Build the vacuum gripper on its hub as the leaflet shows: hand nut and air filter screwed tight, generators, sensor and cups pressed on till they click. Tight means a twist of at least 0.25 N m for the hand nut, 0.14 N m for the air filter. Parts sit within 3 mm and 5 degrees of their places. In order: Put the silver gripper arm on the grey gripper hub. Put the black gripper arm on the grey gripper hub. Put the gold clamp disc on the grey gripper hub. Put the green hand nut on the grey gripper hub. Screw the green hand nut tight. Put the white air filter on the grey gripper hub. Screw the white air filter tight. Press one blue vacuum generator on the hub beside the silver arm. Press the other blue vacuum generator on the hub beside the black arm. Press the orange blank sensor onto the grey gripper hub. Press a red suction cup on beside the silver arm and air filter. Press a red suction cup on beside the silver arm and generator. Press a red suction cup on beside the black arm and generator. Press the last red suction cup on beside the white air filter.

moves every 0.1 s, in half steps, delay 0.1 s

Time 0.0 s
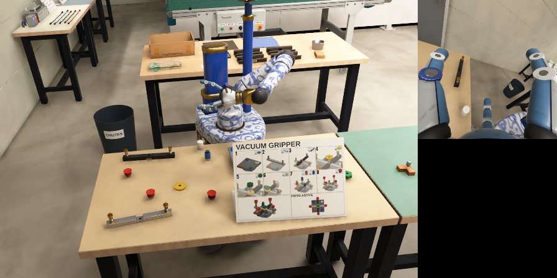C532 R487682627402512516517504598142t500418647i571541647m429541647e588660687

hold
R500498497500498500500
R503490486494492500500
R508474466489484500500e488482519
R513456443482472499500e478468531
R522436421475460498500e468460544
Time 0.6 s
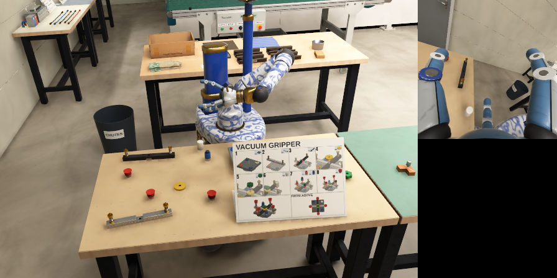C532 R488678622401513508509509599142t500418647i571541647m429541647e585656691

R533416406466450498500e457452553
R544394395459440496500e443446559
R554372388455432492500e427440560
R561354386450428488500e410438555
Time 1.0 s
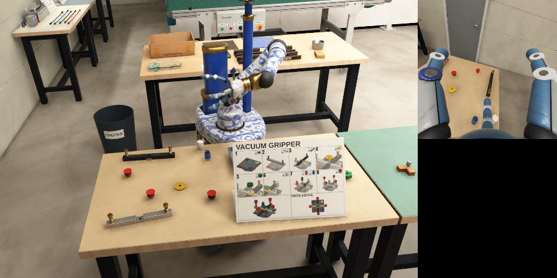C532 R496658601406513468474535590142t500418647i571541647m429541647e573644702

R565342390447426485500e397438542
R564336395449424484500e387440530
R562340399452422481500e380446509
R558352400457422481500e380454486
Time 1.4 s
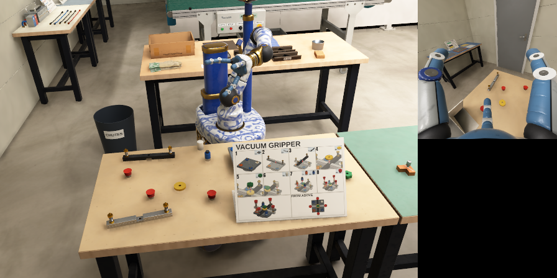C532 R510625577437503423444566549142t500418647i571541647m429541647e548631707

R557376399464424479500e384462462
R557406396473426482500e396472438
R561432392480428486500e411484416
R565450393489428492500e429494400
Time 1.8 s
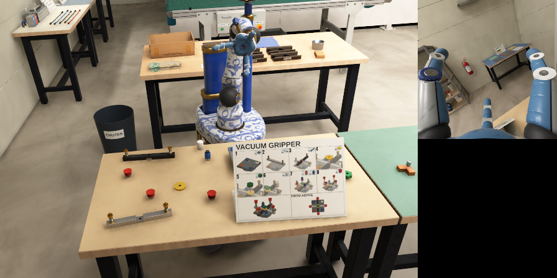C532 R523602555483490402442581502142t500418647i571541647m429541647e526625694

R564470403500432500500e449504392
R560496413511442508500e469512392
R558540423527454515500e490520393
R556578431537466522500e509526399
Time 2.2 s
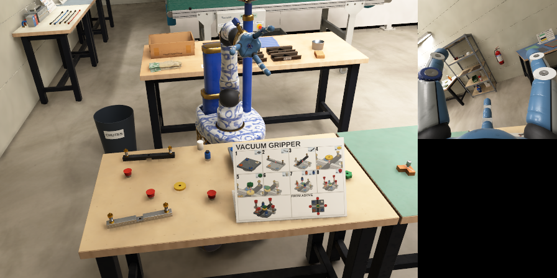C532 R537600535526495403445581481142t500418647i571541647m429541647e519627672

R545602446544480529500e520530411
R532608459547492532500e530530423
R519602471546502531500e535530436
R513588484539510529500e539526449
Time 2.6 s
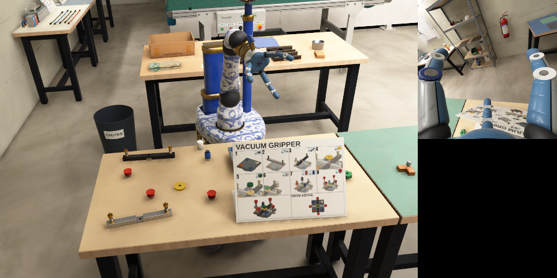C532 R547622525534532412430572499142t500418647i571541647m429541647e525633655

R504570493531516528500
R500550500523516522500
R499532501517514517500
R499518501510510510500
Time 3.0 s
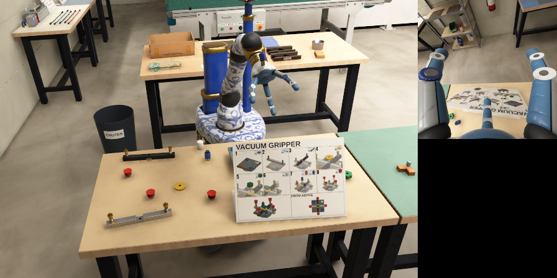C532 R547637523518554418420556520142t500418647i571541647m429541647e531637649

hold
R499502501501502501500
R499500501501500501500
hold
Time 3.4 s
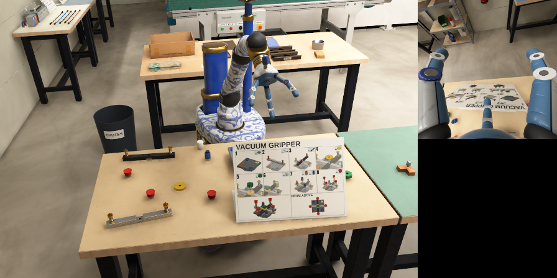C532 R547638524513557419419553524142t500418647i571541647m429541647e533638648

Rt500501500i499499500m501500500
R494496506t500507500i494497500m506497500
R487492513500498503500t500512500i490494500m510494500
R471486527503496508500t500511500i490494500m510494500
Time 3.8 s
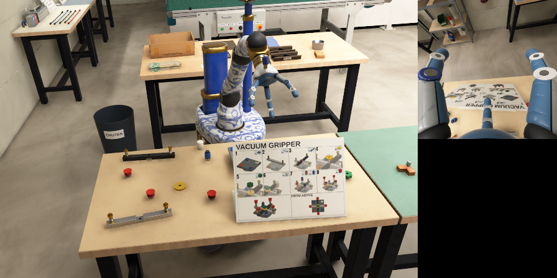C532 R546638524513558419418552524139t500422647i567539647m433539647e532637649

R455484540507494515500t500509500i491495500m509494500
R440482556512490522500t500506500i491495500m509495500
R429482567516486529500t500505500i490495500m509495500
R422482575522484535500t500505500i491495500m509495500
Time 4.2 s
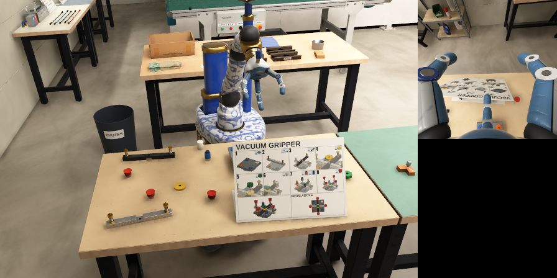C532 R536635534510563423411540522113t500434647i555532647m445532647e528633655

R419484575526484536500t500507500i491494500m509495500
R419490575527482535500t500508500i490494500m509494500
R419494575526482534500t500508500i490494500m510494500
R425498569522484529500t500508500i490494500m510494500
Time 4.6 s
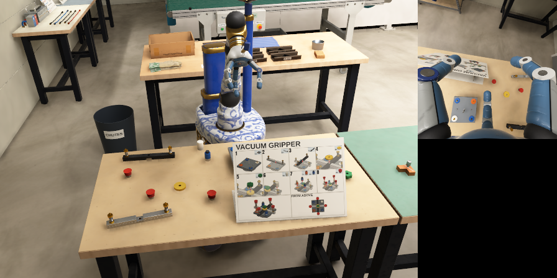C532 R518633550501577436402512514091t500442647i544525647m455526647e523632657

R437502559517488522500t500508500i490494500m510494500
R454506544511492514500t500508500i489494500m511494500
R469506529507494507500t500509500i495497500m506497500
R485504516t500512500i495497500m505497500
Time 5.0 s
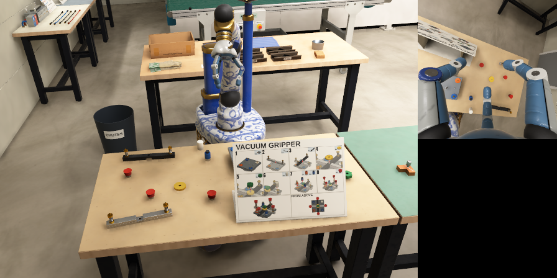C532 R506633561494582443400498506067t500452647i533519647m467519647e520630662

R494502506501500501500t500512500m504498500
Rt500502499i496498499m504498499
Rt500511497i484491494m516491494
Rt500504500i499500500m501500500
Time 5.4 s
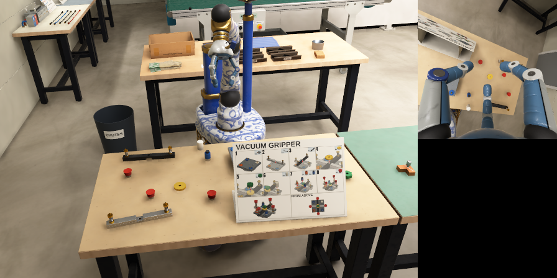C532 R505633562494583444400497506053t500462647i529516647m472516647e520630663

Rt500509498i492495497m509495497 B500499500
Rt500499501i507504502m493504502 B499496499
B498492498
Rm493504502 B497488498
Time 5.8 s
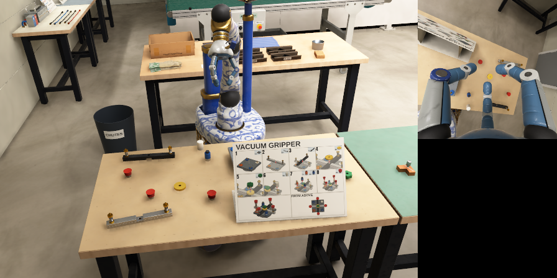C532 R503634562494583444400496506041t500469646i524514645m477514645e518630663

Ri503502501 B496484498
B495480497
B495476496
B494473495
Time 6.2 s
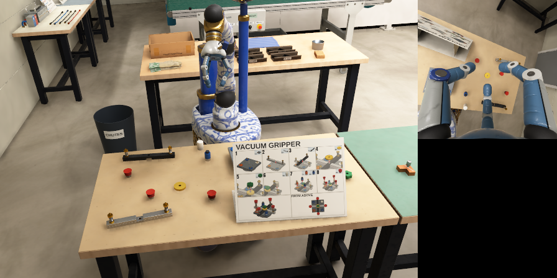C532 R495633562493583444400496507050t500467646i528516646m472517646e510630662

B493470494
B492466494
B491463494
B490460493
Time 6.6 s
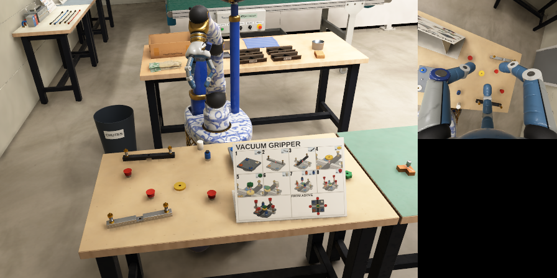C532 R479633561492583444400496508050t500467646i528516646m472517646e495630661

B490458493
B490455492
B489452492
B488450491
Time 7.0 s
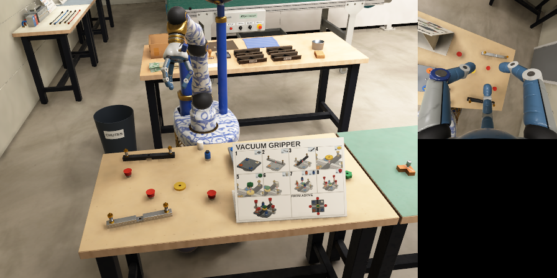C532 R457634560491583444401496511050t500467646i528516646m472517646e474630660

B487449491
B487448491
B487446491
B487445490
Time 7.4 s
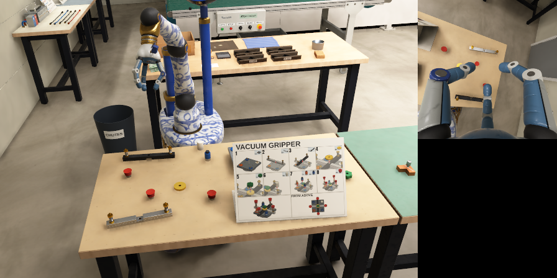C532 R431633560490583445401496513050t500467646i528516646m472517646e450630659

B487444490
B487444490
B486444491
B486444491
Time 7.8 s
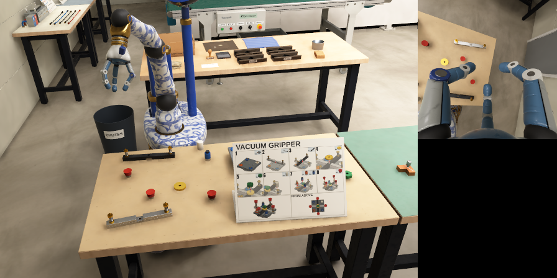C532 R402634561488583445401497516050t500467646i528516646m472517646e425630659

B487444490
B487445490
B487446491
B487447491
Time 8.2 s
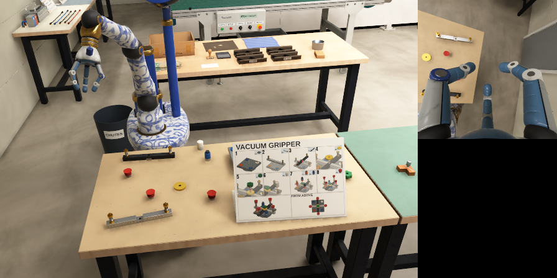C532 R374634562487583445402497519050t500467646i528516646m472517646e400630660

B488449491
B488451491
B489453492
B489455492
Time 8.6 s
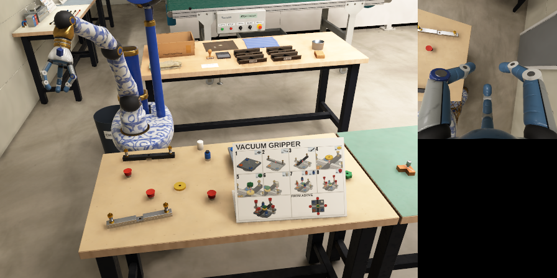C532 R348634565485583446402496521050t500467646i528516646m472517646e377630661

B490457493
B491460493
B491463493
B492466494
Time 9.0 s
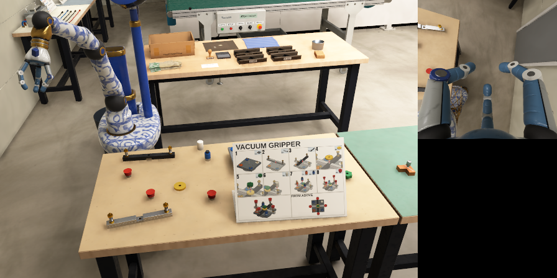C532 R327634567484583446403497523050t500467646i528516646m472517646e358630663

B493469495
B494473495
B494477496
B495480497
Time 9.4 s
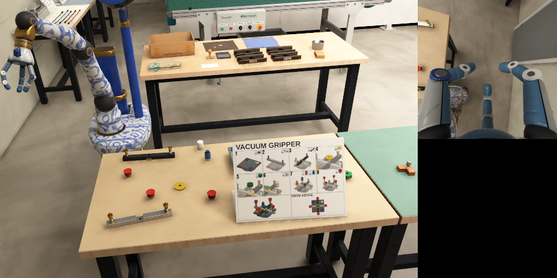C532 R312634568483583446403497525050t500467646i528516646m472517646e346630664

B496484497
B497488498
B498492499
B499495499
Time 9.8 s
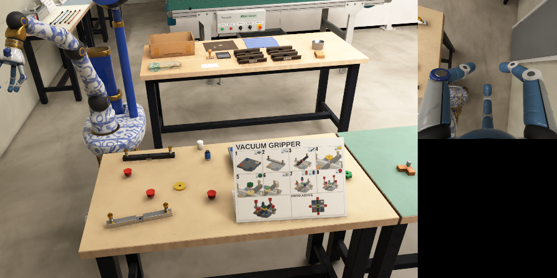C532 R305634570483583446403497526050t500467646i528516646m472517646e340630665

B500497501
B500496507
B500493514
B500488521
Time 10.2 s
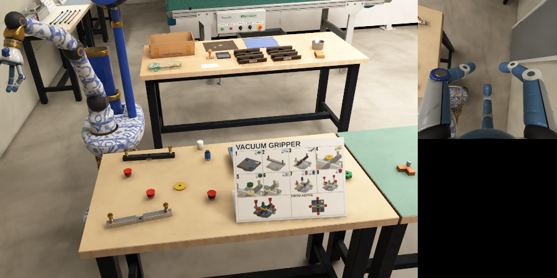C532 R305634569483583446403496524050t500467646i528516646m472517646e339630665

B500484528
B500480535
B500476541
B500472548
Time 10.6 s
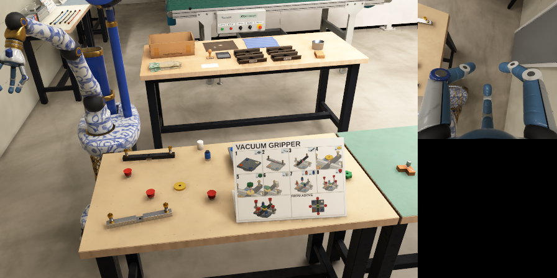C532 R310633565488583445401496516050t500467646i528516646m472517646e335630663

B500469554
B500466559
B501463564
B501460569
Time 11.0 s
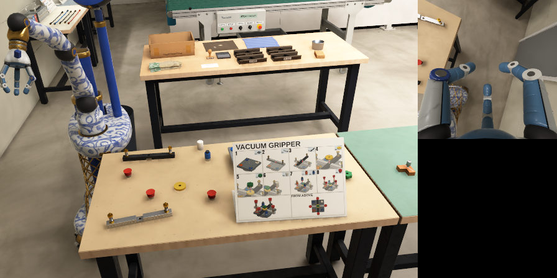C532 R320633560497583444400496500050t500467646i528516646m472517646e329630660

B501457573
B501455577
B502454580
B502452583
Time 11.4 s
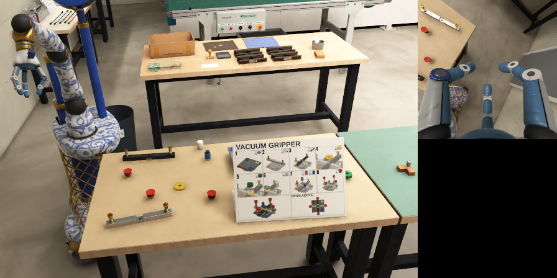C532 R335633555510583444403496478050t500467646i528516646m472517646e321630655

B502451585
B502450586
B502450587
B502449587
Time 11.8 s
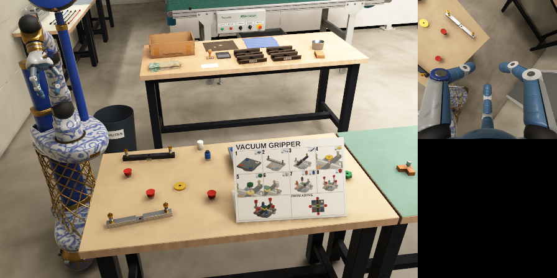C532 R353633554523583449411496454050t500467646i528516646m472517646e315630647

B502449587
B501450586
B501452584
B502453582
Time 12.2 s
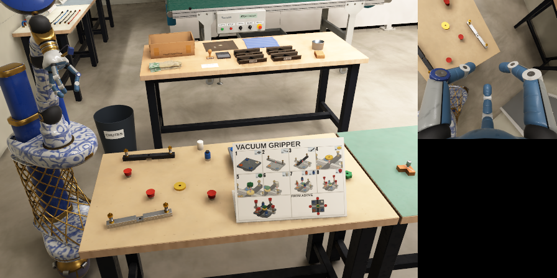C532 R370634557535583456426496433050t500467646i528516646m472517646e310630638

B502454579
B501456576
B501458572
B501460567
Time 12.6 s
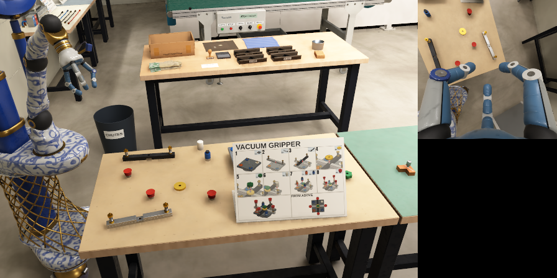C532 R385633564544583465443496418050t500467646i528516646m472517646e308630629

B501463563
B500467558
B500470552
B500473546
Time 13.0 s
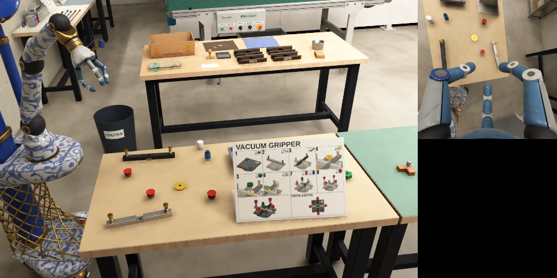C532 R396634572550583474458496409050t500467646i528516646m472517646e308630622

B500477539
B500481533
B500485526
B500489519
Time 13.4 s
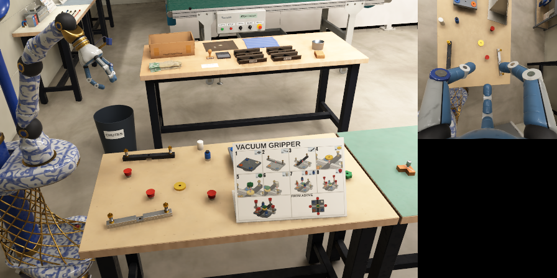C532 R402633577553583480469496405050t500467646i528516646m472517646e309630618

B500493512
hold
hold
hold
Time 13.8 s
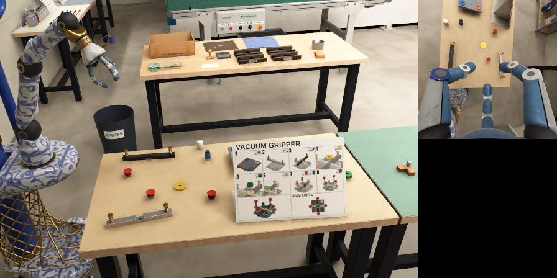C532 R403634579553583481472497404050t500467646i528516646m472517646e309630617

B500499500
B504492501
B511479503
B518466506
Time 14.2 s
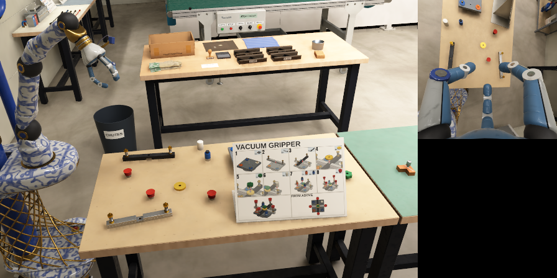C532 R404633577553582481472496404050t500467646i528516646m472517646e311630613

B522456507
B524452507
B524453507
B521459507
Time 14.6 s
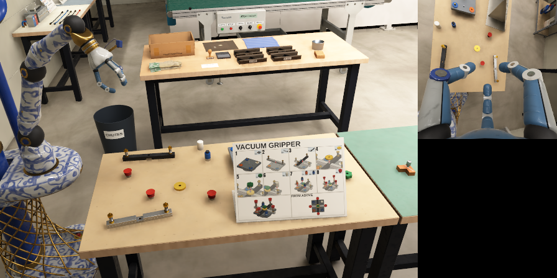C532 R416634562554583482474497404050t500467646i528516646m472517646e323630596

B515470505
B508484502
hold
hold
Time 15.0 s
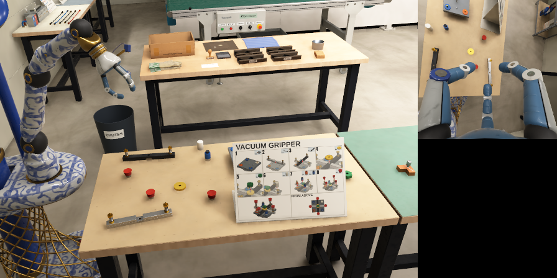C532 R423634553554583483475497403050t500467646i528516646m472517646e328630589

hold
hold
hold
hold
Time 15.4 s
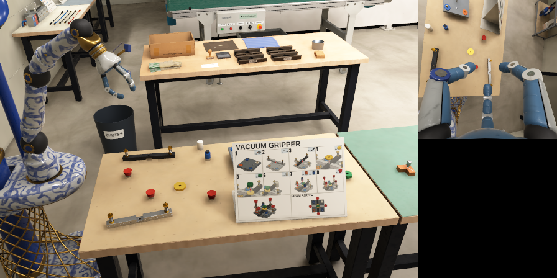C532 R423634554554583483475497403050t500467646i528516646m472517646e328630589

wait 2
R500508500e500508500
R500522500e500524500
R500536500e500538500
R500540500e501544499
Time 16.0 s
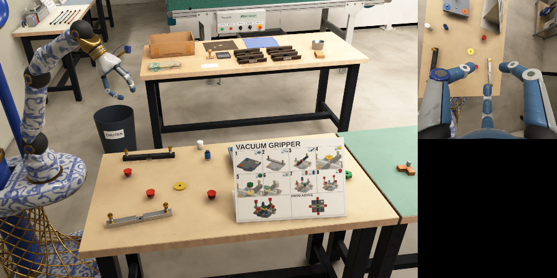C532 R423637554554583483475497403050t500467646i528516646m472517646e328634589

R500534500e501536499
R500518500e501520501
hold
hold
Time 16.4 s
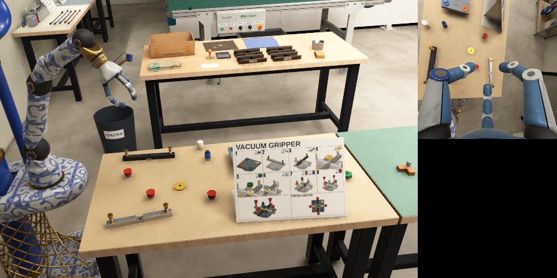C532 R423643554554583483475496403050t500467646i528516646m472517646e328639589

hold
hold
R498510493
R498524484499498501500
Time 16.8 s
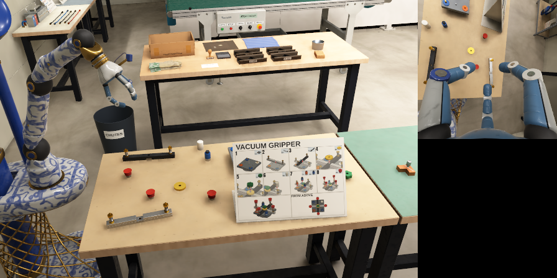C532 R423643553554583483475497403050t500467646i528516646m472517646e327638589

R497544472497496503500
R495562459494494506500
R494580449492492509500
R494594446490490510500
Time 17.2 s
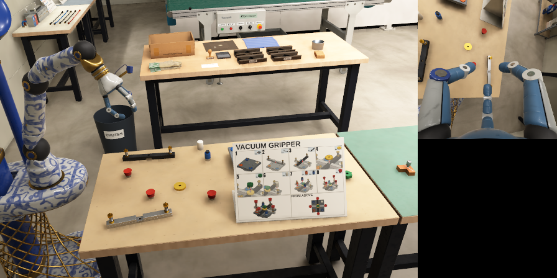C532 R422656545551584482479492403050t500467646i528516646m472517646e323637588

R494602444487488510500
R492602442487486510500
R494604444486486511500
R495604445487484513500
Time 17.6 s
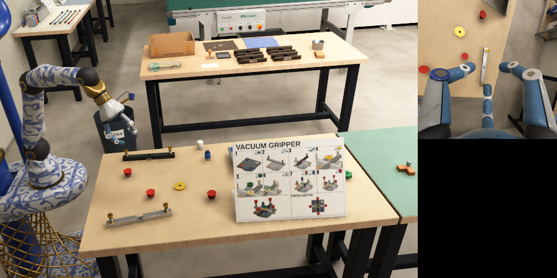C532 R421678533546586479490482402050t500467646i528516646m472517646e322637587

R494602446490484516500
R495602445493484518500
R496604446497484523500
R498602448503484528500
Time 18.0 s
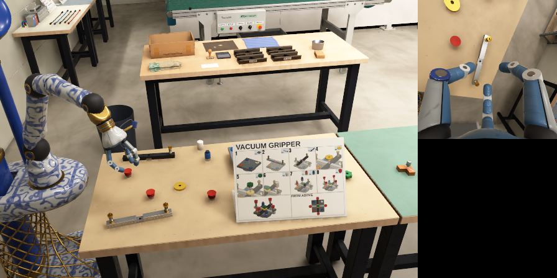C532 R420700521536591480505477403050t500467646i528516646m472517646e331641583

R498598448510484535500
R499594452516486538500
R499588458517488537500
R500580463516490532500
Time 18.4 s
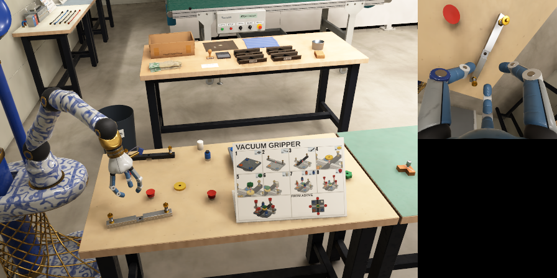C532 R419721512513599492520490402050t500467646i528516646m472517646e349654571

R500564472512494522500
R501548482509496514500
R498530490
R499518496501498501500
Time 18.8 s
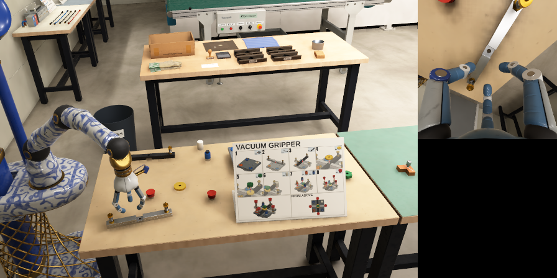C532 R418732507500600500524500403050t500467646i528516646m472517646e357665563

R499506499
hold
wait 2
R500506500
R499516501
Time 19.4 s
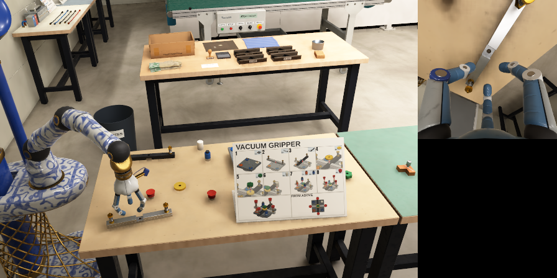C532 R418733507501600500524499403050t500467646i528516646m472517646e357665562

R499528501
R497536503
R499542504499500501500
R499544504
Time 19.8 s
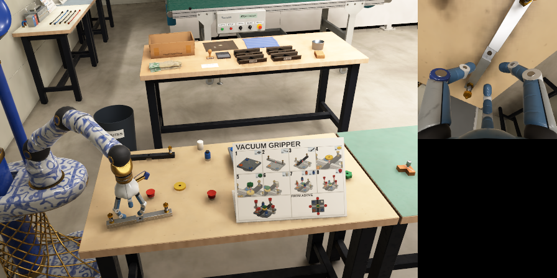C532 R418739507500600500525500403050t500467646i528516646m472517646e358665563

R499540501
R500536500t500502500i498499500m502499500
R500526500t500508500i493496500m507496500
R500516500t500511500i490494500m510494500
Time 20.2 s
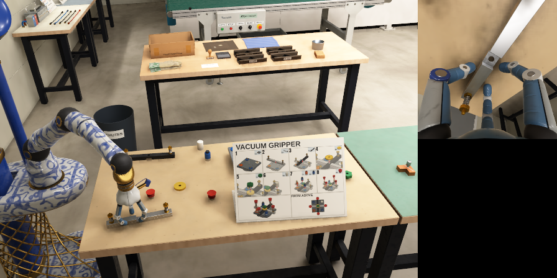C532 R418748508500600499525499403048t500468646i527516646m472516647e359667563

R499506501i493496500m507496500
Rt500508497i489494495m511494495
R500500500t500519490i476485485m524485485
Rt500530481i466478471m535478471
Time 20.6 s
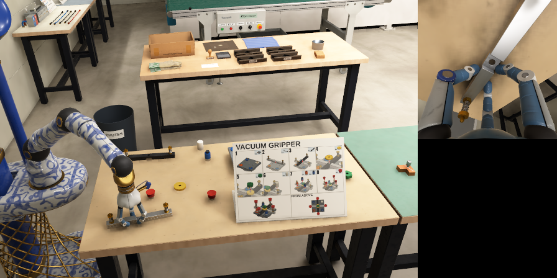C532 R418749508500600499525499403029t500476646i517512645m482513645e359667563

Rt500532480i470479475m529479475
Rt500536477i480478481m519479482
Rt500537477i482477483m517478484
Rt500535479i483476483m516477484
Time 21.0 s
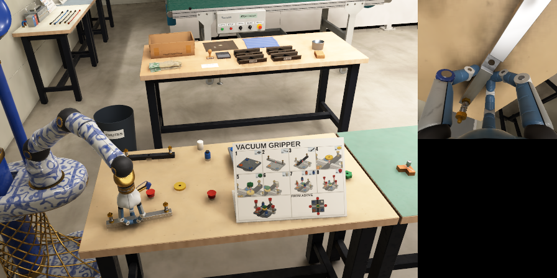C532 R418749508500600499525499403016t500476645i506511640m495511640e359667563

Rt500534479m516476483
Rt500533481i486476484m514477485
Rt500531482i489477486m510478487
R500494500t500531483i491477488m508478489
R500488500t500530483i493478489m507478490
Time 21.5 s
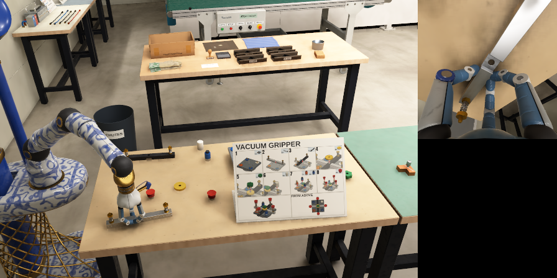C532 R418749508500600499525499403016t500476646i506510641m494510641e359667563

R500478500i494478490m505478491
R499470504t500534479i491476487m508477488
R499462516501498496500t500537476i488475484m511475485
R498456531503494491500i488474483
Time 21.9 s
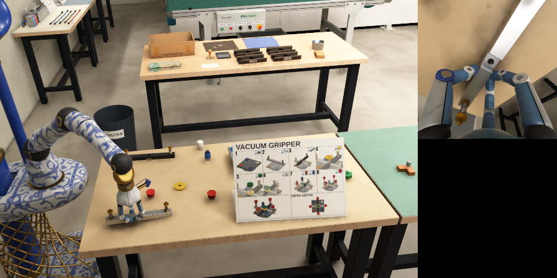C532 R418744508500600499525499403016t500475646i506510641m494509641e358664564

R495456554503488489500m510474485
R493458576503484489500i489473484m509474486
R491462595503478491500
R491466606503474494500i490473485m508474487
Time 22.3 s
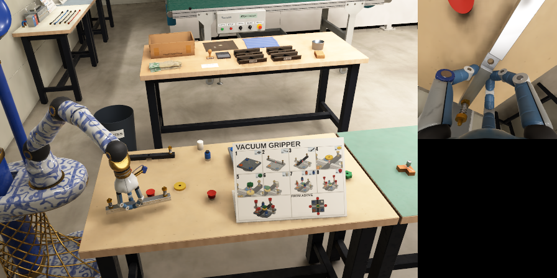C532 R417736521508600501534498406015t500475646i506509641m494509641e349653573

R493470610503470497500
R494470612501468499500i491473485m507473487
R494472612501466501500
R493474613501464501500
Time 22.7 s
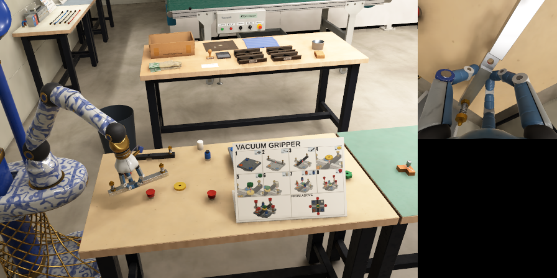C532 R416730545510599503554497416015t500475646i506509642m494509641e339644583

R493476613501464501500
R493476613501464501500
R493478613501464501500
R493480613501466501500t500538475m506474487
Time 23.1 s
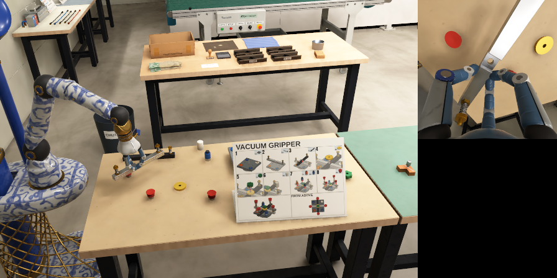C532 R414725569508600505574498433015t500474646i506509642m494509641e332640590

R494482612503470500500
R496486608503472500500
R494492598501476501500
R495496585501480501500
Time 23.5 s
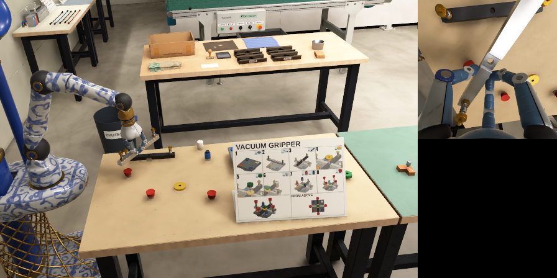C532 R413722592506600507587498450015t500474646i506509642m494509641e329639594

R495502565501486499500
R496506547501490499500
R498506528t500539474i492473486m505474488
R500506514
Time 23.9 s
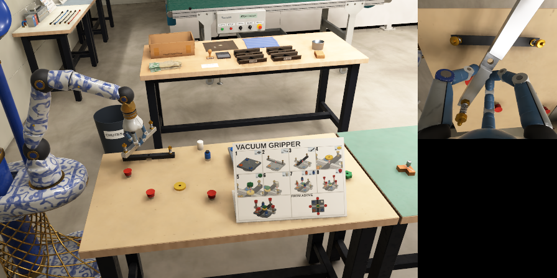C532 R412723605506600508591498459015t500474646i506509642m494509641e329639597

R500504506
hold
hold
hold
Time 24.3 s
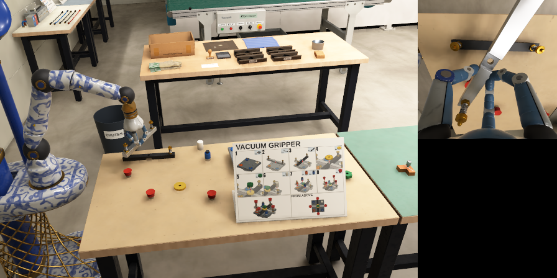C532 R412724607506599508591498459015t500474646i506509642m494509641e329639597

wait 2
B500506500
B500518500
B501530500
R499498504500498500500 B501539500
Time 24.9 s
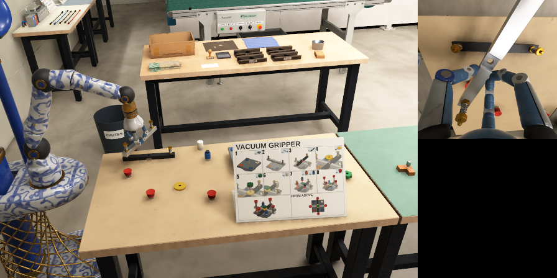C532 R411724611506599508591498459015t500474646i506509642m494509641e328639604

B501543500
B500544500
B500541500
B500533500
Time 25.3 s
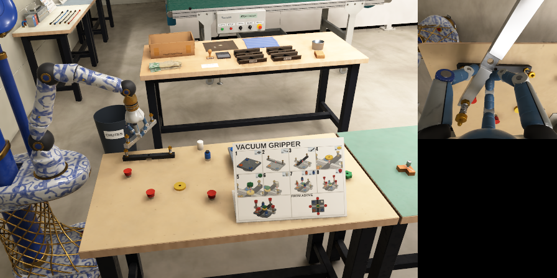C532 R409724629506599508592498460015t500474646i506509642m494509641e326639621

B501522500
B500510499
B500504496
B500505490
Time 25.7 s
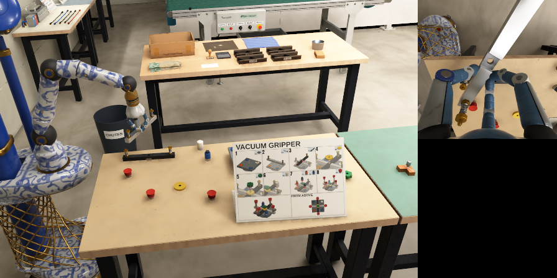C532 R409724637506600508591498460015t500474646i506509642m494509641e326639627

B500510483
B500514476
B500517469
B500520462
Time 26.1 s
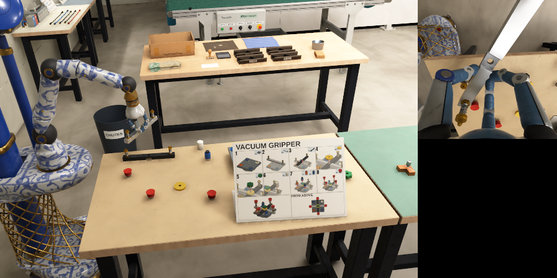C532 R409724634506599508589498454015t500474646i506509642m494509641e326639630

B501524455
B501527450
B501531444
B501534439
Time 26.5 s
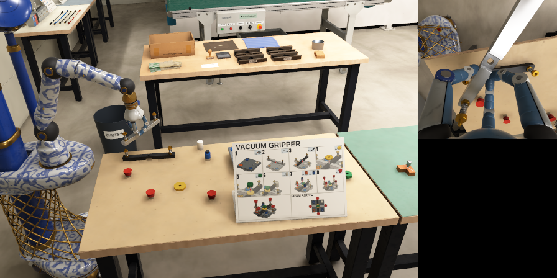C532 R409724627507599507582498443015t500474646i506509642m494509641e325639634

B502536434
B502539429
B502541425
B502543422
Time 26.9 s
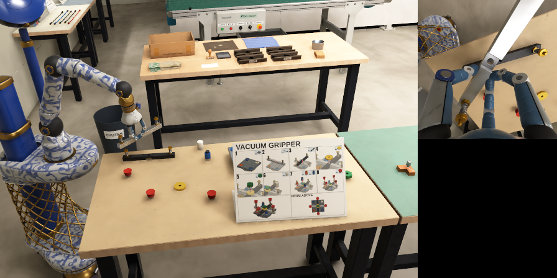C532 R406724617508599506569498428015t500474646i506509642m494509641e327639641

B502545419
B503546416
B503547415
B503548414
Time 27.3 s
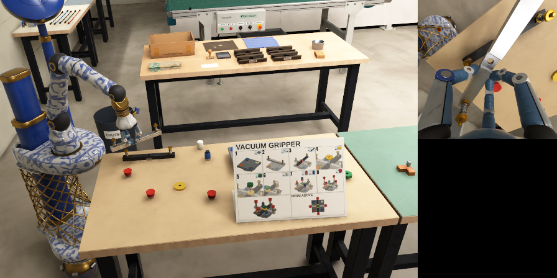C532 R401724607510599503550498413015t500474646i506509642m494509641e330639649

B503548413
B503548412
B503547413
B503547414
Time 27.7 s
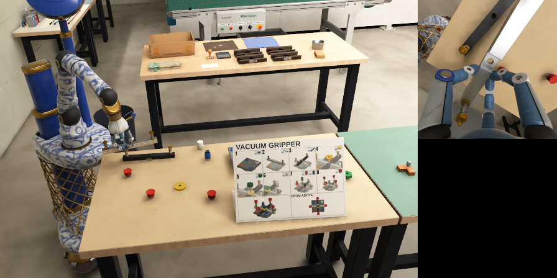C532 R393724597510599501526498403015t500474646i506509642m494509641e335639656

B502546416
B502545418
B502543422
B502542425
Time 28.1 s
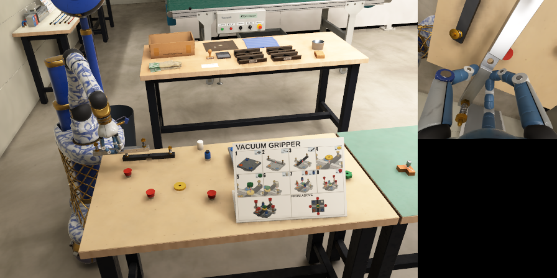C532 R384724590510599498502498400015t500474646i506509642m494509641e341639661

B502540428
B502537433
B502534438
B501531443
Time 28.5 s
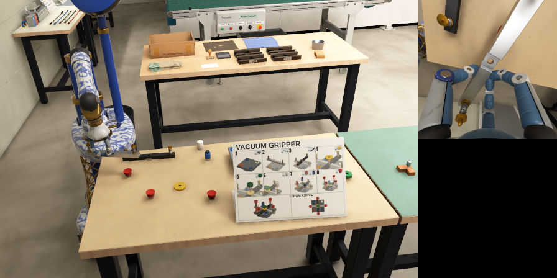C532 R375724586509599496481498402015t500474646i506509642m494509641e347639664

B501528448
B500525454
B500522461
B500518468
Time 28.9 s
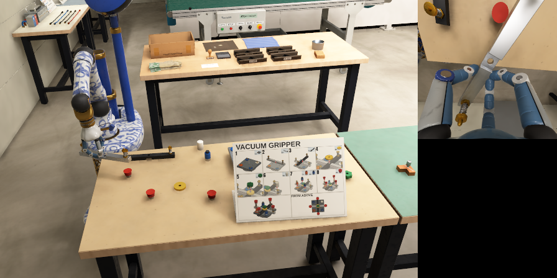C532 R367724584509599495467498406015t500474646i506509642m494509641e352639666

B500514474
B500511481
B500507488
hold
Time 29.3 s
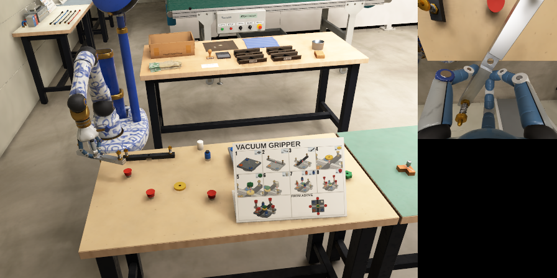C532 R364724584508599494460498408015t500474646i506509642m494509641e354639666

B500504499
B500511500
B499519500
B499526501
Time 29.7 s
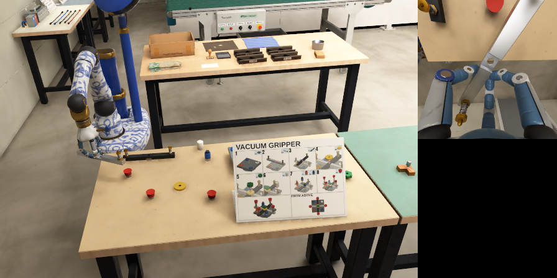C532 R367724584508599494460498408015t500474646i506509642m494509641e358639667

B498533500
B498539500
B498545500
B498549500
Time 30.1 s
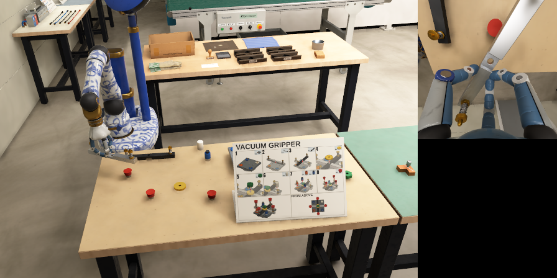C532 R381724587508599494460498408015t500474646i506509642m494509641e374639670

B498552500
B498554500
B497555500
B497554500
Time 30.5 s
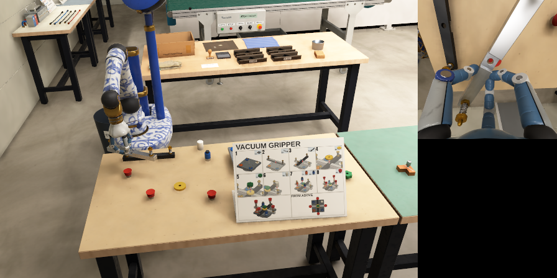C532 R403724590508599494460498408015t500474646i506509642m494509641e396639673

B498552500
B498549500
B498544500
B498539500
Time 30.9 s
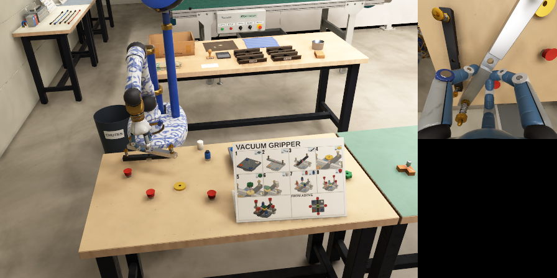C532 R425724594508600494460498408015t500474646i506509642m494509641e416639677

B499533500
B499526500
B499519500
B499511500
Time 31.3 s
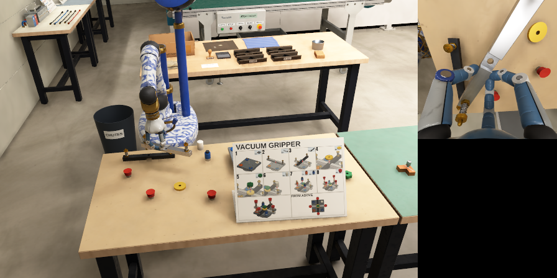C532 R437724596508600494460498408015t500474646i506509642m494509641e428639679

hold
hold
hold
hold
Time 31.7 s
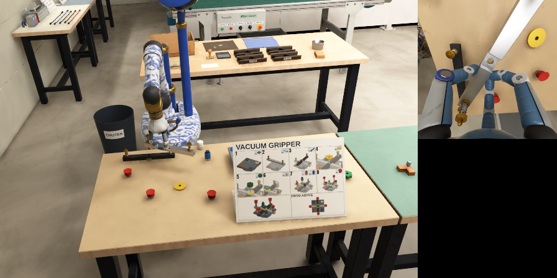C532 R439724596508599494460498408015t500474646i506509642m494509641e429639679

hold
hold
B500502500
B502510500
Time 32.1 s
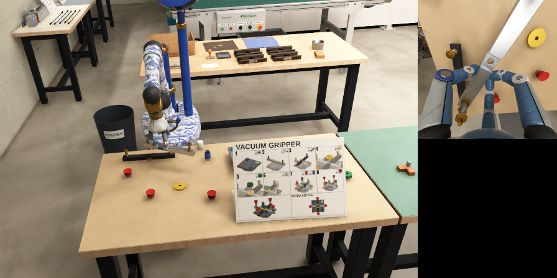C532 R439724596508599494460498408015t500474646i506509642m494509641e429639679

B504521499
B505533499
B506542499
B508549499
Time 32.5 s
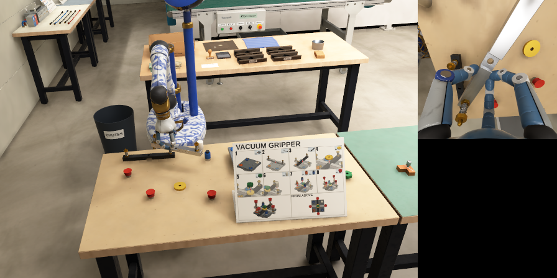C532 R452724596509599494460498408015t500474646i506509642m494509641e442639678

B509554499
B509556499
B509555499
B509550499
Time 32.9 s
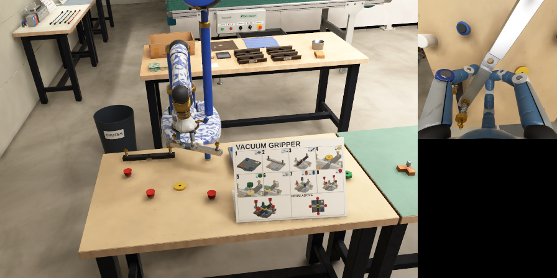C532 R475724595508599494460498409015t500474646i506509642m494509641e465639677

B507543499
B505534499
B504523499
hold
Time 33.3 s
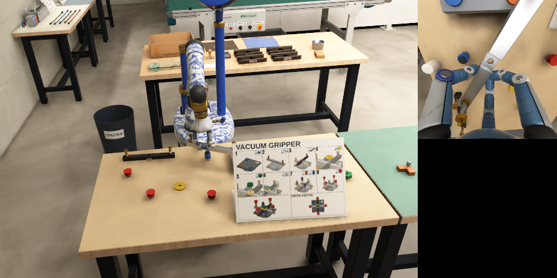C532 R489724594508600494459498409015t500474646i506509642m494509641e480639677

hold
hold
hold
hold
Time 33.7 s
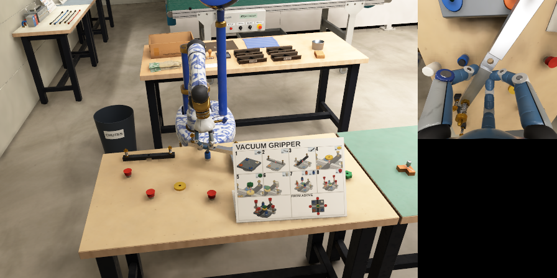C532 R490724594508599494459498409015t500474646i506509642m494509641e480639676

hold
hold
hold
R511494503500496500500
R525488502500490500500
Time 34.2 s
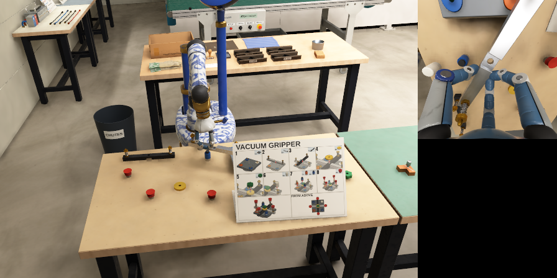C532 R490723594508600494460498408015t500474646i506509642m494509641e480639677

R552484504500480500500
R575482506499470499500
R596484507500460497500
R608486510501452499500
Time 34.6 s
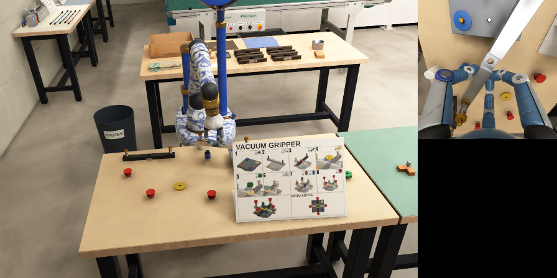C532 R505720595510599496480498402015t500474646i506509642m494509641e483639676

R606492509500452500500
R598498509500458500500
R576502507500470497500
R557504505500478497500
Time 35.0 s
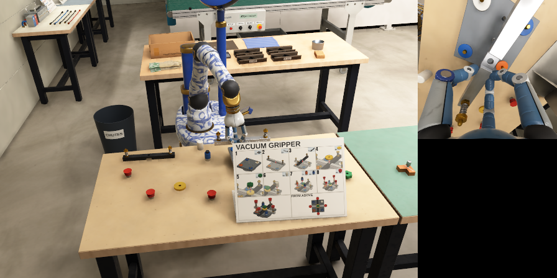C532 R525720597510600499510498400015t500475646i506509642m494509641e488642672

R534504502499488499500
R518504501500494500500
hold
hold
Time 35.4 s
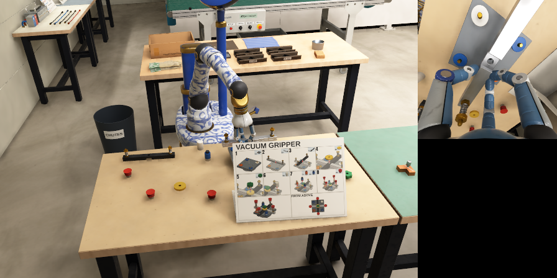C532 R531721598510600500516498401015t500474646i506509642m494509641e490643671

R500498500
hold
hold
R499502499
R499506499
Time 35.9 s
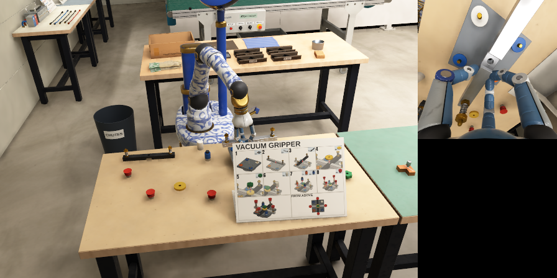C532 R531721597510600500516498401015t500474646i506509642m494509641e490643670

R500508497501502501500
R500508497
R500508497
R499510499
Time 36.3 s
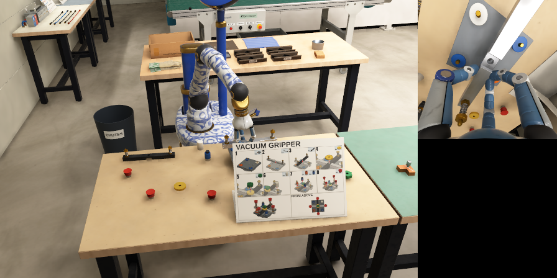C532 R531723597509600500515499401015t500475646i506509642m494509641e491643669

R500508500
R500504500
R499502501
R499504501503500500500
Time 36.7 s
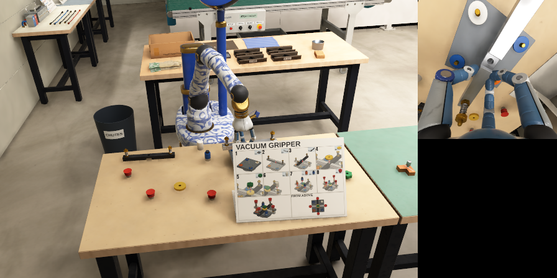C532 R531725597509600500515499401015t500475646i506509642m494509641e491643669

hold
R500500500500500500500
hold
hold
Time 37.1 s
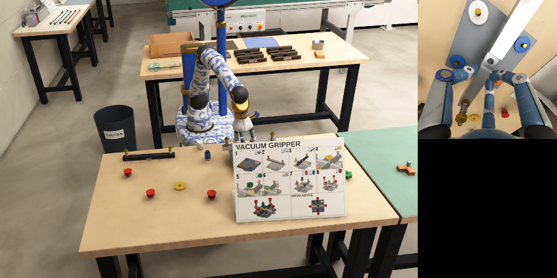C532 R530726597509600501515500401015t500475646i506509642m494509641e491644669

R500504500
R500512500
R500518500
R500522500
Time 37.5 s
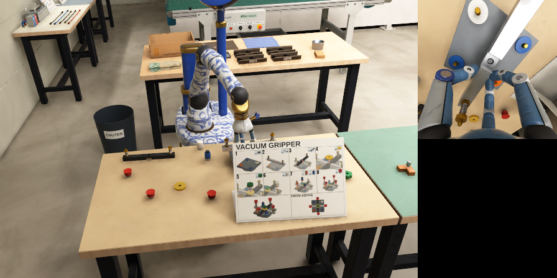C532 R531728597509600501515500401015t500475646i506509642m494509641e491644668

R500524500
R499526501
R499524501
R500522500
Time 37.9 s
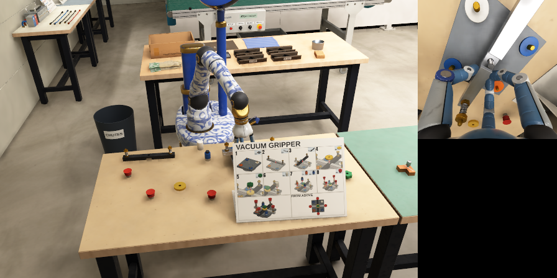C532 R530734597509600501515500401015t500475646i506509642m494509641e492645667

R500520500
R500516500
R500508500
hold
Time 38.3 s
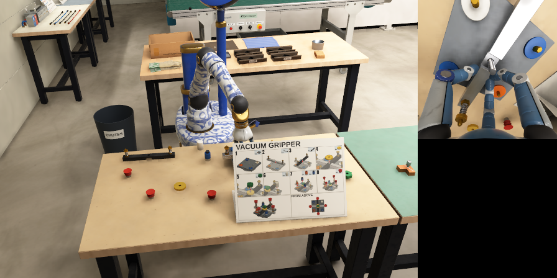C532 R531737597509600501515500401015t500474646i506509642m494509641e492646665

hold
R500502500t500522489i493488493m505489495
R500504500t500499500i499500500m501500500
Ri501500500m499500500
Rt500498500i502500500m498501500
R500502500499500501500t500499500i502500500m498500500
Rt500498500i503501500m497501500
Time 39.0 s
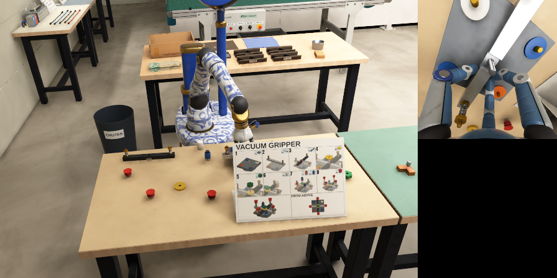C532 R531738597509600501515499401021t500471646i508510642m493510642e492646665

Rt500494500i514505502m486505502
Rt500493500i519506503m481506504
Rt500497500i515504503m485504504
Rt500501500i508502502
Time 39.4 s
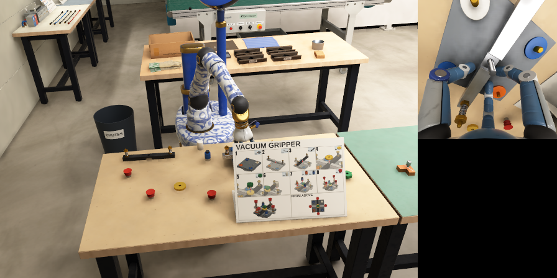C532 R531738597508600500515499401044t500465646i524515645m477515645e492646666

R500496500t500504500m497500501
R499488501t500501500i503501501m494502501
R499472501
R496452501496502499500m497501501
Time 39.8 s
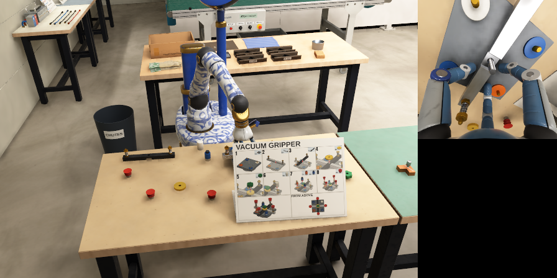C532 R530735597508600500515499401048t500467646i527516646m472516646e492645667

R492430500491502497500
R485412504484502496500
R472402506479502496500
R456400510476502496500
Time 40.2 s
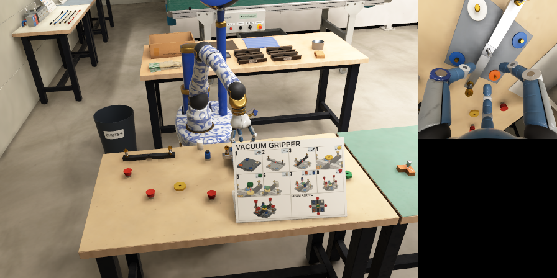C532 R527718597511599489513488402050t500467646i528516646m471516647e487639678

R438408512475502498500
R424422515476504502500
R410440518479504505500
R398460518482504507500
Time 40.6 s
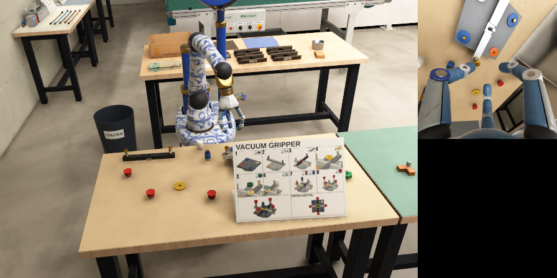C532 R512700600511595472511470405050t500467646i528516646m471516647e480634696

R390478518486504509500
R387492518490504510500
R387506518494504511500
R387516518497506511500
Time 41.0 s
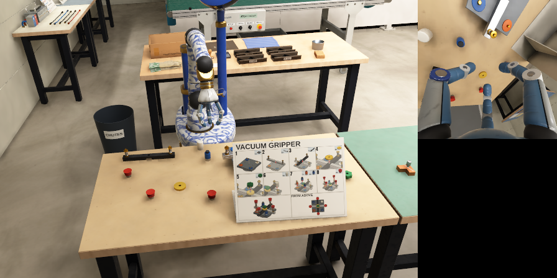C532 R488698603504593463511463408050t500467646i528516646m471516647e476634708

R388524517500506511500
R388530517503506511500
R391534517506504511500
R391540517507504510500
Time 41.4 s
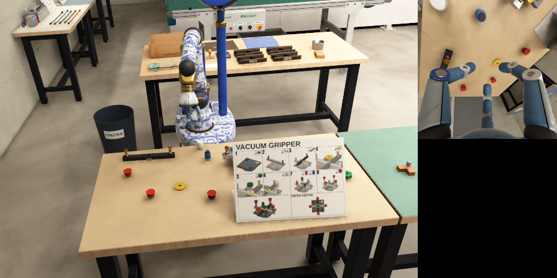C532 R464704607496593464511465407050t500467646i528516646m471516647e475634710

R393544516513504507500
R394546514520504505500
R396548513524504501500
R396550513528504497500
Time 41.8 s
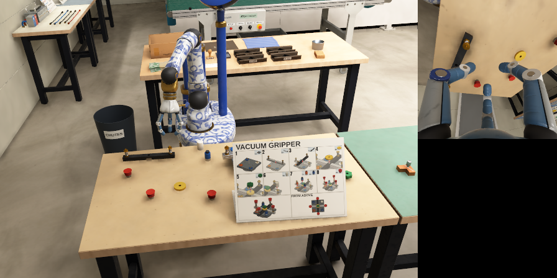C532 R441714610493597476509477403050t500467646i528516646m471516647e474634700

R398552513528504494500
R403554511525502494500
R412552512520502494500
R425546511514502494500
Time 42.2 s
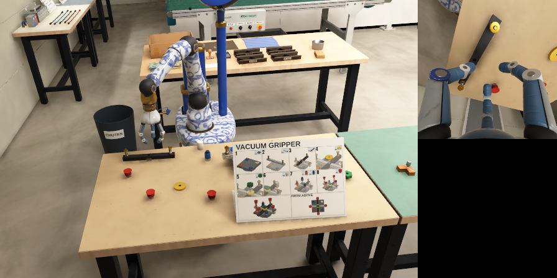C532 R420725614498600495507495400050t500467646i528516646m471516647e468638680

R442538508508502497500
R459530505504500499500
R476520505503500500500
R486510503
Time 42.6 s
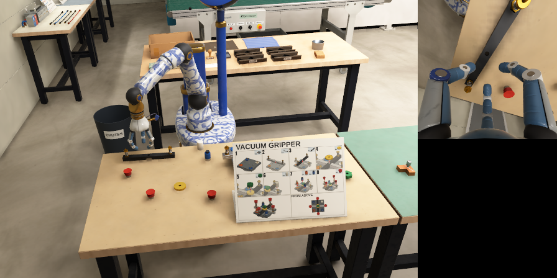C532 R411732615500600500506500400050t500467646i528516646m471516647e463642672

R494504500
hold
hold
hold
R499506501
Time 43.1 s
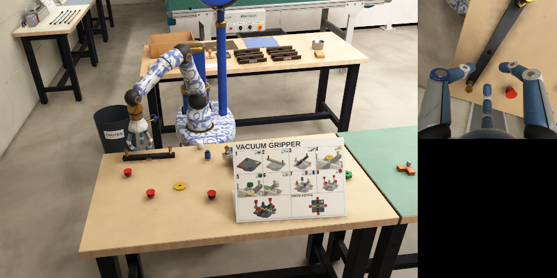C532 R410733615500600500506500400050t500467646i528516646m471516647e463642672

R499514501
R499526501
R497536503
R496542504
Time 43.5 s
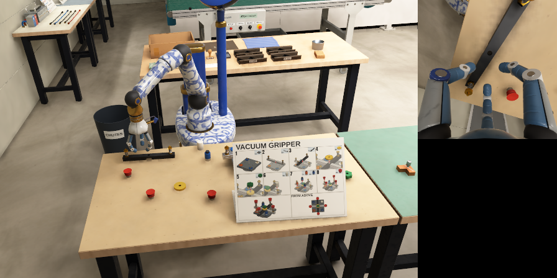C532 R410737615500600500506500400050t500467646i528516646m471516647e462643670

R497542503
R499540501
R499534501t500502500i498499500m503498499
R499524501t500508500i493496500m508495499
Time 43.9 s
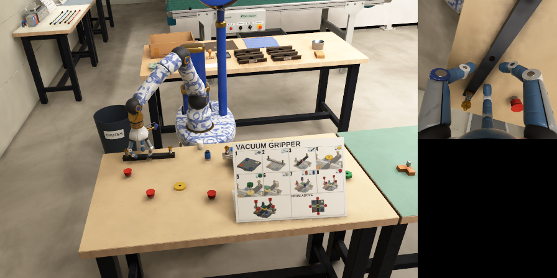C532 R409746616500600500506500400050t500467646i528516646m471516647e461645667

R500516500t500511500i490494500m511494499
R500508500i493496500m507496500
Rt500506497i491494496m509495496
Rt500518490i477486485m522486485
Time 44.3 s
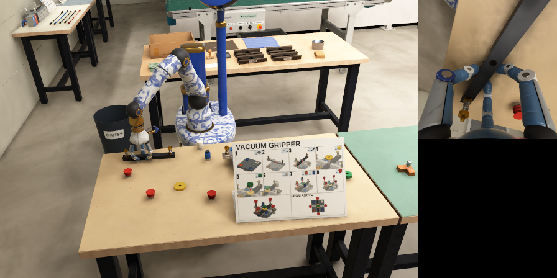C532 R409749616500600500506500400033t500475647i521513647m480513647e460646666

Rt500529482i466478472m534479472
Rt500532481m529479475
Rt500536478i482479483m519479483
Rt500536477i484478485m516478485
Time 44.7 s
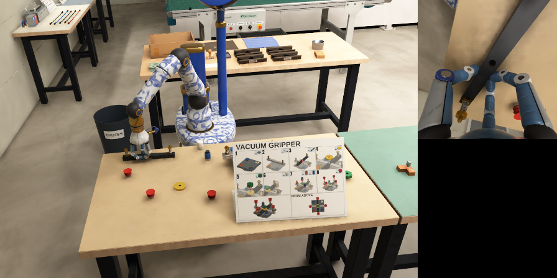C532 R409749616500600500506500400016t500475645i505510639m495510639e460646666

Rt500536478
Rt500534479i478480478m515476483
Rt500533480i478480478m522480479
Rt500532481i479481479m521481480
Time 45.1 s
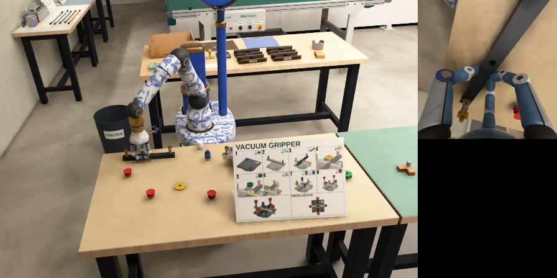C532 R409749616500600500506500400016t500475645i505510641m495510640e460646666

Rt500532482i480481481m520481481
Rt500531482i481482481
R500496500t500531483i481482482m519482482
hold
Ri482482482m518482483
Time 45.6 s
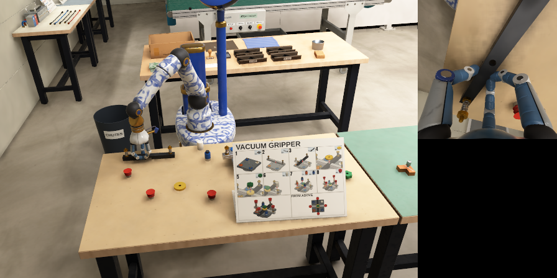C532 R409749616500600500506500400016t500475645i505510641m495510640e460646666

Rt500530483
hold
R501496501i482482483
R501492501
R500482500
R500472500
R507462498500502494500t500533480i479480478m521480479
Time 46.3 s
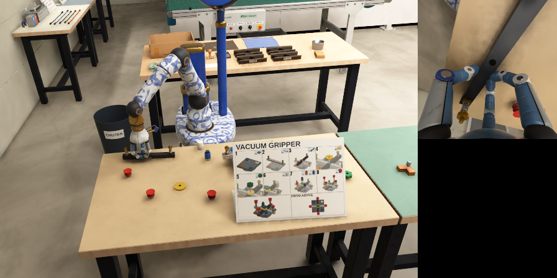C532 R409746616500600500506500400016t500475645i505510641m495510640e461645668

R517452500500504489500t500534480i478480477m522480478
R534448497503508483500
R555450495504516479500
R578454492503522480500
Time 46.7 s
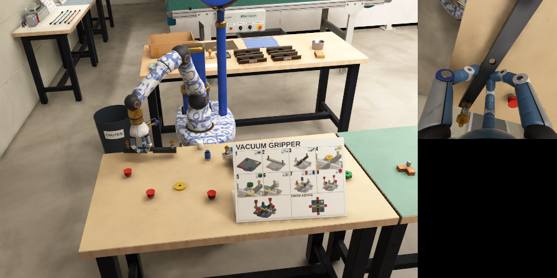C532 R414736616508600501502501400016t500476645i505510641m495510640e462643671

R596456493501528484500
R610460493500534489500
R616464493500538494500
R619468493500540497500
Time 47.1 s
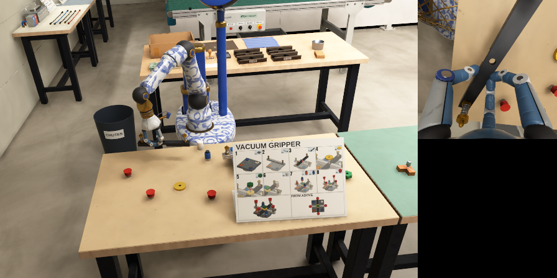C532 R435728614517599498480501402016t500476645i505510641m495510640e470638681

R619470493501544499500
R617472491501546499500
R619474493500548497500
R619474493500548497500
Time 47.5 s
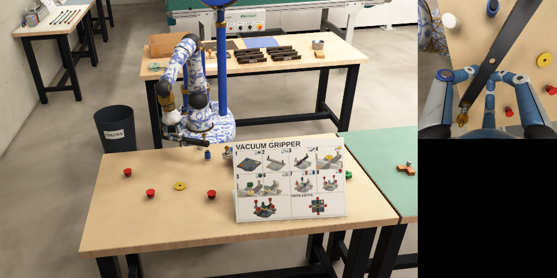C532 R460722612515599492449501414016t500476645i505510641m495510640e475635693

R619476493500548497500
R619478490500548497500
R619480490500546497500
R620482491499546499500
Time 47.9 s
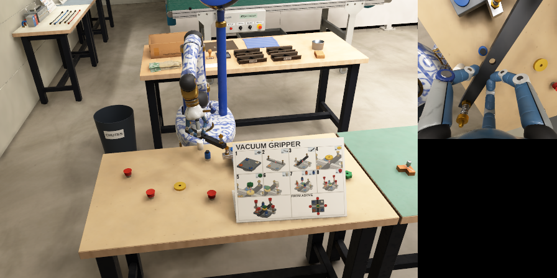C532 R486717610512598487423501437016t500476645i505510641m495510640e477634698

R620486491500544500500
R617490491501540499500
R616494490500538497500
R609500492499534499500
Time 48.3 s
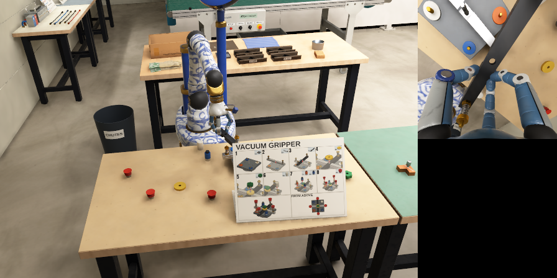C532 R511715608508598484407501463016t500476645i505510641m495510640e482635694

R596508493499528499500
R576514493499520499500
R557518496499514499500
R535518498499510499500
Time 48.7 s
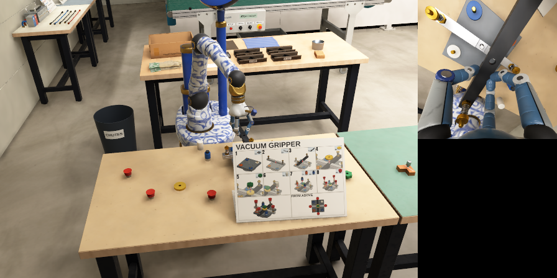C532 R530717607505598483402501481016t500476645i505510641m495510640e488637687

R518514498
R507508498499502499500
hold
R499498501
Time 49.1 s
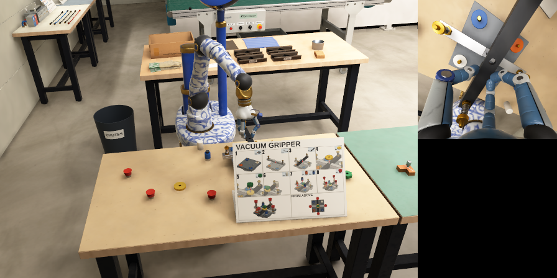C532 R534720607505598482401502485016t500476645i505510641m495510640e489637685

hold
hold
R500502500
R500506500501500499500
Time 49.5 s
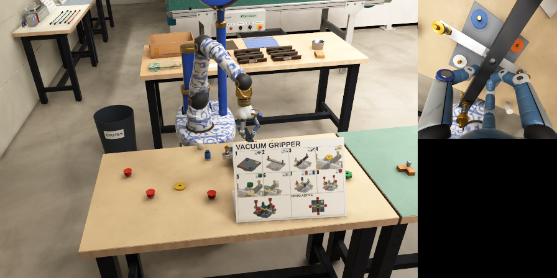C532 R534720607505598482401502485016t500476645i505510641m495510640e489637685

R501510499
R501510499503500500500
R500510500
R500510500
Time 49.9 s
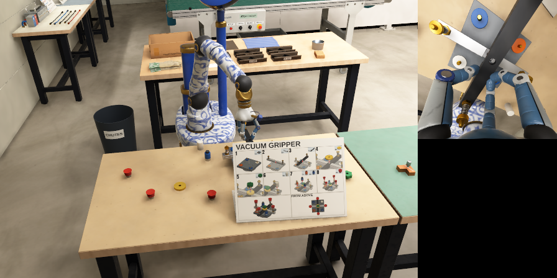C532 R534723607505599484401502485016t500476645i505510641m495510640e490638684

R500508500
R500504500
R499504501
R499504501
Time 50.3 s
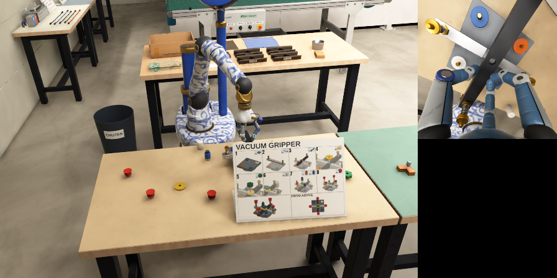C532 R534724607505599484401502485016t500476645i505510641m495510640e490638683

hold
hold
hold
R501504501
R501512501500498500500
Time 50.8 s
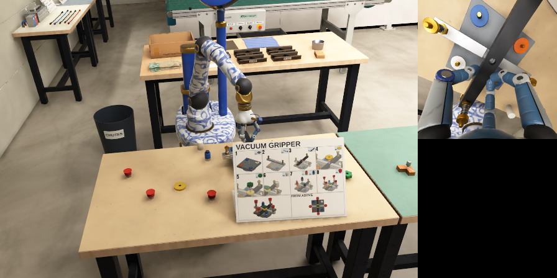C532 R534725607505599484401502485016t500476645i505510641m495510640e490638683

R501520501
R500522500
R500524500
R500526500
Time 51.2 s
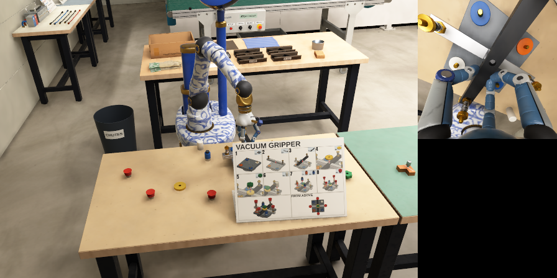C532 R534729607505599484401502484016t500476645i505511641m495511640e491638682

R500526500
R500522500
R500520500
R500516500
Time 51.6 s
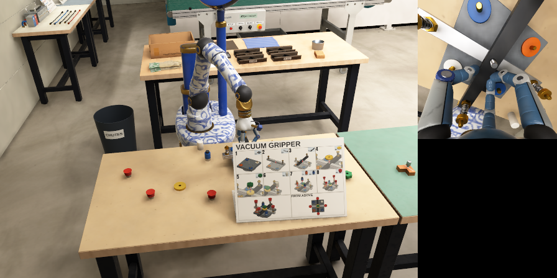C532 R534735607505599484401502484016t500476645i505511641m495511640e492639680

R500510500
hold
hold
hold
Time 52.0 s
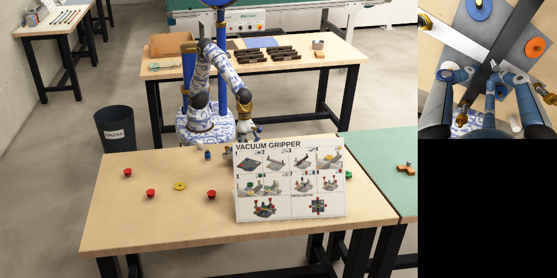C532 R534737607505599484401502484016t500476645i505511641m495511640e492639680

hold
R500502500t500526487i482485484m518485485
R500502503t500509497i493494496m507494496
R499502510t500499500i501500500m500500501
R496502516t500499500i501500500m499500500
R496498521t500498500i501501500m498501500
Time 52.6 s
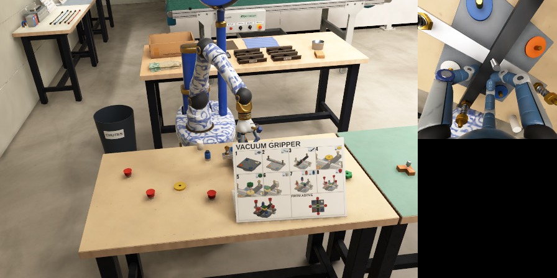C532 R534737608505599484401502484019t500474646i507512642m494512641e492639681

R496490518t500499499i500501499m498501499
R497478511t500495500i506503501m493503501
R499470507t500494500i513504503m488504503
R500478503i515503504m485502505
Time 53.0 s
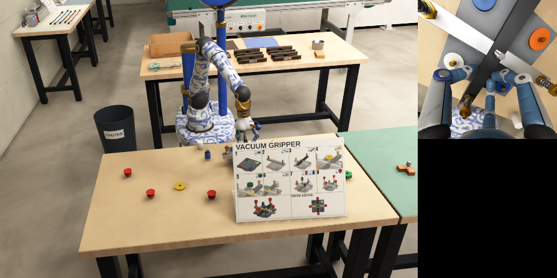C532 R534734611505599484401502484026t500470646i510514642m490513641e490637684

Rt500499501i512501504m487501504
Rt500502501i508500503
Ri505500501m495501501
Rt500498500i506502500m494502501
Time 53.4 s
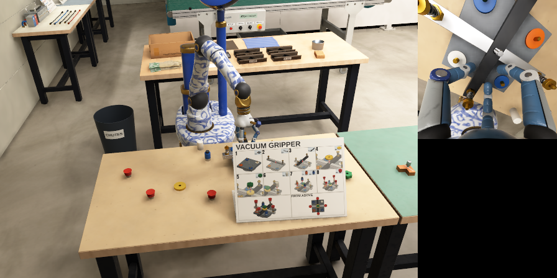C532 R534732611505599484401502484043t500468647i524515646m476515646e490637685

R496492501t500492500i509505500m490505501
R489484503500496500500
R472472500496490499500i506503500
R453462496493484499500
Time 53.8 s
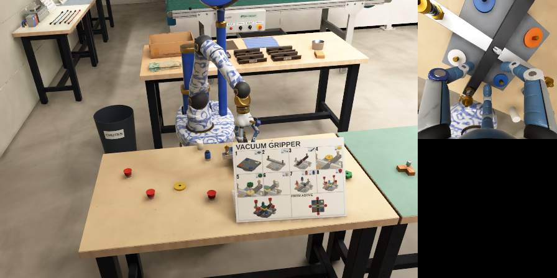C532 R532730612505599484402502482060t500462647i532519647m467519647e488636687

R431456488486476500500
R413458477480470503500
R402466463476464507500
R400478450475460512500
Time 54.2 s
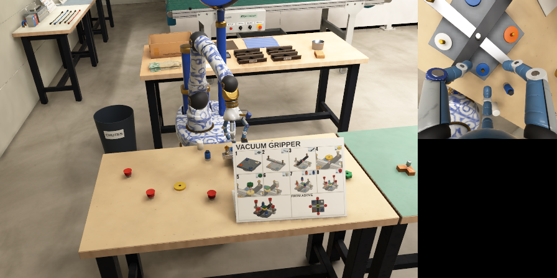C532 R516721608509596474407499464063t500461647i534520646m466520647e481634697

R402488443473458519500
R402496440471458524500
R403502436471458527500
R406508433475458531500
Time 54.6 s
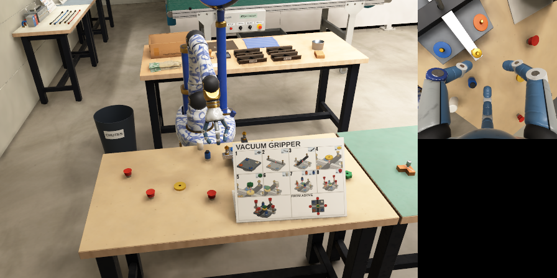C532 R495719595506590457424477439063t500461647i534520646m466520647e478634697

R409516430485458533500
R411520430498458531500
R418524429516460527500
R426530430533462524500
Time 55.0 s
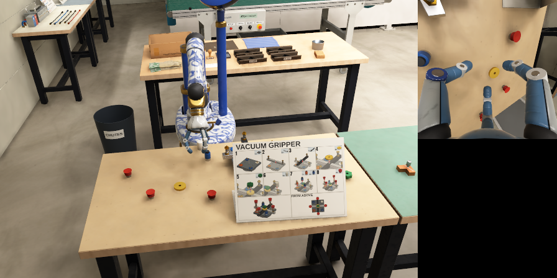C532 R476722580501588453453459422063t500461647i534520646m466520647e478637683

R437536433543466516500
R445540436545472511500
R455544443542476505500
R465548452534480502500
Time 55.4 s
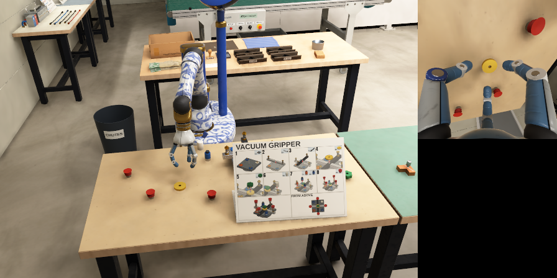C532 R463730567499598483477483404063t500461647i534520646m466520647e475652654

R477544464524484501500
R486534475514488500500
R493524485507494498500
R497514492503498500500
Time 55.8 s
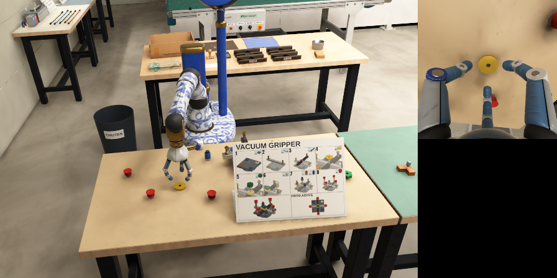C532 R458739561500600499488499401063t500461647i534520646m466520647e472665641

R500506494
hold
R500500500
hold
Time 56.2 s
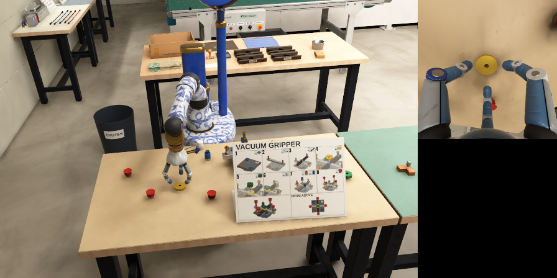C532 R458740560500600500488500401063t500461647i534520646m466520647e472666640

hold
R500504500
R499512501
R500524503
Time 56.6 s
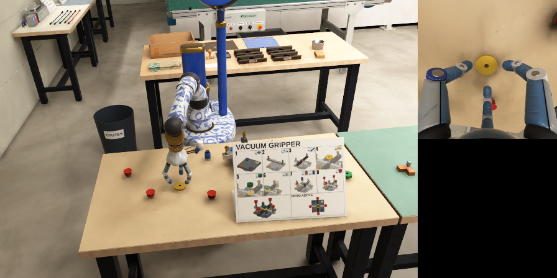C532 R458741560500600500488500401063t500461647i534520646m466520647e472666640

R500530503499498501500
R499532501
R499530501t500503500i498499500m503498500
R499524501t500509500i493496500m507496500
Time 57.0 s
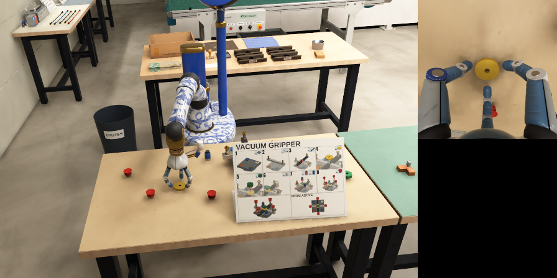C532 R458747561499600499489499401063t500461647i534520646m466520647e472666640

R500514500t500502500i499499500m502499500
R500506500t500505499i493496499m507496499
Rt500510497i487493496m513492496
Rt500515495i482490494m519489493
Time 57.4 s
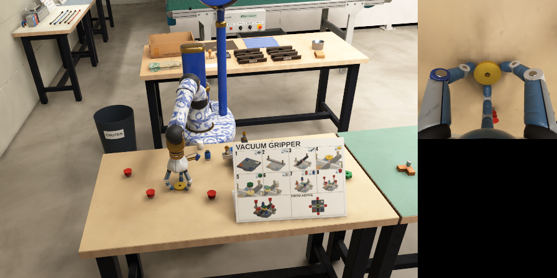C532 R458750561499600499489499401051t500467646i529517646m471517646e472667639

Rm515491494
hold
hold
R500494500
R503486500497500500500
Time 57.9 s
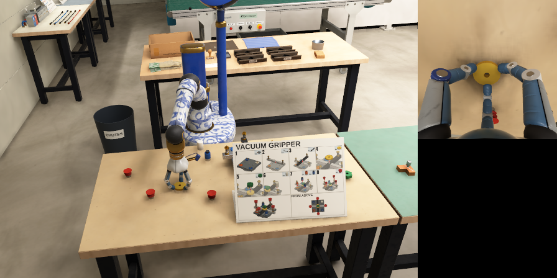C532 R458750561499600499489499401044t500470646i526515645m474515646e472667639

R510470507494500500500
R520456514489502500500
R536440521477504500500
R547434526467504502500
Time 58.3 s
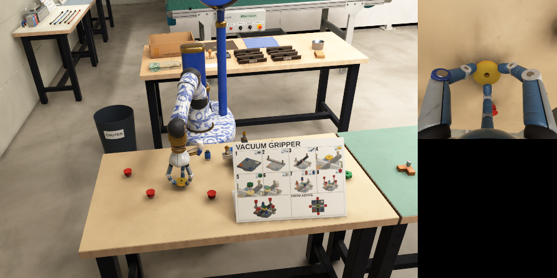C532 R462741562499599490488490401044t500470646i526515645m475515646e475657647

R557438536458504501500
R563446539452504498500
R571450542453504494500
R576454543459504491500
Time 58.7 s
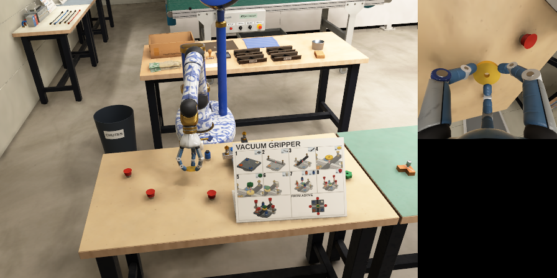C532 R475729569500591458484459410044t500470646i526515645m475515646e479641672

R583458544470506488500
R587458546481504485500i488491495
R591460547494504483500
R595464548503504483500
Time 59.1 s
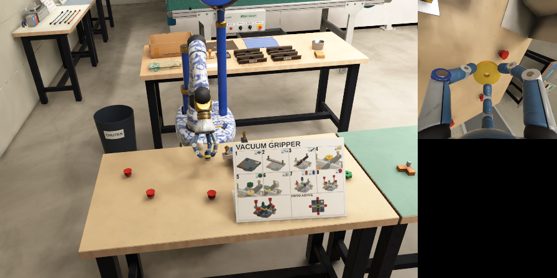C532 R494719579507583444476447419044t500470646i526515645m475515645e480636689

R597470547513504484500
R597472544521504487500
R595478543532504493500
R592486540542504499500i487492495m512491495
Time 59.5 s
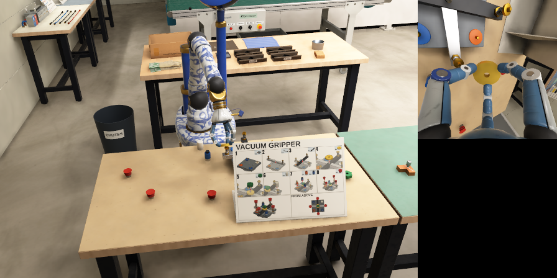C532 R514714589512589455469461413044t500470646i526515645m475515645e482635692

R587498534547504506500
R578508532548504511500
R568522527544504512500
R557532522536504512500
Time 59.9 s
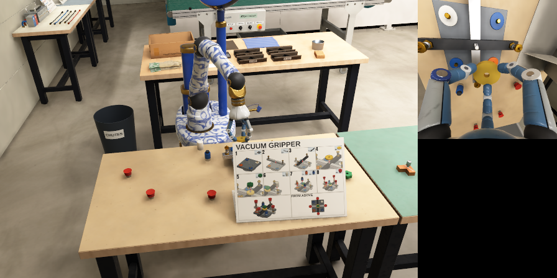C532 R531716597505599485467488406044t500470646i526515645m475515645e491639679

R540536516524502510500
R524534510516502507500
R511524506509502503500
R504514501
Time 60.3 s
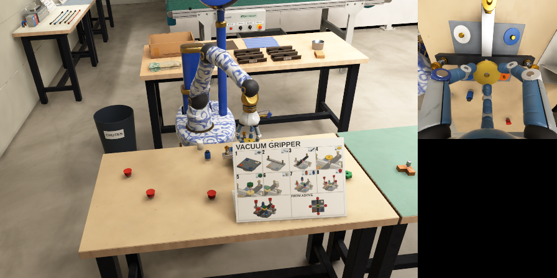C532 R537723600499600498466498406044t500470646i526515645m475515645e497644671

R500506500
R500502500
hold
hold
R499502499
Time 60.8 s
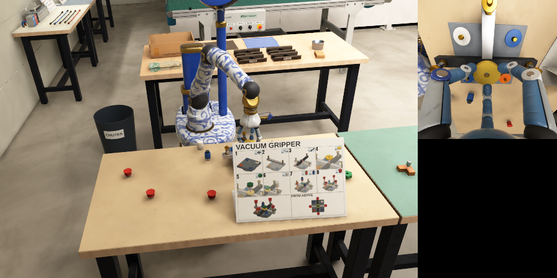C532 R537723600500600498466498406044t500470646i526515645m475515645e497644671

R497506497503500500500
R497508500m512490495
R499508499500500500500
R500506500
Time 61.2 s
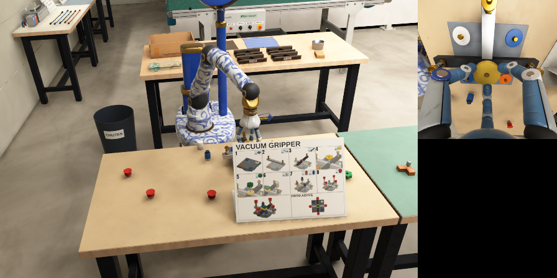C532 R537725600500600500466499406044t500469646i526515645m474515645e497644670

R500504500
R500504500
R500504500
hold
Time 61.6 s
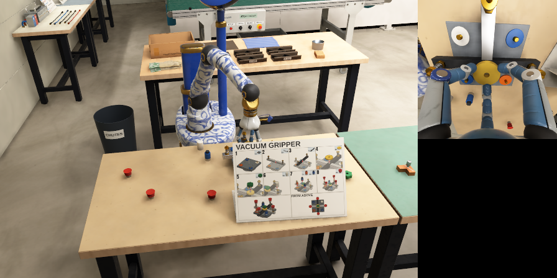C532 R537726600500600499466499406044t500469646i526515645m474514645e497645670

hold
R499500501
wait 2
R500506500
R500514500
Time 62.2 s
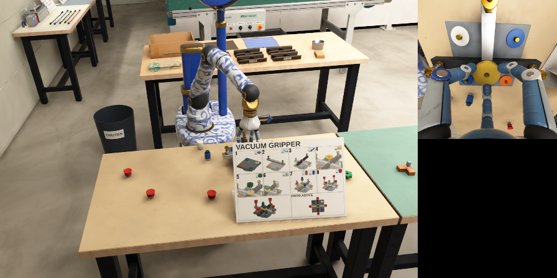C532 R537727600500600499466499406044t500469646i526515645m474514645e497645670

R500522500
R500524500
R500522500
R500518500
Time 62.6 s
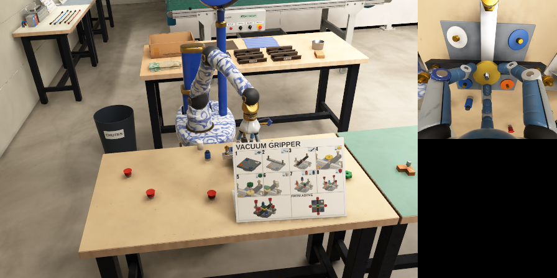C532 R537732600500600499466499406044t500469646i526515645m474514645e498645669

R499510501
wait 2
R500502500t500509497i491493496m509493496
Rt500503499i497498499m503498499
Rt500499500i501500500m499500500
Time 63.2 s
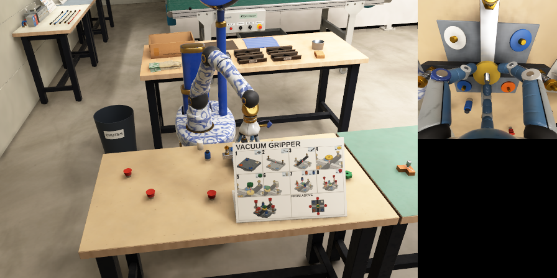C532 R537733600500600499466499406046t500468646i527516645m473515646e498645668

Rt500499500i501501500m499500500
Rt500498500i501501500m498501500
R500504500t500497500i502501500m498501500
Rt500496500i503502500m496502500
Rt500495500i504502500
R500502500i504502500m496502500
R500500500t500496501
R500496500t500499501i503501501m497502501
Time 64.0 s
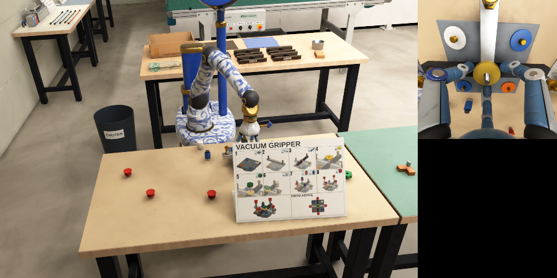C532 R537733600500600499466499406055t500463645i530518645m470517645e498646668

R500486497499494499500t500502501i499499502m500500502
R501472493494484497500t500504500
R504460490487472496500t500502500i497499500m503498500
R507452484480456495500i499500500m501500500
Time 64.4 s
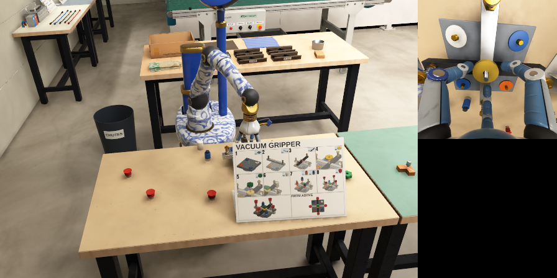C532 R537729599501600496473497404054t500465646i531517647m469517647e496644670

R508448480470442493500t500503500i495497499m505498499
R510450476459432493500t500508498i490494497m510495497
R510452476453428496500t500501500i499499500m501499500
R512454473449428501500i503502501m497501501
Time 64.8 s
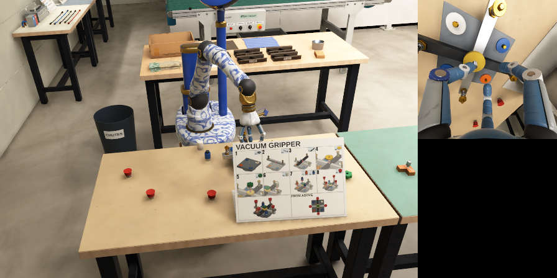C532 R539719594512596475516473405042t500470645i524514645m476514645e490639679

R511460469451434505500
R511466472456444508500t500498501
R510474476468456507500
R507482482479470507500
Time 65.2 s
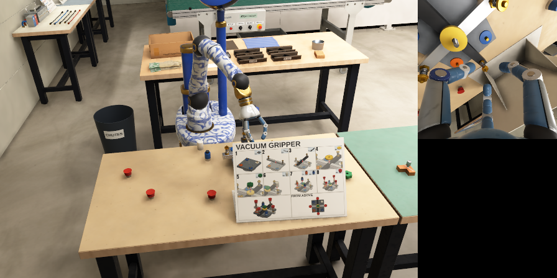C532 R542710587525585453555448435051t500466646i529517647m471516647e486637685

R504488487487484504500
R503494494
R501498499499498501500
hold
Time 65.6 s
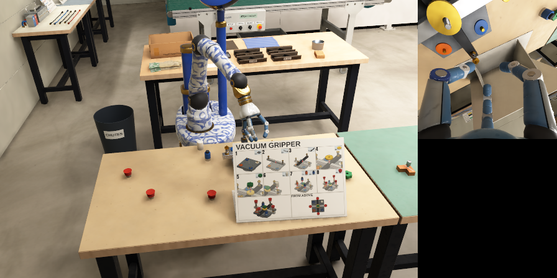C532 R543708585527582449563445445051t500466647i529517647m471516647e486637685

R500500500500500500500
B500502500
B501506500
B502513500
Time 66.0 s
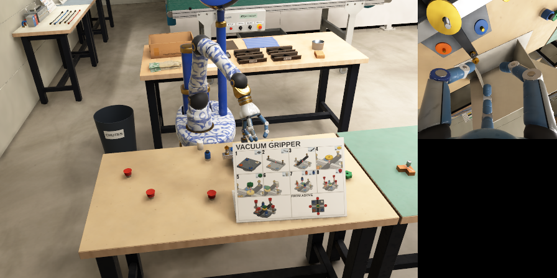C532 R543708585527582449563445446051t500466647i529517647m471516647e487637685

B503521500
B503529500
B504535500
B505541499
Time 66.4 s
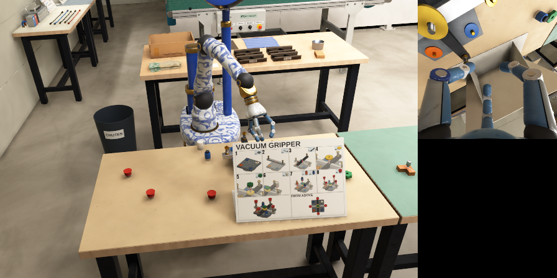C532 R553708585527582449563445446051t500466647i529517647m471516647e499637685

B506546499
B507550499
B507554500
B507557500
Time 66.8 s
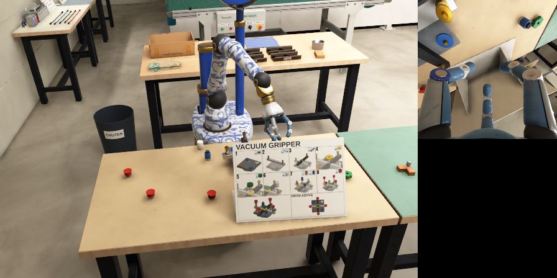C532 R573708584527582449563445445051t500466647i529517647m471516647e519637685

B508558500
B508559499
B508558499
B507556499
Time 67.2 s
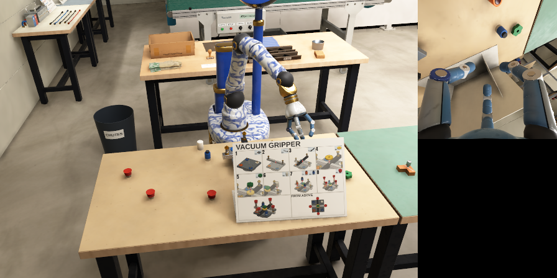C532 R598708583527582449563445445051t500466647i529517647m471516647e544637684

B507553500
B506550500
B506545500
B505540499
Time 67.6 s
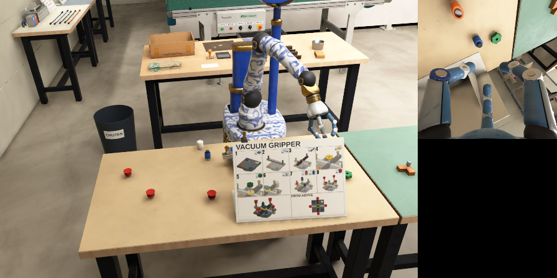C532 R620708583527582449563445445051t500466647i529517647m471516647e566637684

B504533500
B503526500
B503519500
B502512500
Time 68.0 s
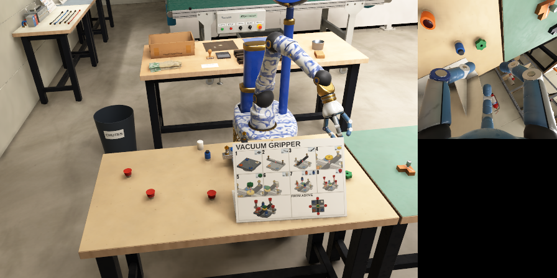C532 R633708583527582449563445445051t500466647i529517647m471516647e577637684

hold
hold
hold
hold
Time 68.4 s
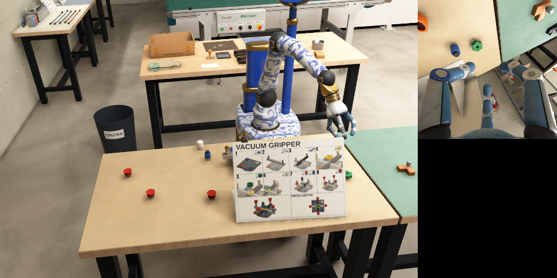C532 R635708582527582449563445445051t500466647i529517647m471516647e578637684

hold
hold
R501508493503500503500
R504520484507498504500
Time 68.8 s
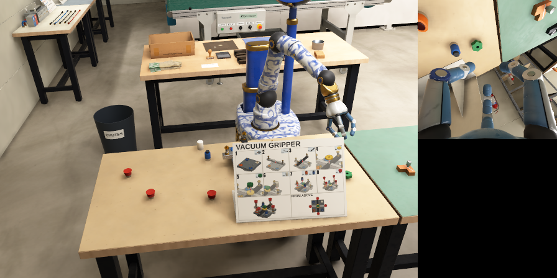C532 R635709582527582450563446445051t500466647i529517647m471516647e579637683

R508540472517496511500
R508552463526496517500
R511566455537494522500
R511572455543494525500
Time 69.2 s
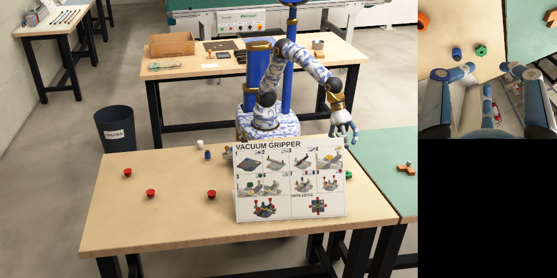C532 R637719575518592466570464439051t500466647i529517647m471516647e585644666

R512574456543494525500
R511570460538494521500
R508562469530496515500
R505552477520496511500
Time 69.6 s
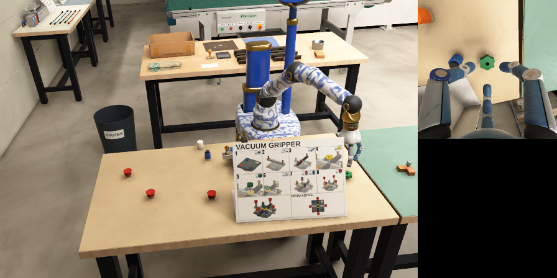C532 R638735568504600495576494435051t500466647i529517647m471516647e596666643

R504534487510498507500
R501520493
hold
R499500499500500500500
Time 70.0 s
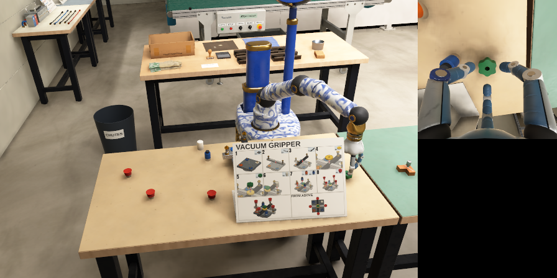C532 R638740567500600499577499436051t500466647i529517647m471516647e599674639

hold
hold
R500508500
R500518500
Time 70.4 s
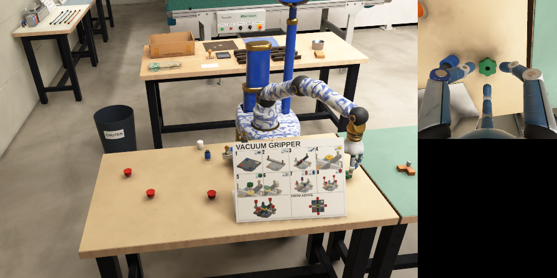C532 R638741566500600500577500436051t500466647i529517647m471516647e599674638

R501526499
R500530500t500503500i497498500m503499500
R500528500t500509500i492495500m508496500
R500520500t500512500i489494500m511494500
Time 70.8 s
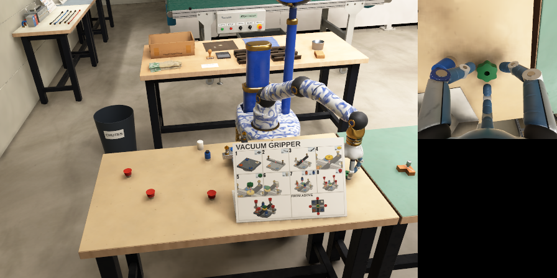C532 R638747566500600500577500436046t500469647i527515647m473516647e599675638

R500510500t500503499i496498499m504498499
Rt500506497i492495496m508495496
Rt500510495i486492493m514492493
Rt500513495i484490492m516491492
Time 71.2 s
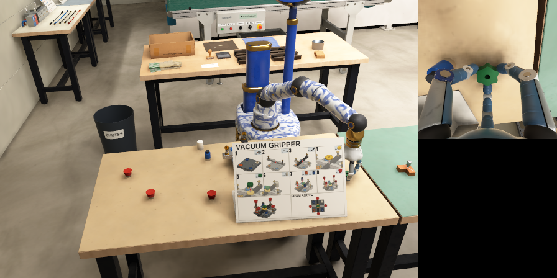C532 R639748566500600500577499436037t500473646i523513646m477513646e599675638

hold
Ri485491493
Rm515492494
hold
R500498500
R500492500
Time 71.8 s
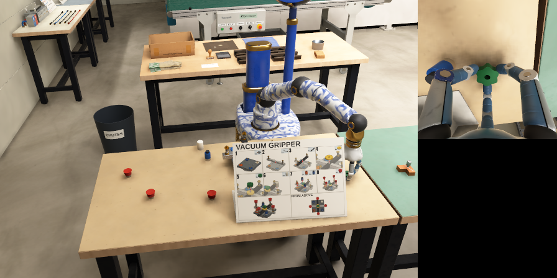C532 R638748566500600500577500436037t500474646i523513646m477513646e599675638

R499484501497498500500
R489466506493492499500
R476448510487486496500
R458432515477478492500
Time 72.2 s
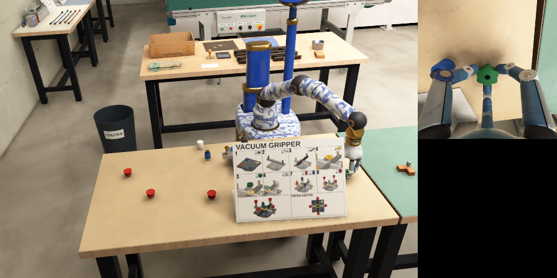C532 R637743567501600496579497439037t500474646i523513646m477513646e596668642

R442428522467472491500
R427432532456466493500
R417442536449460498500
R407452541451456505500
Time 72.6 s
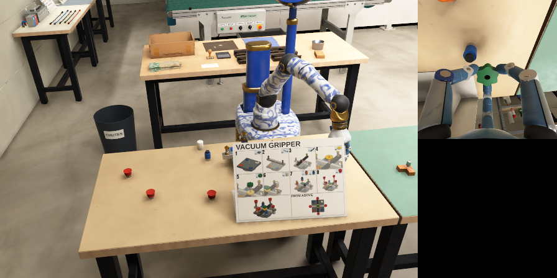C532 R625729571510595470590478462037t500474646i523513646m477513646e581645663

R400460539455454515500
R394466540465452524500
R392470540475452534500
R390474538488452541500
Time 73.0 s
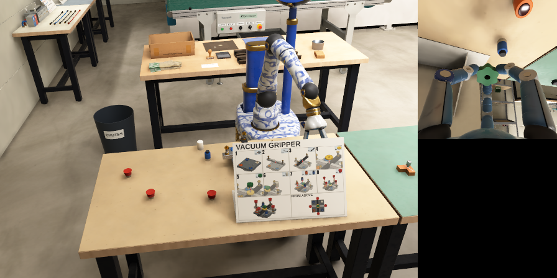C532 R603720578514584447599484501037t500474646i523513646m477513646e571636686

R390476538499450547500
R389480537511448547500
R386484537522448544500
R386488534534448539500
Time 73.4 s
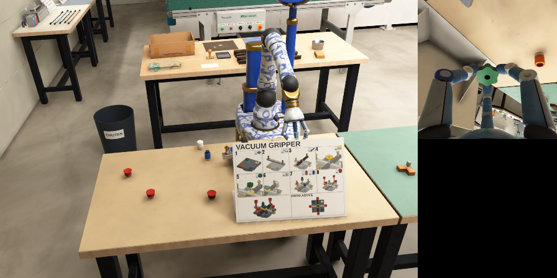C532 R579715586506587450591515538037t500474646i523513646m477513646e570634695

R386490534543448533500
R387498533547450523500
R390506533547454515500
R400514528540462511500
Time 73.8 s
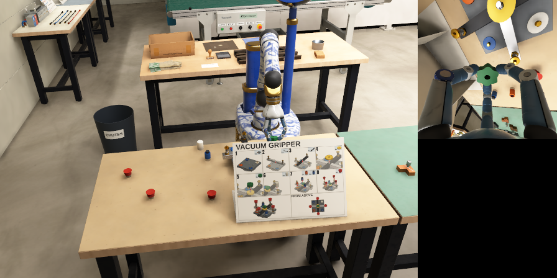C532 R555714594500598478567516572037t500474646i523513646m477513646e565636686

R414522525531468505500
R437526519521476501500i486490493
R456528513511484500500
R476520507506490500500
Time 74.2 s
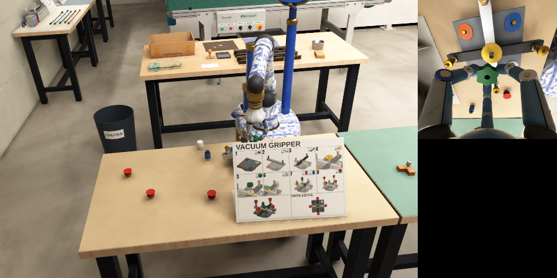C532 R538719599499600497549503587037t500474646i523513646m477513646e560638678

R487512504
R496506501501498501500
hold
hold
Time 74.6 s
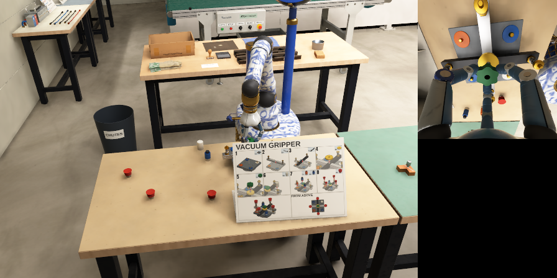C532 R536721600499600499546501589037t500474646i523513646m477513646e559639678

R500500500
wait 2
R500500500
R500502500
hold
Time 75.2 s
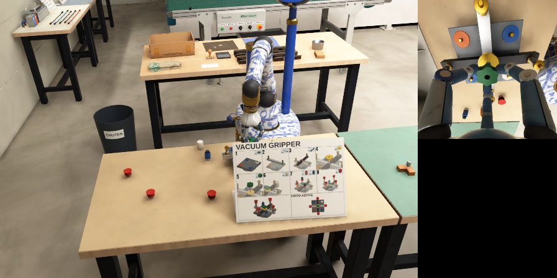C532 R536722600499600499546501589037t500474646i523513646m477513646e559639678

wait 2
R499500501
R497502503
R499506501
R500506500500500497500
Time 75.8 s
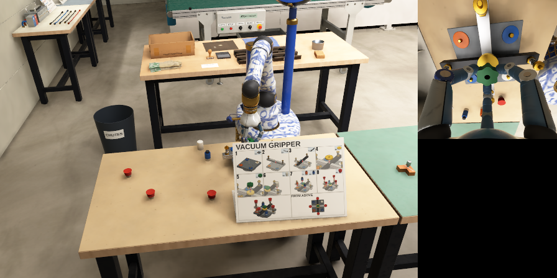C532 R536722601499600499546502589037t500474646i523513646m477513646e559639678

R500506500
R500506500500500500500
R501506501
R500504500
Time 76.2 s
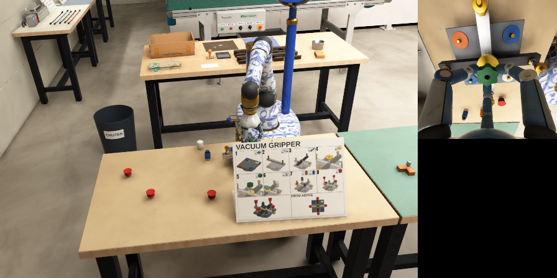C532 R536724601500600499546501589037t500474646i523513646m477513646e559639677

hold
hold
hold
R500506500
R500512500
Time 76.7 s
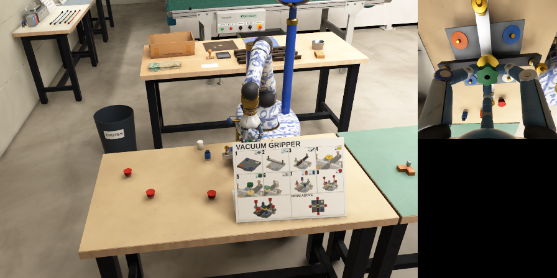C532 R536724601500600499546501589037t500474646i523513646m477513646e558639677

R500516500
R501514501500508500500
R500508500500546500500
R500502500500586500500
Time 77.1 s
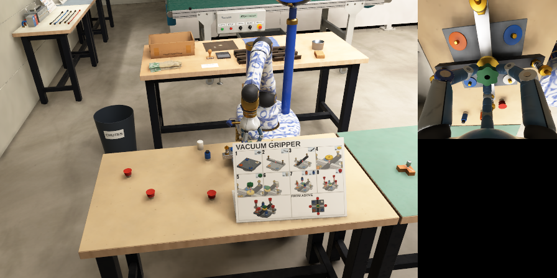C532 R536727601500600499551501586037t500474646i523513646m477513646e559639676

R500502500500606500500
R500500500501610501500
R500500500503610500500
R500500500501610499500
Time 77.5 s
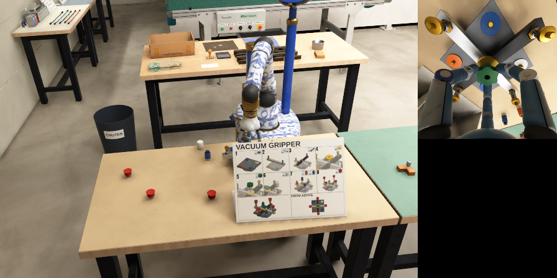C532 R536727601499600500596501527037t500474646i523512646m478513646e560639675

R499500501500612500500
R500500500501612501500
R500500500501610501500
R500500500500610500500
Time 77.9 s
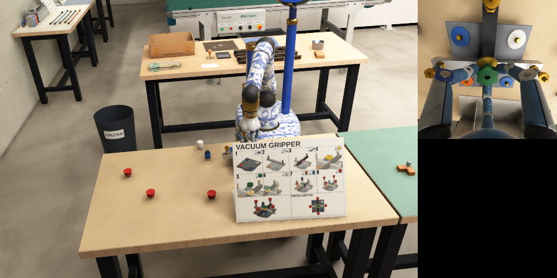C532 R536727601499600500586501448037t500474646i523512646m478513646e562639674

R500500500501610499500
R500500500501610499500
R500500500503610500500
R500500500501612501500i485492494m514491494
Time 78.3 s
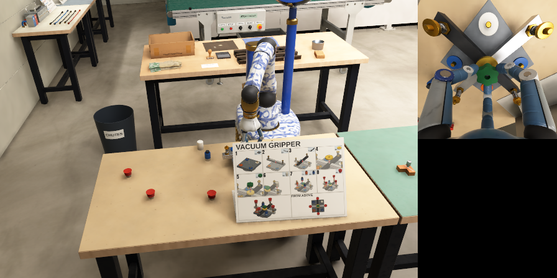C532 R536727601500600501522501403037t500474646i523512646m478513646e563640673

R500500500500612500500
R500500500500610500500
R500500500501610499500
R500500500503610500500
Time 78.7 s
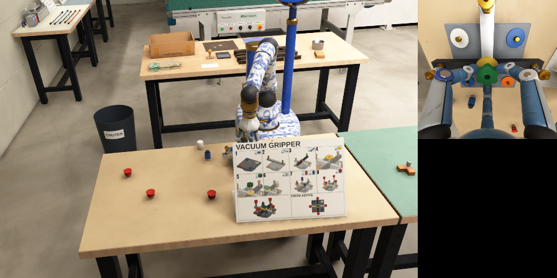C532 R536727601501600501445501417037t500474646i523513646m477513646e565640673

R500500500501610501500
R500500500501612501500
R500500500500612500500
R500500500500610500500
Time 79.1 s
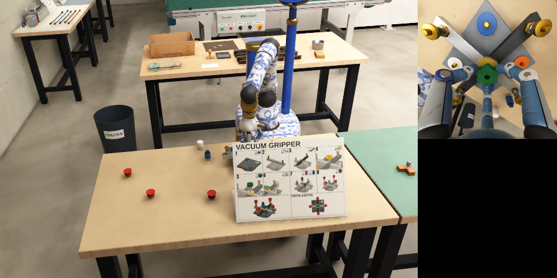C532 R536728601501600501401501483037t500473646i523513646m477513646e567640672

R500500500500610500500
R500500500501610499500
R500500500503610500500
R500500500503612500500
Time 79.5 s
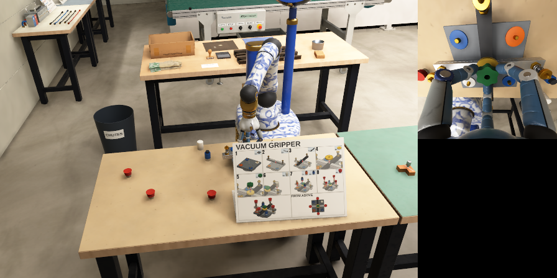C532 R536728601502600499419502559037t500473646i523513646m477513646e569640672

R500500500501612501500
R500500500501610501500m515490493
R500500500501610499500
R499500499501604499500t500509497i489494496m511493495
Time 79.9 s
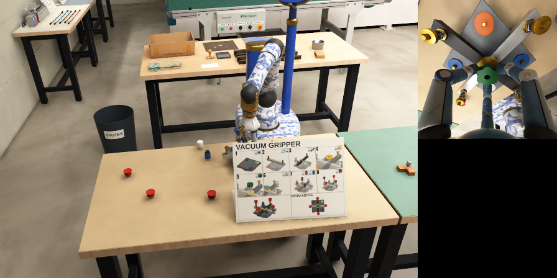C532 R536728601500600499487501599037t500474646i523513646m477513646e572640671

R499498499500560500500t500503499i496498499m504498499
R500496500500514500500t500499500i501500500m500501500
Rt500498500i501500500m499500500
Rt500498500i502501500m499501500
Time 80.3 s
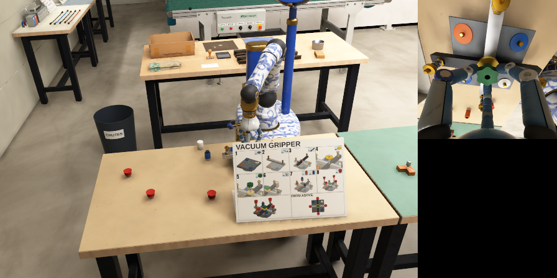C532 R536727601501600499523501597040t500472646i524514646m476514647e573641671

Rt500498500i502501500m498501500
Rt500498500i502501500
hold
R500500500500496500500t500498500i502501500m498501500
R500500500500464500500
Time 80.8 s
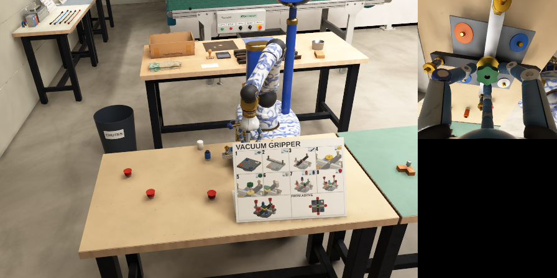C532 R536727601501600499521501598045t500469646i527515646m474515647e573641671

R499500499499422501500
R500500500499398501500t500499500i501501500
R500500500500392500500
R500500500500390500500
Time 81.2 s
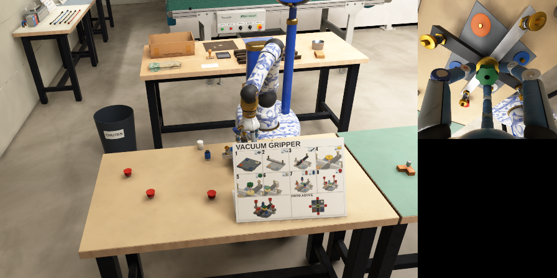C532 R536727601501600500457501590048t500468646i528516647m472516647e570640671

R500500500499390499500
R500500500499390499500
R500500500500392500500
R500500500500392500500
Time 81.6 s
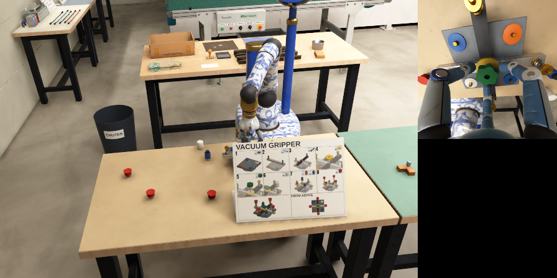C532 R536727601501600501405501532049t500468646i528516647m472516647e568640672

R500500500499390499500
R500500500499390499500
R500500500500392500500
R500500500500392500500
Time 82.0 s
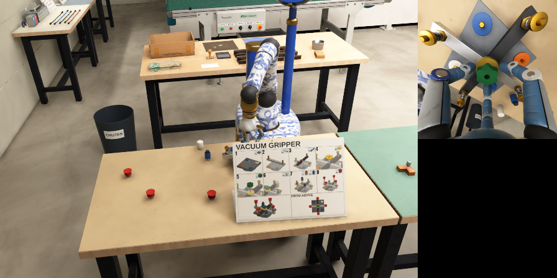C532 R536727601500600501411501454049t500468646i528516647m472516647e566640672

R499500499500390500500
R500500500500390500500
R500498500499392499500
R500498500499392499500
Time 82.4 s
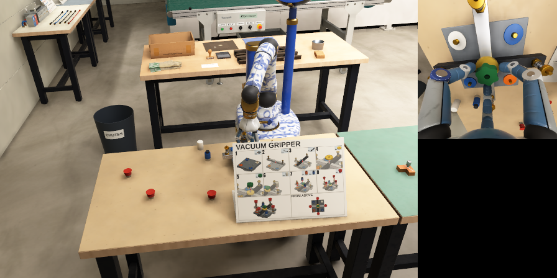C532 R536727601499600501471501404049t500468646i528516647m472516647e564640673

R500500500500392500500
R500502500500390500500
R500500500500390500500
R500500500500392500500
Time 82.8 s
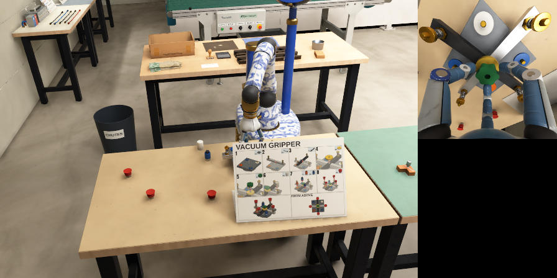C532 R536727600499600500549501413049t500468646i528516647m472516647e562640674

R501500501500392500500
R500500500500390500500
R500500500500390500500t500501500i499499500m502499500
R500500500500392500500t500507500i494496500m507496500
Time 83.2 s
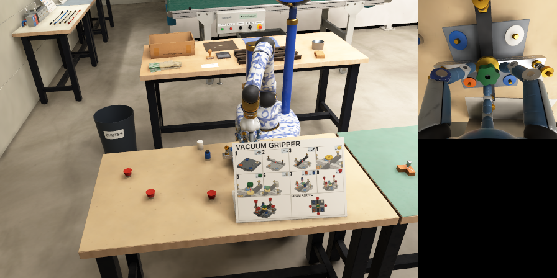C532 R536728600498600500597501474048t500468646i528516647m473516647e561639675

R500498500500394500500t500511500i490494500m509494500
R500498500500426500500t500504499i494497498m506496498
Rt500512495i483490492m517491492
R500500500500494500500t500521490i473484484m528485483
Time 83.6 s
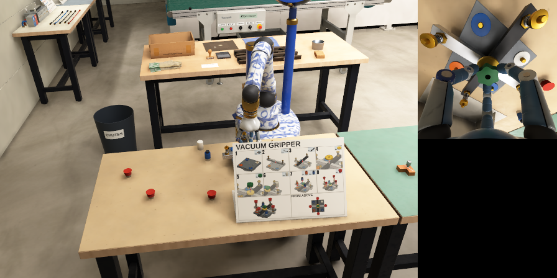C532 R536728600499600499597501526036t500474646i523514646m478512647e560639676

Rt500524488i470482481m531483480
hold
hold
hold
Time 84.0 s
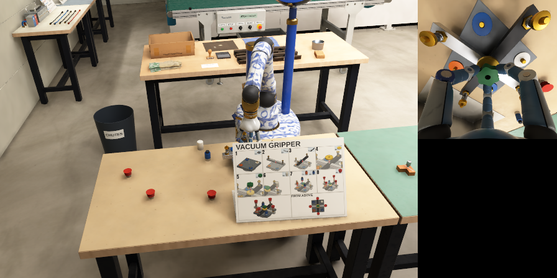C532 R536728600499600499596501526033t500476645i522512646m480512646e560639676

R499496501
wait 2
R499496501500546500500
R499496501500592500500
R499496501500610500500
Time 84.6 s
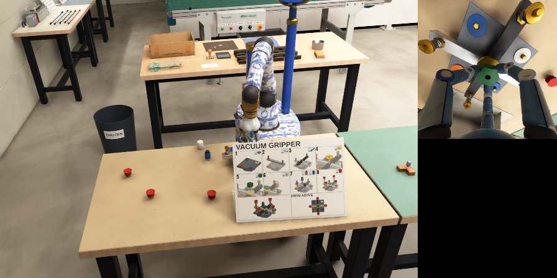C532 R536728600499600500600501495032t500477645i523511646m481513646e560639675

R499496501500612500500t500521490i469486481m527481481
R501496501500612500500
R501496501501612501500
R500496500501612501500i468487481m526480481
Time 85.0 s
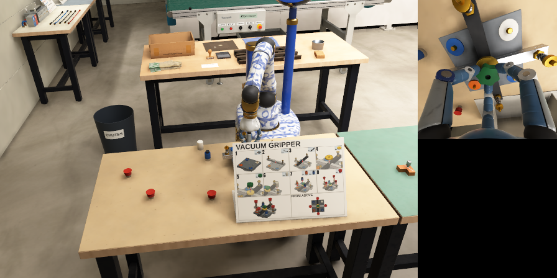C532 R536728601499600501564501424032t500477645i523511646m481513646e562640674

R500496500500612500500
R500496500500610500500
R500498500500610500500
R500498500501612501500i468488481m526480481
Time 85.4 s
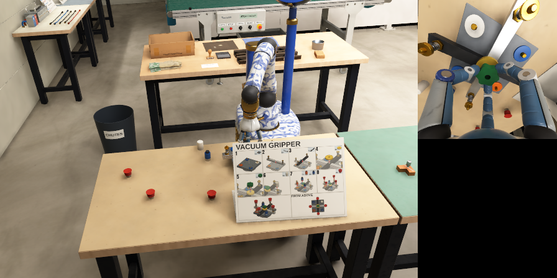C532 R536728601499600501489501401032t500476645i523511646m481513646e563640673

R500498500501612501500
R500498500500612500500
R500498500499612501500
R500498500500612500500
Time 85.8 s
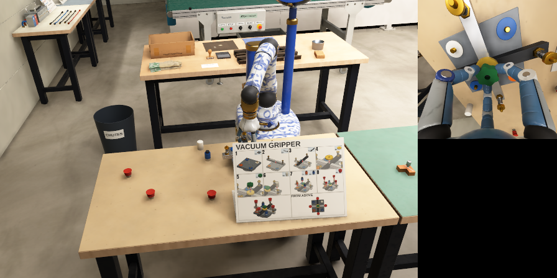C532 R536728601500600501420501440032t500476645i522511645m480512646e565640672

R500498500500612500500
R500498500501612501500i469489482
R500498500501612501500
R500498500500610500500
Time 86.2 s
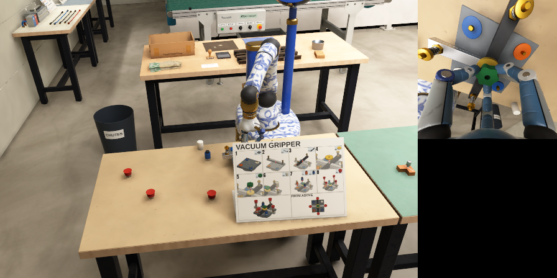C532 R536728601501600501402501518032t500476645i521512645m479512646e567640672

R500498500500610500500
R500498500500612500500
R500498500501612501500
R500498500501612501500
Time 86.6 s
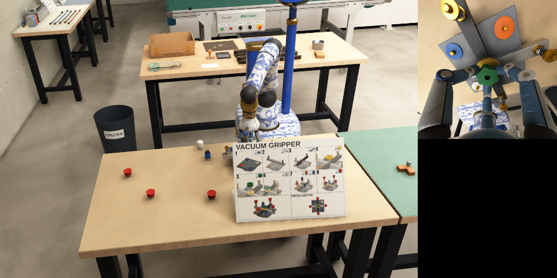C532 R536728601501600499445501584032t500476645i521512645m479512646e569640672

R500498500501612499500e521504493
R499498501501612499500
R500498500501602501500t500516493i477490488m522485487
R500496500501560501500t500506498i492496497m508494497
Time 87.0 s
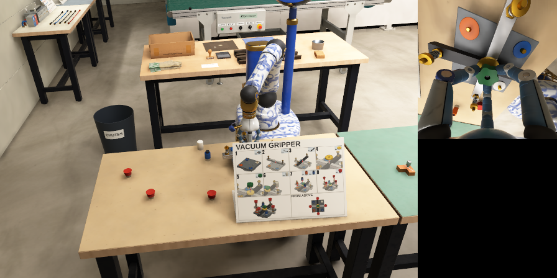C532 R536728601500600499521501598032t500476645i521513645m479512646e573641670

R500496500500516500500t500499500i501500500m499500500
R500496500500496500500t500499500i501501500m499500500
Rt500498500i501501500m499500500
Rt500498499i501501499m499501499
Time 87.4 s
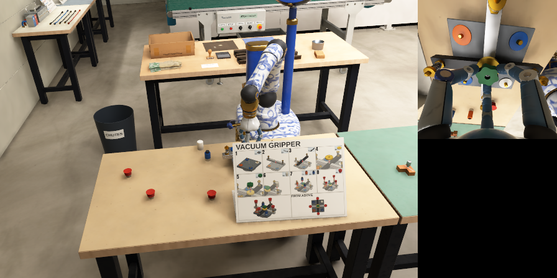C532 R536728601500600499527501596037t500474646i523514646m477513647e574641670

Rt500496499i503501499m497502499
Rt500497500
Ri502501500m497502500
Rt500498501i502501501
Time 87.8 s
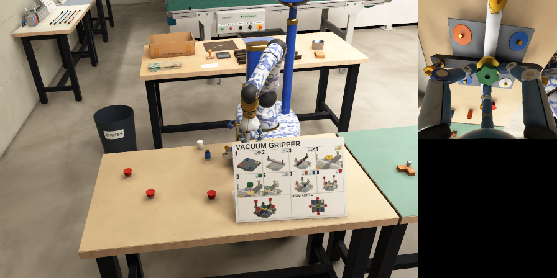C532 R536727601500600499527501596044t500470645i526515645m474515646e574641670

R500502500t500498501i502501501m498501501
Ri502501501
Rm499501501
hold
Rt500499500
R500500500500478500500
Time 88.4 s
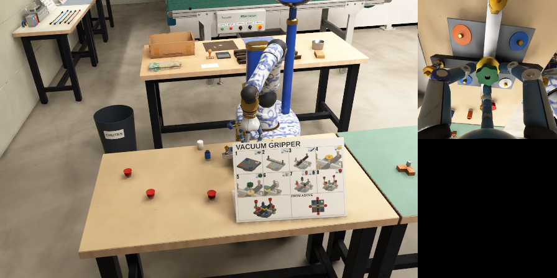C532 R536728601500600499527501596048t500468646i527516646m472516647e574641670

R500500500500436500500
R500498500499404499500
R500498500499394499500
R500500500497394500500
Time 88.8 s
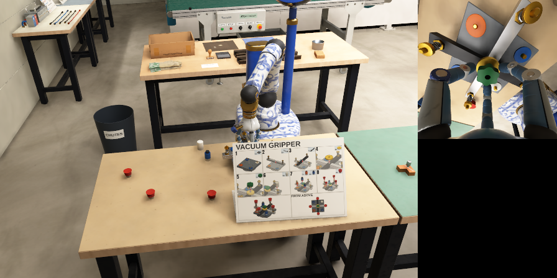C532 R536728601501600499469501595048t500468646i527516646m472516647e571641671

R500500500497394500500
R500498500499394499500
R500498500500394500500
R500500500500394500500
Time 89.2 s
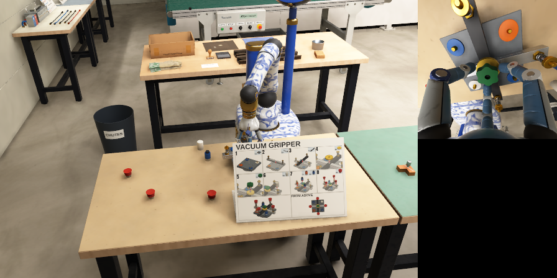C532 R536728601501600500411501546048t500468646i527516646m472516647e569640672

R500500500499392499500
R500500500499392499500
R500500500497394500500
R500500500497394500500
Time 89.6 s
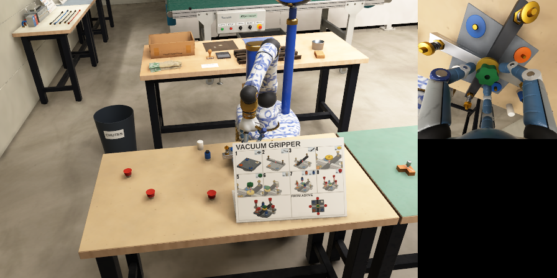C532 R536728601501600501405501469048t500468646i527516646m472516647e566640672

R500500500500394500500
R500500500500394500500
R500500500499394499500
R500498500499394499500
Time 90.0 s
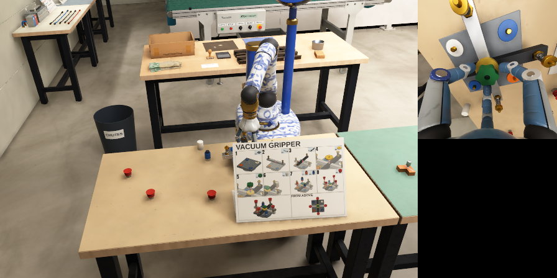C532 R536728601501600501454501411048t500468646i527516646m472516647e564640673

R500498500500394500500
R500500500500394500500
R500500500500394500500
R500500500499394499500
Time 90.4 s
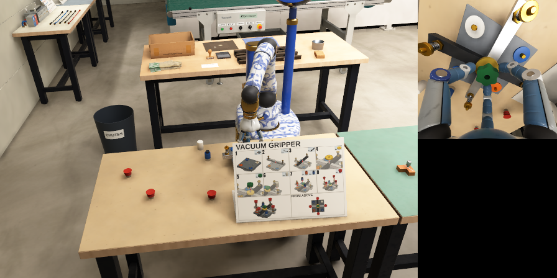C532 R536728601500600501529502404048t500468646i527516646m472516647e563640673

R500498500499394499500
R500500500500394500500
R500500500500392500500
R500500500500392500500
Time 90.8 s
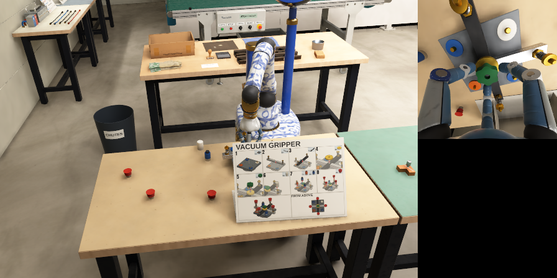C532 R536728601499600501588501453048t500468646i527516646m472516647e561640674

R500500500499394499500
R501500501499394499500t500505500i496498500m506497499
R499500501499394499500t500510500i491495500m510494499
R499500501499418501500t500511500i491495500
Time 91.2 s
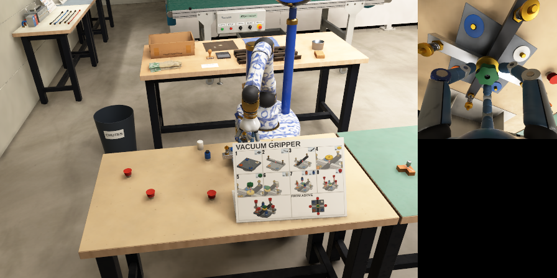C532 R536728601499600500596501529040t500472646i525514646m476514647e559639675

R500500500499458501500t500505498i493495497m508495497
Rt500512494i483489491m520489490
Rt500522488i473483482m530484481
Rt500521490i474485484m528485483
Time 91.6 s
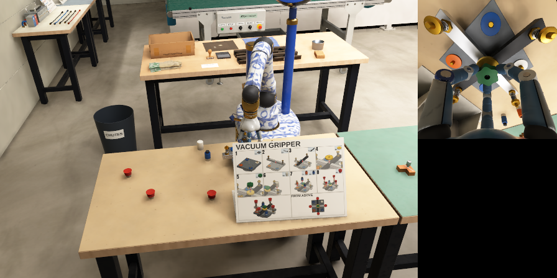C532 R536728601499600499589501546034t500475646i522512646m479512646e559639676

R500498500500524500500t500522489i472484482m529484481
R500498500500566500500i471485482m528483482
R499498501500596500500t500516493i477490488m520486488
R499496501500606500500t500515494i477492489m518485489
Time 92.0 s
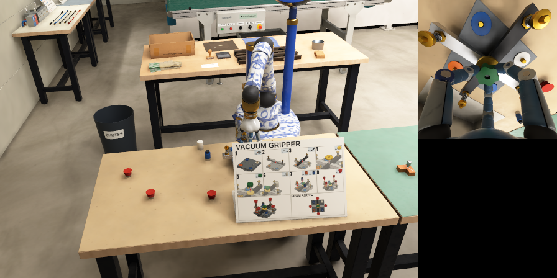C532 R536728600499600499600501507032t500475645i523510645m481513645e560639675

R499498501503608500500t500518492i474490486m521483486
R500498500503608500500t500520490i471489483m525482483
R500498500500608500500t500521489i470488482m526481482
R500498503500608500500
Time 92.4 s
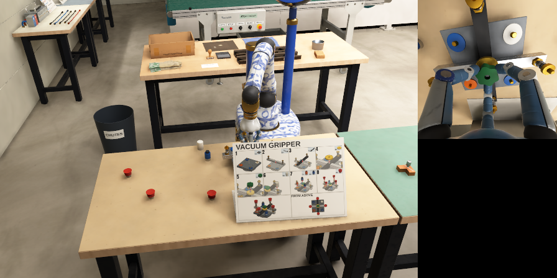C532 R536728600499600501575501434032t500476645i522511645m480513645e561640674

R500498503501608501500
R500498500501608501500
R500498500500608500500
R501498501501608499500
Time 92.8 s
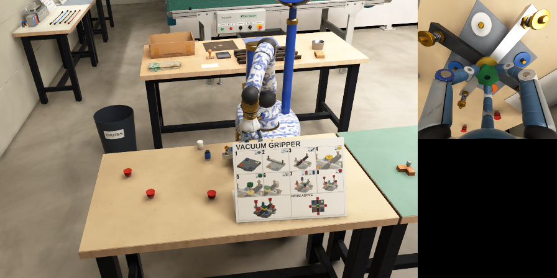C532 R536728601500600501506501400032t500476645i522511645m480513645e563640673

R501498501501608499500
R500498500501608501500
R501498501501606501500
R501498501501606499500t500521490i470489483m526480482
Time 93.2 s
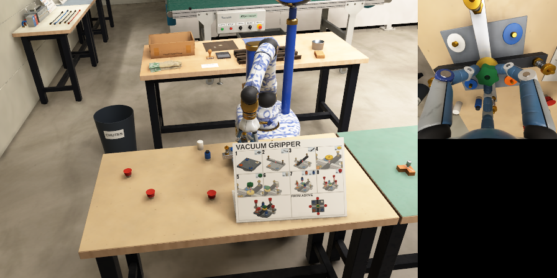C532 R536728601500600501434501425032t500476645i522511645m480513645e565640672

R500498500501608499500
R500498500501608501500
R501498501501608501500
R501498501500608500500
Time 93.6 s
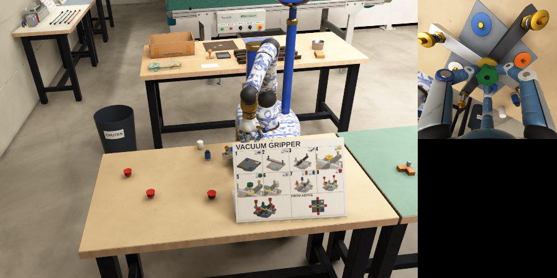C532 R536728601501600500400501494032t500476645i521512645m480512645e567640672

R500498500501608499500
R500498500501608499500
R500498500501608501500
R501498501501608501500
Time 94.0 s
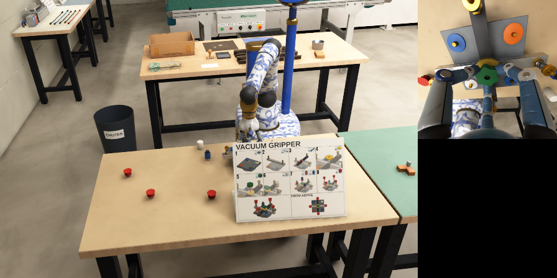C532 R536728601501600500425501567032t500476645i521512645m480512645e569640672

R500498500500608500500
R500498500500608500500
R500498500503608500500i470489483m526479482
R500498500503606500500
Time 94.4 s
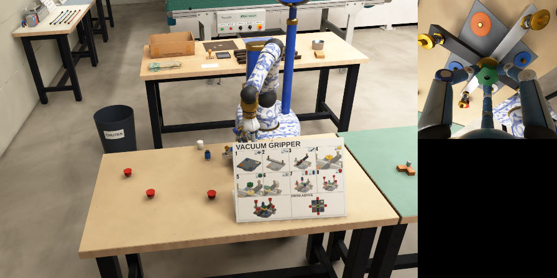C532 R536728601500600499495501600032t500476645i521512645m479512645e572641671

R500498500500580500500t500511495i484494493m514489492
R500496500500534500500t500499500i500499500m501500500
R500494500500502500500i501500500m500501500
Rt500499500i502500500m500501500
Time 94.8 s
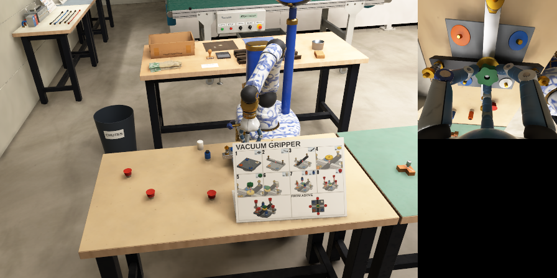C532 R536728601500600499528501596036t500474645i522513646m477513646e573641671

Rt500499500i502500500m500501500
Rt500498499m499501499
Rt500497500i503501500m498502499
R500500500
R500500500500480500500t500499501
R500500500500440500500t500499500i502501500m497501500
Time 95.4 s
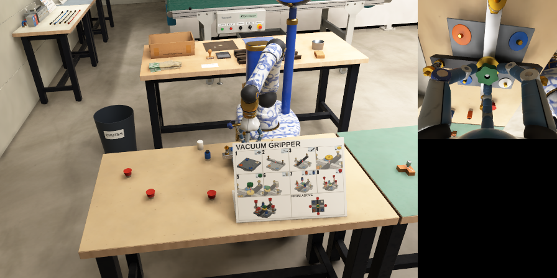C532 R536728601500600499526501597042t500470645i525514646m475515646e573641671

R500500500499408499500t500498501i502501501m497501501
R500500500499396499500i502501501
R500500500497394500500t500498501i501501501
R500500500497392500500i501501500
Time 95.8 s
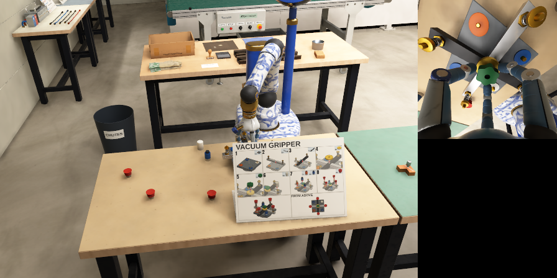C532 R536728601501600499462501592047t500469646i528515647m473516646e570640672

R500500500500392500500
R500500500500394500500
R500500500499394499500
R500500500499394499500
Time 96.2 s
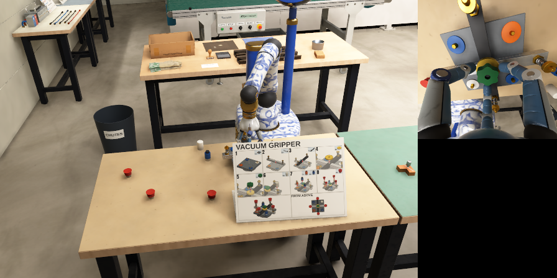C532 R536728601501600500408501538048t500468647i528516647m472516646e567640672

R500500500499394499500
R500500500497394500500
R500498500497394500500
R500498500500394500500
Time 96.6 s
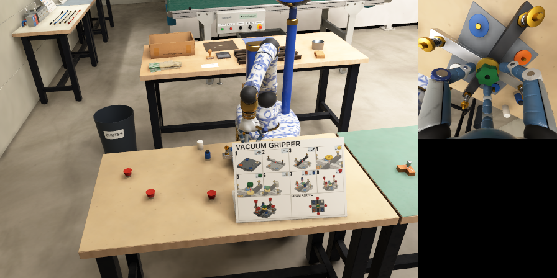C532 R536728601501600500407501462048t500468647i528516647m472516646e565640673

R500500500500394500500
R500500500500394500500
R500500500499394499500
R500500500499394499500
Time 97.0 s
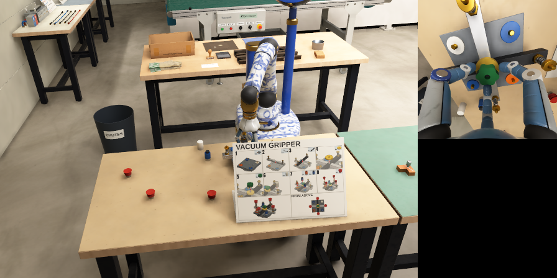C532 R536728601500600501460502408048t500468647i528516647m472516646e564640673

R500500500500394500500
R500500500500394500500
R500500500500394500500
R500500500499394499500
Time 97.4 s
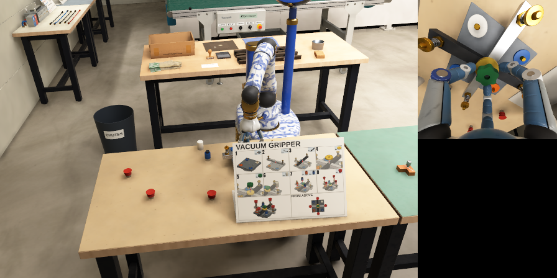C532 R536728601500600502536502407048t500468647i528516647m472516646e562640674

R500500500499394499500
R500500500500394500500
R500500500499394501500
R500500500499394499500
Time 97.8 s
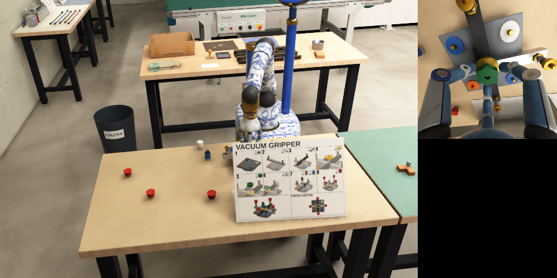C532 R536728601499600501591501459048t500468647i528516647m472516646e560640675

R500498500499394499500t500505500i496498500m504498500
R500498500500392500500t500510500i491495500m509495500
R501500501500412500500t500503499i496498499m503498499
R500500500500454500500t500510497i486492495m513492495
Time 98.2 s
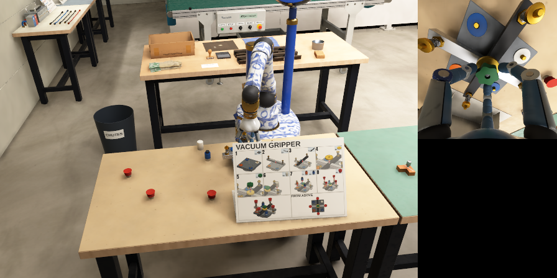C532 R536728601499600500594501534038t500473647i524514647m476514647e559639675

Rt500519491i477487487m523487487
Rt500525488i471483482m531483481
hold
Rm528483482
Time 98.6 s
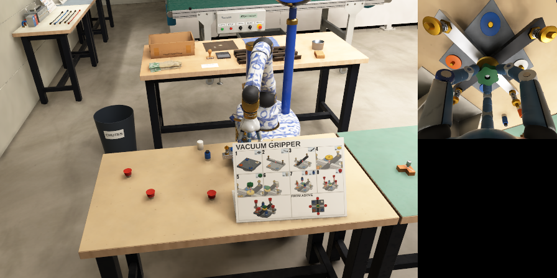C532 R536728601499600500589501545033t500476645i522512645m479513645e559640675

Rm527483483
hold
R500496500
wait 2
R501496501500544500500
R501496501500586500500
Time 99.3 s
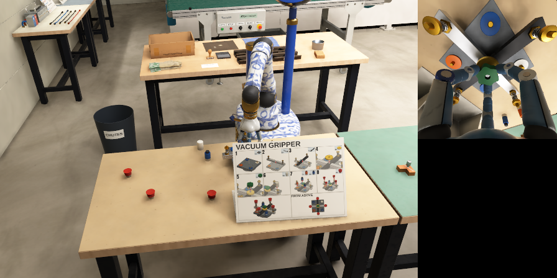C532 R536728600499600500591501542033t500476645i522511645m480513645e559640675

R500496500500606500500i470486482m525482483
R501496501500608500500
R501496501501608501500
R501498501501608501500
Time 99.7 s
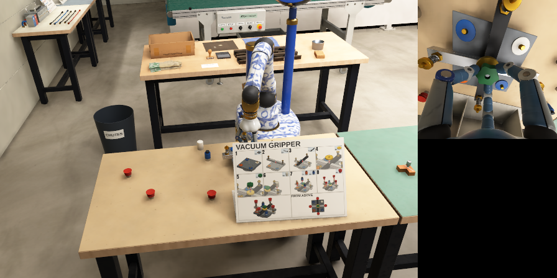C532 R536728600499600500595501467033t500475645i522511645m480513645e561640674

R501498501500608500500
R501498501500608500500
R501498501500608500500i470487483m525481483
R501498501500608500500
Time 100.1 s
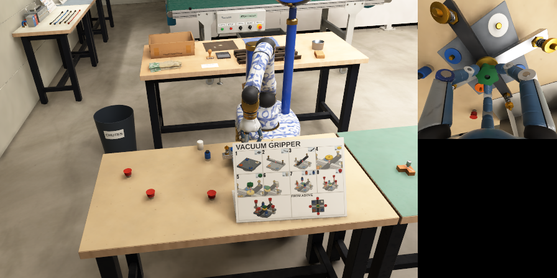C532 R536728600499600501543501410032t500475645i522511645m480513645e562640674

R501498501501606499500
R501498501503606500500
R501498501501608501500
R501498501500608500500
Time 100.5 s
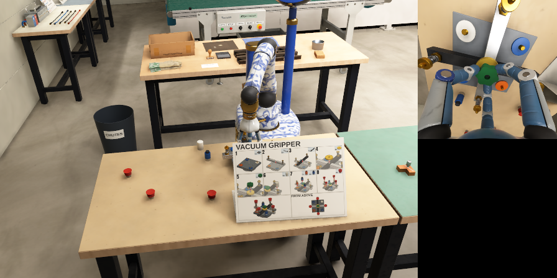C532 R536728601500600501467501405032t500476645i522511645m480512645e564640673

R501498501500608500500
R501498501503608500500
R501498501501608499500
R501498501500608500500
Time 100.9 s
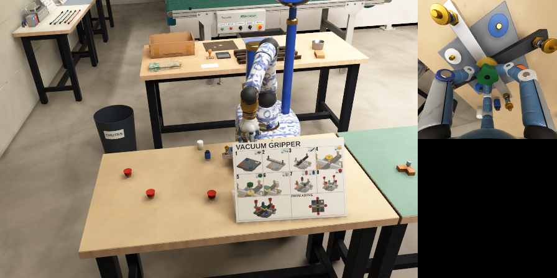C532 R536728601501600501410501457032t500476645i522511645m480512645e565640672

R501498501501608501500
R501498499503608500500m525480483
R501498499501608499500
R503498500500608500500
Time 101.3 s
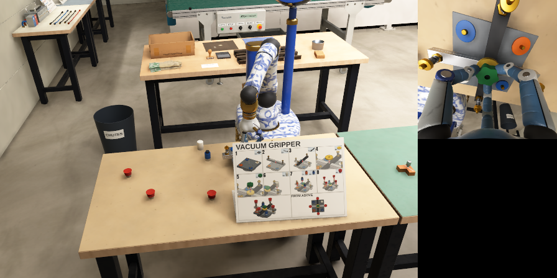C532 R536728601501600500406501534032t500476645i521512645m479512645e567640672

R501498501501606501500
R500498500503606500500e518502493
R500498500501608499500
R500498500500608500500
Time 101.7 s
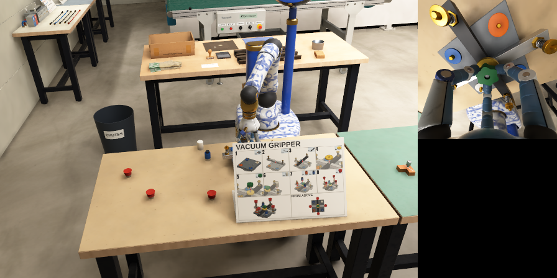C532 R536728601501600500457501590032t500476645i521512645m479512645e571640671

R500498500501608501500
R501498499501600501500t500517492i477490488m520485488
R500496500500558500500t500506498i492496497m507495497
R500496500500514500500t500499500i501500500m499500500
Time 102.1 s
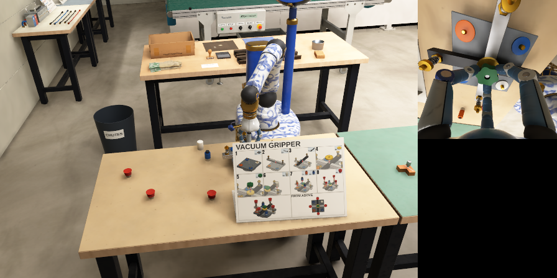C532 R536728601500600499528501596033t500475645i522512645m479512646e573641670

R500496500t500499500m499501500
Rt500498500i501501500m499501500
Rt500498500i501501500m499501500
Rt500497500i502502500m498502500
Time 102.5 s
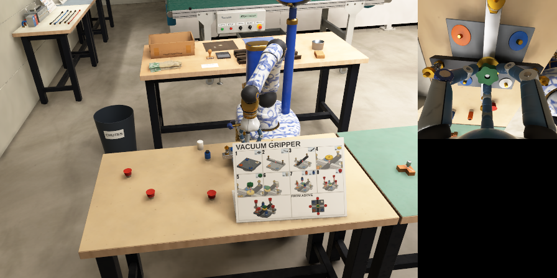C532 R536728601500600499529501596039t500472646i524513646m476513646e573641671

hold
Ri502501500m497502500
Rt500498500i502501500
R500502500i502501500m497501500
hold
Rt500499500
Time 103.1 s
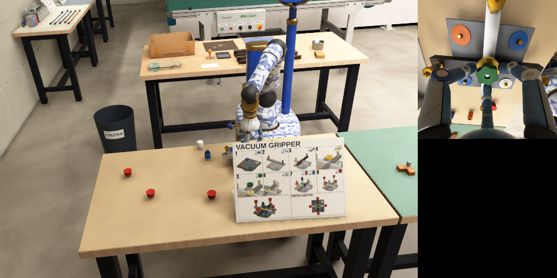C532 R536728601500600499528501596047t500469646i527515646m472516646e573641670

Ri501501500
hold
R500500500499476499500
R500500500499434499500
R500498500500404500500
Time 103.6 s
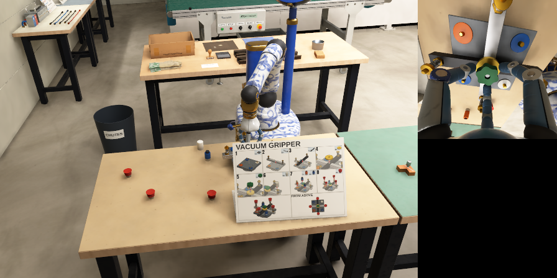C532 R536728601500600499507501600048t500468646i528516646m472516646e572641671

R500498500499396501500
R500498500497394500500
R500500500499394499500
R500500500499394499500
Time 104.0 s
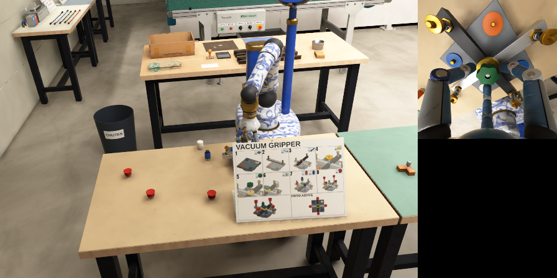C532 R536728601501600499436501576048t500468646i528516646m472516646e570640672

R500500500497394500500
R499498501497394500500
R499500499500394500500
R499500499500394500500
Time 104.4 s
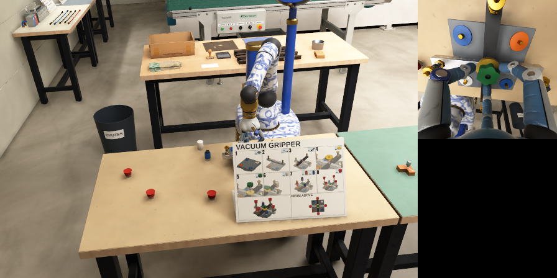C532 R536728601501600500400501509048t500468646i528516646m472516646e567640672

R500500500499394499500
R500500503499394499500
R500500500497394500500
R500500500497394500500
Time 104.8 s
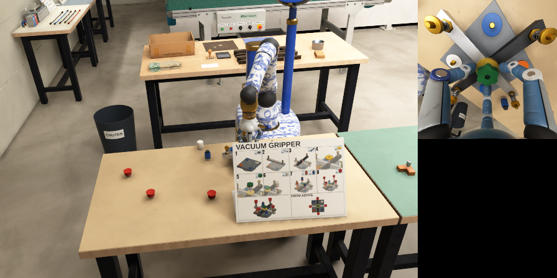C532 R536728601501600500423501437048t500468646i528516646m472516646e565640673

R500498500500394500500
R500500500500394500500
R501500499500394500500
R500500500499394499500
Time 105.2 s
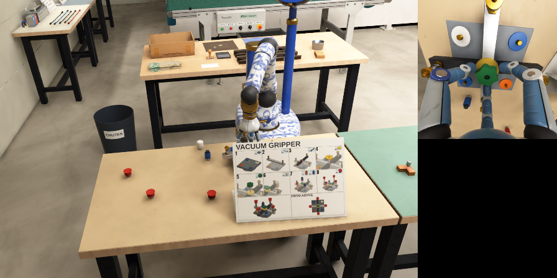C532 R536728601501600501489501401048t500468646i528516646m472516646e563640673

R500500500499394499500
R500500500497394500500
R500498500499392501500
R500498500500392500500
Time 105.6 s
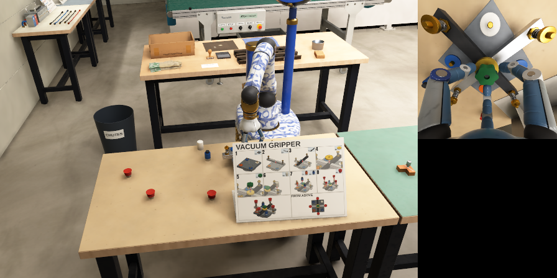C532 R536728601500600501563501422048t500468646i528516646m472516646e562640674

R500500500500394500500
R500500500499394499500
R500500500497394500500
R500500500499394501500t500504500i496498500m504498500
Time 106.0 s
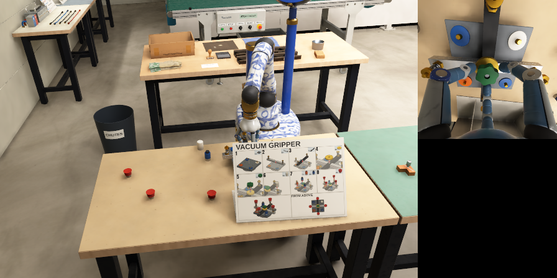C532 R536728600500600500599500489048t500468646i528516646m472516646e560640675

R501500501500394500500t500510500i491495500m509495500
R500500500500418500500t500510501i491495501m510495501
R499500499500458500500t500501500i497498499m504498499
Rt500509495i487492493m514492492
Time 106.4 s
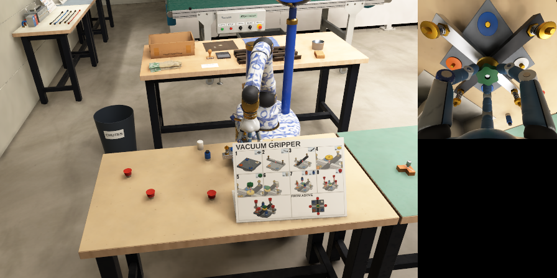C532 R536728601499600500590501544037t500474647i523514647m477513648e559639675

Rt500519489i475485484m525486483
R500500500t500521490i474485484m525485484
R500498500499526499500t500522489i472485482m526484483
R500496500500568500500t500521490i472485483
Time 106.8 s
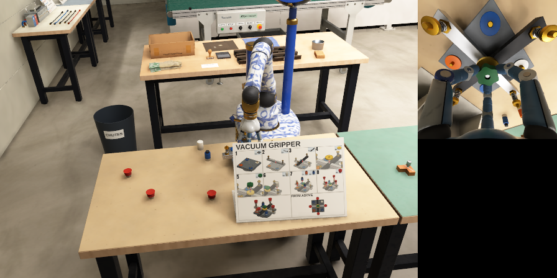C532 R536729600499600500592501539033t500475645i522511645m480513645e559640675

R500496500500598500500t500515493i478490489m518487489
R500496500500608500500t500514494i479491490m517487490
R501496501500610500500t500517492i476489487m520485488
R501498501503612500500t500520490i473488484m523484485
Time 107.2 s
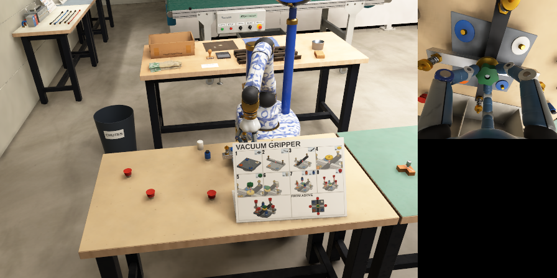C532 R536729600499600500594501465033t500475645i522511645m480512645e561640675

R500496500503612500500t500521490i472487484m525483484
R500496500500610500500
R501496501500610500500
R501496501501610499500
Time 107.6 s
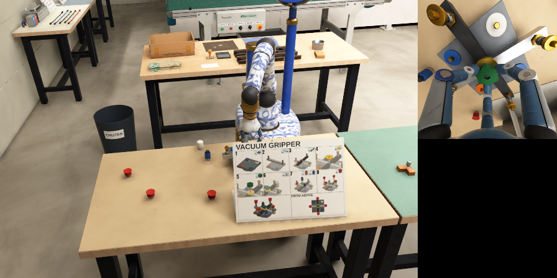C532 R536729601500600501539501408033t500475645i522511645m480512645e562640673

R501496501503610500500
R501496501501610501500
R501496501500610500500
R501496501500610500500
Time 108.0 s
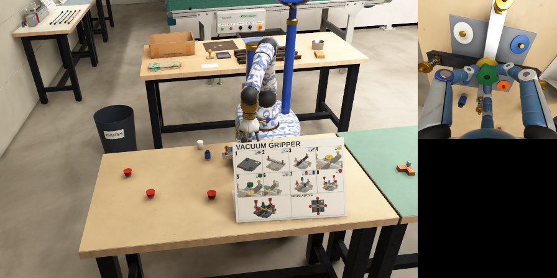C532 R536729601501600501461501408033t500475645i522511645m480512645e564640673

R501496501501610499500
R501496501501612499500
R501496501503612500500i472488484m524482484
R501496501503610500500
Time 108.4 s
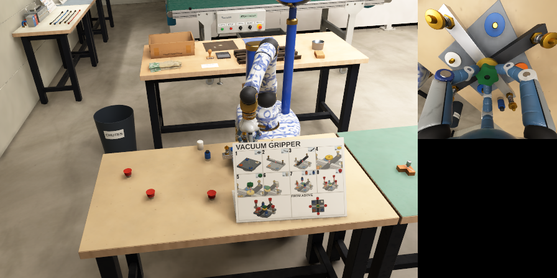C532 R536729601502600500406502465032t500476645i522511645m480512645e566640672

R501496501500610500500
R501496501500610500500
R501496501503610500500
R501496501503610500500
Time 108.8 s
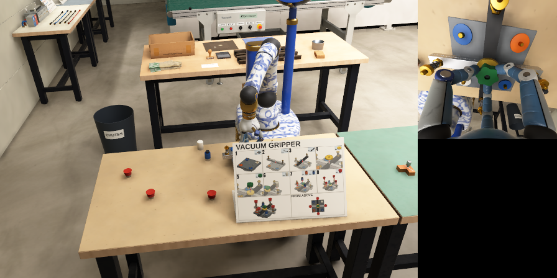C532 R536729601502600499410502543032t500475645i521512645m479512645e568640672

R501496501501610501500
R500496500500612500500
R500496500501612499500
R500496500501610499500t500517492i474491486m521482486
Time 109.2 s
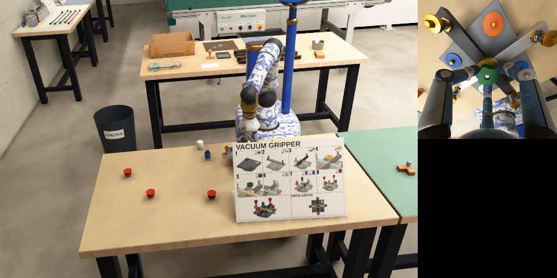C532 R536729601501600498469502595032t500476645i522509645m480513645e570640672

R500496500503598500500t500513494i477496490m515483490
R501496501503574500500t500515493i474496487m517480487
R500496500501558501500t500518491i471495485m519478485
R500498500500552500500t500519491i469495484m520477484e518504493
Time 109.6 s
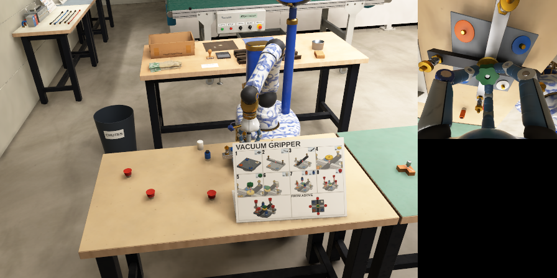C532 R536729601500600499525501597031t500477645i523507645m482514645e572641671

R500498500500548500500i469496484m519476484e541512478
R500498500500530500500i468497484m518475484
Ri467498484m517474484e520508491
Ri467499484m516472484
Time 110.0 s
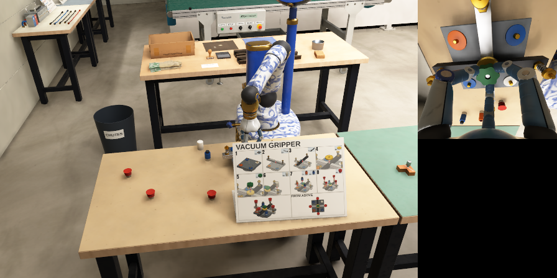C532 R536729601500600498545502589030t500477645i523506645m483515645e578642668

hold
Rt501515493i473497487m515479487
Rt500505498i491499497m505493497
R499500501t500499500i501500500m499500500
Rt500499500i501501500m499500500e507504493
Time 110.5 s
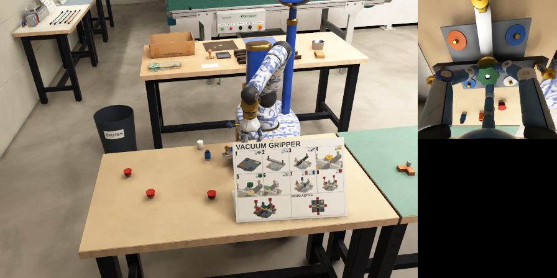C532 R536729601500600498545501589032t500476645i524506645m483516645e579643668

R500500500501504499500t500498500i501502500m498500500
Rt500498500i502502500m498500500
R499500501500502500500t500497500i502503500m497501500
Ri502502500m497501500
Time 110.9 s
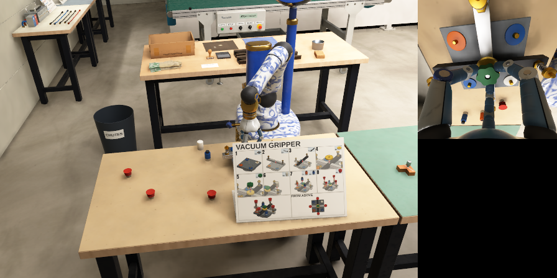C532 R536729601500600499546501589037t500473645i526508645m481517645e580643667

R500500500t500499500i502502500m497501500
Rt500498501i501504501m495500501
R500494500t500497501i501505501m495499501
R500488500500496500500i500506501m496497501
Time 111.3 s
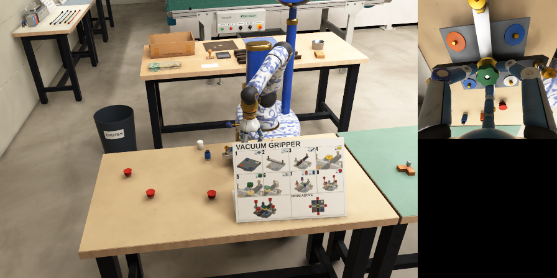C532 R536729601500600499547501588043t500471645i528511645m477518645e580643667

R496480499499486501500t500502500i495501500m502495500e501498504
R491472497497472503500t500500501i499502501m499498501
R486468495494450506500t500504499i495498499m505497499
R482466493492432509500t500499501i501501501m498501501
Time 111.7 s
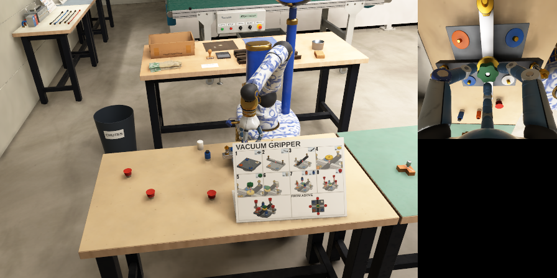C532 R535724600499600497533503594042t500470646i525515646m475514646e579642669

R477470492489418514500
R476474490486410517500t500498501
R476478490488408521500
R477480492488408524500
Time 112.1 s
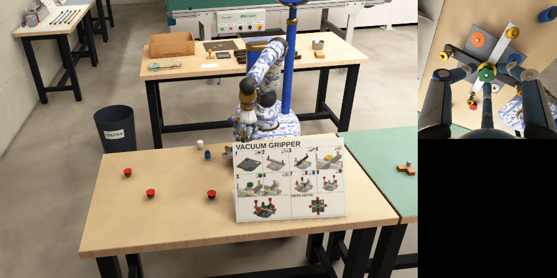C532 R530718598493599487472511595044t500470647i526515647m474515647e574638677

R479482493489408528500
R479482493491410533500
R479484493493410535500
R479484493493410538500
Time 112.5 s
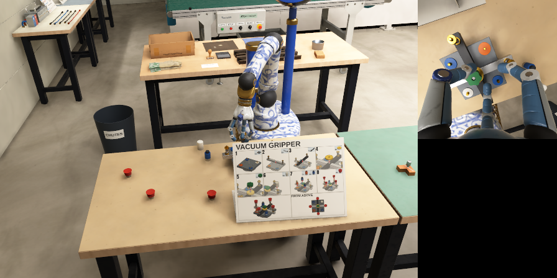C532 R525714596485595473417503556044t500470647i526515647m474515647e570636685

R477484492496412541500
R477484492496416544500
R474484489499416547500
R470484490503418548500
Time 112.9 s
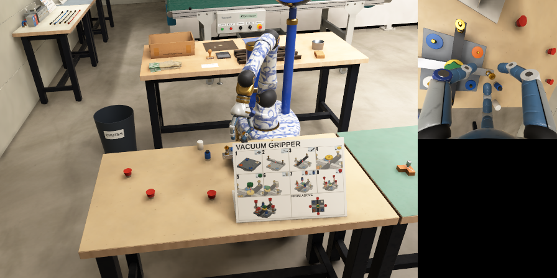C532 R520710594478589459403475497044t500470647i526515647m474515647e567635692

R472488489506428545500
R474492489505440538500
R480494492505456527500
R484498496504472518500
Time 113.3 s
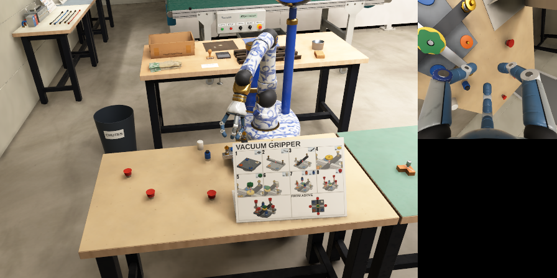C532 R514708591475583451428450452044t500470647i526515647m474515647e566635692

R491500497503486508500
hold
hold
hold
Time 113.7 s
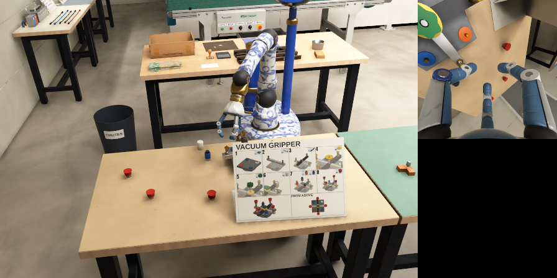C532 R513708591475583450436447445044t500470647i526515647m474515647e566635692

B497500500
B487500500
B473499500
B459499499
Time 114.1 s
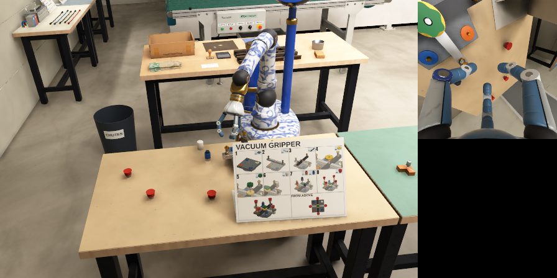C532 R512708596475583450436447445044t500470647i526515647m474515647e566635697

B449498499
R501498501 B442498499
B439498499
B439498499
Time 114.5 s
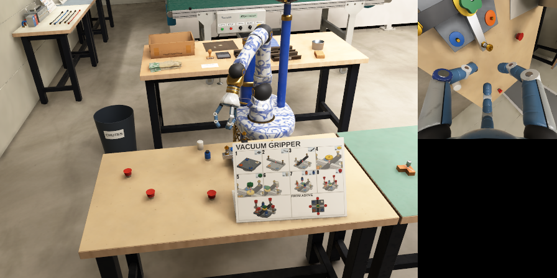C532 R508708620474583450435447445044t500470647i526515647m474515647e562635720

B444498499
B452498499
B464498499
B478499500
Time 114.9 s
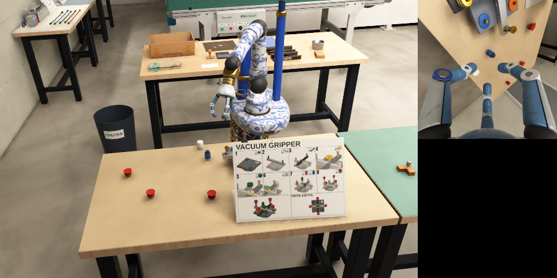C532 R505707640474583450435447446044t500470647i526515647m474515647e559635741

hold
hold
hold
hold
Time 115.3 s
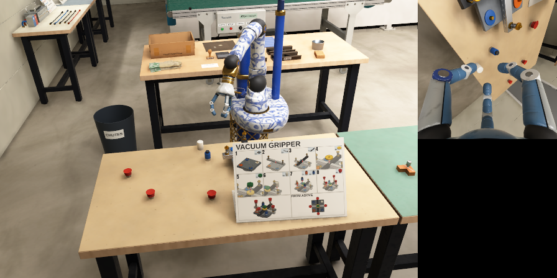C532 R505708642474583450435447445044t500470647i526515647m474515647e559635743

hold
hold
R491502497503494503500
R482508496507484507500
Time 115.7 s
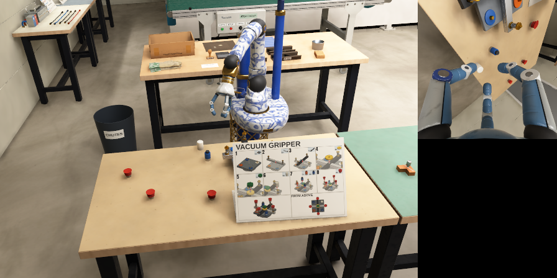C532 R504708642475583450436447444044t500470647i526515647m474515647e559635742

R470516490516470513500
R460524489524456518500
R452532486531442519500
R449538487537430522500
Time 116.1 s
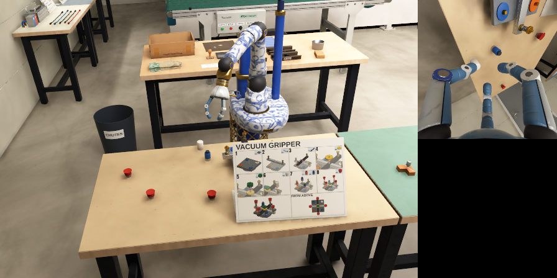C532 R497713640479588458463453420044t500470647i526515647m474515647e558638730

R450542485538424521500
R453542485540422516500
R456544485538420509500
R460546486538420504500
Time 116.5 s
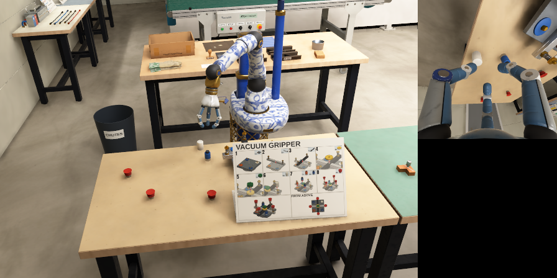C532 R487723637487596476519478404044t500470647i526515647m474515647e549647712

R463548489535426498500
R466548489531432497500
R473544490524446495500
R482538493517460494500
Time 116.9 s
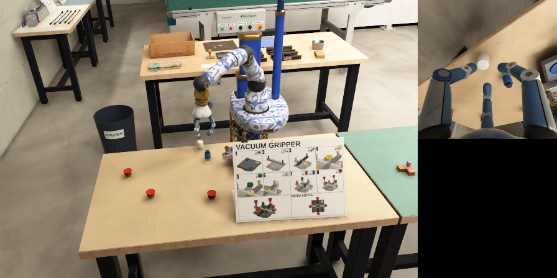C532 R480733635497600495563498422044t500470647i526515647m474515647e536660699

R490526496510476496500
R493516499504486499500
hold
hold
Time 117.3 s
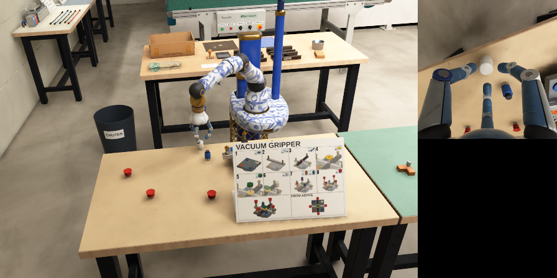C532 R479737635500600500572500431044t500470647i526515647m474515647e533665696

hold
R499506501
R497514503
R497520503
R499524501t500503500i497498500m503498500
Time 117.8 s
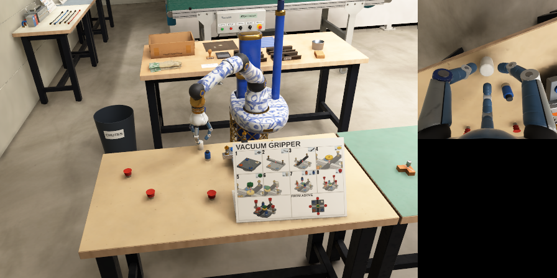C532 R478739635499600500572500430044t500470647i526515647m474515647e533665696

R500522500t500509500i493496500m508496500
R500516500t500505500i497498500m503498500
R500508500t500505498i493496497m507496497
Rt500502500i498499500m503499500
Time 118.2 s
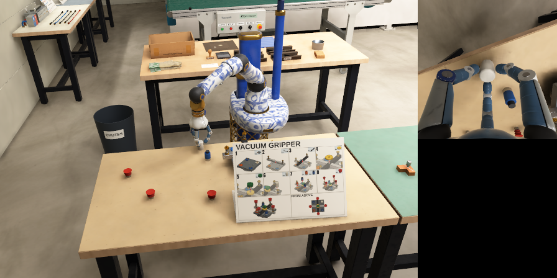C532 R478743635499600500572500430033t500476647i522513647m479512647e532666696

Rt500505500i496498500m504498500
Rt500501501i502501501m498501501
Rt500503498i495497497m505497497
Rt500507496i489493494m511493494
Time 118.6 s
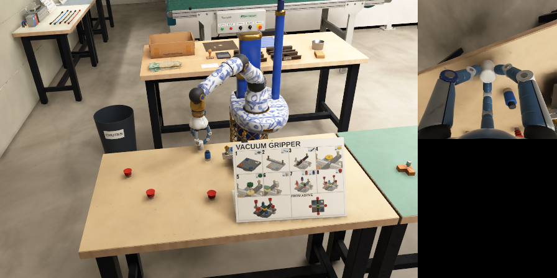C532 R478743636499600500572500430029t500478647i520512646m480512646e532666696

Rt500511494i484491492m516490491
Ri486492493m515492493
hold
R500494500
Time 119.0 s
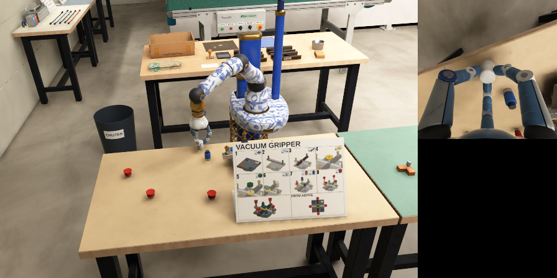C532 R478743636499600500572500430026t500479645i518510645m482510645e532666696

R503486500499498501500t500510496m514492493
R510470498493492504500
R520454497487482510500
R534442494479472519500
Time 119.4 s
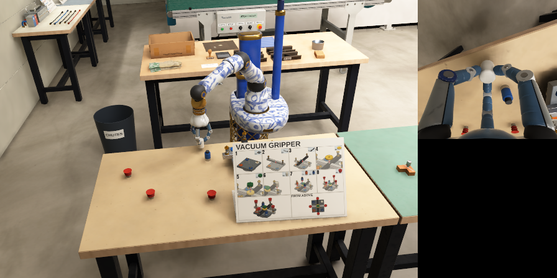C532 R480737635496600495576500435026t500479645i518510645m482510645e536661699

R547440492471466524500
R556444491465460530500
R564452489462454536500
R572456486468446539500
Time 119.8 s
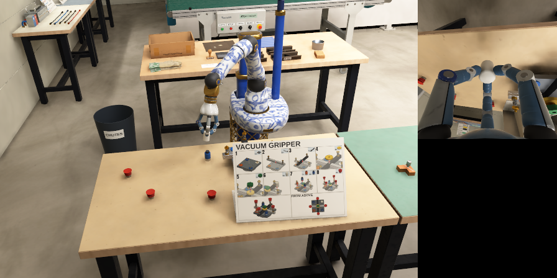C532 R491726632481593468591505459026t500479645i518510645m482510645e548644717

R580458483476438538500
R590460479488430538500
R600462475499424538500
R604468473512422534500
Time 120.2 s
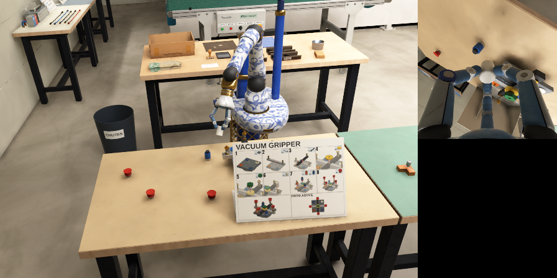C532 R510717627478582447595530506026t500479645i518510645m482510645e555638731

R604474470522422529500
R600482469531426522500
R593492471540432514500
R580504472547440506500
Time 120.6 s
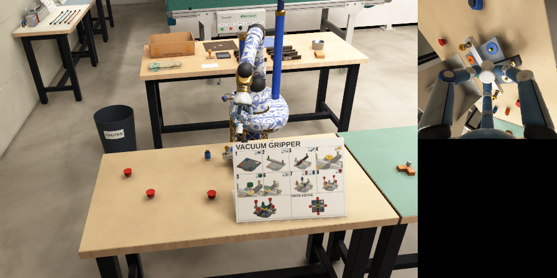C532 R531713621490590457571537560026t500479645i518510645m482510645e556639727

R570514474551448499500i486494493
R561528478548458497500
R548538482542464497500
R532540487533472498500
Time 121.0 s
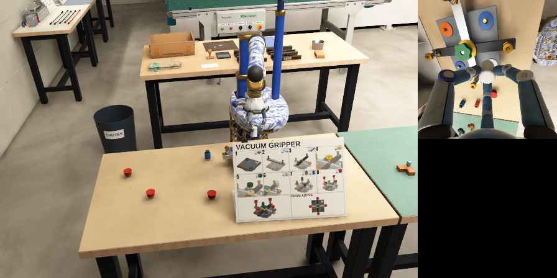C532 R545718618499599487546512588026t500479645i518510645m482510645e555649707

R520538491521480498500
R511528497511486497500
R506516500504492499500
R501506499
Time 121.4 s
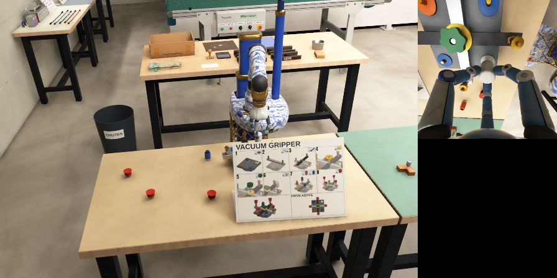C532 R548724617501600498535502594026t500479645i518510645m482510645e555655700

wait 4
R499500501
hold
hold
hold
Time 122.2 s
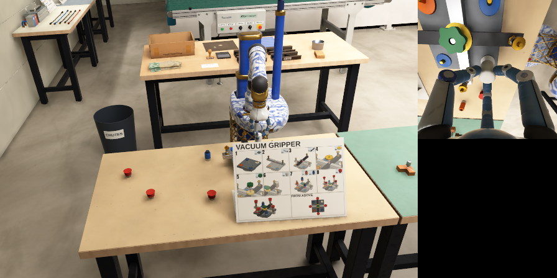C532 R548725617501600498535502594026t500479645i518510645m482510645e555655700

R499504501501500499500
R499510501503500497500
R500510500
R501508499e507502496
R500506500
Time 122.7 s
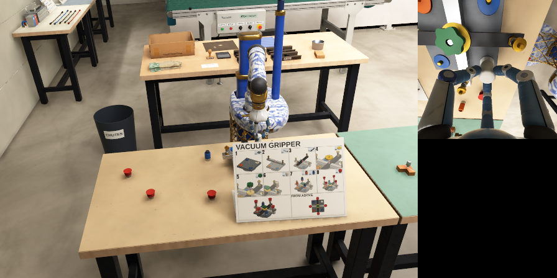C532 R548727617502600499535500594026t500479645i518510645m482510645e555655699

R500506500
R499504501
R500504500
R500502500
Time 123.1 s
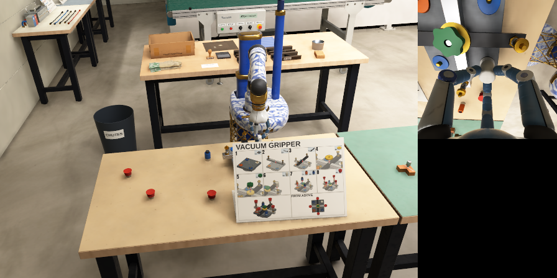C532 R548728617502600499535500594026t500479645i518510645m482510645e555655699

hold
hold
R500504500
R500510500500508500500
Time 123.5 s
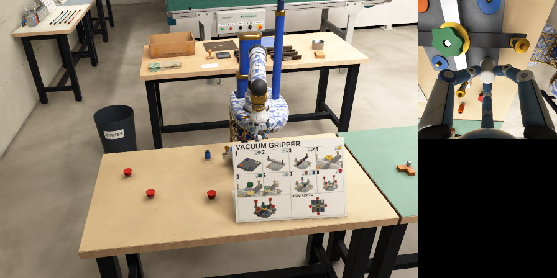C532 R548728617502600499535500594026t500479645i518510645m482510645e555655699

R500508500501544501500
R500502500501582501500
R499500501500602500500
R499500501500608500500
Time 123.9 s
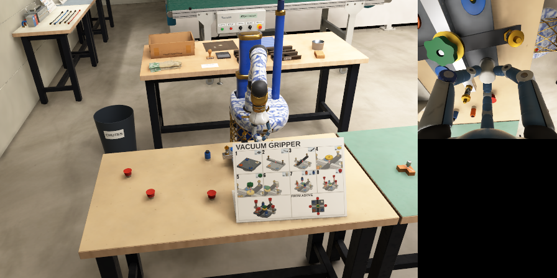C532 R548730617501600499569500572026t500479645i518511645m482511645e558655699

R499500501501608501500
R499500501501608501500
R497500500501608501500
R497500500501608501500
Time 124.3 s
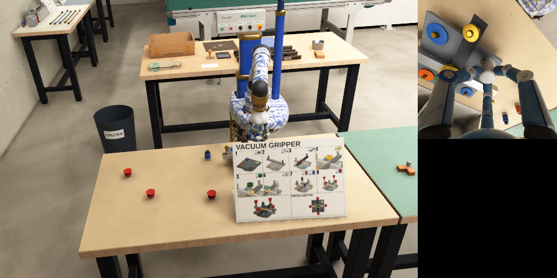C532 R548730617500600498600500502026t500479645i518511645m482511646e562656698

R499500501501608501500e525506494
R499498501500608500500
R499498501500606500500
R497500500501606501500
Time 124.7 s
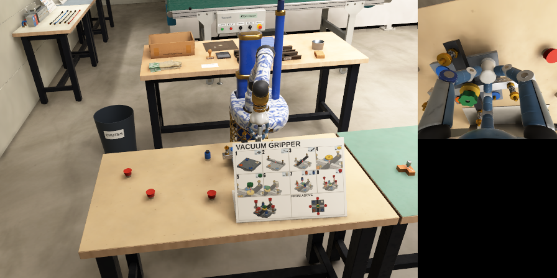C532 R548730617499600499572500431026t500480645i518511645m482511646e566657697

R497498500501608501500
R497498500501608501500
R497498500501608501500
R497498500500608500500
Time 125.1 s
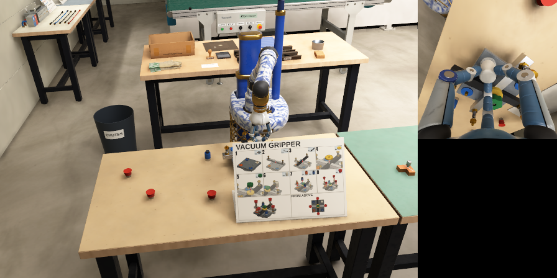C532 R548730617498600501502501400026t500479645i519511645m483511645e569659696

R497498500500606500500e521512493
R497498500501606501500
R499498499501608501500
R497498500500608500500
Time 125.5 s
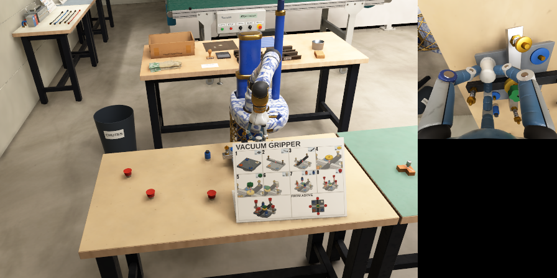C532 R548730617499600502431501428026t500479646i519510645m483511645e573661694

R499498501500608500500i485495494
R499498501501608501500
R497498500501608501500
R497498500501606501500
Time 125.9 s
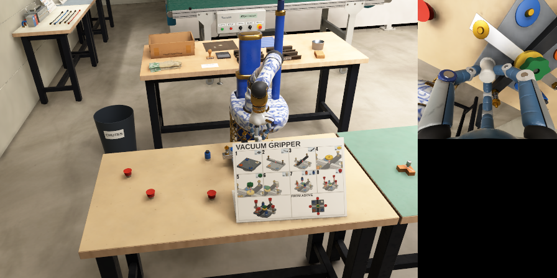C532 R548730617501600502400501498026t500478646i519510645m483510645e576663693

R497498500501606501500
R499496499500608500500e520512494
R499496499500608500500
R497498500501608501500
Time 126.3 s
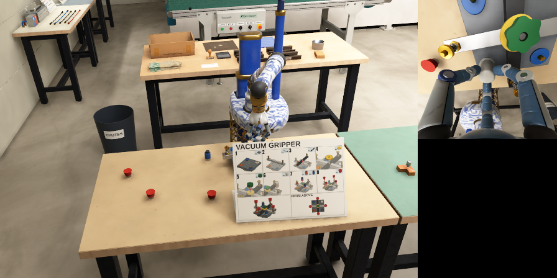C532 R548730617502600501428501569026t500478646i517510645m482510646e580665692

R497498500501608501500
R497496500500608500500
R497496500500606500500
R497496500501598501500t500507497i490496496m512494494e518516493
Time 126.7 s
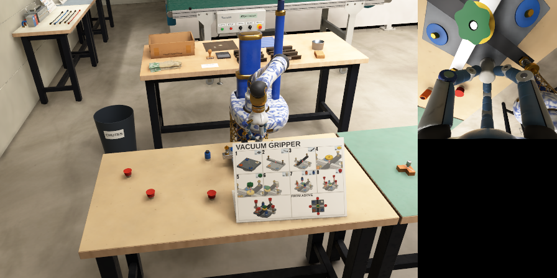C532 R548730617502600499498501600026t500479646i517511645m481510646e583667691

R497496500501558501500t500502499i497498499m504497498
R497494500500514500500t500499500i501500500m499500500
R497494500t500498500m499500500
Rt500498500i502500499m499500499
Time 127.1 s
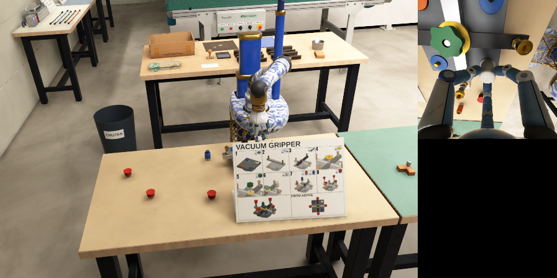C532 R548730617501600499531500595029t500478646i518512646m479512647e585668691

Rt500497500i502501499m499500499
Rt500497500i503501500m499501499
R500500500500492500500i502501500
R500500500500454500500
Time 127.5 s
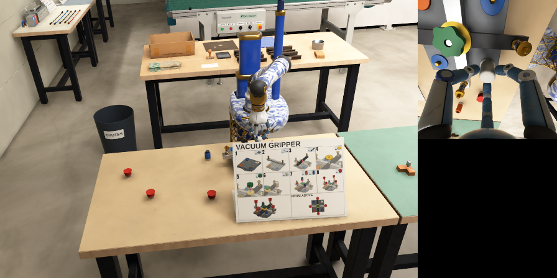C532 R548729617501600499529500596034t500475646i521513645m477513646e585668691

R500500500500414500500
R500500500497394500500t500499500i501501500m499500500
R501500501497392500500i502501501
R501500501500390500500t500498501m499501501e486492503
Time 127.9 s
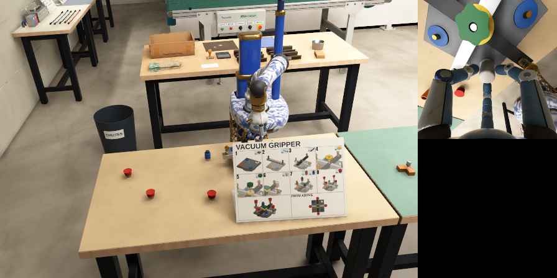C532 R548729617502600500461501592036t500474646i522513645m477513646e581665692

R500502500500390500500i502501501
R500502500499390499500
R500500500497390500500
R500500500497390500500
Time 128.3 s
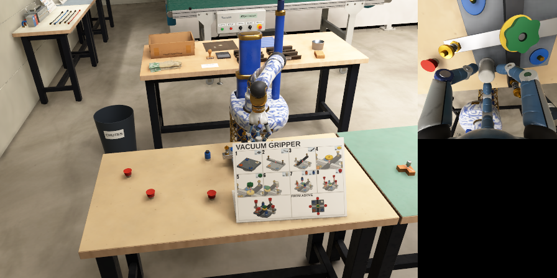C532 R548730617501600501406501535039t500472647i523514646m476514647e577663693

R501500499500390500500
R500500500500392500500i501500501e489494503
R501500501499392499500
R501500501499390499500i501500500
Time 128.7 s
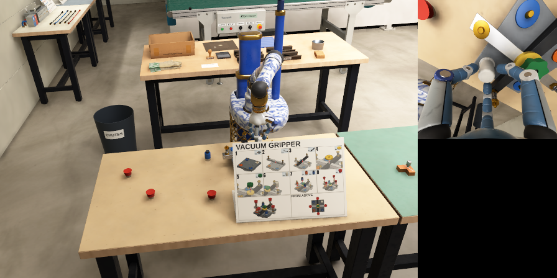C532 R548730617500600502410501457040t500472647i524514647m476514647e575661694

R500500500499390501500
R500502500499390501500
R500500500500390500500
R500498500500390500500
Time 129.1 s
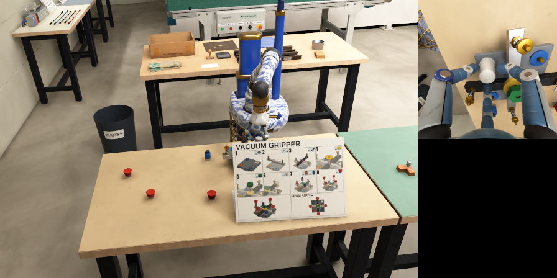C532 R548730617498600501468500405040t500472647i524514646m476514647e571659695

R501500501499390499500
R501500501499390499500e487492507
R500500500500392500500t500503500i498499500m503498500
R500500500500392500500t500505500i493496500m505497500
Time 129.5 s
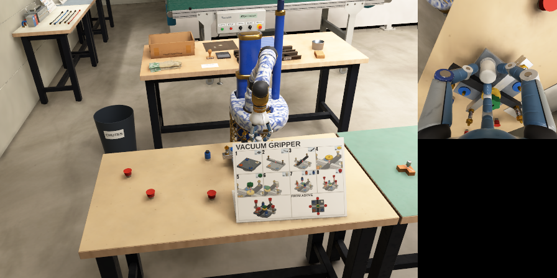C532 R548730617499600500546500411039t500473647i524514646m476514647e567657697

R500498500500398500500t500505500i492495500
R500498500500434500500t500505500i496498500m505497500
R500500500t500505500i501500500m505497500
R499500501500496500500t500504499i495496498m505497498
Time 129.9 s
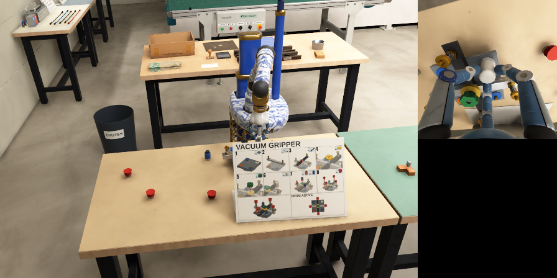C532 R548730617499600499583501444029t500478647i520512647m480511647e565657697

Rt500508496i488492494m511494494
Rt500511494i483489491m515492491
R500500500500508500500i485490492
R500498500500546500500i486491493
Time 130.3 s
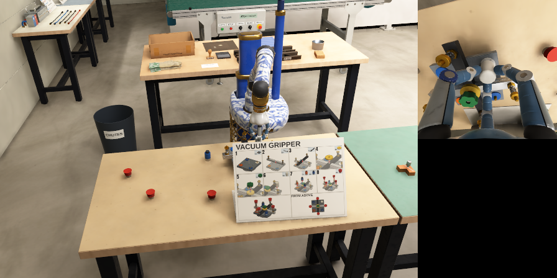C532 R548730617499600499582501442027t500479646i519511646m482511646e565656697

R500498500500586500500t500510496m514492493
R500498500500606500500t500511495i484492492m515491492
R500498500500612500500t500513494i482491491m517490491
R500498500501612501500t500514494i480490490m518489490
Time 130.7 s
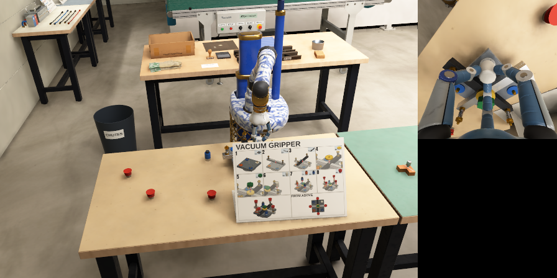C532 R548730617499600500525500403026t500479646i519511646m482511646e568658697

R500498500501610501500t500515493i479489489m519489489e524512490
R500498500500610500500
R500498500500612500500i480489489m520490489
R499498501500612500500
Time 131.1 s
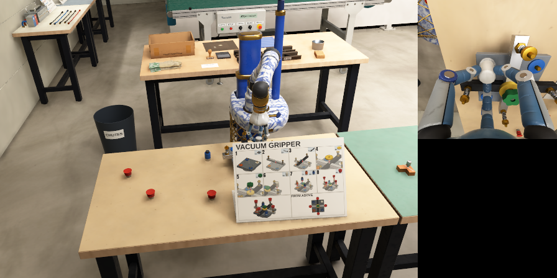C532 R548730617499600501447501415026t500479646i518511646m482510646e572660695

R500498500501610501500
R500498500503610500500
R500498500501612499500
R500498500500612500500e523512494
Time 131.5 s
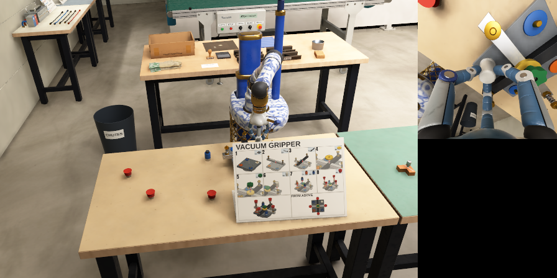C532 R548730617501600502402501481026t500479646i518511646m482510646e575662693

R500498500501610501500
R500498500501610501500
R500498500500612500500
R499498501501612499500
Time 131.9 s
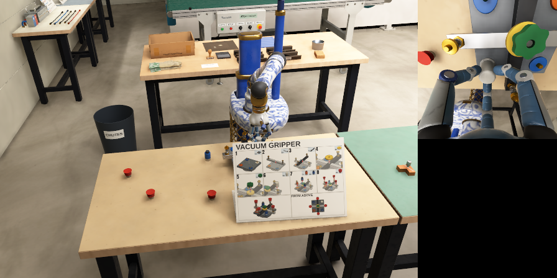C532 R548730617501600501418501558026t500479646i518511646m482511646e579664692

R500498500503610500500
R500498500503610500500
R500498500500612500500e521514493
R500496500500612500500
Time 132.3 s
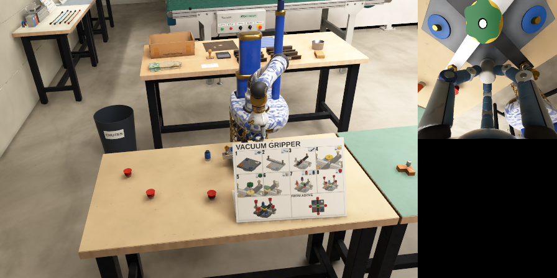C532 R548731617502600500486500599026t500479646i518511646m482511646e583667691

R500496500501602499500t500511495i485492492m515492492
R500496500501560499500t500504499i494497498m505497498
R500494500500514500500t500499500i501500500m499500500
Rt500498500i501500500m499500500
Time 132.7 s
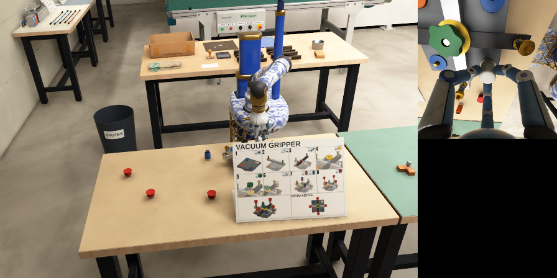C532 R548730617501600499531501595028t500478646i519512647m481511647e585668691

Rt500498500i501500500m499501500
Rt500498499i501501499m498501499
Rt500497499i502502499m497502499
Rt500497500
R500500500500498500500i502501500
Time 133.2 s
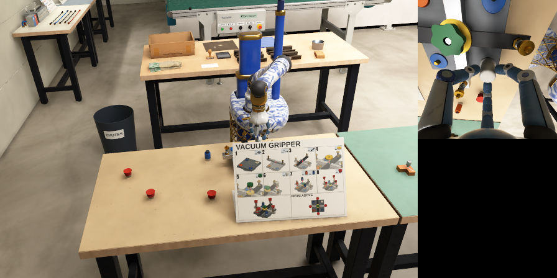C532 R548730617501600499530501595034t500475646i521513646m478513646e585668691

R499500501500468500500t500498501i502501501m498501501
R499500501500424500500
R497500500500398500500
R500500500500392500500i501500500e484492502
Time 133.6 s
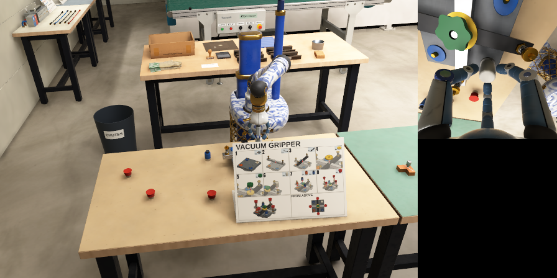C532 R548730617502600500495500600039t500473646i523514647m476514647e582666691

R500500500497390500500
R500498500499390499500
R499498501499390499500
R500500500499390499500
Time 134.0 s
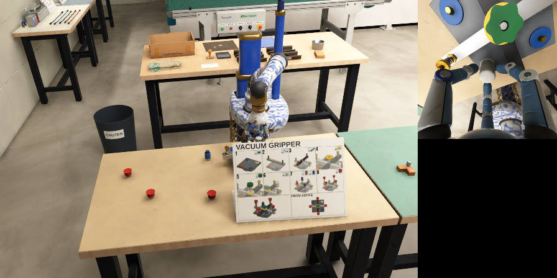C532 R548730617502600502425500566040t500473646i524514647m476514647e579664692

R500500500497390500500e487492504
R500500500499390501500
R500500500500390500500
R500500500499390499500
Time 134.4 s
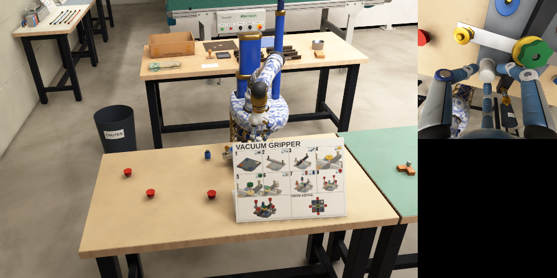C532 R548730617500600502400500491040t500473646i524514647m476514647e575662693

R499500501499390499500
R499500501499390499500
R500500500500390500500
R500500500500390500500
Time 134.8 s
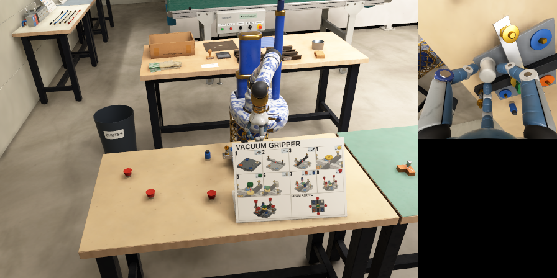C532 R548730617500600502438501422040t500473646i524514647m476514647e571660695

R500498500499390499500e489492506
R500500500499390499500
R500500500500390500500
R499500501500390500500t500501500i499499500m501499500
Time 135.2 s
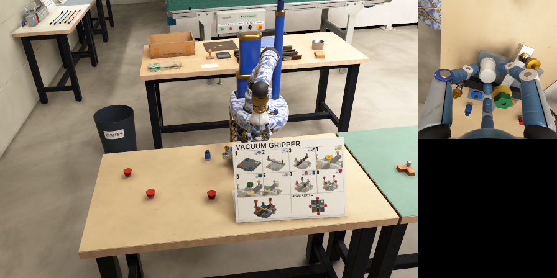C532 R548730617499600501514501401040t500473646i524514647m476514647e568658696

R499500501499390499500t500505500i496497500m505497500
R501500501499392499500
R501498501500422500500t500505500i496498500m505497500
R500498500500466500500t500505500i495498500m505497500
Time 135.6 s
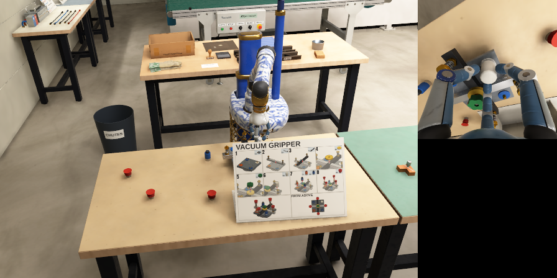C532 R548730617499600499579501439031t500477646i521512647m479512647e565656697

Rt500504500i495498500m501500500
R500500500t500502499i496498498m505498498
Rt500507496i490494494m512494494
R500502500500532500500t500511494i485491491m517491491
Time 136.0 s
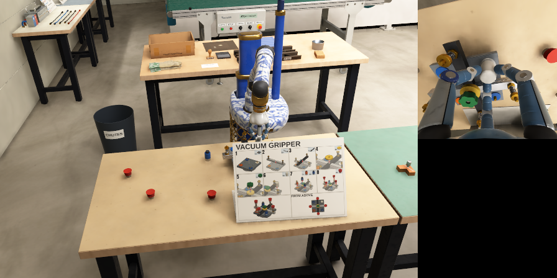C532 R548730617499600500584501445027t500479646i519511647m481511647e564656697

R500500500500576500500t500510495i486492493m516492492
R500498500501604501500t500510496i485493493m515491493
R500498500501610501500t500511495i483492492m516490491e525510491
R500498500501612501500t500513494i481491490m518488490
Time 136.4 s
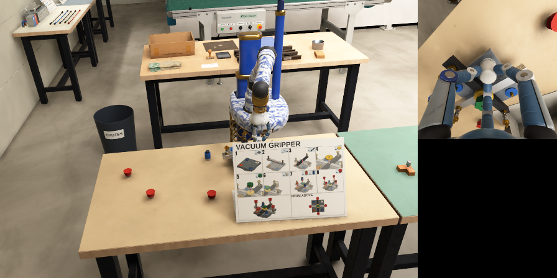C532 R548730617499600501533501405026t500480646i519510646m482511646e568658696

R500498500501612501500t500514493i479490489m519488489
R500498500500610500500
R500498500500610500500i480491489
R499498501501612501500
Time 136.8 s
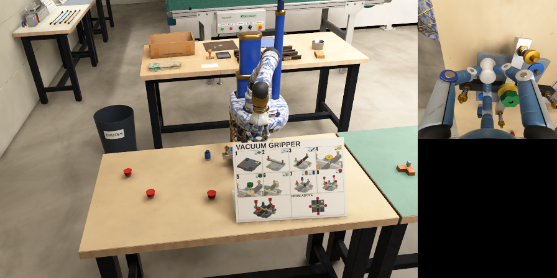C532 R548731617499600502454501411025t500480646i519510646m482510646e572660695

R497498500501612501500
R497498500501612501500
R497498500501612501500e521512493
R499498501501610501500
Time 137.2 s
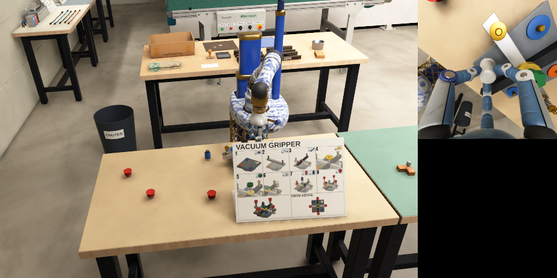C532 R548731617500600502404501473025t500480646i519509646m482510646e575662693

R499498501500610500500
R499498501500612500500
R499498501501612501500
R499496501501610501500t500515493i480492490
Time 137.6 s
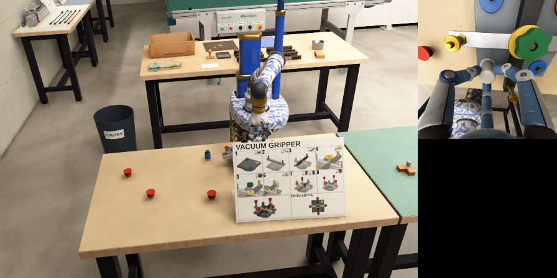C532 R548731617502600501414501551025t500480646i519509646m482510646e579664692

R499496501501610501500e520514494
R499496501500612500500
R499496501501612499500
R499496501503610500500
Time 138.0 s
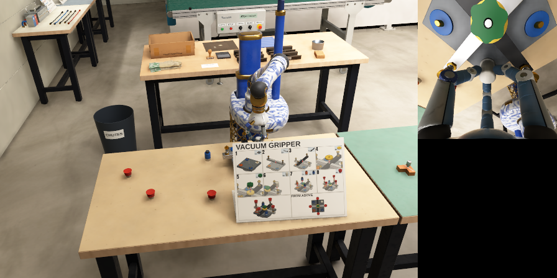C532 R548731617502600500478501598025t500480646i519510646m482509646e583666692

R499496501503608500500t500514494i482493492m517489491e520518491
R499494501501574501500t500506498i492496497m508495497
R499494501500526500500t500499500i500499500m501500500
R499494501500500500500t500499500i501500500m500501500
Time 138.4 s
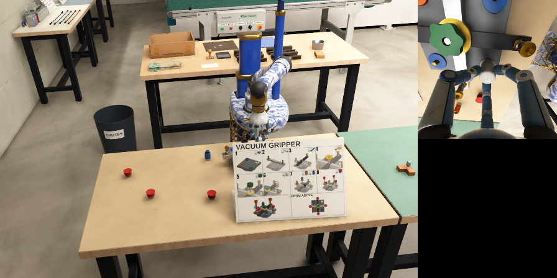C532 R548731617502600499530500595027t500479646i519510646m480510647e585669691

R499494501500496500500t500498499i502501499m499501499
Rt500498499i502501499m499501499
Rt500496500i503502500m498501499
Rm497502499
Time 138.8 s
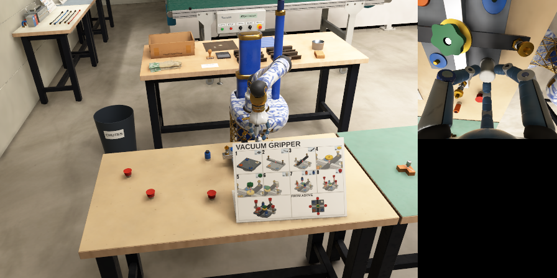C532 R548730617502600499528500596032t500476646i521511646m479511647e585668691

R500500500500480500500t500498500i502501500
R500502500500438500500t500499500i501501500m498502500
R500502500500404500500t500499500i501501500
R500500500497392500500
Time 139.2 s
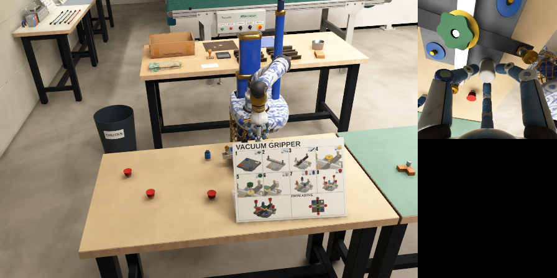C532 R548730617502600500489500599037t500474646i523513646m476513646e583667691

R501500499497390500500t500499501i501501501
R500500500499390501500t500499501
R500500500500390500500e487494502
R500500500499390499500
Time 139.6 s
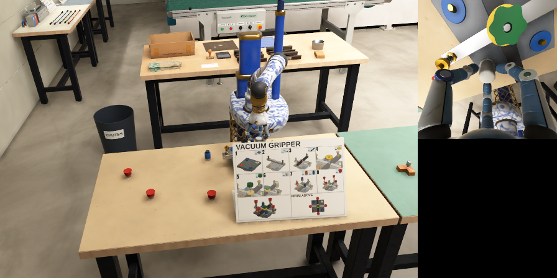C532 R548730617501600501421500561039t500472647i524514647m476514646e579664692

R500500500499390499500
R500500500500392500500
R500500500499392501500
R500500500499390499500
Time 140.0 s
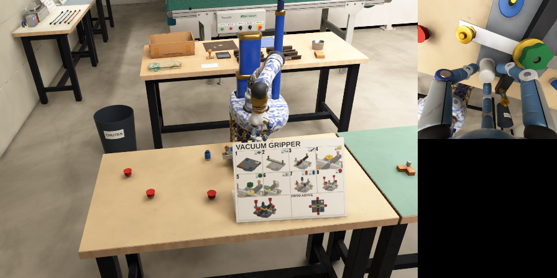C532 R548731617500600502401500486039t500472647i524514647m476514646e576662693

R501500501499390499500
R500500500500390500500
R501500501500390500500e489494506
R500500500499392499500
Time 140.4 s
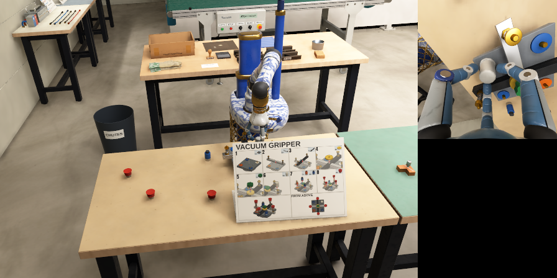C532 R548731617499600502442501419039t500472647i524514647m476514646e572660695

R500500500499392499500
R500500500500390500500
R500500500499390501500
R500498500497390500500
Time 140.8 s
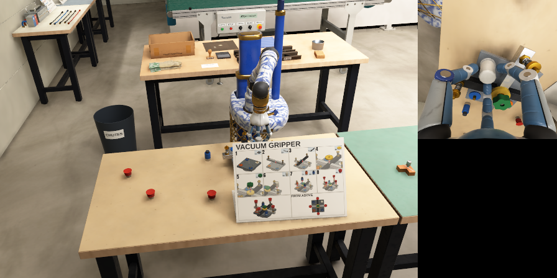C532 R548731617498600500518500402039t500472647i524514647m476514646e569658696

R501498501500390500500
R500500500500390500500
R500500500500392500500t500506500i495497500m504498501e486496503
R499500501500392500500
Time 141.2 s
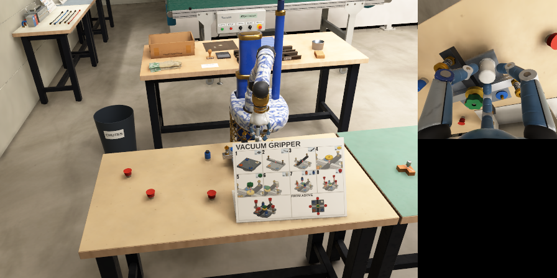C532 R548731617499600499583500444038t500473647i523513647m476513647e565656698

R501500501500410500500t500506500i495497500m504498500
R499500501500452500500i495497500m506497500
Rt500504498i496498498m505497498
Rt500510496i489493494m512493494
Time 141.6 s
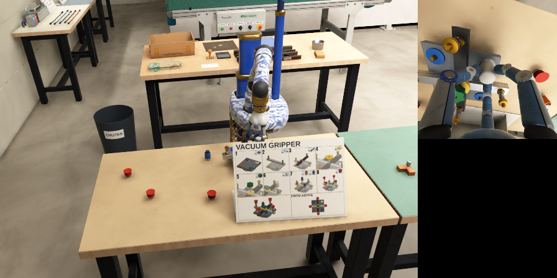C532 R548731617499600499598501482028t500478647i519511647m480511647e563656698

Rt500516492i482489489m519489489
R500498500500522500500t500517492i481488488m520489488
R500498500500564500500i481489489
R500498500500598500500t500515493
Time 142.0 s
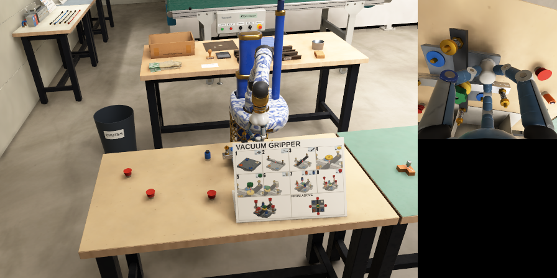C532 R548731617499600499593501463025t500480646i518509646m482511646e564656698

R500498500500612500500m518488490
R500498500500612500500
R500498500500612500500
R500498500500614500500e525510491
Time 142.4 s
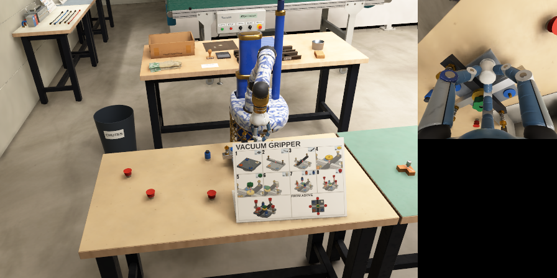C532 R548731617498600500536500407025t500479646i518509646m482511646e568657697

R500498500500614500500
R500498500500612500500
R500498500501612499500m517487490
R500498500503612500500
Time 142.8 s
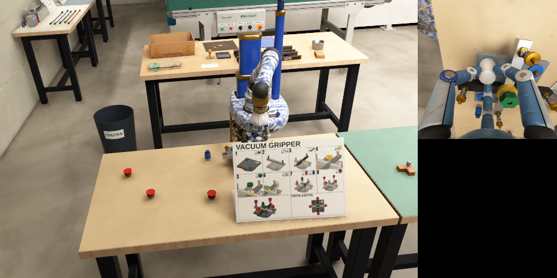C532 R548731617499600501456500410025t500479646i518509646m482511646e572660695

R499498501501614501500
R499498501501614501500
R499500501500612500500
R500500500500612500500e523512494
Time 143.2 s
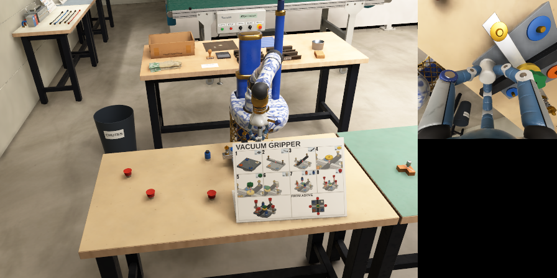C532 R548731617500600502404501471025t500479646i518509646m482511646e575662694

R499498501500614500500
R500498500503614500500
R500498500503612500500
R500498500501612501500i480491490
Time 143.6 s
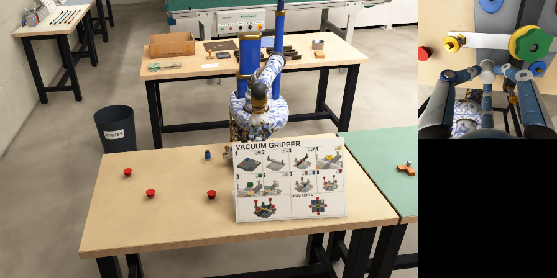C532 R548731617502600502414500551025t500479646i518509646m482511646e579665692

R499498501500612500500
R500498500500614500500i479493490m516485490e523512494
R500498500503614500500
R500498500503592500500i477496490m512481490
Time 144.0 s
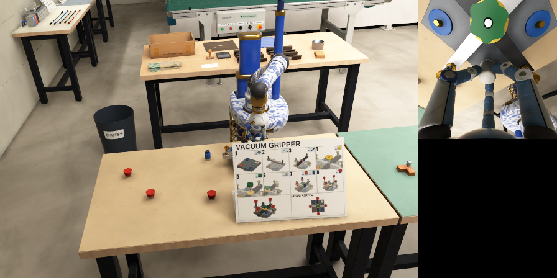C532 R548731617502600500479500598025t500480646i520504645m486516646e583667691

R500498500500550500500i476501490m510477490
Ri477505491m508473489
Rt501515493i476507491m507471489
Rt501515493i476508491
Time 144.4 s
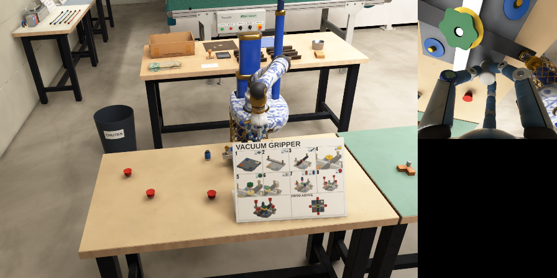C532 R548732617502600500500501600025t500480646i519501645m488518645e584668691

R501498501t500509496i487501495m507485494
Rt500501500i499500500m501498500
R501500501t500499500i501500500m499500500
Rt500498500i501502500m498500500
Ri501502500m497500500
Rt500498500i501503500m497501500
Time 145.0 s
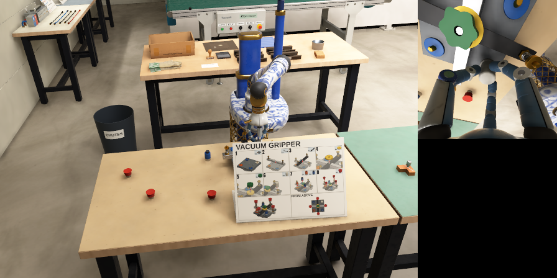C532 R548732617502600499500501600030t500477646i522501645m487520645e584667691

Rt500494500i505507501m492500501
Ri506509501m492497501
Rt500497500i502511501m493495501
Rm496496500
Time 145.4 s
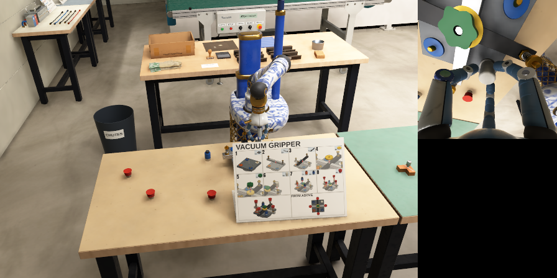C532 R548732617502600500500500600040t500472646i527509646m479517647e584667691

R500498500i498504500m497497500
R500494500
R500484500499498501500t500499500i500501500m498500500
R497470500496492501500
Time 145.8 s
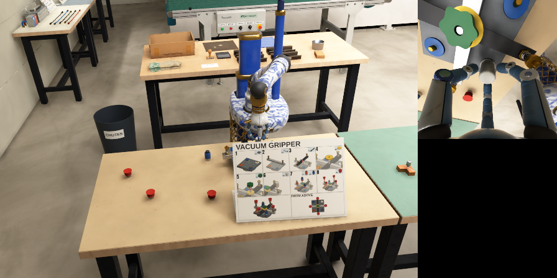C532 R548730617501600499500501600040t500472646i525514646m476514647e584667691

R493460502489484503500
R484452502479474507500t500499500
R477450503469462515500
R469456503461452520500
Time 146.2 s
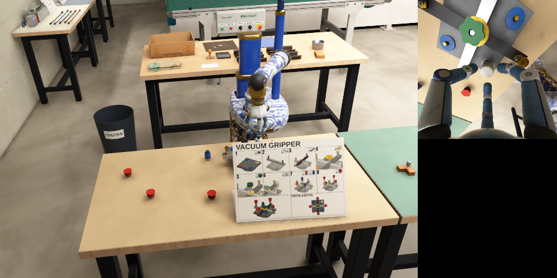C532 R545721617498599485481515597042t500471646i525514646m475515647e585659699

R458466503457446527500e505438581
R449480501458442534500
R445492499464438543500
R439500499475432548500
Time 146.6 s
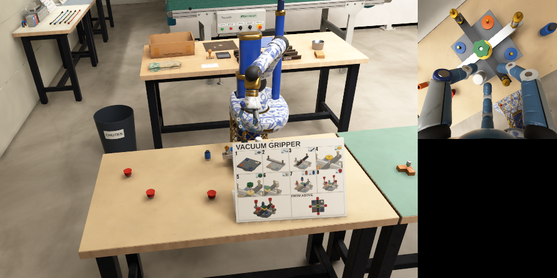C532 R535715616489588454438530573042t500471646i525514646m475515647e583647715

R435504498488430552500
R435510495499428555500
R435514495508428558500
R435516495513428558500
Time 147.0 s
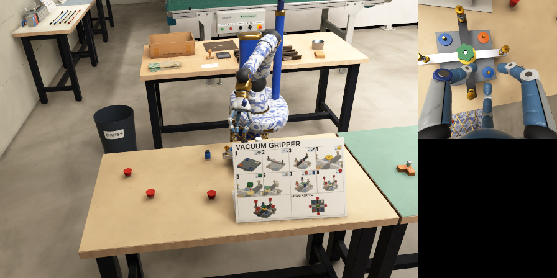C532 R521717615483581445404500529042t500471646i525514646m475515647e573644717

R436518494518428556500
R436520494522428555500
R435524495526428553500
R432528495528428549500
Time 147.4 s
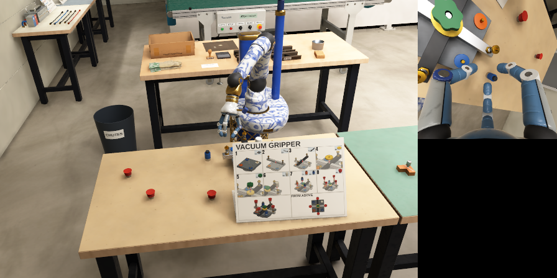C532 R507721613479582448411461475042t500471646i525514646m475515647e565646711

R431530494529430545500
R433532494529436539500
R442532494523446531500
R453528496516460524500
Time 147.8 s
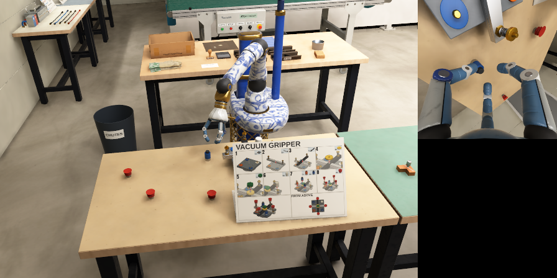C532 R493729612477586455447450432042t500471646i525514646m475515647e555651704

R466520498509472517500
R482514499504484510500
R490508499501492504500
hold
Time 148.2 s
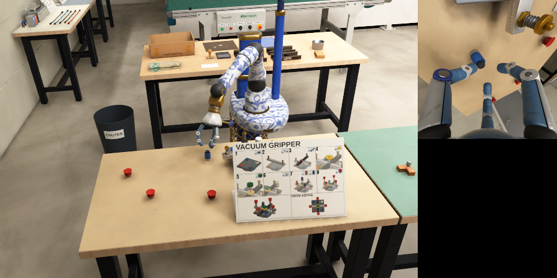C532 R488732612477586455462450423042t500471646i525514646m475515647e551654702

hold
hold
R499504501
R499510501
R499520501
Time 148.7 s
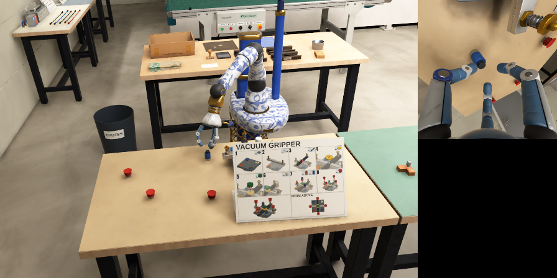C532 R488733612477586455462450423042t500471646i525514646m475515647e551654702

R499526501
R500532500
R500534500
R500532500
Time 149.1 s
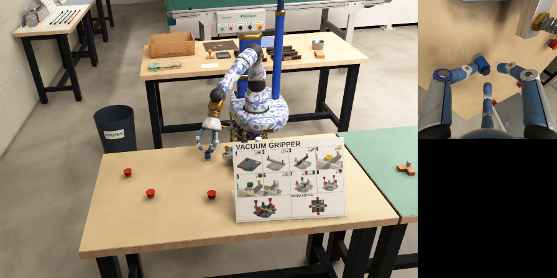C532 R488740612477586455462450423042t500471646i525514646m475515647e550655700

R500526500t500502500i498499500m502498500
R501520501t500508500i493496500m507496500
R501514501t500511500i490494500m510494500
R500506500t500504500i498499500m502498500
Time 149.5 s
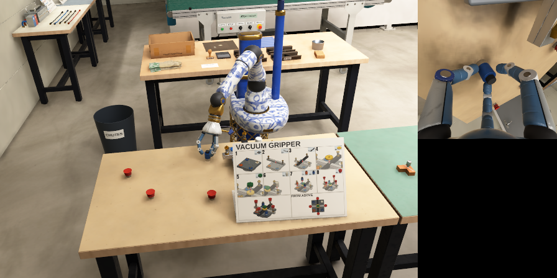C532 R488744612477586455462450423030t500477646i520511647m480512647e549656699

Rt500505498i493496497m508495497
Rt500511494i485491491m516491491
Rt500518491i476487486m524486486
hold
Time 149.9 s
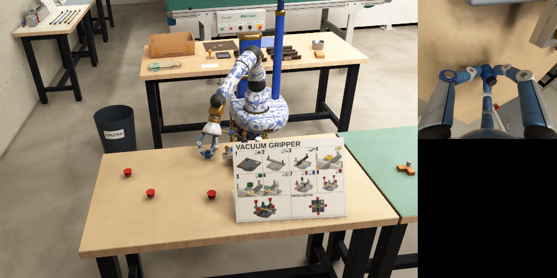C532 R488745612477586455462450423024t500480645i518509645m482510646e549656699

Rm522488487
Ri479489488m522489487
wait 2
R500496500
R503488500
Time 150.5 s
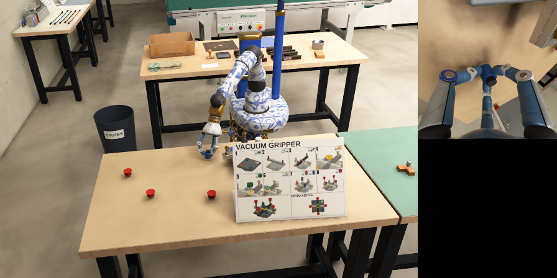C532 R488745612477586455462450423023t500481645i518509645m483509645e549656699

R513476501500498500500
R528464502500496500500e526484514
R547452504501492501500
R561444503501490501500
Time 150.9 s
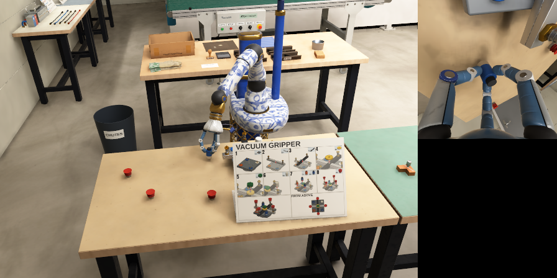C532 R492739612478586455463449422023t500481645i518509645m483509645e554653702

R574444505503488500500
R582450505504486499500
R581462503506486497500
R572476503508486497500
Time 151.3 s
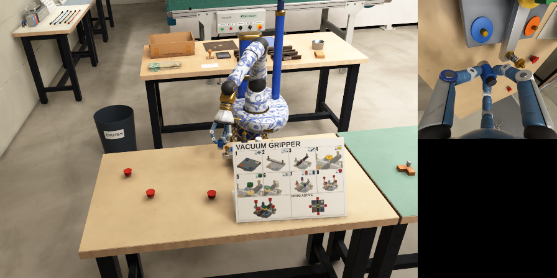C532 R508728613481587454471451418023t500481645i518509645m483509645e560647710

R557490502508490497500
R538500501506494497500i478490488m522490487
R523506500504496499500
R511506500
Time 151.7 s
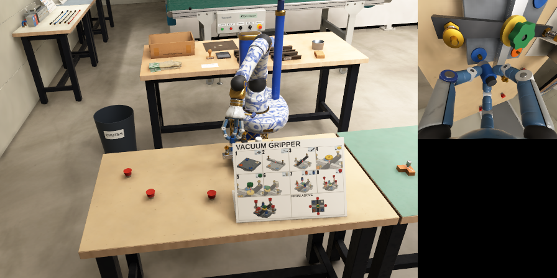C532 R519726614486589457476455414023t500481645i518509645m483509645e563646711

R506504500
hold
hold
hold
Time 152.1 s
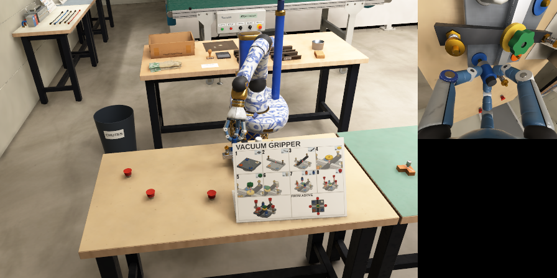C532 R520727614486590458476456414023t500481645i518509645m483510645e563646711

R499504501501500499500
R499508501501500496500
R497508500
R497506500
R500504500
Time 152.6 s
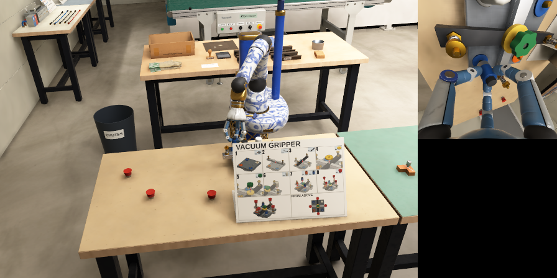C532 R520728614488590459475457413023t500481645i518509645m483510645e562647710

R500504500
R500506500
R500506500
hold
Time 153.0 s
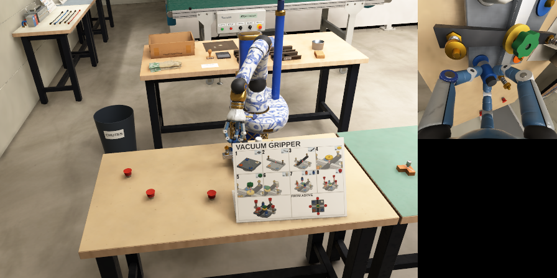C532 R520730614488590459475457413023t500481645i518509645m483510645e562647710

hold
hold
R500506500i478491488
R499514501
R500518500
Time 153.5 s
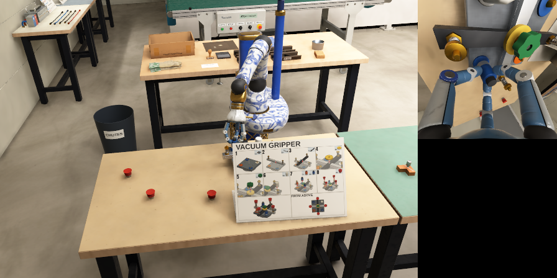C532 R520731614488590459475457413023t500481645i518509645m483510645e562647709

R501516501
R501516501
R500520500
R500522497
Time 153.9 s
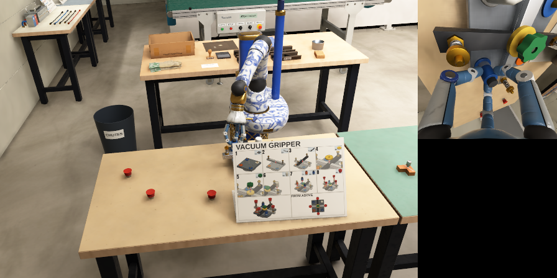C532 R520732614487590458475456414023t500483644i517511645m483512645e562647709

Rt500512494i478488488m522487487
R500512497t500513494i479486488m521486488
R500504497503500500500
R500498497
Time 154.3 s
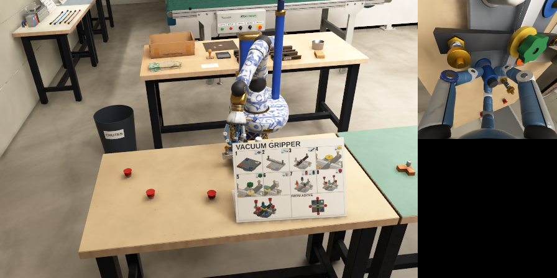C532 R520733614487590458475456414023t500483644i518511645m483511645e562647709

R499494499
R499494499
R500494500t500516492i478489488m522489488
hold
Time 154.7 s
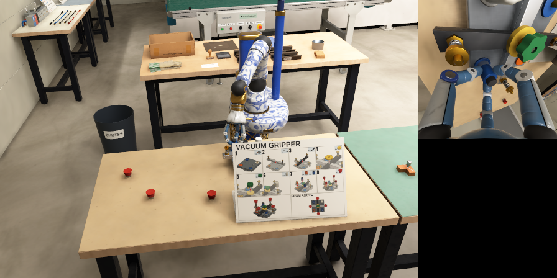C532 R520732614488590459475457413023t500481645i518509645m483509645e562648709

hold
R500498500t500508496i489495495m511494495
Rt500499500i500499500m500499500
R500500500i501500500m499500500
Rt500499500i501501500m499501500
Rt500499500i501501500m499501500
Rt500498500i502502500m498502500
Rt500497499i503502499m497502499
Rt500497500i502501500
R500498500t500497500i501501500m498501500
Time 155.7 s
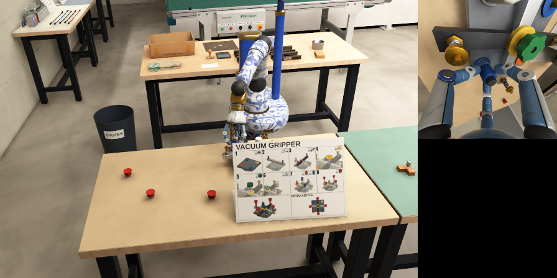C532 R520732614487590459475457413032t500476645i522511645m479512646e562647709

R500494500t500498501i501501501m499501501
R500488500t500498501i501502501m499501501
R500478500m499501501
R500468500t500497500i502502500m498502500
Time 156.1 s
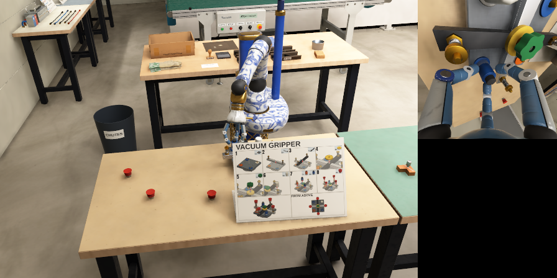C532 R520730614487590459475457413037t500473646i523513646m477513646e562647710

R507458498
R517450494497500500500t500498500i502501500
R537448485493502499500
R559452477490502496500
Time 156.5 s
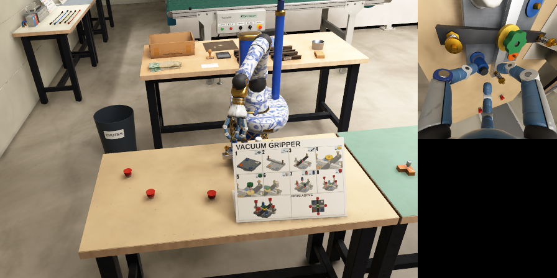C532 R522721613487590457475455414041t500471646i525514646m475514646e564645713

R583464466486502495500
R597476461482500493500
R606486458480500489500
R610494456481500485500
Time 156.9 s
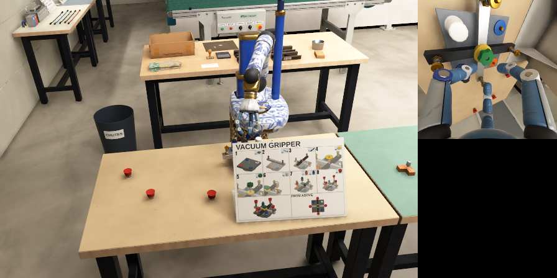C532 R541714605491585448472447420042t500471646i525514646m475515646e569644716

R610500456484502485500e534508491
R610504456488500483500e537512483
R610508456493500485500e534518477
R608512455496500485500e532524470
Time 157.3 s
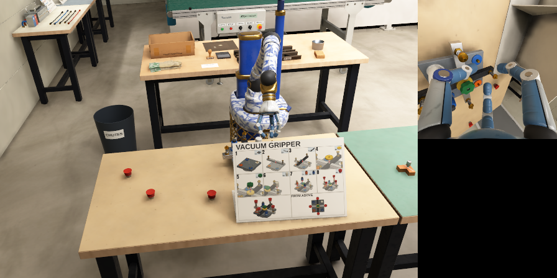C532 R564714596500580440465444425042t500471646i525514646m475515646e577647713

R608516455498502484500
R608518455501502484500
R608522455505500486500
R605524455508500486500
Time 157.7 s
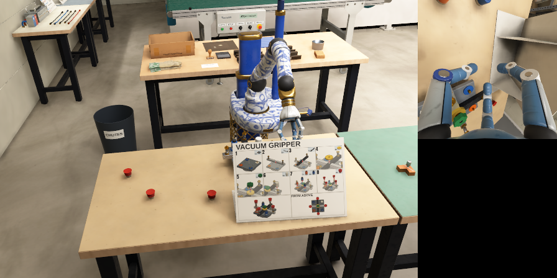C532 R588718587508580440458448425042t500471646i525514646m475515646e585655704

R601530456511502489500
R596534456513502490500
R586538461513500493500
R569540469508500494500
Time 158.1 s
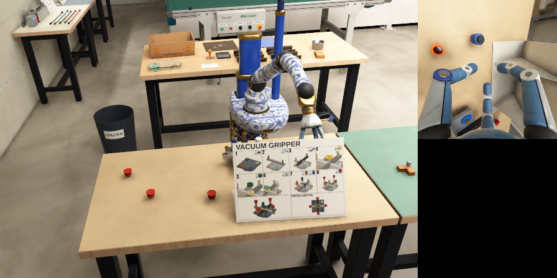C532 R610725578513585448453459421042t500471646i525514646m475515646e591672690

R549538478506500497500
R534532485503500497500
R517524491
R507514496
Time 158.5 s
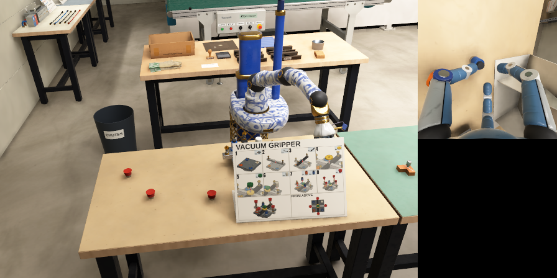C532 R619732574515587452452464420042t500471646i525514646m475515646e593683684

hold
hold
hold
R500500500
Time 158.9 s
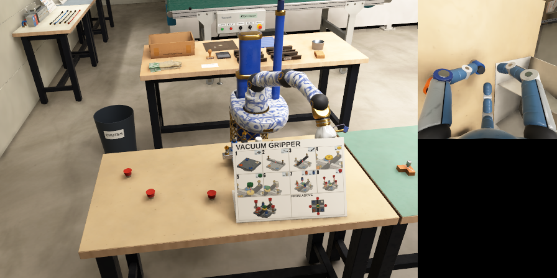C532 R620734574515586452452463420042t500471646i525514646m475515646e593683684

R500504500
R500510500
R500518500
R500526500
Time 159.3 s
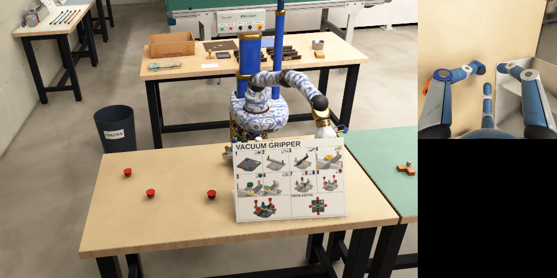C532 R620736574515586452452464420042t500471646i525514646m475515646e593684684

R500532500
R501534501
R501532501
R500528500t500502500i498499500m501499500
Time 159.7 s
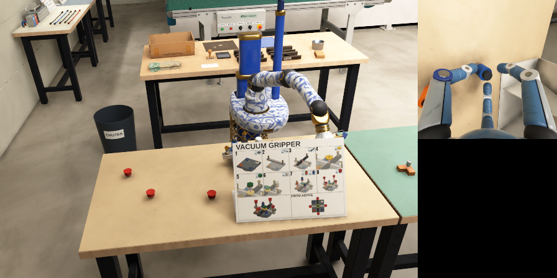C532 R620743574515586452452463420042t500471646i525514646m475515646e594684685

R500520500t500508500i493496500m506496500
R500512500t500512500i490494500m509494500
Ri491495500m509495500
Rt500504498i494497498m506497498
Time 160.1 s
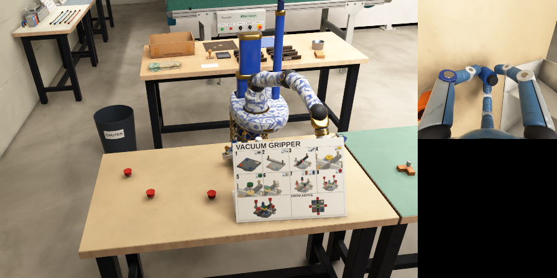C532 R620746574515586452452463420027t500480647i519511647m481511647e595685684

R500500500t500509495i486492492m514492493
Rt500516490i478487485m522487486
Rt500517491i478488486m522487486
Ri480489488
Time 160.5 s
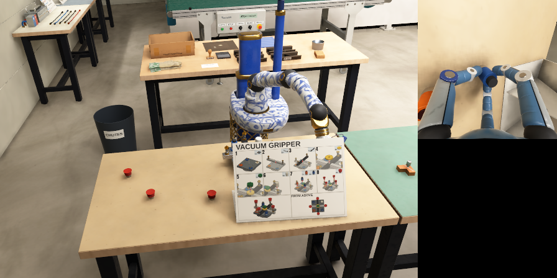C532 R620746574515586452452463420023t500481645i516509645m482510646e595685684

hold
hold
R501496501i481490489
R504488504
R511476514
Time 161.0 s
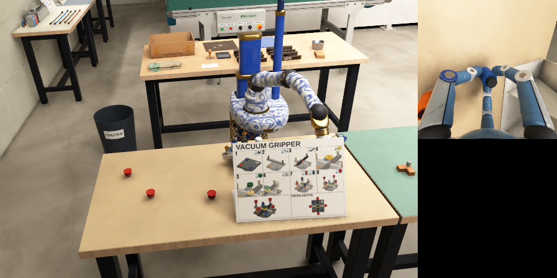C532 R621745574515586452452463420023t500481645i516509645m482510646e595684685

R523468528500498500500
R539460546500496497500
R552454562499496496500
R562454574500494494500
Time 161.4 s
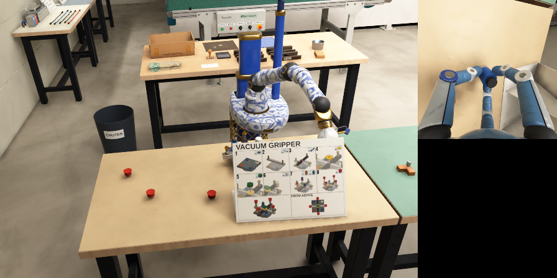C532 R628737583518585451453464419023t500481645i516509645m482510646e598673693

R568458580500492492500
R569462581501490490500e516444566
R570464583500490489500
R572466581500490489500
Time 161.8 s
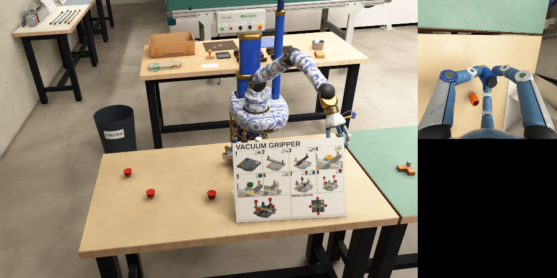C532 R643729600527583452456466417023t500481645i516509645m482510646e601660707

R570468583498492490500i481490490m521486486
R569472581498492490500
R568476580498492490500
R562484571500494494500
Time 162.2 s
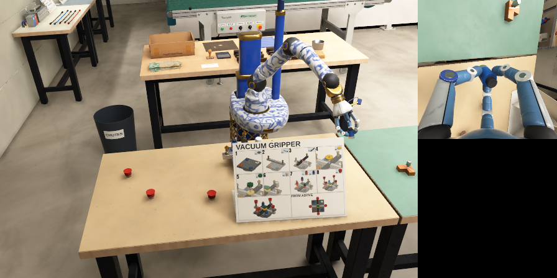C532 R658722618536580452459468415023t500480645i516509645m482510646e601652720

R556492563500494497500
R544500549500496497500
R530504535500498497500
R519506521
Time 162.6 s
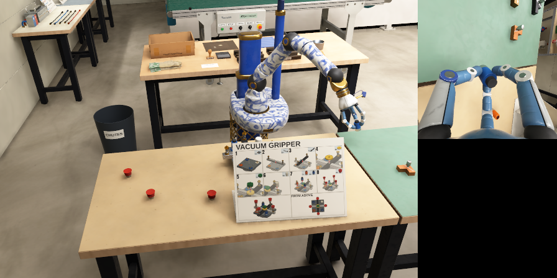C532 R668722629539579453460468414023t500480645i516509645m482510646e603650726

R509506511
hold
hold
hold
B500498500
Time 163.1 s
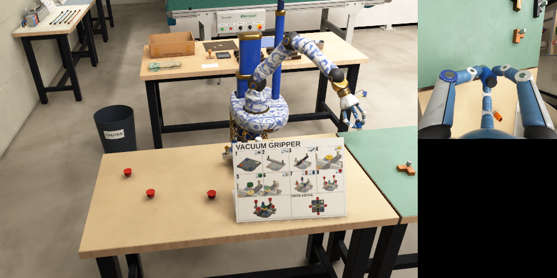C532 R669723630539579453461468414023t500480645i516509645m482510646e603650727

R500500500 B503493500
B507485500
B511477500
B514469500
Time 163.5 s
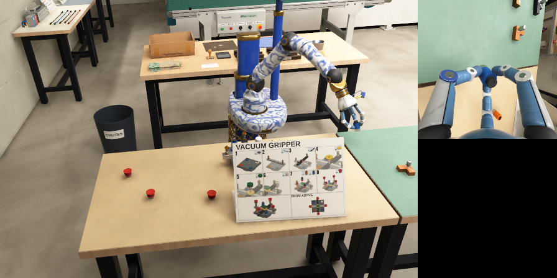C532 R664723627539579453461468414023t500480645i516509645m482510646e597650724

B518462500
B521455500
Ri482491490m522486485 B523449499
B525444499
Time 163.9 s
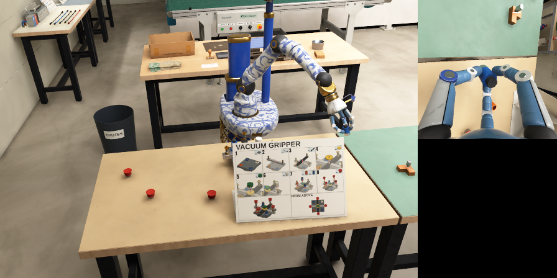C532 R646723617539579453460468414023t500480645i516509645m482510646e580650713

B528441500
B530438500
B530435500
B530434500
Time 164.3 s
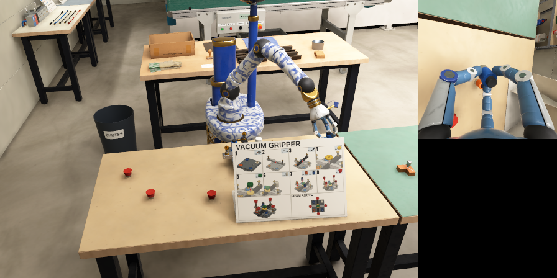C532 R621723602539579453460468414023t500480645i516509645m482510645e555650698

B530434500
B530436499
B529438499
B528441500
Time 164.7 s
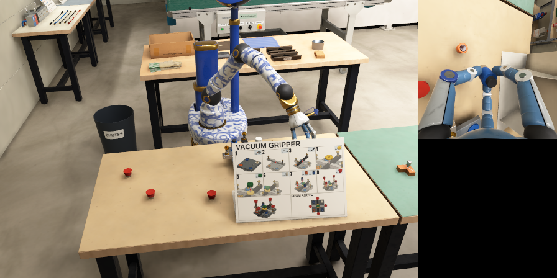C532 R595723586539579453460468414023t500480645i516509645m482510645e529650683

B526445500
B523451500
B520457500
B517463500
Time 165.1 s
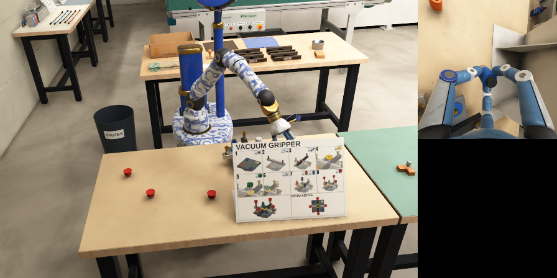C532 R575723574539579453460469414023t500480645i516509645m482510645e509650671

B513471499
B510479499
B506487500
hold
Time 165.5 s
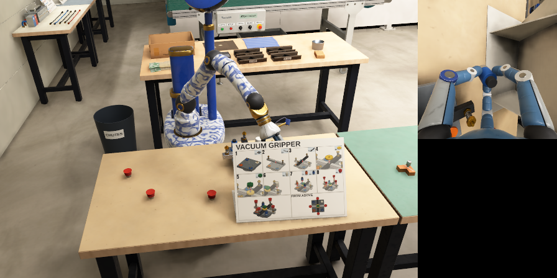C532 R566723569539579453460469414023t500480645i516509645m482510645e500650666

hold
hold
Rt499516492i483491491m522485485
hold
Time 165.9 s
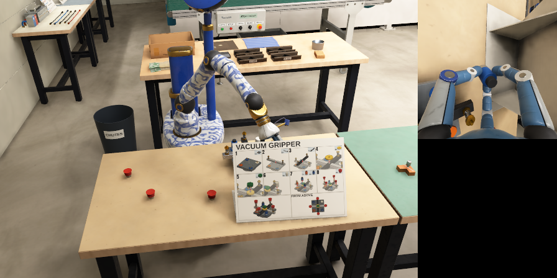C532 R565723569539579453460468414023t500480645i516509645m482510645e500650666

hold
R496496507504508501500
R490494516510518501500
R486494528516534504500
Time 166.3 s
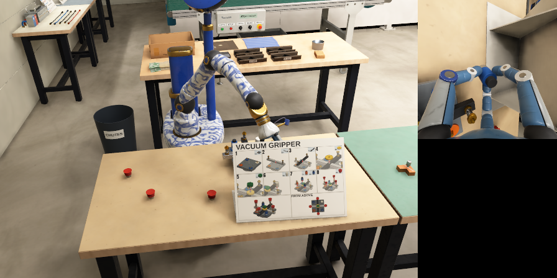C532 R565722570536581453455471415023t500480645i516509645m482509645e501650668

R481498537521548507500
R479502541524562512500
R478506543524570518500
R479510541519574521500
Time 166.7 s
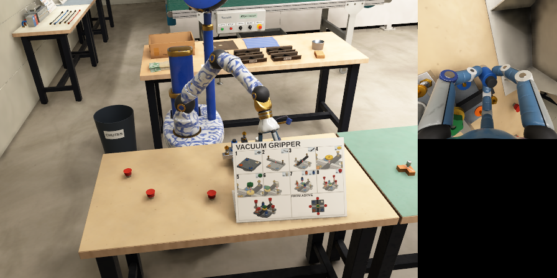C532 R560723579511590457426479436023t500480645i516509645m482509645e510653675

R481514540512570522500
R482518536507560521500
R485520530503548517500
R489516520502532510500
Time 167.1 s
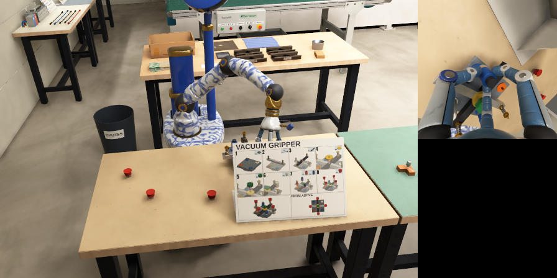C532 R555726586482591464409471472023t500480645i516509645m482509645e521663677

R494512511500518506500
R496506504500508503500
Rt499516492i484491492m523485484
hold
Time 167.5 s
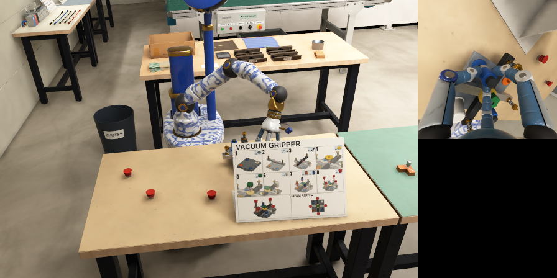C532 R554728588477591466407468479023t500480645i516509645m482509645e523665677

hold
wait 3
R499500499
hold
hold
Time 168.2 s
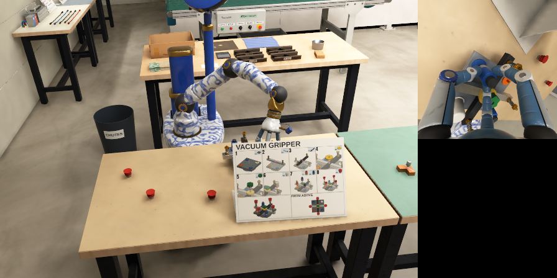C532 R554728588477591466407468479023t500480645i517509645m482509645e523665677

hold
R501502501499502499500
R501506501497502497500
R499508501
R497506500
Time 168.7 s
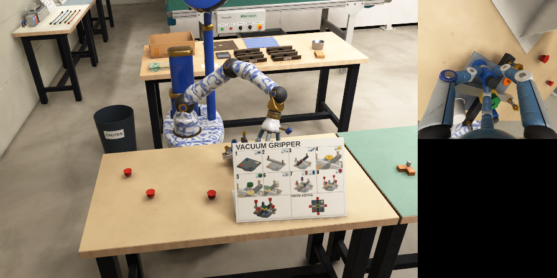C532 R554729588477591465407469481023t500480645i517509645m482509645e523664678

R500506500
R500506500
R500506500
R500504500
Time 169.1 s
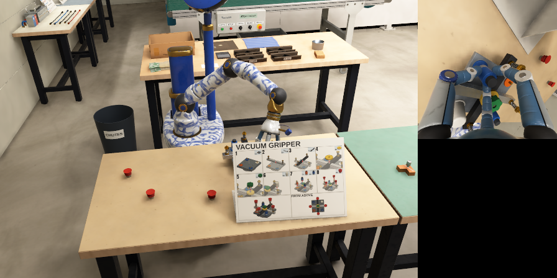C532 R554730588477591465407469481023t500480645i517509645m482509645e523665678

hold
hold
hold
R500508500
R500514500
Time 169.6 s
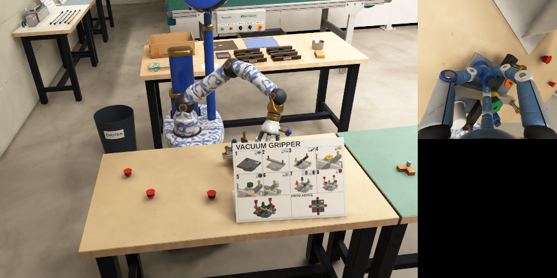C532 R554731588477591465407469481023t500480645i517509645m482509645e523665678

R500516500
R499516501
R499516501t499517492i484492493m522485485
R500520500t499516492i484492492
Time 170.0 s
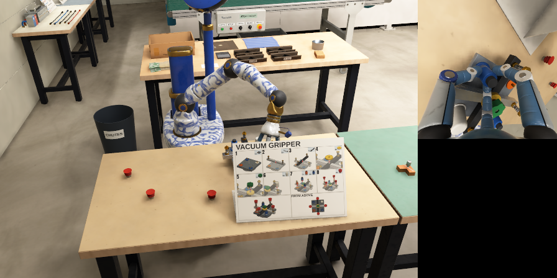C532 R554734588478591464407470481023t500481645i517509645m483510645e524665678

R499520499
hold
R499510499i479488487m519487489
R499502499
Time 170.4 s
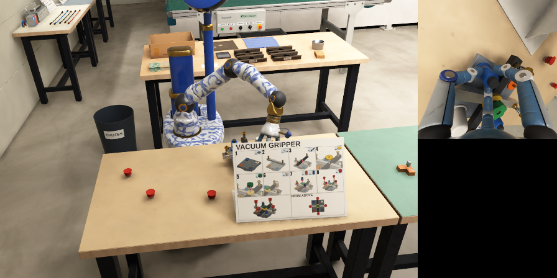C532 R554734588478591464407470481022t500482644i517509646m484512644e524666678

R499496499
R497490500500498500500
R497490500
hold
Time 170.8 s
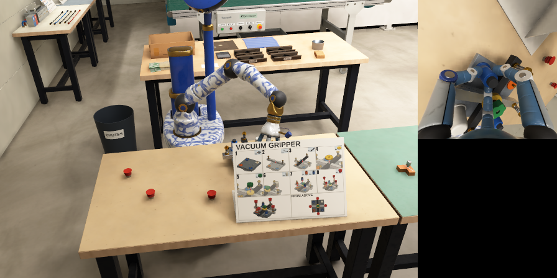C532 R554734588478591465407470480023t500481645i517508646m483511645e523665678

Ri480490488m521488488
hold
Rt500512494i485493491m516491491
R500496500t500504498i495497497m506497497
R500498500t500499500i501500500m499500500
Rt500499500i501501500m499501500
R499500501t500498500i502501500m499501500
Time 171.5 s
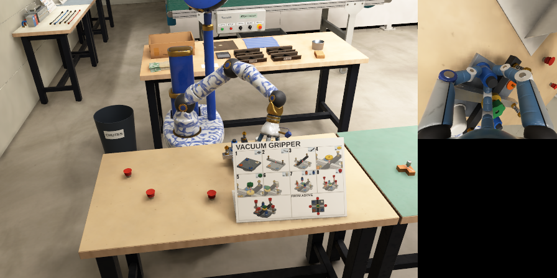C532 R554733588478591465407470480027t500479645i518509646m481512645e523665678

Rt500498500i502501500m499501500
Rt500498500i502501500m498501500
R500500500t500498500m499501500
R500496500t500499500i502502500
R500490500t500498500i503503500m499500500
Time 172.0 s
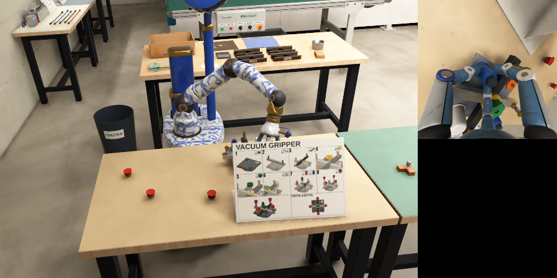C532 R554733588478591465407470480032t500476645i521510646m479513645e523665678

R500478500t500497501m498500501
R500470500e499498501
R504460501500498497500m498501501
R510456501500496494500m499500500
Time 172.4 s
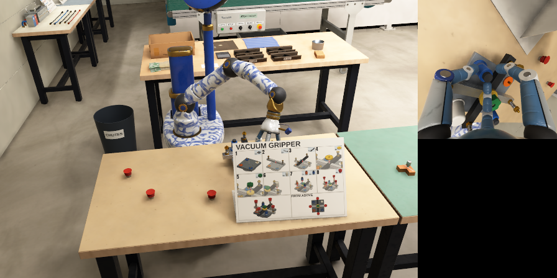C532 R555727588479591464407470479037t500473646i523513646m477513646e522664679

R518454504500490486500m499500500
R528462505497484477500
R538472507494478466500
R545482508494472458500
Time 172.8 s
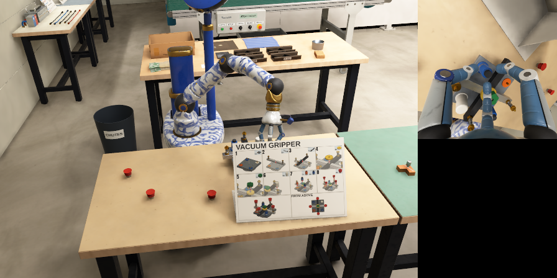C532 R561719589498592461406485470037t500473646i523513646m477513646e516657681

R550490506492468456500
R555496509488464458500
R568500510485460466500
R581504512484456476500
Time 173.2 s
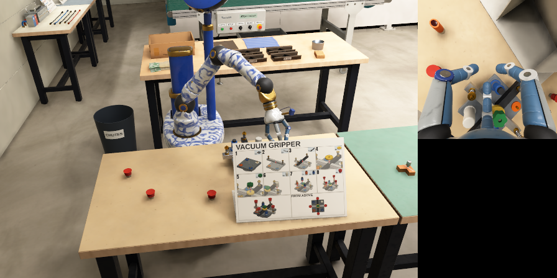C532 R574718591533585459416507446037t500473646i523513646m477513646e505649681

R598512514481450490500
R608518516479448502500
R610526513479448510500
R608534513482452516500
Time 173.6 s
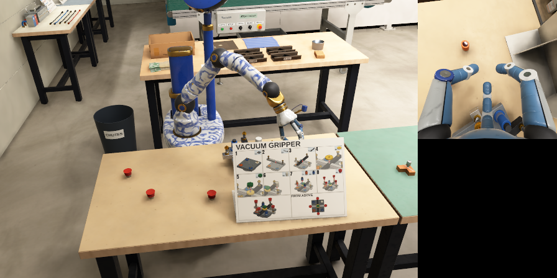C532 R596721594547580463440498420037t500473646i523513646m477513646e511654676

R593542510486458514500
R577548510489466511500
R554546508492476509500
R535540504493482504500
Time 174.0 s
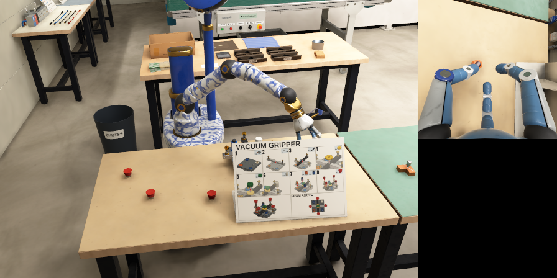C532 R612730596547582468463486408037t500473646i523513646m477513646e521666670

R517528503496490501500
R507516501499494499500
R503508500500498500500
hold
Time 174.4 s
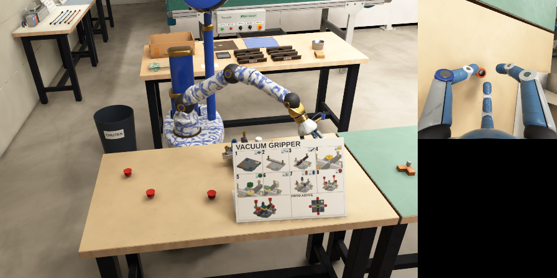C532 R615735597549582469468484407037t500473646i523513646m477513646e523669668

hold
hold
R499506501
R499514501499498499500
R500524500
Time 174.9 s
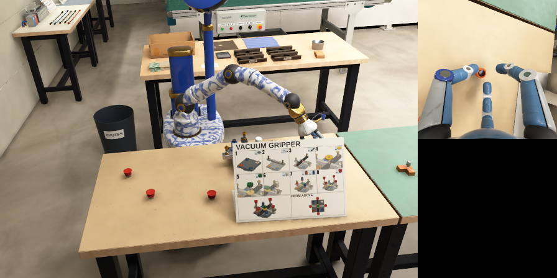C532 R615736597548582469468484407037t500473646i523513646m477513646e523669668

R499532499
R500538500
R500534500t500502500i499500500m502499500
R500526500t500507500i494497500m507497500
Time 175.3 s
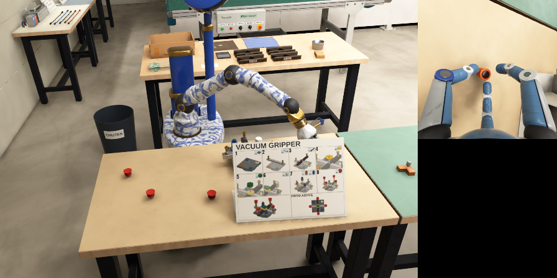C532 R615742597549581469468484407037t500473646i523513646m477513646e524670668

R500518500t500511500i491495500m510495500
Rt500510500i491495500m509495500
R500502500t500503499i495497498m505497498
Rt500509495i487493492m513492492
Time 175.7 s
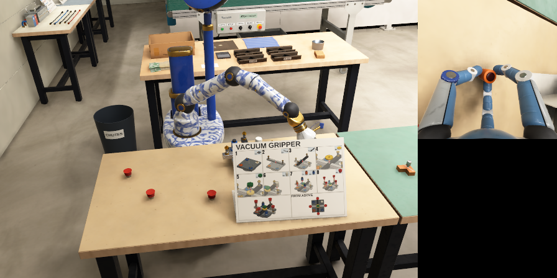C532 R615745597549581469468484407024t500481647i518510647m483511647e524671667

R500502500t500516491i479488486m521487486
Rt500517491i479488487m521487486
Ri481489488
Ri482490489
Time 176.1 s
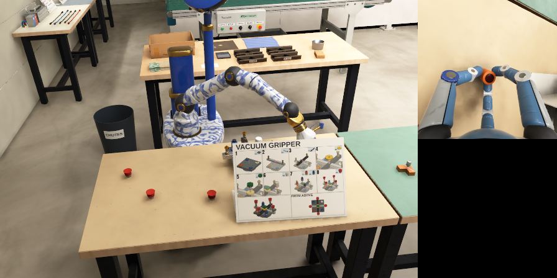C532 R615746597549581469468484407020t500482646i515509644m485510646e524671667

Rm520486486
R500500500i482490490
R500494500
R496486499
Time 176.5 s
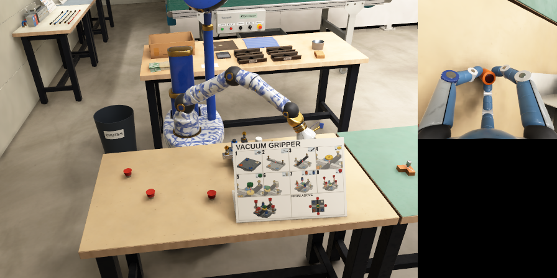C532 R615746597549582469468484407020t500482646i515509644m485510645e524671667

R483468497
R465454496499502499500e476462516
R442440494
R424434493496504499500
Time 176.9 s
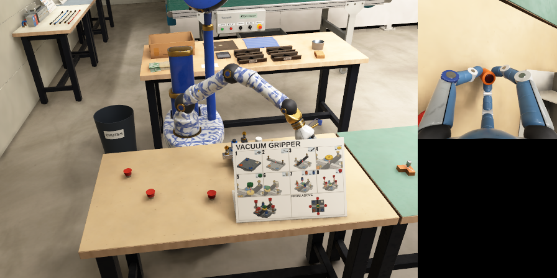C532 R610738596550581468467483407020t500482646i515509644m484510645e519663670

R406436487494506500500
R398440487496506501500
R392446484496506504500t500517491i483490490m520485486
R389450484494508506500
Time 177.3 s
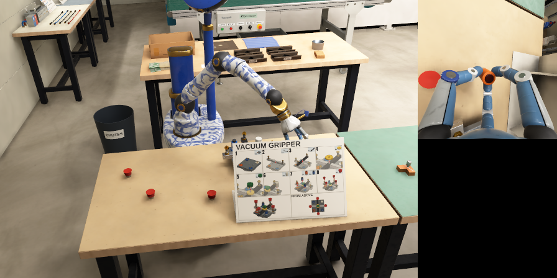C532 R590725593549579463464480409020t500482646i515509644m484510645e504649674

R388454486496508507500
R385458486497508509500
R384466485499508510500
R384472485502508510500i484490491m519485486
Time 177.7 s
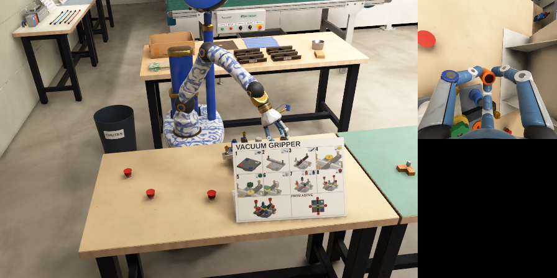C532 R566716590544580458460475412020t500482646i515509644m484509645e489641679

R382482483504508510500
R381492482509506508500
R388510483514504505500
R399528483516502504500
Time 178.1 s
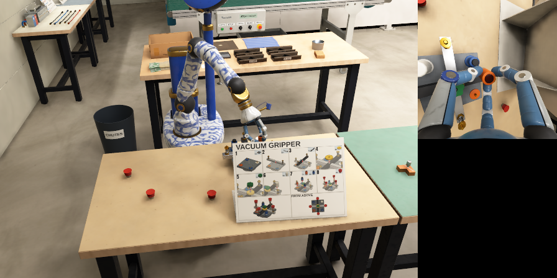C532 R542713586537583459458476413020t500482646i515509644m484509645e478637680

R419544485516500501500
R439552491514500500500
R462550493510500498500
R479542496506500500500
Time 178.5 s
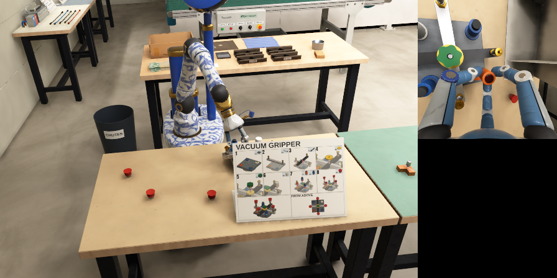C532 R526722584537587468458485411020t500482646i515509644m484509645e477638675

R490528499e515506490
R497516500501502501500
R500508500i485490492m519484486
R499502499500500500500
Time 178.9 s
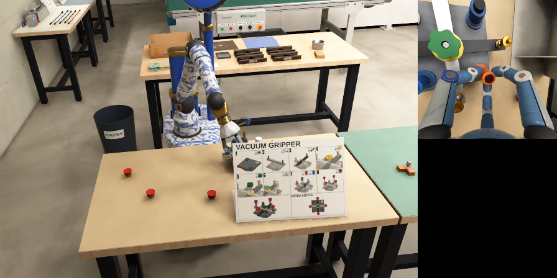C532 R524728584537588470457487411020t500482646i515509644m484509645e480639674

hold
hold
R501502499501500501500
R501504499501500504500
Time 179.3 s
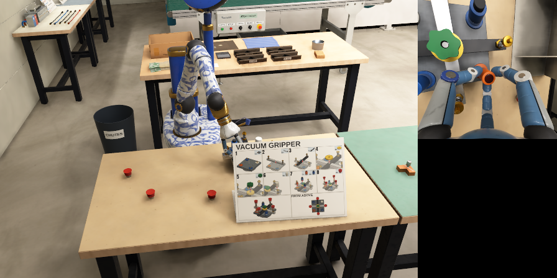C532 R524728583537588470458487410020t500481646i514508644m484509645e480639674

R501506499
R500506500
R500506500
R500506500t499518490i486489492
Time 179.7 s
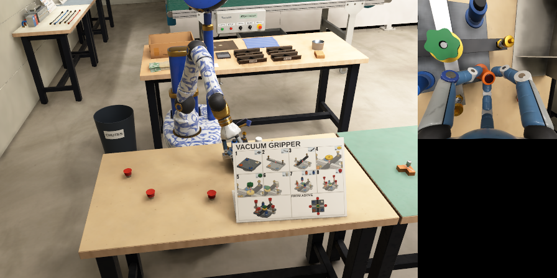C532 R524729583535589471458487410020t500481646i514508644m484509645e481639673

R500506500
R499504501
R499502501
R500500500
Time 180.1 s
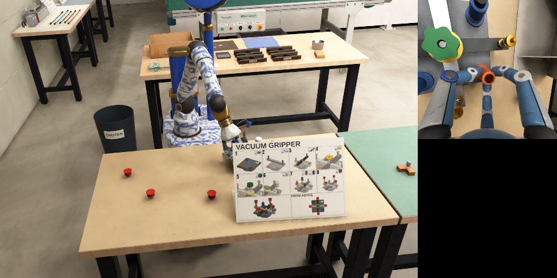C532 R524731583535589471458487410020t500481645i515508644m484509645e481639673

hold
Rt499518490i487490493
R500500500
R500506500
R500514500
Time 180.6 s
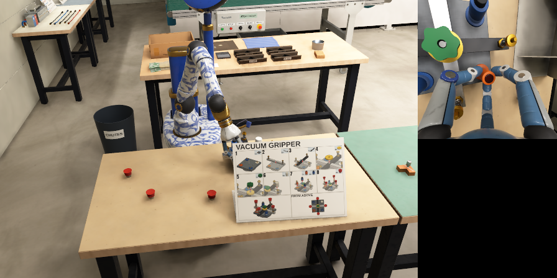C532 R524731583535589470458487410020t500481645i515508645m484509645e481640673

R500516500
R500516500
R500516500
R500518500
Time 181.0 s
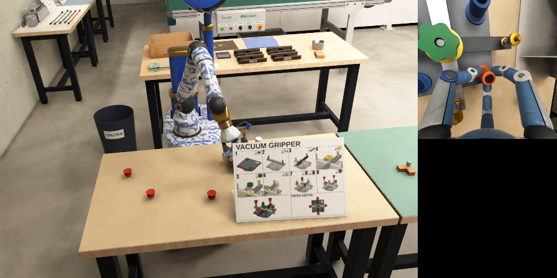C532 R524733583535589470458487410019t500482645i515507645m485509645e482640672

R501518499
R501516499t500515493i480490488m520488488
R501510499
R501502499
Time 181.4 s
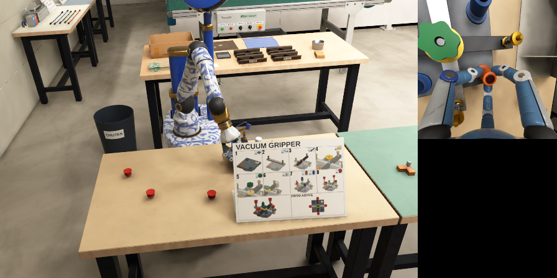C532 R524734584535589470458487410019t500482644i515508645m486510644e482640672

R501494499
R501490499
R501490499
hold
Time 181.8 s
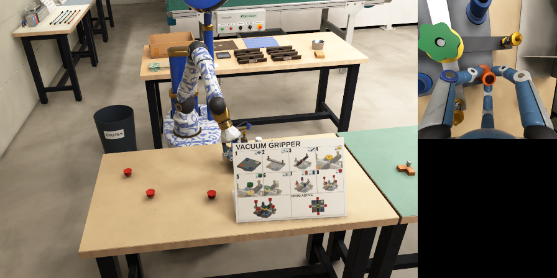C532 R524733583535589471458487410019t500482645i514507645m485510645e482640672

Rt500516492i483490488m521487486
hold
Rt500512495i487493492m516490491
R500496500t500504498i495497497m506496497
R500498500t500499500i501500500m499500500
Rt500499500i501501500m499501500
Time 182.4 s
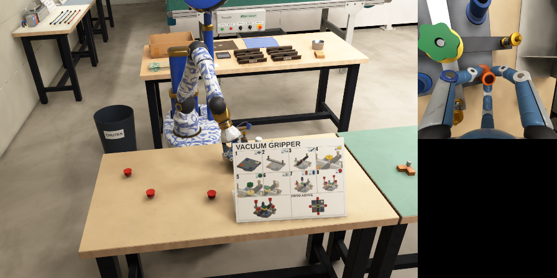C532 R524733583535589471458487410021t500481645i515508645m484510645e482640672

Rt500498500i501501500m499501500
Rt500498500i501501500m499501500
Ri502501500m499501500
Rm499501500
R500496500t500501500
R500490500t500499500i503502500m498500500
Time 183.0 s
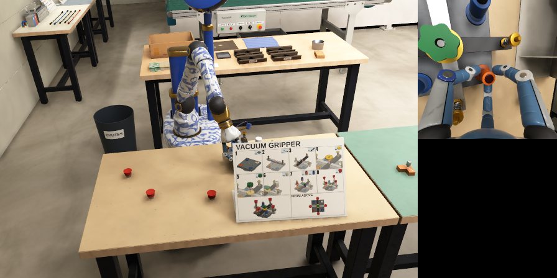C532 R525733583535589471458487410027t500478645i518509646m481512646e481640672

R500480500t500498501i503503501
R500470500t500496501i504503501m496501501
R501458501t500491501i508505501m493504501
R506450503499498501500
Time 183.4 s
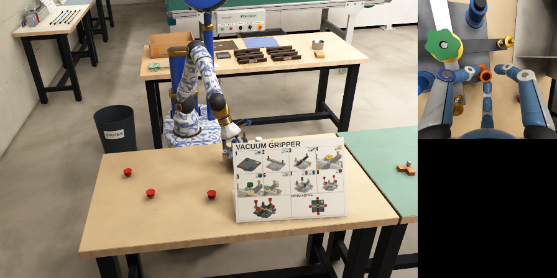C532 R525726583535589470458487410035t500474646i522513647m478513646e480639674

R520446511493492504500
R540448522487484507500
R564454535479476510500
R581464543473470513500
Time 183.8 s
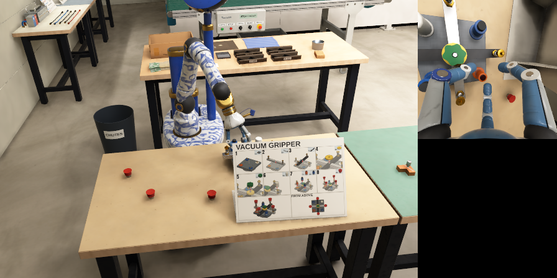C532 R533716588534588466468477408047t500469646i527516647m473516647e476637680

R594478550470462510500
R603492552472456509500
R604506554475450509500
R604516554478448512500
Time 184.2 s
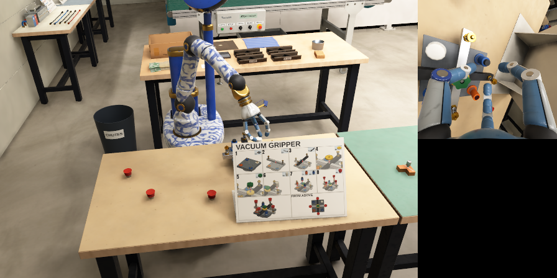C532 R554713599539583460500457410047t500469646i527516647m473516647e478637683

R600524552483446514500
R598532551492448520500
R590538546502452527500e578530481
R584540540509456534500e592544475
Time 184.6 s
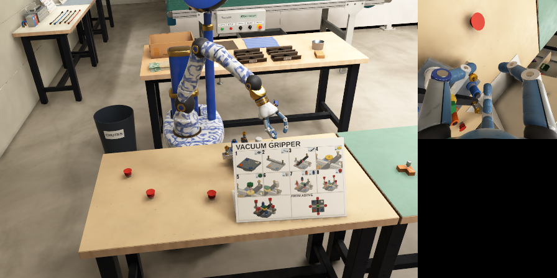C532 R574720610540587470539454420047t500469646i527516647m473516647e491641681

R573542532516460541500
R560546525522466544500
R548550519523472542500
R538552515520478537500
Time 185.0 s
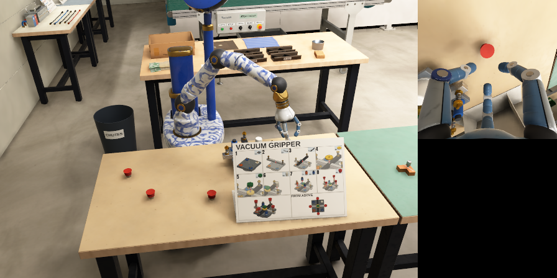C532 R587730616516598490569482430047t500469646i527516647m473516647e512656672

R527548510516484527500
R516542507510488518500
R507528504507492510500
R504516501504494504500
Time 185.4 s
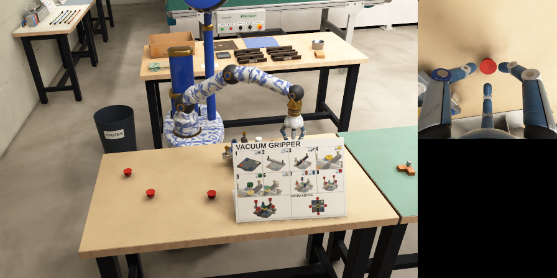C532 R590739619501600499577499436047t500469646i527516647m473516647e522670665

R501506499
hold
hold
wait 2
R501508501
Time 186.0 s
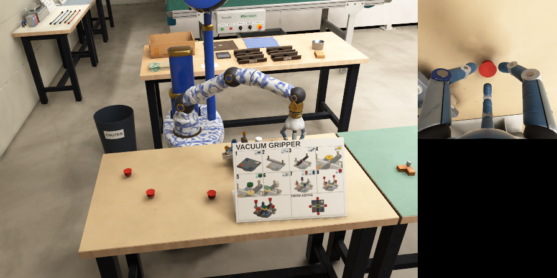C532 R591740618501600500578500437047t500469646i527516647m473516647e523671665

R501516501497500500500
R501526501
R500530500t500502500i497498500m503498500
R500526500t500508500i492496500m508495500
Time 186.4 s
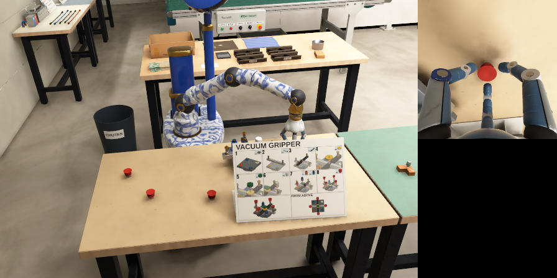C532 R591745619500600499578499437046t500469646i527515647m473516647e524672665

R500518500t500512500i489494500m511493500
R500510500t500512500i489494500m511493500
Rt500507500i495497499m502499499
Rt500503498i494497497m506497497
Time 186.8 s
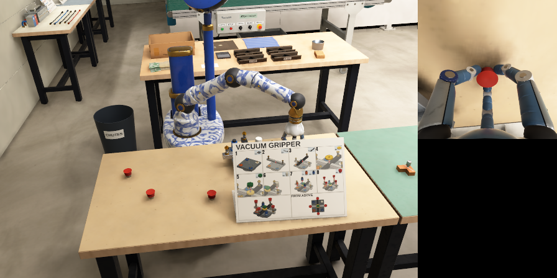C532 R591748619501600499578499437027t500479647i519511648m482511648e524672665

Rt500507495i489494493m512493493
Rt500507496i490493494
Ri491494495m511494495
hold
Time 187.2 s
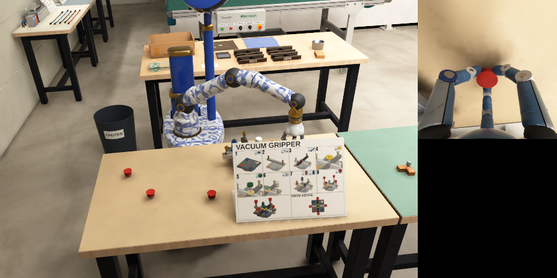C532 R591748619501600499578499437024t500479646i517509646m483510646e524672665

Ri491496496
hold
hold
R497492500
R496484499499500499500
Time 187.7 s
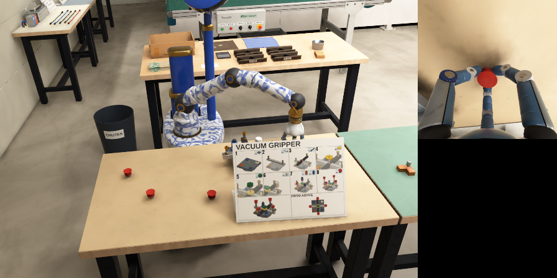C532 R591747619501600499578499437023t500480646i517510646m483510646e524672665

R490466496497502494500
R480448492493502490500t500507497i490495496m510493495
R463430484490500485500
R449418478488500483500t500508497
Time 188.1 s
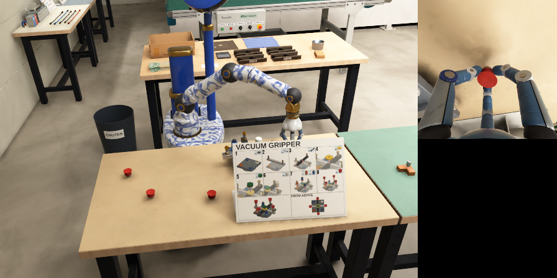C532 R587737616508600494577490437023t500480646i517509646m483509646e517662668

R436414471493502490500
R430420466i490495495m511493494
R429436461503502508500t500509496i489494494m513492493
R432450464510502515500t500510496i488493494
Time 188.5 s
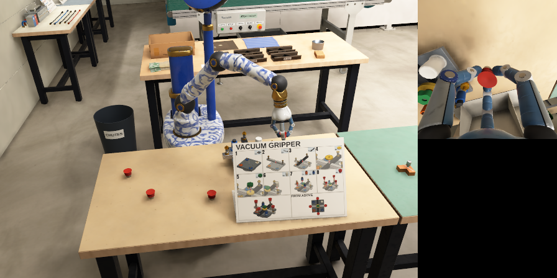C532 R573721609511599491576486436022t500480646i516509645m483509646e505652669

R446470470512502517500
R460488478510500515500
R476500488507500510500
R487504493
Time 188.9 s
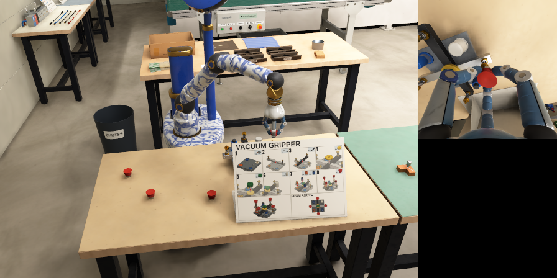C532 R564717604501600498576498435022t500480646i516509646m483509646e505654664

R494504497
R499502499500500503500
hold
hold
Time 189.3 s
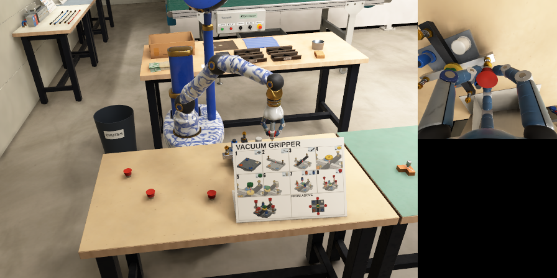C532 R563718604500600498576499435024t500480646i517510646m483509646e506655664

R500506500503500500500
R501512499504500501500
R501512499504500501500
R500508500e510506501
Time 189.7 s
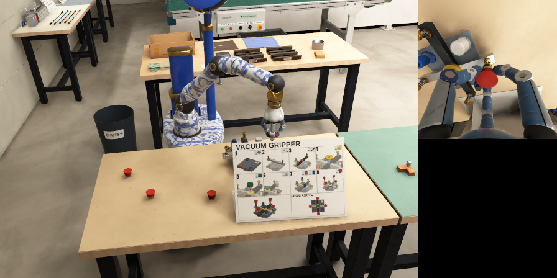C532 R563720604499600501576501435024t500480646i517510646m483509646e507656662

R499506501e507502504
R501506501
R500506500
R500506500
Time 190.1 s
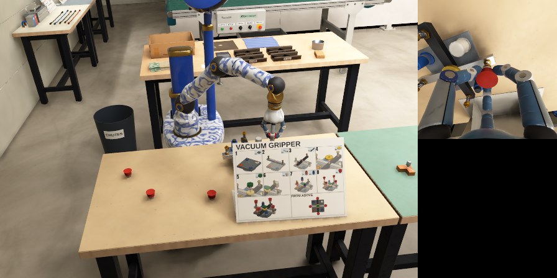C532 R563721604499600501576501435024t500480646i517510646m483509646e507656663

hold
hold
hold
R500504500t500518490i478487486m523487486
R500508500t500528483i467481475m533481475
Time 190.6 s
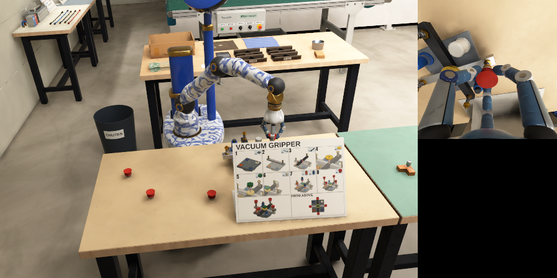C532 R563722604499600501576501435024t500480646i517510646m483509646e507656663

R500512500t500529482i466480473m535480473
R499516501t500526484i469481476m532481475
R500520500t500521489i474484483m527484482
R500524500t500523487i471482480m530482479
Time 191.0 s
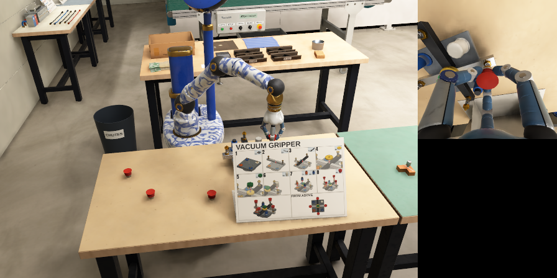C532 R563723604500600500576501435022t500481645i517510645m483509645e507656663

R500526500t500525485i467481475m533481475
Rt500526484i466480473m535480473
R501516499
R501506499
R500500500
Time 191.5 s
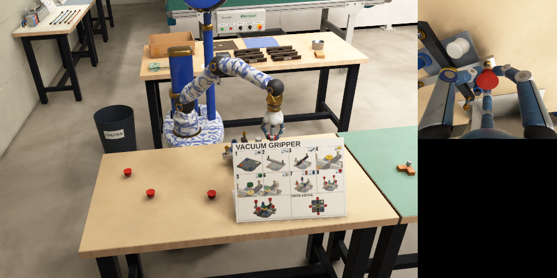C532 R563723604500600500576501435022t500481644i517509645m483509645e507656663

R500494500
hold
R500494500t500524486i469482477m532482476
Rt500527484i466481473m535481473
hold
Rt500521488i473485481m528485481
R500498500t500508497i490494495m510494495
Rt500499500i500500501m500500501
R499500501t500499500i501501500m499501500
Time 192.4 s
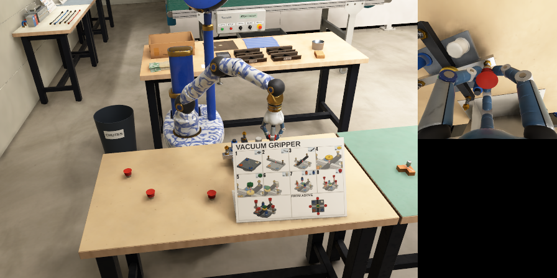C532 R563723604499600501576501435024t500480645i517510645m482509646e507656663

Rt500499500i501501500m499501500
Rt500498499i501501499m499501499
R500500500t500494500i506503500m494503500
Rt500491501i509505500m491505500
Rt500493502i507504501m493505501
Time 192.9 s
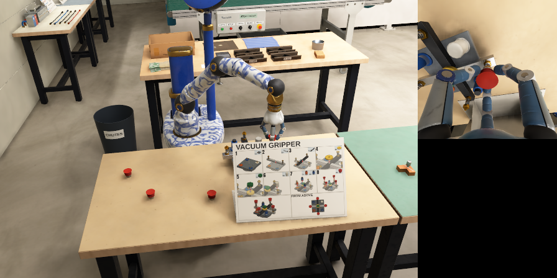C532 R563723604499600501576501435034t500475645i521512646m478512646e507656663

Rt500496501
hold
R500496500
R500490500
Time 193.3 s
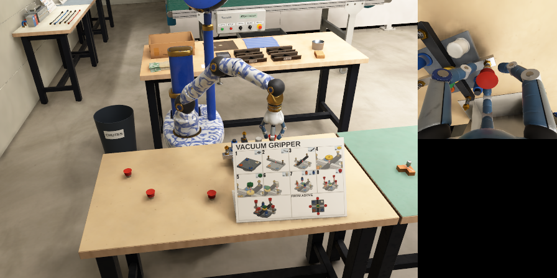C532 R563723604499600501576501435046t500469646i527515647m473516647e507656663

R500480500
R497472500
R489466494499502499500
R474464489497502497500
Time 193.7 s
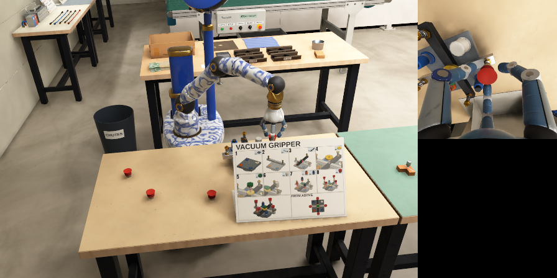C532 R563718604499600501576501435046t500469646i527515647m473516647e506655663

R452468481491502492500
R430476474486504489500
R410486466477506483500
R399500460469506478500
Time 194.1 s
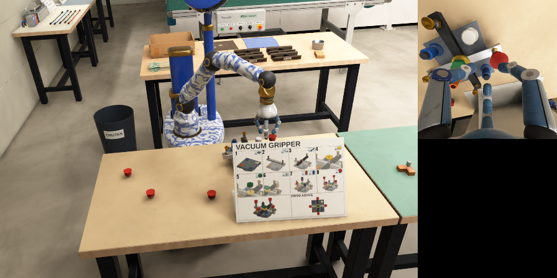C532 R552712599506600493574491434046t500469646i527515647m473516647e494646668

R391508460462506476500
R388510460460508478500
R391512460462510482500
R392516456466510489500
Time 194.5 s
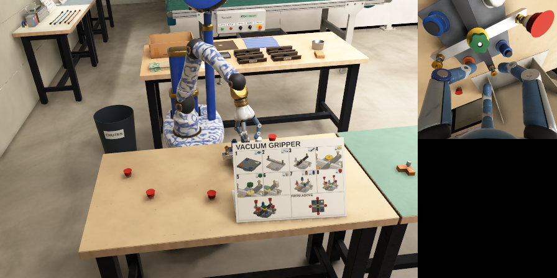C532 R530714589521592466567461437046t500469646i527515647m473516647e473636680

R395518456473510496500
R393518455480512500500
R393518455487514504500
R395518456492514509500
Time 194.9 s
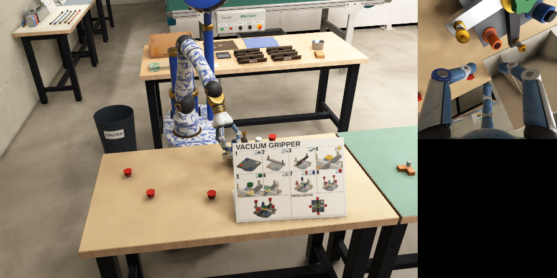C532 R507717579521584449561448440046t500469646i527515647m473516647e467635682

R396520455496514510500
R396522455499514510500
R395524453502512510500
R395522453507512510500
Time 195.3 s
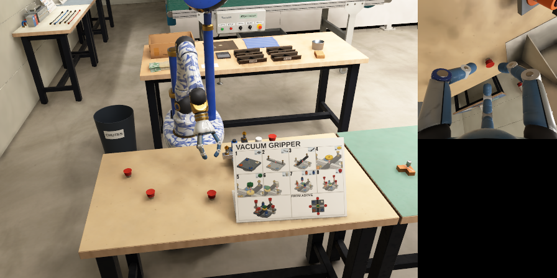C532 R485721569511583446558451435046t500469646i527515647m473516647e468636676

R395522453516512510500e522520435
R396524452526512508500
R398524450535510507500
R396526449542510505500
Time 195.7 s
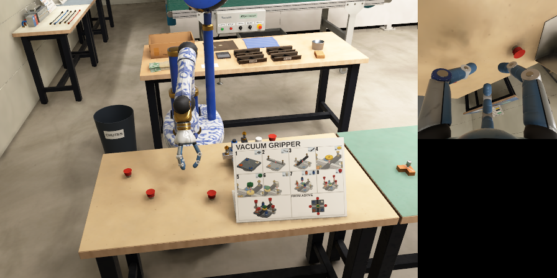C532 R462727559501591458555465424046t500469646i527515647m473516647e471643659

R400528450544508504500
R405530455541506501500
R413532460533506498500
R425532466524504498500
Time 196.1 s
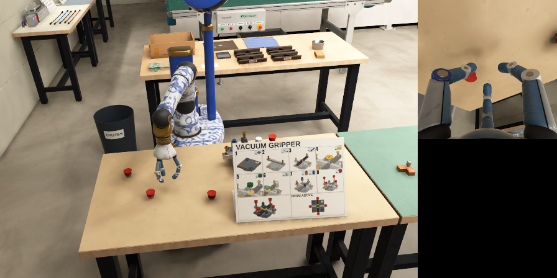C532 R441733550498599489551491415046t500469646i527515647m473516647e465661633

R442528474516504498500
R459524482510502498500
R476518488
R487512493
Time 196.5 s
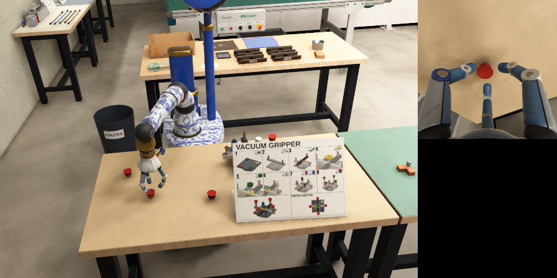C532 R430739546499600500549501413046t500469646i527515647m473516647e457673623

hold
hold
hold
R500506497500502500500
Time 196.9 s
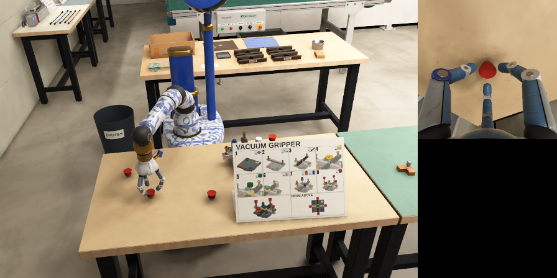C532 R429740545499600500549500413046t500469646i527515647m473516647e457673623

R499516496
R497526497
R499530499t500502500i498499500m503499500
R500526500t500508500i493496500m507496500
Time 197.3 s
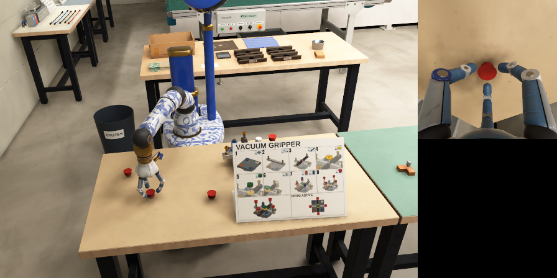C532 R429744545500600500549500413046t500469646i527515647m473516647e456675622

R500518500t500511500i490494500m511494500
R501508501t500512500i489494500m511494500
Rt500506500i495497500m505497500
Rt500503498i495497497m505497497
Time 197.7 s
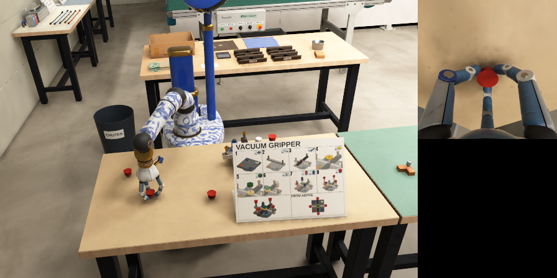C532 R429748545500600500549500413027t500479647i519511647m481511647e457675622

Rt500507496i489494494m511494494
Rt500511494i485491491m515491491
Rm514492493
Ri487492493
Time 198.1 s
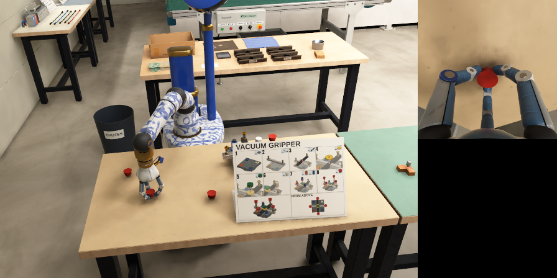C532 R429748545499600500549500413024t500480646i517510646m483510646e457675622

Rm513493494
hold
hold
R501494501
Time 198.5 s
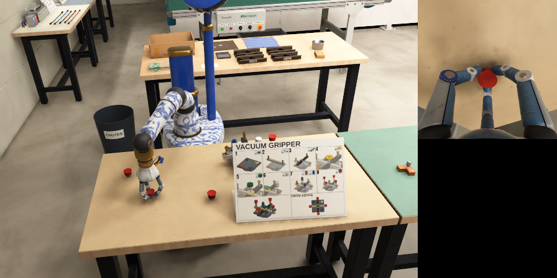C532 R429748545499600500549500413023t500481645i517509645m484510646e457675622

R506486503497500500500t500505498i492497497m507495496
R519476512493500502500
R536466524486502503500
R556458535473502505500t500506498m509494496e562404580
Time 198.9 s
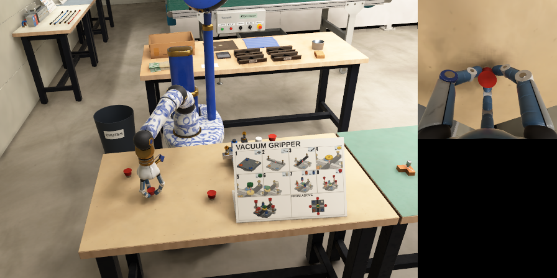C532 R431744546499600496549497413023t500481645i517509645m483510646e461667627

R570456546462500505500
R578458554453500502500t500507497i490495495m510494495
R581462560452500501500t500509496i488494494m512493494
R587466563458500498500
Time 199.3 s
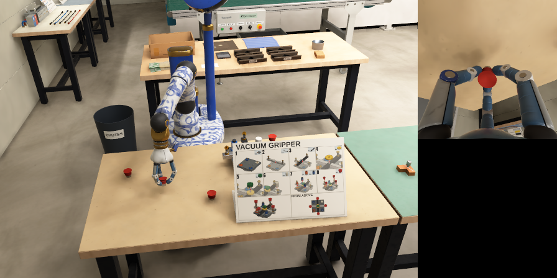C532 R446735555497594467549472417023t500481645i517509645m483510646e470645653

R591466561466498495500t500507497i490495496m510494495
R594466561477498492500t500505498i493497497m508495496
R596466562489498489500
R598466560501496487500t500506498i492496497m509495496
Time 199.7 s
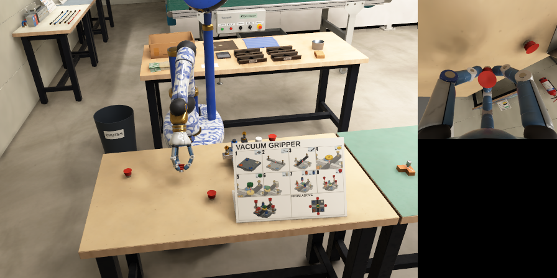C532 R466727567501584446548452426023t500481645i517509645m483510646e467636676

R595466557514496489500t500507497i490495496m510494495
R588468553528498494500t500509496i489494495m512493494
R584470548541498498500i488494494
R583476544550498504500
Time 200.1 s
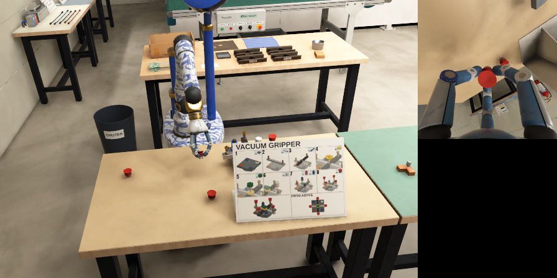C532 R486720580508589456546458422022t500481645i517509646m483510646e466635682

R581480543552500506500
R577484541547500509500e567520454
R573488540540500508500
R563496533530500507500
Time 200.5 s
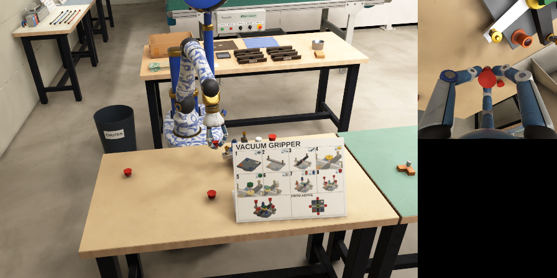C532 R502716590503599487547487413022t500481645i516509645m483510646e478638674

R546504525520500505500
R529508517
R516506510t500507497i491496496m510494495
Rt500505498i493497497m508495496
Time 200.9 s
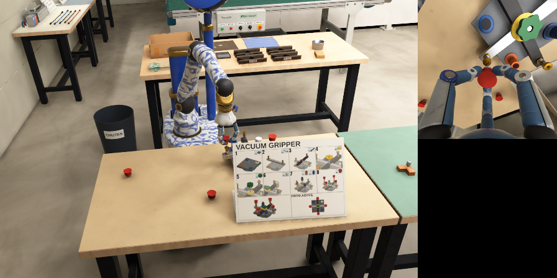C532 R511717595499600498547499412023t500481645i516509645m483510646e482640672

hold
R501500499
Rt500507497i492495496
R500500500
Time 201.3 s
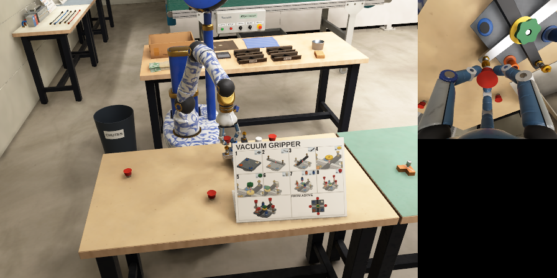C532 R511717595500600499547499412025t500480646i518511646m483510646e483640672

R499504501503500500500
R499506504
R499508504503500500500
R499508504503500500500
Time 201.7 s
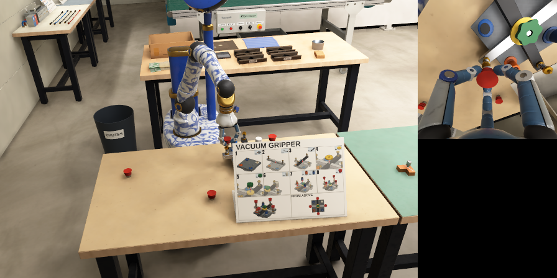C532 R511718596500600500547500412025t500479646i518511646m483510646e483640671

R499508501
R499506501
R499504501
R500504500
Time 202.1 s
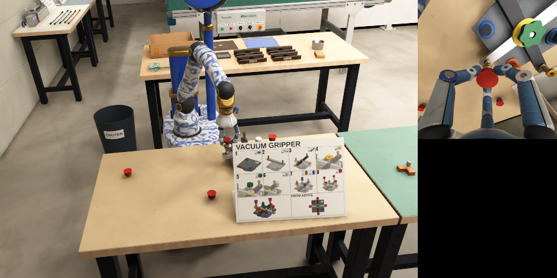C532 R511720596500600501547501412025t500479646i518511646m483510646e483640671

R500506500i492493496
R500506500
hold
hold
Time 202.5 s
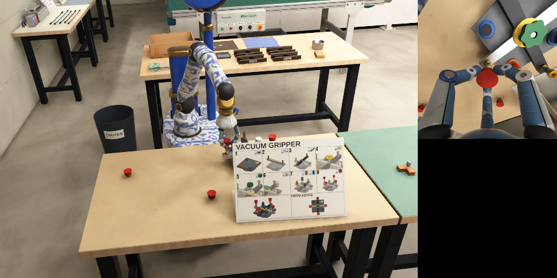C532 R511721596500600501547501412025t500479646i518510646m483510646e483641671

hold
R500504500t500514494i483489491m516491492
R500508500t500522488i474484483m525486484
R500512500t500524486i471483480m528484481
R500516500t500525486i471482479m528484480
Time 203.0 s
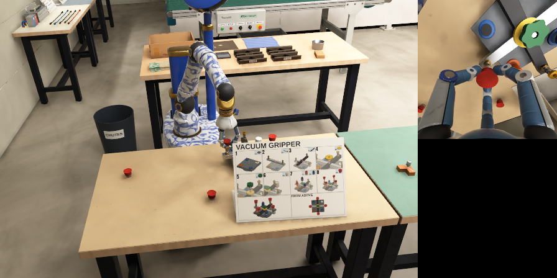C532 R511722596500600501547501412023t500480645i517510646m484510645e483641671

R500520500t500526484i469480476m530482477
R500524500t500528483i467479474m532481475
R500526500t500527484i466480474m532481475
hold
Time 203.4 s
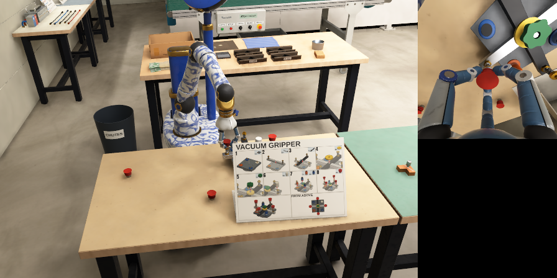C532 R511723596500600501547500412022t500481644i517510645m484510644e483641670

R501514499
R501504499
R500498500
R500494500
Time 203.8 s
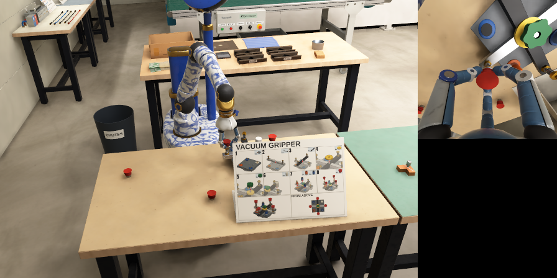C532 R511723596500600501547501412022t500481645i517510645m484509644e483641670

R500494500
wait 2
R501498501t500515493i481489489m518489489
R501500501t500501500i499500500m501500500
Rt500499500i501500500m499500500
Rt500498500i501500500m499500500
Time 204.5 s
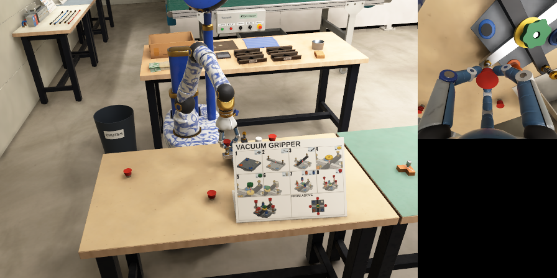C532 R511723596500600501547501412025t500479646i518511646m483510645e483641671

Rt500498499i501500499m499500499
Rt500498500i502501500m499501500
Rt500492500i508504500m493505500
Rt500492501i508504501m491506501
hold
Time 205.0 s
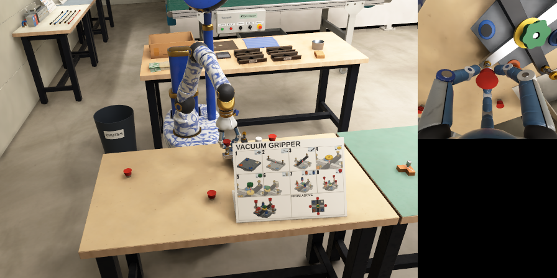C532 R511723596500600501547501412036t500473645i522513645m478513645e483641671

R499500499i503502501m496502501
hold
hold
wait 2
R500494500
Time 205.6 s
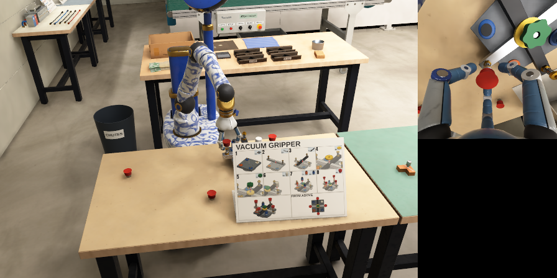C532 R511723596500600501547501412047t500469646i527515647m472516646e483641670

R500488500
R499476499
R497466494497500500500
R491460483489500494500
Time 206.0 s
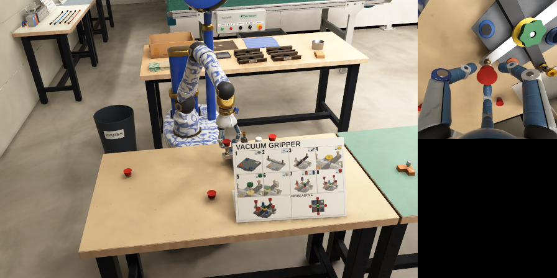C532 R511718596500600500547500412047t500469646i527516647m472516646e482640671

R486458475480498492500
R478466462469498489500
R475478454459498485500
R474496449452498484500
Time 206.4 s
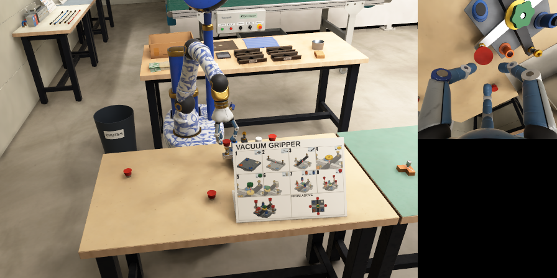C532 R507711587508598479548478415047t500469646i527516647m472516646e475637677

R472510445450498485500
R472522437455498489500
R468532427463500495500
R465542416477500500500
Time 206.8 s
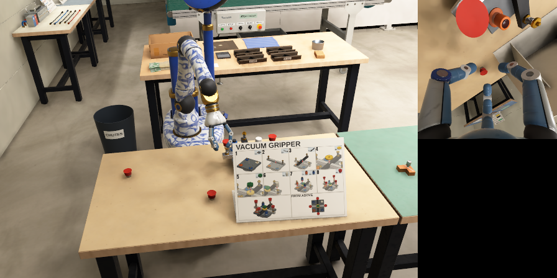C532 R502714573516586451546450427047t500469646i527516647m472516646e470636679

R466550409492498506500
R471552410507498510500
R475550417521498512500
R481546428536498515500e552572383
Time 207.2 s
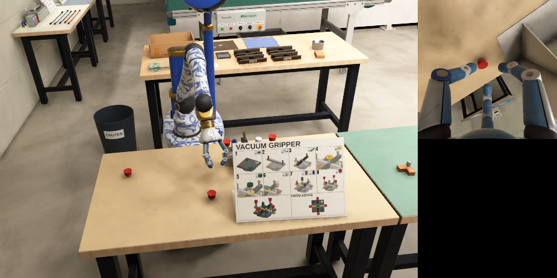C532 R495725555511589455550456425047t500469646i527516647m472516646e480643661

R486544437544498515500
R492544445547498512500
R492542451544498509500
R497540460534498508500
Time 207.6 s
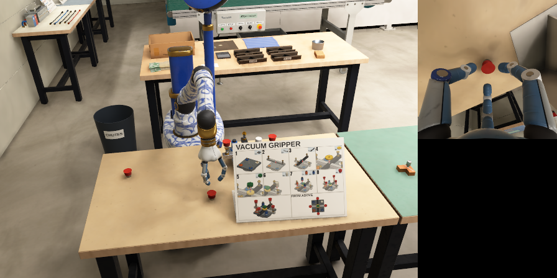C532 R493734544502599487554488417047t500469646i527516647m472516646e486665634

R498534467524500507500
R500524480514500503500
R500516489
R501506496501500499500
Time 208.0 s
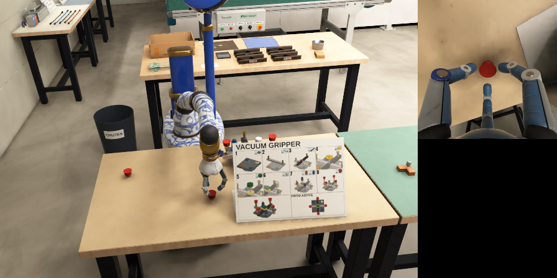C532 R492740540499600499555500416047t500469646i527516647m472516646e483682622

hold
hold
hold
hold
hold
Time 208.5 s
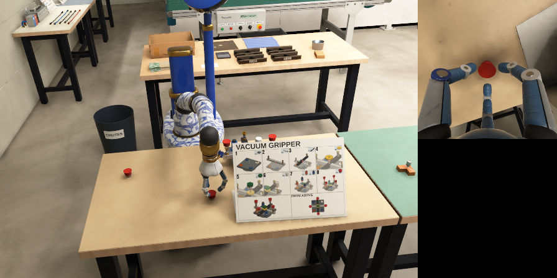C532 R493740540500600500554500416047t500469646i527516647m472516646e482683621

R499506499
R499516499
R499526499
R500530500t500502500i498499500m502499500
R499526501t500507500i493496500m507496500
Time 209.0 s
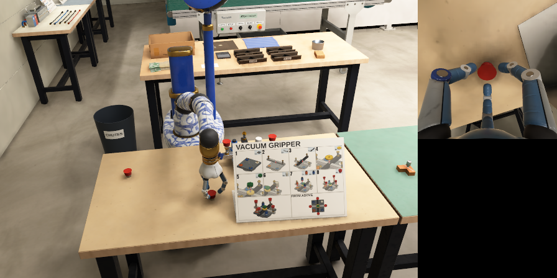C532 R492744540500600500554500416047t500469646i527516647m473516646e483684621

R499518501t500511500i490494500m510494500
R500508500t500511500i490494500m510494500
Rt500511500i490494500m510494500
Rt500501499i496498498m503498498
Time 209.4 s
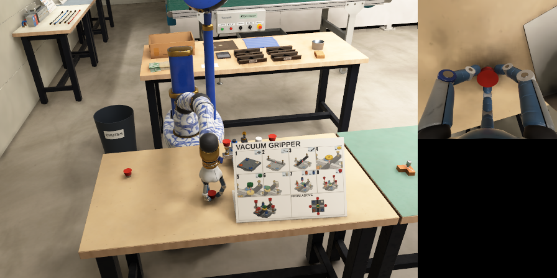C532 R492748540500600500554500416027t500479647i519511647m481511647e483683621

Rt500504497i493496495m506496496
Rt500507495i489493492m510494493
Ri490494494
hold
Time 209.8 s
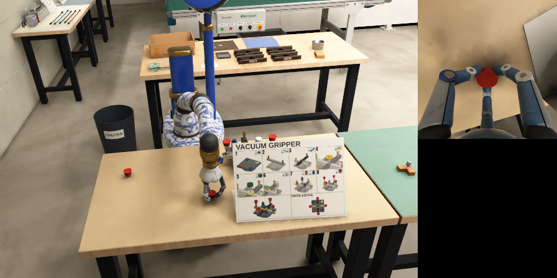C532 R492748540500600500554500416025t500479646i517510645m482510646e483683621

hold
R501494501
R503488503497500500500t500507497
R511476508490500499500t500505498i493496497m507497497
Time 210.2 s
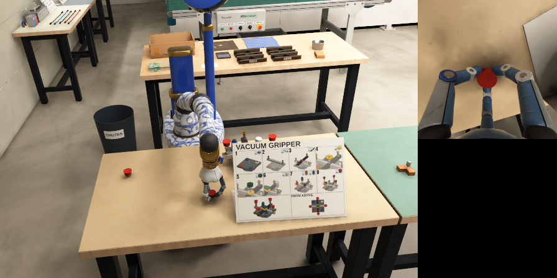C532 R492747540500600500554500416024t500480645i517509645m482510645e484682622

R520466514482500496500
R529458525472500492500t500506498i492496497m508496497
R534458531463498489500t500507497i491495496m510495496
R540460536455498486500t500508497i489494495m511494495
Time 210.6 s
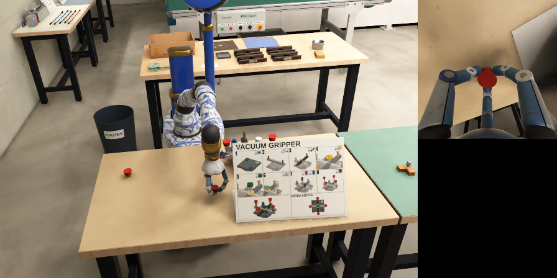C532 R497740543504599484554484418024t500480645i517509645m482510645e488663637

R543464539453500485500t500509496m512493494
R547464543457500484500
R556460546466498483500
R567456551480496486500t500506497i491495496m509495496
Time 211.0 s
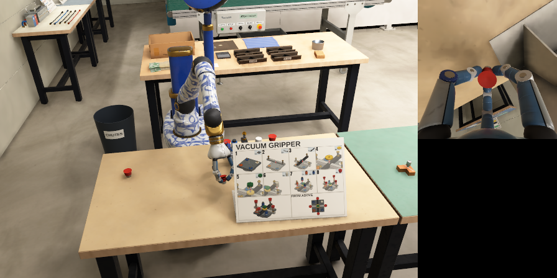C532 R508732550516587453551453429023t500481645i517509645m483510645e485647657

R574452556494496492500t500504498i493497497m507496497e506474556
R574454553513496498500e522492535
R571458547527496504500t500505498m508495496
R563466536538498512500t500507497i491496496m509495495
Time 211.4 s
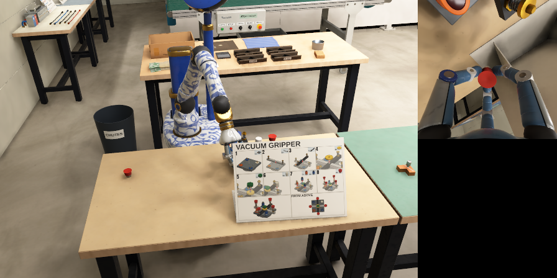C532 R523722561521586454551450430023t500480645i517509645m483510645e488644666

R556474532546498519500t500508497i490495496m511494495
R551482528548498522500t500509496i489494495m511494494
R547488526544500521500
R538496524536500518500
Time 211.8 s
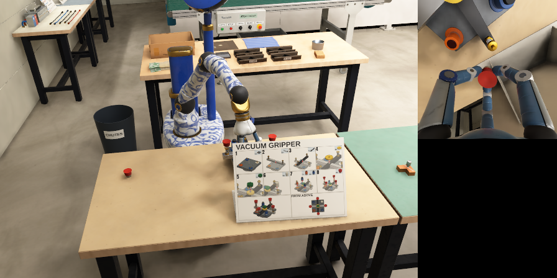C532 R535717569509598482556480420022t500481645i516509645m483509645e498655655

R531502519527500515500
R520506514517500508500
R510510507510500504500
Rt500507497i491495496m509495496
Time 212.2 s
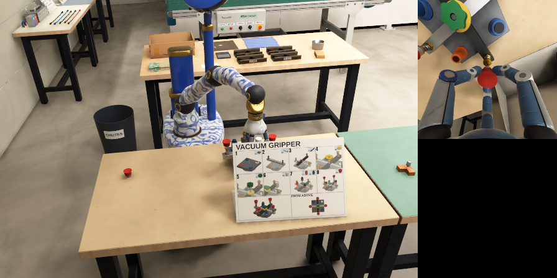C532 R540717574500600498557498418023t500480645i517510646m483510645e503663647

hold
Ri491494495
Ri490493495
hold
R500506503500500497500
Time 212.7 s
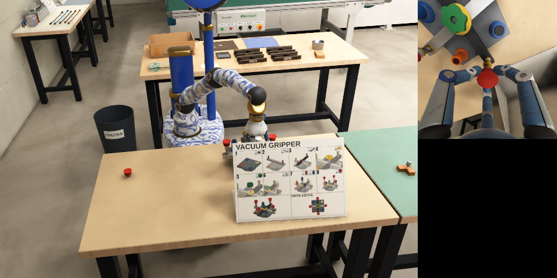C532 R540718574500600499557500418025t500480645i518510646m482510645e503664647

R501512504503500494500
R501512504i489492494m510494496
R500510500t500509497i488492494
R500506500t500509496m511494495
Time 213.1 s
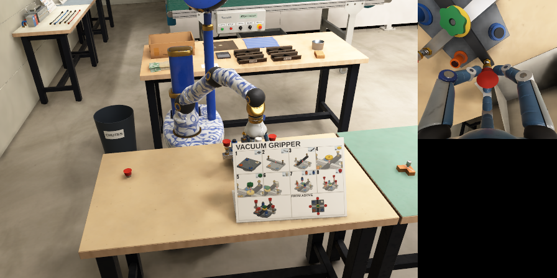C532 R541720574502600501557499418025t500480645i518510646m482510645e503663647

R499504501i488491494
R499504501t500510496
R500504500
hold
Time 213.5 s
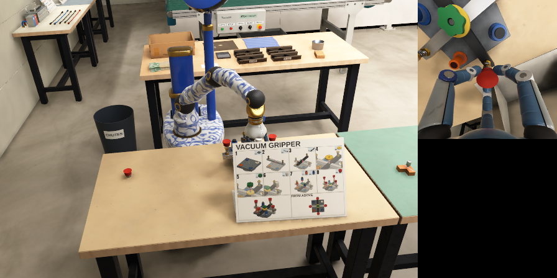C532 R541721575502600501557499418025t500480645i518510646m483510645e503663647

R500502500
hold
hold
R500502500t500513494i484489490m515492492
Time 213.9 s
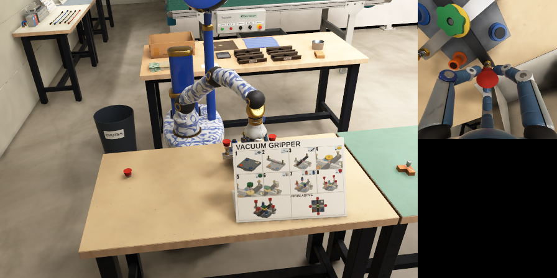C532 R541721574502600501557499418025t500479645i518510646m483510645e503663647

R500508500t500522488i473483481m526485483
R500514500t500528483i467479473m532482476
R500516500m532482476
R500520500
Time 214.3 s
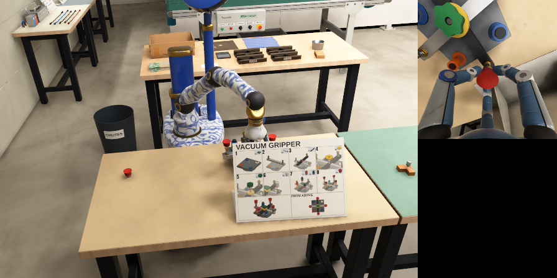C532 R541723574502600500557499418022t500481644i517510645m484509644e503663648

R500524500i467479474m531482477
R500526500t500526485i466481474m532482476
hold
R501516499
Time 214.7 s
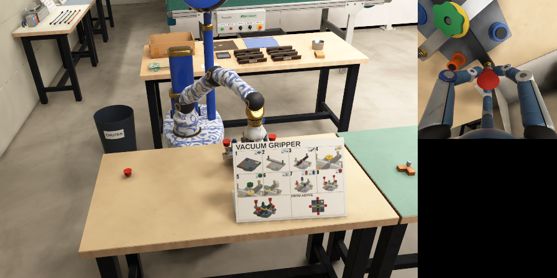C532 R540723574503600500557498418022t500482644i517511645m484510644e503662648

R501506499
R500498500
R500494500
R500494500
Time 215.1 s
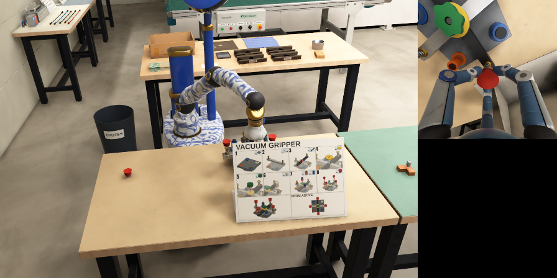C532 R540723574502600501557499418022t500481644i517510645m484510644e503663648

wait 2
R500498500t500514493i481489489m518490489
R500500500t500501500i499500500m501500500
Rt500499500i501500500m499500500
Rt500499500i501501500m499501500
Rt500498500i501501500m499501500
Ri501501500m499501500
Rt500492500i507504500m493504500
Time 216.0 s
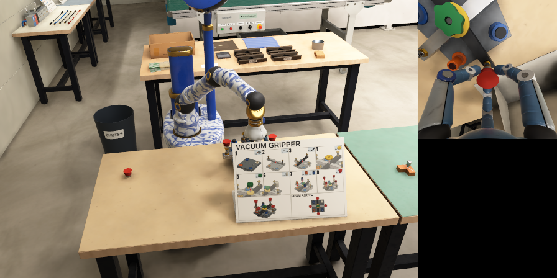C532 R541723574502600501557499418029t500477645i520512646m481511645e503663647

Rt500491501m492504501
Rt500493501m493504501
Ri503502501
hold
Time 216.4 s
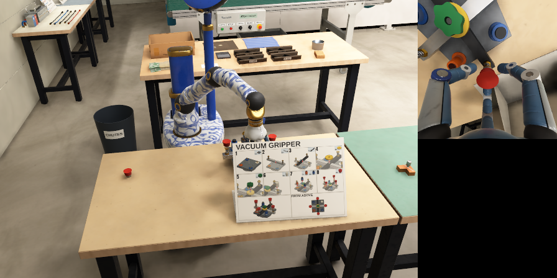C532 R541723574502600501557499418045t500469646i526515646m474515646e503663647

Re487494493
Ri501500500e477492489
Re477494489
hold
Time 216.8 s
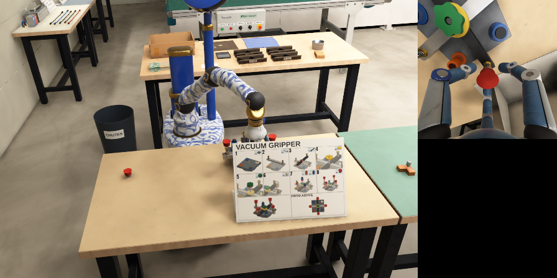C532 R540723574502600501557499418046t500469646i527516647m473515646e500662646

hold
R501500501
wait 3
R500494500
R500488500
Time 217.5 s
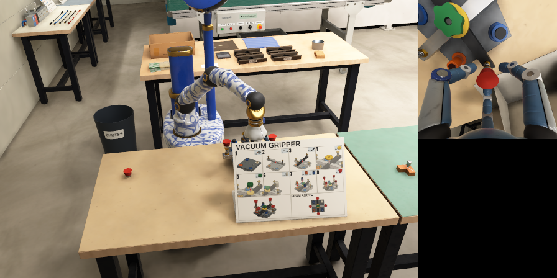C532 R541723574502600501557499418046t500469646i527516647m473515646e499662646

R499478501
R496470501
R482464502497500500500
R465462502494500497500
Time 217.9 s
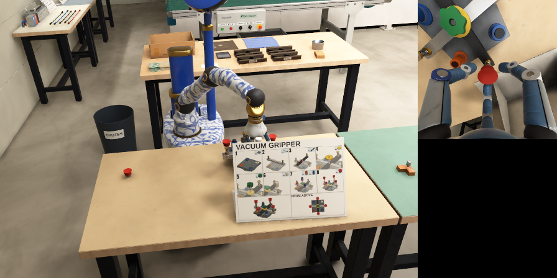C532 R540718574502600500557499418046t500469646i527516647m473515646e498660646

R439466505486500495500
R414478508477500492500
R393492513467500488500
R381502513460502486500
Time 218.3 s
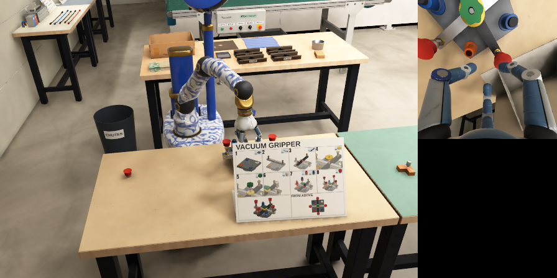C532 R526712575508599488557486419046t500469646i528516647m473515646e485645660

R377510514456502491500
R377514514456504493500
R379516513462504499500
R380518511473504505500
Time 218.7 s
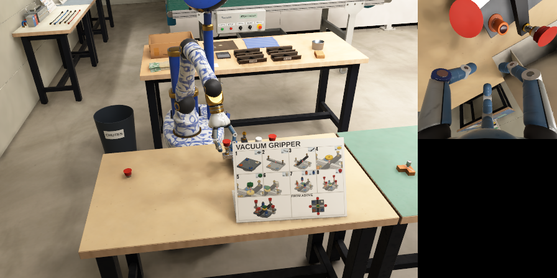C532 R500714576515589457553457427046t500469646i528516647m473516646e466635680

R381520510486504511500
R380520509495506514500
R381522507502506516500
R383522506504506515500
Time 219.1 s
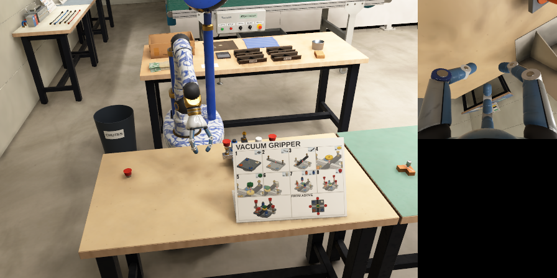C532 R474718578507585448554453430046t500469646i528516647m473516646e460634686

R381524507504506515500
R381524507504506515500
R383524506510506513500
R384526504519506510500
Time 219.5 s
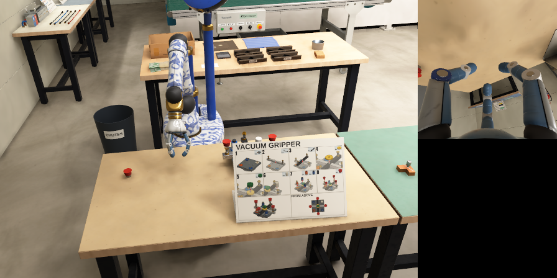C532 R449723579496587451556461427046t500469646i528516647m473516646e459634683

R381526504530504507500
R380528503540504502500
R384530502545502497500
R390532501542502494500
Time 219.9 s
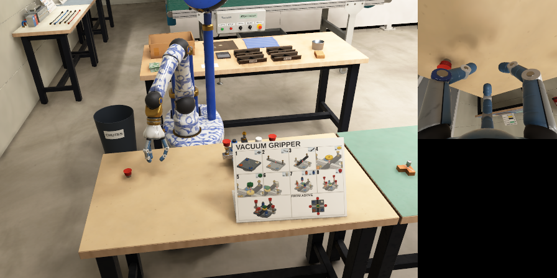C532 R424729581492596473555482419046t500469646i528516647m473516646e460639664

R400532503535502492500
R412532504527502493500
R432530504517500494500
R452526501508500497500
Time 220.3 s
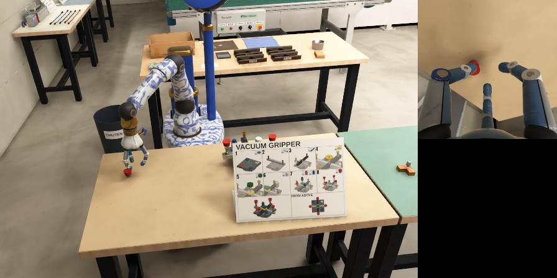C532 R403736582498600497554499416046t500469646i528516647m473516646e452650645

R472518500
R486512500
R494506500
R499502501
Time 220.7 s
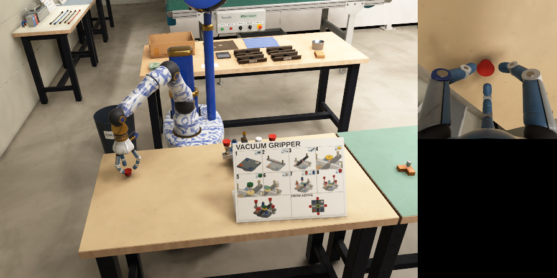C532 R398740582499600500554500416046t500469646i528516647m473516646e449652642

hold
hold
R499506501
R499516504501502499500
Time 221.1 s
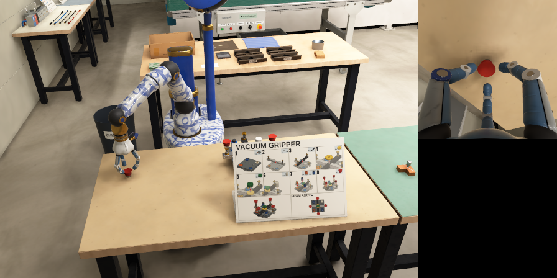C532 R398740583499600500554500416046t500469646i528516647m473516646e449652643

R500526503
R499530501t500502500i498499500m501499500
R499526501t500507500i493496500m506496500
R500518500t500511500i490494500m509495500
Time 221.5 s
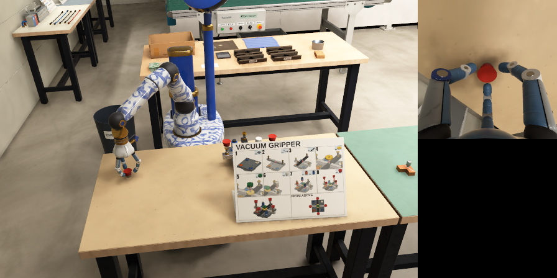C532 R398745583500600500553501415045t500470646i527515647m474515646e449654641

R501510501t500511500i490494500m510495500
Rt500511500i490494500m510495500
R500500500t500501499i497498498m502499499
Rt500505497i491495495m508495496
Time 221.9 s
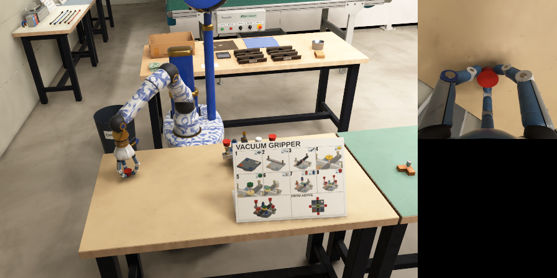C532 R398747583499600500553500415026t500480647i519511648m481511647e448654641

Rt500509494i486492491m513492492
Rt500511495
Rm513493493
Rt500509496i488493494
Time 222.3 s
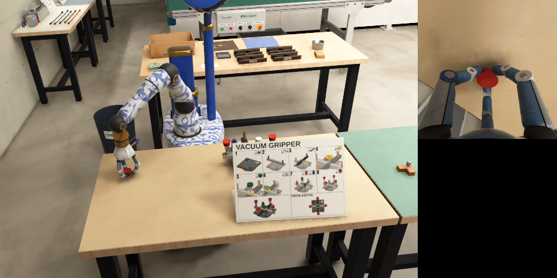C532 R398747583499600500553500415024t500480646i517510645m482510645e448654641

hold
hold
R501494501
R506488503
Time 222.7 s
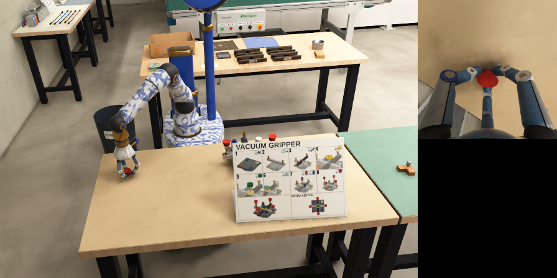C532 R398747583499600500553500415023t500480645i516510645m483510645e449654641

R521480507499500501500
R541472512494500503500
R567464520486500506500t500509496i490493495m510494495
R587462529479500507500
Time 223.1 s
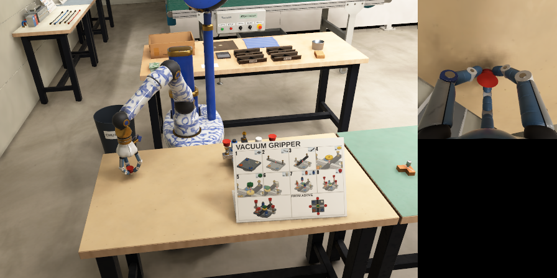C532 R404743585498600497553499415022t500481645i516510645m483510645e454647649

R601464534476500507500
R609468537473500507500
R612470537473498505500
R611470538475498500500
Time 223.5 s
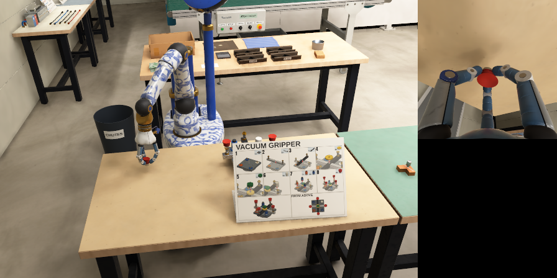C532 R425735591492597477554485417022t500481645i516510645m483510645e459636676

R608472535482498496500
R609474534486498492500t500510496i491492495m510493495
R609474534491498489500
R611474535496496487500
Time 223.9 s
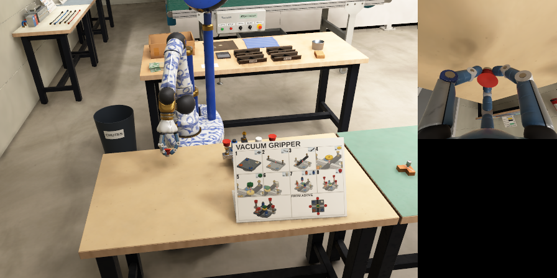C532 R449729599495593463554472421022t500481645i516509645m483509645e454634697

R609474534501496487500
R609474534505496486500
R611474533507496484500e487502513
R611476533508496486500
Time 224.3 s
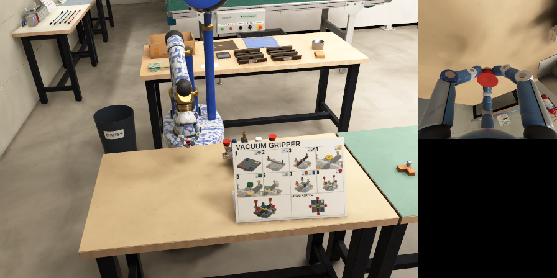C532 R472723606504593463553467422022t500480646i516509645m484509645e451635704

R611478533514498489500
R612478531521498493500
R615478531527498498500
R615480531528498502500
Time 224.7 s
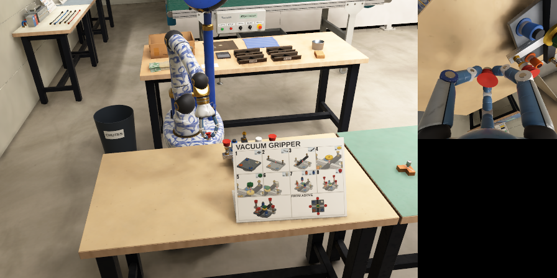C532 R496719614510596473553472420022t500480646i516509645m484509645e455634699

R614482530530498507500t500510495i491492495m509492495
R609486528528498508500
R601492526524498510500
R588498524518498507500
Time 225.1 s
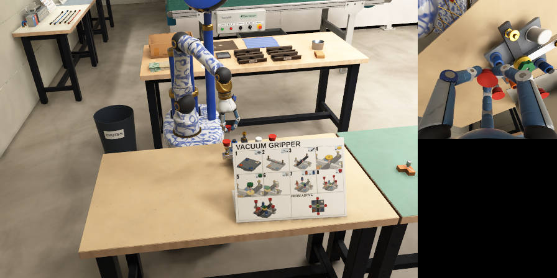C532 R519715621504600492554490417022t500480645i517509645m483509645e467634686

R568502519513500504500
R548506514509500503500
R530506510
R517506505
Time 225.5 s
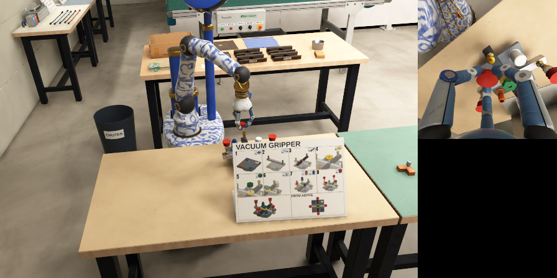C532 R532716625500600500555500416022t500480645i517508645m483509645e474636680

hold
hold
hold
R500504500
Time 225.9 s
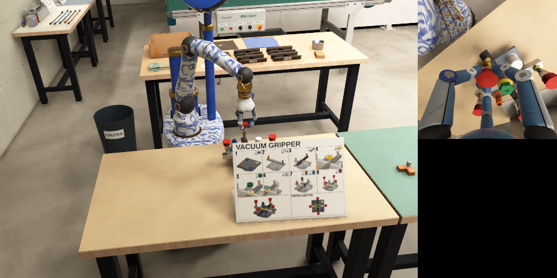C532 R534717626501600500555500416024t500480645i518509646m482509645e474636680

R501508501
R501510501499500501500
R500510503
R500508503
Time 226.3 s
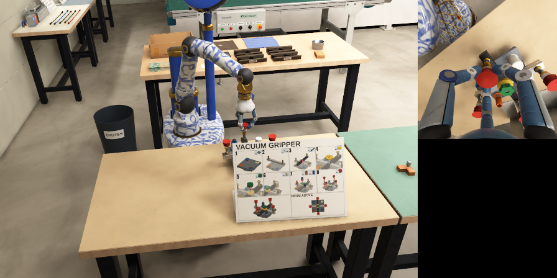C532 R534719626500600499555499416024t500480645i518509646m482509645e475636680

R500506500
R500506500
R500506500
R500506500
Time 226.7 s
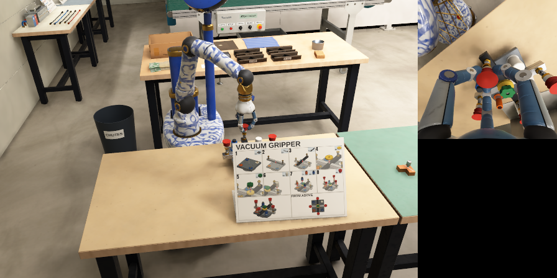C532 R534720626500600499555499416025t500480645i518509646m482509645e475636680

hold
R500502500
R500502500
hold
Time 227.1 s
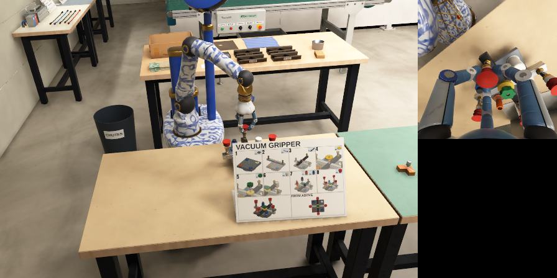C532 R534721626500600499555499416025t500480645i518509646m482509645e475636679

hold
R500504500t500515493i485491492m515491492
R500508500t500524487i474485483m526485483
R500512500t500529482i467481475m532482475
R500516500m533481475
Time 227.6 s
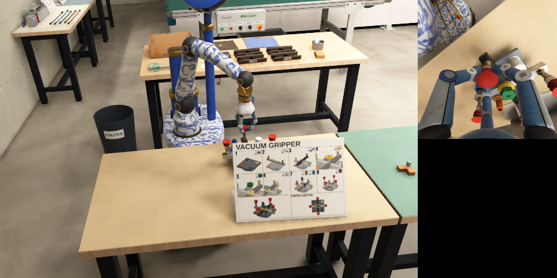C532 R534722626500600499555499416023t500480645i517509645m482509645e475636679

R500520500
R500524500
R500526497t500526484i466482474m533482475
hold
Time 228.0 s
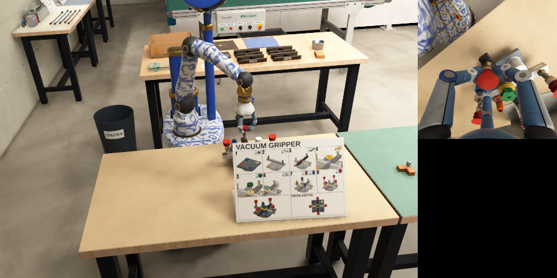C532 R534723626501600499555499416022t500482644i517509644m483509644e475636679

R501516499
R501506499
R501498499
R501494499
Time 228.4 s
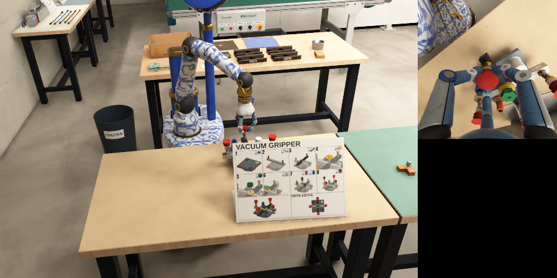C532 R534723626500600499555499416022t500481644i517508644m483509644e475637679

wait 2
Rt500521489i473486482m526486483
R501500499t500507497i490495496m510495496
Rt500499500i500500501m500500501
Rt500499500i501501500m499501500
Rt500499500i501501500m499501500
Rt500499499i501501499m499501499
Rt500495500i506504500m496503500
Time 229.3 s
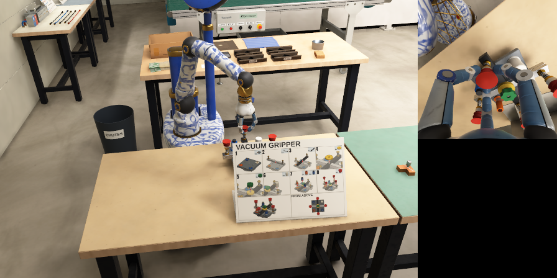C532 R534722626500600499555499416028t500477645i519509645m480510645e475637679

Rt500491501i507506501m493506501
R499496501t500491501i507505501
R499490501t500495501
R500478500i502502501
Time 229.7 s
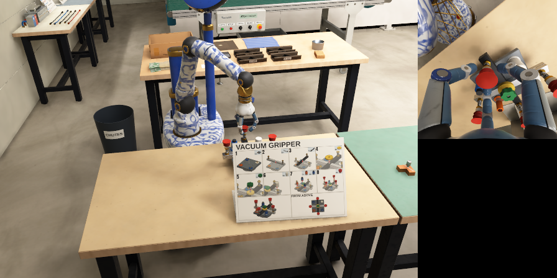C532 R534722626500600499555499416045t500468646i526515646m474515646e475636679

R499468499499500499500
R494452503494500494500
R493436507490500487500
R489420511481500479500
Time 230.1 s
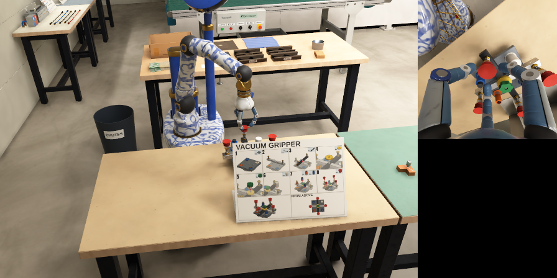C532 R533712627505600495555493417047t500468646i527516647m473515646e470635684

R487414513476500473500
R486420514474500472500
R486432511478500476500
R489450509484500485500
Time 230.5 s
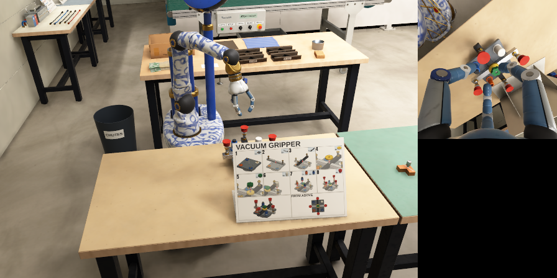C532 R531695629523595478551469420047t500468646i527516647m473515646e456634699

R493466507491500492500
R497484503496500496500
hold
hold
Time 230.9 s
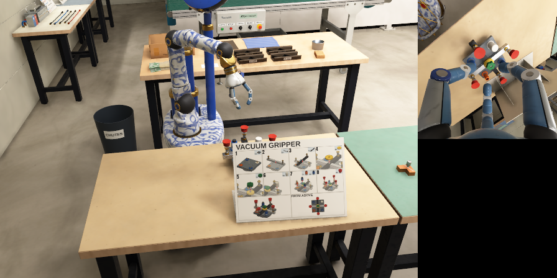C532 R530690630528593474550463421047t500468646i527516647m473515646e453634702

R500500500
hold
hold
hold
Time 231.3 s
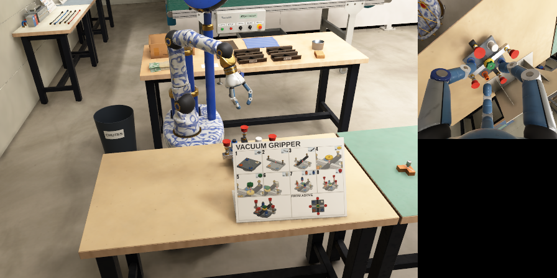C532 R530690630527593474550463421047t500468646i527516647m473515646e453634702

hold
hold
hold
hold
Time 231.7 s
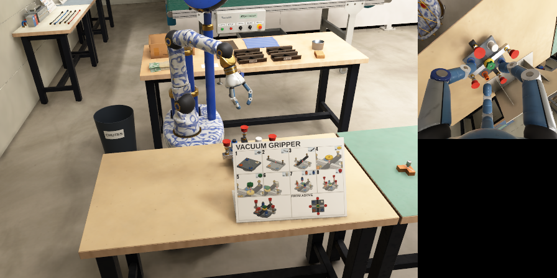C532 R530690630527593474550463421047t500468646i527516647m473515646e453634702

done
